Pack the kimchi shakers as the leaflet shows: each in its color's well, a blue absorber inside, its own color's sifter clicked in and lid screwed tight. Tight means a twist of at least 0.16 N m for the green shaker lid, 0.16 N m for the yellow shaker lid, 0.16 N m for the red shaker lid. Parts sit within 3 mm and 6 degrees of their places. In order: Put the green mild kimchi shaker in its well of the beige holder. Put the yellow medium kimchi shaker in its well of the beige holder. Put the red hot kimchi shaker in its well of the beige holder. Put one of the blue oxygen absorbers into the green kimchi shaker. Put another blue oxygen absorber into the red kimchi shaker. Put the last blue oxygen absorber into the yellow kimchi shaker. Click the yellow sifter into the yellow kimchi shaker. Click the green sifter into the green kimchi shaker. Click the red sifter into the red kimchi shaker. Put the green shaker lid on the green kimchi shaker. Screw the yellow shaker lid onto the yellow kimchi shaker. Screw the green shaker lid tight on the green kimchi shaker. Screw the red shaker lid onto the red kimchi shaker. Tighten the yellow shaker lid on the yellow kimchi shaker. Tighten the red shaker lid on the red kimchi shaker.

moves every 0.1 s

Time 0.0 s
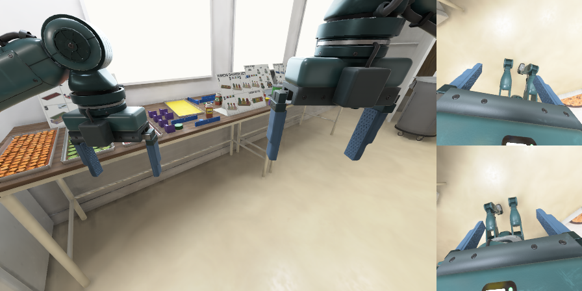C529 R532532301501600499600499499110e598513289 L453551316502600500600498500110e387526291 E500530

hold
R500498500 L500498500
R500494500e500494500 L500494500e500494500
R500489500e500488500 L500489500e500488500
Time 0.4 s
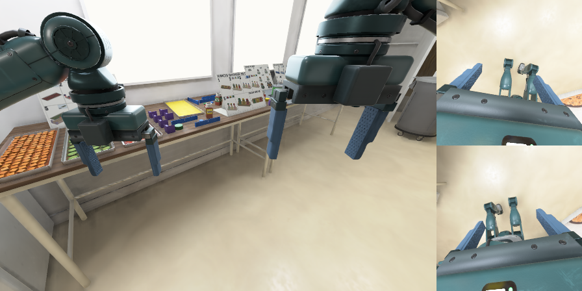C529 R532532301501600499600499499110e598513289 L453551315502600500600498500110e387527291 E500530

R500484500e500483500 L500484500e500483500
R500479500e500480500 L500479500e500480500
R500474500e499477500 L500474500e501477500
R500474500e499477500 L500474500e501477500
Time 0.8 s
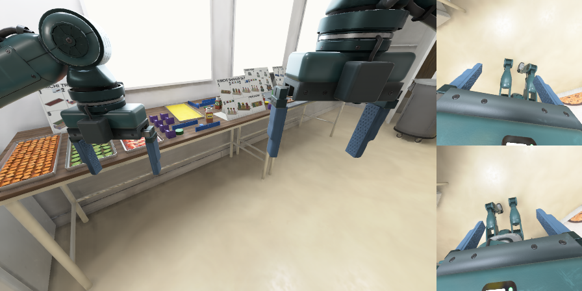C529 R532531302501600500600499498110e598513289 L453549315502600500600498500110e388526291 E500530

R500478500e499479500 L500478500e500479500
R500480500e500480500 L500479500e500480500
R500481500e500480500 L500481500e500480500
R500479500e500479500 L500480500e500480500
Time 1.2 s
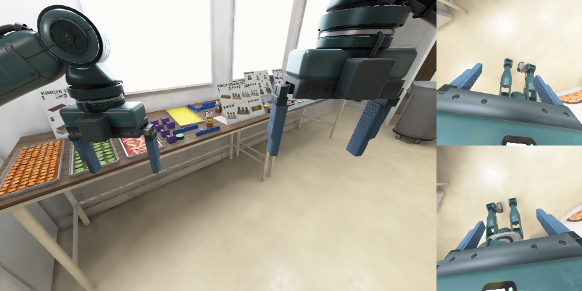C529 R532531302501600500600499499110e598513289 L453549315502600500600498500110e388526291 E500530

R500480500e500480500 L500480500e500480500
R500481500e500480500 L500480500e500480500
R500480500e500480500 L500480500e500480500
R500480500e500480500 L500481500e500480500
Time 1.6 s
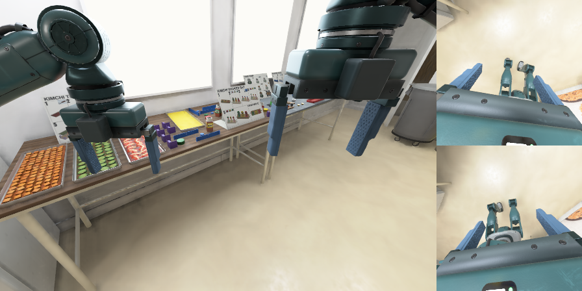C529 R532530302501600499600499498110e598513289 L453549315502600500600498500110e388526291 E500530

R500481500e500480500 L500481500e500480500
R500481500e500480500 L500480500e500480500
R500480500e500480500 L500480500e500480500
R500480500e500480500 L500480500e500480500
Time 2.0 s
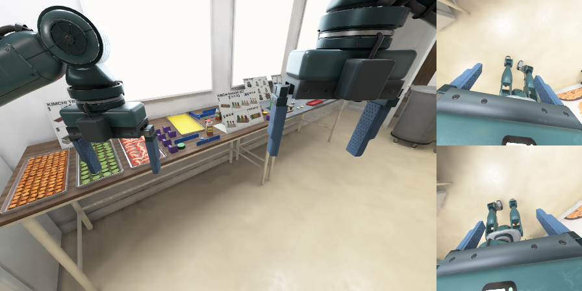C529 R532531302501600499600499498110e598513289 L453549315502600500600498500110e388526291 E500530

R500479500e500480500 L500480500e500480500
R500480500e500480500 L500480500e500480500
R500480500e500480500 L500480500e500480500
R500481500e500480500 L500480500e500480500
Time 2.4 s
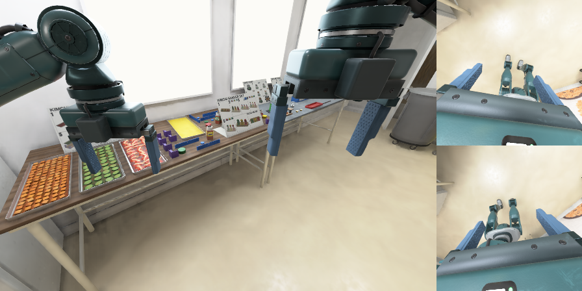C529 R532531302501600499600499499110e598513289 L453549315502600500600498500110e388526291 E500530

R500483500e501481500 L500483500e499481500
R500487500e502483500 L500487500e498483500
R500493500 L500493500
hold
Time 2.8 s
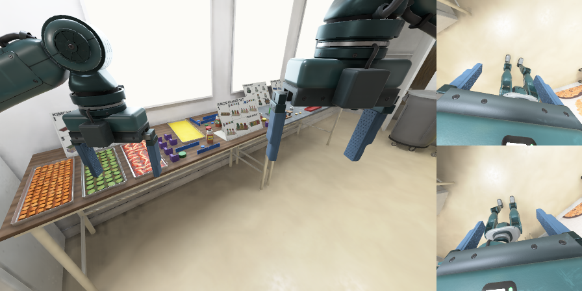C529 R532533301501600499600499499110e598513290 L453551316502600500600498500110e387526291 E500530

hold
hold
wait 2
B501499500
B503498501
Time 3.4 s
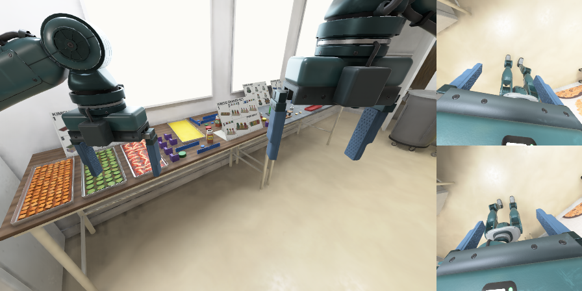C529 R532532302501600500600499498110e598513290 L453551315502600500600498500110e388526291 E500530

B506496501
B509494502
B513491502
B516488503
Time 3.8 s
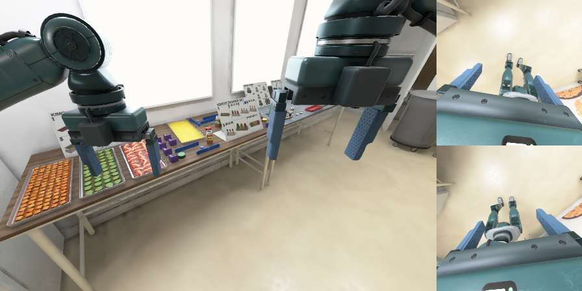C529 R532532302501600500600499498110e598513290 L453551315502600500600498500110e388526291 E500530

B519486504
B522484505
B525482505
B528480505
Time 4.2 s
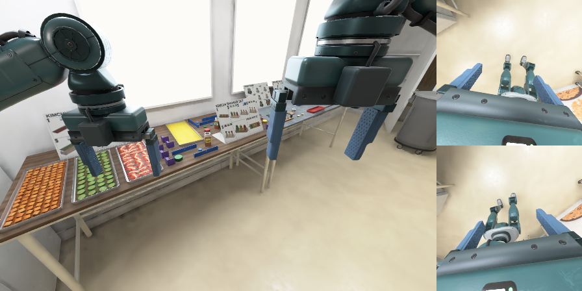C529 R532532302501600500600499499110e598513290 L453551315502600500600498500110e388526291 E500530

B531478506
B534476507
B537474507
B539472508
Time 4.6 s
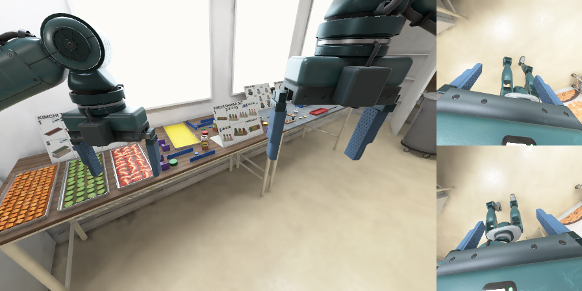C529 R532532302501600500600499498110e598513290 L453551315502600500600498500110e388526291 E500530

B541470508
B544469509
B546468509
B548466509
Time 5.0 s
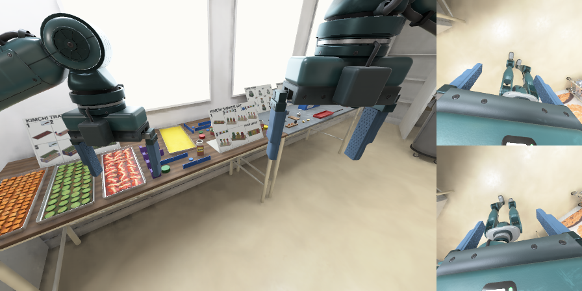C529 R532532302501600500600499498110e598513290 L453551315502600500600498500110e387526291 E500530

B549465510
B551464510
B553463510
B554461510
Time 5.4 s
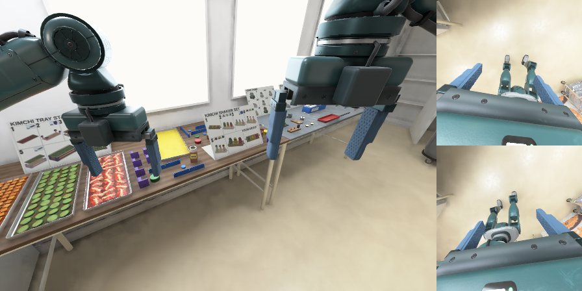C529 R532532302501600500600499498110e598513290 L453551315502600500600498500110e387526291 E500530

B555460511
B556460512
B557460512
B558460511
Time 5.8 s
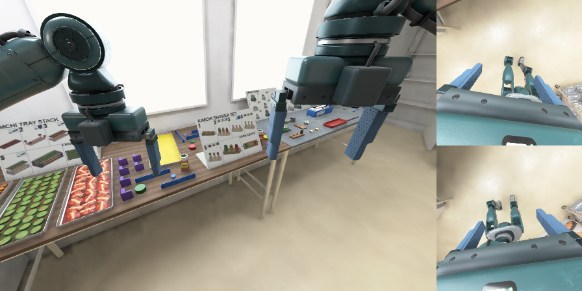C529 R532532302501600500600499498110e598513290 L453551315502600500600498500110e387526291 E500530

B558459511
B558459511
B559458512
B559459512
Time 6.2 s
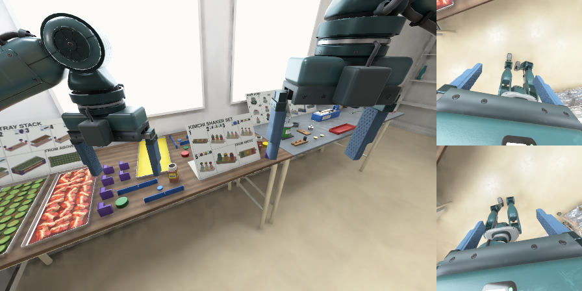C529 R532532302501600500600499498110e598513290 L453551315502600500600498500110e387526291 E500530

B558459512
B557459511
B557460511
B556461511
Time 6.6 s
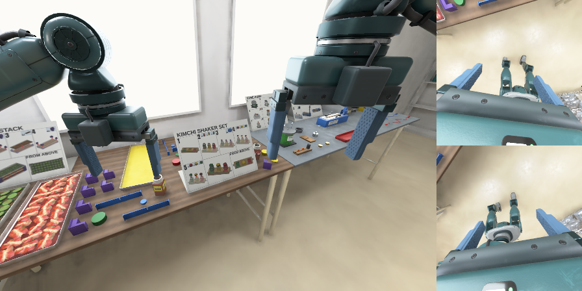C529 R532532302501600500600499498110e598513290 L453551315502600500600498500110e387526291 E500530

B555461511
B553462510
B552463510
B551464510
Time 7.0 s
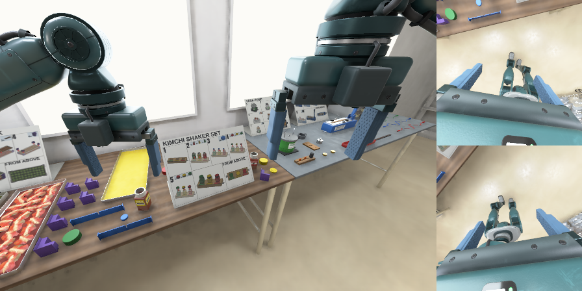C529 R532532301501600499600499498110e598513289 L453551315502600500600498500110e387526291 E500530

B549465510
B547467509
B545468509
B543470509
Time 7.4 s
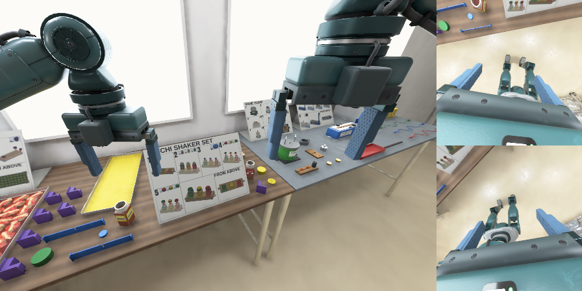C529 R532532301501600499600499498110e598513289 L453551315502600500600498500110e387526291 E500530

B540471508
B538473507
B535475507
B533477507
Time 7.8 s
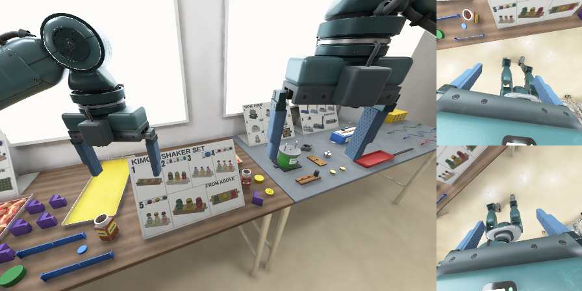C529 R532532301501600499600499499110e598513289 L453551315502600500600498500110e387526291 E500530

B530478506
B527480505
B524483505
B521486504
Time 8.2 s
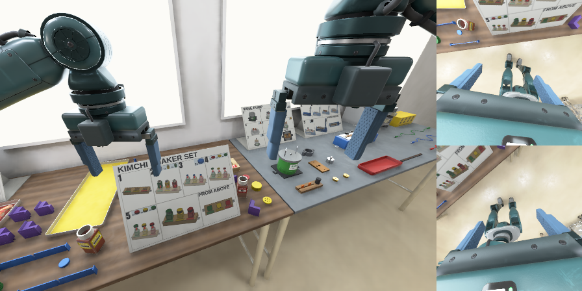C529 R532532301501600499600499498110e598513289 L453551315502600500600498500110e387526291 E500530

B518488503
B514489503
B511491503
B508494502
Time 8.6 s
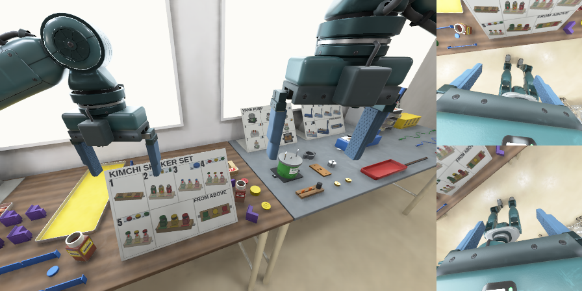C529 R532532301501600499600499498110e598513289 L453551315502600500600498500110e387526291 E500530

B505497500
hold
hold
hold
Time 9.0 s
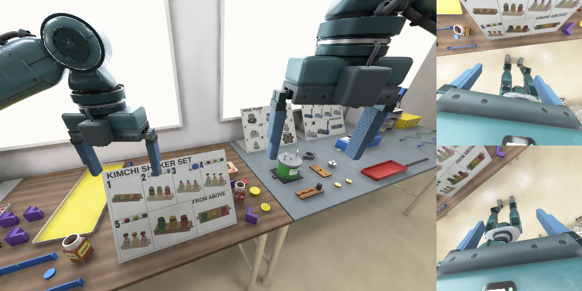C529 R532532301501600499600499498110e598513289 L453551315502600500600498500110e387526291 E500530

hold
hold
E502504
E510524
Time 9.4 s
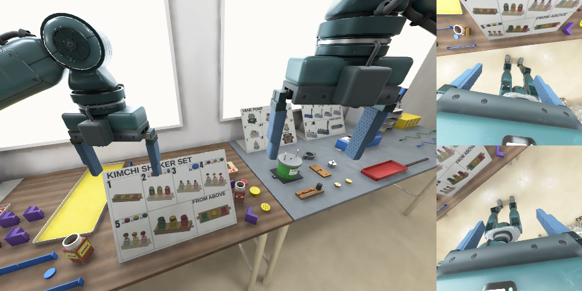C529 R532532301501600499600499498110e598513289 L453551316502600500600498500110e388526291 E500530

E522554
E534585
E540600
E537595
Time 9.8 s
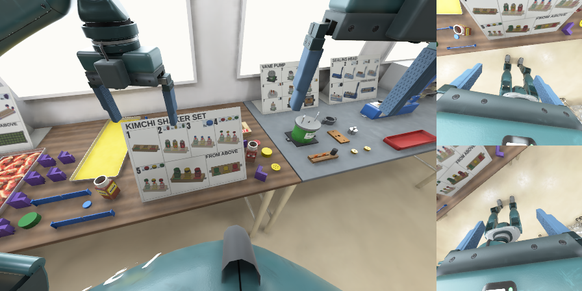C546 R540527300501600499599499487110e604507281 L463545323502600500599498489110e395520305 E507546

E527568
hold
hold
hold
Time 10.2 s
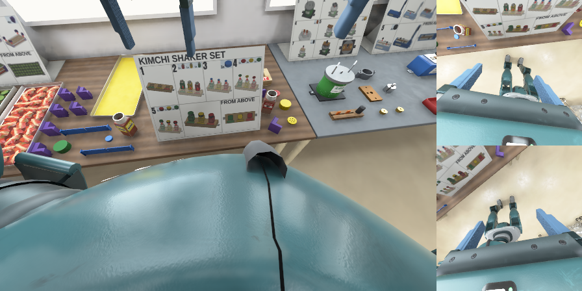C559 R546523299501600499598499479110e608503274 L471541329502600500598498480110e402517317 E512560

hold
hold
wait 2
B504500500
B514500500
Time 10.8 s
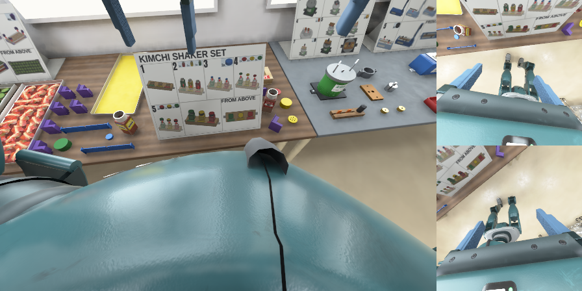C559 R546523299501600500598499479110e608503274 L471541329502600500598498480110e402517318 E512560

B528500500
B541500500
B551500499
B558500499
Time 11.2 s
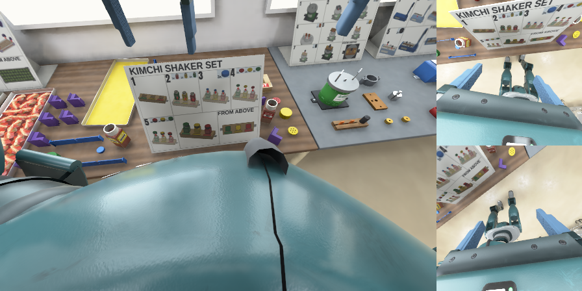C559 R546523299501600500598499479110e608503271 L471541329502600500598498480110e401516315 E512560

B563500499
B566500500
B565500500
B561500500
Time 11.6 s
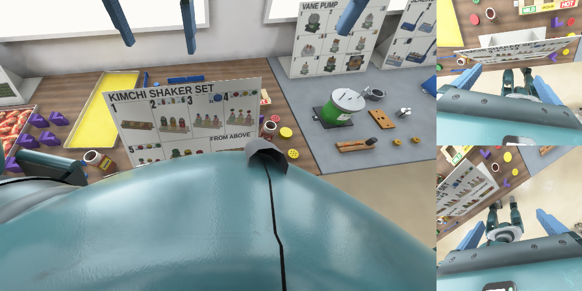C559 R546523299501600499598499479110e607503271 L471541329502600500598498480110e401516314 E512560

B554500499
B545500499
B533500500
B521500500
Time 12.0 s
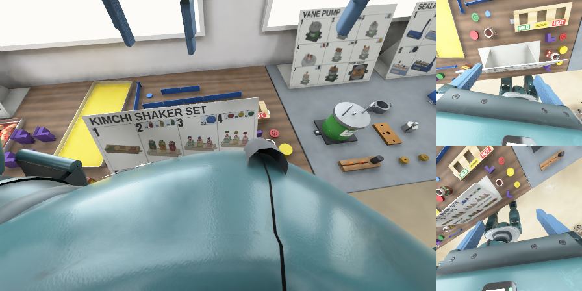C559 R546523299501600499598499479110e608503272 L471542329502600500598498480110e402516316 E512560

hold
hold
hold
hold
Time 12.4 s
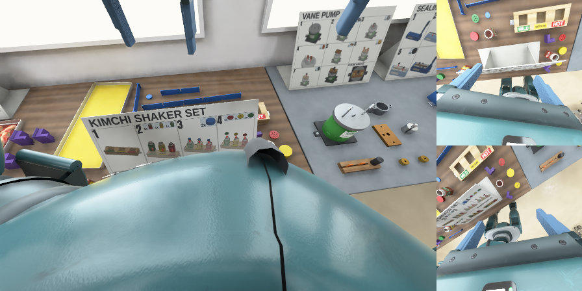C559 R546523299501600499598499479110e608503275 L471541329502600500598498480110e402517318 E512560

hold
hold
hold
L500500500500500500465
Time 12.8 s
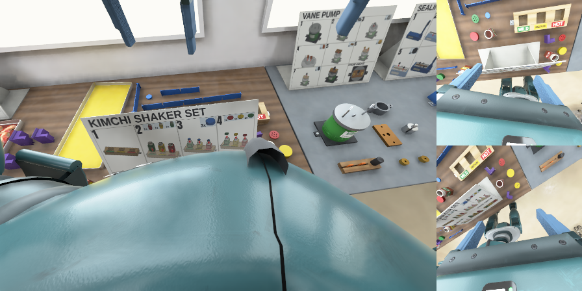C559 R546523299501600499598499479110e608503274 L471541329502600500598498480110e402516318 E512560

L498501502500502500500
L495502505500504500500e495498496
L490503510500508500500e491495493
L485504514500512500500e488495491
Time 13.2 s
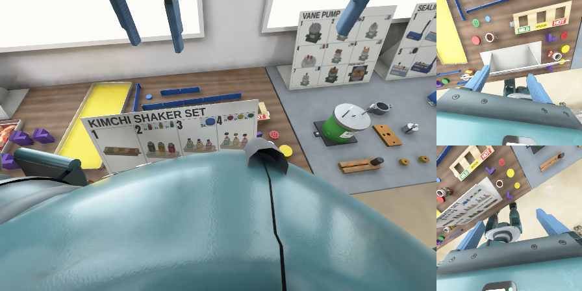C559 R546523299501600499598499479110e608504274 L468543332502600500596498472075e400516316 E512560

L481506517500515500500e486496488
L479508519500516500500e485496487
L478508520500517500500
L478509520500518500500
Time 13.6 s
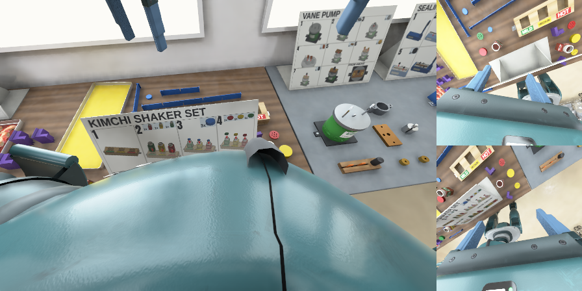C559 R546523299501600499598499479110e608503274 L459545340502600499586498450075e394515312 E512560

L478512518500518500500
L479512516501518500500
L481515513501517500500
L482520510500517500500
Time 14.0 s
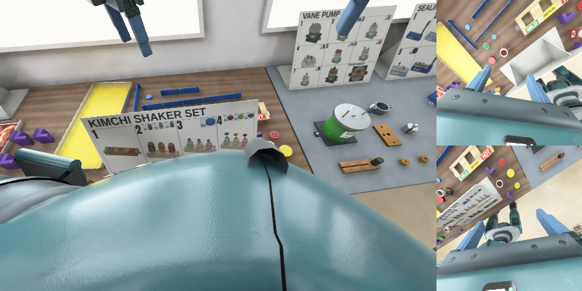C559 R546523299501600499598499479110e608503274 L450551346502600499571498430075e390520309 E512560

L484528506500516500500
L487536502500515500500e488512490
L491542499500511501500
L493543499501507500500
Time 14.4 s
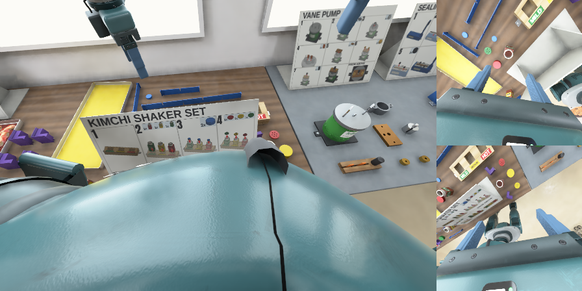C559 R546522299501600499598499479110e608503274 L445566347501600498556498417075e385525306 E512560

L496543499501504500500
L497541499500503500500
L498535499
L498527499
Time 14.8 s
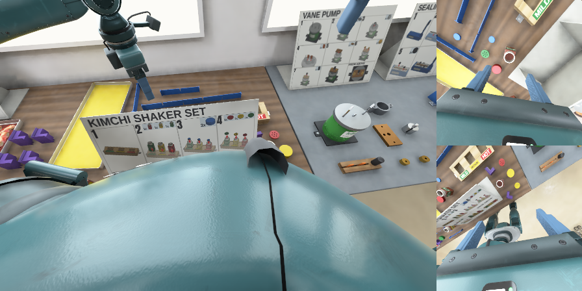C559 R546522299501600499598499479110e608503274 L444583346501600498553498415075e383531304 E512560

L499517500
L499511500
hold
L500502500
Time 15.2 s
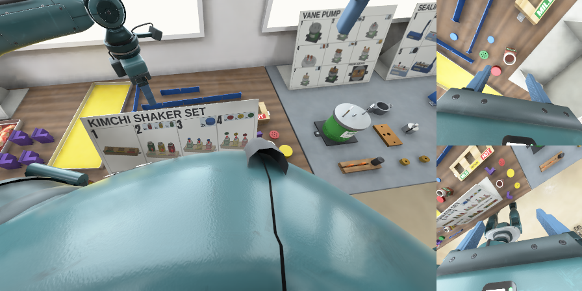C559 R546522299501600499598499479110e608503274 L443587346501600499553498415075e383533304 E512560

hold
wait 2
Le501490500
Le501482500
Le502479500
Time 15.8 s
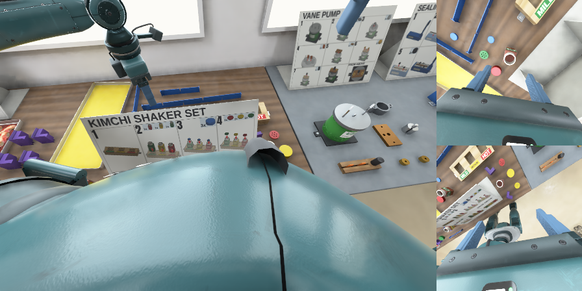C559 R546523299501600499598499479110e608503274 L443587346501600499553498415075e383529304 E512560

Le502480500
Le503480500
Le504479500
Le505479499
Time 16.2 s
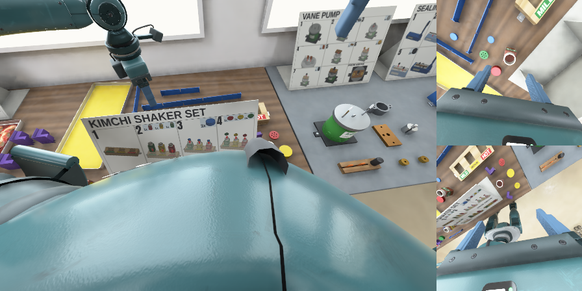C559 R546523299501600499598499479110e608503274 L443587346501600499553498416075e384521304 E512560

Le506478500
Le507477500
Le509476500
Le510475500
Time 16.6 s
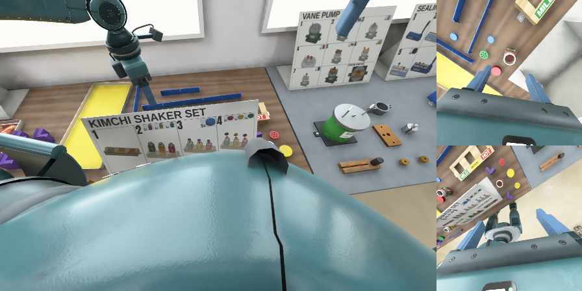C559 R546523299501600499598499479110e608503274 L444587346501600499553498415075e387511304 E512560

Le512474500
Le510479500
hold
hold
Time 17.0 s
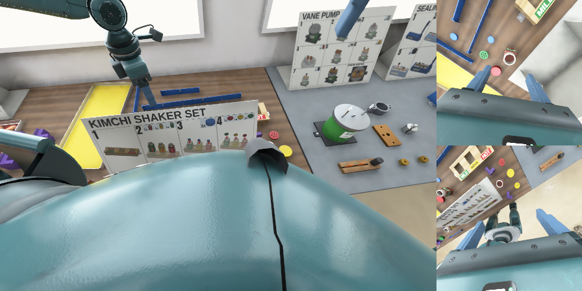C559 R546523299501600499598499479110e608504274 L443587346501600499553498415075e391504304 E512560

L500504500
L500509500e498509502
L500519500e496518505
L499528499e494526507
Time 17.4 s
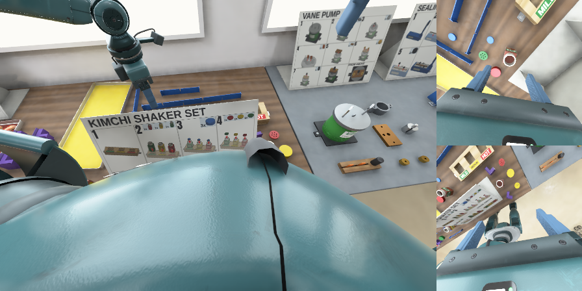C559 R546523299501600499598499479110e608503274 L443591346501600499553498415075e390507305 E512560

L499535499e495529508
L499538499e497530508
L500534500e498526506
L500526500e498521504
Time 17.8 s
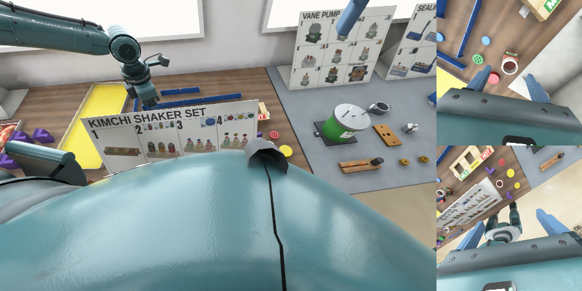C559 R546523299501600499598499479110e608503274 L443606346501600498553498415075e389519308 E512560

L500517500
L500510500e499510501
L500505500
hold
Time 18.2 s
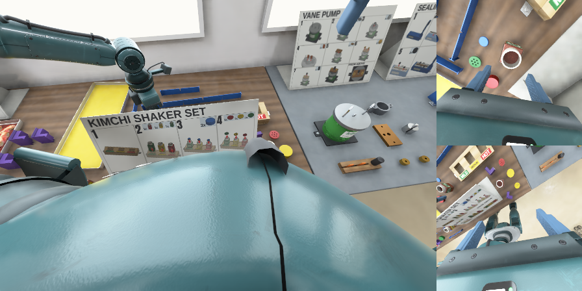C559 R546523299501600499598499479110e608503274 L443611346501600498553498416075e388523309 E512560

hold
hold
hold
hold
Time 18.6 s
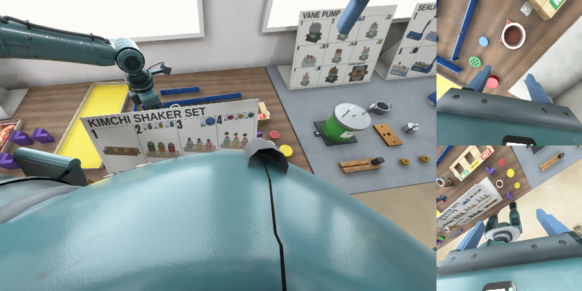C559 R546522299501600499598499479110e608503274 L443611346501600499553498415075e388523309 E512560

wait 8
L503500501500501500500
L505499503500502500500e502504503
L510499507500504500500
L514499511500506500500e511505511
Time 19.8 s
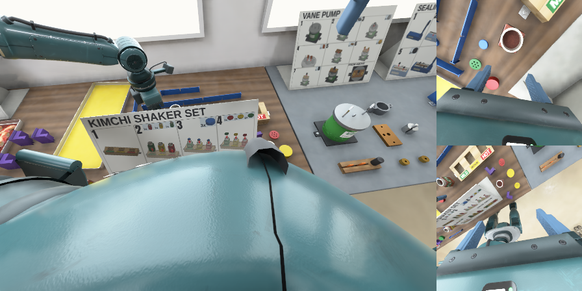C559 R546523299501600499598499479110e608503274 L445611347501600498551498414075e390524310 E512560

L518499514500508500500
L520500515500509500500
L521502516500510500500
L519505516500509500500
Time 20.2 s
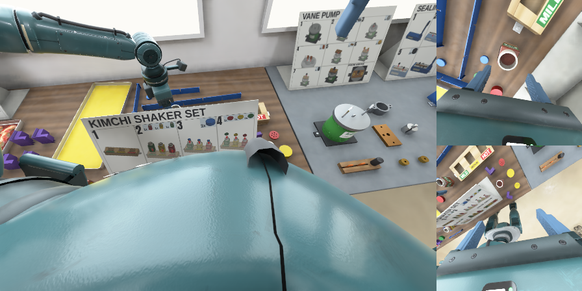C559 R546523299501600499598499479110e608503274 L453611354501600498539498408075e397526316 E512560

L513512511500506500500
L506519506501503500500
L502524502
L500525501
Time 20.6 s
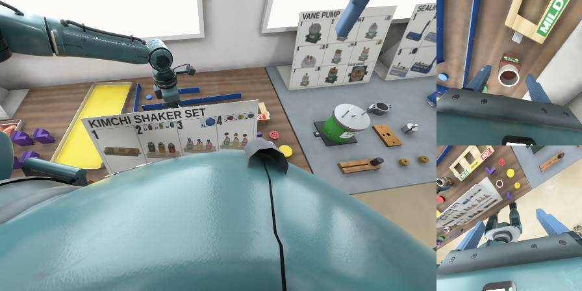C559 R546523299501600499598499479110e608503274 L457618357501600499534498406075e403530320 E512560

L499522501e506509504
L500517500
L500511500
L501507500
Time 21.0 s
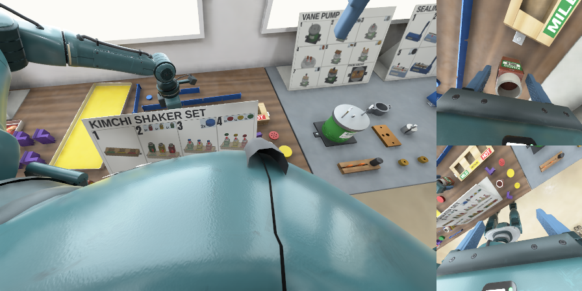C559 R546524299501600499598499479110e608504274 L457626357501600499534499406075e405534321 E512560

hold
L500501500
hold
hold
L500500500500500500494
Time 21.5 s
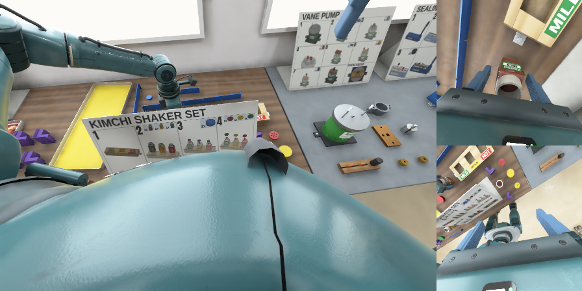C559 R546524299501600499598499479110e608504274 L457627357501600499534499406075e405534322 E512560

hold
L500500500500500500494
L500500500500500500494
L500500500500500500494
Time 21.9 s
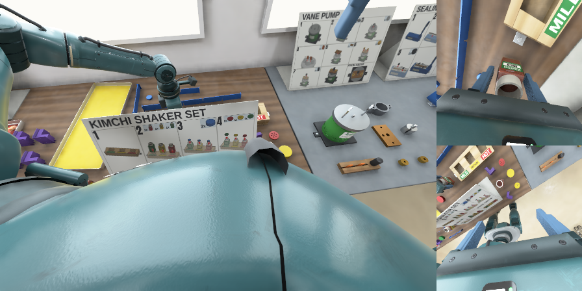C559 R546524299501600499598499479110e608504274 L457627357501600499534499406063e405534322 E512560

L500500500500500500494
L500500500500500500494
L500500500500500500494
L500500500500500500494
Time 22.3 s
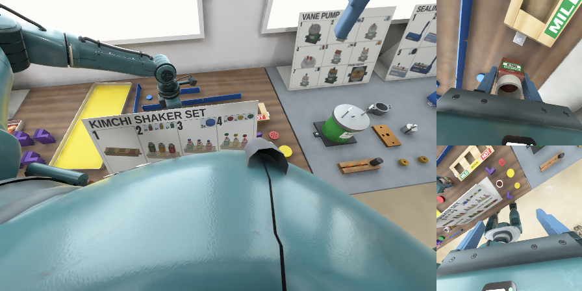C559 R546524299501600499598499479110e608504274 L457627357501600499534499406051e405534322 E512560

L500500500500500500494
L500500500500500500494
L500500500500500500494
hold
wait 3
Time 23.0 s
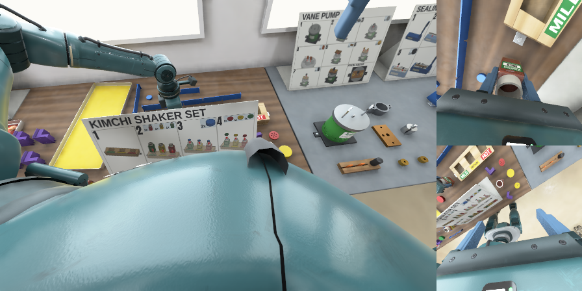C559 R546524299501600499598499479110e608504274 L457627357501600499534499406045e405534322 E512560

L501496499
L501492499
L504485500500501500500
L507479502500502500500
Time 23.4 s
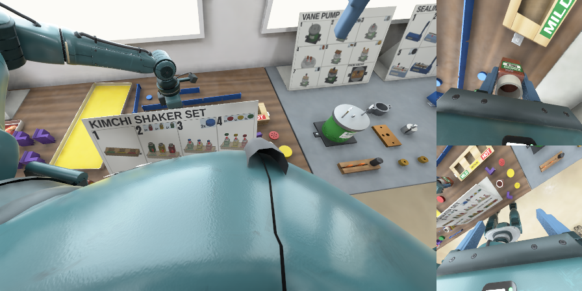C559 R546524299501600499598499479110e608504274 L458623357501600499533499406045e404533321 E512560

L513475503500503500500e505487502
L519475503499504500500
L526480504499506500500
L532487506500506500500
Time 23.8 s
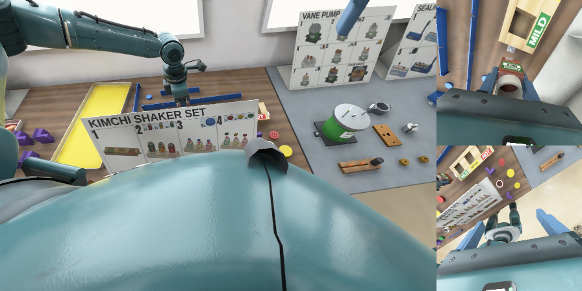C559 R546523299501600499598499479110e608503274 L467613359501600498526498404045e408528323 E512560

L534494506500506500500
L534497507500506500500e529500511
L532500508500506500500
L531501508501505499500
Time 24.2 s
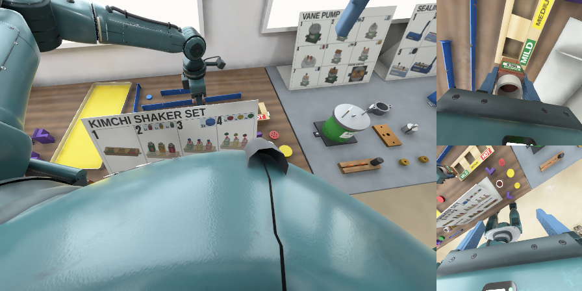C559 R546523299501600499598499479110e608503274 L481612362500600498518498402045e420528328 E512560

L526506506501504499500
L520509504
L512509502500501500500
L507506500
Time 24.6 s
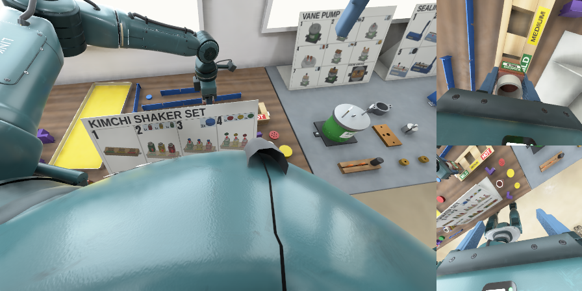C559 R546523299501600499598499479110e608503274 L488615363501600498515498401045e428532330 E512560

L503503500
L501501500
hold
hold
L500501499
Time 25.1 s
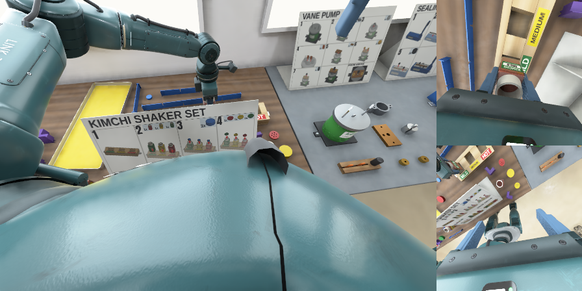C559 R546523299501600499598499479110e608503274 L488616363501600498515498401045e429532330 E512560

L500502499
L500503499
L500504499
L500505500
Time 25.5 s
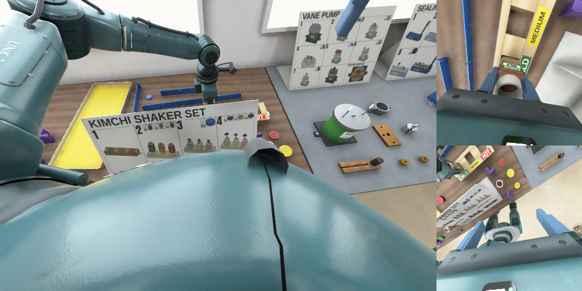C559 R546523299501600499598499479110e608503274 L488618363501600498515498401045e429533330 E512560

L500506500e505501501
L500506500
L500505500
hold
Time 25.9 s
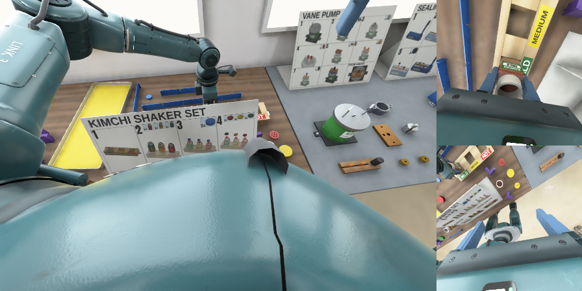C559 R546523299501600499598499479110e608503274 L488620363501600499515498401045e430533330 E512560

L500501500
hold
hold
L500500500
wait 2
L500501500
L501502500
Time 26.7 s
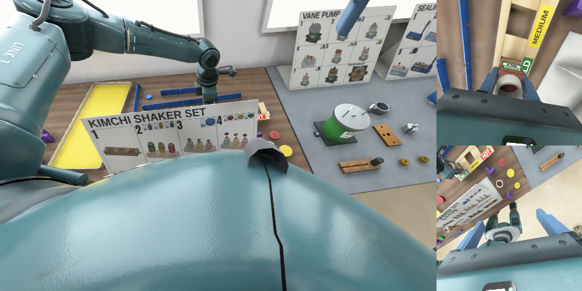C559 R546523299501600499598499479110e608503274 L488620363501600498515498401045e430534330 E512560

L501504500
L500505500
L499507500
L499507500
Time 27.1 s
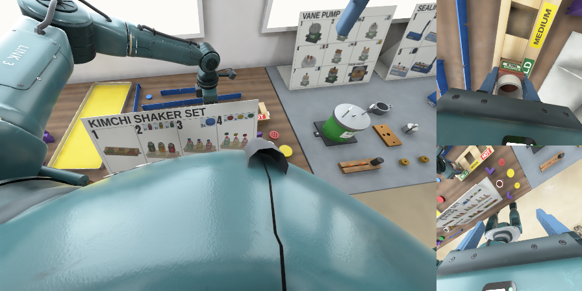C559 R546523299501600499598499479110e608503274 L488623363501600498515498401045e431535330 E512560

L500507500
L499505500
L499503501
L499502501
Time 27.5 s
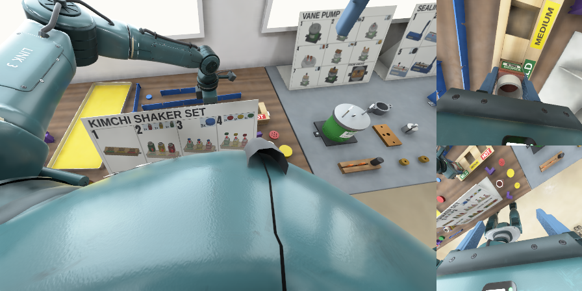C559 R546523299501600499598499479110e608503274 L488624363501600498515498401045e431536330 E512560

hold
hold
L500502500500500500527
hold
L500502500
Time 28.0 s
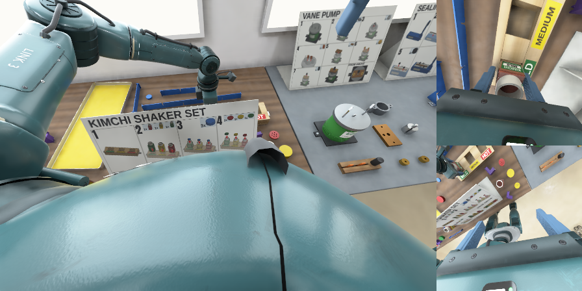C559 R546523299501600499598499479110e608503274 L488625363501600498515498401062e431537330 E512560

hold
hold
hold
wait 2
L500494500
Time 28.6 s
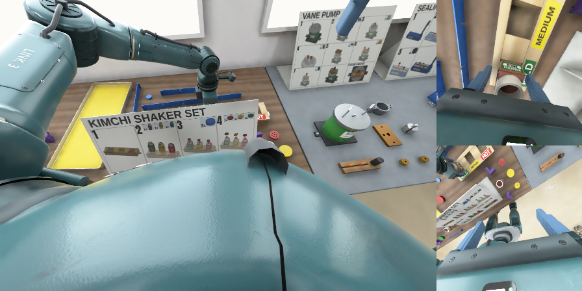C559 R546523299501600499598499479110e608503274 L488625363501600498515498401072e431537330 E512560

L500487500500500500505
L500475501
L499466501500500500497e494480499
L496457502
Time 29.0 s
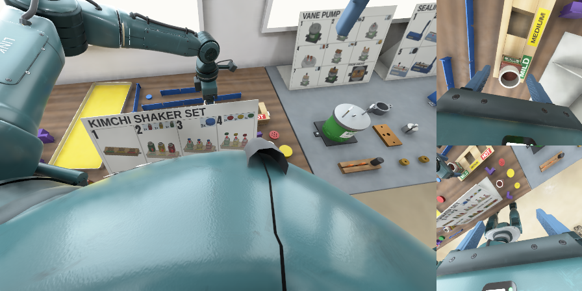C559 R546523299501600499598499479110e608503274 L488613363501600499515499401075e429531330 E512560

L491455503
L480462502
L468472499499501500500e471482490
L457484495499503500500
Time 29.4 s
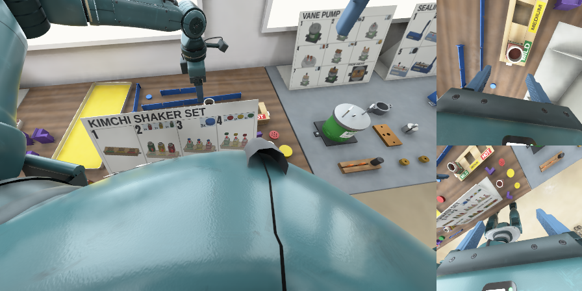C559 R546523299501600499598499479110e608503274 L478598364501600498514498401075e420523327 E512560

L452492492500503500500
L450496493500503501500
L450497494500503501500
L450497494500504500500e463499477
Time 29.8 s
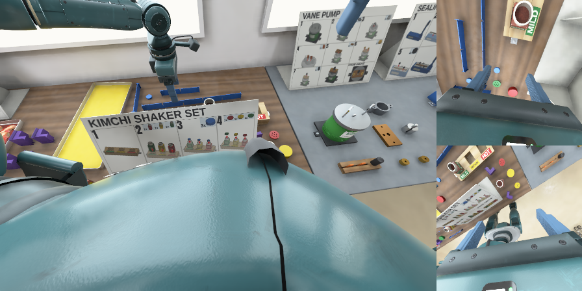C559 R546523299501600499598499479110e608503274 L457597361501600499510499400075e403522319 E512560

L451497492499504500500
L450497491499503500500
L448498492500503501500
L449499493500503501500
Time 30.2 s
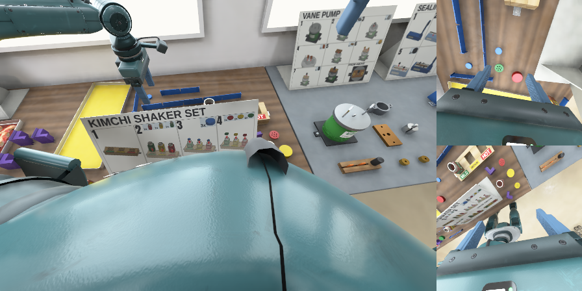C559 R546523299501600499598499479110e608503274 L436595358500600499504499400075e387523308 E512560

L451499493500503500500e474505471
L452499491500504500500
L452498488500504500500
L451499486500504501500
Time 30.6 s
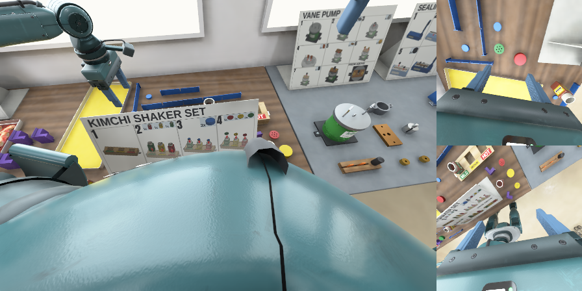C559 R546522299501600499598499479110e608503274 L415595354501600499499499400075e376526294 E512560

L451500486500504501500
L451500485500504500500
L452499483500504500500
L455499478499504501500
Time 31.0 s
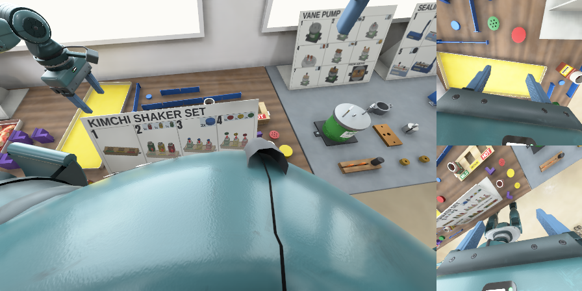C559 R546523299501600499598499479110e608503274 L395594347501600499493499400075e369532280 E512560

L458499473499505501500
L464500466500505500500
L470502460500505500500
L481501455500505501500e498525452
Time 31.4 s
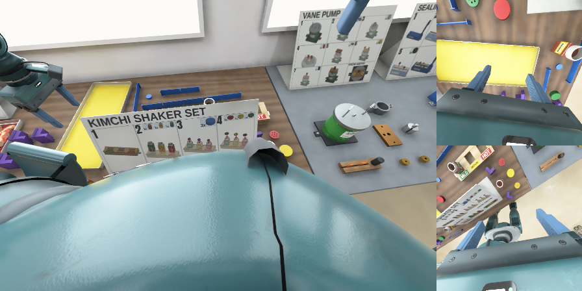C559 R546523299501600499598499479110e608503274 L380595332500600498485499401075e365540262 E512560

L492500452500505501500
L503502452500505500500
L508504450499505500500e508518453
L512504451499504500500
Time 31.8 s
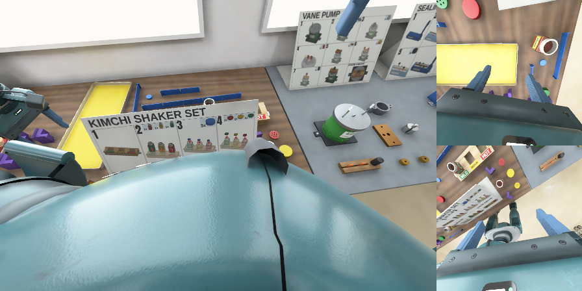C559 R546523299501600499598499479110e608503274 L381596312500600499478499402075e367549241 E512560

L514505452499504500500
L518508454499504500500e514498455
L520511457500503500500
L518513466500503500500
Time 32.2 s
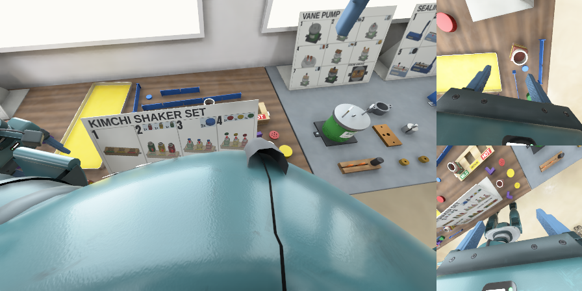C559 R546523299501600499598499479110e608503274 L389600293499600499473499404075e373551222 E512560

L515515477e509493478
L511513488e503489490
L508509494
L504504498e499493500
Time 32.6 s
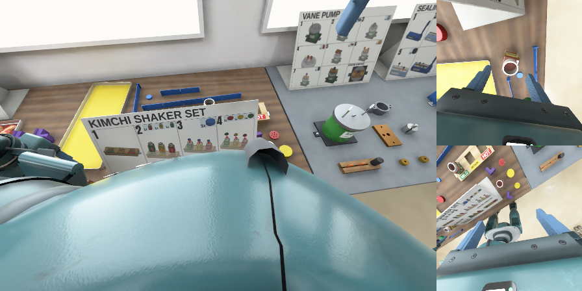C559 R546523299501600499598499479110e608503274 L393604288499600499472499404075e375548216 E512560

L501502499
hold
hold
L499503500
L499507500
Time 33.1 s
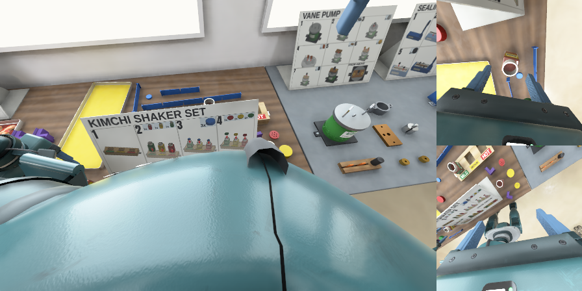C559 R546523299501600499598499479110e608503274 L393604288499600499472499404075e375546216 E512560

L498513500
L497518500e498494503
L497523499e496489505
L497526498
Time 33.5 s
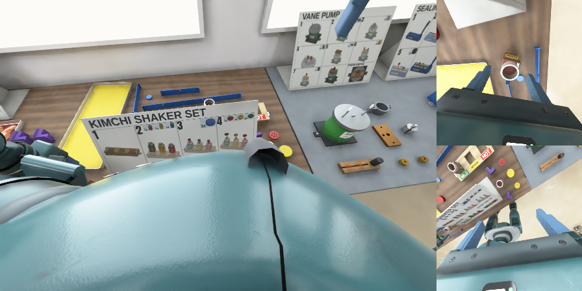C559 R546523299501600499598499479110e608504274 L392612288500600498472498404075e374545217 E512560

L498528498e494492508
L499526499e493491512
L500522500
L500517500
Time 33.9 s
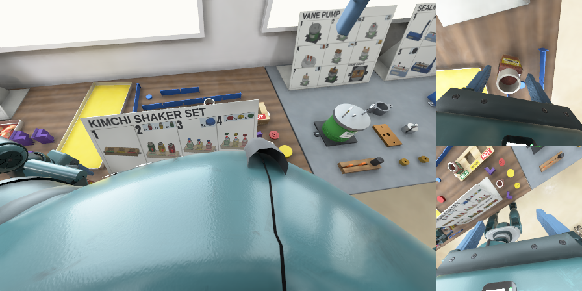C559 R546523299501600499598499479110e608503274 L391623287499600498472498404075e371541221 E512560

L501512500
L501507500
L501503500
hold
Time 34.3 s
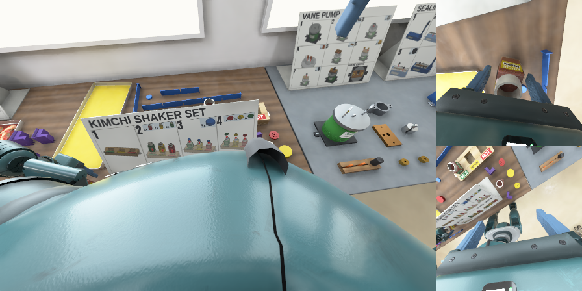C559 R546523299501600499598499479110e608503274 L391627287499600498472498404075e371542223 E512560

hold
L500500500
L500500500500500500494
hold
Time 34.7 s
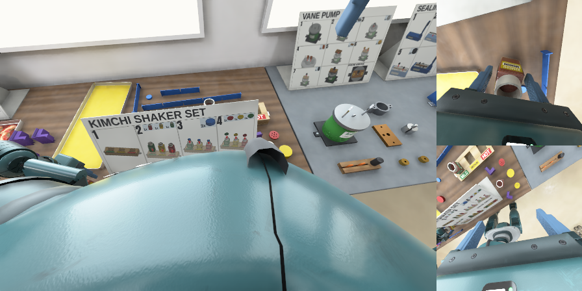C559 R546523299501600499598499479110e608503274 L392627287499600499472498404069e371542223 E512560

L500500500500500500494
hold
L500500500500500500494
hold
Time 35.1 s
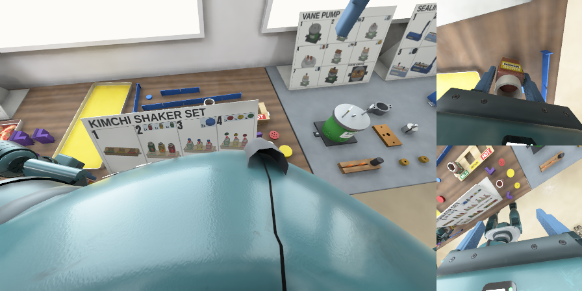C559 R546523299501600499598499479110e608503274 L392627287499600499472498404057e371542223 E512560

L500500500500500500494
hold
L500500500500500500494
hold
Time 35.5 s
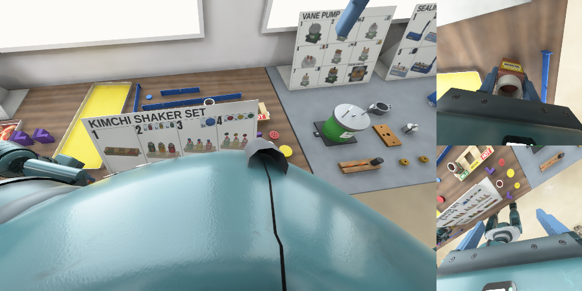C559 R546523299501600499598499479110e608503274 L392627287499600499472498404046e371542223 E512560

L500500500500500500494
hold
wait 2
L499495500
L499489500
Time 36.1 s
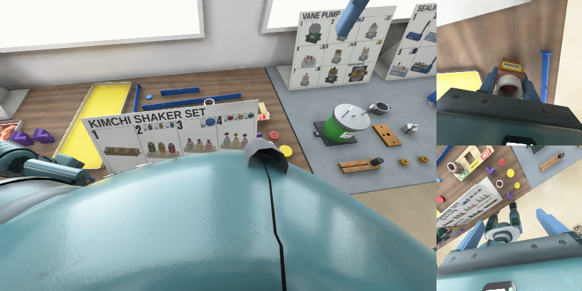C559 R546523299501600499598499479110e608503274 L391626287499600499472499404045e371542223 E512560

L497479500e504496491
L496469501
L493461503e505495489
L490457506499499500500
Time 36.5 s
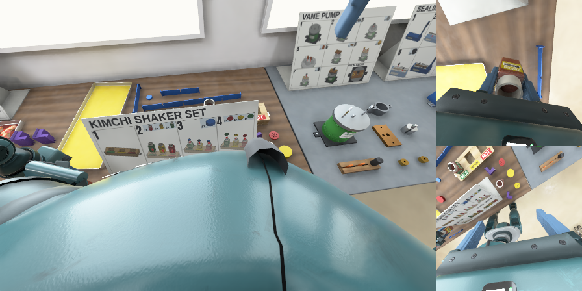C559 R546523299501600499598499479110e608503274 L390614288499600499472499404045e372539218 E512560

L485461515499497500500e498501504
L482468526500496500500
L482478537500496500500
L486486544500495500500
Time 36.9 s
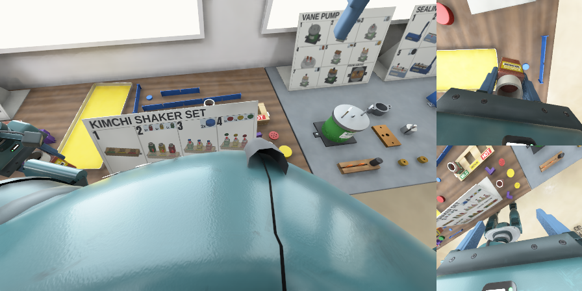C559 R546524299501600499598499479110e609504274 L383601297500600498477498403045e370540225 E512560

L488491548500495500500e485501547
L489494548500495500500
L491496548501495500500
L493496549501495500500
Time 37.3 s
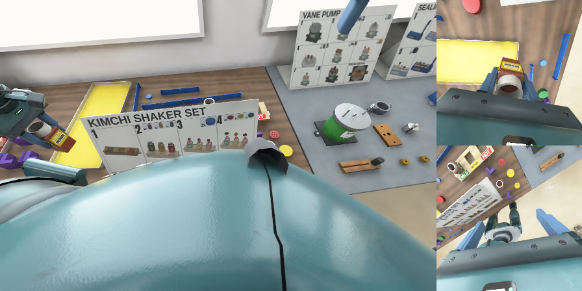C559 R546522299501600499598499479110e608503274 L379597317501600498484498401045e365538245 E512560

L499496548501495501500
L507496547500495501500
L517496543500495501500
L525496538501495500500
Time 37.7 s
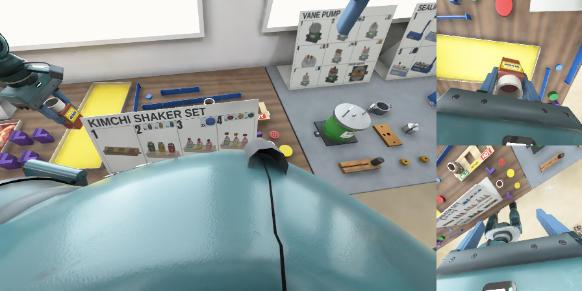C559 R546523299501600499598499479110e608503274 L381595337500600497492497400045e365535265 E512560

L534495531501495500500
L540495524500495500500
L544495519500496500500
L545497515500496500500e511494529
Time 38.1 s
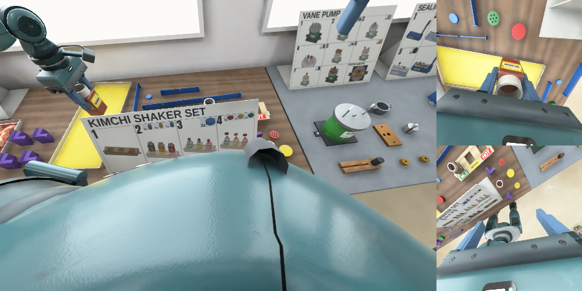C559 R546523299501600499598499479110e608503274 L397594348500600498498498400045e369534280 E512560

L546498513500496500500
L546499512500497500500
Re500501499 L546500511501497499500e516495529
L547500510501497499500
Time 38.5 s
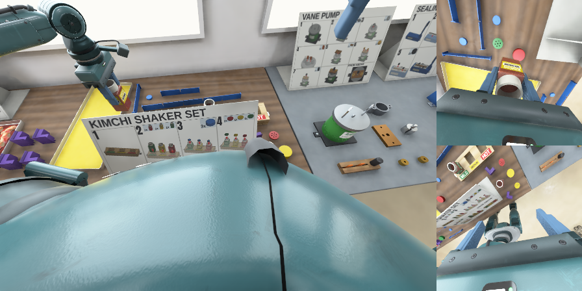C559 R546523299501600499598499479110e608503274 L417594353500600498504498400045e375532293 E512560

L548498509500497500500
L548499508500497500500
L548499508500497500500
L547498508
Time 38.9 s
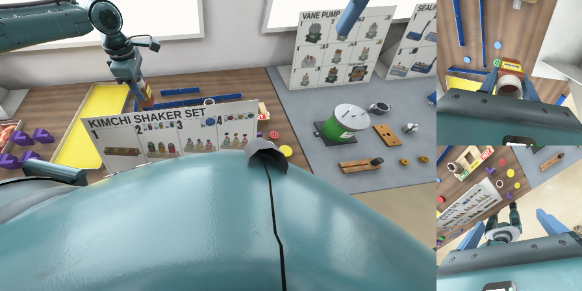C559 R546523299501600499598499479110e608503274 L437593356500600498508498400045e384531305 E512560

L547497507500498499500e528494527
L546497506500497499500
L547497507
L547498507500498500500
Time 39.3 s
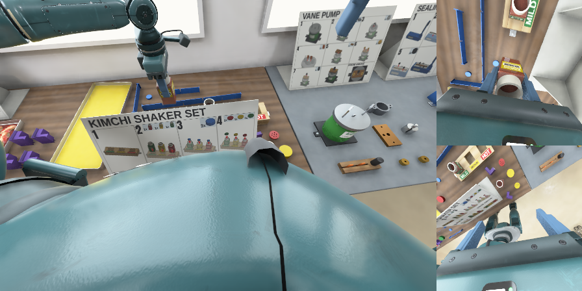C559 R546523299501600499598499479110e608503274 L457592359500600498511498401045e397529317 E512560

L547498508501498500500
L546499507501498500500e537499520
L548501506
L550501506500499499500
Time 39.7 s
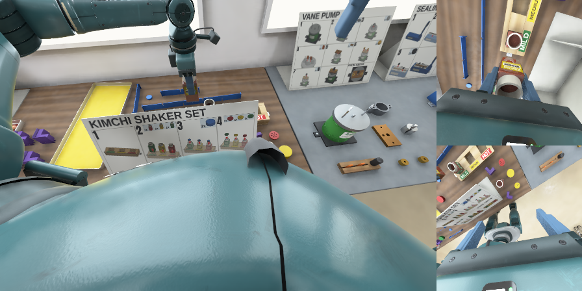C559 R546524299501600499598499479110e608503274 L477593362500600498514498401045e413530325 E512560

L550500506e544499514
L548498505500499500500
L547499506
L547503507
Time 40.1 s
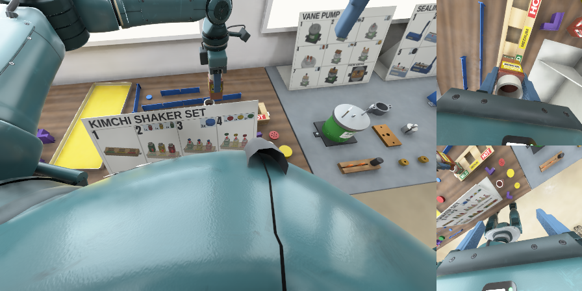C559 R546523299501600499598499479110e608503274 L497592364500600498515498401045e432530330 E512560

L543512507
L536522505
L521534503
L506541501e511519499
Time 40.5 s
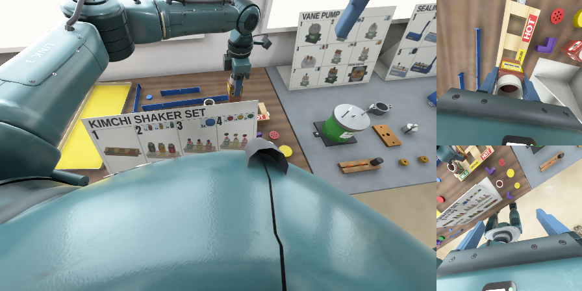C559 R546523299501600499598499479110e608503274 L512601366500600498515498401045e448536330 E512560

L499539501
L500531501
L501520500
L500513500
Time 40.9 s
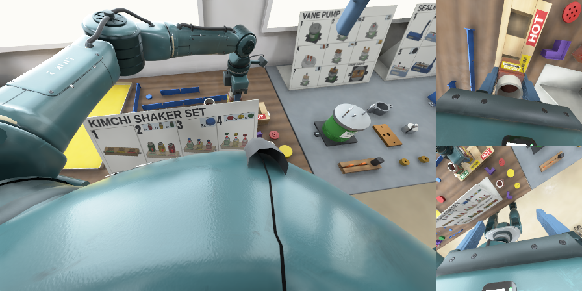C559 R546523299501600499598499479110e608503274 L512614366500600498515498401045e451542330 E512560

hold
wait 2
L500500500
hold
hold
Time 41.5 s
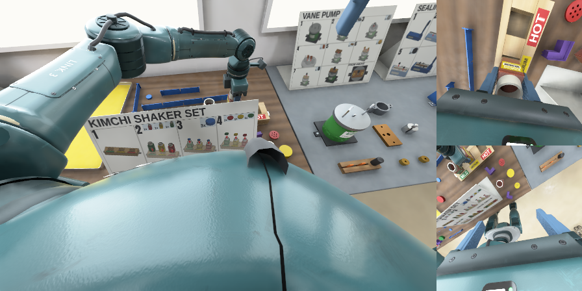C559 R546523299501600499598499479110e608503274 L512616366500600498515498401045e451543330 E512560

L500501500
L499503500
L499505500
L499506500
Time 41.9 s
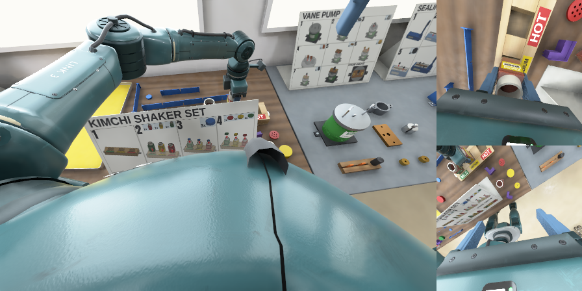C559 R546523299501600499598499479110e608503274 L512617366500600498515498401045e451544330 E512560

L499506499
L499506499
L499505500
hold
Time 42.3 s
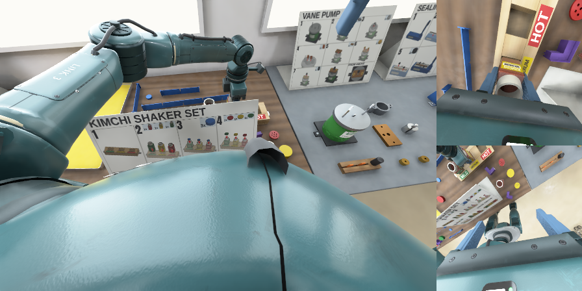C559 R546523299501600499598499479110e608503274 L512619366501600498515498401045e451545329 E512560

L500501500
L500501500
hold
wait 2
L500501500
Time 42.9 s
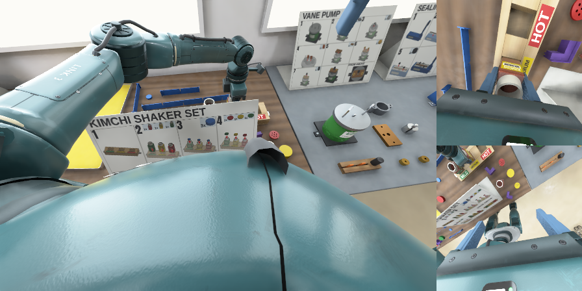C559 R546523299501600499598499479110e608503274 L512620366500600498515498401045e451545329 E512560

L499502500
L500505500
L500506500
L500508500
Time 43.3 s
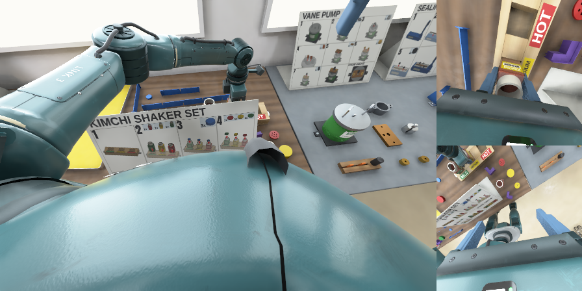C559 R546523299501600499598499479110e608503274 L512621366500600498515498401045e452546329 E512560

L499508500
L499507500
L498505500
L498503500
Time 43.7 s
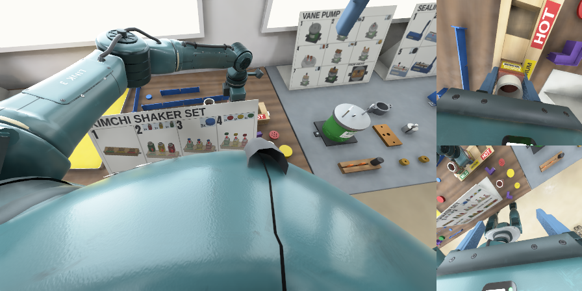C559 R546523299501600499598499479110e608503274 L512624366501600498515498401045e452548329 E512560

L498502500
hold
hold
L498502500500500500527
hold
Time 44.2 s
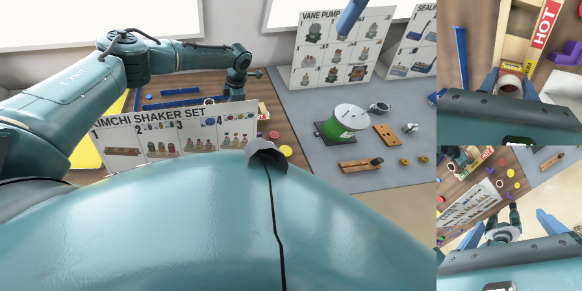C559 R546523299501600499598499479110e608503274 L511625366501600498515498401051e452548329 E512560

hold
hold
hold
hold
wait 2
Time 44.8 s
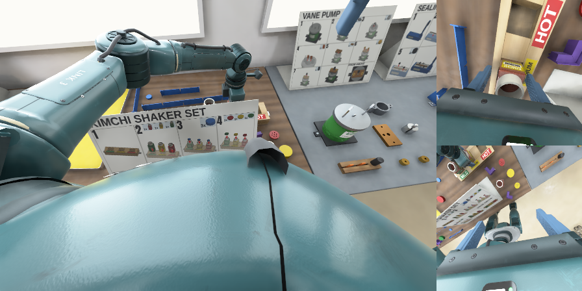C559 R546523299501600499598499479110e608503274 L511625366501600498515498401072e451548329 E512560

R501502500499502500462 L501495500
R503506501499504500500e504499495 L502489500
R508511503498508501500e508498489 L501478500e497484503
R511514504497512501500e510498485 L499468501
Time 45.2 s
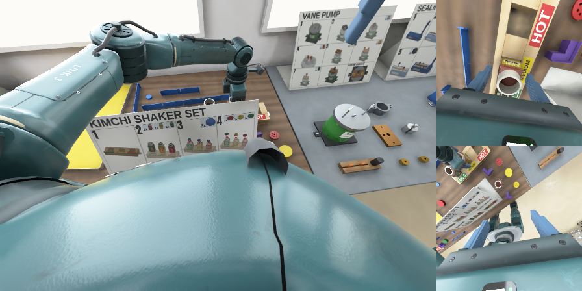C559 R548526300500600497596499470083e610503272 L512619366501600499515498401072e451546329 E512560

R513518505495515502500e511500485 L498460500
R514520507495517502500e511501486 L496457499
R514522508495518502500e510503487 L487460500
R513523507495518503500 L476467501500499500500
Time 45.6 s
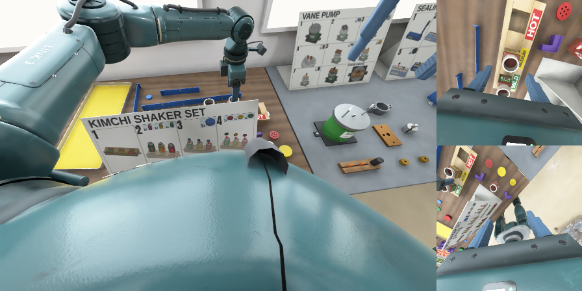C559 R554535303495599490585499448072e614503266 L508602366501600499515499401072e445535331 E512560

R511523507495518503500 L464479502499497500500
R509523508496518503500 L457489503499496500500
R508524508496518504500 L454497504500495501500
R508524506496517504500e509511492 L455499504500495501500e463495494
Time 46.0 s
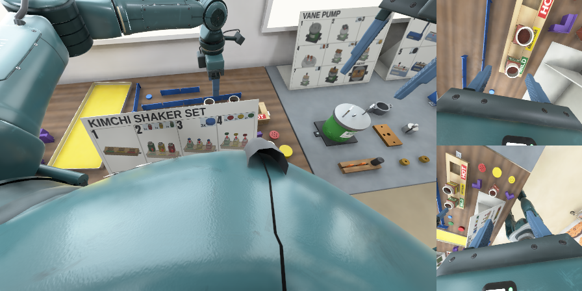C559 R558544306487598486569499428072e618509264 L490597368501600499521499402072e430532330 E512560

R508523505496517505500 L455501503500494500500
R506522505497518505500 L455501502499494500500
R505523505497518505500 L455501502499494500500
R504523504497517505500 L455501502500494500500
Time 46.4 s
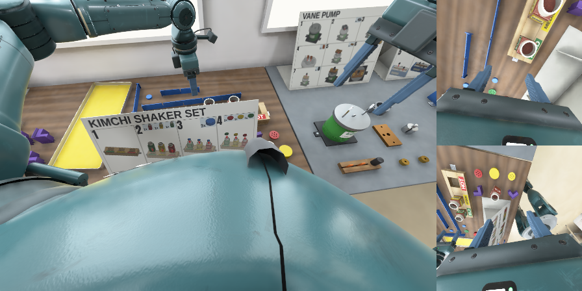C559 R560554308476596486548499412072e622514260 L472597369501600498529498404072e414532326 E512560

R503524503497517506500 L455504502500493500500e469498486
R502524503497517506500 L455509502500493501500
R500524503498517506500 L457514502500492501500
R499525503498518507500 L459519501500491500500
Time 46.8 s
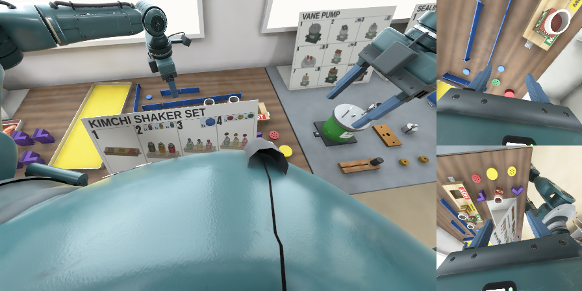C559 R561565310464593490525499403072e625520255 L453602370501600499540499408072e402533320 E512560

R497526503499518507500 L463524501500490500500
R496528503499517507500 L468527501500490500500
R494531503500517507500 L477527500500491500500
R493535504500517507500 L485524500500492500500
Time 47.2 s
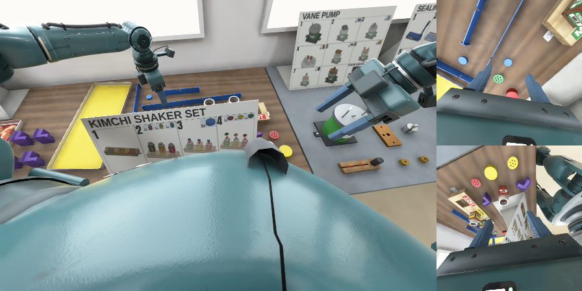C559 R559577311453588499500499400072e628527250 L441613370502600499552498415072e396537316 E512560

R490541504501517507500 L493518499500495500500
R487546504501516507500 L496511498500497500500
R485546503501514506500 L499505499
R485544502501512505500
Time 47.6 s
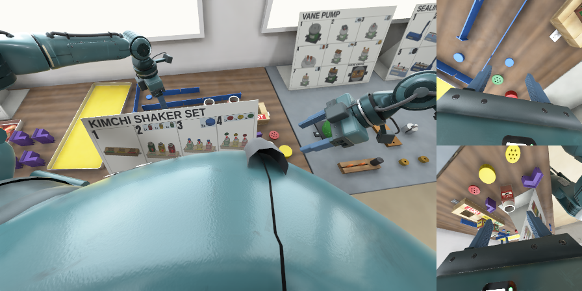C559 R553596313446584511478499402072e629534248 L440617369502600499556498417072e395540315 E512560

R487539502501509503500
R490532501501507502500
R493521501501504501500e498505506
R496512501501502501500
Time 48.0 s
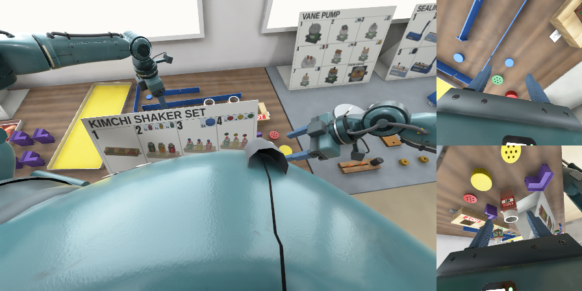C559 R550608313445582516470499405072e628539251 L440617369502600499556498417072e395540315 E512560

R499505501
R500502500
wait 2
R498502501
R495504501
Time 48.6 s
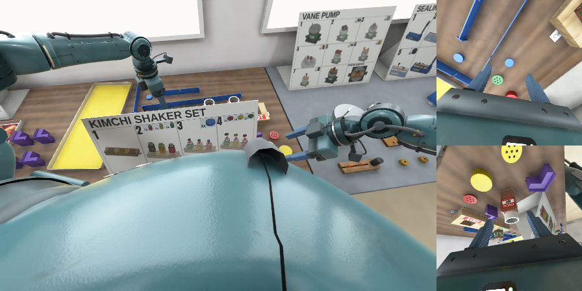C559 R549609314445582517469499405072e627539252 L440617369502600499556498417072e395540315 E512560

R491510502
R488515503
R486520503
R485522503
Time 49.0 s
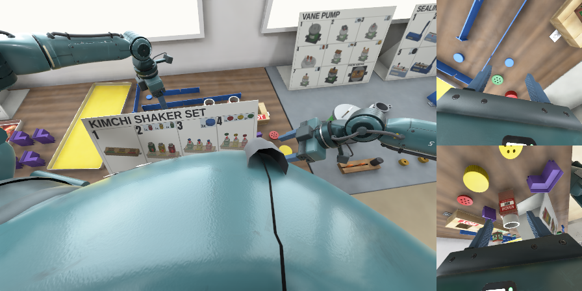C559 R545615315445582517470499405072e625542257 L440617369502600499556498417072e395540315 E512560

R484523504
R484523505e489509520
R487520504
R491515504
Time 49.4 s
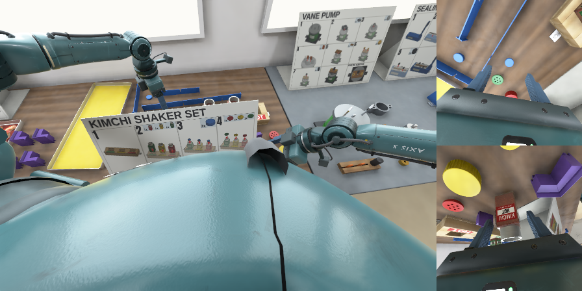C559 R538624317445582517470499405072e621546265 L440617369502600499556498417072e395540315 E512560

R494510502
R496506501
hold
R499501500
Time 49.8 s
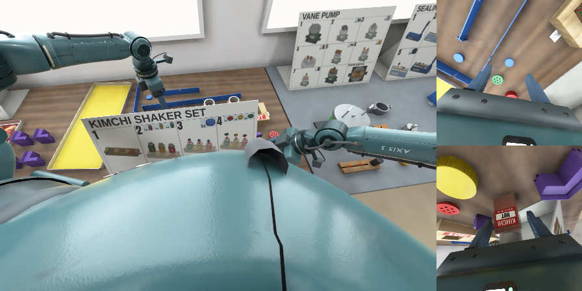C559 R536627317445582517470499405072e619548267 L440617369502600499556498417072e395540315 E512560

hold
hold
R500500500500500500493
hold
R500499500500500500493
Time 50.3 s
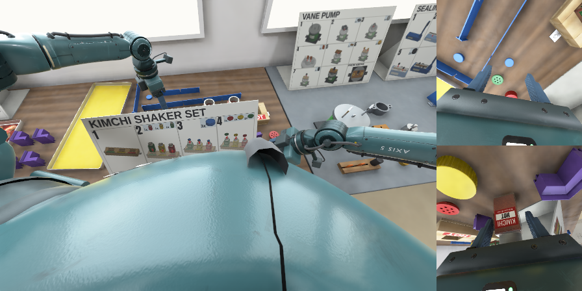C559 R536627317445582517470499405065e619548267 L440617369502600499556498417072e395540315 E512560

R500499500500500500493
hold
R500500500500500500493
hold
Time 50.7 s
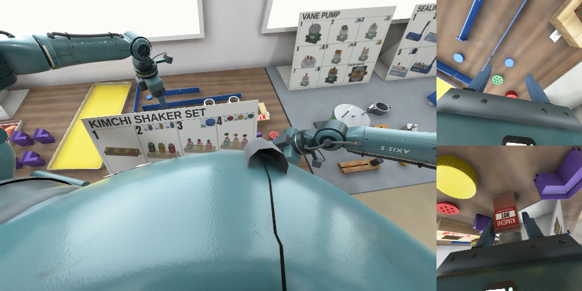C559 R536627317445582517470499405051e619548267 L440617369502600499556498417072e395540315 E512560

R500500500500500500493
hold
R500500500500500500493
hold
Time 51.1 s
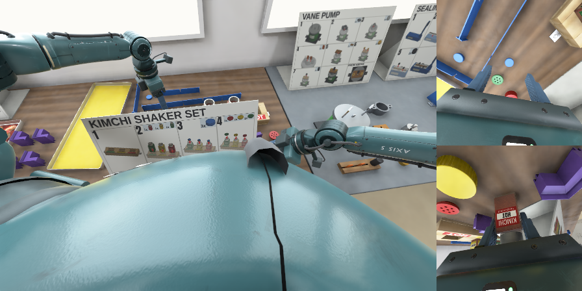C559 R536627317445582517470499405046e619548267 L440617369502600499556498417072e395540315 E512560

hold
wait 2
R502497500
R504492501
R508483501
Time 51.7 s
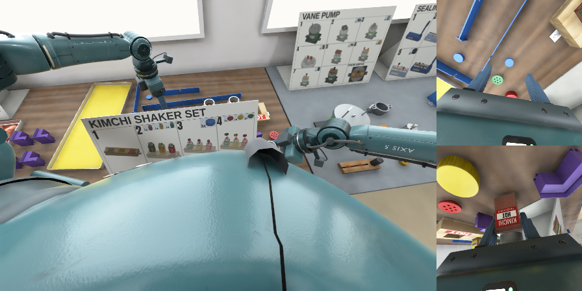C559 R537625317445582517469499405045e620547266 L440617369502600499556498417072e395540315 E512560

R511477501
R517472503500501500500
R520469507500502500500
R521472515500505500500
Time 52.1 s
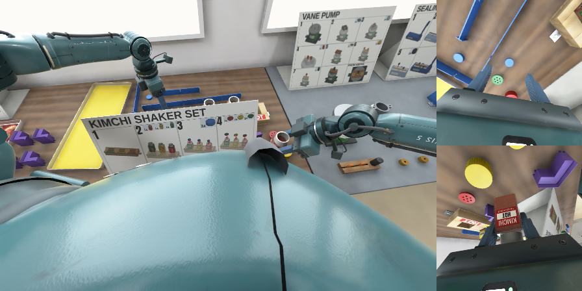C559 R545613319445582519467500405045e624542260 L440617369502600499556498417072e395540315 E512560

R517477523500509500500
R513485531500513500500e498491506
R508491536500515500500
R504495540500517500500
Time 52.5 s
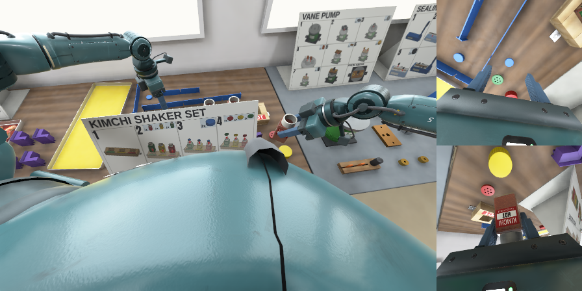C559 R550607333450582528450499413045e623539262 L440617369502600499556498417072e395540315 E512560

R501496541500518500500
R499498539500517500500
R498499535501517500500
R496500533501517500500e486496521
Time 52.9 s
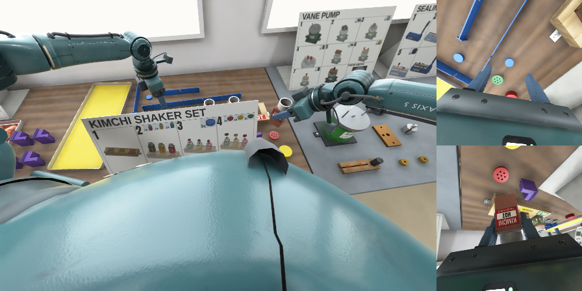C559 R549607349458582540430499429045e618539271 L440618369502600499556498417072e395540315 E512560

R495500531501517500500
R494500529500517500500
R493501525500518500500
R491500523500518500500
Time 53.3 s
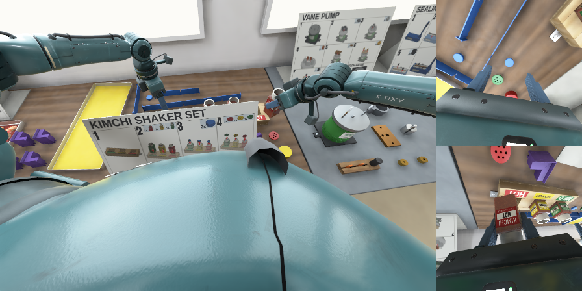C559 R547608360469582549414499448045e612539280 L440618369501600499556498417072e395540315 E512560

R490500520500517500500
R490500519500517500500e481501519
R489502518500517500500 Le500499501
R487507517500517500500
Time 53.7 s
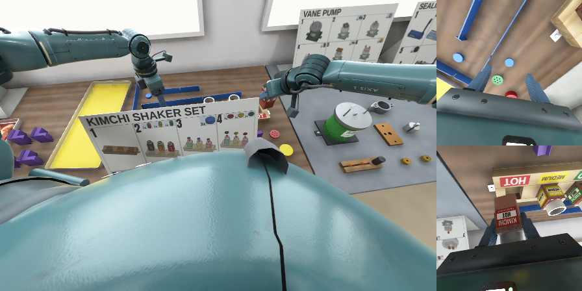C559 R542606368482582555404499471045e604538287 L440616369501600499556498417072e395538315 E512560

R485512515501516500500 L500498500
R486518510500512500500
R488519505500507500500
R493514501
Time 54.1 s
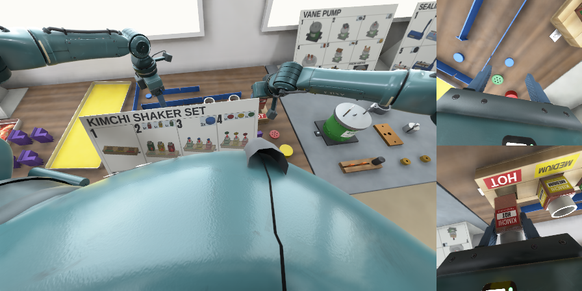C559 R537613372491582557401499485045e595543293 L440616369502600499556498417072e395537315 E512560

R496509499500501500500
R498504499
R499502499
hold
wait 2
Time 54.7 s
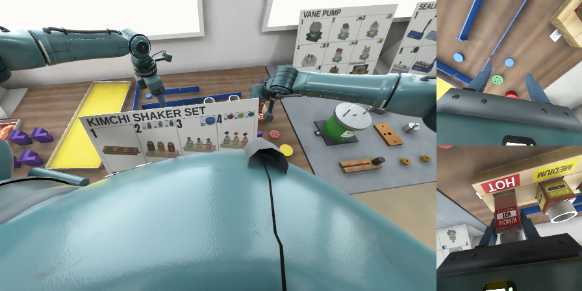C559 R536615372491582557401499486045e593545294 L440616369502600499556498417072e395537315 E512560

R500500501
R500501501
R500503500
R500505500
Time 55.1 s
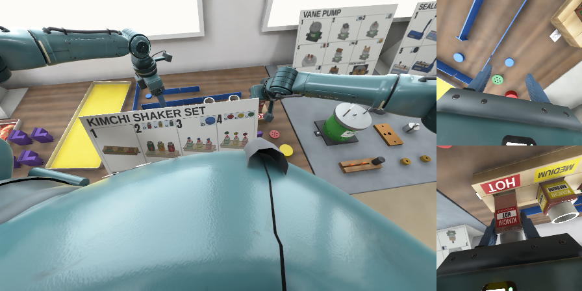C559 R536616372491582557401499486045e593545294 L440616369502600499556498417072e395537315 E512560

R500505500
R500505499
R500505499
R500505499
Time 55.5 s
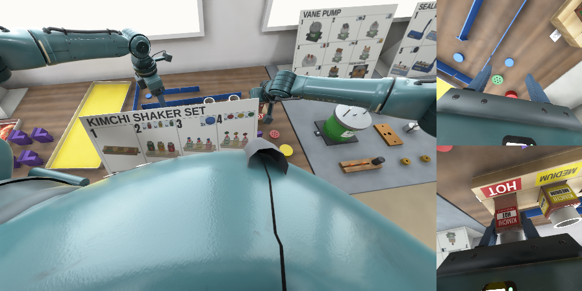C559 R536618372491582557401499486045e593547294 L440616369502600499556498417072e395537315 E512560

R500503499
R500502500
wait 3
R500500500
R499501499
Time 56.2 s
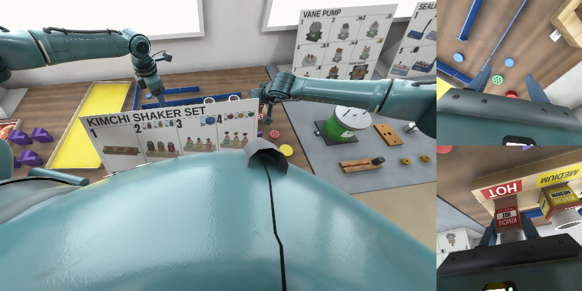C559 R536619372491582557401499486045e593547294 L440616369502600499556498417072e395537315 E512560

R499504499
R499507500
R500508500
R500508500
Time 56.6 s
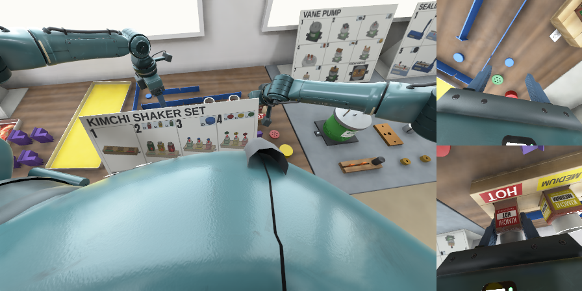C559 R536621372491582557401499486045e592549294 L440616369502600499556498417072e395537315 E512560

R500507500
R501505500
R501502500
R500501500
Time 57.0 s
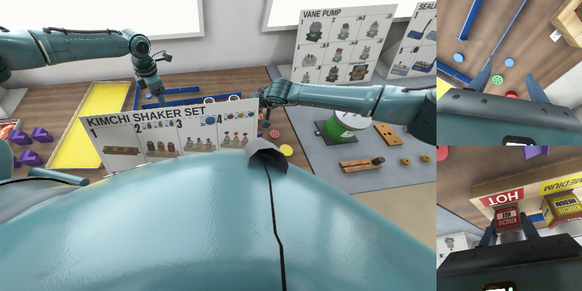C559 R536623372491582557401499486045e592550294 L440616369502600499556498417072e395537315 E512560

R500501500
hold
hold
R500501500500500500521
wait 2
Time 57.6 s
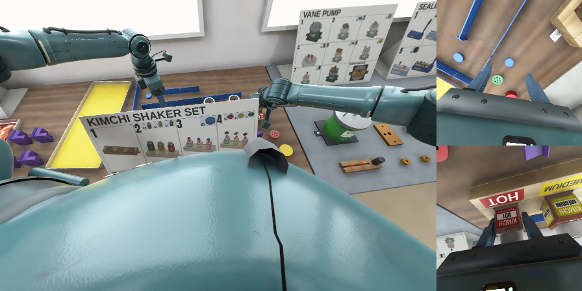C559 R536624372491582557401499486057e592550294 L440616369502600499556498417072e395537315 E512560

hold
hold
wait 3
R500495500 L500501500500500500494
R501489499 L499502500
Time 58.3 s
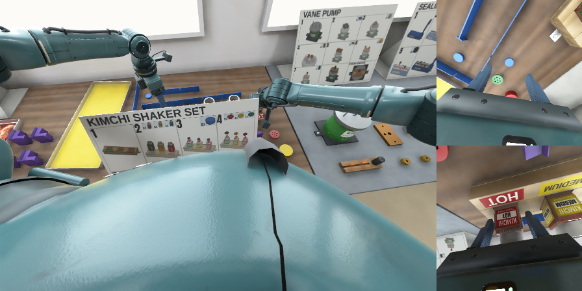C559 R536623372491582557401499486066e592550294 L440616369502600499556498417070e395537315 E512560

R501478499 L499504500500500500494
R500470498e507480500 L500505500500500500494
R499461498 L500505499500500500494
R501457497499499500500 L499506499500500500494
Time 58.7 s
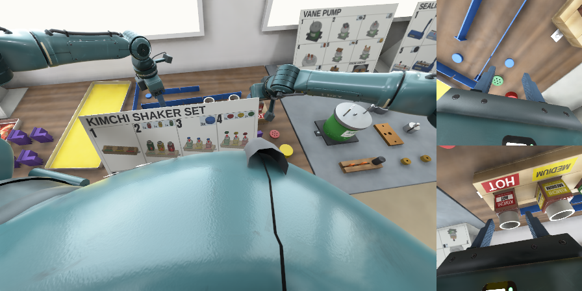C559 R536611371491582557401499486066e595542294 L440617369502600499555498417058e395538315 E512560

R508457496498496500500 L500506499500500500494
R515463493496491499500 L501507499500500501494
R521474491493487498500 L501507499500500501494
R523485489492484498500 L500507499500500500495
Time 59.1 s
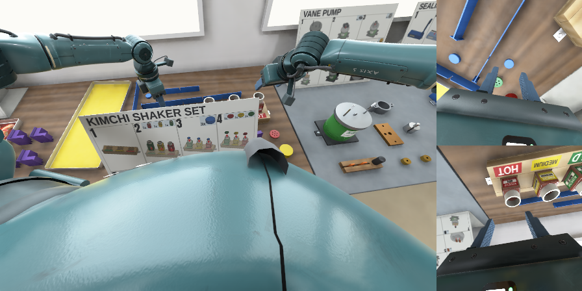C559 R541595368486585551403500475066e601533289 L440620369501600499555499417046e396539316 E512560

R525493488492483497500 L499507500
R525497486492483497500 L499507500
R523499484492483497500 L500506499
R521500482493483496500e511495489 L500506499
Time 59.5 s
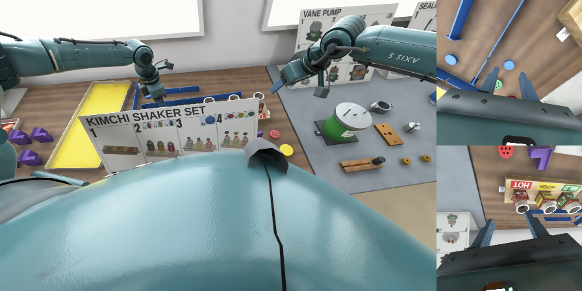C559 R551593363479591537412499452066e608532283 L440623368501600499556498417043e396540316 E512560

R518501478494482495500 L500506499
R515501475494482495500 L500507500
R512502472494482496500 L500506500
R510502470495483495500 L500506500
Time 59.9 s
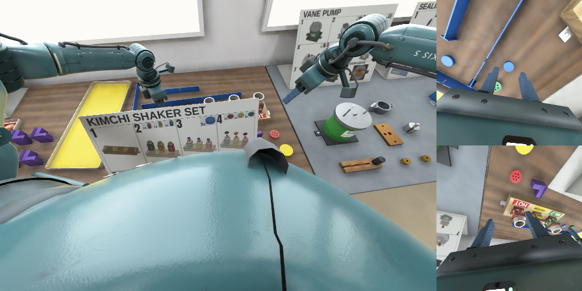C559 R558594352477595523428499431066e613530278 L440626368501600499556498417043e397542316 E512560

R508503469495483495500 L500506500
R506503468496482495500 L500506501
R505504467496482495500 L499506501
R504504465496482494500 L499506500
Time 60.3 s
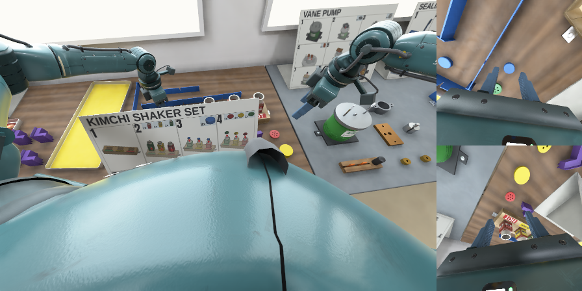C559 R560595339480597512447499415066e617530273 L439628369501600499556498417043e397543316 E512560

R503505465497482494500 L500507500
R504507465497482494500 L500507500
R504509466497483494500e507497489 L500506500
R503511466498483495500 L500505500
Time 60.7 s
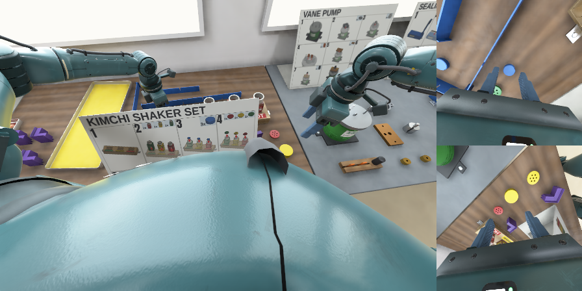C559 R562598324486599503471499404066e620530268 L439631369501600499555498417043e398544316 E512560

R503515465499482494500 L500506500
R503519465499482494500 L500506500
R502524467499482494500 L500506500
R502527470499484495500 L500506500
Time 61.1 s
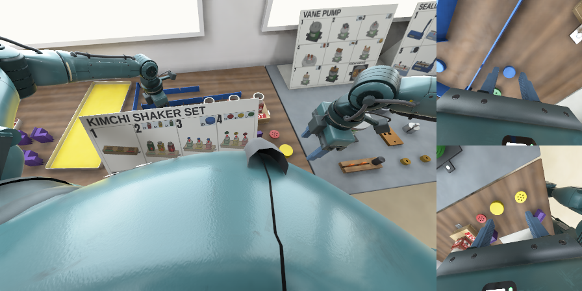C559 R563606310494600500497500400066e623532264 L439634369501600499556498417043e399546317 E512560

R501526476500487496500 L500506500
R500522482500490497500 L501505501
R499515489500493498500 L501503500
R499509495500496499500
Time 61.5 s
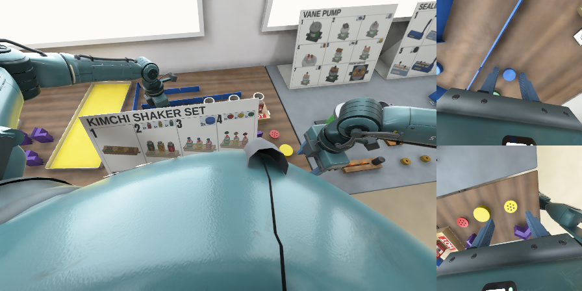C559 R563615301499600499513499401066e623535263 L440636369501600499556498417043e400547317 E512560

R499505498
hold
hold
hold
L500500500500500500497
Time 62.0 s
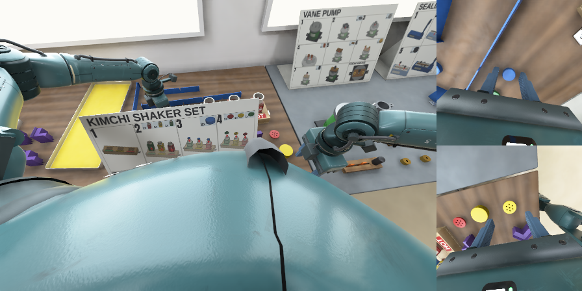C559 R562616301499600499514499401066e623536263 L440636369501600499556498417043e399547317 E512560

hold
L500500500500500500497
L500500500500500500497
L500500500500500500497
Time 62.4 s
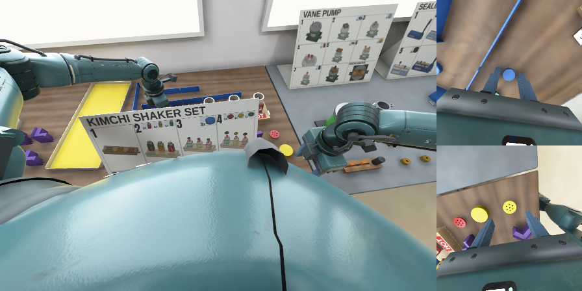C559 R562616301499600499514499401066e623536263 L440636369501600499556498417036e399547317 E512560

L500500500500500500497
L500500500500500500497
L500500500500500500497
L500500500500500500497
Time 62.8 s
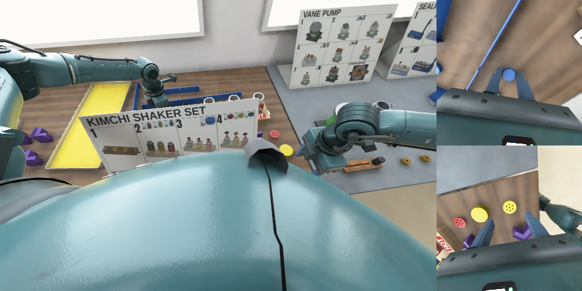C559 R562616301499600499514499401066e623536263 L440636369501600499556498417030e399547317 E512560

L500500500500500500497
L500500500500500500497
L500500500500500500497
L500500500500500500497
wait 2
L500500500500500500497
hold
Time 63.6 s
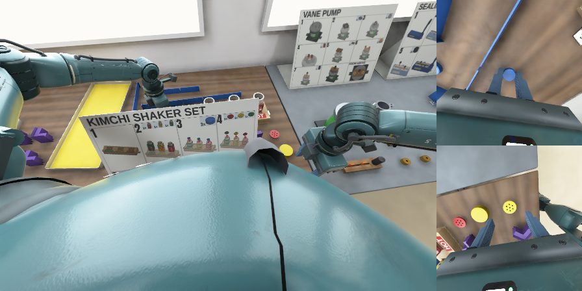C559 R562616301499600499514499401066e623536263 L440636369501600499556498417025e399547317 E512560

hold
L500496500
L501490500
L501480500e496488499
L501471500
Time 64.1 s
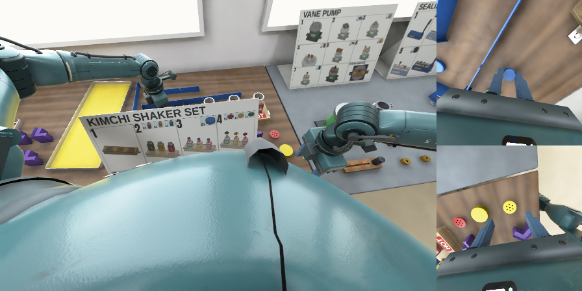C559 R562617301499600499514499401066e623536263 L440632368501600499555499417025e398545317 E512560

L503463500
L505459499499501500500
L507457499500502500500
L509459499500502500500e497481500
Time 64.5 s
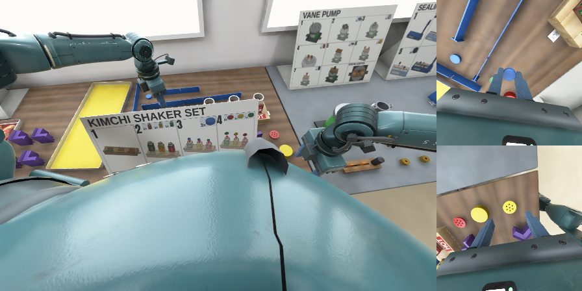C559 R562617301499600499514499401066e623536263 L442616368501600499554498416025e395538315 E512560

Re499497502 L518464498500502500500
L527469496499503500500
L535477495499504500500
L538486494500505500500
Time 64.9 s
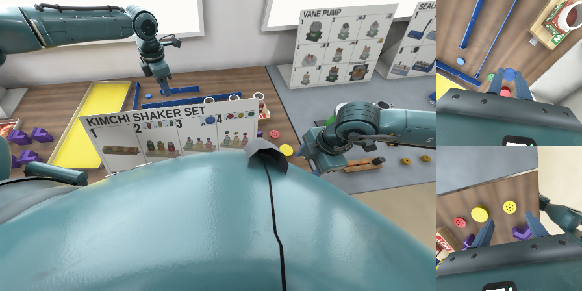C559 R562616301500600499514499401066e623535264 L452601367501600499551498414025e399531318 E512560

L541493494500505500500
L542495495500505500500
L544499495500504500500
L546503495500504500500e533500515
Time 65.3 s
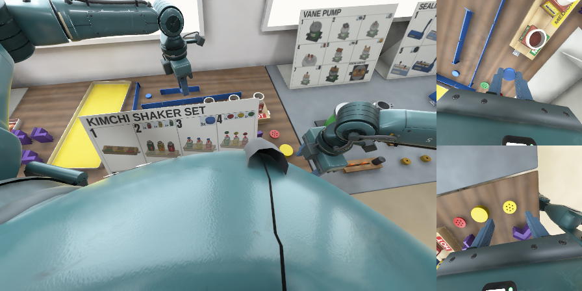C559 R562616301500600499514499401066e623535264 L469599364501600499545498411025e409531324 E512560

L544509496500504500500
L538513498500503500500
L528516498500502499500
L518516499
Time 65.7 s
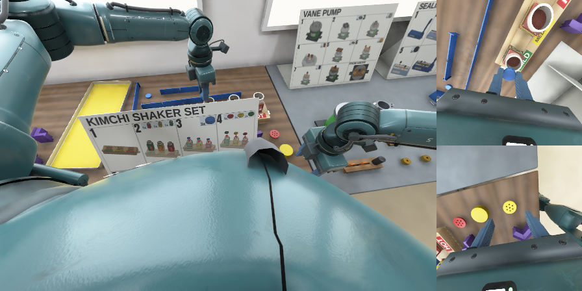C559 R562616301499600499514499401066e622535264 L485604363501600498541498409025e422534328 E512560

L510513500
L505509500
L502504501
L501502500
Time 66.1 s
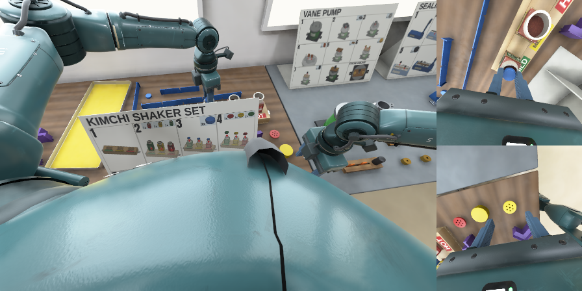C559 R562616301499600499514499401066e623534264 L488608363501600498541498409025e425536329 E512560

hold
L500500500
L500499500500500500518
hold
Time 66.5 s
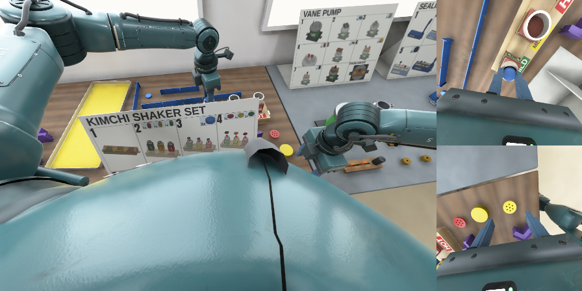C559 R562616301499600499514499401066e623535264 L488608363501600499541498409026e425536329 E512560

L500500500
hold
hold
hold
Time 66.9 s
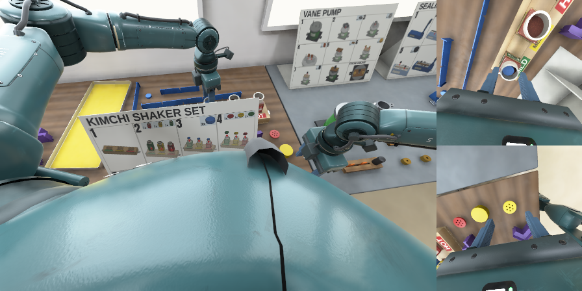C559 R562616301499600499514499401066e623535264 L488608363501600499541498409043e425536329 E512560

hold
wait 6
L500500500500500500497
L501500500
hold
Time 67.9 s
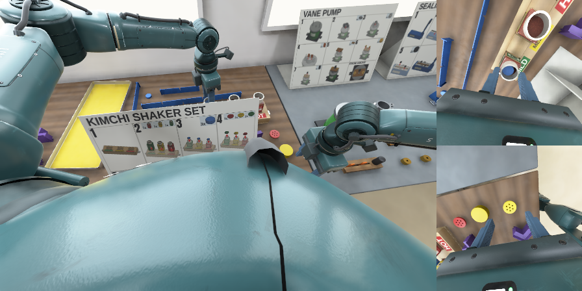C559 R562616301499600499514499401066e623535264 L488608363501600499541498409040e425536329 E512560

L501500501500500500497
hold
L500500500500500500497
hold
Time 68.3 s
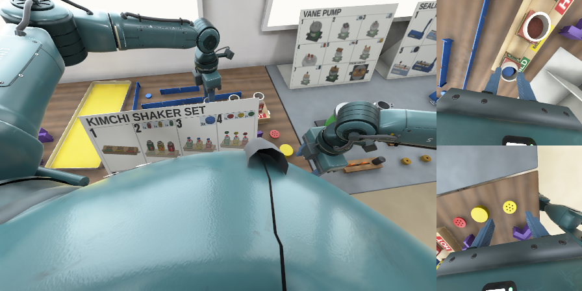C559 R562616301499600499514499401066e623535264 L489608363501600499541498409034e425536329 E512560

L499500500500500500497
hold
L500500500500500500497
hold
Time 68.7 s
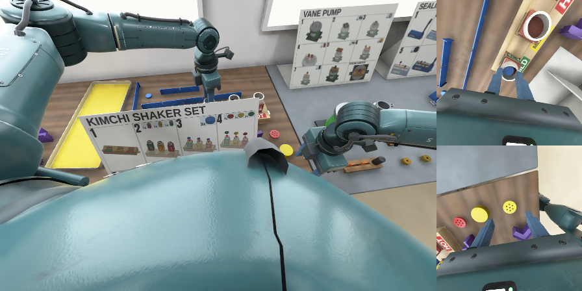C559 R562616301499600499514499401066e623535264 L488608363501600499541498409028e425536329 E512560

L500500500500500500497
L500500500
L500500500500500500497
hold
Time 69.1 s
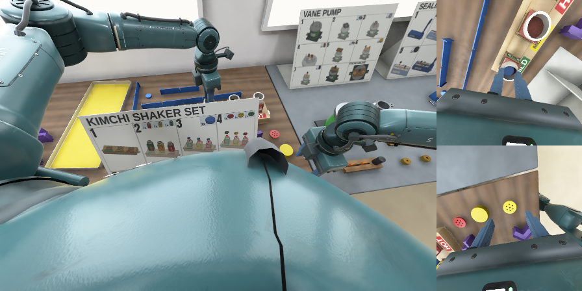C559 R562616301499600499514499401066e623535264 L488608363501600499541498409022e425536329 E512560

L500500500500500500497
hold
L500500500500500500497
hold
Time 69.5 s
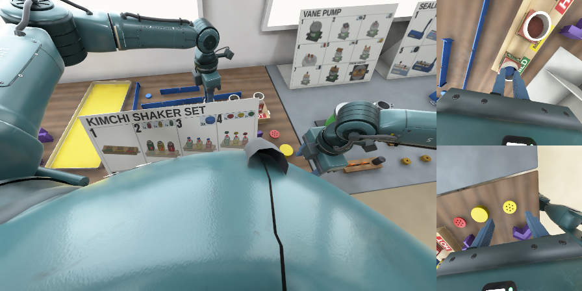C559 R562616301499600499514499401066e623535264 L488608363501600499541498409016e425536329 E512560

L500500500500500500497
hold
L500500500500500500497
hold
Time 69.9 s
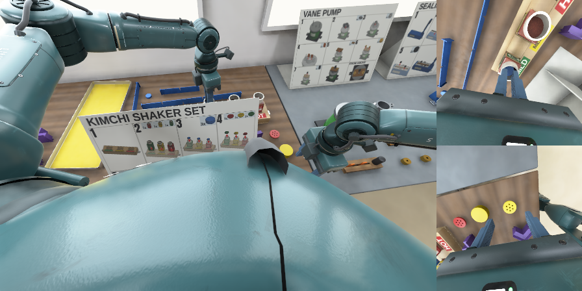C559 R562616301499600499514499401066e623535264 L488608363501600499541498409010e425536329 E512560

L500500500500500500497
hold
L500500500500500500497
hold
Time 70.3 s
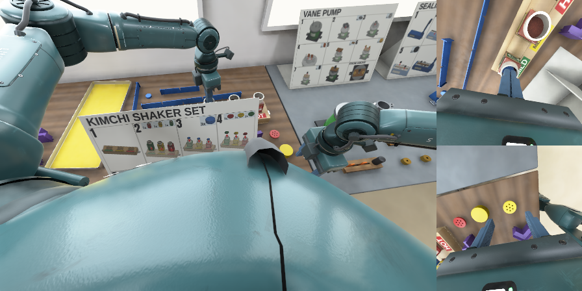C559 R562616301499600499514499401066e623535264 L488608363501600499541498409000e425536329 E512560

hold
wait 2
L500500501
L501501501
hold
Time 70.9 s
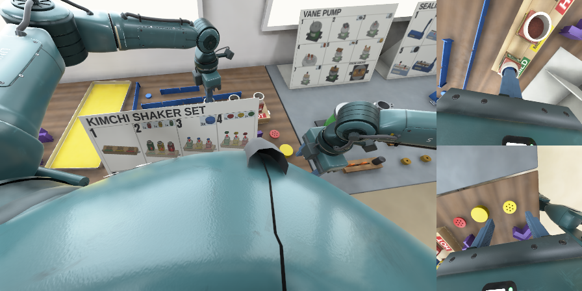C559 R562616301499600499514499401066e623535264 L489608363501600498540498409000e425536329 E512560

hold
hold
Re498496502 L499503500
L499506500
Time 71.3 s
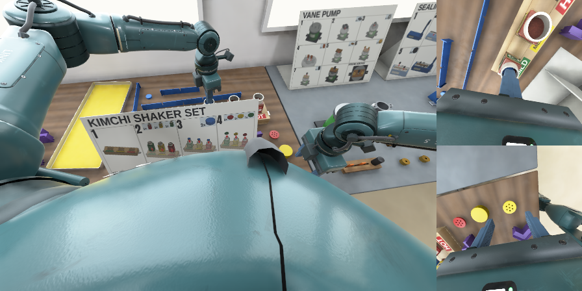C559 R562618301499600499514499401066e622536264 L488611363501600498541498409000e425538329 E512560

L499507500
L500508500
L500505500
L500504499
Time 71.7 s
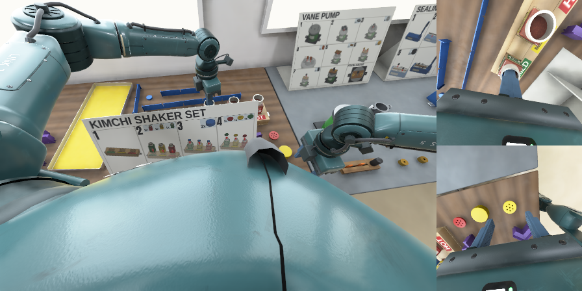C559 R562619301499600499514499401066e622536264 L488614364501600499541498409000e426539329 E512560

L500504499
L501505500
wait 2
L500505499
L500505498
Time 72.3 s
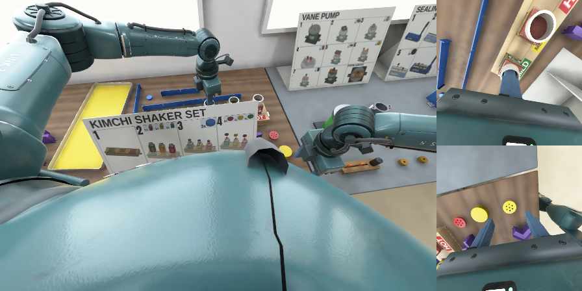C559 R562619301499600499514499401066e622536264 L489614364501600499541498409000e426539329 E512560

L500506498
L500506497
hold
L500506497
L500506497
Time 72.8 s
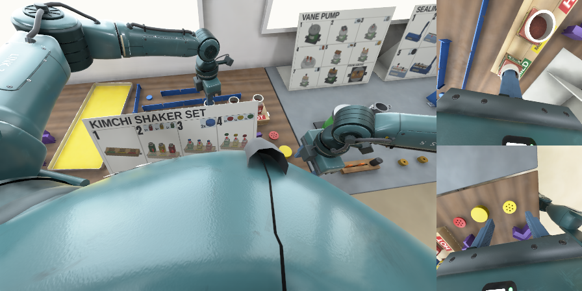C559 R562619301499600499514499401066e622536264 L489614363501600499541499409000e426539329 E512560

L500505496
hold
hold
L499503498
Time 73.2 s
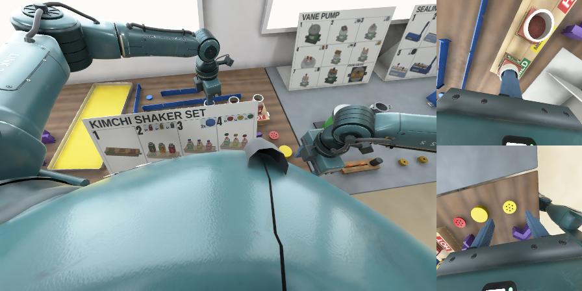C559 R562619301499600499514499401066e622536264 L489614363501600499541499409000e426539329 E512560

L499500498
L500494499
L500489500
L500490500
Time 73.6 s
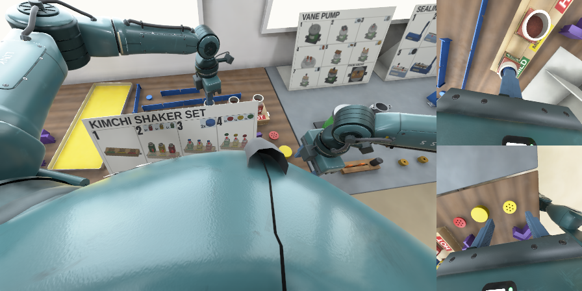C559 R562618301499600499514499401066e622536264 L488611362501600499541498409000e425538329 E512560

hold
hold
hold
L500495500500500500540
L497490501500499500540
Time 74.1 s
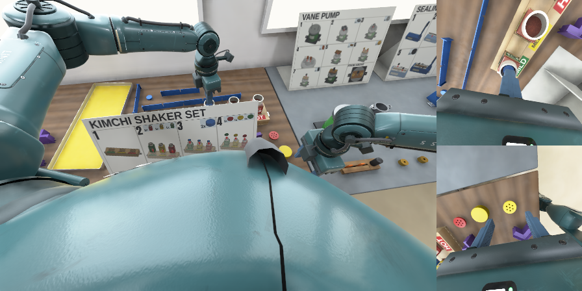C559 R562618301499600499514499401066e622536264 L488609362501600499541498409002e425537329 E512560

L490484505501497499540
L481481508501494498534
L470482513501490497500
L462486517502487497500
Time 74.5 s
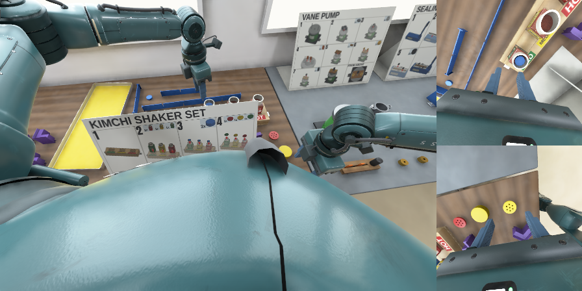C559 R562619301499600499514499401066e622536264 L479602367505600501550498414038e417534327 E512560

Re501500500 L460491520502486497500e471495489
L461495521502486496500
L460499522503486496500
L459501522503486497500
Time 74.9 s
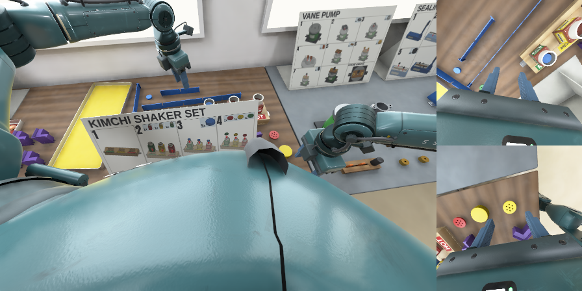C559 R562618301499600499514499401066e622535264 L462600375509599506567498426041e406533322 E512560

L457502521503486497500
L458502521503487497500e482500489
L458504520503487498500
L459506521504488498500
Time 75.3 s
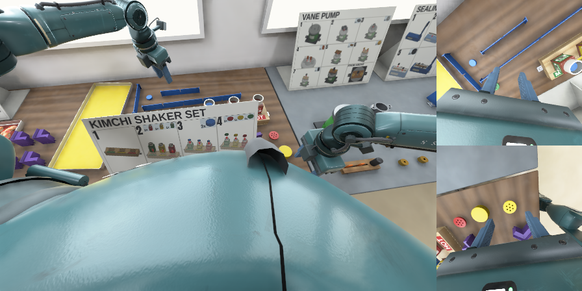C559 R562618301499600499514499401066e622535264 L445601384512599512580498440041e399534318 E512560

L458509520504488498500
L458509519504488498500
L458513517504488498500
L460518517503489498500
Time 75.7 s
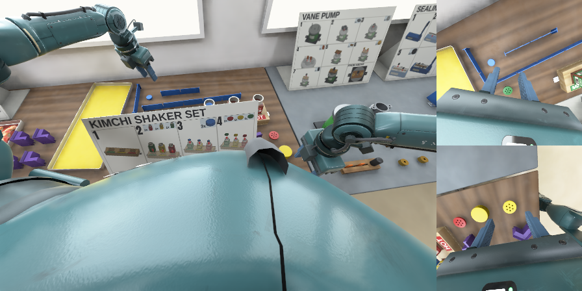C559 R562618301499600499514499401066e622536264 L428606392512597519589498454041e394538315 E512560

L464525516503491499500e501510500
L471529514503493499500
L481529510502495499500
L489527507501497500500
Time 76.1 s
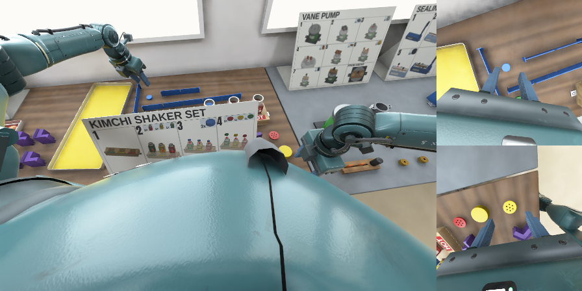C559 R562618301499600499514499401066e622536264 L417618397512597523593497463041e396543315 E512560

L496519504
L499512501
L500505499
L500502499
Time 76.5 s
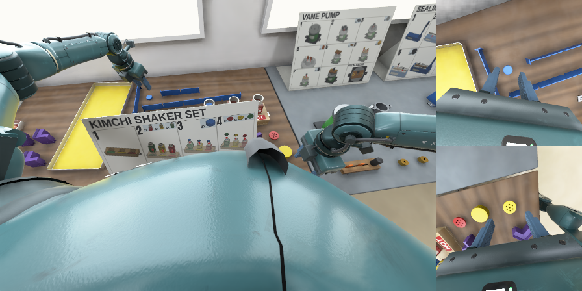C559 R562618301499600499514499401066e622536264 L416623398511597523593498463041e398546316 E512560

hold
hold
L500503501
L500506501
L500512500
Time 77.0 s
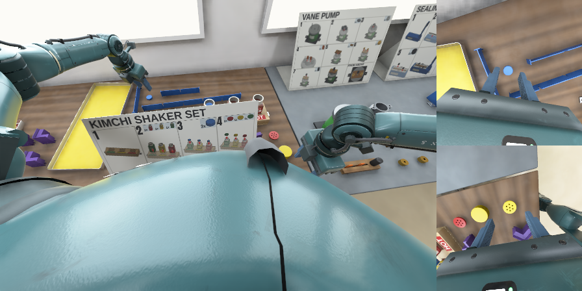C559 R562618301499600499514499401066e622536264 L416624398511597523593498463041e398547316 E512560

L500517499
L501522499
L502523500
L501521500
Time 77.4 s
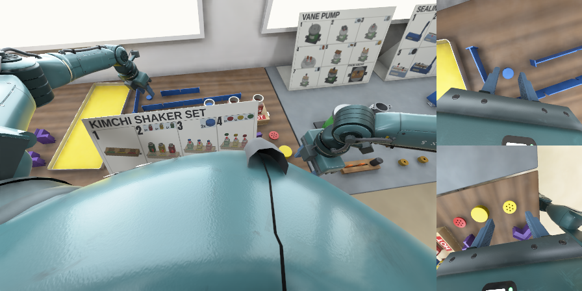C559 R562618301499600499514499401066e622536264 L417633398511597523593498463041e401552317 E512560

L499517500
L499511500
L500507499
hold
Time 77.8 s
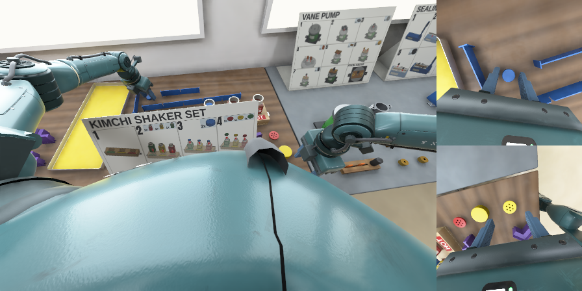C559 R562618301499600499514499401066e622536264 L417638397511597523593498463041e404555317 E512560

hold
hold
L500500500500500500497
L500500500500500500509
L500500500500500500497
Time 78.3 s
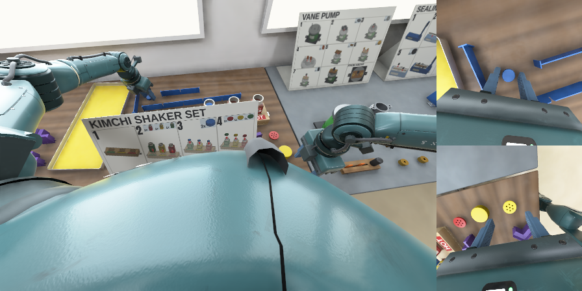C559 R562618301499600499514499401066e622536264 L417638397511597523593498463038e404555317 E512560

hold
L500500500500500500497
hold
L500500500500500500497
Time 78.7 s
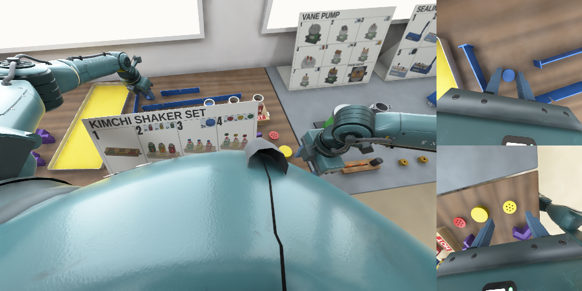C559 R562618301499600499514499401066e622536264 L417638397511597523593498463028e404555317 E512560

hold
L500500500500500500497
hold
L500500500500500500497
hold
hold
L500500500500500500496
L500500500500500500509
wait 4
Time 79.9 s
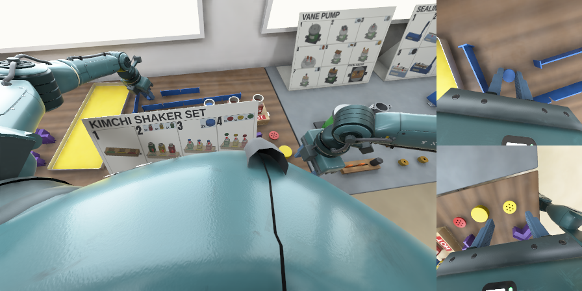C559 R562618301499600499514499401066e622536264 L417638397511597523593498463026e404555317 E512560

L500496499
L499489498e492490499
L500478499
L501467500
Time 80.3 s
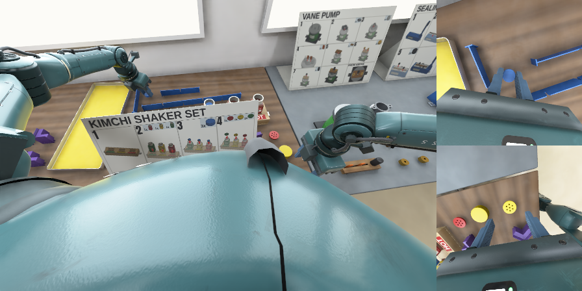C559 R562618301499600499514499401066e622535264 L417631397511597524593498463026e401551317 E512560

L504459500
L506455500500501500500
L510455500500503500500e492477499
L515457500500504500500
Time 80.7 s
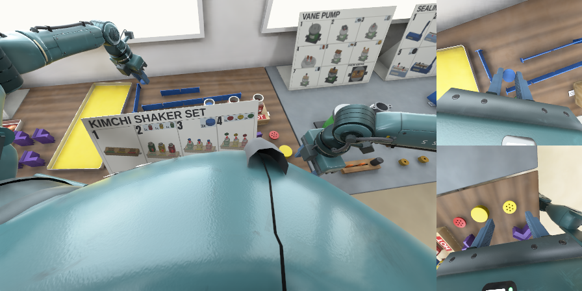C559 R562618301499600499514499401066e622535264 L420612397512596524592499461026e396542315 E512560

L525464497499505500500
L534472493499506500500
L540480492500507500500
L544485491500507499500
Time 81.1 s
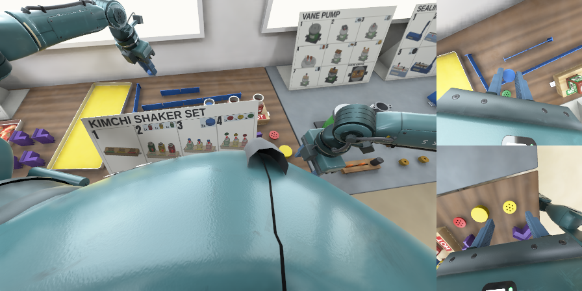C559 R562618301499600499514499401066e622535264 L434601394514597522588498453026e396536316 E512560

L547490491500507499500e511493509
L548493491500507500500
L547495490500507500500
L545496488500507500500
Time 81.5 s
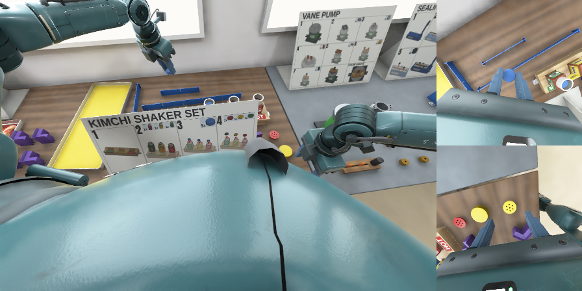C559 R562618301499600499514499401066e622535264 L454598390516596521583498444026e401534319 E512560

L544497488500507500500
L545498488500507500500e519497511
L546498488499506499500
L546497489500506499500
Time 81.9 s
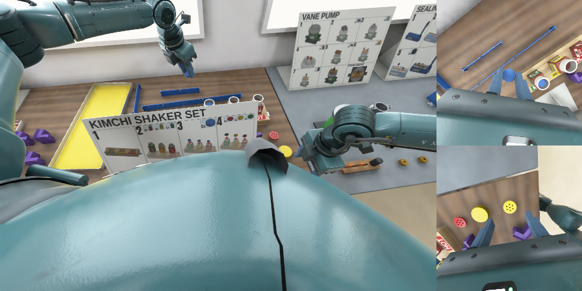C559 R562618301499600499514499401066e622535264 L472598385518596519577498437026e409534323 E512560

L547497489500507500500
Re500501500 L547496490500507500500e529497511
L546497490500506500500
L545498489500506500500
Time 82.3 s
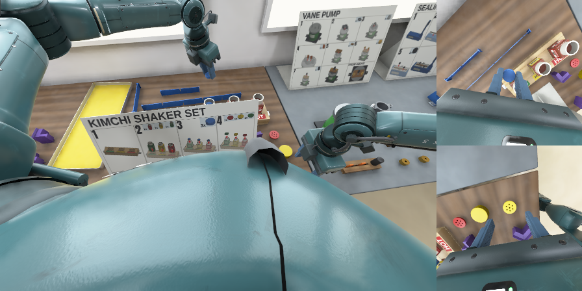C559 R562618301499600499514499401066e622535264 L492595380520597517571498430026e420532328 E512560

L545500488500506500500
L545501488500505500500e532500506
L546502489500505499500
L546502490500505499500
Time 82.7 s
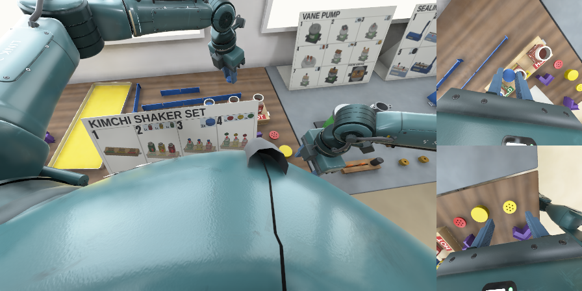C559 R562618301499600499514499401066e622535264 L511596375521597515565497424026e434533330 E512560

L545505491500504500500
L544508491501504500500e539504500
L541515490501504500500
L536521491500503500500
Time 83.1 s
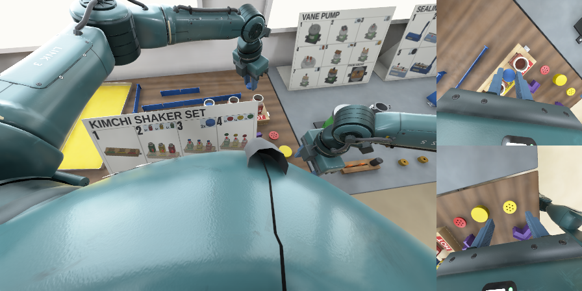C559 R562618301499600499514499401066e622535264 L529601371522597514561498420026e450536330 E512560

L526525492500502500500
L517522495
L509517497
L505511499
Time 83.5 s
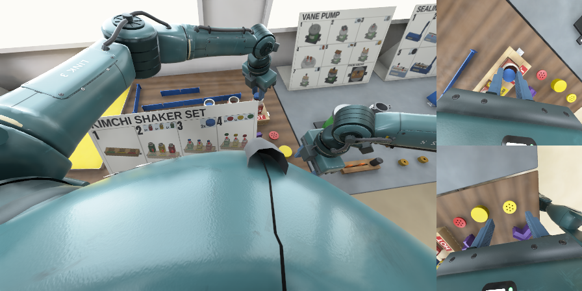C559 R562618301499600499514499401066e622535264 L535610369522597514560498420026e459542328 E512560

L502505500
hold
hold
L501500500
L502501499
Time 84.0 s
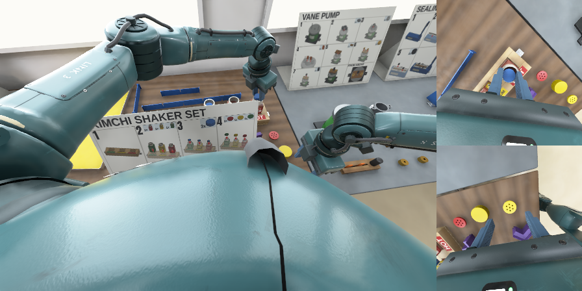C559 R562618301499600499514499401066e622535264 L536611369522597514560498420026e460543328 E512560

L502502498
L502502499
hold
hold
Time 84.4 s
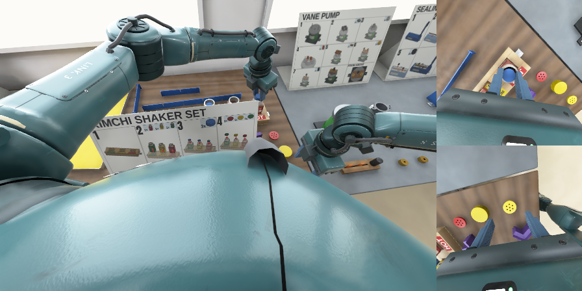C559 R562618301499600499514499401066e622535264 L536611369522596514560498420026e460543328 E512560

hold
L501502499499501500514
L501502499499501500503
L500502499500500500500
hold
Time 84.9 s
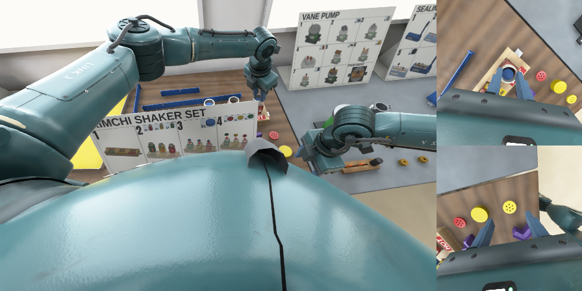C559 R562618301499600499514499401066e622535264 L536611369522597514559498419029e460543328 E512560

hold
hold
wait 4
L500497500500500500512
L499490500
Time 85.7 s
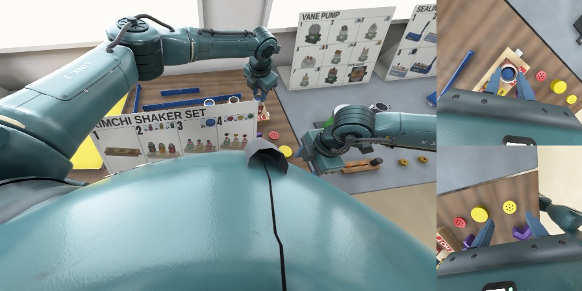C559 R562618301499600499514499401066e622535264 L536610369522596514559498420037e460543328 E512560

L493478500499500500500e491484504
L483470499499501501500
L467472500499502502500
L454479501498502503500
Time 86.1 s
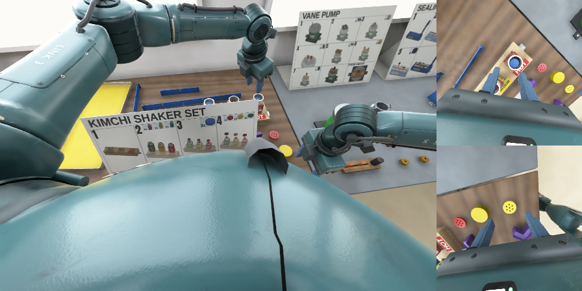C559 R562618301499600499514499401066e622535264 L527598369521597513558499418041e452535330 E512560

L446488500497501503500
L444494497497501503500e451491499
L444497494498501503500
L444497493498501503500
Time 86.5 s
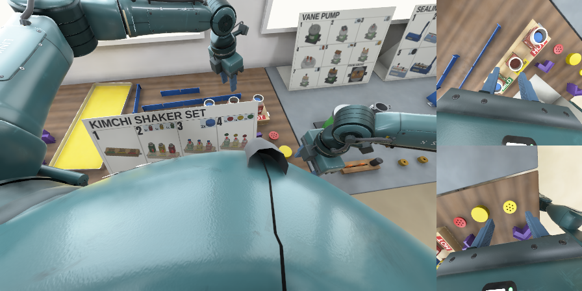C559 R562619301499600499514499401066e622535264 L504596368517598510557498418041e432532330 E512560

L445499493
L447500494498500502500e456496487
L446500494498500503500
L446498494498500503500
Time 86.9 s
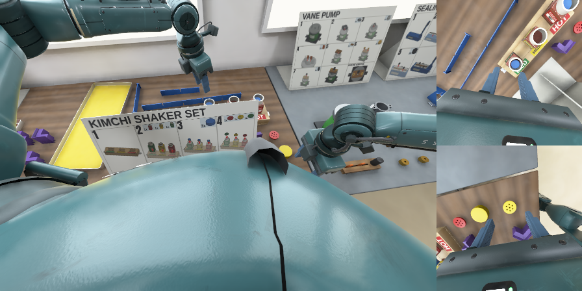C559 R562618301499600499514499401066e622535264 L481595365514599508557498418041e412531325 E512560

L445498493498500503500
L445499492498500502500
L445499492498500502500e464497476
L445498493498500503500
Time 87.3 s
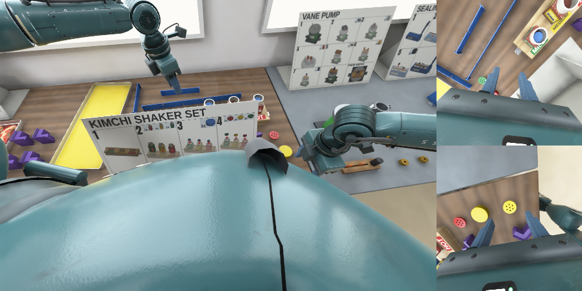C559 R562618301499600499514499401066e622535264 L458595362511599505557498418041e396531316 E512560

L445499492
L445501491498499502500
L444501490498499502500
L445500490498499502500
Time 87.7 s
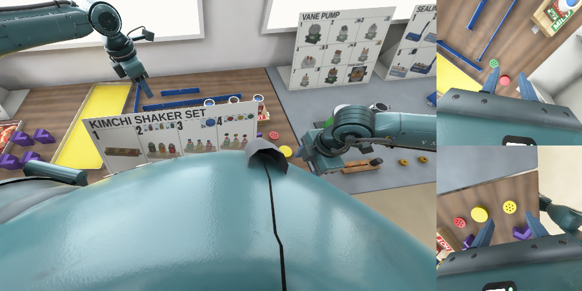C559 R562618301499600499514499401066e622535264 L435595358508600503557498418041e383531304 E512560

L446501489499499502500
L446503488499499502500
L446503488499499502500
L446502489499498502500
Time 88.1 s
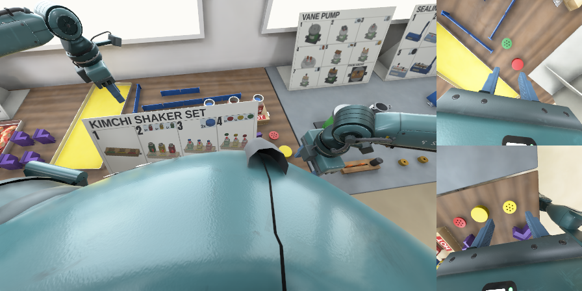C559 R562618301499600499514499401066e622535264 L412596354506600502559498419041e373533290 E512560

L446501489499498502500
L447501488499498502500
L446501487499498502500
L447502485499497502500
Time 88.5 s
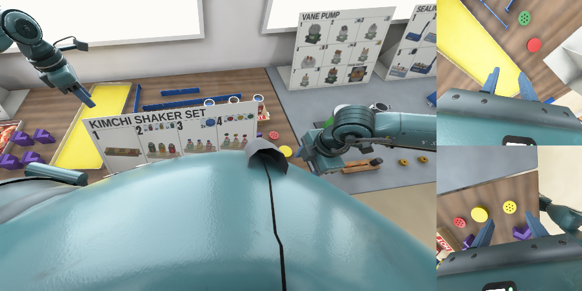C559 R562618301499600499514499401066e622535264 L389596349503600501561498421041e368534278 E512560

L450503480499497501500
L455504474499496501500e493506469
L462505465499496501500
L469505458499496501500
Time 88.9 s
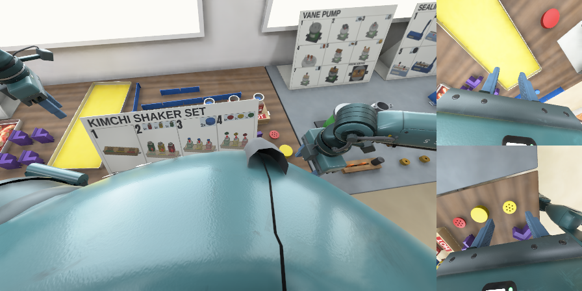C559 R562617301499600499514499401066e622535264 L371597336502600500565498424041e365535265 E512560

L478504450499495501500e498508450
L486504446499495501500
L495504446500495500500e505511446
L500505447500495500500
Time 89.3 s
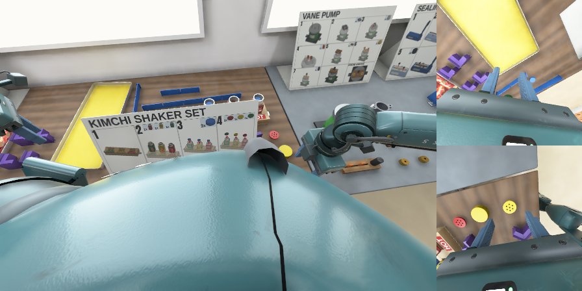C559 R562618301499600499514499401066e622536264 L366599314502600500571499429041e365539243 E512560

L506508448500495500500
L508512447499496500500
L510515449499495500500e518502452
L511520450499495500500
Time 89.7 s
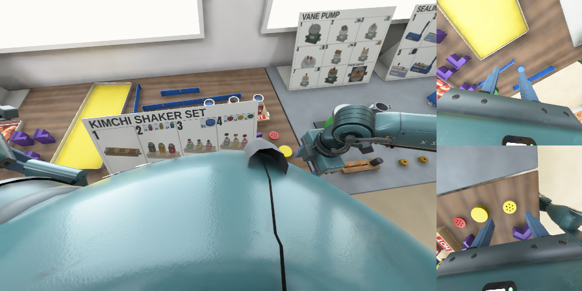C559 R562618301499600499514499401066e622535264 L370604293501600499576499435041e371539222 E512560

L510528455500495500500
L508533463500495500500e515488474
L505534474499496500500e504480492
L504530484499497500500e496478505
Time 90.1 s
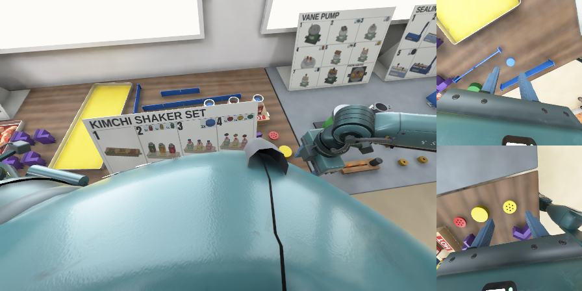C559 R562618301499600499514499401066e622535265 L373618279501600499580499440041e377536211 E512560

L502522493500498500500e494484509
L501512498
L500505500
hold
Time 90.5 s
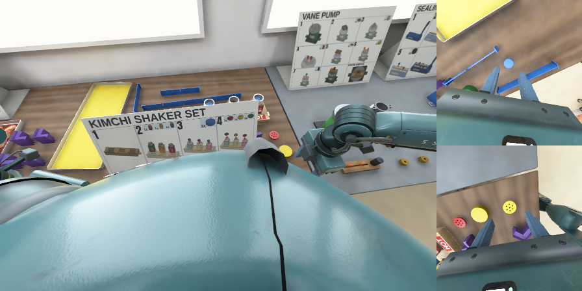C559 R562618301499600499514499401066e622535264 L373623277501600499580499441041e375532213 E512560

hold
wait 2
L500503501e497495505
L500506501e495492510
L500512501e493493514
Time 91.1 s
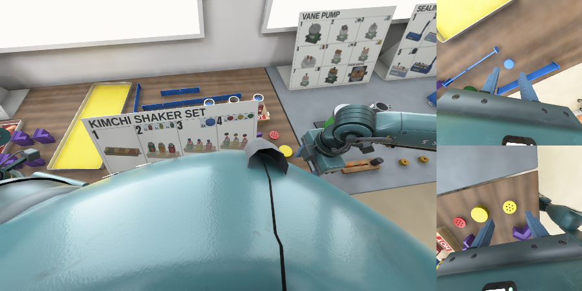C559 R562618301499600499514499401066e622535264 L373624278501600499580499441041e374529215 E512560

L501516502
L500521502
L500523501
L500520501
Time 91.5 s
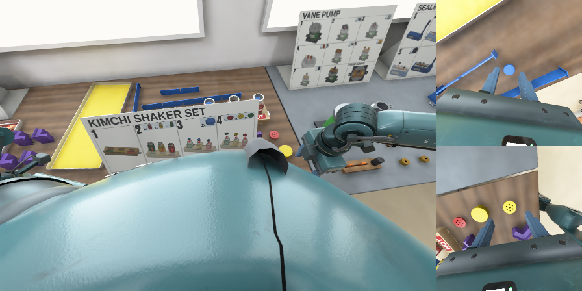C559 R562617301499600499514499401066e622535264 L373631278501600499580498441041e371530221 E512560

L500515501
L500510501
L500506500
L500503500
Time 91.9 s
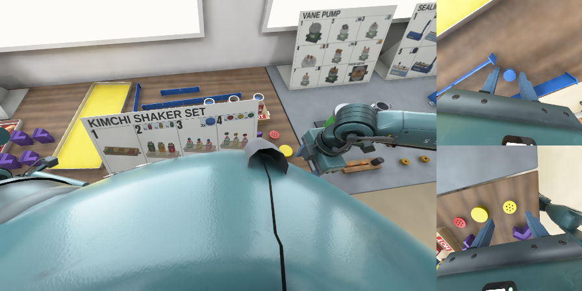C559 R562617301499600499514499401066e622535264 L373636279501600499580499441041e370532224 E512560

hold
hold
hold
L500500500500500500497
L500500500500500500496
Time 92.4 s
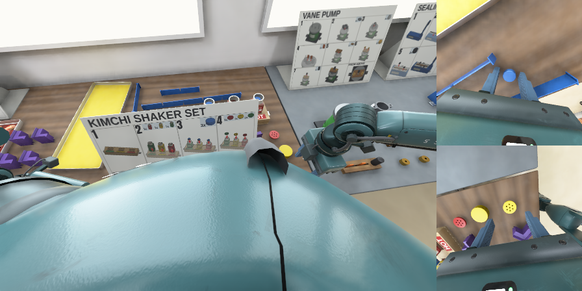C559 R562617301499600499514499401066e622535264 L373637279501600499580499441037e370532224 E512560

L500500500500500500509
L500500500500500500497
hold
hold
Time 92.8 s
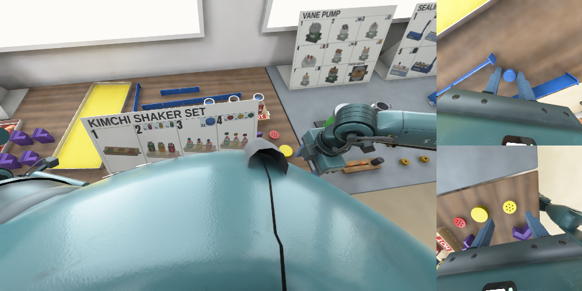C559 R562617301499600499514499401066e622535264 L373637279501600499580499441034e370532224 E512560

L500500500500500500497
hold
L500500500500500500497
hold
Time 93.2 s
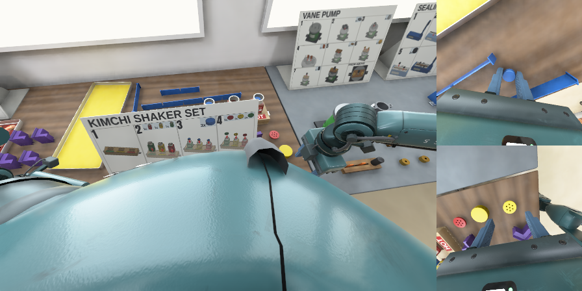C559 R562617301499600499514499401066e622535264 L373637279501600499580499441026e370532224 E512560

L500500500500500500497
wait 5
L501494500
L501486500e504497491
L501474501
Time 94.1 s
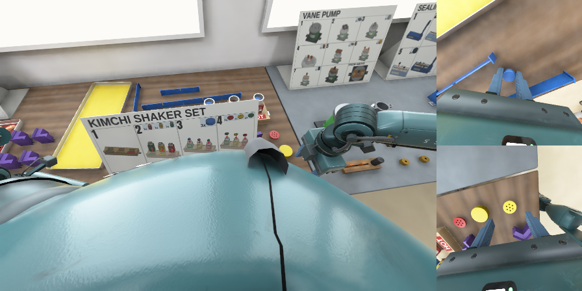C559 R562618301499600499514499401066e622535264 L374634279501600499580499440026e370532222 E512560

L500464503
L499456505e509485484
L499452508500501499500
L497455518500503499500
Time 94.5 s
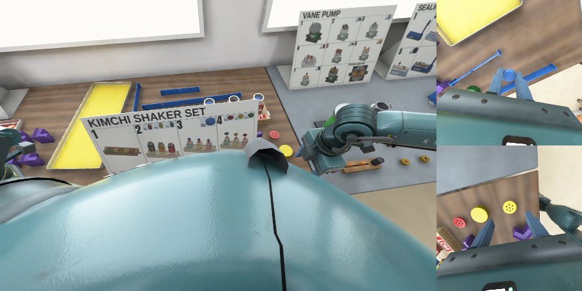C559 R562617301500600499514499401066e622535264 L373616281501600500580499440026e374525216 E512560

L494461530500505500500e493498514
L491473542500505500500
L490481549500506500500
L490487552499506500500e483510545
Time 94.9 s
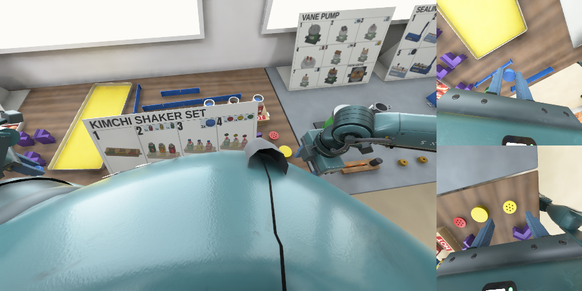C559 R562619301499600499514499401066e622535265 L370605296501600499575498434026e369527226 E512560

L491488553500506500500
L492491553500506500500
L493493553500506500500
L501495552500506500500
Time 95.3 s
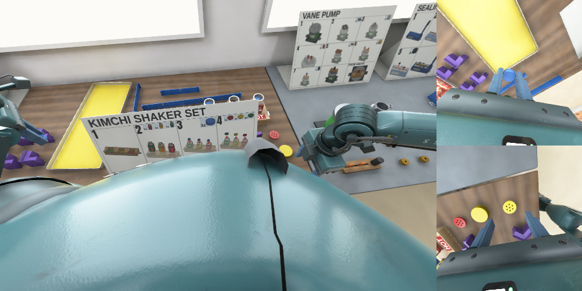C559 R562617301499600499514499401066e622535264 L367600319502600498569497428026e364530247 E512560

L510495551501506501500
L521496547501506501500
L531497542501506500500
L540497535500506500500
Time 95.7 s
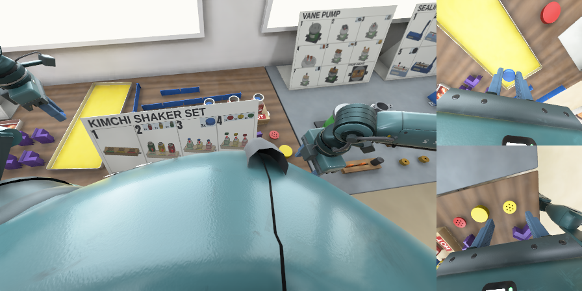C559 R562618301499600499514499401066e622535264 L375598338502600499563498422026e365533266 E512560

L546497530500505500500
L549498525501504500500
L550499521501504500500
L551500516500504500500e511502531
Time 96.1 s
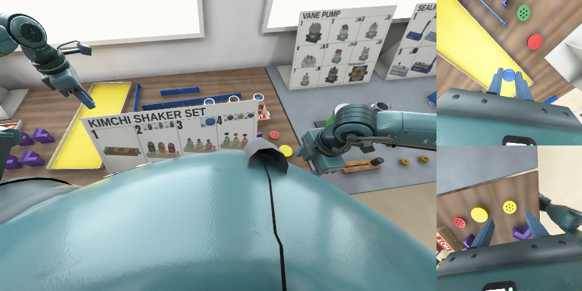C559 R562618301499600499514499401066e622535264 L395597349501600499557498418026e369535280 E512560

L552500513500504500500
L553500511500504500500
L553501510500503500500
L554500510500503500500e520502533
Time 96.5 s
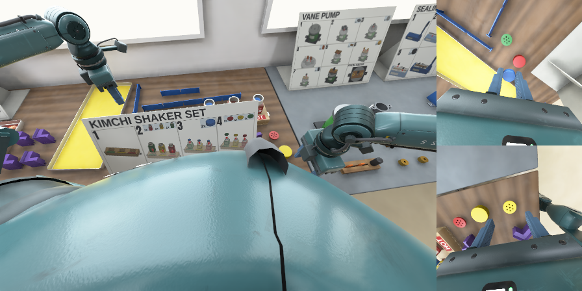C559 R562618301499600499514499401066e622535264 L417598354501600499553498415026e375538293 E512560

L553499511500503500500
L553498511500503499500
L553500510500503499500
L554500509500503500500
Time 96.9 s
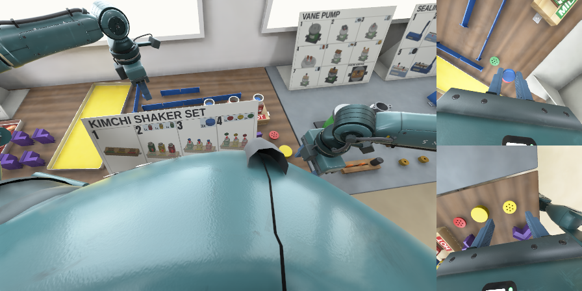C559 R562618301499600499514499401066e622535264 L439598359501600498549498413026e386539307 E512560

L554499508500503500500e534499531
L555499508501503500500
L554498509501503500500
L554499507
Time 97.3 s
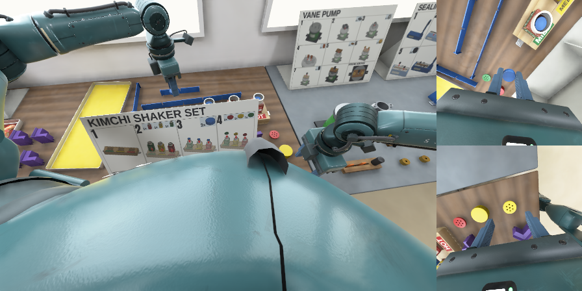C559 R562617301500600499514499401066e622535264 L462596362500600499545499411026e401538319 E512560

L553501505500502499500
L553501505500502499500
L554500505500502500500
L554502504500502500500
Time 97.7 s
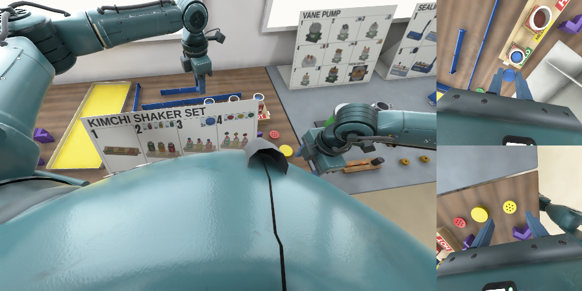C559 R562617301500600499514499401066e622535264 L485597364501600498543498410026e420540328 E512560

L552505502e547501510
L550512503501502499500
L546517504
L536522503
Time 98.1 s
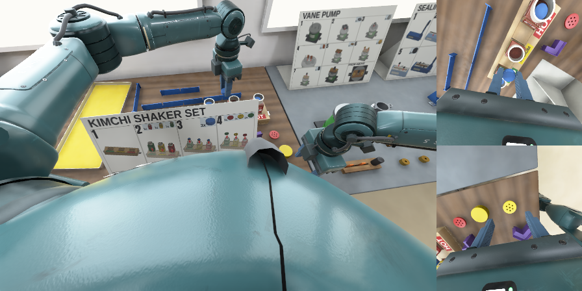C559 R562617301500600499514499401066e622535264 L506601365501600498541498409026e440542330 E512560

L524522503
L512518502
L506512502
hold
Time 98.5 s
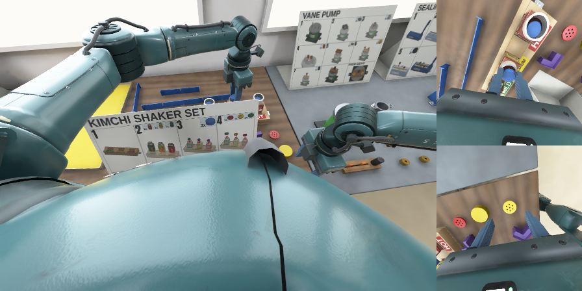C559 R562617301499600499514499401066e622535264 L512609366501600499541498409026e448546330 E512560

L501502501500501500500
hold
L500500500
hold
hold
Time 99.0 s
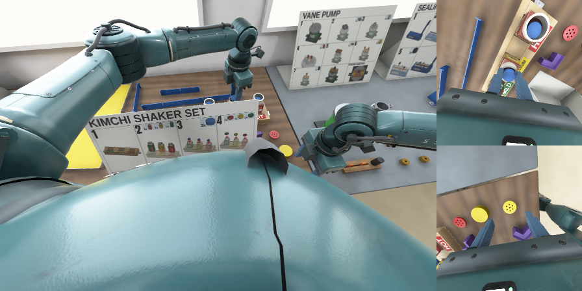C559 R562617301499600499514499401066e622535264 L513609366501600499540498408026e449546329 E512560

hold
L499501499
L498502499
L498503500
L499502500
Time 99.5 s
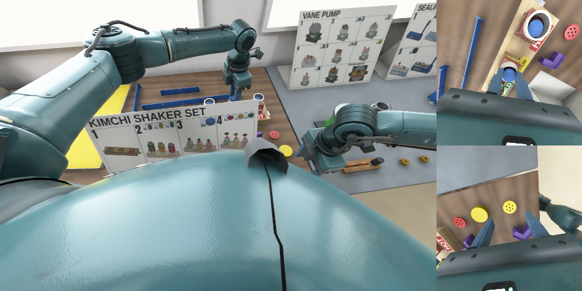C559 R562617301499600499514499401066e622535264 L512610366501600499540498408026e448547329 E512560

hold
hold
hold
hold
hold
hold
hold
L500501500500500500503
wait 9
R500501499500500500493 L499496500500500500523
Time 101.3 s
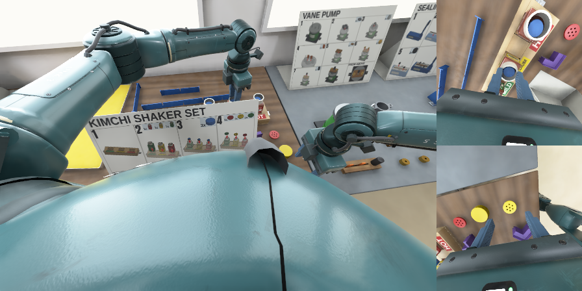C559 R562617301499600499514499401066e622535264 L512610366501600499540498408029e448547330 E512560

R500502499 L499490500
R500504499500500500493 L496478501500501500500
R500506500500500500493 L489471500500502500500e487482503
R500507500 L475473501500506500500
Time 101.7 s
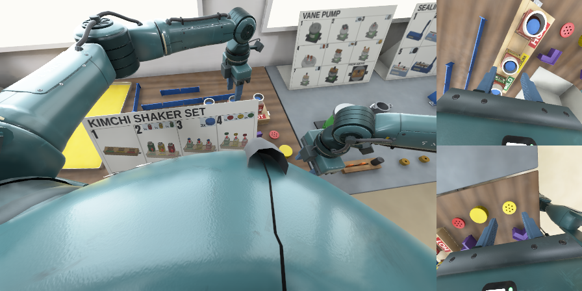C559 R562619301499600499514499401052e622536264 L510602366501600499539498408052e445543330 E512560

R500507499 L461481501500509500500
R500508499 L454490500499512500500
R500509500 L453495499499513500500
R500509499 L454498499500513500500
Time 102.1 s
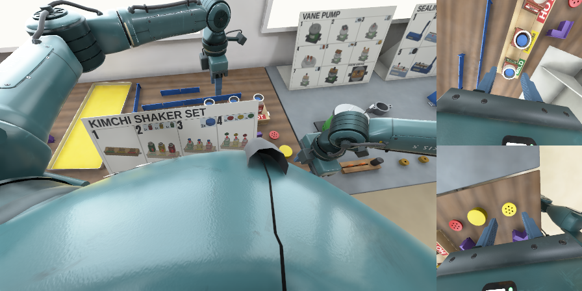C559 R562623300499600499514499401052e622537265 L492597366501600498524498403052e428540329 E512560

R500508498 L453499500500512501500e461497490
R500508499 L452500501500512501500
R500508501 L451502501500513500500
R500508500 L451503500499513500500
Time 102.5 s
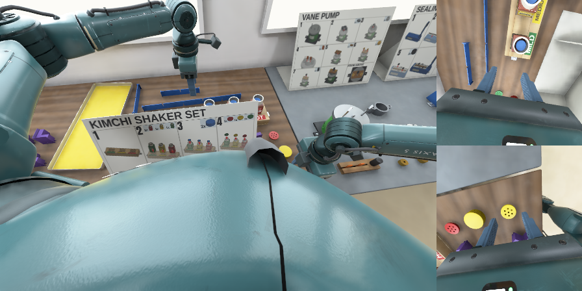C559 R562627300499600499514499401052e621540266 L472598367501600499505499400052e411540324 E512560

R500507500 L452503499499513500500
R501507500 L454504498500513500500e469497483
R501508500 L456506499500513500500
R500508500 L457509500500513501500
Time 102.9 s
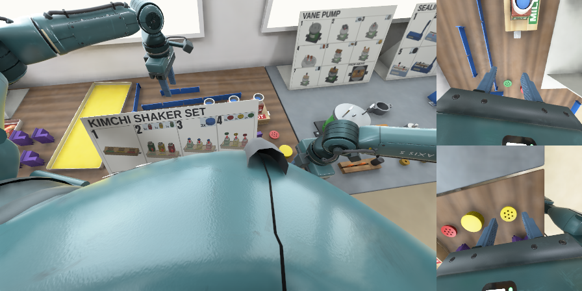C559 R563629300499600499514499401052e621540266 L452598367501600498486499401052e398538317 E512560

R500508500 L457513500500513501500
R500509500 L457519499500512500500
R500508500 L459521499500512500500
R499508501 L463525500500511500500
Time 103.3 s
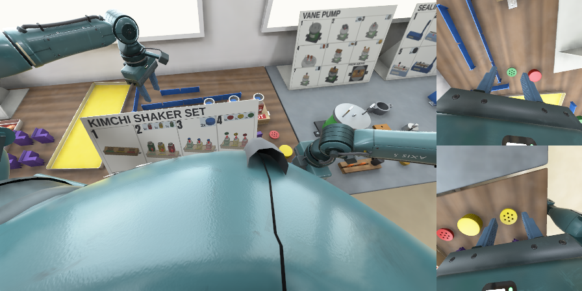C559 R563632300499600499514499401052e621542267 L434605367500600498468498405052e389541309 E512560

R499508500 L467528500500510500500e490504489
R500507500 L475528499500508500500
R500505501 L483523499500505500500
R500504501 L490517499500503501500
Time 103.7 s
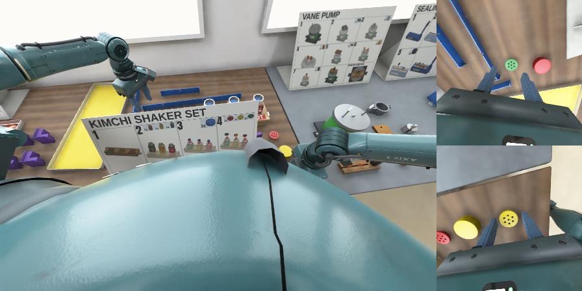C559 R562636300499600499514499401052e620544268 L423617367500600498457498410052e386544306 E512560

L494510500
L497505499500501500500
hold
L500500500
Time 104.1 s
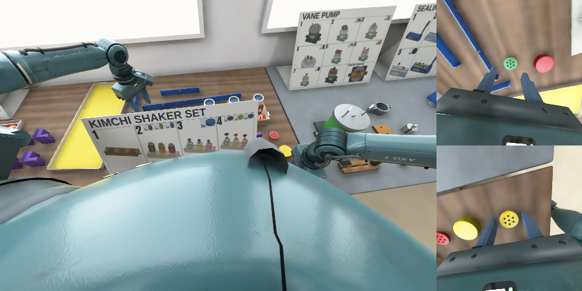C559 R562636300499600499514499401052e620544268 L422620366500600498456498410052e385544305 E512560

hold
hold
R500501500500500500492 L500502500
L499505499
R500501500500500500492 L498509498
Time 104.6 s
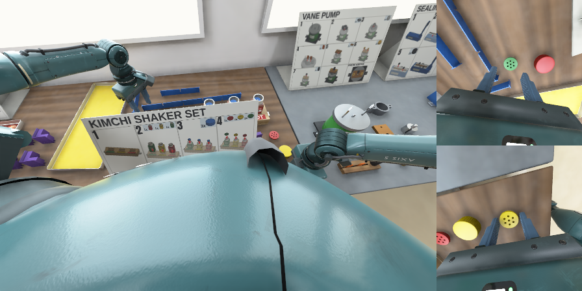C559 R562637300499600499514499401044e619545268 L422621366500600498456498410052e385545306 E512560

L498513498
R500500500500500500492 L498517498
L499520498
L499521498
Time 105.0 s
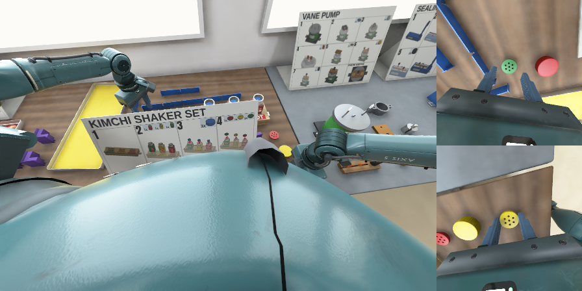C559 R562637300499600499514499401038e619545268 L421628365500600498456498410052e386547306 E512560

L500519498
R500500500500500500492 L500516499
L500513499
L499509500
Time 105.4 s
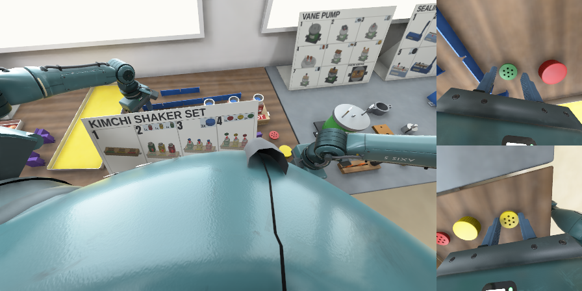C559 R562637300499600499514499401038e619545268 L421635365500600498456498410052e387550306 E512560

L500506500
hold
L500501500
hold
hold
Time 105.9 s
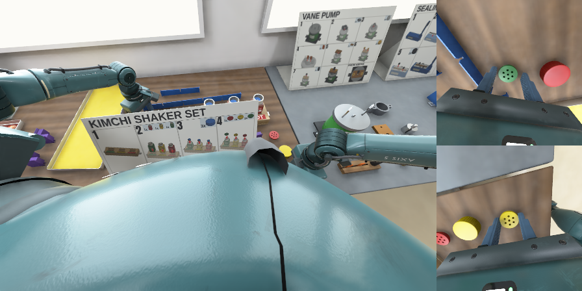C559 R562637300499600499514499401038e619545268 L421636365500600498456498410052e388551306 E512560

hold
R500496499 L501500501500500500492
R501489499 L501500502
R502479501 L501500502500500500492
R502470502
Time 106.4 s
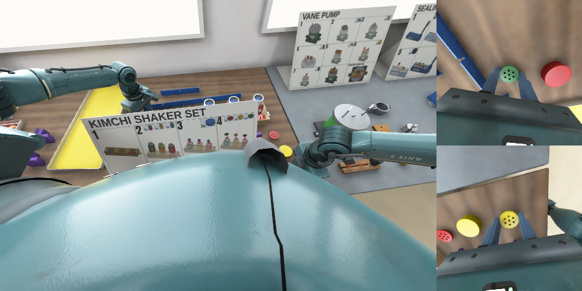C559 R563632300499600499514500401038e621542266 L421636366500600498456498410039e388551307 E512560

R503461505 L500499500500500500492
R503456509
R505456515499499499500e502477498 L500500500e500501500
R506461522 Le500497501
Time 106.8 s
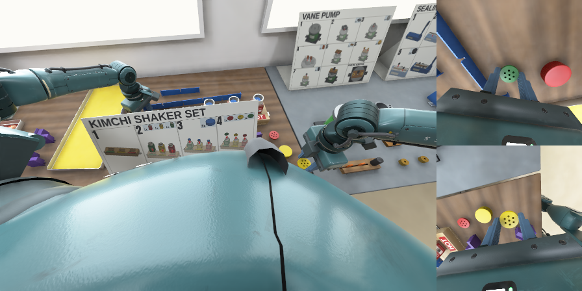C559 R564615304500600499514499401038e623534264 L421636366500600498456498410038e388551307 E512560

R503469532500499500500 L500501500500500500492
R498477539500499500500
R495484543500498500500 L500500500
R494489544
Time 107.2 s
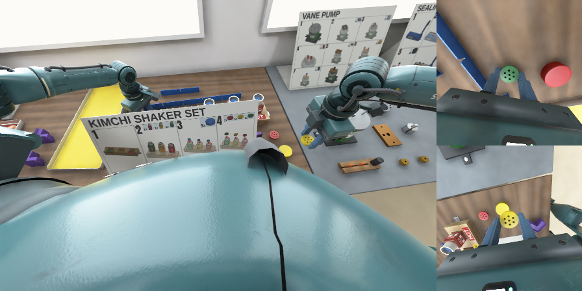C559 R564604319500600499516499401038e618529271 L421636366500600498456498410038e388550307 E512560

R493491544500499500500e480496527
R493491544500499500500
R492494545501499500500
R491498545501499500500
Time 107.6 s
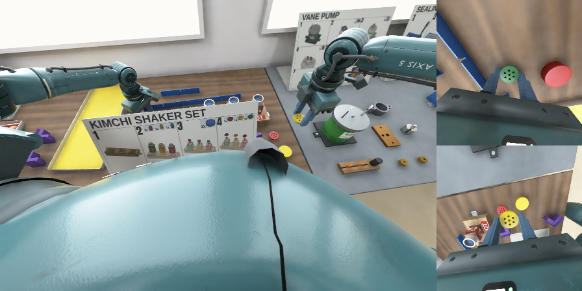C559 R561601338500600498518498402038e609529282 L421637366500600498456498410038e389550307 E512560

R489498546501498500500
R486497546
R482498543
R477498539501499500500
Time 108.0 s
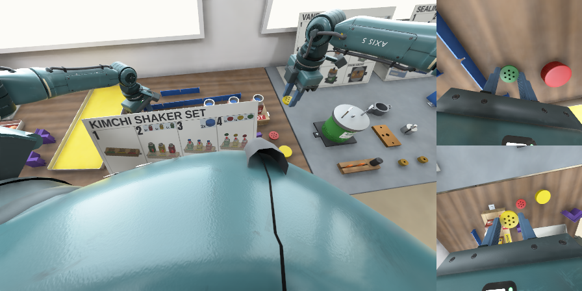C559 R556600357499600498519498402038e595532294 L421637366499600498456498410038e389550307 E512560

R469497532
R461497525501499499500
R457498516501499499500
R455499509
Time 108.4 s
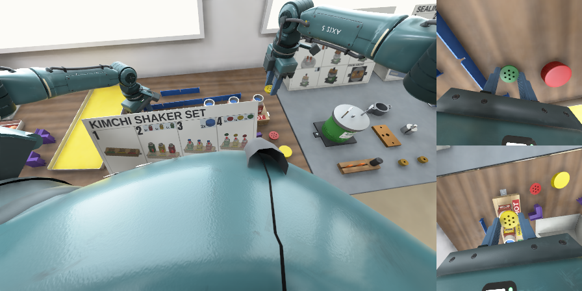C559 R541599368500600499521499402038e577534302 L421637366500600498456498410038e389550307 E512560

R455501502500499500500
R456505498
R457511497
R459516497
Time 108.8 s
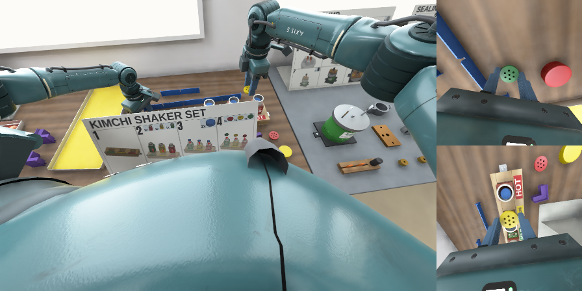C559 R522601368500600498522498402038e563536306 L421637366500600498456498410038e389550307 E512560

R467519497501499500500
R478520498
R489515500
R494510500
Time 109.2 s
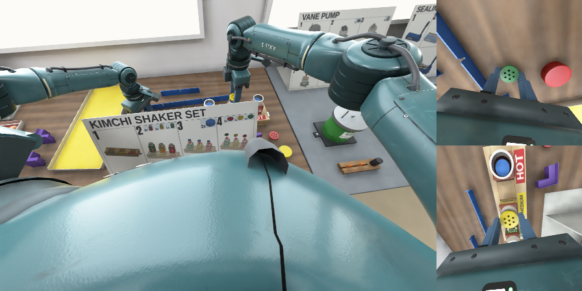C559 R512609367500600499523499403038e553541306 L421637366500600498456498410038e389550307 E512560

hold
R499502500
hold
hold
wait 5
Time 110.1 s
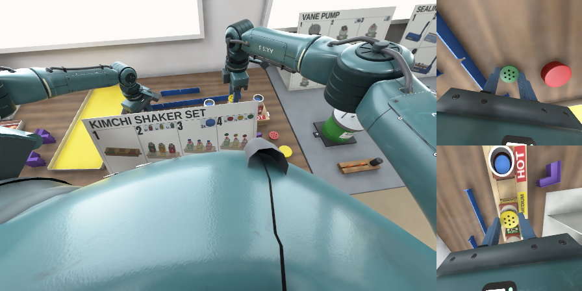C559 R511610367500600499523499403038e553541306 L421637366500600498456498410038e389550307 E512560

R502500500
hold
R502500500
R501500500
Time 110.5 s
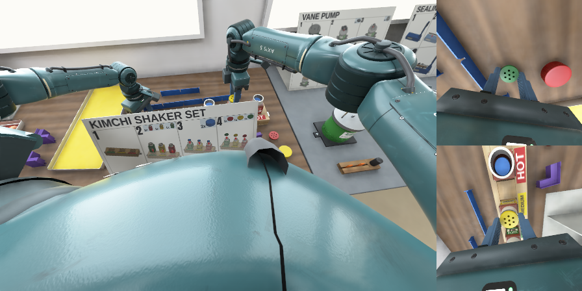C559 R512610367500600499523499403038e553541306 L421637366500600498456498410038e389550307 E512560

hold
R501500500
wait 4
R499500500
R500501500
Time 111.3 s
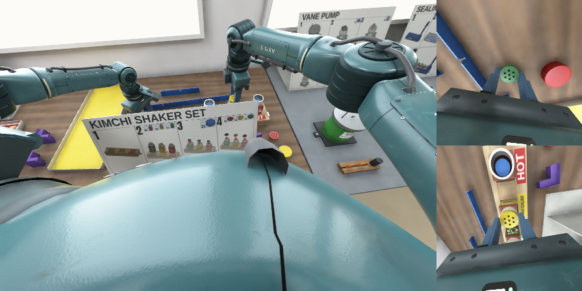C559 R512610367500600499523499403038e554541306 L421637366500600498456498410038e389550307 E512560

R500502500
R501503501
R500503500
R500502500
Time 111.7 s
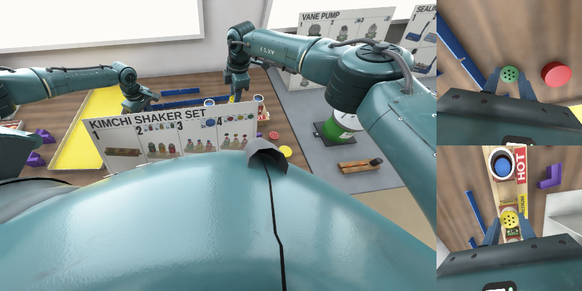C559 R512611367500600499523499403038e553542306 L421637366500600498456498410038e389550307 E512560

R500502500
R500502500
R500502499
R501503499
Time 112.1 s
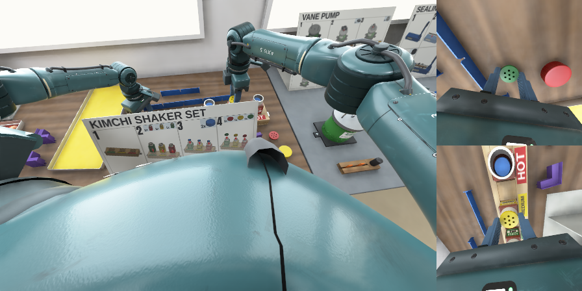C559 R512612367500600499523499403038e553542306 L421637366500600498456498410038e389550307 E512560

R501503499
R501504499
R501505499
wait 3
R501503500
R501502500
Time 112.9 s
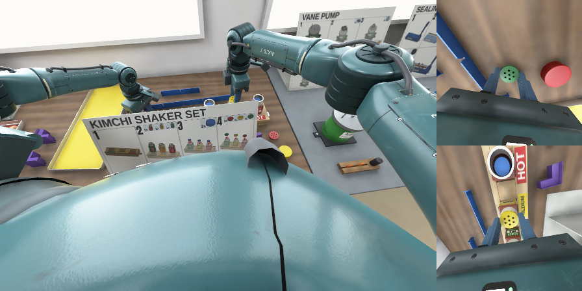C559 R512612367500600499523499403038e553542306 L421637366500600498456498410038e389550307 E512560

R501500500
R501498499
R501497499
R501496500
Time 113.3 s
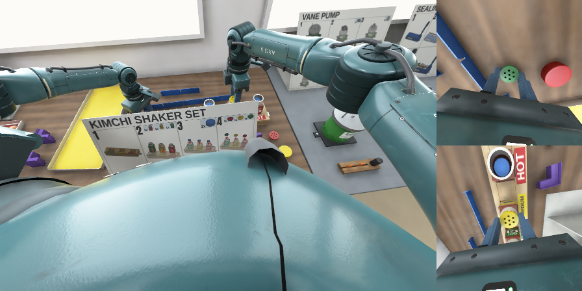C559 R512611367500600499523499403038e554542306 L421637366500600498456498410038e389550307 E512560

R500497500
hold
hold
hold
R500499500500500500490
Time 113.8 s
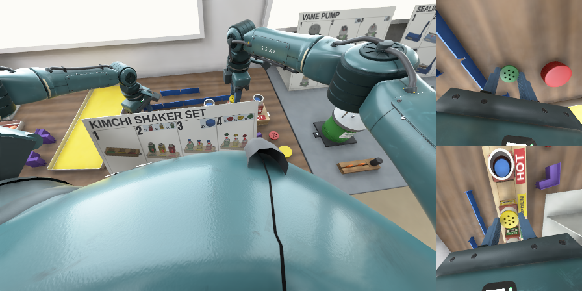C559 R512610367500600499523499403038e554541306 L421637366500600498456498410038e389550307 E512560

hold
R500498500
R500498500
R500500501
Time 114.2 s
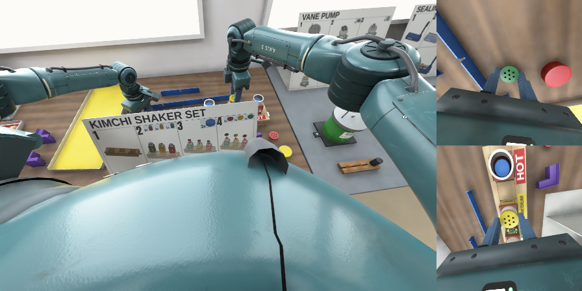C559 R512610367500600499523499403037e554541306 L421637366500600498456498410038e389550307 E512560

R500502501
R500503501
R500503500
R500504500
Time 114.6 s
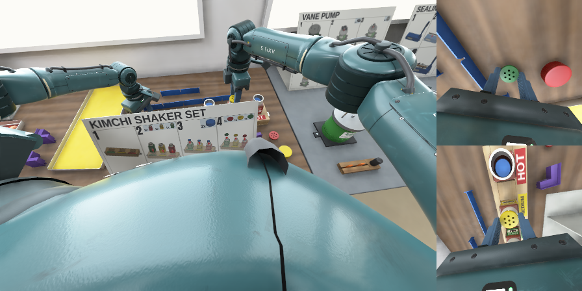C559 R512611367500600499523499403037e553542306 L421637366500600498456498410038e389550307 E512560

R500504500
R500504500
R500503500
R500504500
R501505500
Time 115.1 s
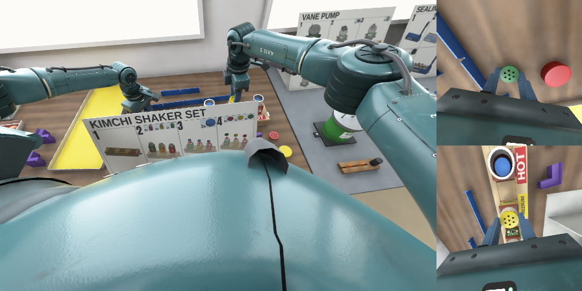C559 R512612367500600499523499403037e553542306 L421637366500600498456498410038e389550307 E512560

R501506500
R501508500
R501509500
R501510500
hold
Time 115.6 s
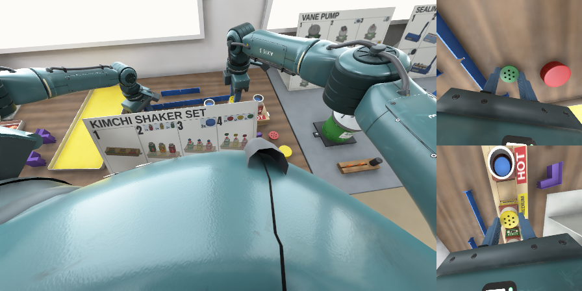C559 R512612368500600499523499403037e553543306 L421637366500600498456498410038e389550308 E512560

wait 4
R501509500
R501507500
R501506500
R501504500
R500503500
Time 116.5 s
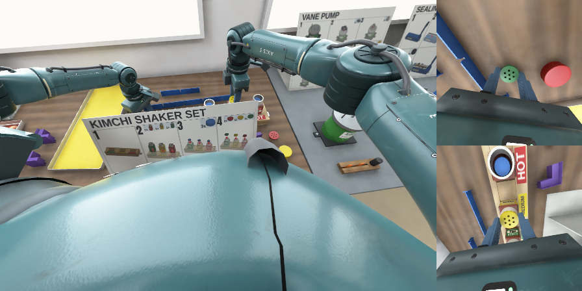C559 R512612367500600499523499403037e553542306 L421637366500600498456498410038e389550308 E512560

R500501500
R500500500
R501498500
hold
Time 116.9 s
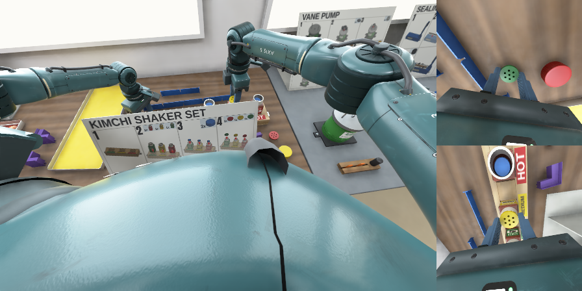C559 R512611367500600499523499403037e553542306 L421637366500600498456498410038e389550307 E512560

hold
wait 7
R500501500
R500502500
hold
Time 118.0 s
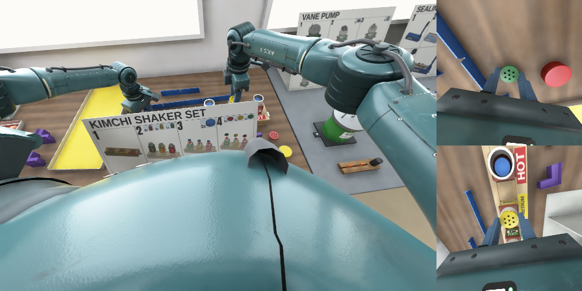C559 R512612367500600499523499403037e553542306 L421637366500600498456498410038e389550307 E512560

hold
R501501500500500500519
hold
hold
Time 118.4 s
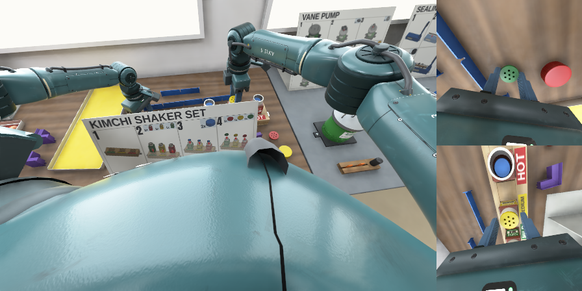C559 R512612367500600499523499403052e554542306 L421637366500600498456498410038e389550307 E512560

hold
hold
hold
R500497500 L500496500
R501493499 L500491500
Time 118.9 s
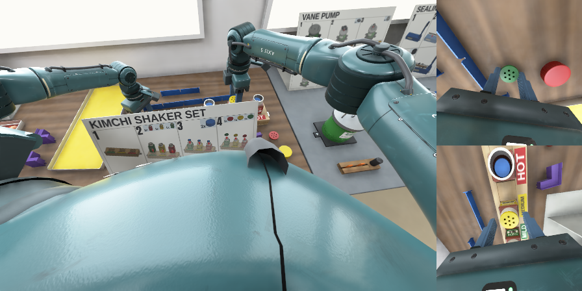C559 R512611367500600499523499403056e554542306 L421636365500600498456498410038e388550307 E512560

R503486498 L501482500
R506481497 L502474500
R514479495 L506467500500499500500
R521483492500499500500e529483499 L509464499
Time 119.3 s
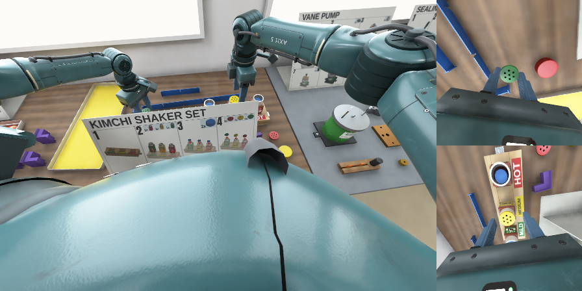C559 R517604365500600499523499403056e560538306 L423624365500600498457498410038e386546306 E512560

R526489489 L513463499500498500500
R528495487499499500500 L516465499500497500500
R529498485499498500500 L521467501500497500500
R529502485 L525471501499497500500
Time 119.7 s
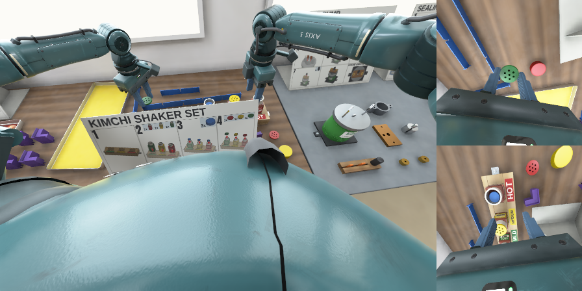C559 R528601360500600499525499403056e574532303 L430609365500600499460499408038e386542306 E512560

R528504485500498500500 L529475502499496500500
R527504485500498500500 L532479502500496500500e514493514
R527505484499498500500 L533484501500496500500
R527507484499498500500 L534487500500495500500
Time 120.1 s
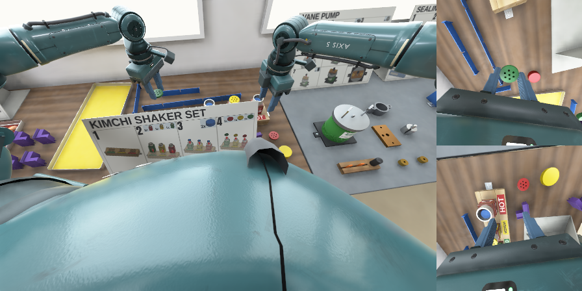C559 R539604353500600499528499404056e587532299 L443602366500600498466498406038e391540312 E512560

R526511484500498500500 L535491499500495500500
R526513484500498500500 L537493498500495500500
R524518483 L537496497500495500500e521498515
R520522484500498500500 L537498497500495500500
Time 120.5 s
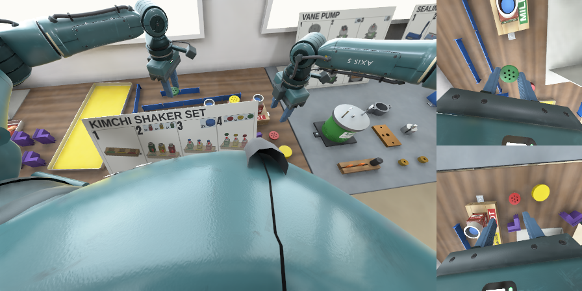C559 R550610346500600499530499405056e597533293 L459599365499600498473498404038e400540318 E512560

R513526488 L538499498500496499500
R507528493 L539500499500496499500
R503530496 L539501499500496500500
R502529498 L537502499500495500500
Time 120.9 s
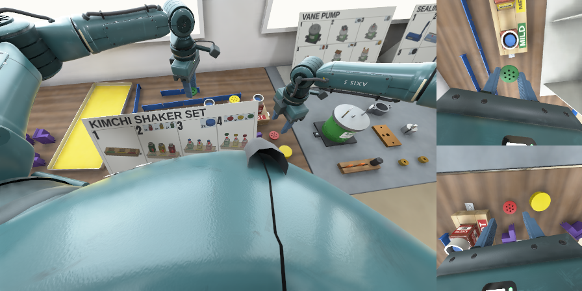C559 R553622343500600499531499405056e600539291 L475599364500600498479498402038e411541324 E512560

R501524499 L534507500500496500500e528502511
R500519499500499500500 L530514500500496500500
R499513500 L523518501
R499509500 L515518501
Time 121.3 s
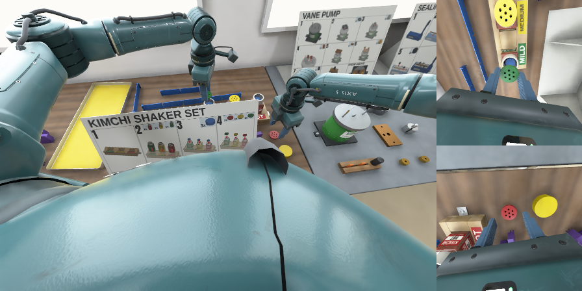C559 R553628343500600499532499405056e598543291 L486604364500600498483498401038e422542328 E512560

L507515500
R500501500 L502510499
L500505500
hold
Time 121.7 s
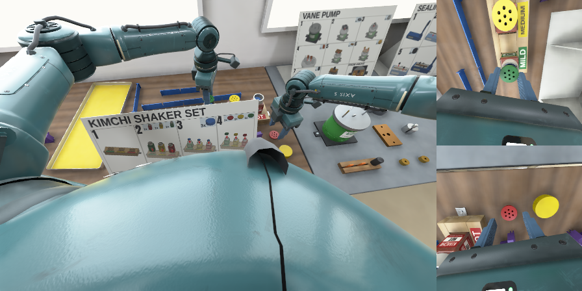C559 R553629343500600499532499405056e598543291 L487608364500600498483498401038e424544328 E512560

L500500500500499500500
hold
hold
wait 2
R501505500 L500501500
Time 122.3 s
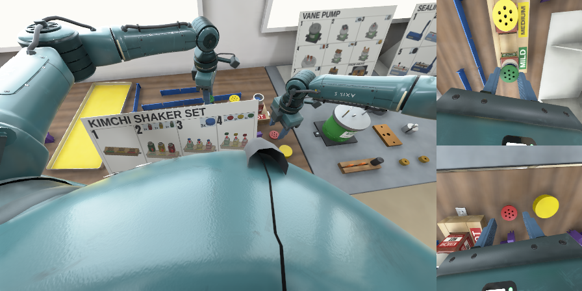C559 R553629343500600499532499405056e598543291 L487607364500600498484498401038e424544328 E512560

R501509500 L501502499
R501512500 L501503499
R501511500 L501503499
R500511500 L501502499
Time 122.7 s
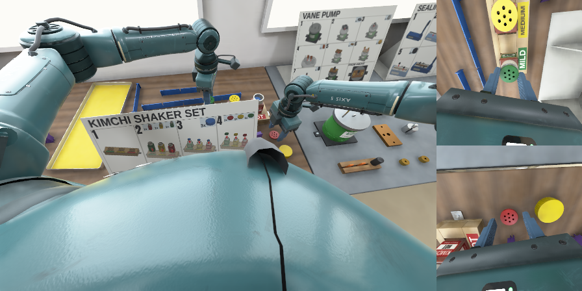C559 R553634343500600499532499405056e597546291 L488609363500600498484498401038e424545328 E512560

R500509500 L501502499
R500507500 L501501500
R500505500
hold
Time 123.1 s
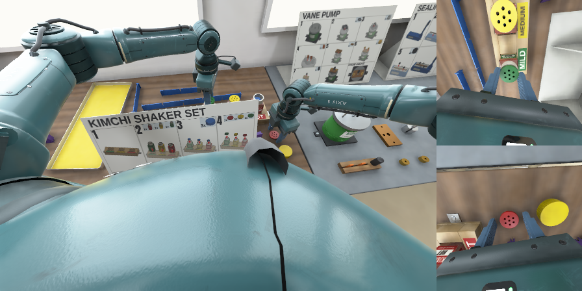C559 R553636343500600499532499405056e597548291 L488609363500600498484498401038e424545328 E512560

hold
hold
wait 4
R500499500500500500460
R500499500500500500460
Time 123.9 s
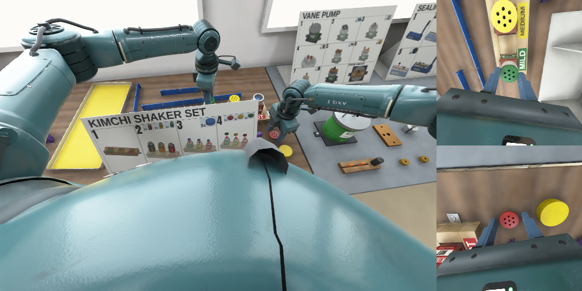C559 R553636343500600499532499405049e597548291 L488609363500600498484498401038e424545328 E512560

R500499500500500500460
R500500500500500500460
R500500500500500500490
R500500500500500500490
R500500500500500500490
R500500500500500500490
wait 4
L499501500500500500490
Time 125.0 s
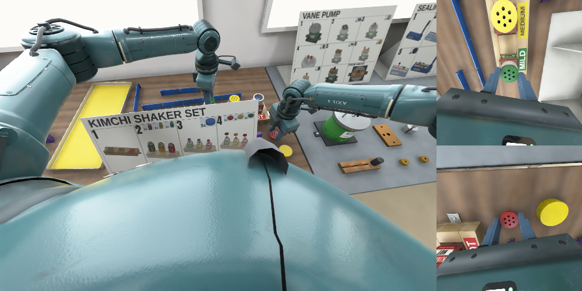C559 R553636343500600499532499405037e597548291 L488609363500600498484498401038e424545328 E512560

hold
L499502500
L500502499
L500503499
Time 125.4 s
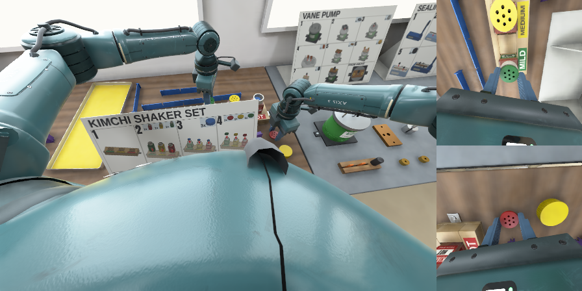C559 R553636343500600499532499405037e597548291 L488610363500600498484498401037e424546328 E512560

hold
L500503500
L500503500
L500504500
L500505500
L501507500
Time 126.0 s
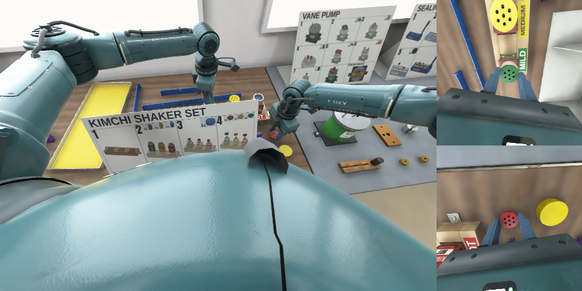C559 R553636343500600499532499405037e597548292 L488610363500600498484498401037e424546328 E512560

L501509500
L500511500
L500512500
L500514500
L500515500
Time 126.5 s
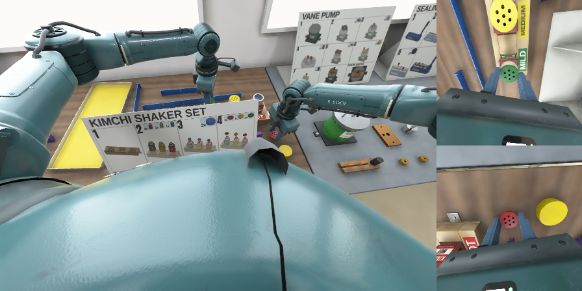C559 R553636343500600499532500405037e597548292 L488610364500600498484498401037e424546329 E512560

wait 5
L500513500
L500511500
L500509500
L500507500
L500505500
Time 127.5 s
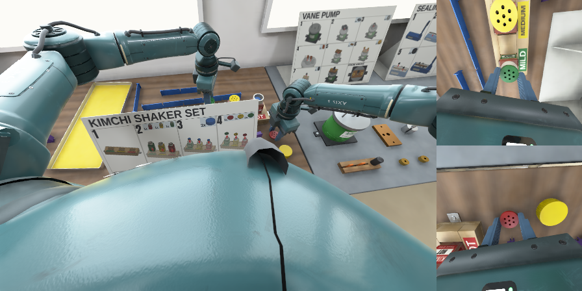C559 R553636343500600499532499405037e597548292 L488610364500600498484498401037e424546328 E512560

L500503500
L500501500
L500499501
hold
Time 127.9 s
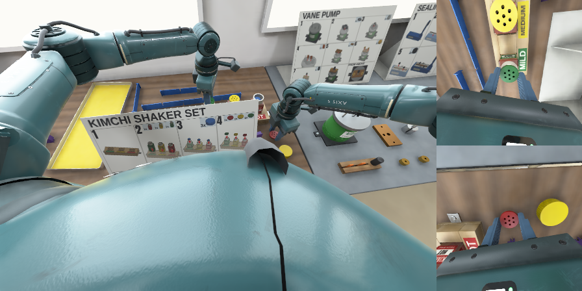C559 R553636343500600499532499405037e597547291 L488610363500600498484498401037e424546328 E512560

hold
hold
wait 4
L500500500500500500514
L500500500500500500507
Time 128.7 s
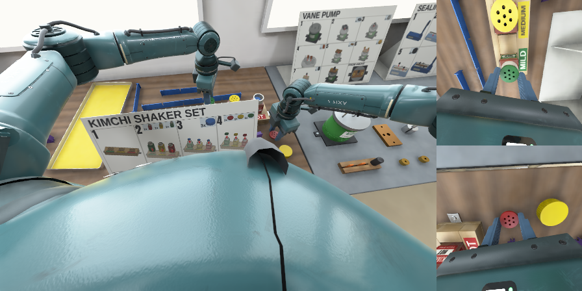C559 R553636343500600499532499405037e597547291 L488610363500600498484498401043e424546328 E512560

hold
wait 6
L500499499
hold
hold
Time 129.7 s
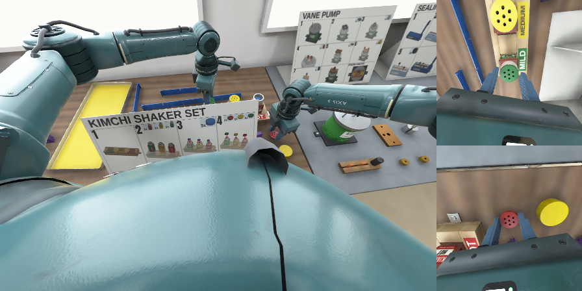C559 R553636343500600499532499405037e597547291 L488610363500600498484498401044e424546328 E512560

hold
L500500500500500500460
L500500500500500500460
L500500500500500500461
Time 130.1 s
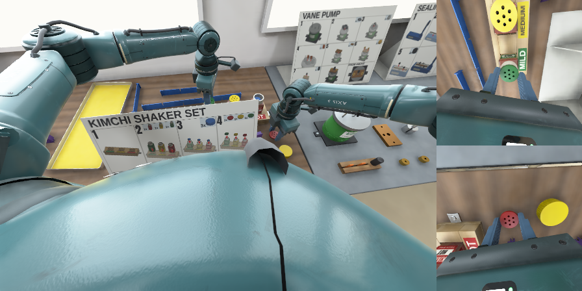C559 R553636343500600499532499405037e597547291 L488610363500600498484498401038e424546328 E512560

hold
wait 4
L500499500
L500497500
L500495500
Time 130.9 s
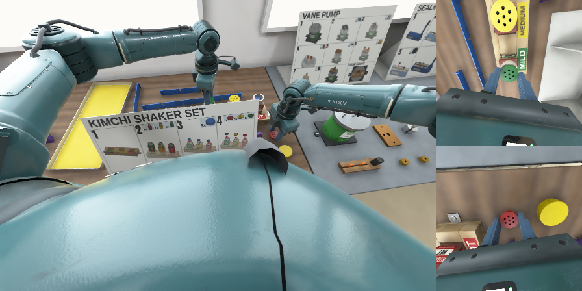C559 R553636343500600499532499405037e597547291 L488609363500600498484498401037e424546328 E512560

L500496500e500494501
hold
L500502500
L500504500
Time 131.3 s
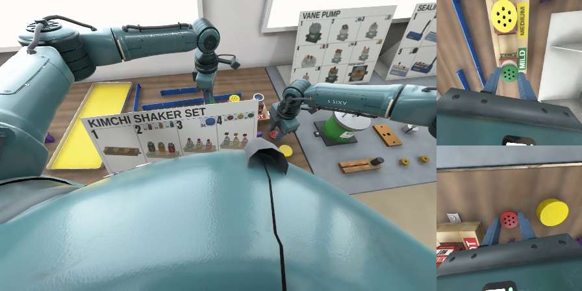C559 R553636343500600499532499405037e597547291 L488608363500600498484498401037e424544328 E512560

L500505500
L500504500
L500504500
L500504500
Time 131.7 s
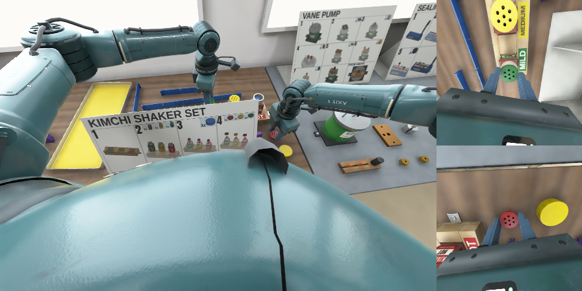C559 R553636343500600499532499405037e597547292 L488610363500600498484498401037e424545328 E512560

L500505500
L500505500
L501506500
L500508500
L500510499
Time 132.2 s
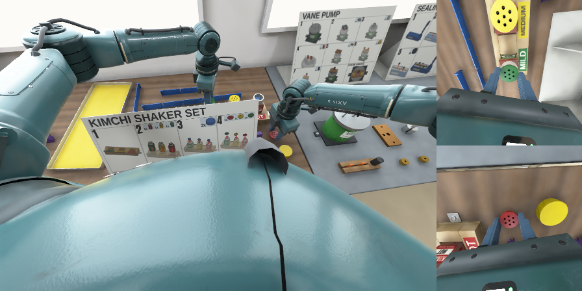C559 R553636343500600499532499405037e597548292 L488610364500600498484498401037e425545328 E512560

L500511499
L500512499
L500513499
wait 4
L499511499
L499509499
L499507499
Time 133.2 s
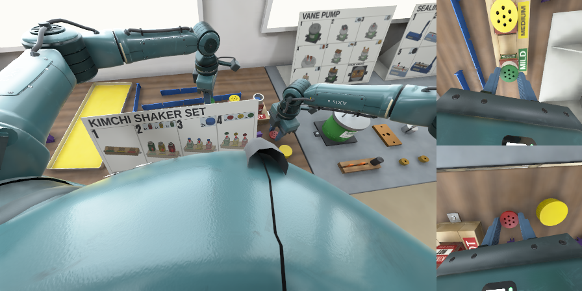C559 R553636343500600499532499405037e597548292 L488610364500600498484498401037e424545328 E512560

L500505499
L500504499
L500502499
L500501499
L500500499
hold
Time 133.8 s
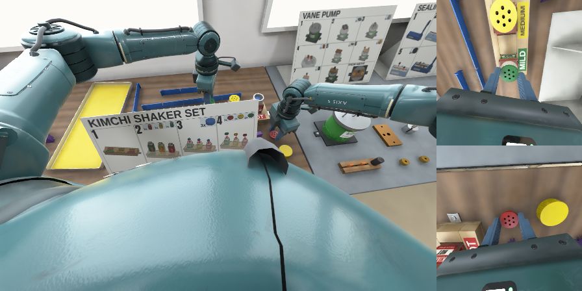C559 R553636343500600499532499405037e597547291 L488610363500600498484498401037e424545328 E512560

L500499500
hold
hold
L500499500
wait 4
L500501500
hold
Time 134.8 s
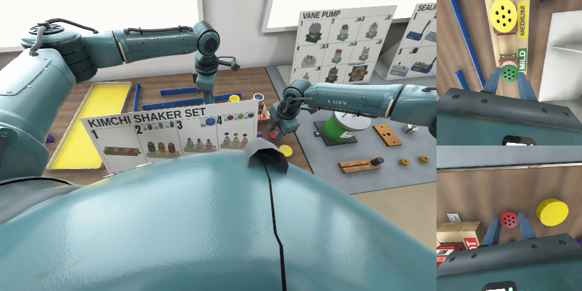C559 R553636343500600499532499405037e597547291 L488610363500600498484498401037e424545328 E512560

L500502500
hold
hold
L500501500500500500531
hold
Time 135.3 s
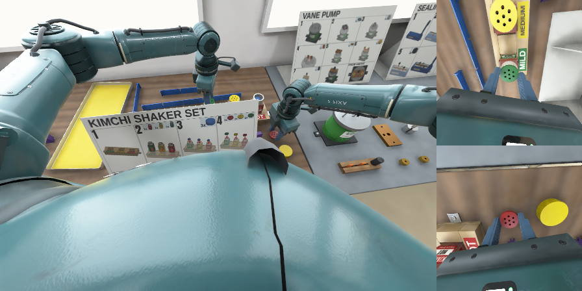C559 R553636343500600499532499405037e597547291 L488610363500600498484498401042e424545328 E512560

L500501500
hold
hold
hold
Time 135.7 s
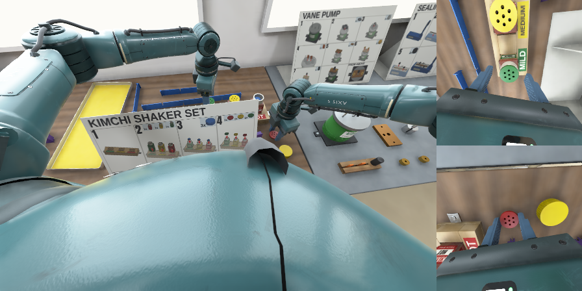C559 R553636343500600499532499405037e597547291 L488610363500600498484498401068e424545328 E512560

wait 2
L499495500
L496488500500499500500
L488480500500495500500
L478475500500491500500
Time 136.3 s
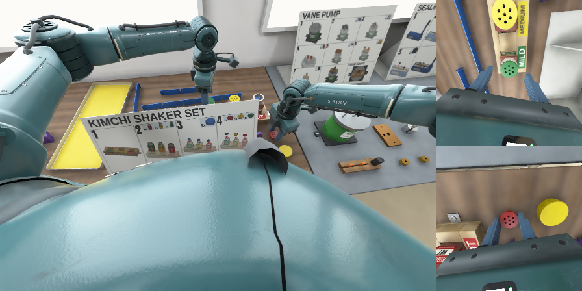C559 R553636343500600499532499405037e597547291 L486606363500600498487498401068e421543327 E512560

R500497500e499495501 L465476500500486500500
R500492500 L457480499500482500500
R500484501 L453486498500480500500
R500479500 L453490497500480500500
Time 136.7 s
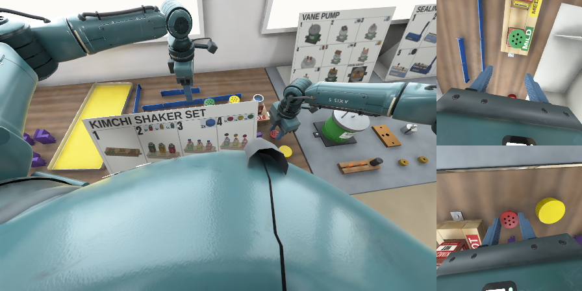C559 R553634343500600499532499405037e597546291 L469598363501600499511499401068e407540322 E512560

R500474502 L453492497500480500500
R499472503 L453494497499480500500
R498470504499501500500 L455495496499480500500
R498470505 L457495495500480500500e473495478
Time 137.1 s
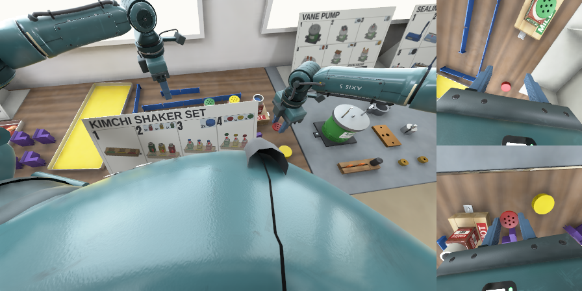C559 R553622344500600499532499405037e599540291 L450595361501600499539498408068e393539314 E512560

R497471506500501500500 L456497495500480501500
R495473506 L455498495500480500500
R492475508500501500500 L454499494500480500500
R490476513 L455498493500480500500
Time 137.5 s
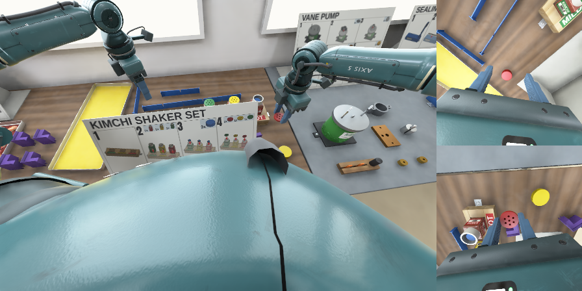C559 R551611347500600499530499405037e598535292 L432595359502600499564498423068e382538303 E512560

R488478518500502500500 L456498493499480500500
R487482521500502500500 L457498494499480500500
R485488523500502500500 L458499493500480501500
R483493524500502500500 L459500490500480501500
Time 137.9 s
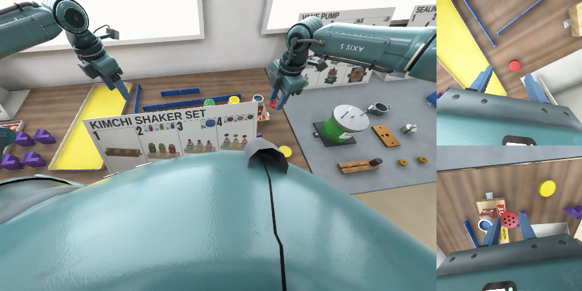C559 R545603355500600499528499404037e590533297 L414594356502600499584498446068e375537293 E512560

R482498524500503499500 L460500488500480500500
R482501525501503500500 L460500486500480500500
R483504524501502500500 L461501484500481500500
R485508522501502500500 L462501483500481500500
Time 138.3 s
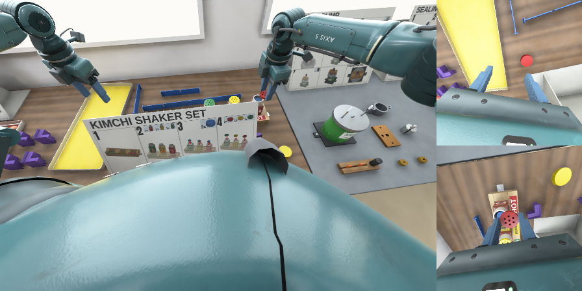C559 R538603366500600499524499403037e577535302 L397594350502600500596498472068e369535282 E512560

R489513516 L463502481500480500500e491499473
R493515510 L465502480500480500500
R498513504 L466502479500480500500
R500507501 L467500479500480500500e495497474
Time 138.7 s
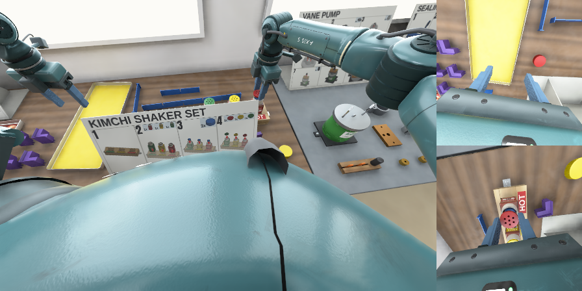C559 R535608370500600499523499403037e569539304 L383593342502600501600498501068e366533270 E512560

R501504500e500500500 L467502477499480500500
Re499498500 L468504475499480500500e496500474
L469505474500480500500
L470505474500480500500
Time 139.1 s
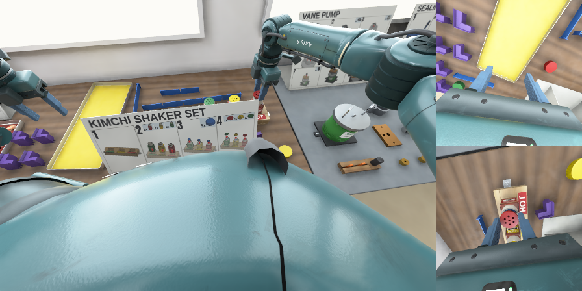C559 R535608370500600499523499403037e568539304 L369595333502600501595498530068e364532259 E512560

L471504473500480501500
L472504473500480501500
L474504472500480500500
L476505471500480500500
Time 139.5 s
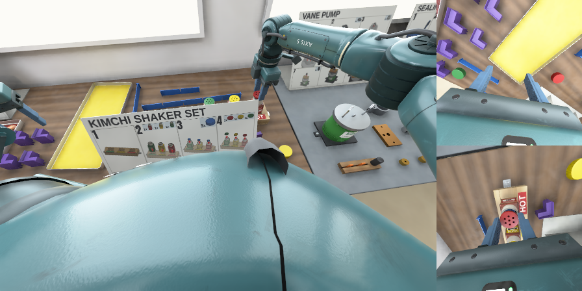C559 R535608370500600499523499403037e568539304 L358596322501600502583498556068e364531248 E512560

L478505470500480500500e503500475
L480504470500481500500
L481504469500481500500
L482504468499480500500
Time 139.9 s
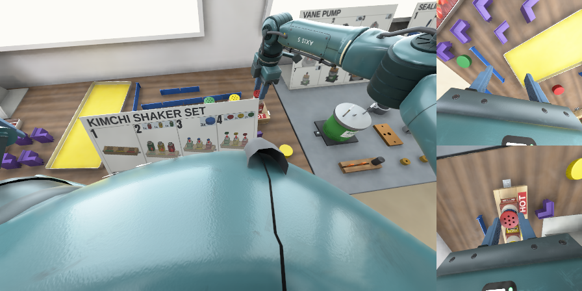C559 R535607370500600499523499403037e569538304 L349597309501600502563498577068e366529237 E512560

L483505467499480500500
L484507467500480500500e506500478
L486508467500480500500
L488508468500480500500
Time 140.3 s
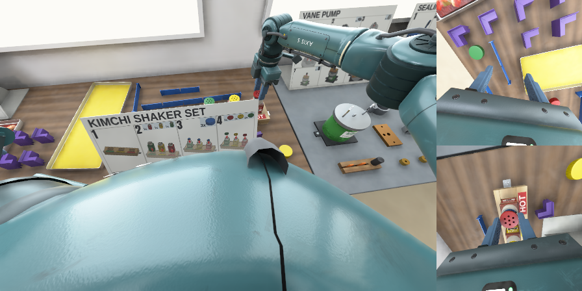C559 R535608370500600499523499403037e569538304 L342601296501600502538498592068e368529228 E512560

L489509468500480500500
L489511467500480500500
L489514466500480500500e509503480
L489518466500481500500
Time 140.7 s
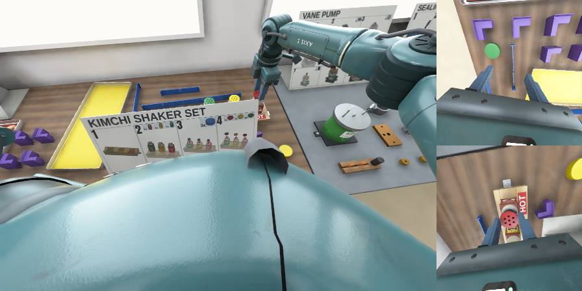C559 R535608370500600499523499403037e569538304 L337605282500600502509498600068e372528220 E512560

L491527469500482500500
L494535473500484500500
L496537481500489500500
Re500501500 L498532488500494501500e500514500
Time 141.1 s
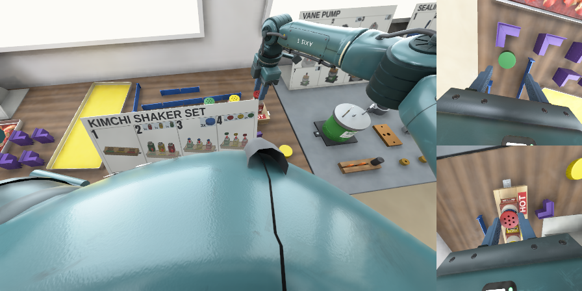C559 R535608370500600499523499403037e569538304 L334619271500600502487498599068e373532216 E512560

L499523495
L499514498500499500500
L499506500
hold
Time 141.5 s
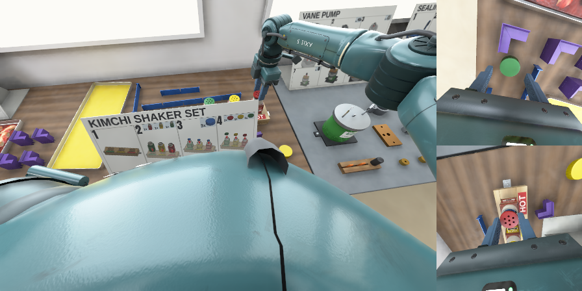C559 R535608370500600499523499403037e569539304 L333626270500600502485498599068e373536217 E512560

hold
hold
hold
L498507500
R501501499 L497514501
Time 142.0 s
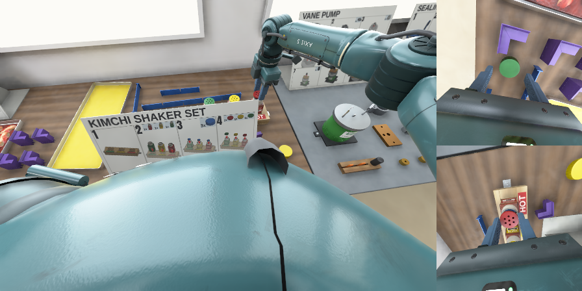C559 R535608370500600499523499403037e569539304 L333628270500600502485498599068e373536217 E512560

L498516500
R502501499 L500514500
R502501499 L500513499
R502501499 L500513500
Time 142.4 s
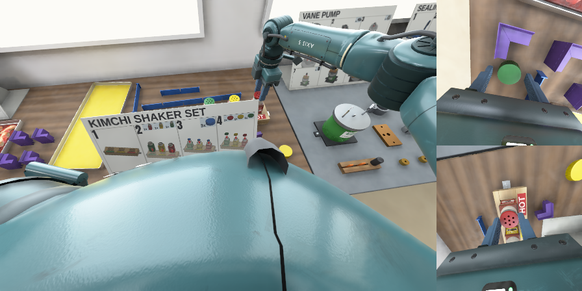C559 R536609370500600499523499403037e570539304 L333634270500600502485498599068e372539219 E512560

L499511500
R500501500 L499507500
hold
hold
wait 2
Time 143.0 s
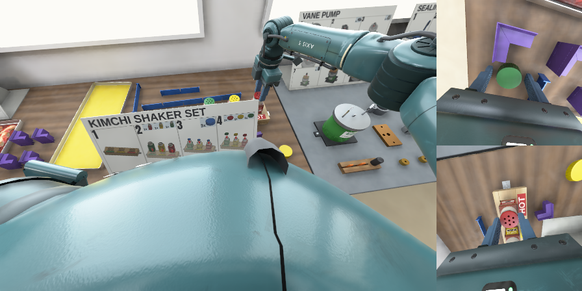C559 R536609370500600499523499403037e570539304 L333636270500600502485498599068e372541221 E512560

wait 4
R500501500
R500502500
R500502500
R500502500
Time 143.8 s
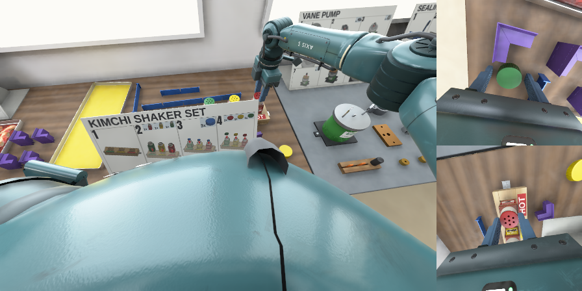C559 R536610370500600499523499403037e570539304 L332636270500600502485498599068e372541220 E512560

R500502501
R500502501
R500502501
R500503500
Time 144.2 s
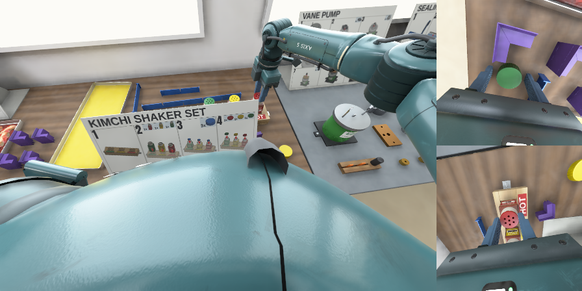C559 R536610370500600499523499403037e569540304 L333636270500600502485498599068e372541221 E512560

R500504500
R500505500
R500506501
R500507500
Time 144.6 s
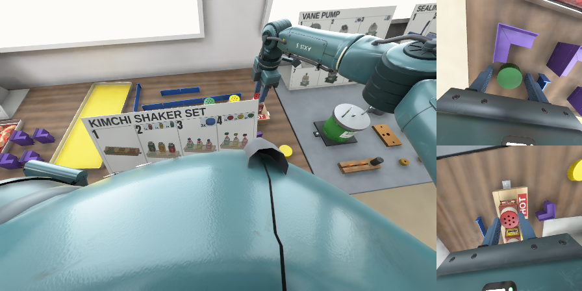C559 R536611371500600499523499403037e569540305 L333636270500600502485498599068e372541221 E512560

R501509500
R501510500
R501511500
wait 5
R501510500
R501508500
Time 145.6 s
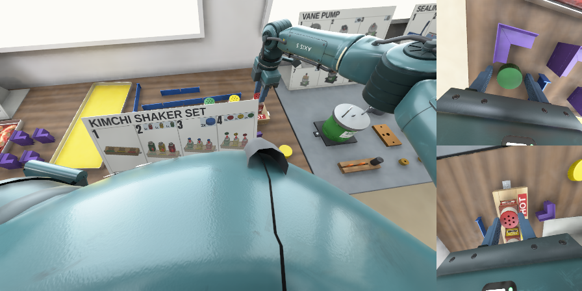C559 R536611371500600499523499403037e569540305 L333636270500600502485498599068e372541221 E512560

R500506499
R500504499 L500500501
R500503499
R500501500
R500500500
R500498500
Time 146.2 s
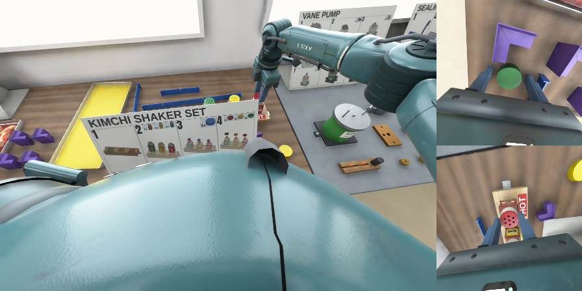C559 R536611370500600499523499403037e569540304 L332636270500600502485498599068e372541221 E512560

hold
R500497500
hold
hold
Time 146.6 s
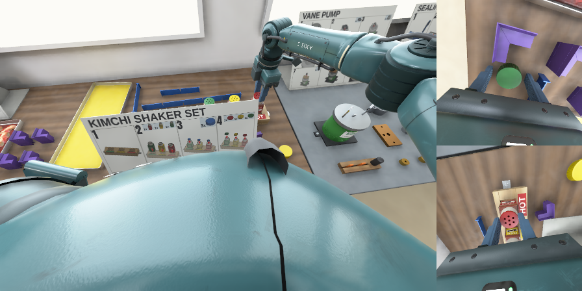C559 R536610370500600499523499403037e569540304 L332636270500600502485498599068e372541221 E512560

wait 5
R500501500
R500502500
R500502500
R500502500
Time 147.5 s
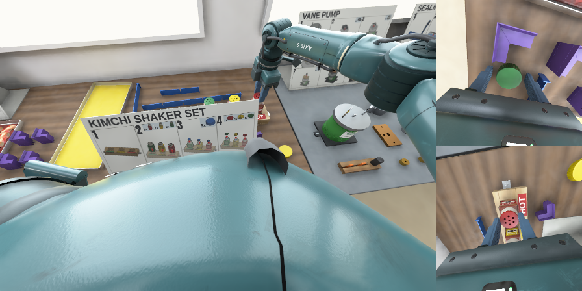C559 R536610370500600499523499403037e569540304 L332636270500600502485498599068e372541221 E512560

hold
hold
R500500500500500500531
hold
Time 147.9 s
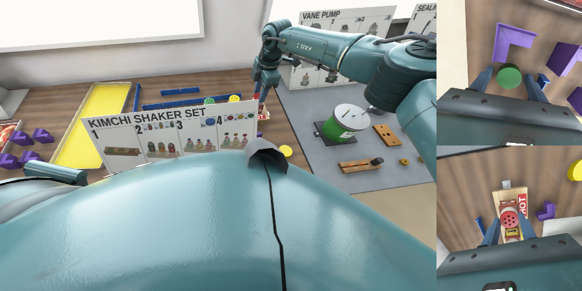C559 R536611370500600499523499403043e569540304 L332636270500600502485498599068e372541221 E512560

hold
hold
hold
hold
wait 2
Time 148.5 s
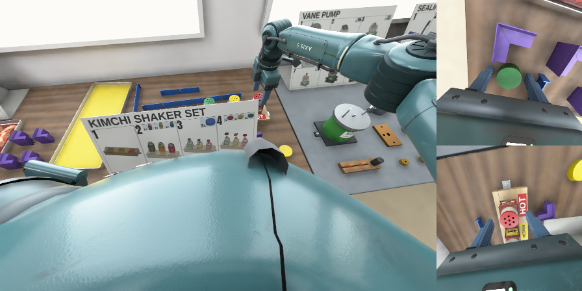C559 R536611370500600499523499403068e569540304 L332636270500600502485498599068e372541221 E512560

L500500500500500500497
hold
L500500500500500500497
hold
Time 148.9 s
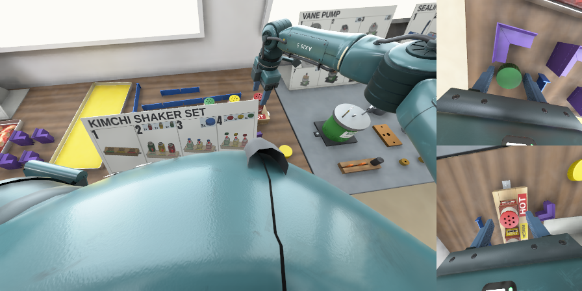C559 R536611370500600499523499403068e569540304 L332636270500600502485498599062e372541221 E512560

L500500500500500500497
hold
L500500500500500500497
hold
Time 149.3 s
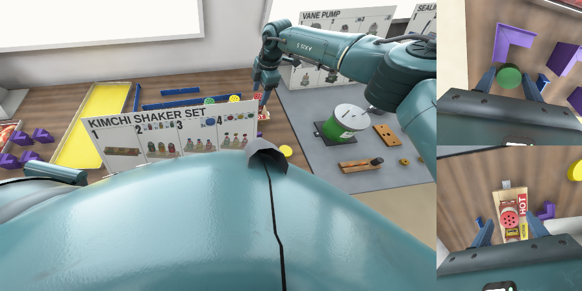C559 R536611370500600499523499403068e569540304 L332636270500600502485498599056e372541221 E512560

L500500500500500500497
hold
L500500500500500500497
hold
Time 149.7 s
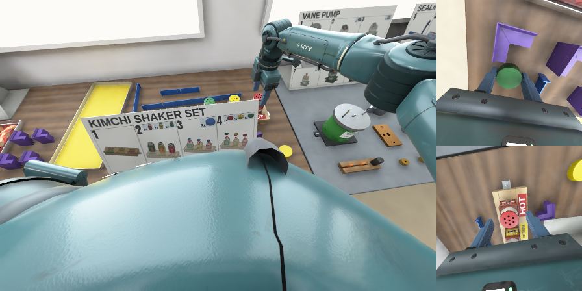C559 R536611370500600499523499403068e569540304 L332636270500600502485498599048e372541221 E512560

L500500500500500500497
hold
L500500500500500500497
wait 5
R501497500 L501495500
R502493500 L501487501
R503485499500499500500 L502475502
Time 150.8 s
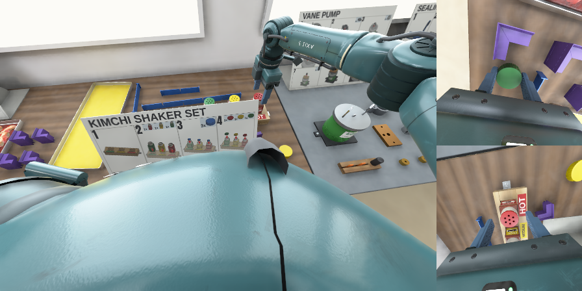C559 R536609370500600499523499403068e570539304 L333633270500600502485498599048e372540220 E512560

R506480497500497500500 L503465505
R513479492500494500500 L505457513e502483494
R520482487499491500500 L507454521
R524488483499488500500 L509458527
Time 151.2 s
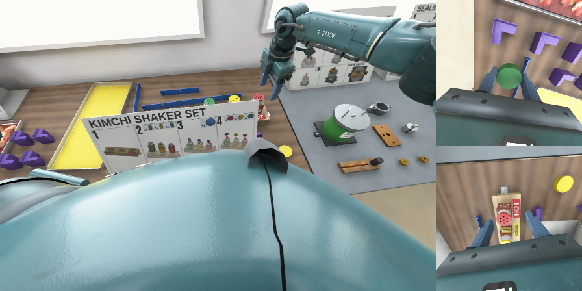C559 R542601366500600499533499406068e578534302 L335615276499600502485498599048e373533218 E512560

R525495480500486500500 L511466532
R523499477500485500500 L513474538
R521500475500483500500 L514479543e490499523
R518502473499482500500 L518482546
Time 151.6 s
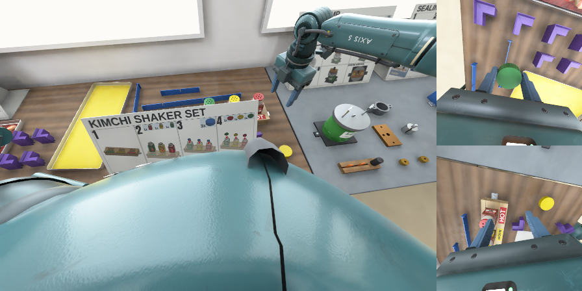C559 R552600356500600500554499416068e592532296 L341604293500600502485498599048e370529224 E512560

R515504473499483500500e525495484 L522483546
R511505472499483500500 L526485546
R510505472500483500500 L527486546e492503531
R508506473500482500500 L527489544
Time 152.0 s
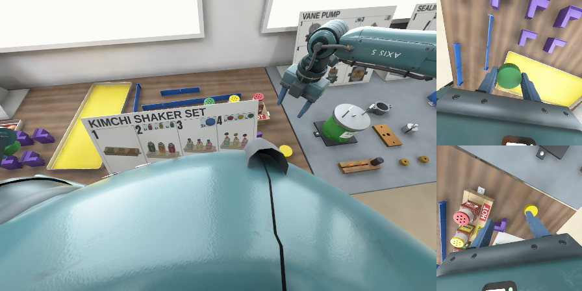C559 R557601344501600500573499432068e602530289 L351597312500600502485498599048e366528237 E512560

R508506474499482500500 L528491543
R507507474499483500500e516497485 L530492541
R508510473500483500500 L533493539
R507512474500483500500 L535493537
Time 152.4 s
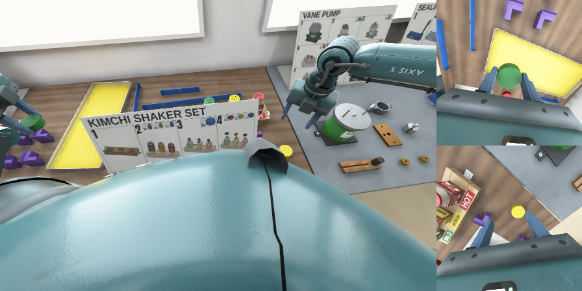C559 R560605333501600500588499453068e610530282 L365594329500600502485498599048e364530251 E512560

R505515475499483500500 L537494535
R502520480499484500500 L539497533
R498525484500485500500 L541499532
R497529488500489500500 L542499530
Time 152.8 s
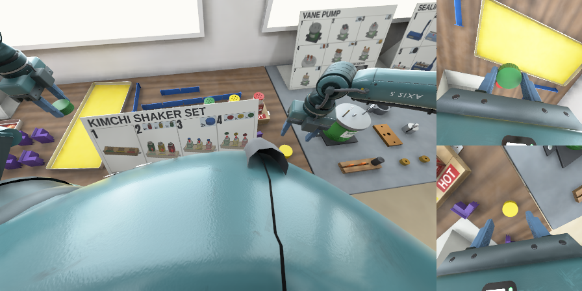C559 R560614324501600500597499474068e613533278 L381592342500600502485498599048e365532266 E512560

R497529492500493500500 L543498530
R499525495500496500500 L546499527e510503537
R500520497 L547499524
R500514499 L548499520
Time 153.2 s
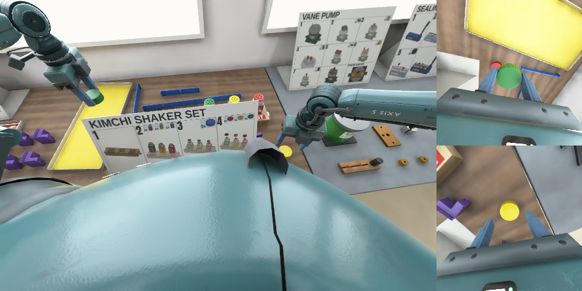C559 R560625323501600500598499479068e612539279 L401593353499600502485498599048e369535281 E512560

R500510499 L548500516e514503533
L550501515
L551501514
L551503511
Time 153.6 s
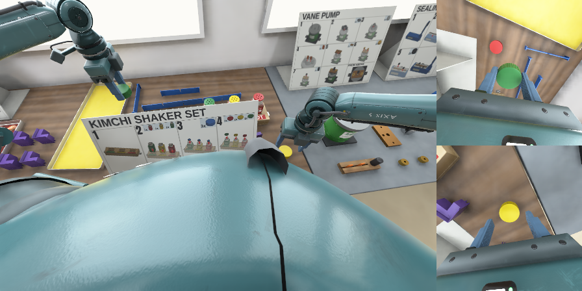C559 R560626322501600500598499479068e612540279 L422593359499600502485498599048e376537295 E512560

L550504508
L550503506e523501529
L552502506
L553501507
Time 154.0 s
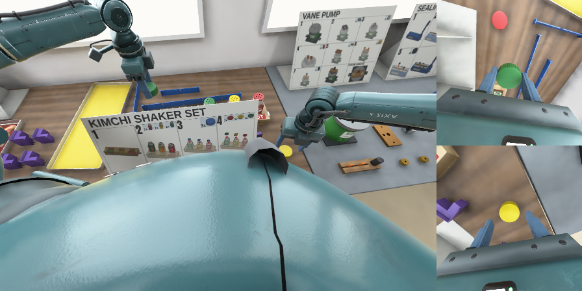C559 R560626322501600500598499479068e612540279 L443594362499600502485498599048e386538308 E512560

L553502507
L553502506
L553503506e537500526
L553504505
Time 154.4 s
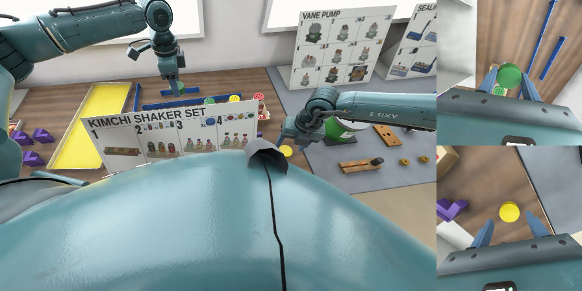C559 R560626322501600500598499479068e612540279 L466595364499600502485498599048e401539319 E512560

L552505505
L550509503
L546513501
L535519500
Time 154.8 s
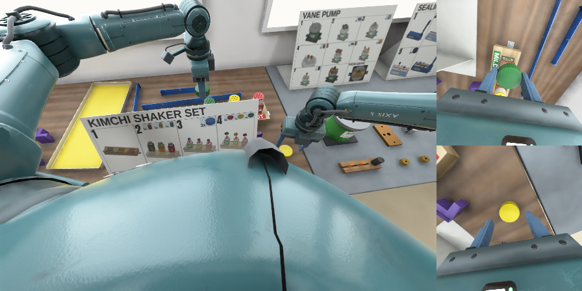C559 R560625322501600500598499479068e612540279 L486599365499600502485498599048e418541327 E512560

L522522500
L509520500
L503513501
L500507501
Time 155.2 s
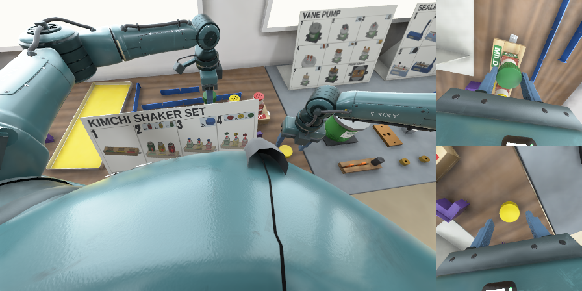C559 R560625322501600500598499479068e612540279 L490606365499600502485498599048e424545328 E512560

L500502500
hold
hold
hold
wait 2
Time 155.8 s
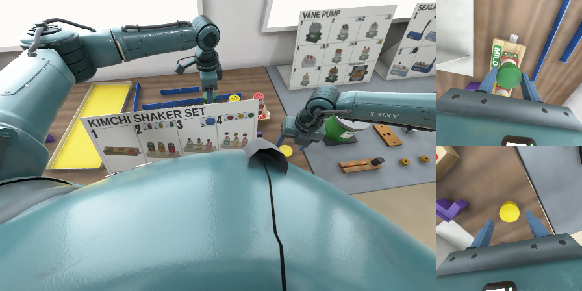C559 R560625322501600500598499479068e612540279 L490606365500600502485498599048e423545328 E512560

R501508500
R501516500 L499501500
R501518500 L499502500
R500514500 L499502499
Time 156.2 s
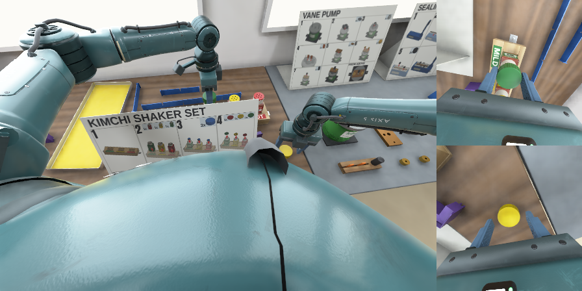C559 R560631322501600500598499479068e611542279 L490607365500600502485498599048e423545328 E512560

R500512500 L498501499
R500512500 L498501500
R500510500
R500507500
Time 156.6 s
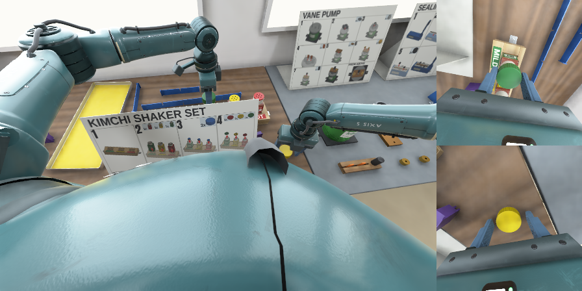C559 R560636323501600500598499479068e610545280 L489607365500600502485498599048e423546327 E512560

hold
R500501500
hold
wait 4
R500500500500500500497
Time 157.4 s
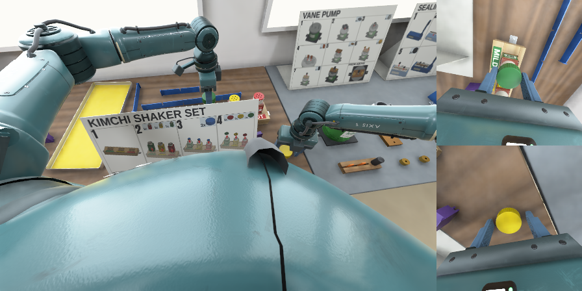C559 R560636323501600500598499479068e610545280 L489607365500600502485498599048e423546328 E512560

L501500499
R500500500500500500497
R500500500500500500497
R500500500500500500497
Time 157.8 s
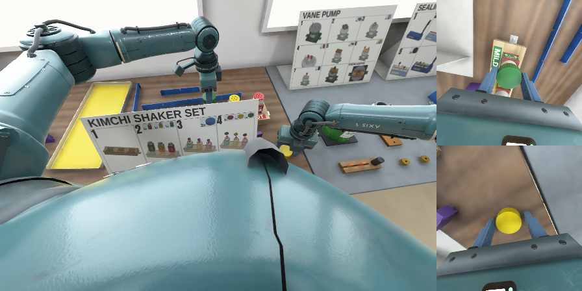C559 R560636323501600500598499479061e610545280 L489607365500600502485498599048e423546328 E512560

R500500500500500500497
R500500500500500500497
R500500500500500500497
R500500500500500500497
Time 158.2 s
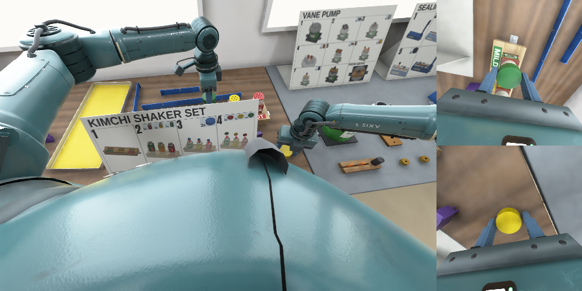C559 R560636323501600500598499479055e610545280 L489607365500600502485498599048e423546328 E512560

R500500500500500500497
R500500500500500500497
R500500500500500500497
R500500500500500500497
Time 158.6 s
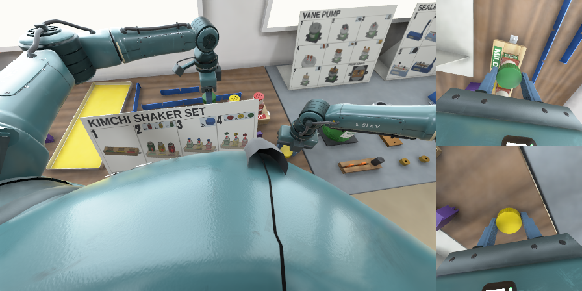C559 R560636323501600500598499479049e610545280 L489607365500600502485498599048e423546328 E512560

R500500500500500500497
R500500500500500500497
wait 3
L501501500
L501502499
L500503499
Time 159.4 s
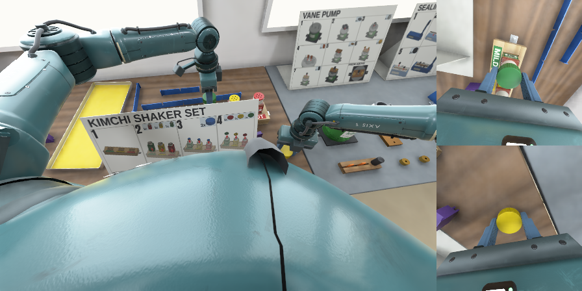C559 R560636323501600500598499479048e610545280 L490608365500600502485498599048e423546328 E512560

L500504500
L500504500
L501504500
L501504500
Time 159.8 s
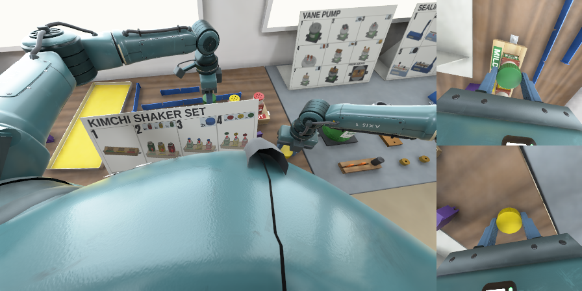C559 R560636323501600500598499479048e610545280 L490609365500600502485498599048e423546328 E512560

L501505500
L501507499
L500508499
hold
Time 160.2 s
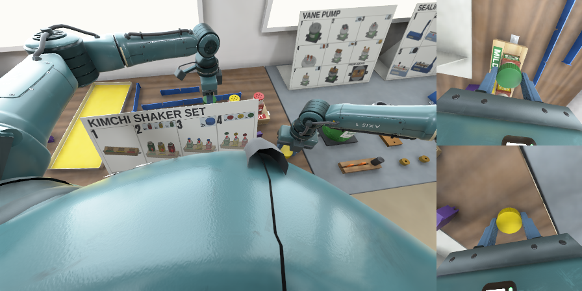C559 R560636323501600500598499479048e610545280 L490611365500600502485498599048e423547327 E512560

L499503499
hold
hold
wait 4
L500503500499500501508
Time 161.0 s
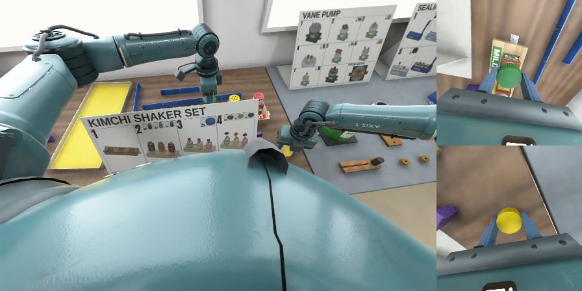C559 R560636323501600500598499479048e610545280 L490611365500600502485498599048e423548327 E512560

hold
hold
hold
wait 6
L499499500
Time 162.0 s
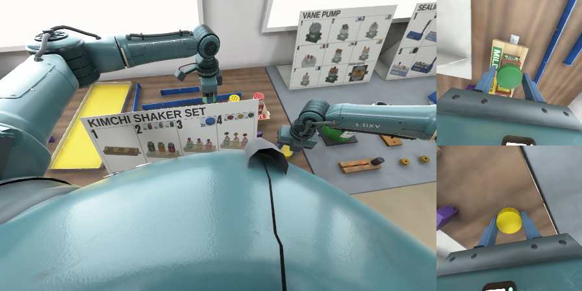C559 R560636323501600500598499479048e610545280 L490611364499600502485498599056e424548327 E512560

hold
hold
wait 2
L499500500500500500497
Le499496500
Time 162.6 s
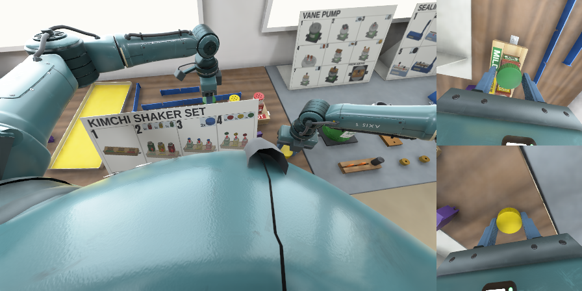C559 R560636323501600500598499479048e610545280 L489611364499600502485498599053e424548327 E512560

hold
L501500500500500500497
hold
L500500500500500500497
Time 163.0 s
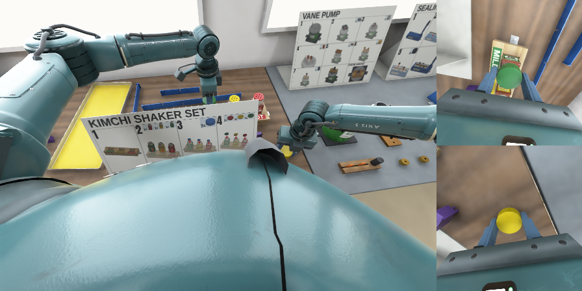C559 R560637323501600500598499479048e610546280 L489612364499600502485498599049e424547327 E512560

hold
L500500500500500500497
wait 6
L500500500500508500500
L500501500500516500500
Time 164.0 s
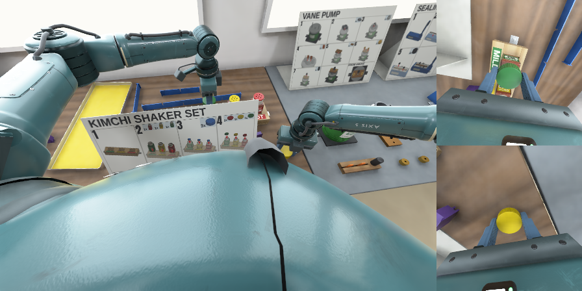C559 R560637323501600500598499479048e610546280 L489612364499600502489498599048e424547327 E512560

L500501500500520500500
L500501500500521500500
L500502500500521500500
L499501500500521500500
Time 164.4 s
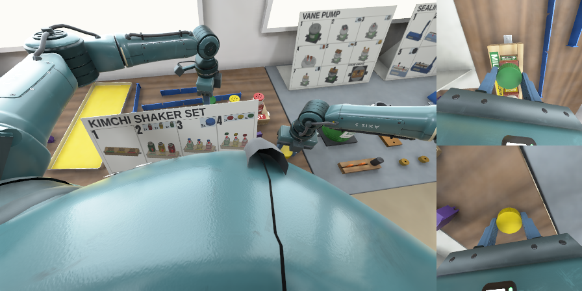C559 R560637323501600500598499479048e610546280 L490612364500600502518498598048e424547328 E512560

L499501499500520500500
L500501499500520500500
L500501500499520500500e501497501
L500501500499520500500
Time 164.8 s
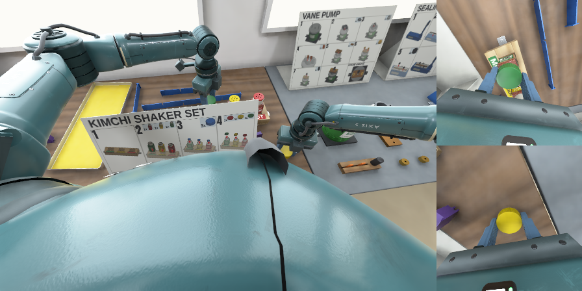C559 R560636323501600500598499479048e610546280 L490612364501600502546498589048e424546328 E512560

L500501499500520500500
L500501499500521500500
L500501499499521500500
L500501499499520500500
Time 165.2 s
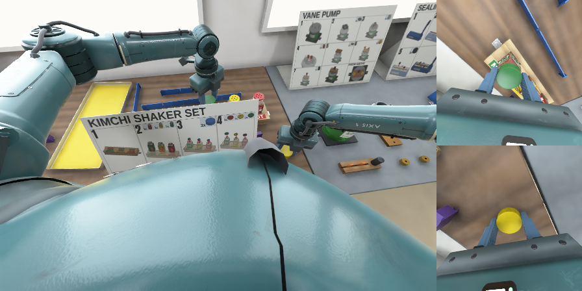C559 R560636323501600500598499479048e610545280 L490611364501600502570498571048e424546328 E512560

L500501499499520500500
L499501499500520500500
L499501499500520500500e500496500
L499501499499520500500
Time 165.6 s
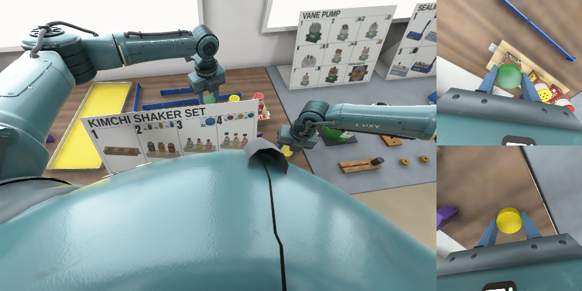C559 R560637323501600500598499479048e610546280 L490612363502600502588498548048e423546328 E512560

L500501500499520501500
L500501499499521501500
L499501499500521500500
L499501500499520500500
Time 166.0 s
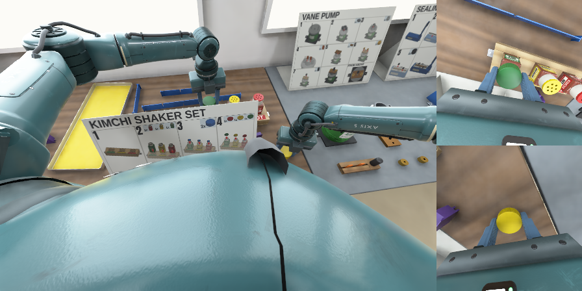C559 R560637322501600500598499479048e610546280 L489613363502600501598498519048e423546328 E512560

L499501500499520500500
L499500499500520501500
L499500499500520501500
L499500499500520501500
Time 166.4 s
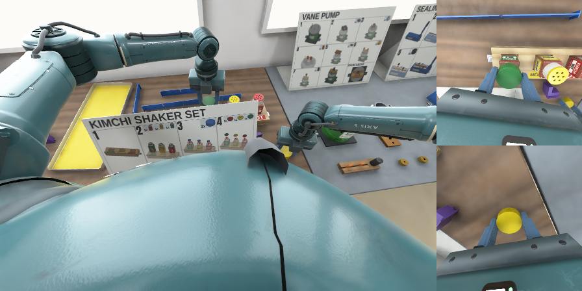C559 R560637323501600500598499479048e610546280 L489613363502600501600498490048e424546328 E512560

L499500500499520500500e500496501
L499500500499520500500
L499500500500520501500
L500501500500520501500
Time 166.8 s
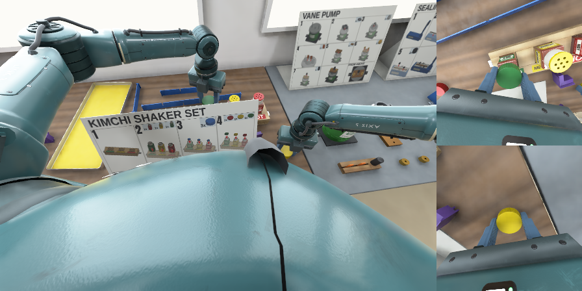C559 R560637323501600500598499479048e610546280 L489612362502600500592498462048e423544328 E512560

L500501500500521500500
L499501500500521500500
L499501499500520500500
L499501499500520501500
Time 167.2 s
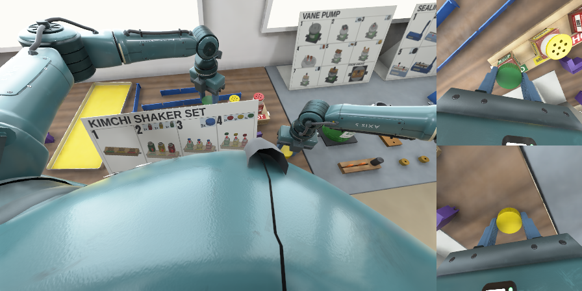C559 R560637323501600500598499479048e610546280 L489612362502600499577498436048e423545328 E512560

L499501500500520501500
L500501500500520501500
L500502500500520500500e501497501
L500502500500520500500
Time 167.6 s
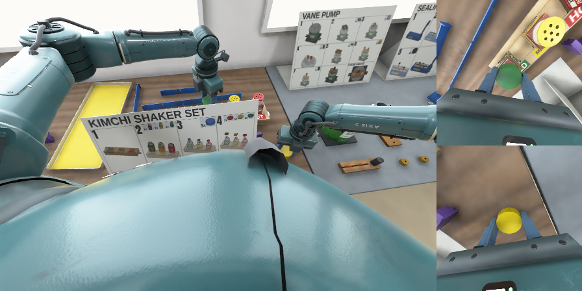C559 R560636323501600500598499479048e610546280 L488612363501600499555499417048e424544328 E512560

L500502500499521500500
L500502500499519500500
L500501499500512500500
hold
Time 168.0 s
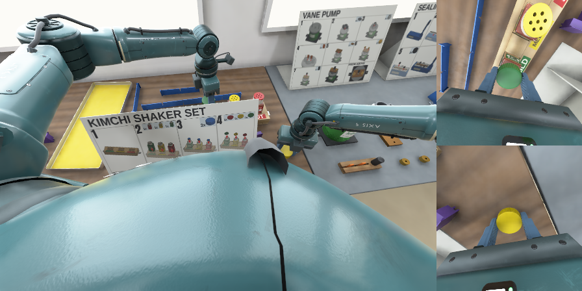C559 R560636323501600500598499479048e610545280 L488612363501600499533498406048e424543328 E512560

hold
hold
hold
L500501499500508500500
L500501499500516500500
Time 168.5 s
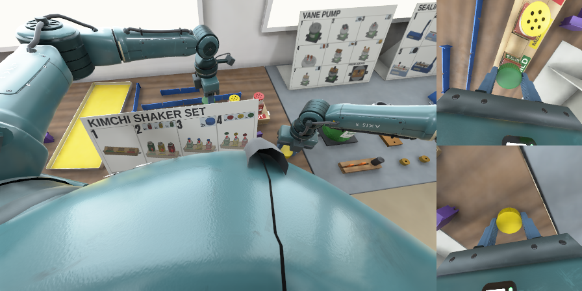C559 R560636323501600500598499479048e610545280 L488612363501600499528499404048e424543328 E512560

L500501499499520500500
L500501499499520500500
L500501499499520500500
L500502499500520500500e502497501
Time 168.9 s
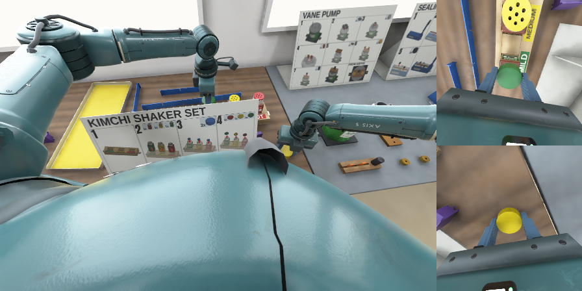C559 R560636323501600500598499479048e610545280 L488612363501600499499499400048e424544328 E512560

L500502499499520500500
L501501499499520501500
L500502499499520501500
L500502500499521500500
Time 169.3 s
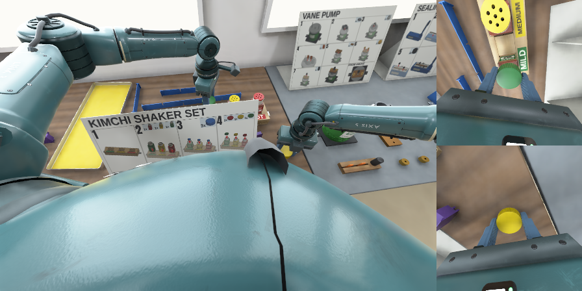C559 R560637323501600500598499479048e610546280 L488612363499600499471499404048e424543328 E512560

L499501500499521500500
L500501500499520500500
L500501500499520500500
L500502500500520500500
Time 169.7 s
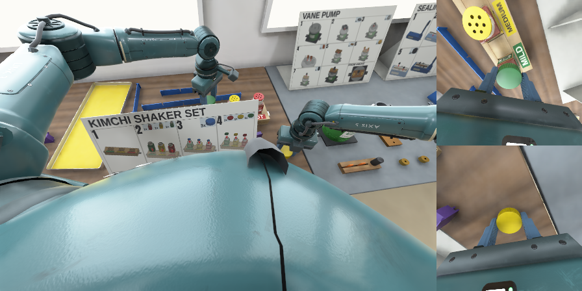C559 R560637323501600500598499479048e610546280 L488612364499600499444499417048e424543328 E512560

L500502499500520500500
L499501499499520500500e500497500
L499502500499520500500
L499502500499520500500
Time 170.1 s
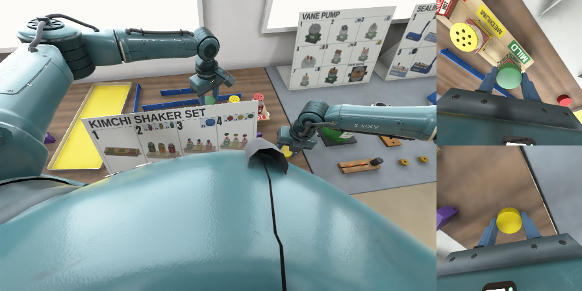C559 R560637323501600500598499479048e610546280 L488613364499600499422499437048e424543328 E512560

L499502500500520500500
L499502500500520500500
L499502500500520501500
L499501500500520501500
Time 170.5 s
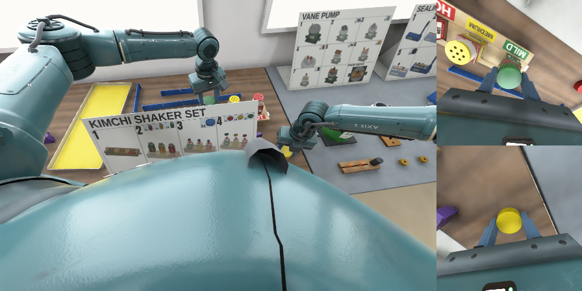C559 R560637323501600500598499479048e610546280 L488613364499600500407499463048e424543328 E512560

L499501500499520500500
L499501500499520500500
L499501500500520500500e501497501
L499501500500519501500
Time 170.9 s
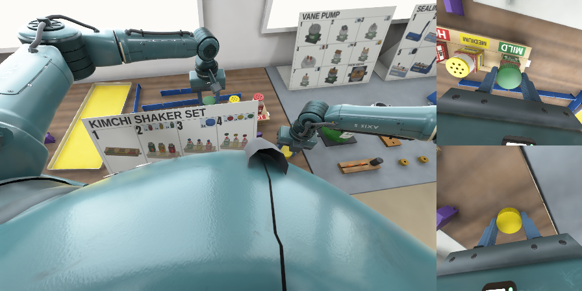C559 R560637323501600500598499479048e610546280 L488613364499600500400499491048e424543328 E512560

L499501500500512501500
hold
hold
hold
hold
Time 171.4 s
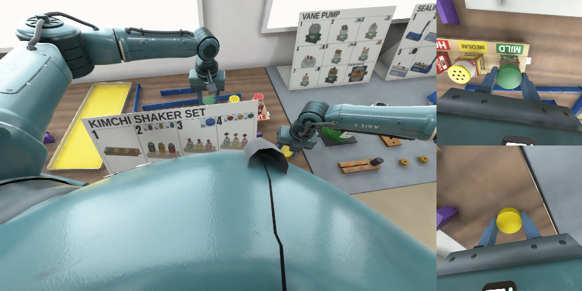C559 R560637323501600500598499479048e610546280 L488613364498600500400498502048e424542328 E512560

L499501500500508500500
L499501500500515500500
L499501500500519501500
L500501500500519501500
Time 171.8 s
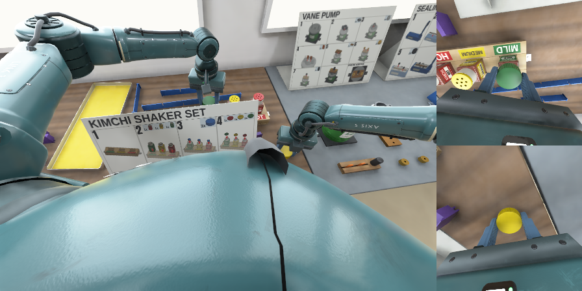C559 R560637323501600500598499479048e610546280 L488613364499600501403498523048e424543328 E512560

L500501500499519501500
L500501500499519500500
L500501500500519500500
L500501500500519500500
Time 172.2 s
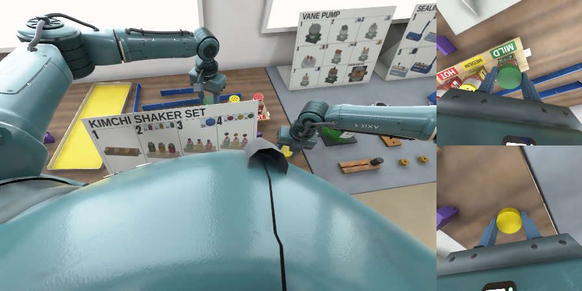C559 R560637323501600500598499479048e610546280 L488613365499600501412498548048e424543328 E512560

L500501500500519500500e501497501
L499501500500519500500
L499501500500519500500
L500501500500517500500
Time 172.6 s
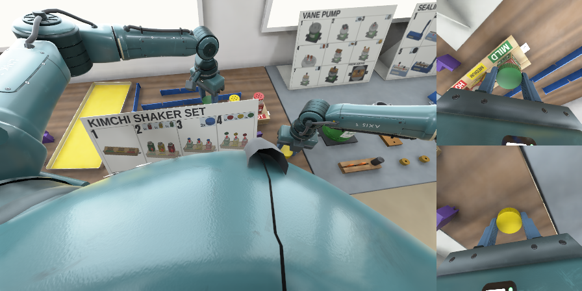C559 R560636323501600500598499479048e610545280 L489612365499600501429498570048e424541328 E512560

L500501500500511500500
hold
hold
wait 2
L500501500500500500512
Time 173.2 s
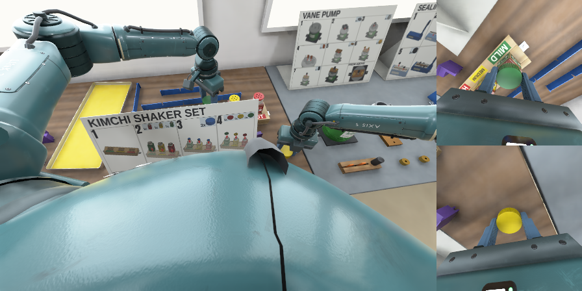C559 R560636323501600500598499479048e610545280 L489612365499600501433498575048e424542328 E512560

hold
hold
hold
hold
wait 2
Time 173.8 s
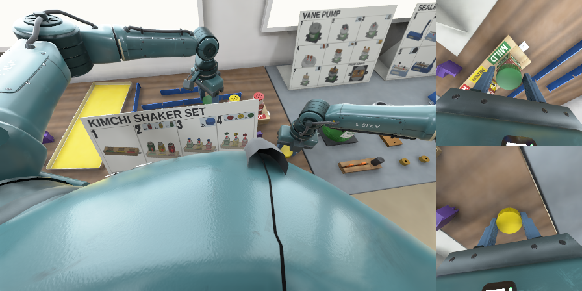C559 R560636323501600500598499479048e610545280 L489613365499600501433498575060e424542328 E512560

L500500500500492500500
L501500500500483500500
L501500500500473500500
L501500500500465500500e501499500
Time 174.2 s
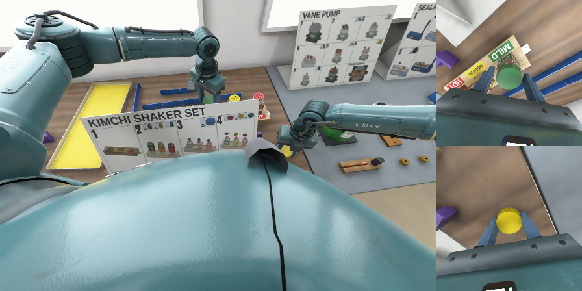C559 R560636323501600500598499479048e610545280 L489612365499600501418498558060e424542328 E512560

L500500500500456500500
L500500500500449500500
L500500500500446500500e500501500
L500500501500445500500
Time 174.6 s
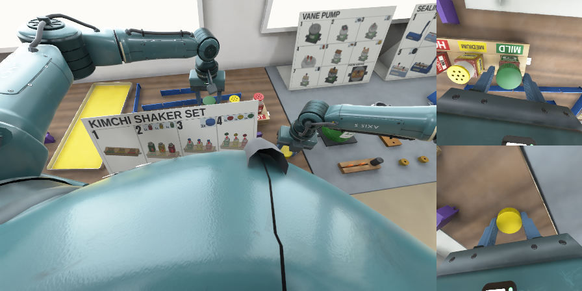C559 R560637323501600500598499479048e610546280 L488613364498600500400498492060e424543328 E512560

L500500501500445500500
L500500500500445500500e500500500
L499500500500445500500
L500500500500445500500
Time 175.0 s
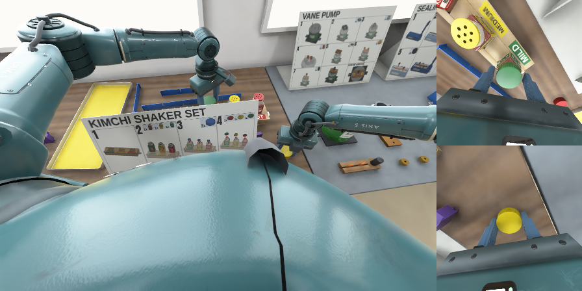C559 R560637323501600500598499479048e610546280 L488613364499600499436499423060e424543328 E512560

L500501499499445500500
L500500499500445500500e500500500
L500500500500445500500
L500499501500445500500
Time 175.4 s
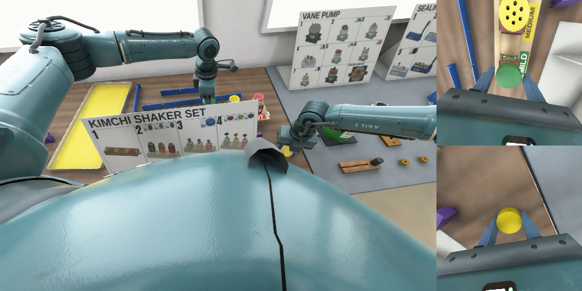C559 R560637323501600500598499479048e610546280 L488613363501600499510499401060e424544328 E512560

L500500501500445500500e501501500
L500501500500445500500
L500501500500445500500
L500501500500445500500e500502500
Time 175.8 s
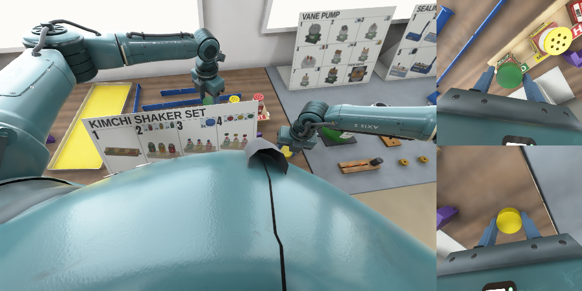C559 R560637323501600500598499479048e610546280 L489614362501600499578499438060e424546328 E512560

L500500500500445500500
L501500500500445500500
L500500500500445500500e499502499
L500500500500445500500
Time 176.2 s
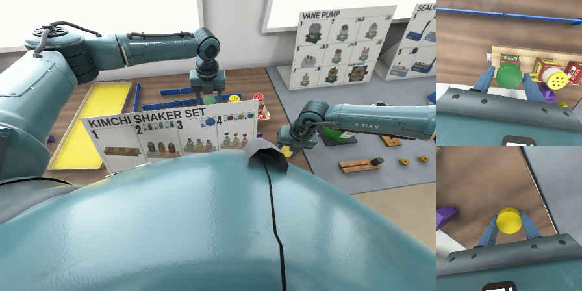C559 R560637323501600500598499479048e610546280 L490613363501600501599499512060e424546328 E512560

L500500500500445500500
L500500500500445500500e500502500
L501500500500445500500
L501499500500446500500
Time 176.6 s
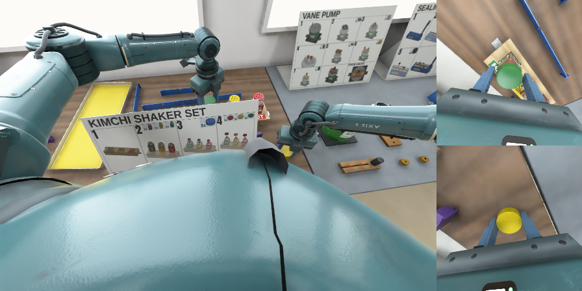C559 R560636323501600500598499479048e610546280 L490613364500600501561499580060e424547328 E512560

L501500500500452500500e499501499
L500500500501460500500
L499500500501471500500
L499500500500480500500
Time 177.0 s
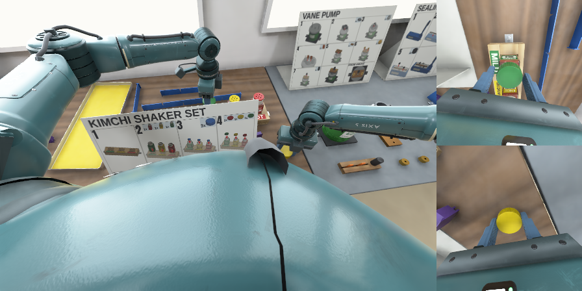C559 R560637323501600500598499479048e610546280 L490613364500600502506498600060e424548327 E512560

L499500500500490500500
L500500500
L500500500500500500500
hold
hold
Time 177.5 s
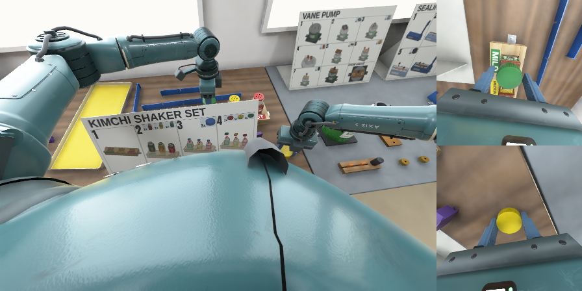C559 R560637323501600500598499479048e610546280 L490613364499600502497498600060e424548327 E512560

L500500500500500500497
hold
L500500500500500500497
hold
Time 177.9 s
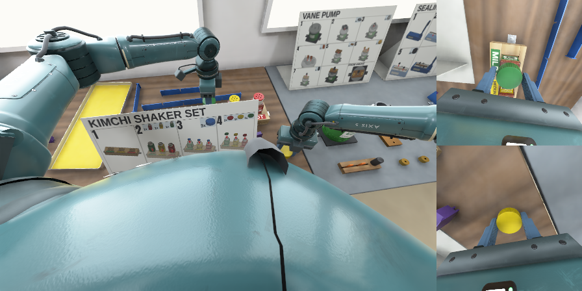C559 R560637323501600500598499479048e610546280 L490613364499600502497498600054e424548327 E512560

L500500500500500500497
hold
L500500500500500500497
hold
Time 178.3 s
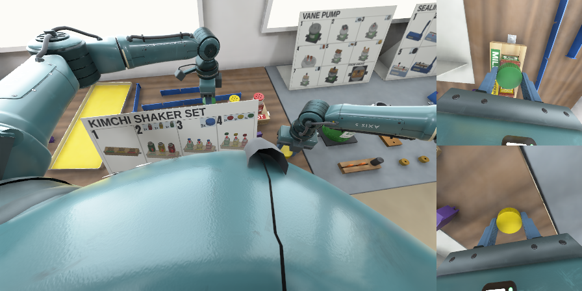C559 R560637323501600500598499479048e610546280 L490613364499600502497498600048e424548327 E512560

L500500500500500500497
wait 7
L501500500500508500500
L501500500500516500500
L501500499500520500500
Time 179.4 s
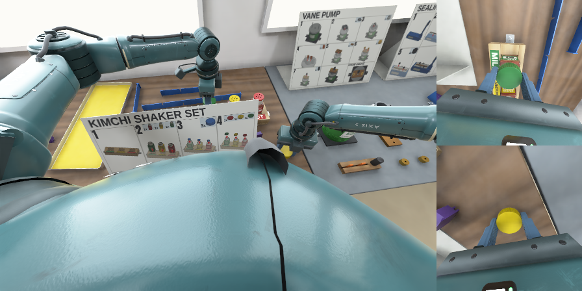C559 R560637323501600500598499479048e610546280 L490613364500600502508498600048e424548327 E512560

L500500499500521500500
L500500499500521500500e500496501
L500500499499520500500
L500500499499520500500
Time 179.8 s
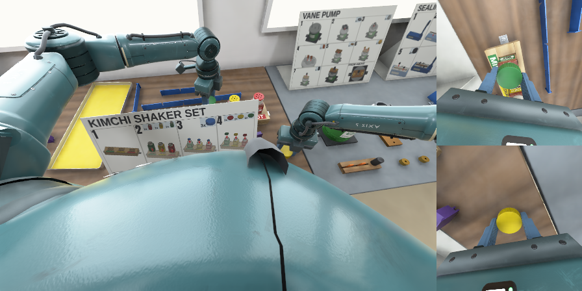C559 R560636323501600500598499479048e610546280 L490613364500600502537498593048e424547328 E512560

L500500500499520500500
L500500500500520500500
L500500499500520500500
L500500499499520500500
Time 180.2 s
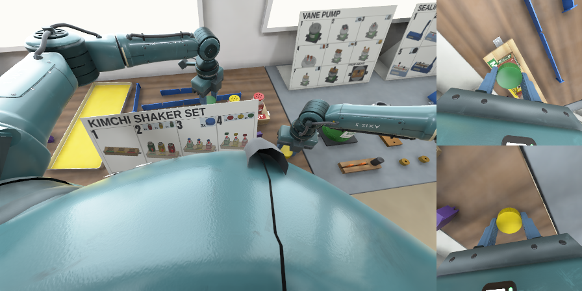C559 R560636323501600500598499479048e610546280 L490613364501600502562498578048e424547328 E512560

L500499500499520500500
L500499500499520500500
L500499500500520500500e501496501
L500500500500520500500
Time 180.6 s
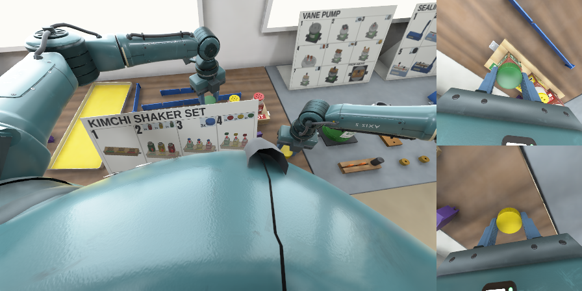C559 R560636323501600500598499479048e610546280 L490613363501600501582498557048e424546328 E512560

L500500499500520500500
L500500499500520500500
L500500499499520500500
L500500500499520500500
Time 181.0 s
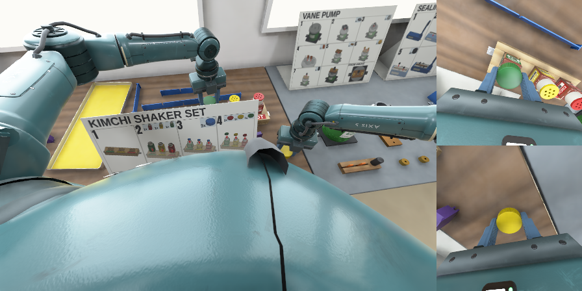C559 R560637323501600500598499479048e610546280 L490613363502600501595498531048e424546328 E512560

L500500500500520500500
L500500499500520500500
L500500500500520500500
L500500500500520500500e501496501
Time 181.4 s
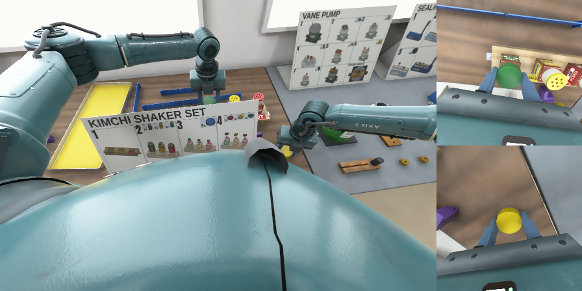C559 R560637323501600500598499479048e610546280 L490613363502600501600498502048e424546328 E512560

L500500500500519500500
L500500500500512500500
hold
hold
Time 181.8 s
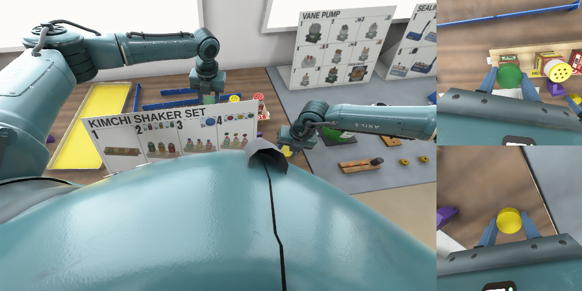C559 R560637323501600500598499479048e610546280 L490613363502600500599498484048e424545328 E512560

hold
hold
L500500500500508500500
L500501499500515500500
L500501499500519500500
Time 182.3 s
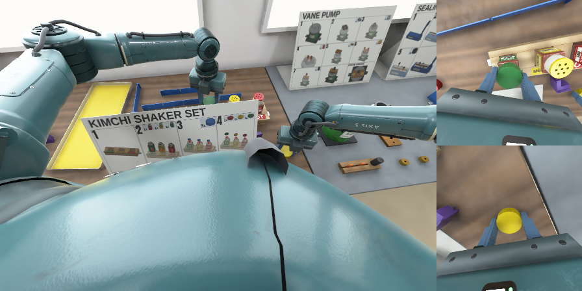C559 R560637323501600500598499479048e610546280 L489613363502600500596498471048e424545328 E512560

L500500499500519500500
L500500499500519500500
L500500500500519500500
L500500500500519500500
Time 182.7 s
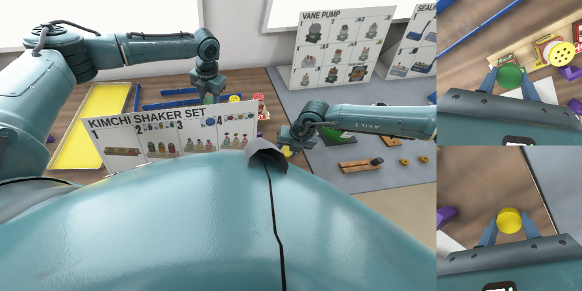C559 R560637323501600500598499479048e610546280 L489613362502600500584498446048e424546328 E512560

L500500500500519500500
L500500500500519500500e501496501
L501500500500520500500
L501500500500520500500
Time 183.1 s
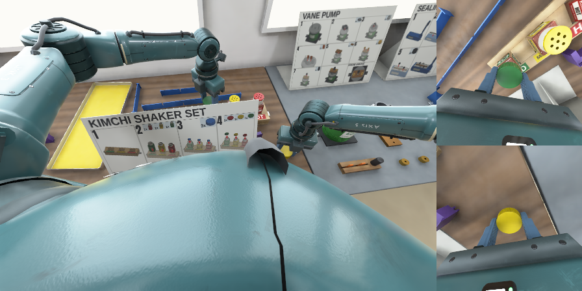C559 R560637323501600500598499479048e610546280 L489613363501600499567498426049e424545328 E512560

L501500499500520500500
L501501499500520500500
L501501500500520500500
L501501500499520500500
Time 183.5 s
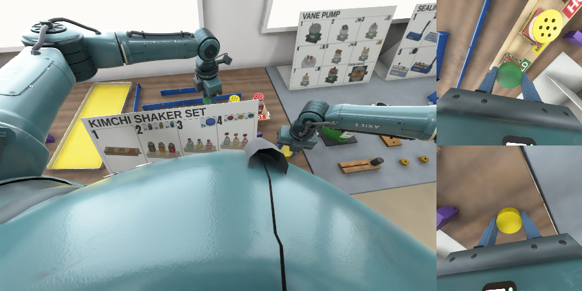C559 R560637323501600500598499479048e610546280 L488613363501600499545499411049e424545328 E512560

L501501500499519500500
L501501499500512500500
L501500499
hold
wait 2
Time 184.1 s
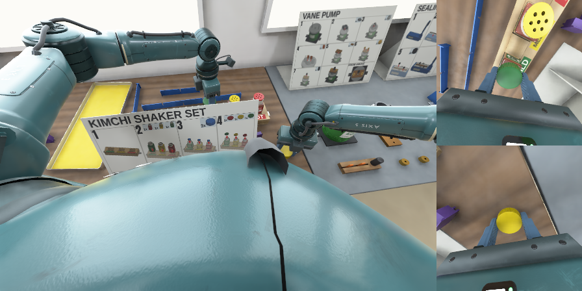C559 R560637323501600500598499479048e610546280 L488613363500600499533499406048e425545328 E512560

L501500499500502500520
hold
L500500500
hold
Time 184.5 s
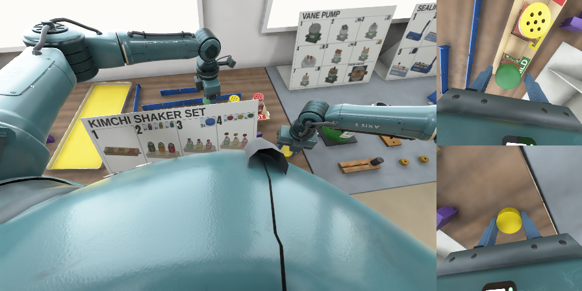C559 R560637323501600500598499479048e610546280 L489613363500600499532499405068e425545328 E512560

hold
hold
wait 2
R500495500500500500494 L499496500
R501490500 L498490500500499500500
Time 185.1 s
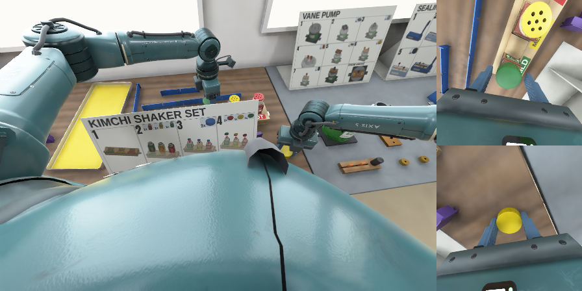C559 R560636322501600500598499479048e610545280 L488613363500600499532499405068e425545328 E512560

R500481501 L495480500
R499474502 L490474500500498500500e489485499
R499467504e503481499 L477472499500496499500
R500464506499501500500 L464476498499493500500
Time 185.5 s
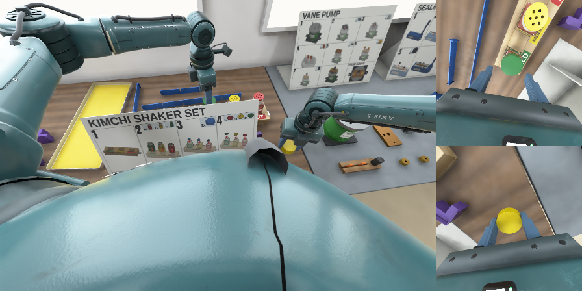C559 R560626323501600500598499479048e612540279 L484603362501600499535499406068e419539327 E512560

R499462512 L456484495499492500500
R499464516500502500500 L455493493500492500500
R498466521500502500500 L455496491500492500500
R497470525500503500500 L455497489500492500500
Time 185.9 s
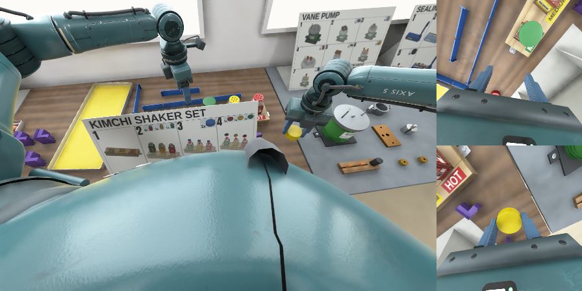C559 R560611330501600500597499476048e611534280 L465599360501600499546499411068e403537320 E512560

R496473530500503500500 L456499487499492500500
R495476533500504500500 L456501487499491500500
R492481534500506499500 L457503487500491501500
R488485533500507499500 L457503488500492501500
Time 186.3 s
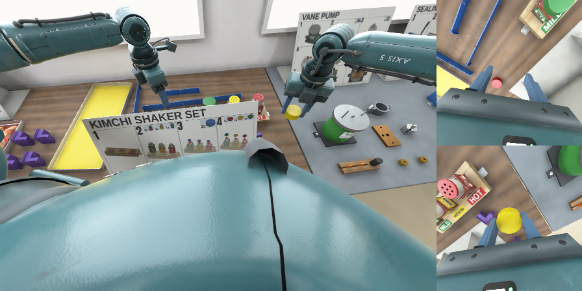C559 R557601343501600499595499470048e604531287 L447599355501600499557499418068e388537309 E512560

R482488532501509500500 L456503487500492500500
R479490531501510500500 L454503486500492500500
R476494529500511500500 L455506485499492500500
R474497528500511500500 L459511486499491500500
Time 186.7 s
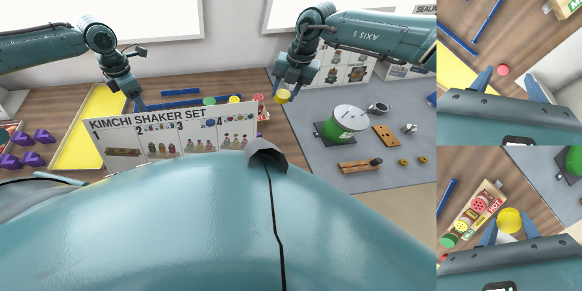C559 R549597356501600499590499457048e592530296 L428601349502600499566498425068e377537296 E512560

R471499527501511500500 L466522486500491500500
R468499523501512500500 L473532486500493500500
R464499517501512500500 L484539488500495500500
R462501511501512500500 L494541492500496501500
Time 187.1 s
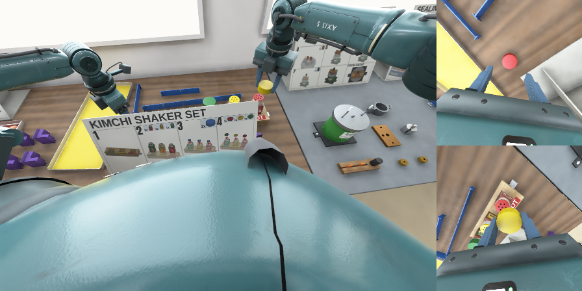C559 R536597366501600499582499442048e575532303 L417613343502600499573498432068e372538288 E512560

R461503504501511500500 L501536496
R462506499500511500500 L502528498500499500500
R464511498500509500500 L501518499
R468518498500507500500 L500511500
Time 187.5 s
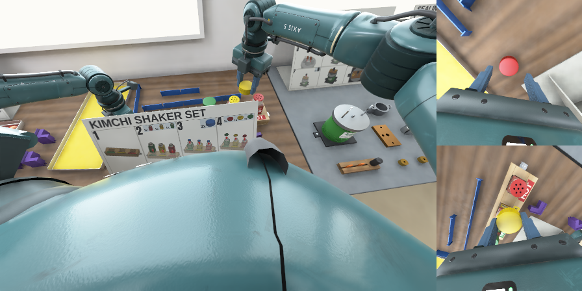C559 R519599367501600499572499430048e562535306 L417626342501600499575498434068e374541290 E512560

R477521498500505500500 L500505501
R485520499
R492515499501501500500
R496509500
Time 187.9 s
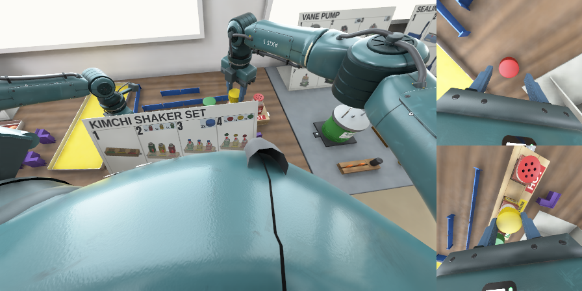C559 R512607366501600499568499427048e555539306 L417627342501600499575498434068e374542290 E512560

R499504500
hold
hold
hold
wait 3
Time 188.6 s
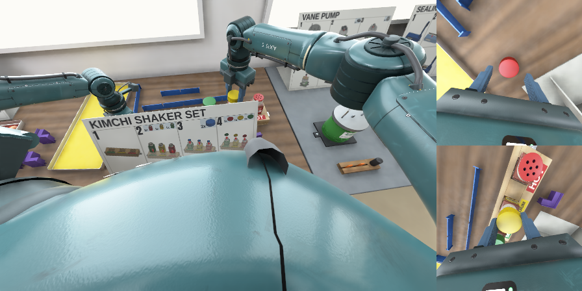C559 R512608366501600499568499427048e555540306 L417627342501600499575498434068e374542290 E512560

R500501501 L499508499e501499503
Re496499500 L498515498
R499501501 L498516500
R500501502 L499514500
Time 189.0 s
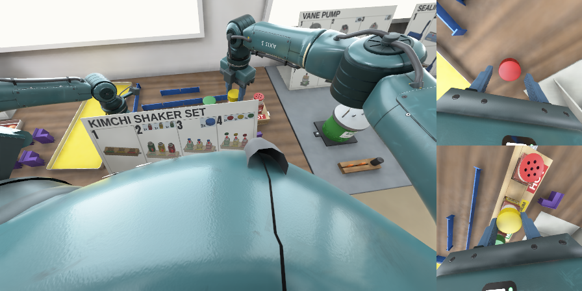C559 R512608367501600499568499427048e554539306 L416631342501600499575498434068e375541291 E512560

R500502501 L501513500
R500502501 L501512500
R500502500 L500510500
R500501500 L500507500
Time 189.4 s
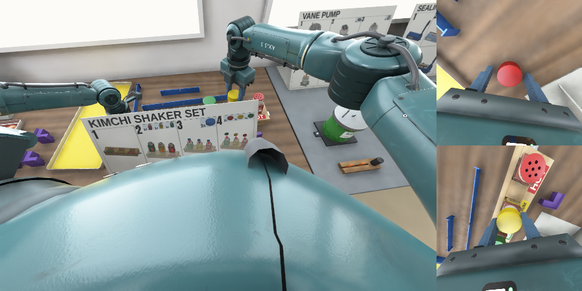C559 R512608367501600499568499427048e553540306 L416636342501600499575498434068e376543293 E512560

hold
hold
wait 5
L499500500500499500494
R500501499
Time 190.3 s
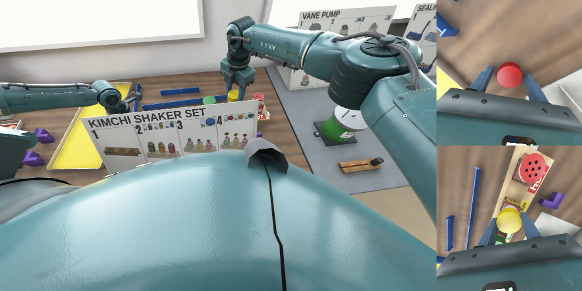C559 R512608367501600499568499427048e553540306 L416636342501600499575498434063e376543293 E512560

L500500500500500500494
hold
L500500500500500500494
L500500500
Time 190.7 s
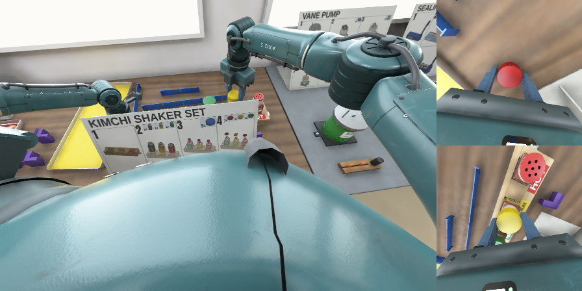C559 R512609367501600499568499427048e554540306 L416636342501600499575498434051e376543293 E512560

L500500500500500500494
hold
L500500500500500500494
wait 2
R500501500
R500502500
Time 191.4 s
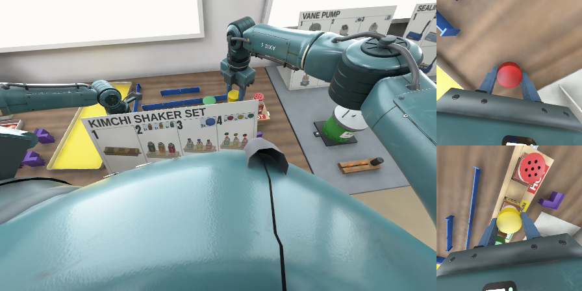C559 R512609367501600499568499427048e554540306 L416636342501600499575498434048e376543293 E512560

hold
R500501500
R500501500
hold
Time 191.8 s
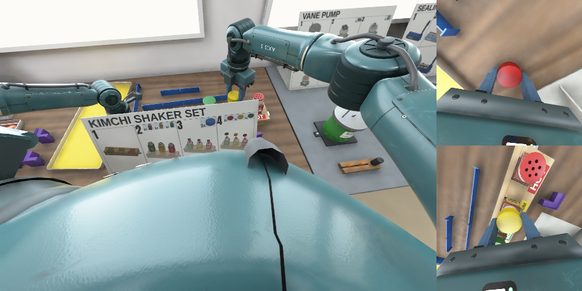C559 R512609367501600499568499427048e554540306 L416636342501600499575498434048e376543293 E512560

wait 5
R500501500
R500502500
R500503501
R500502501
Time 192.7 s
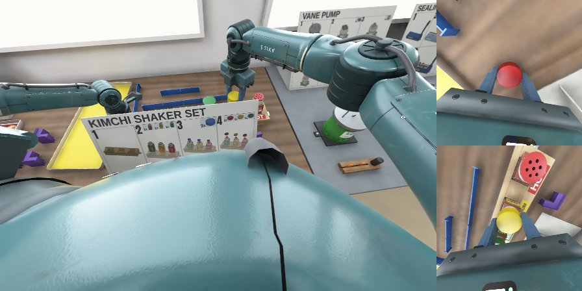C559 R512610367501600499568499427048e553541306 L416636342501600499575498434048e376543293 E512560

R500503500
R500503500
R500504500
R501504500
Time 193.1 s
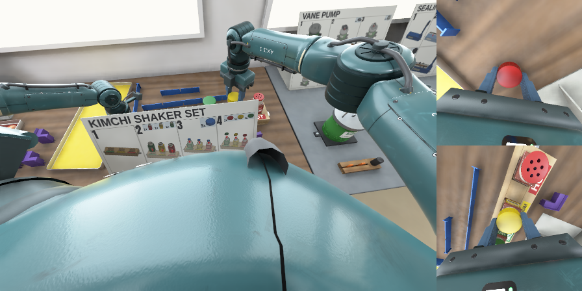C559 R512611367501600499568499427048e553541306 L416636342501600499575498434048e376543293 E512560

hold
hold
hold
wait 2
R500501500500508500507
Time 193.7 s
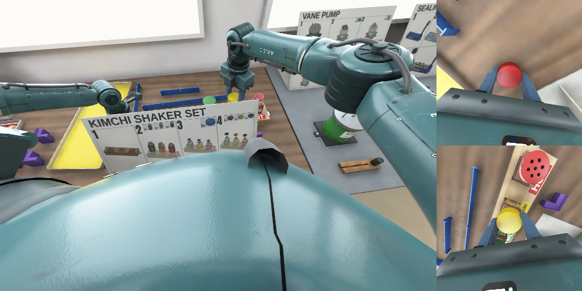C559 R512612367501600499568499426048e553542306 L416636342501600499575498434048e376543293 E512560

R500501500500517500500
R500501500500521500500
R500501500500520500500
R501500500500520500500
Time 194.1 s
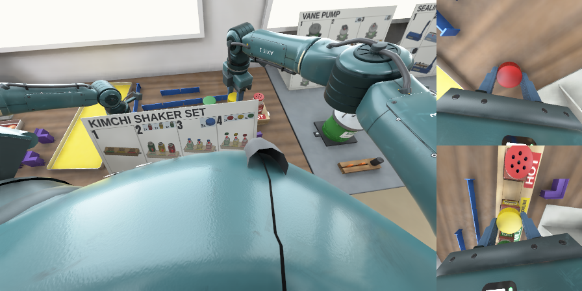C559 R512612367500600499544499410048e553542306 L416636342501600499575498434048e376543293 E512560

R501500501500521500500
R501500501500521500500
R500500501500520500500
R500501501500520500500
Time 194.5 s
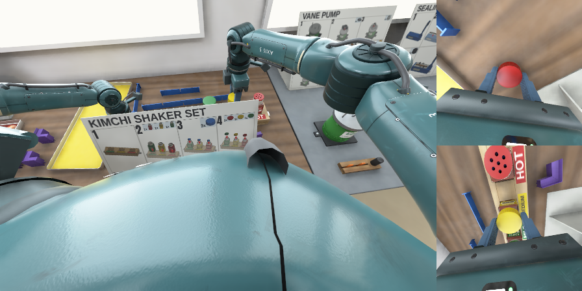C559 R512612367500600498515499401048e552542306 L416636342501600499575498434048e376543293 E512560

R501501501500520500500
R501500501501520500500
R501500501501521500500
R500500501501521500500
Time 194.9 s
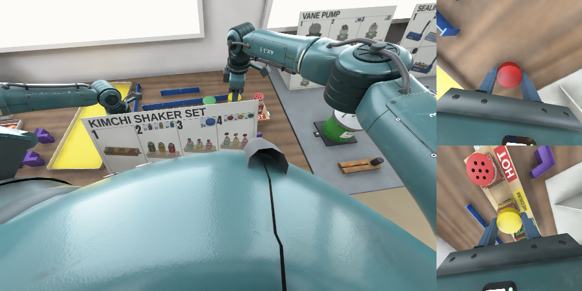C559 R512612368499600499485499401048e553542306 L416636342501600499575498434048e376543293 E512560

R500500501500520500500
R500501501500520500500
R500501501501520500500
R501501501501520500500
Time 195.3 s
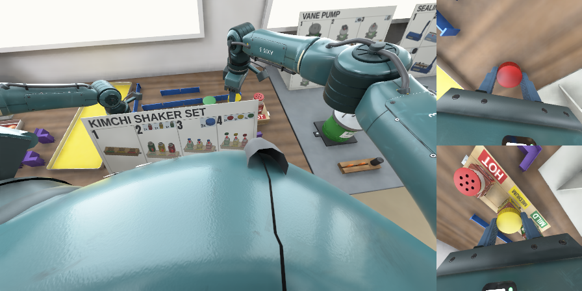C559 R512612368499600499458499409048e552542306 L416636342501600499575498434048e376543294 E512560

R501502501501520500500
R501502501500521500500
R501502501500521499500e498496499
R501501501500520499500
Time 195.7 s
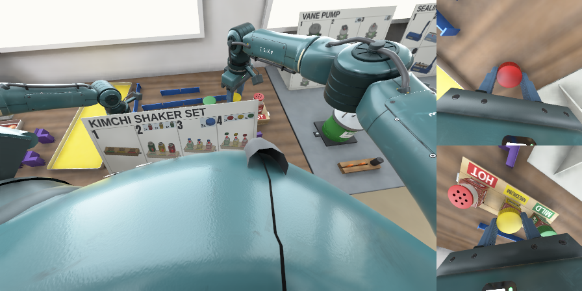C559 R512612368499600499433498426048e552541306 L416636342501600499575498434048e376544294 E512560

R501501501501520499500
R501501501501520500500
R501501502501520500500
R501501502500520500500
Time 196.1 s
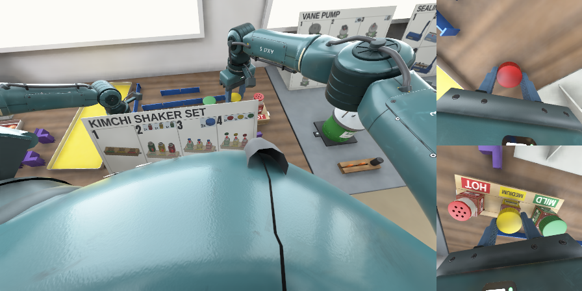C559 R513612368498600499414498449048e552541306 L416636342501600499575498434048e376544294 E512560

R501501502500521499500
R500501501501521499500
R500501501501520499500
R501501501501520500500
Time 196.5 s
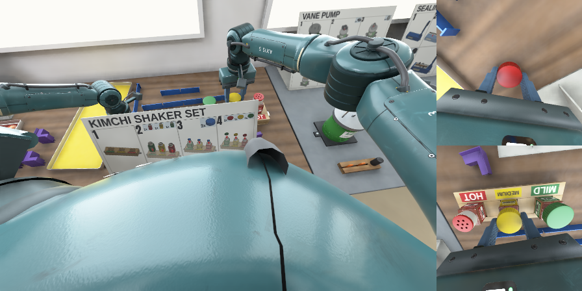C559 R513612368499600500403499476048e552540306 L416636342501600499575498434048e376544294 E512560

R501501501500520500500
R501501501500520500500
R501501501500521500500
R500501500501521500500
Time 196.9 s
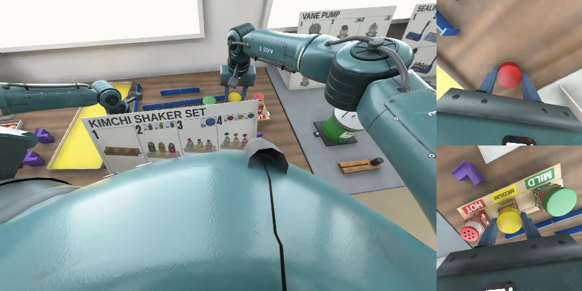C559 R513612368499600500400499506048e552540306 L416636342501600499575498434048e376544294 E512560

R500501500501520500500
R500501500500520500500
R501501501500520500500
R501501501500520499500
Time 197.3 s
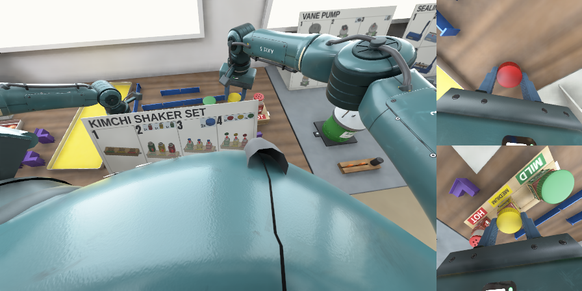C559 R513612368499600501406499534048e552540306 L416636342501600499575498434048e376544293 E512560

R501501501500520499500
R501501501500520500500
R501502501500520500500
R501502500500521500500
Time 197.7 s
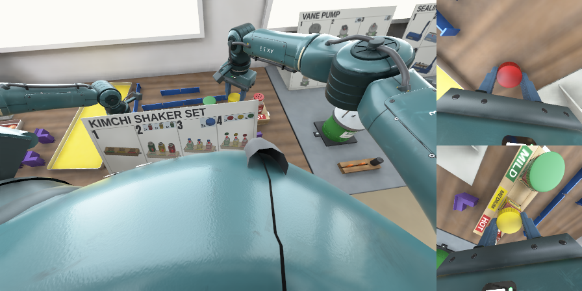C559 R513612368499600500420499560048e552540306 L416636342501600499575498434048e376544294 E512560

R501502500501521499500
R501502500500520499500
R501501501500520500500
R501501500500520500500
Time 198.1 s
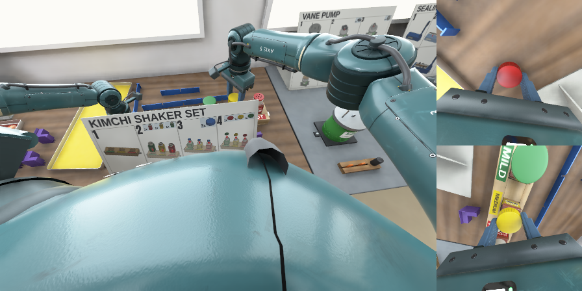C559 R514612368499600501442499581048e552540306 L416636342501600499575498434048e376544294 E512560

R501501500500520500500
R501501500500520499500
R501501501500521499500
R501501501500521499500
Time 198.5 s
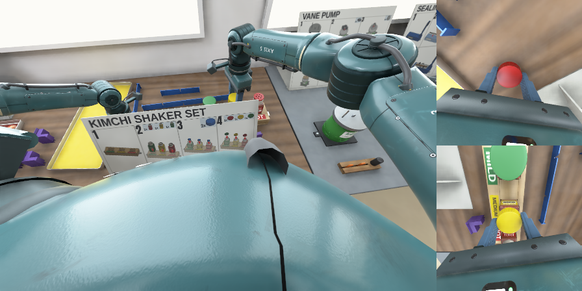C559 R514612367500600501468499595048e552539306 L416636342501600499575498434048e376544293 E512560

R501501501500520500500
R501501500500520500500
R501501500500520500500
R501501500500520499500
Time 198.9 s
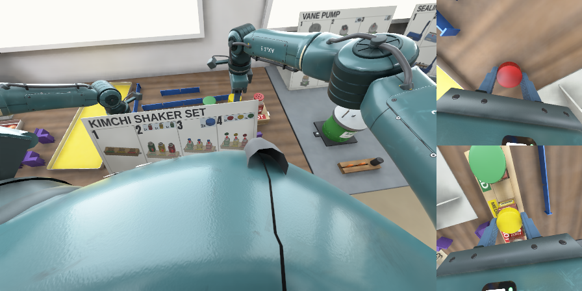C559 R514612367500600501497499600048e552539306 L416636342501600499575498434048e376544293 E512560

R501501500500520499500
R501501500500520499500
R501501500500520500500
R501501500500520500500
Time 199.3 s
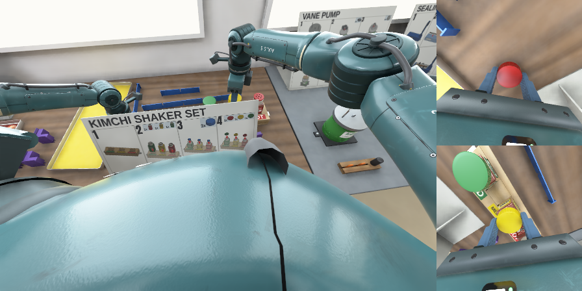C559 R514612367500600500526500597048e552539306 L416636342501600499575498434048e376544293 E512560

R501501500500520499500
R500501500500521499500
R500501500501519499500
R501501500501512499500
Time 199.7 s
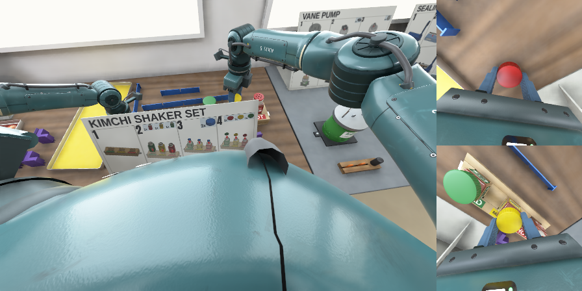C559 R514613367501600501552499586048e552539306 L416636342501600499575498434048e376544293 E512560

hold
R501501501500501500500
hold
hold
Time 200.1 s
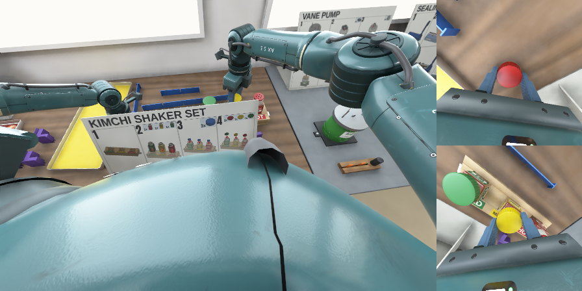C559 R514613367500600500554499584048e552539306 L416636342501600499575498434048e376544293 E512560

R501501501500499499514
R501501501500499499512
hold
hold
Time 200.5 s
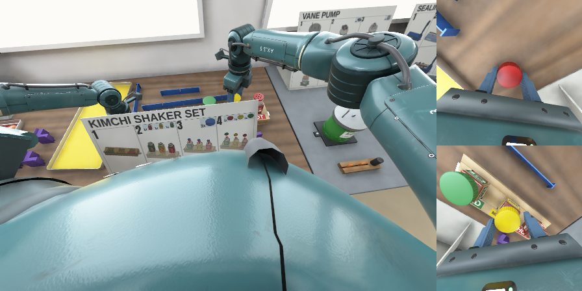C559 R514613367501600500553499585060e552539306 L416636342501600499575498434048e376544293 E512560

hold
hold
hold
R499500500500492500500
R499500500500483500500
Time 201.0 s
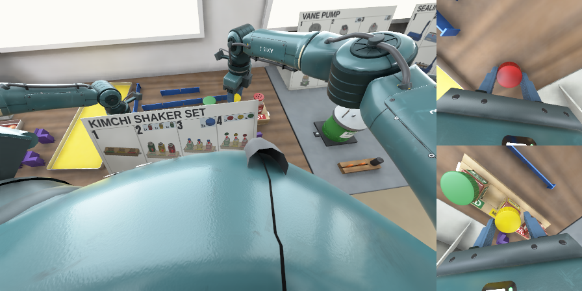C559 R514613367501600501549499587060e552539306 L416636342501600499575498434048e376543293 E512560

R499500499500474501500
R499500500500466501500
R500500500500457500500
R500500500500451500500
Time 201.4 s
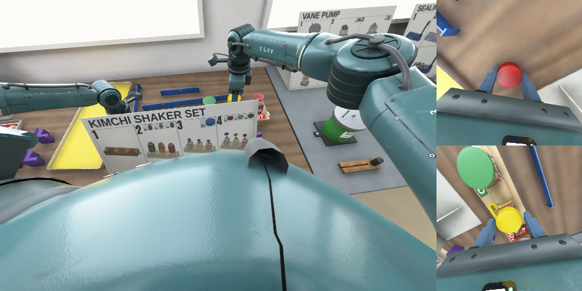C559 R514613367500600501504499600060e552539306 L416636342501600499575498434048e376544293 E512560

R500500500500448500500
R500500500500448500500
R500500500500448500500
R500500500500448500500
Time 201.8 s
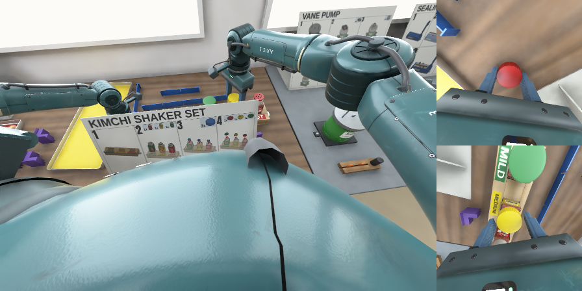C559 R514613368500600501435499576060e552540306 L416636342501600499575498434048e376544293 E512560

R500500500500448500500
R500500500500448500500
R500500500500448500500
R500500500500448500500
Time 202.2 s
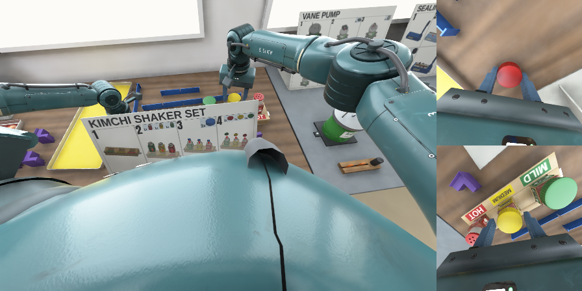C559 R513613368499600500401499511060e552541306 L416636342501600499575498434048e376544293 E512560

R500500500500448501500
R500500501500449501500
R500500501500448500500
R500500500501448500500
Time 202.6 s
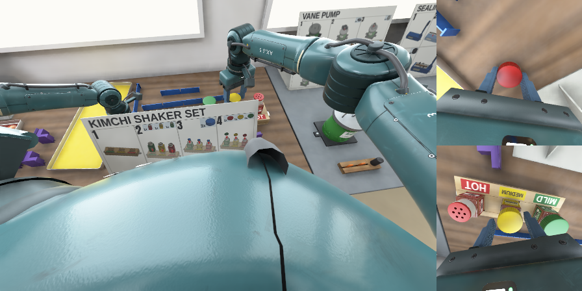C559 R512613368499600499420499440060e552542306 L416636342501600499575498434048e376544293 E512560

R500501500500448500500
R501501501500448500500
R499501500500448500500
R500499500500449500500
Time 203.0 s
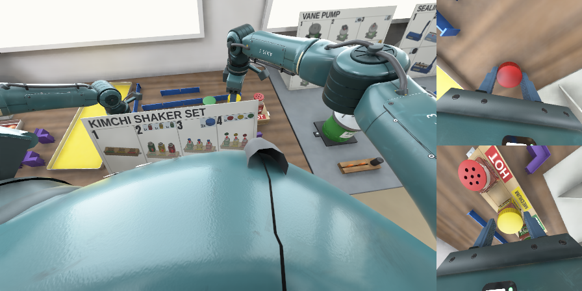C559 R512613368500600499483499401060e552542306 L416636342501600499575498434048e376544293 E512560

R500499500500454500500
R500499500500462500500
R500500499500472500500
R500501499500480500500
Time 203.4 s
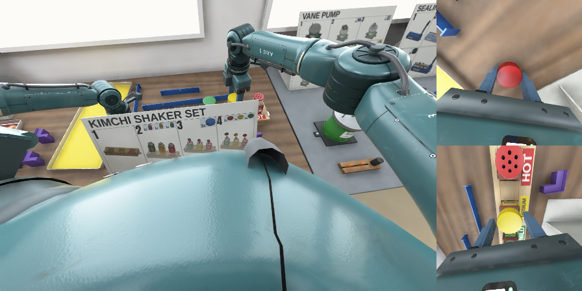C559 R512613367500600499538499407060e553542306 L416636342501600499575498434048e376544293 E512560

R500501500500489500500
hold
hold
hold
hold
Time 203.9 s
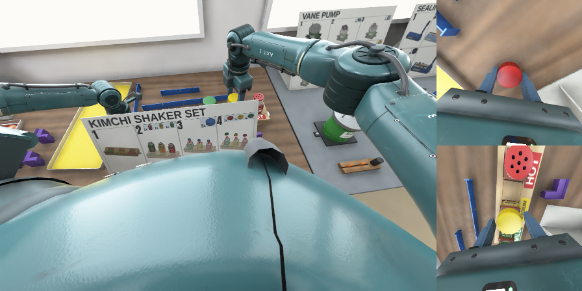C559 R512613367500600499547499412060e553543306 L416636342501600499575498434048e376544293 E512560

R500500500500500500497
hold
R500500500500500500497
hold
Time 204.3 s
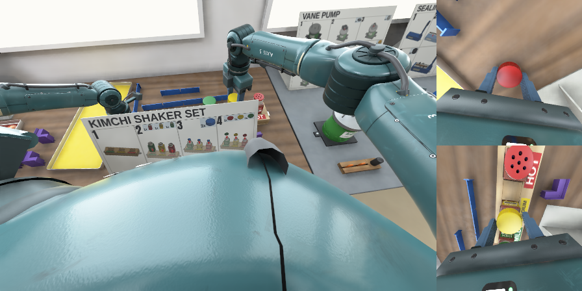C559 R512613367500600499547499412055e553543306 L416636342501600499575498434048e376544293 E512560

R500500500500500500497
hold
R500500500500500500497
hold
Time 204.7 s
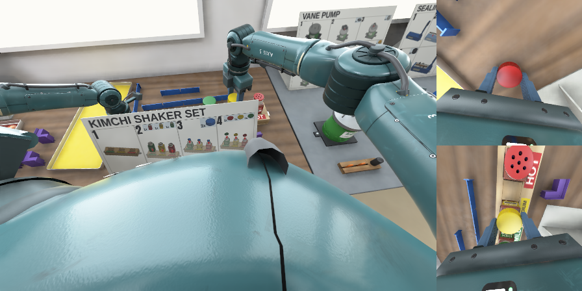C559 R512613367500600499547499412049e553543306 L416636342501600499575498434048e376544293 E512560

R500500500500500500497
hold
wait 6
R500500500500508500500
R500500499500516500500
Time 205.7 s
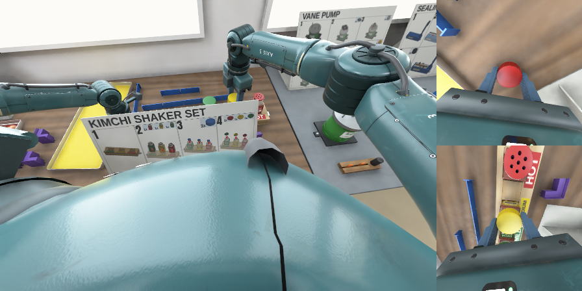C559 R512613367500600499543499410048e553543306 L416636342501600499575498434048e376544293 E512560

R500500499500520500500
R501500500500520500500
R501500500500520500500
R501500500500519500500
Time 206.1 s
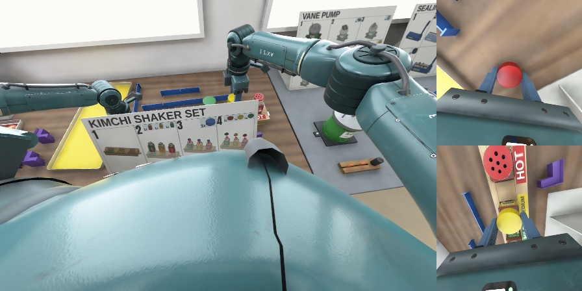C559 R512613367500600499516499401048e553542306 L416636342501600499575498434048e376543293 E512560

R501500500500519500500e499496501
R500500500500520500500
R500500500500520500500
R500500500500520500500
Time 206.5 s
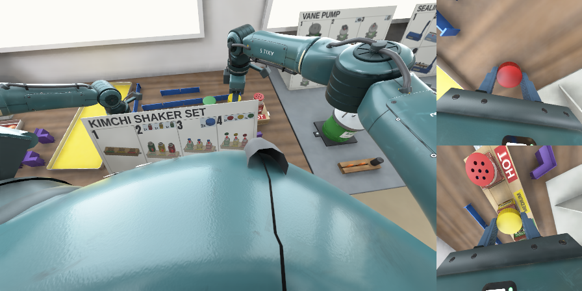C559 R512613367499600499487499401048e553541306 L416636342501600499575498434048e376543293 E512560

R500500500500519500500
R500500500500519500500
R500500500500520500500
R500500500500520500500
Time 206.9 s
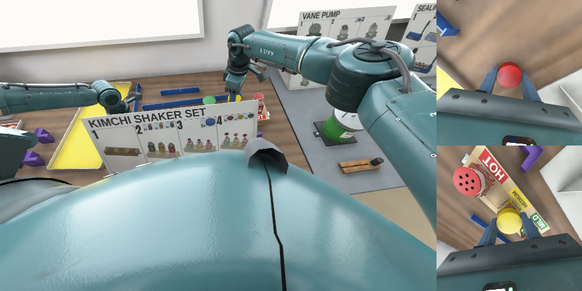C559 R512613367499600499460499408048e553541306 L416636342501600499575498434048e376543293 E512560

R500500500500520500500
R500500500500519500500
R500500500500519500500
R500500500500520500500
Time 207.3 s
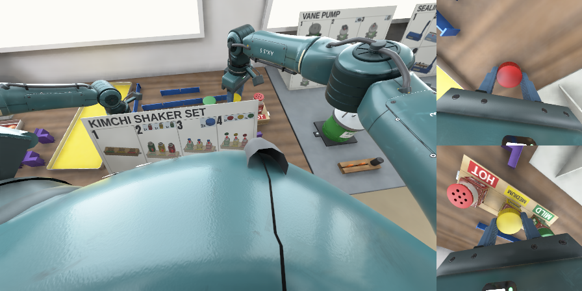C559 R512613367499600499436499423048e553541306 L416636342501600499575498434048e376543293 E512560

R500500500500520500500
R500500500500520500500
R500500500500519500500
R500500499501519500500
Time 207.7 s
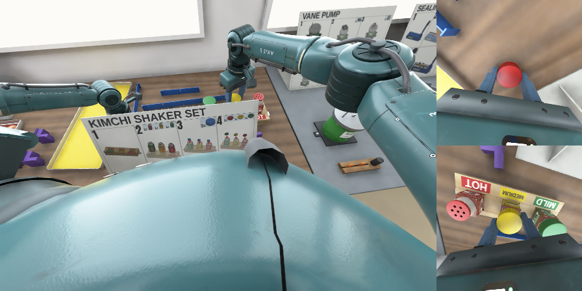C559 R513613367499600499416498445048e553541306 L416636342501600499575498434048e376543293 E512560

R500500499501519500500
R500500500500520500500
R500500500499520500500
R500501500500520499500
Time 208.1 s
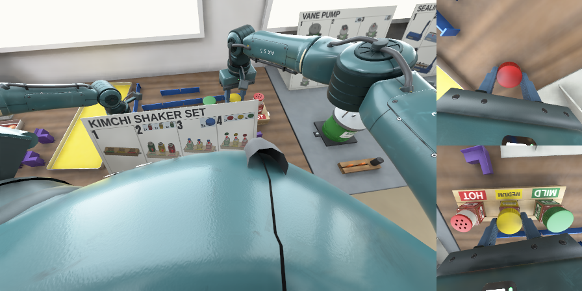C559 R513613367498600500404498471048e553541306 L416636342501600499575498434048e376543293 E512560

R500501500500520499500
R500501500500519500500
R500501500500519500500
R500501500500520500500
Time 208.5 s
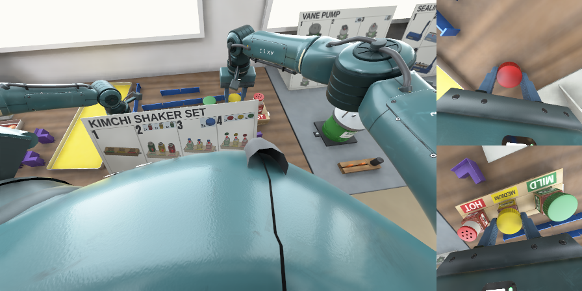C559 R513613367499600500400499499048e553541306 L416636342501600499575498434048e376544293 E512560

R500501500500520500500
R500500500500520500500
R500500500500519500500
R499500500500519500500
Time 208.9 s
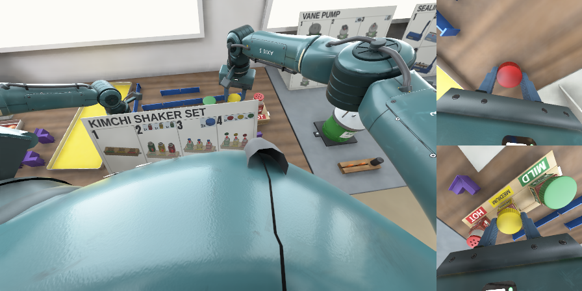C559 R513613367499600501404499528048e553540306 L416636342501600499575498434048e376543293 E512560

R499500500500519500500
R500500500500520500500
R500500500500520500500
R499500500500520500500
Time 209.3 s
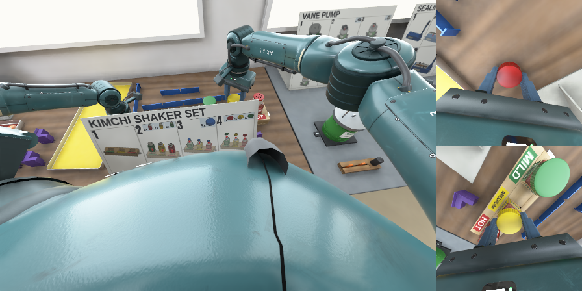C559 R513613367499600501416499554048e552540306 L416636342501600499575498434048e376543293 E512560

R499500500500519500500
R499500500500519500500
R500501500500520500500
R500501501500520500500
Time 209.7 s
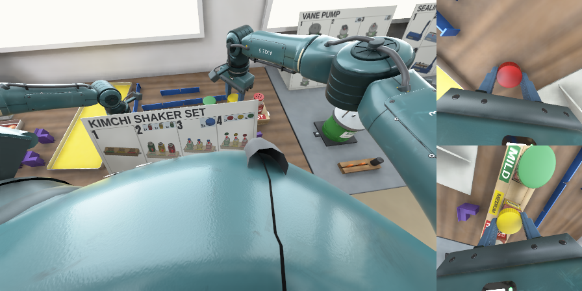C559 R513613367500600501434499575048e552540306 L416636342501600499575498434048e376543293 E512560

R500501501500519500500
R499501501500519500500
R499500500500520500500
R499500500500520500500
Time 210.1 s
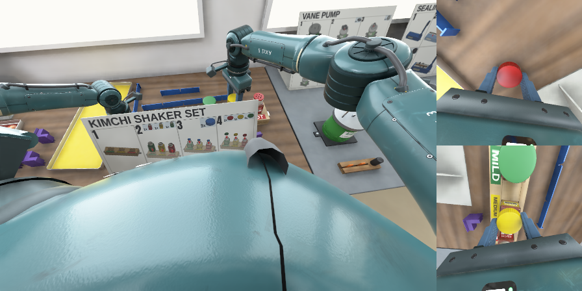C559 R513613367500600501458499591048e551540306 L416636342501600499575498434048e376543293 E512560

R500499500500520500500
R500499501500520500500
R501499501500520500500
R500499500500520500500
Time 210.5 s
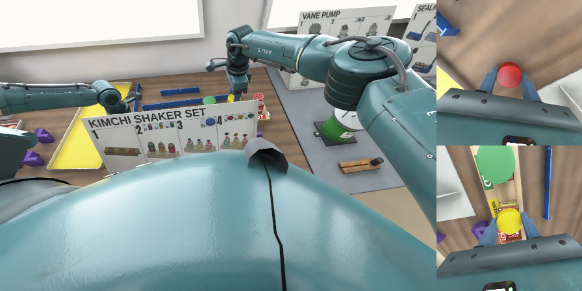C559 R513613367500600501485499599048e551540306 L416636342501600499575498434048e376543293 E512560

R500500500500521500500
R500500500500520500500
R500500500500513500500
R500500500
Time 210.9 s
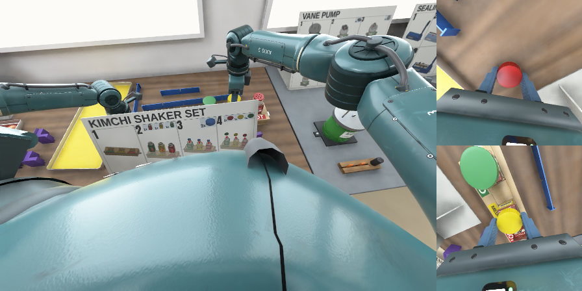C559 R513613367500600501509499600049e551540306 L416636342501600499575498434048e376543293 E512560

hold
hold
hold
R500500500500501500520
hold
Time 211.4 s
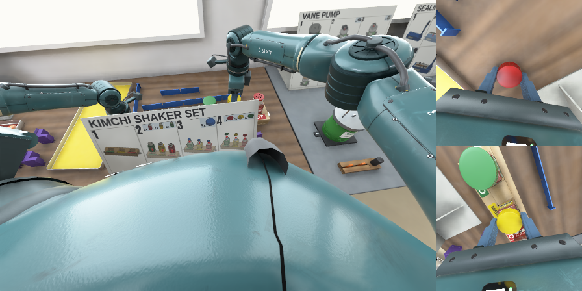C559 R513613367500600501510499600053e551540306 L416636342501600499575498434048e376543293 E512560

hold
hold
hold
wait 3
R500496500 L500496500
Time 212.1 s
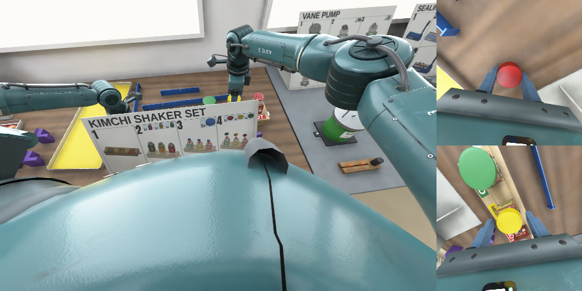C559 R513613367500600501511499599068e551540306 L416636342501600499575498434048e376543293 E512560

R501490500 L500490500
R504480500500499500500 L499480502500499500500
R509472500500497500500 L499472505500498500500
R518468500500494500500e521475499 L498465511500495500500
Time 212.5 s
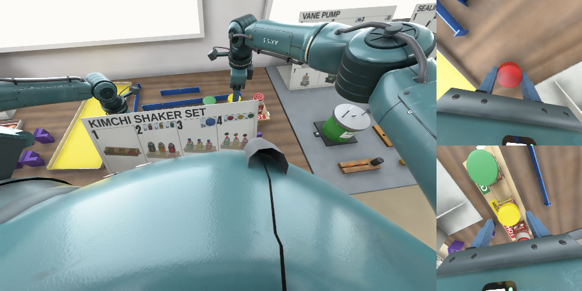C559 R515606367501600501509499600068e555535306 L416629343502600500576499435048e375541291 E512560

R527469500500491500500 L497462517500492500500
R535475501500489500500 L498464522500488500500
R538482501500487500500 L501469523499486500500
R541486499500486500500 L505474521499484500500
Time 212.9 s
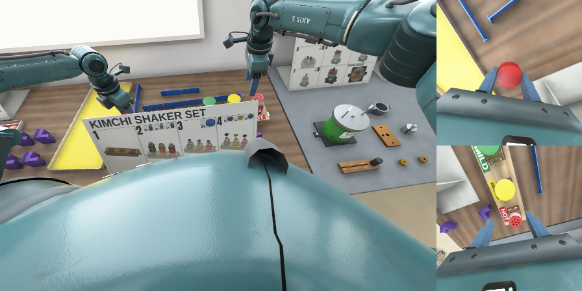C559 R528596367500600502493498600068e567527305 L416615351502600499585498448048e375539293 E512560

R543488495499485500500 L508478517500482500500
R543488493499485500500 L510481514500482500500
R541488490500484500500 L510483512500482501500
R539489486500484500500 L511485511500482500500
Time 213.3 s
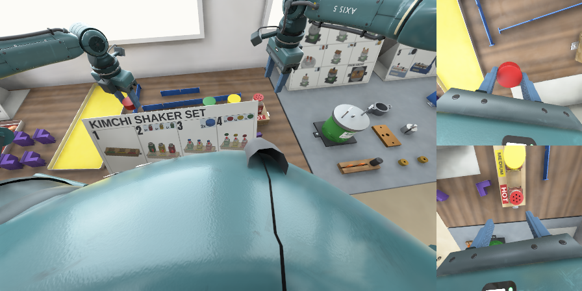C559 R546591364500600501471499596068e582524300 L420606358502600499596498472048e378538298 E512560

R537491482500484500500 L511485509501482500500
R537492480500484500500 L512486507500482500500
R537492479500484500500 L513487506500482500500
R536493477499484500500 L514489504500483500500e507495510
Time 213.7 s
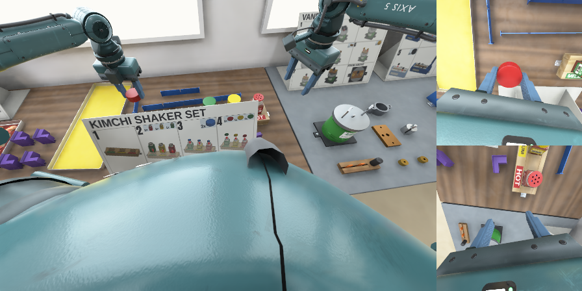C559 R561587356499600502449498586068e597521291 L425600361502600500600498498048e381537301 E512560

R534495474499483500500 L515492503500483500500
R532494472500483500500e530494472 L515493502500482500500
R531493470500484499500 L516493502500482500500
R529493468500484499500 L517494502500482500500
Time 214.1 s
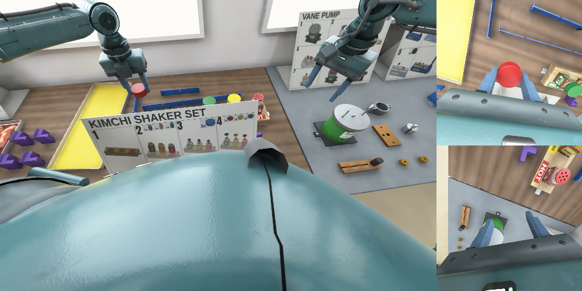C559 R575584345499600502430498572068e610518279 L432597362501600501597498524048e384535305 E512560

R528494467499484500500 L519496503500482500500
R528496467499484500500 L519496503500482500500
R528497469499485500500 L518495501500482500500
R523499473499488500500 L517495500500482500500
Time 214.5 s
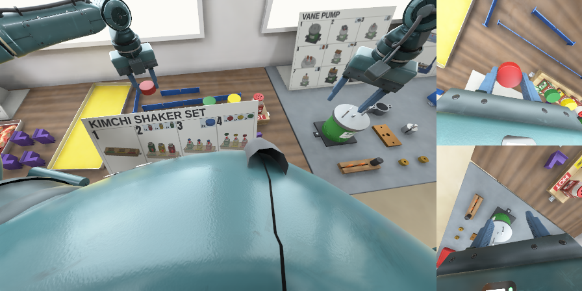C559 R586582331499600501416499554068e621519264 L440595363501600501587499548048e388535309 E512560

R518499478499490500500 L518495500500482500500
R511499485500493500500 L519496500500483500500
R507498491500496500500 L519497500500483500500
R503499495 L519498500500482499500e510497509
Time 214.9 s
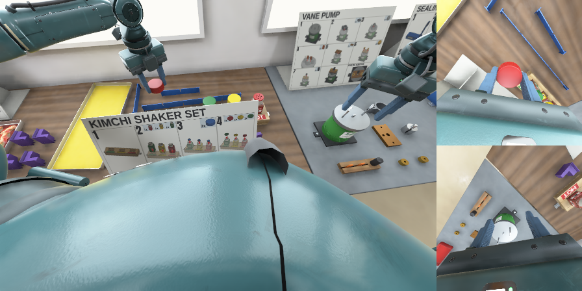C559 R592581324499600501410499544068e625520257 L447593364501600501572499569048e392535313 E512560

L518499500500483499500
L516500499500486500500
L513500499500489500500
L508500499500492500500
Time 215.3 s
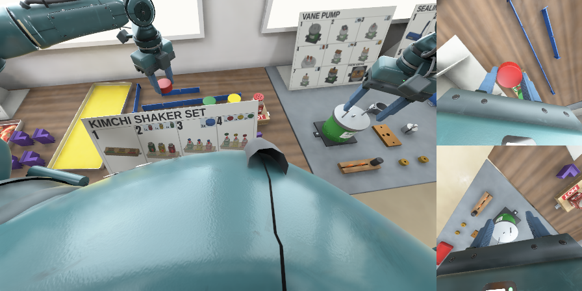C559 R592581324499600501410499544068e625520256 L454593363501600501556499583048e395535315 E512560

L505500499501495500500
hold
hold
hold
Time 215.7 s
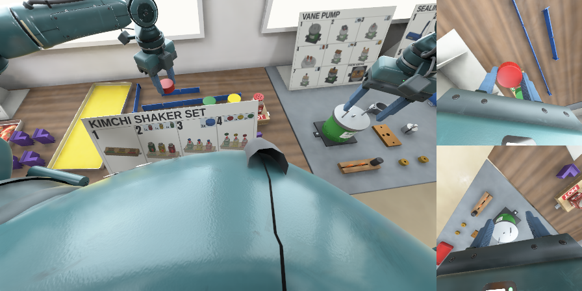C559 R592581324499600501410499544068e625520256 L456593363501600502552498585048e396535316 E512560

B500498500
B503491500
B507482500
B509476500
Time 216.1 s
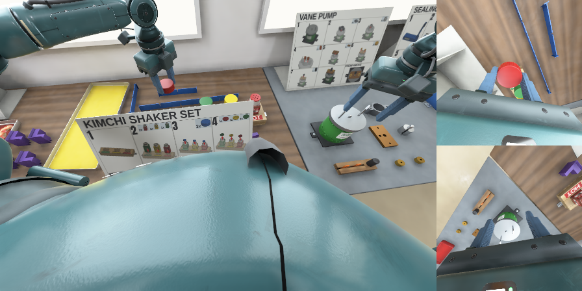C559 R592581324499600501410499544068e624520256 L456593363501600502552498585048e395535316 E512560

B509475500
B508480500
B505488500
hold
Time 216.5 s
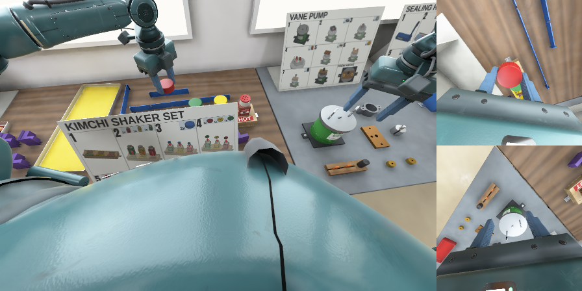C559 R592581324499600501410499544068e624520256 L455593363500600502552498585048e395535316 E512560

hold
hold
hold
hold
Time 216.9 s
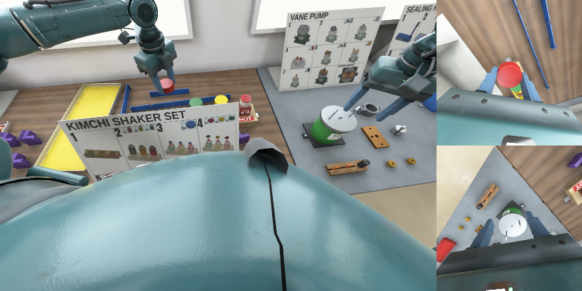C559 R592581324499600501410499544068e625520256 L455593363501600502552498585048e396535316 E512560

hold
hold
L504500500500499500500
L510500501500498500500
L519500503500496500500
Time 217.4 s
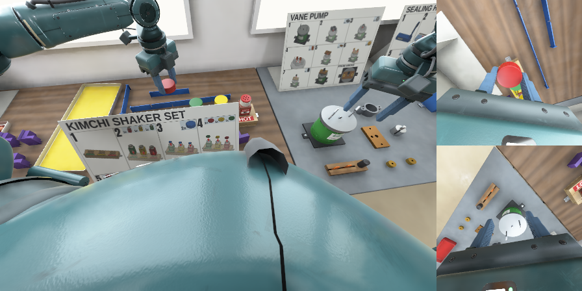C559 R592581324499600501410499544068e625520256 L457593363501600502551498586048e397535317 E512560

L527500504500494500500
L535501504500493500500
L540503503500492500500
L541504503500491500500
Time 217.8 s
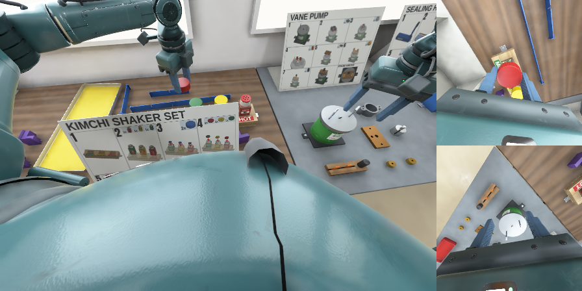C559 R592581324499600501410499544068e625520256 L471593365500600502542498591048e408536323 E512560

L540504503501491500500e532500514
L539502504501491500500
L540501504500491500500
L541501503500491499500
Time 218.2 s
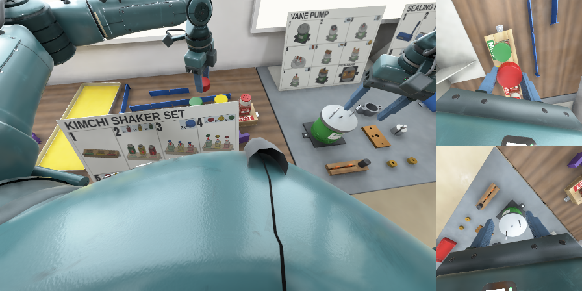C559 R592580324499600501410499544068e625520256 L488594367500600502530498595048e422535328 E512560

L541503502500491499500
L540503502501491500500
L540504503501491500500e540500504
L539505503501491500500
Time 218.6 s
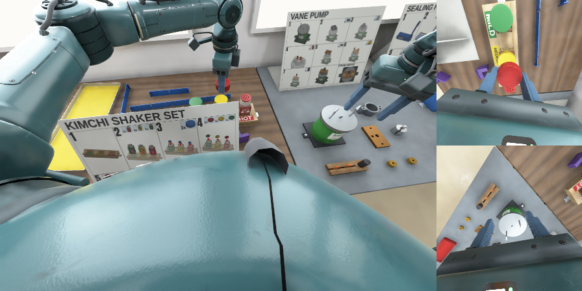C559 R592581324499600501410499544068e625520256 L505596368500600502517498599048e438537331 E512560

L539507503500492499500
L536514502500492500500
L533518503500493500500
L525520502501495500500
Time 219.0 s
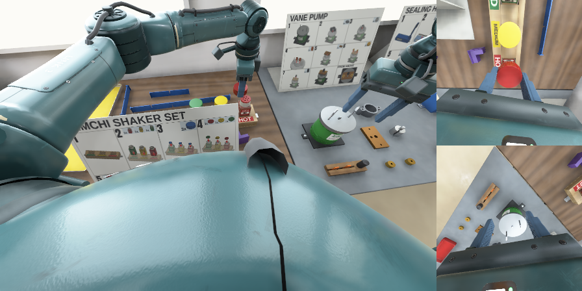C559 R592582324499600501410499544068e625521256 L520602369499600502505499600048e455541329 E512560

L517518501
L509514501
L503510501
L501505501
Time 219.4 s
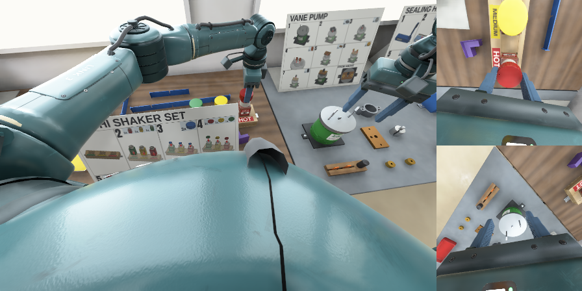C559 R592582324499600501410499544068e625521256 L525608369499600502503498600048e461545327 E512560

hold
hold
hold
L500500500500499500500
hold
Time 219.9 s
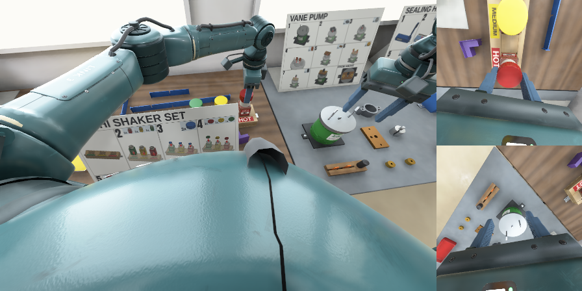C559 R592582324499600501410499544068e625521256 L525608369499600502503498600048e462545327 E512560

hold
hold
L501502500
hold
L500502499
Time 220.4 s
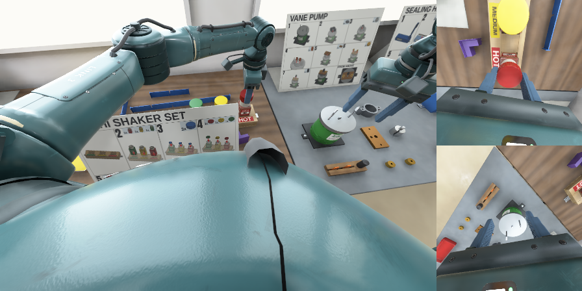C559 R592582324499600501410499544068e625521256 L525609369499600502502498600048e462545327 E512560

hold
L499501500
hold
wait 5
L501501499
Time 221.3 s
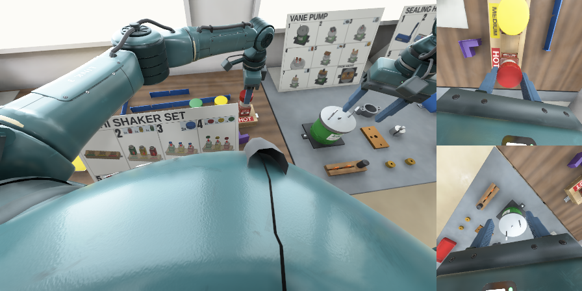C559 R592582324499600501410499544068e625521256 L525609369499600502502498600048e462545327 E512560

L501502499
L501503500
hold
L500502501
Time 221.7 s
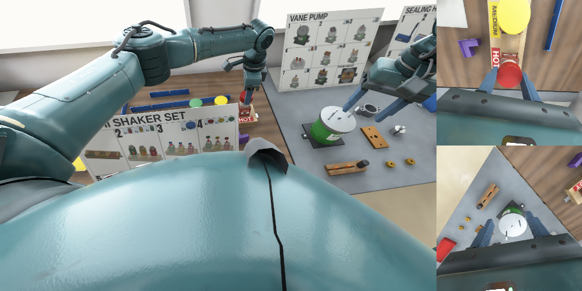C559 R592582324499600501410499544068e625521256 L525610369499600502502498600048e462546327 E512560

L500503500
L500504500
L501504500
L501505500
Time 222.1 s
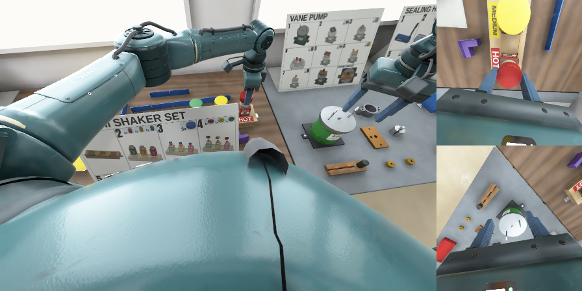C559 R592582324499600501410499544068e625521256 L525611369499600502502498600048e463546327 E512560

L501506499
L500507499
L500508500
L500508500
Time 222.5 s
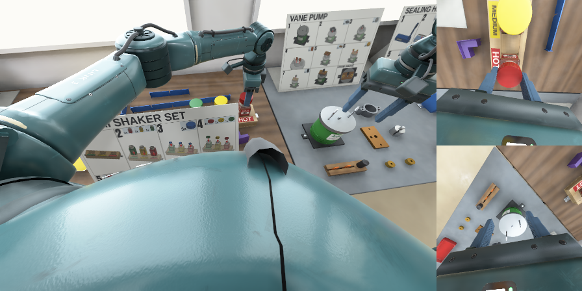C559 R592582324499600501410499544068e625521256 L525612369499600502502498600048e463547327 E512560

hold
L500501500
hold
hold
hold
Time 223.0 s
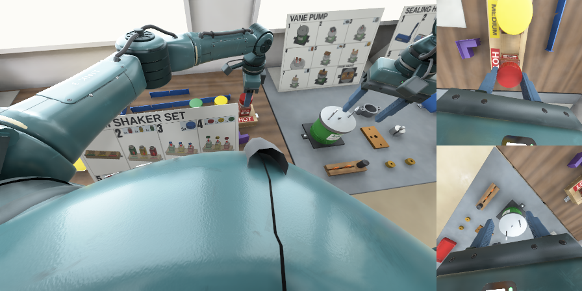C559 R592582324499600501410499544068e625521256 L525613369500600502502498600048e463547327 E512560

L500501500500508500507
L500501500500516500500
L500502500500520500500e500498501
L500502500500521500500
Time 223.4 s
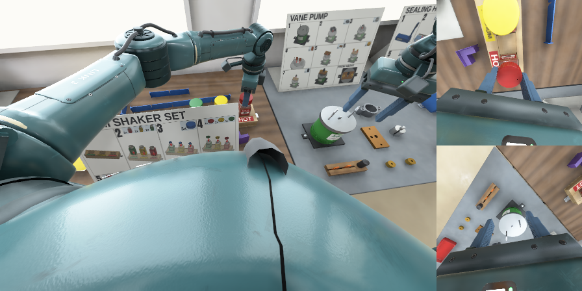C559 R592582324499600501410499544068e625520256 L525612369500600502524498597048e462546327 E512560

L500502500500521500500
L500502500500520500500
L500502500500520500500
L500501500500520500500
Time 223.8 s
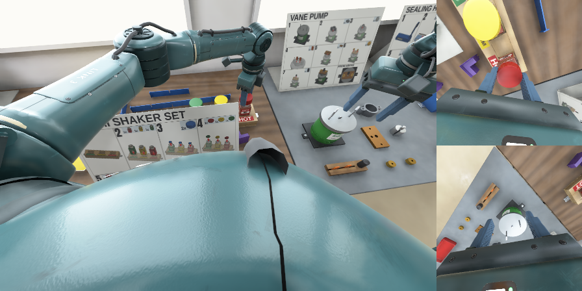C559 R592581324499600501410499544068e625520256 L525612368501600502551498586048e462546327 E512560

L500501500500521500500
L500501500500521500500
L500502500500520500500
L500502500500520500500
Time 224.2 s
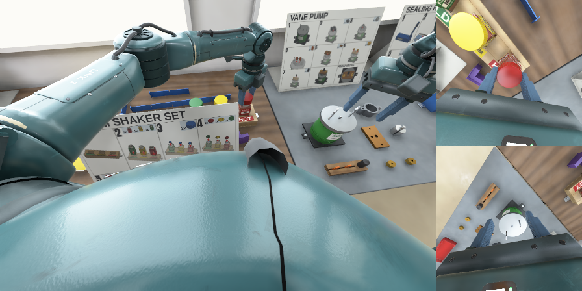C559 R592581324499600501410499544068e625520256 L525612368501600501573498568048e462547327 E512560

L500502500500520500500e500497500
L500501500500521500500
L500502500500521500500
L501502500500520500500
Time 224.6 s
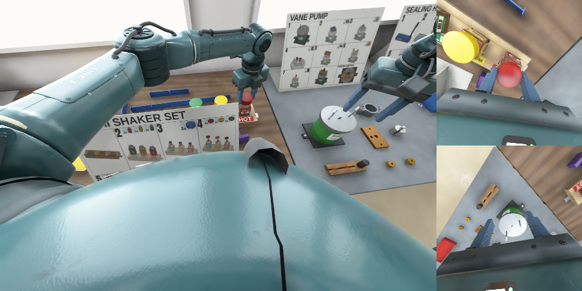C559 R592582324499600501410499544068e625521256 L525612368502600501590498544048e462546327 E512560

L501502500500520500500
L500502499500520500500
L500502499501520500500
L500502499500520500500
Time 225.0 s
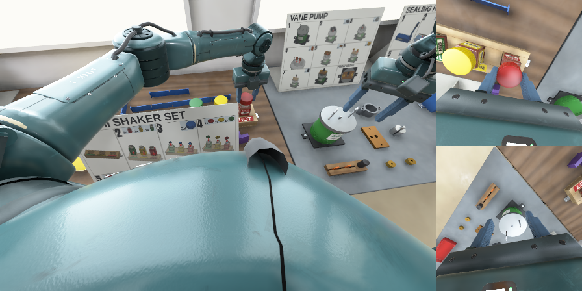C559 R592582324499600501410499544068e625521256 L525612367502600501599498516048e462546327 E512560

L500502500500520500500
L500502500500520500500
L500502500500521500500
L500502500500521500500
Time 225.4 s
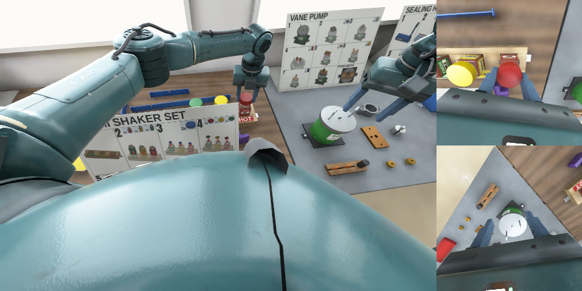C559 R592582324499600501410499544068e625521256 L524612367502600500599498487048e462547327 E512560

L500502500500520500500e500498501
L500502500500520500500
L500502500500520500500
L500502500499520500500
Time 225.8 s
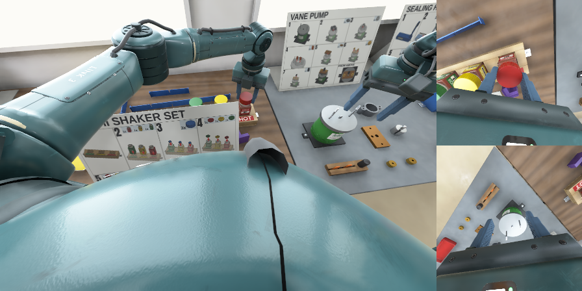C559 R592581324499600501410499544068e625520256 L524612367502600500591498459048e462545327 E512560

L500502500499520500500
L501502500500520500500
L501502499500521499500
L501502499500521499500
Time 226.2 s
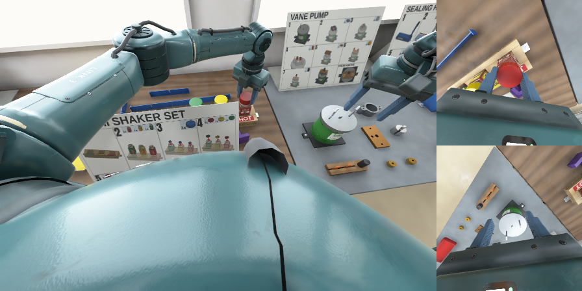C559 R592581324499600501410499544068e625520256 L524612367502600499576498435048e462546327 E512560

L501502499500520500500
L501501500500520500500
L500501500499520500500e501497500
L500501500499520500500
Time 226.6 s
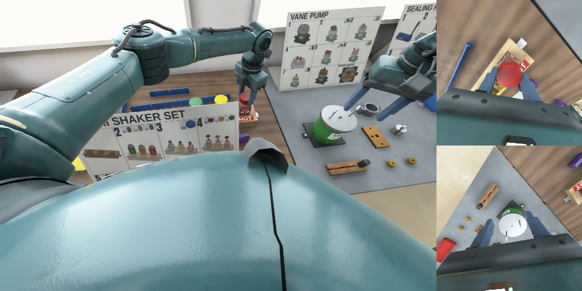C559 R592581324499600501410499544068e625520256 L523612367501600499554498416048e462545327 E512560

L500501500500520500500
L500501500500520500500
L500502500500520500500
L500502500500520500500
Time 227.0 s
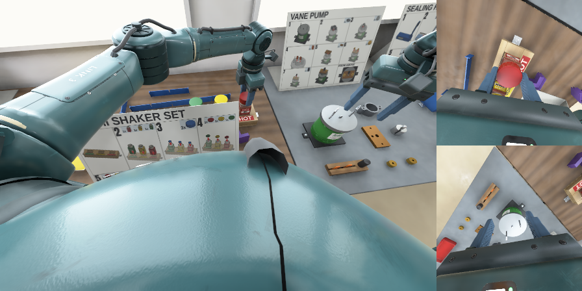C559 R592581324499600501410499544068e625520256 L523612367501600498528498404048e462545327 E512560

L500502500500520500500
L500502500500520500500
L500502500500520500500
L500502500500520500500
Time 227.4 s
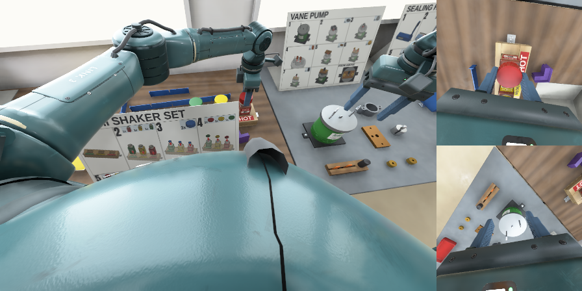C559 R592581324499600501410499544068e625520256 L523612368500600498499498400048e462545327 E512560

L500502500500521500500
L500501500500520500500e502498500
L500502500499520500500
L500502500500520500500
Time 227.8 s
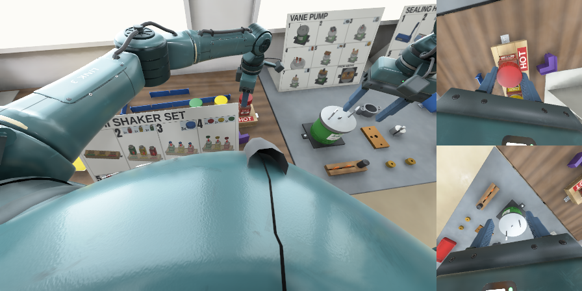C559 R592582324499600501410499544068e625521256 L523613368500600498470498405048e462546327 E512560

L500502500500520500500
L500502500500520500500
L500502500500520500500
L500502500500520500500
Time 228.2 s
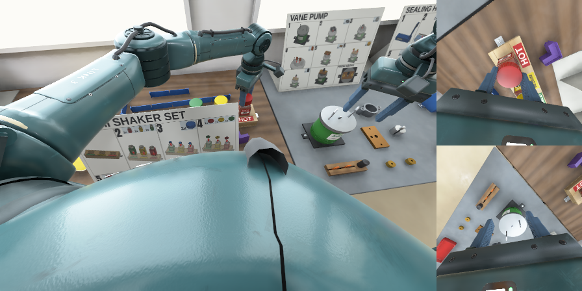C559 R592582324499600501410499544068e625521256 L522613368499600498444498417048e462546327 E512560

L500502500500520500500
L501502500500520500500
L501502501500520500500
L501502501500520500500e502498500
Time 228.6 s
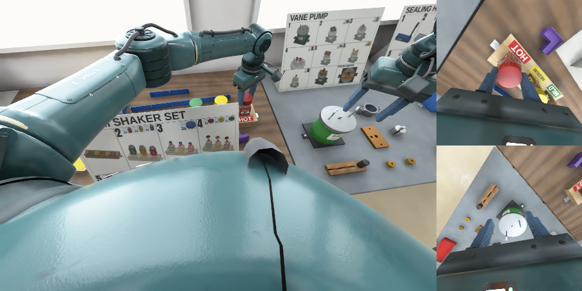C559 R592582324499600501410499544068e625520256 L523613369499600498423498437048e463547327 E512560

L500501500500520500500
L500501500500520500500
L500501500500520500500
L500502500500520500500
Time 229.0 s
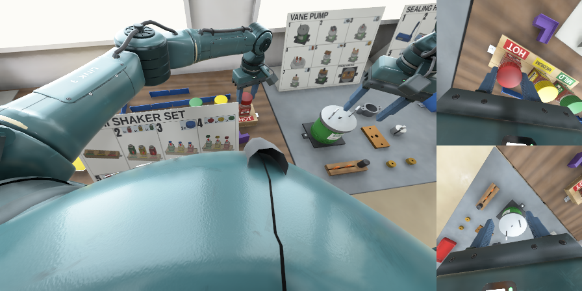C559 R592581324499600501410499544068e625520256 L523612369498600499408498461048e463545327 E512560

L500502500500520500500
L500502500500520500500
L501502500500520500500
L500502500500520500500
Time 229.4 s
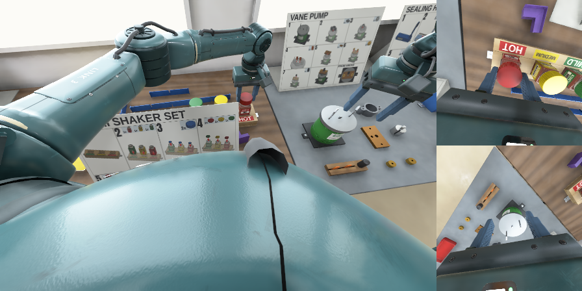C559 R592581324499600501410499544068e625520256 L523612369498600499401498490048e463546327 E512560

L500502500500520500500
L500502500500520500500e501497500
L500502500500520500500
L501502499500520500500
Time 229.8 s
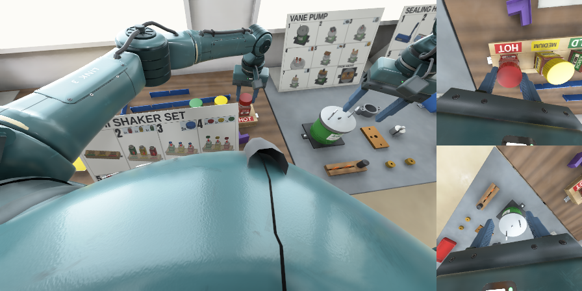C559 R592582324499600501410499544068e625521256 L523613370498600500402498519048e463546327 E512560

L501502499500520500500
L501501499500520500500
L501501500500520500500
L501501500500519500500
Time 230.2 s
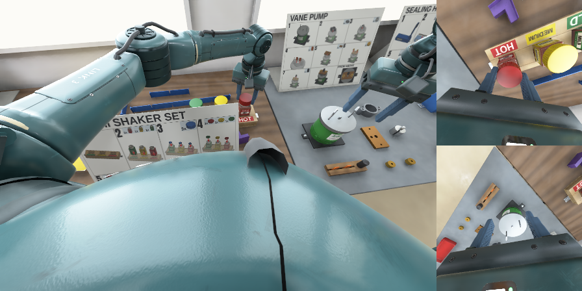C559 R592582324499600501410499544068e625521256 L524613370498600501411498546048e463546327 E512560

L501501500500512500500
hold
hold
hold
hold
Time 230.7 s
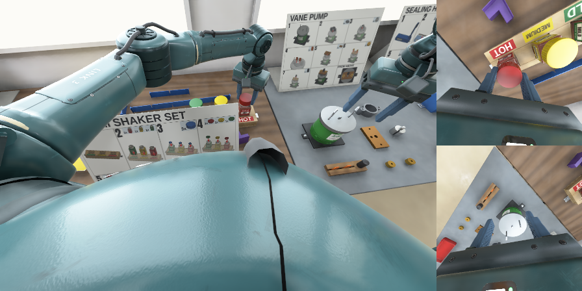C559 R592582324499600501410499544068e625521256 L524613370498600501415498552048e463546327 E512560

L501501500500500500514
L501501500500500500512
L500501500
hold
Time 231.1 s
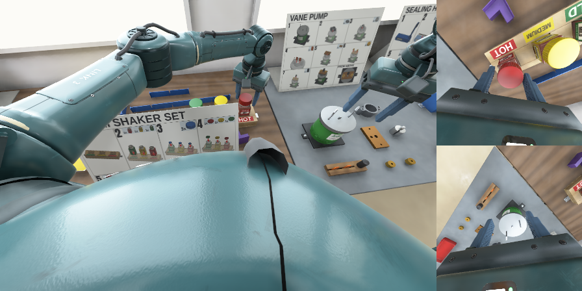C559 R592582324499600501410499544068e625521256 L524614370498600501415498552060e463546327 E512560

hold
hold
L500500500500492500500
L500500500500483500500
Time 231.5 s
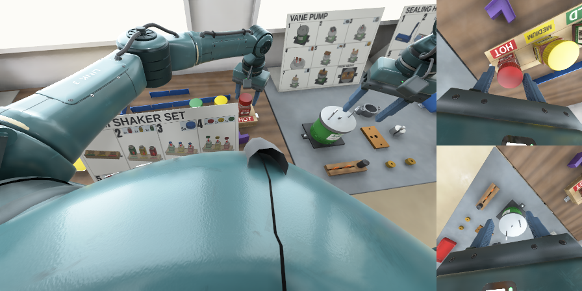C559 R592582324499600501410499544068e625521256 L524614370498600501411498546060e463546327 E512560

L500500500500473500500
L500500500500465500500e499498500
L500500500500456500500
L499499500500450500500
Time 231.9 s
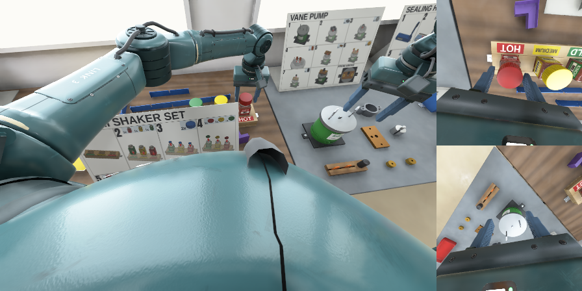C559 R592581324499600501410499544068e625520256 L523613369498600499400498493060e463546327 E512560

L499499499500448500500
L499500499500448500500e499499501
L500501499500447500500
L500500500500447500500
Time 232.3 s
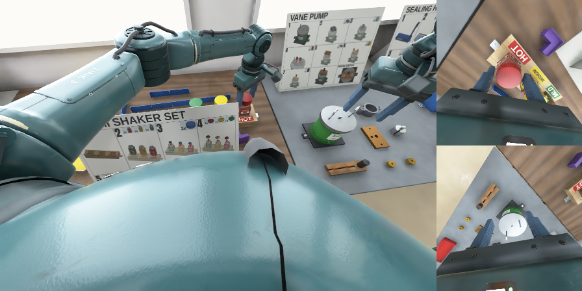C559 R592581324499600501410499544068e625520256 L522613368499600498433498426060e462546327 E512560

L500500500500447500500
L500500501500447500500e501498500
L501500500500447500500
L501499500500447500500
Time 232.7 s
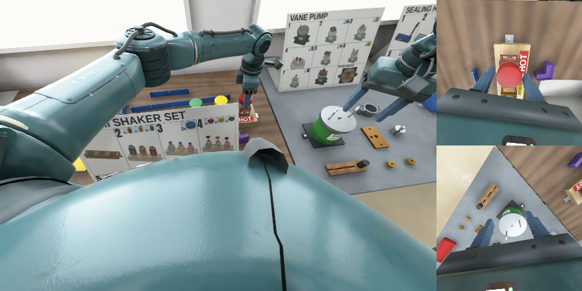C559 R592582324499600501410499544068e625521256 L523613368500600498503498400060e463546327 E512560

L500500499500447500500
L500501500500447500500e499499501
L500501500500447500500
L500500500500448500500
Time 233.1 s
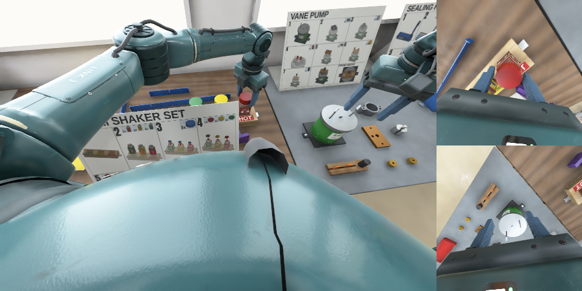C559 R592580324499600501410499544068e625520256 L524612367502600499572498430060e462545327 E512560

L500499500500453499500
L500501500500461500500
L500501500500471500500
L501500500500480500500e502497500
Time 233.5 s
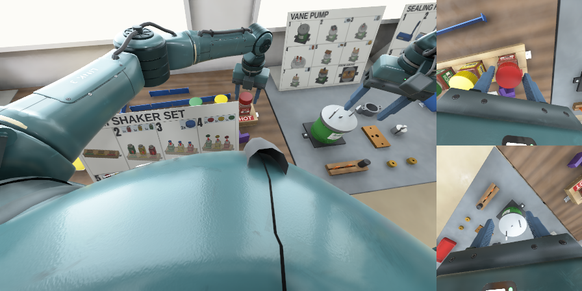C559 R592581324499600501410499544068e625520256 L524613367502600500597498474060e462546327 E512560

L500500500500490500500
hold
hold
L500500501500500500500
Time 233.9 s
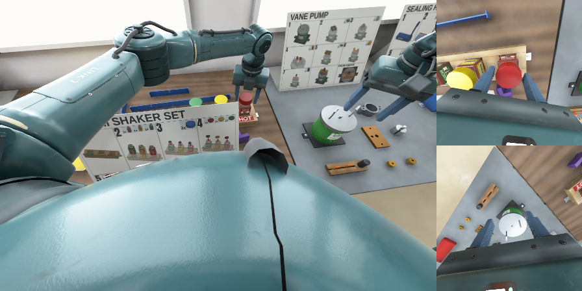C559 R592581324499600501410499544068e625520256 L524613367502600500598498480060e462546327 E512560

hold
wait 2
L500500500500500500497
hold
L500500500500500500497
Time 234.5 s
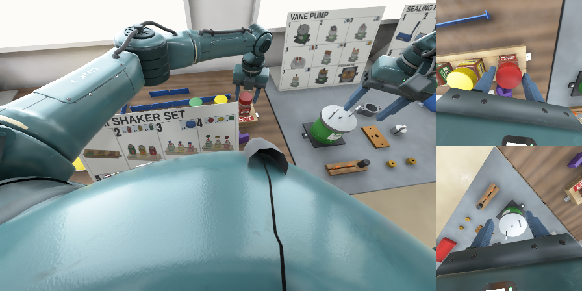C559 R592581324499600501410499544068e625520256 L524613367502600500598498480057e462546327 E512560

L500500500500500500497
L500500500500500500497
L500500500500500500497
L500500500500500500497
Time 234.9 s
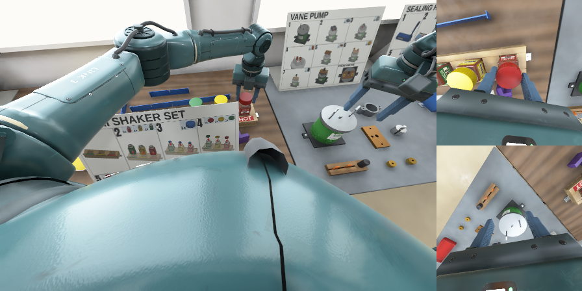C559 R592581324499600501410499544068e625520256 L524613367502600500598498480051e462546327 E512560

L500500500500500500497
L500500500500500500497
hold
hold
L500500500500508500500
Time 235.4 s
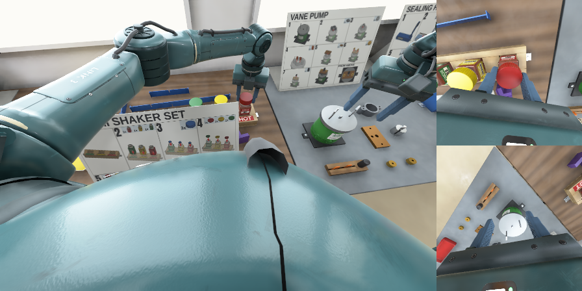C559 R592581324499600501410499544068e625520256 L524613367502600500598498479048e462546327 E512560

L500500500500516500500
L500500500500520500500
L500500500500521500500
L500500500500521500500
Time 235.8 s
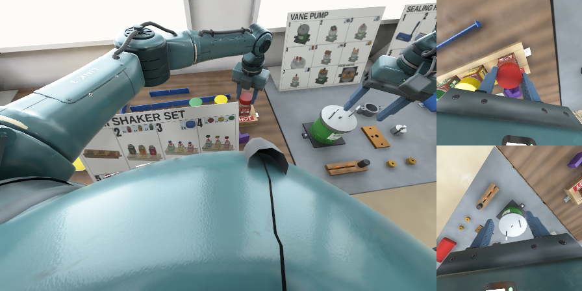C559 R592581324499600501410499544068e625520256 L524613367502600500588498452048e462546327 E512560

L500500501500520500500
L500500501500520500500
L500500500500520500500
L500499500500520500500
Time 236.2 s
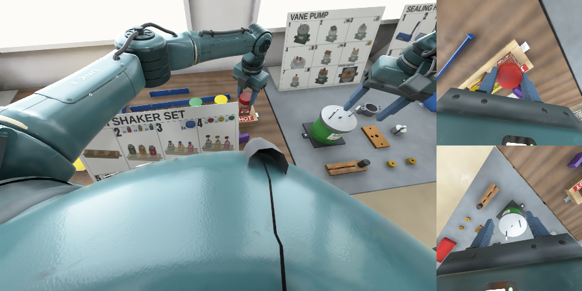C559 R592581324499600501410499544068e625520256 L524613367502600499570498429048e462546327 E512560

L500499501500520500500
L500500501500520500500e501497500
L500500501500520500500
L500500500500520500500
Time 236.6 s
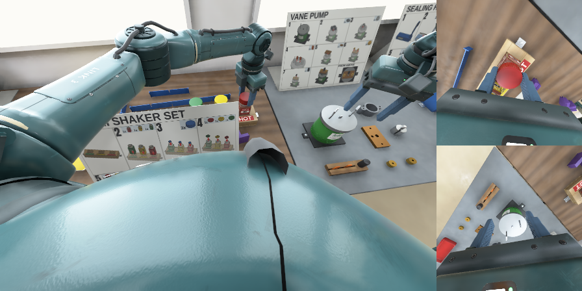C559 R592581324499600501410499544068e625520256 L523613368501600498547497412048e463546327 E512560

L500499500500520500500
L500500500501520500500
L500500500501520500500
L500500500500520500500
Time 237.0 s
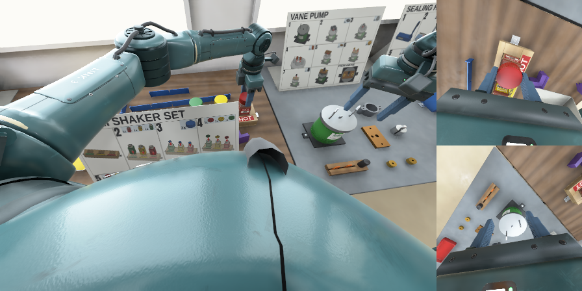C559 R592581324499600501410499544068e625520256 L523613368501600498519498402048e463546327 E512560

L500500500500521500500
L500500500500521500500
L500500500500520500500
L500500500500520500500e501496500
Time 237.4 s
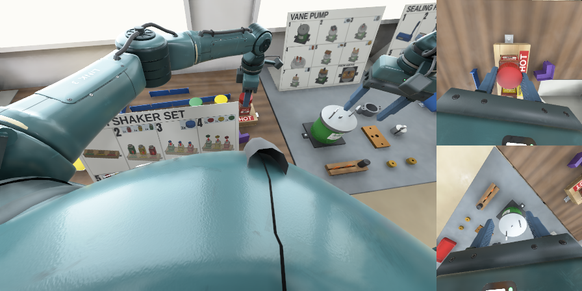C559 R592581324499600501410499544068e625520256 L523613368500600497489497401048e463546327 E512560

L500500500501520500500
L500500500501520500500
L500500500500520500500
L500500500500520500500
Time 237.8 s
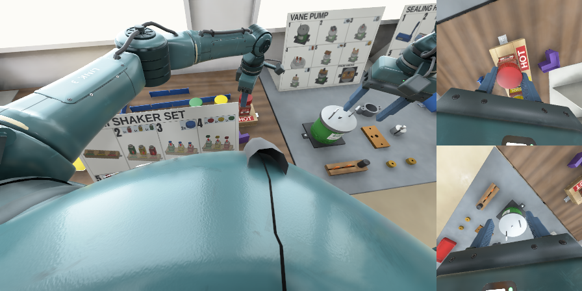C559 R592581324499600501410499544068e625520256 L523613368500600498461498408048e463546327 E512560

L500500500500520500500
L500500501500520500500
L500500501500520500500
L500500500500520500500
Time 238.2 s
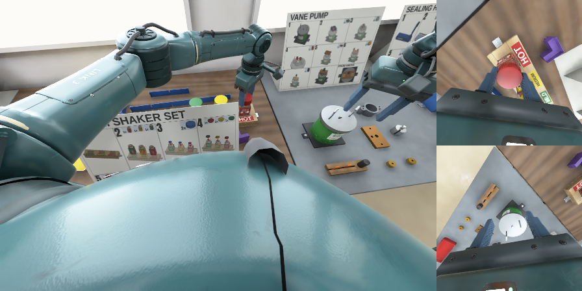C559 R592581324499600501410499544068e625520256 L522613369499600498436497423048e463546327 E512560

L500500500500520500500
L500500500501520500500
L500500500501520500500
L500499500500520500500e500496501
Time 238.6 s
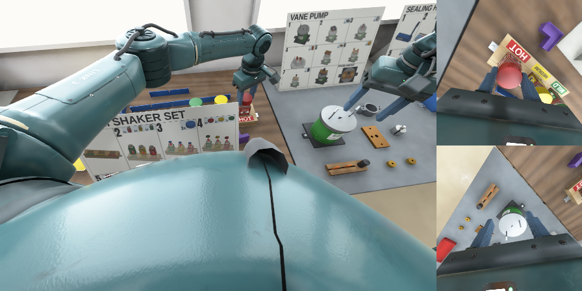C559 R592581324499600501410499544068e625520256 L522613369498600499416498445048e463547327 E512560

L500499500500520500500
L500499500500521500500
L500499500500521500500
L500500500500521500500
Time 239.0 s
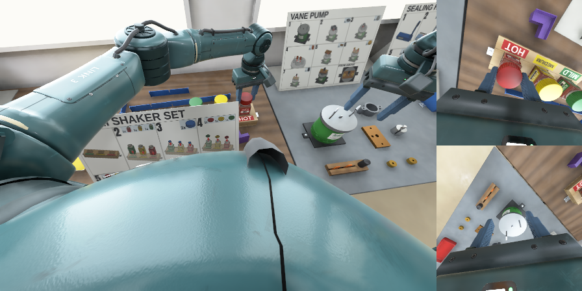C559 R592581324499600501410499544068e625520256 L523613369498600499404498471049e463545327 E512560

L501500500500521500500
L501500500500521500500
L500500500500520500500
L500500500500513500500
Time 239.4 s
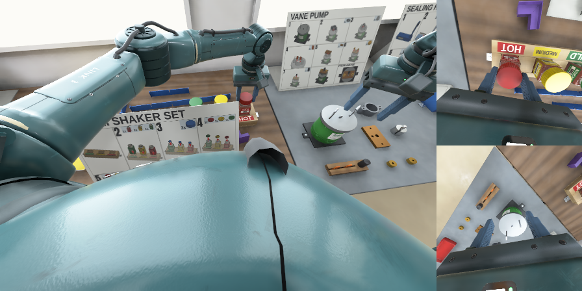C559 R592581324499600501410499544068e625520256 L523613369498600500400498499048e463546327 E512560

hold
hold
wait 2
L500501500500501500520
hold
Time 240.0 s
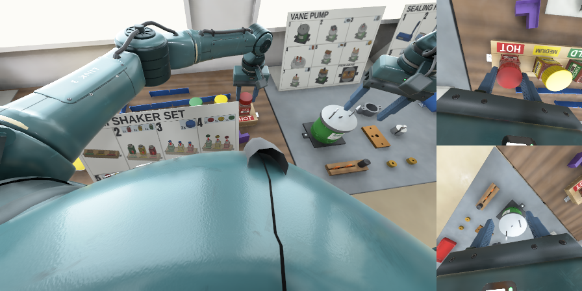C559 R592581324499600501410499544068e625520256 L523613369498600500400498501053e463546327 E512560

hold
L500500500
hold
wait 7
L500496500
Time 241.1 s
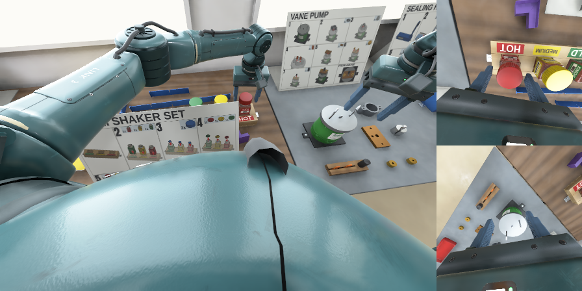C559 R592581324499600501410499544068e625520256 L523613369498600500400498501068e463546327 E512560

L499491500
L499482500
L499475500e496484503
L500468500
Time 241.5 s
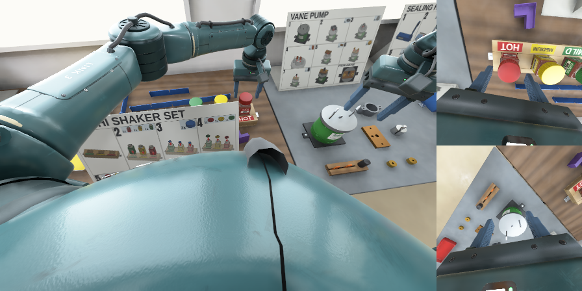C559 R592581324499600501410499544068e625520256 L523607369498600500400498501068e461542328 E512560

L500465500
L500463501
L499462503
L499462503
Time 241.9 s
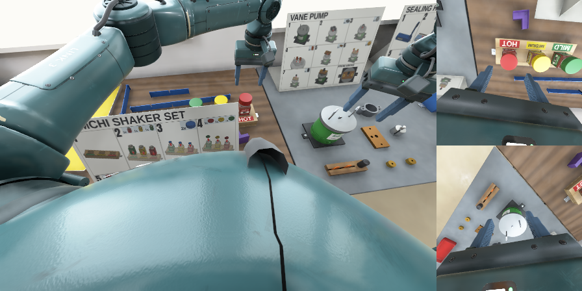C559 R592582324499600501410499544068e625520256 L523592370498600500400498501068e460535329 E512560

L499463503
L500469503e503482498
L500476503
L500483502
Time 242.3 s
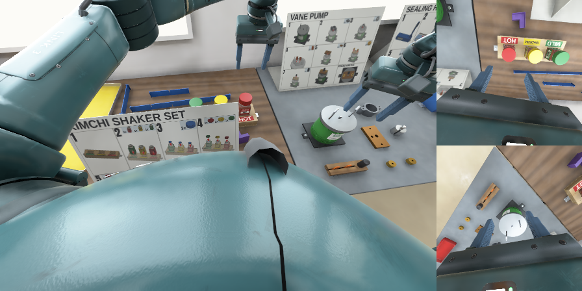C559 R592581324499600501410499544068e625520256 L522578371498600500400498501068e461528328 E512560

L500489501
L500495501
hold
hold
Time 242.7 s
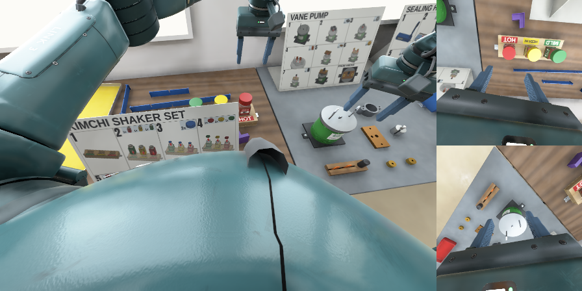C559 R592581324499600501410499544068e625520256 L522575372498600500400498501068e462526328 E512560

hold
hold
hold
hold
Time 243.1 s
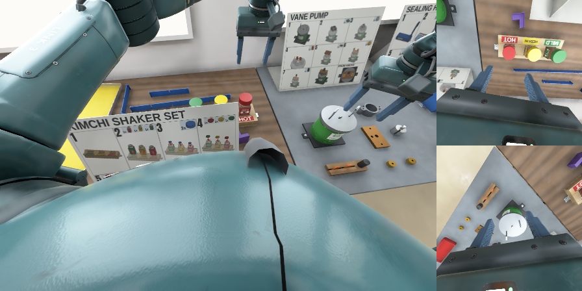C559 R592581324499600501410499544068e625520256 L522575372498600500400498501068e462526328 E512560

hold
hold
hold
hold
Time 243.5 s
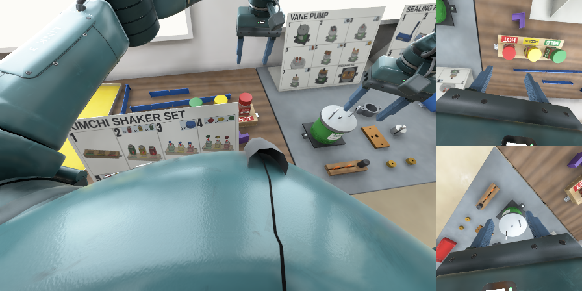C559 R592581324499600501410499544068e625520256 L522575372498600500400498501068e462526328 E512560

done
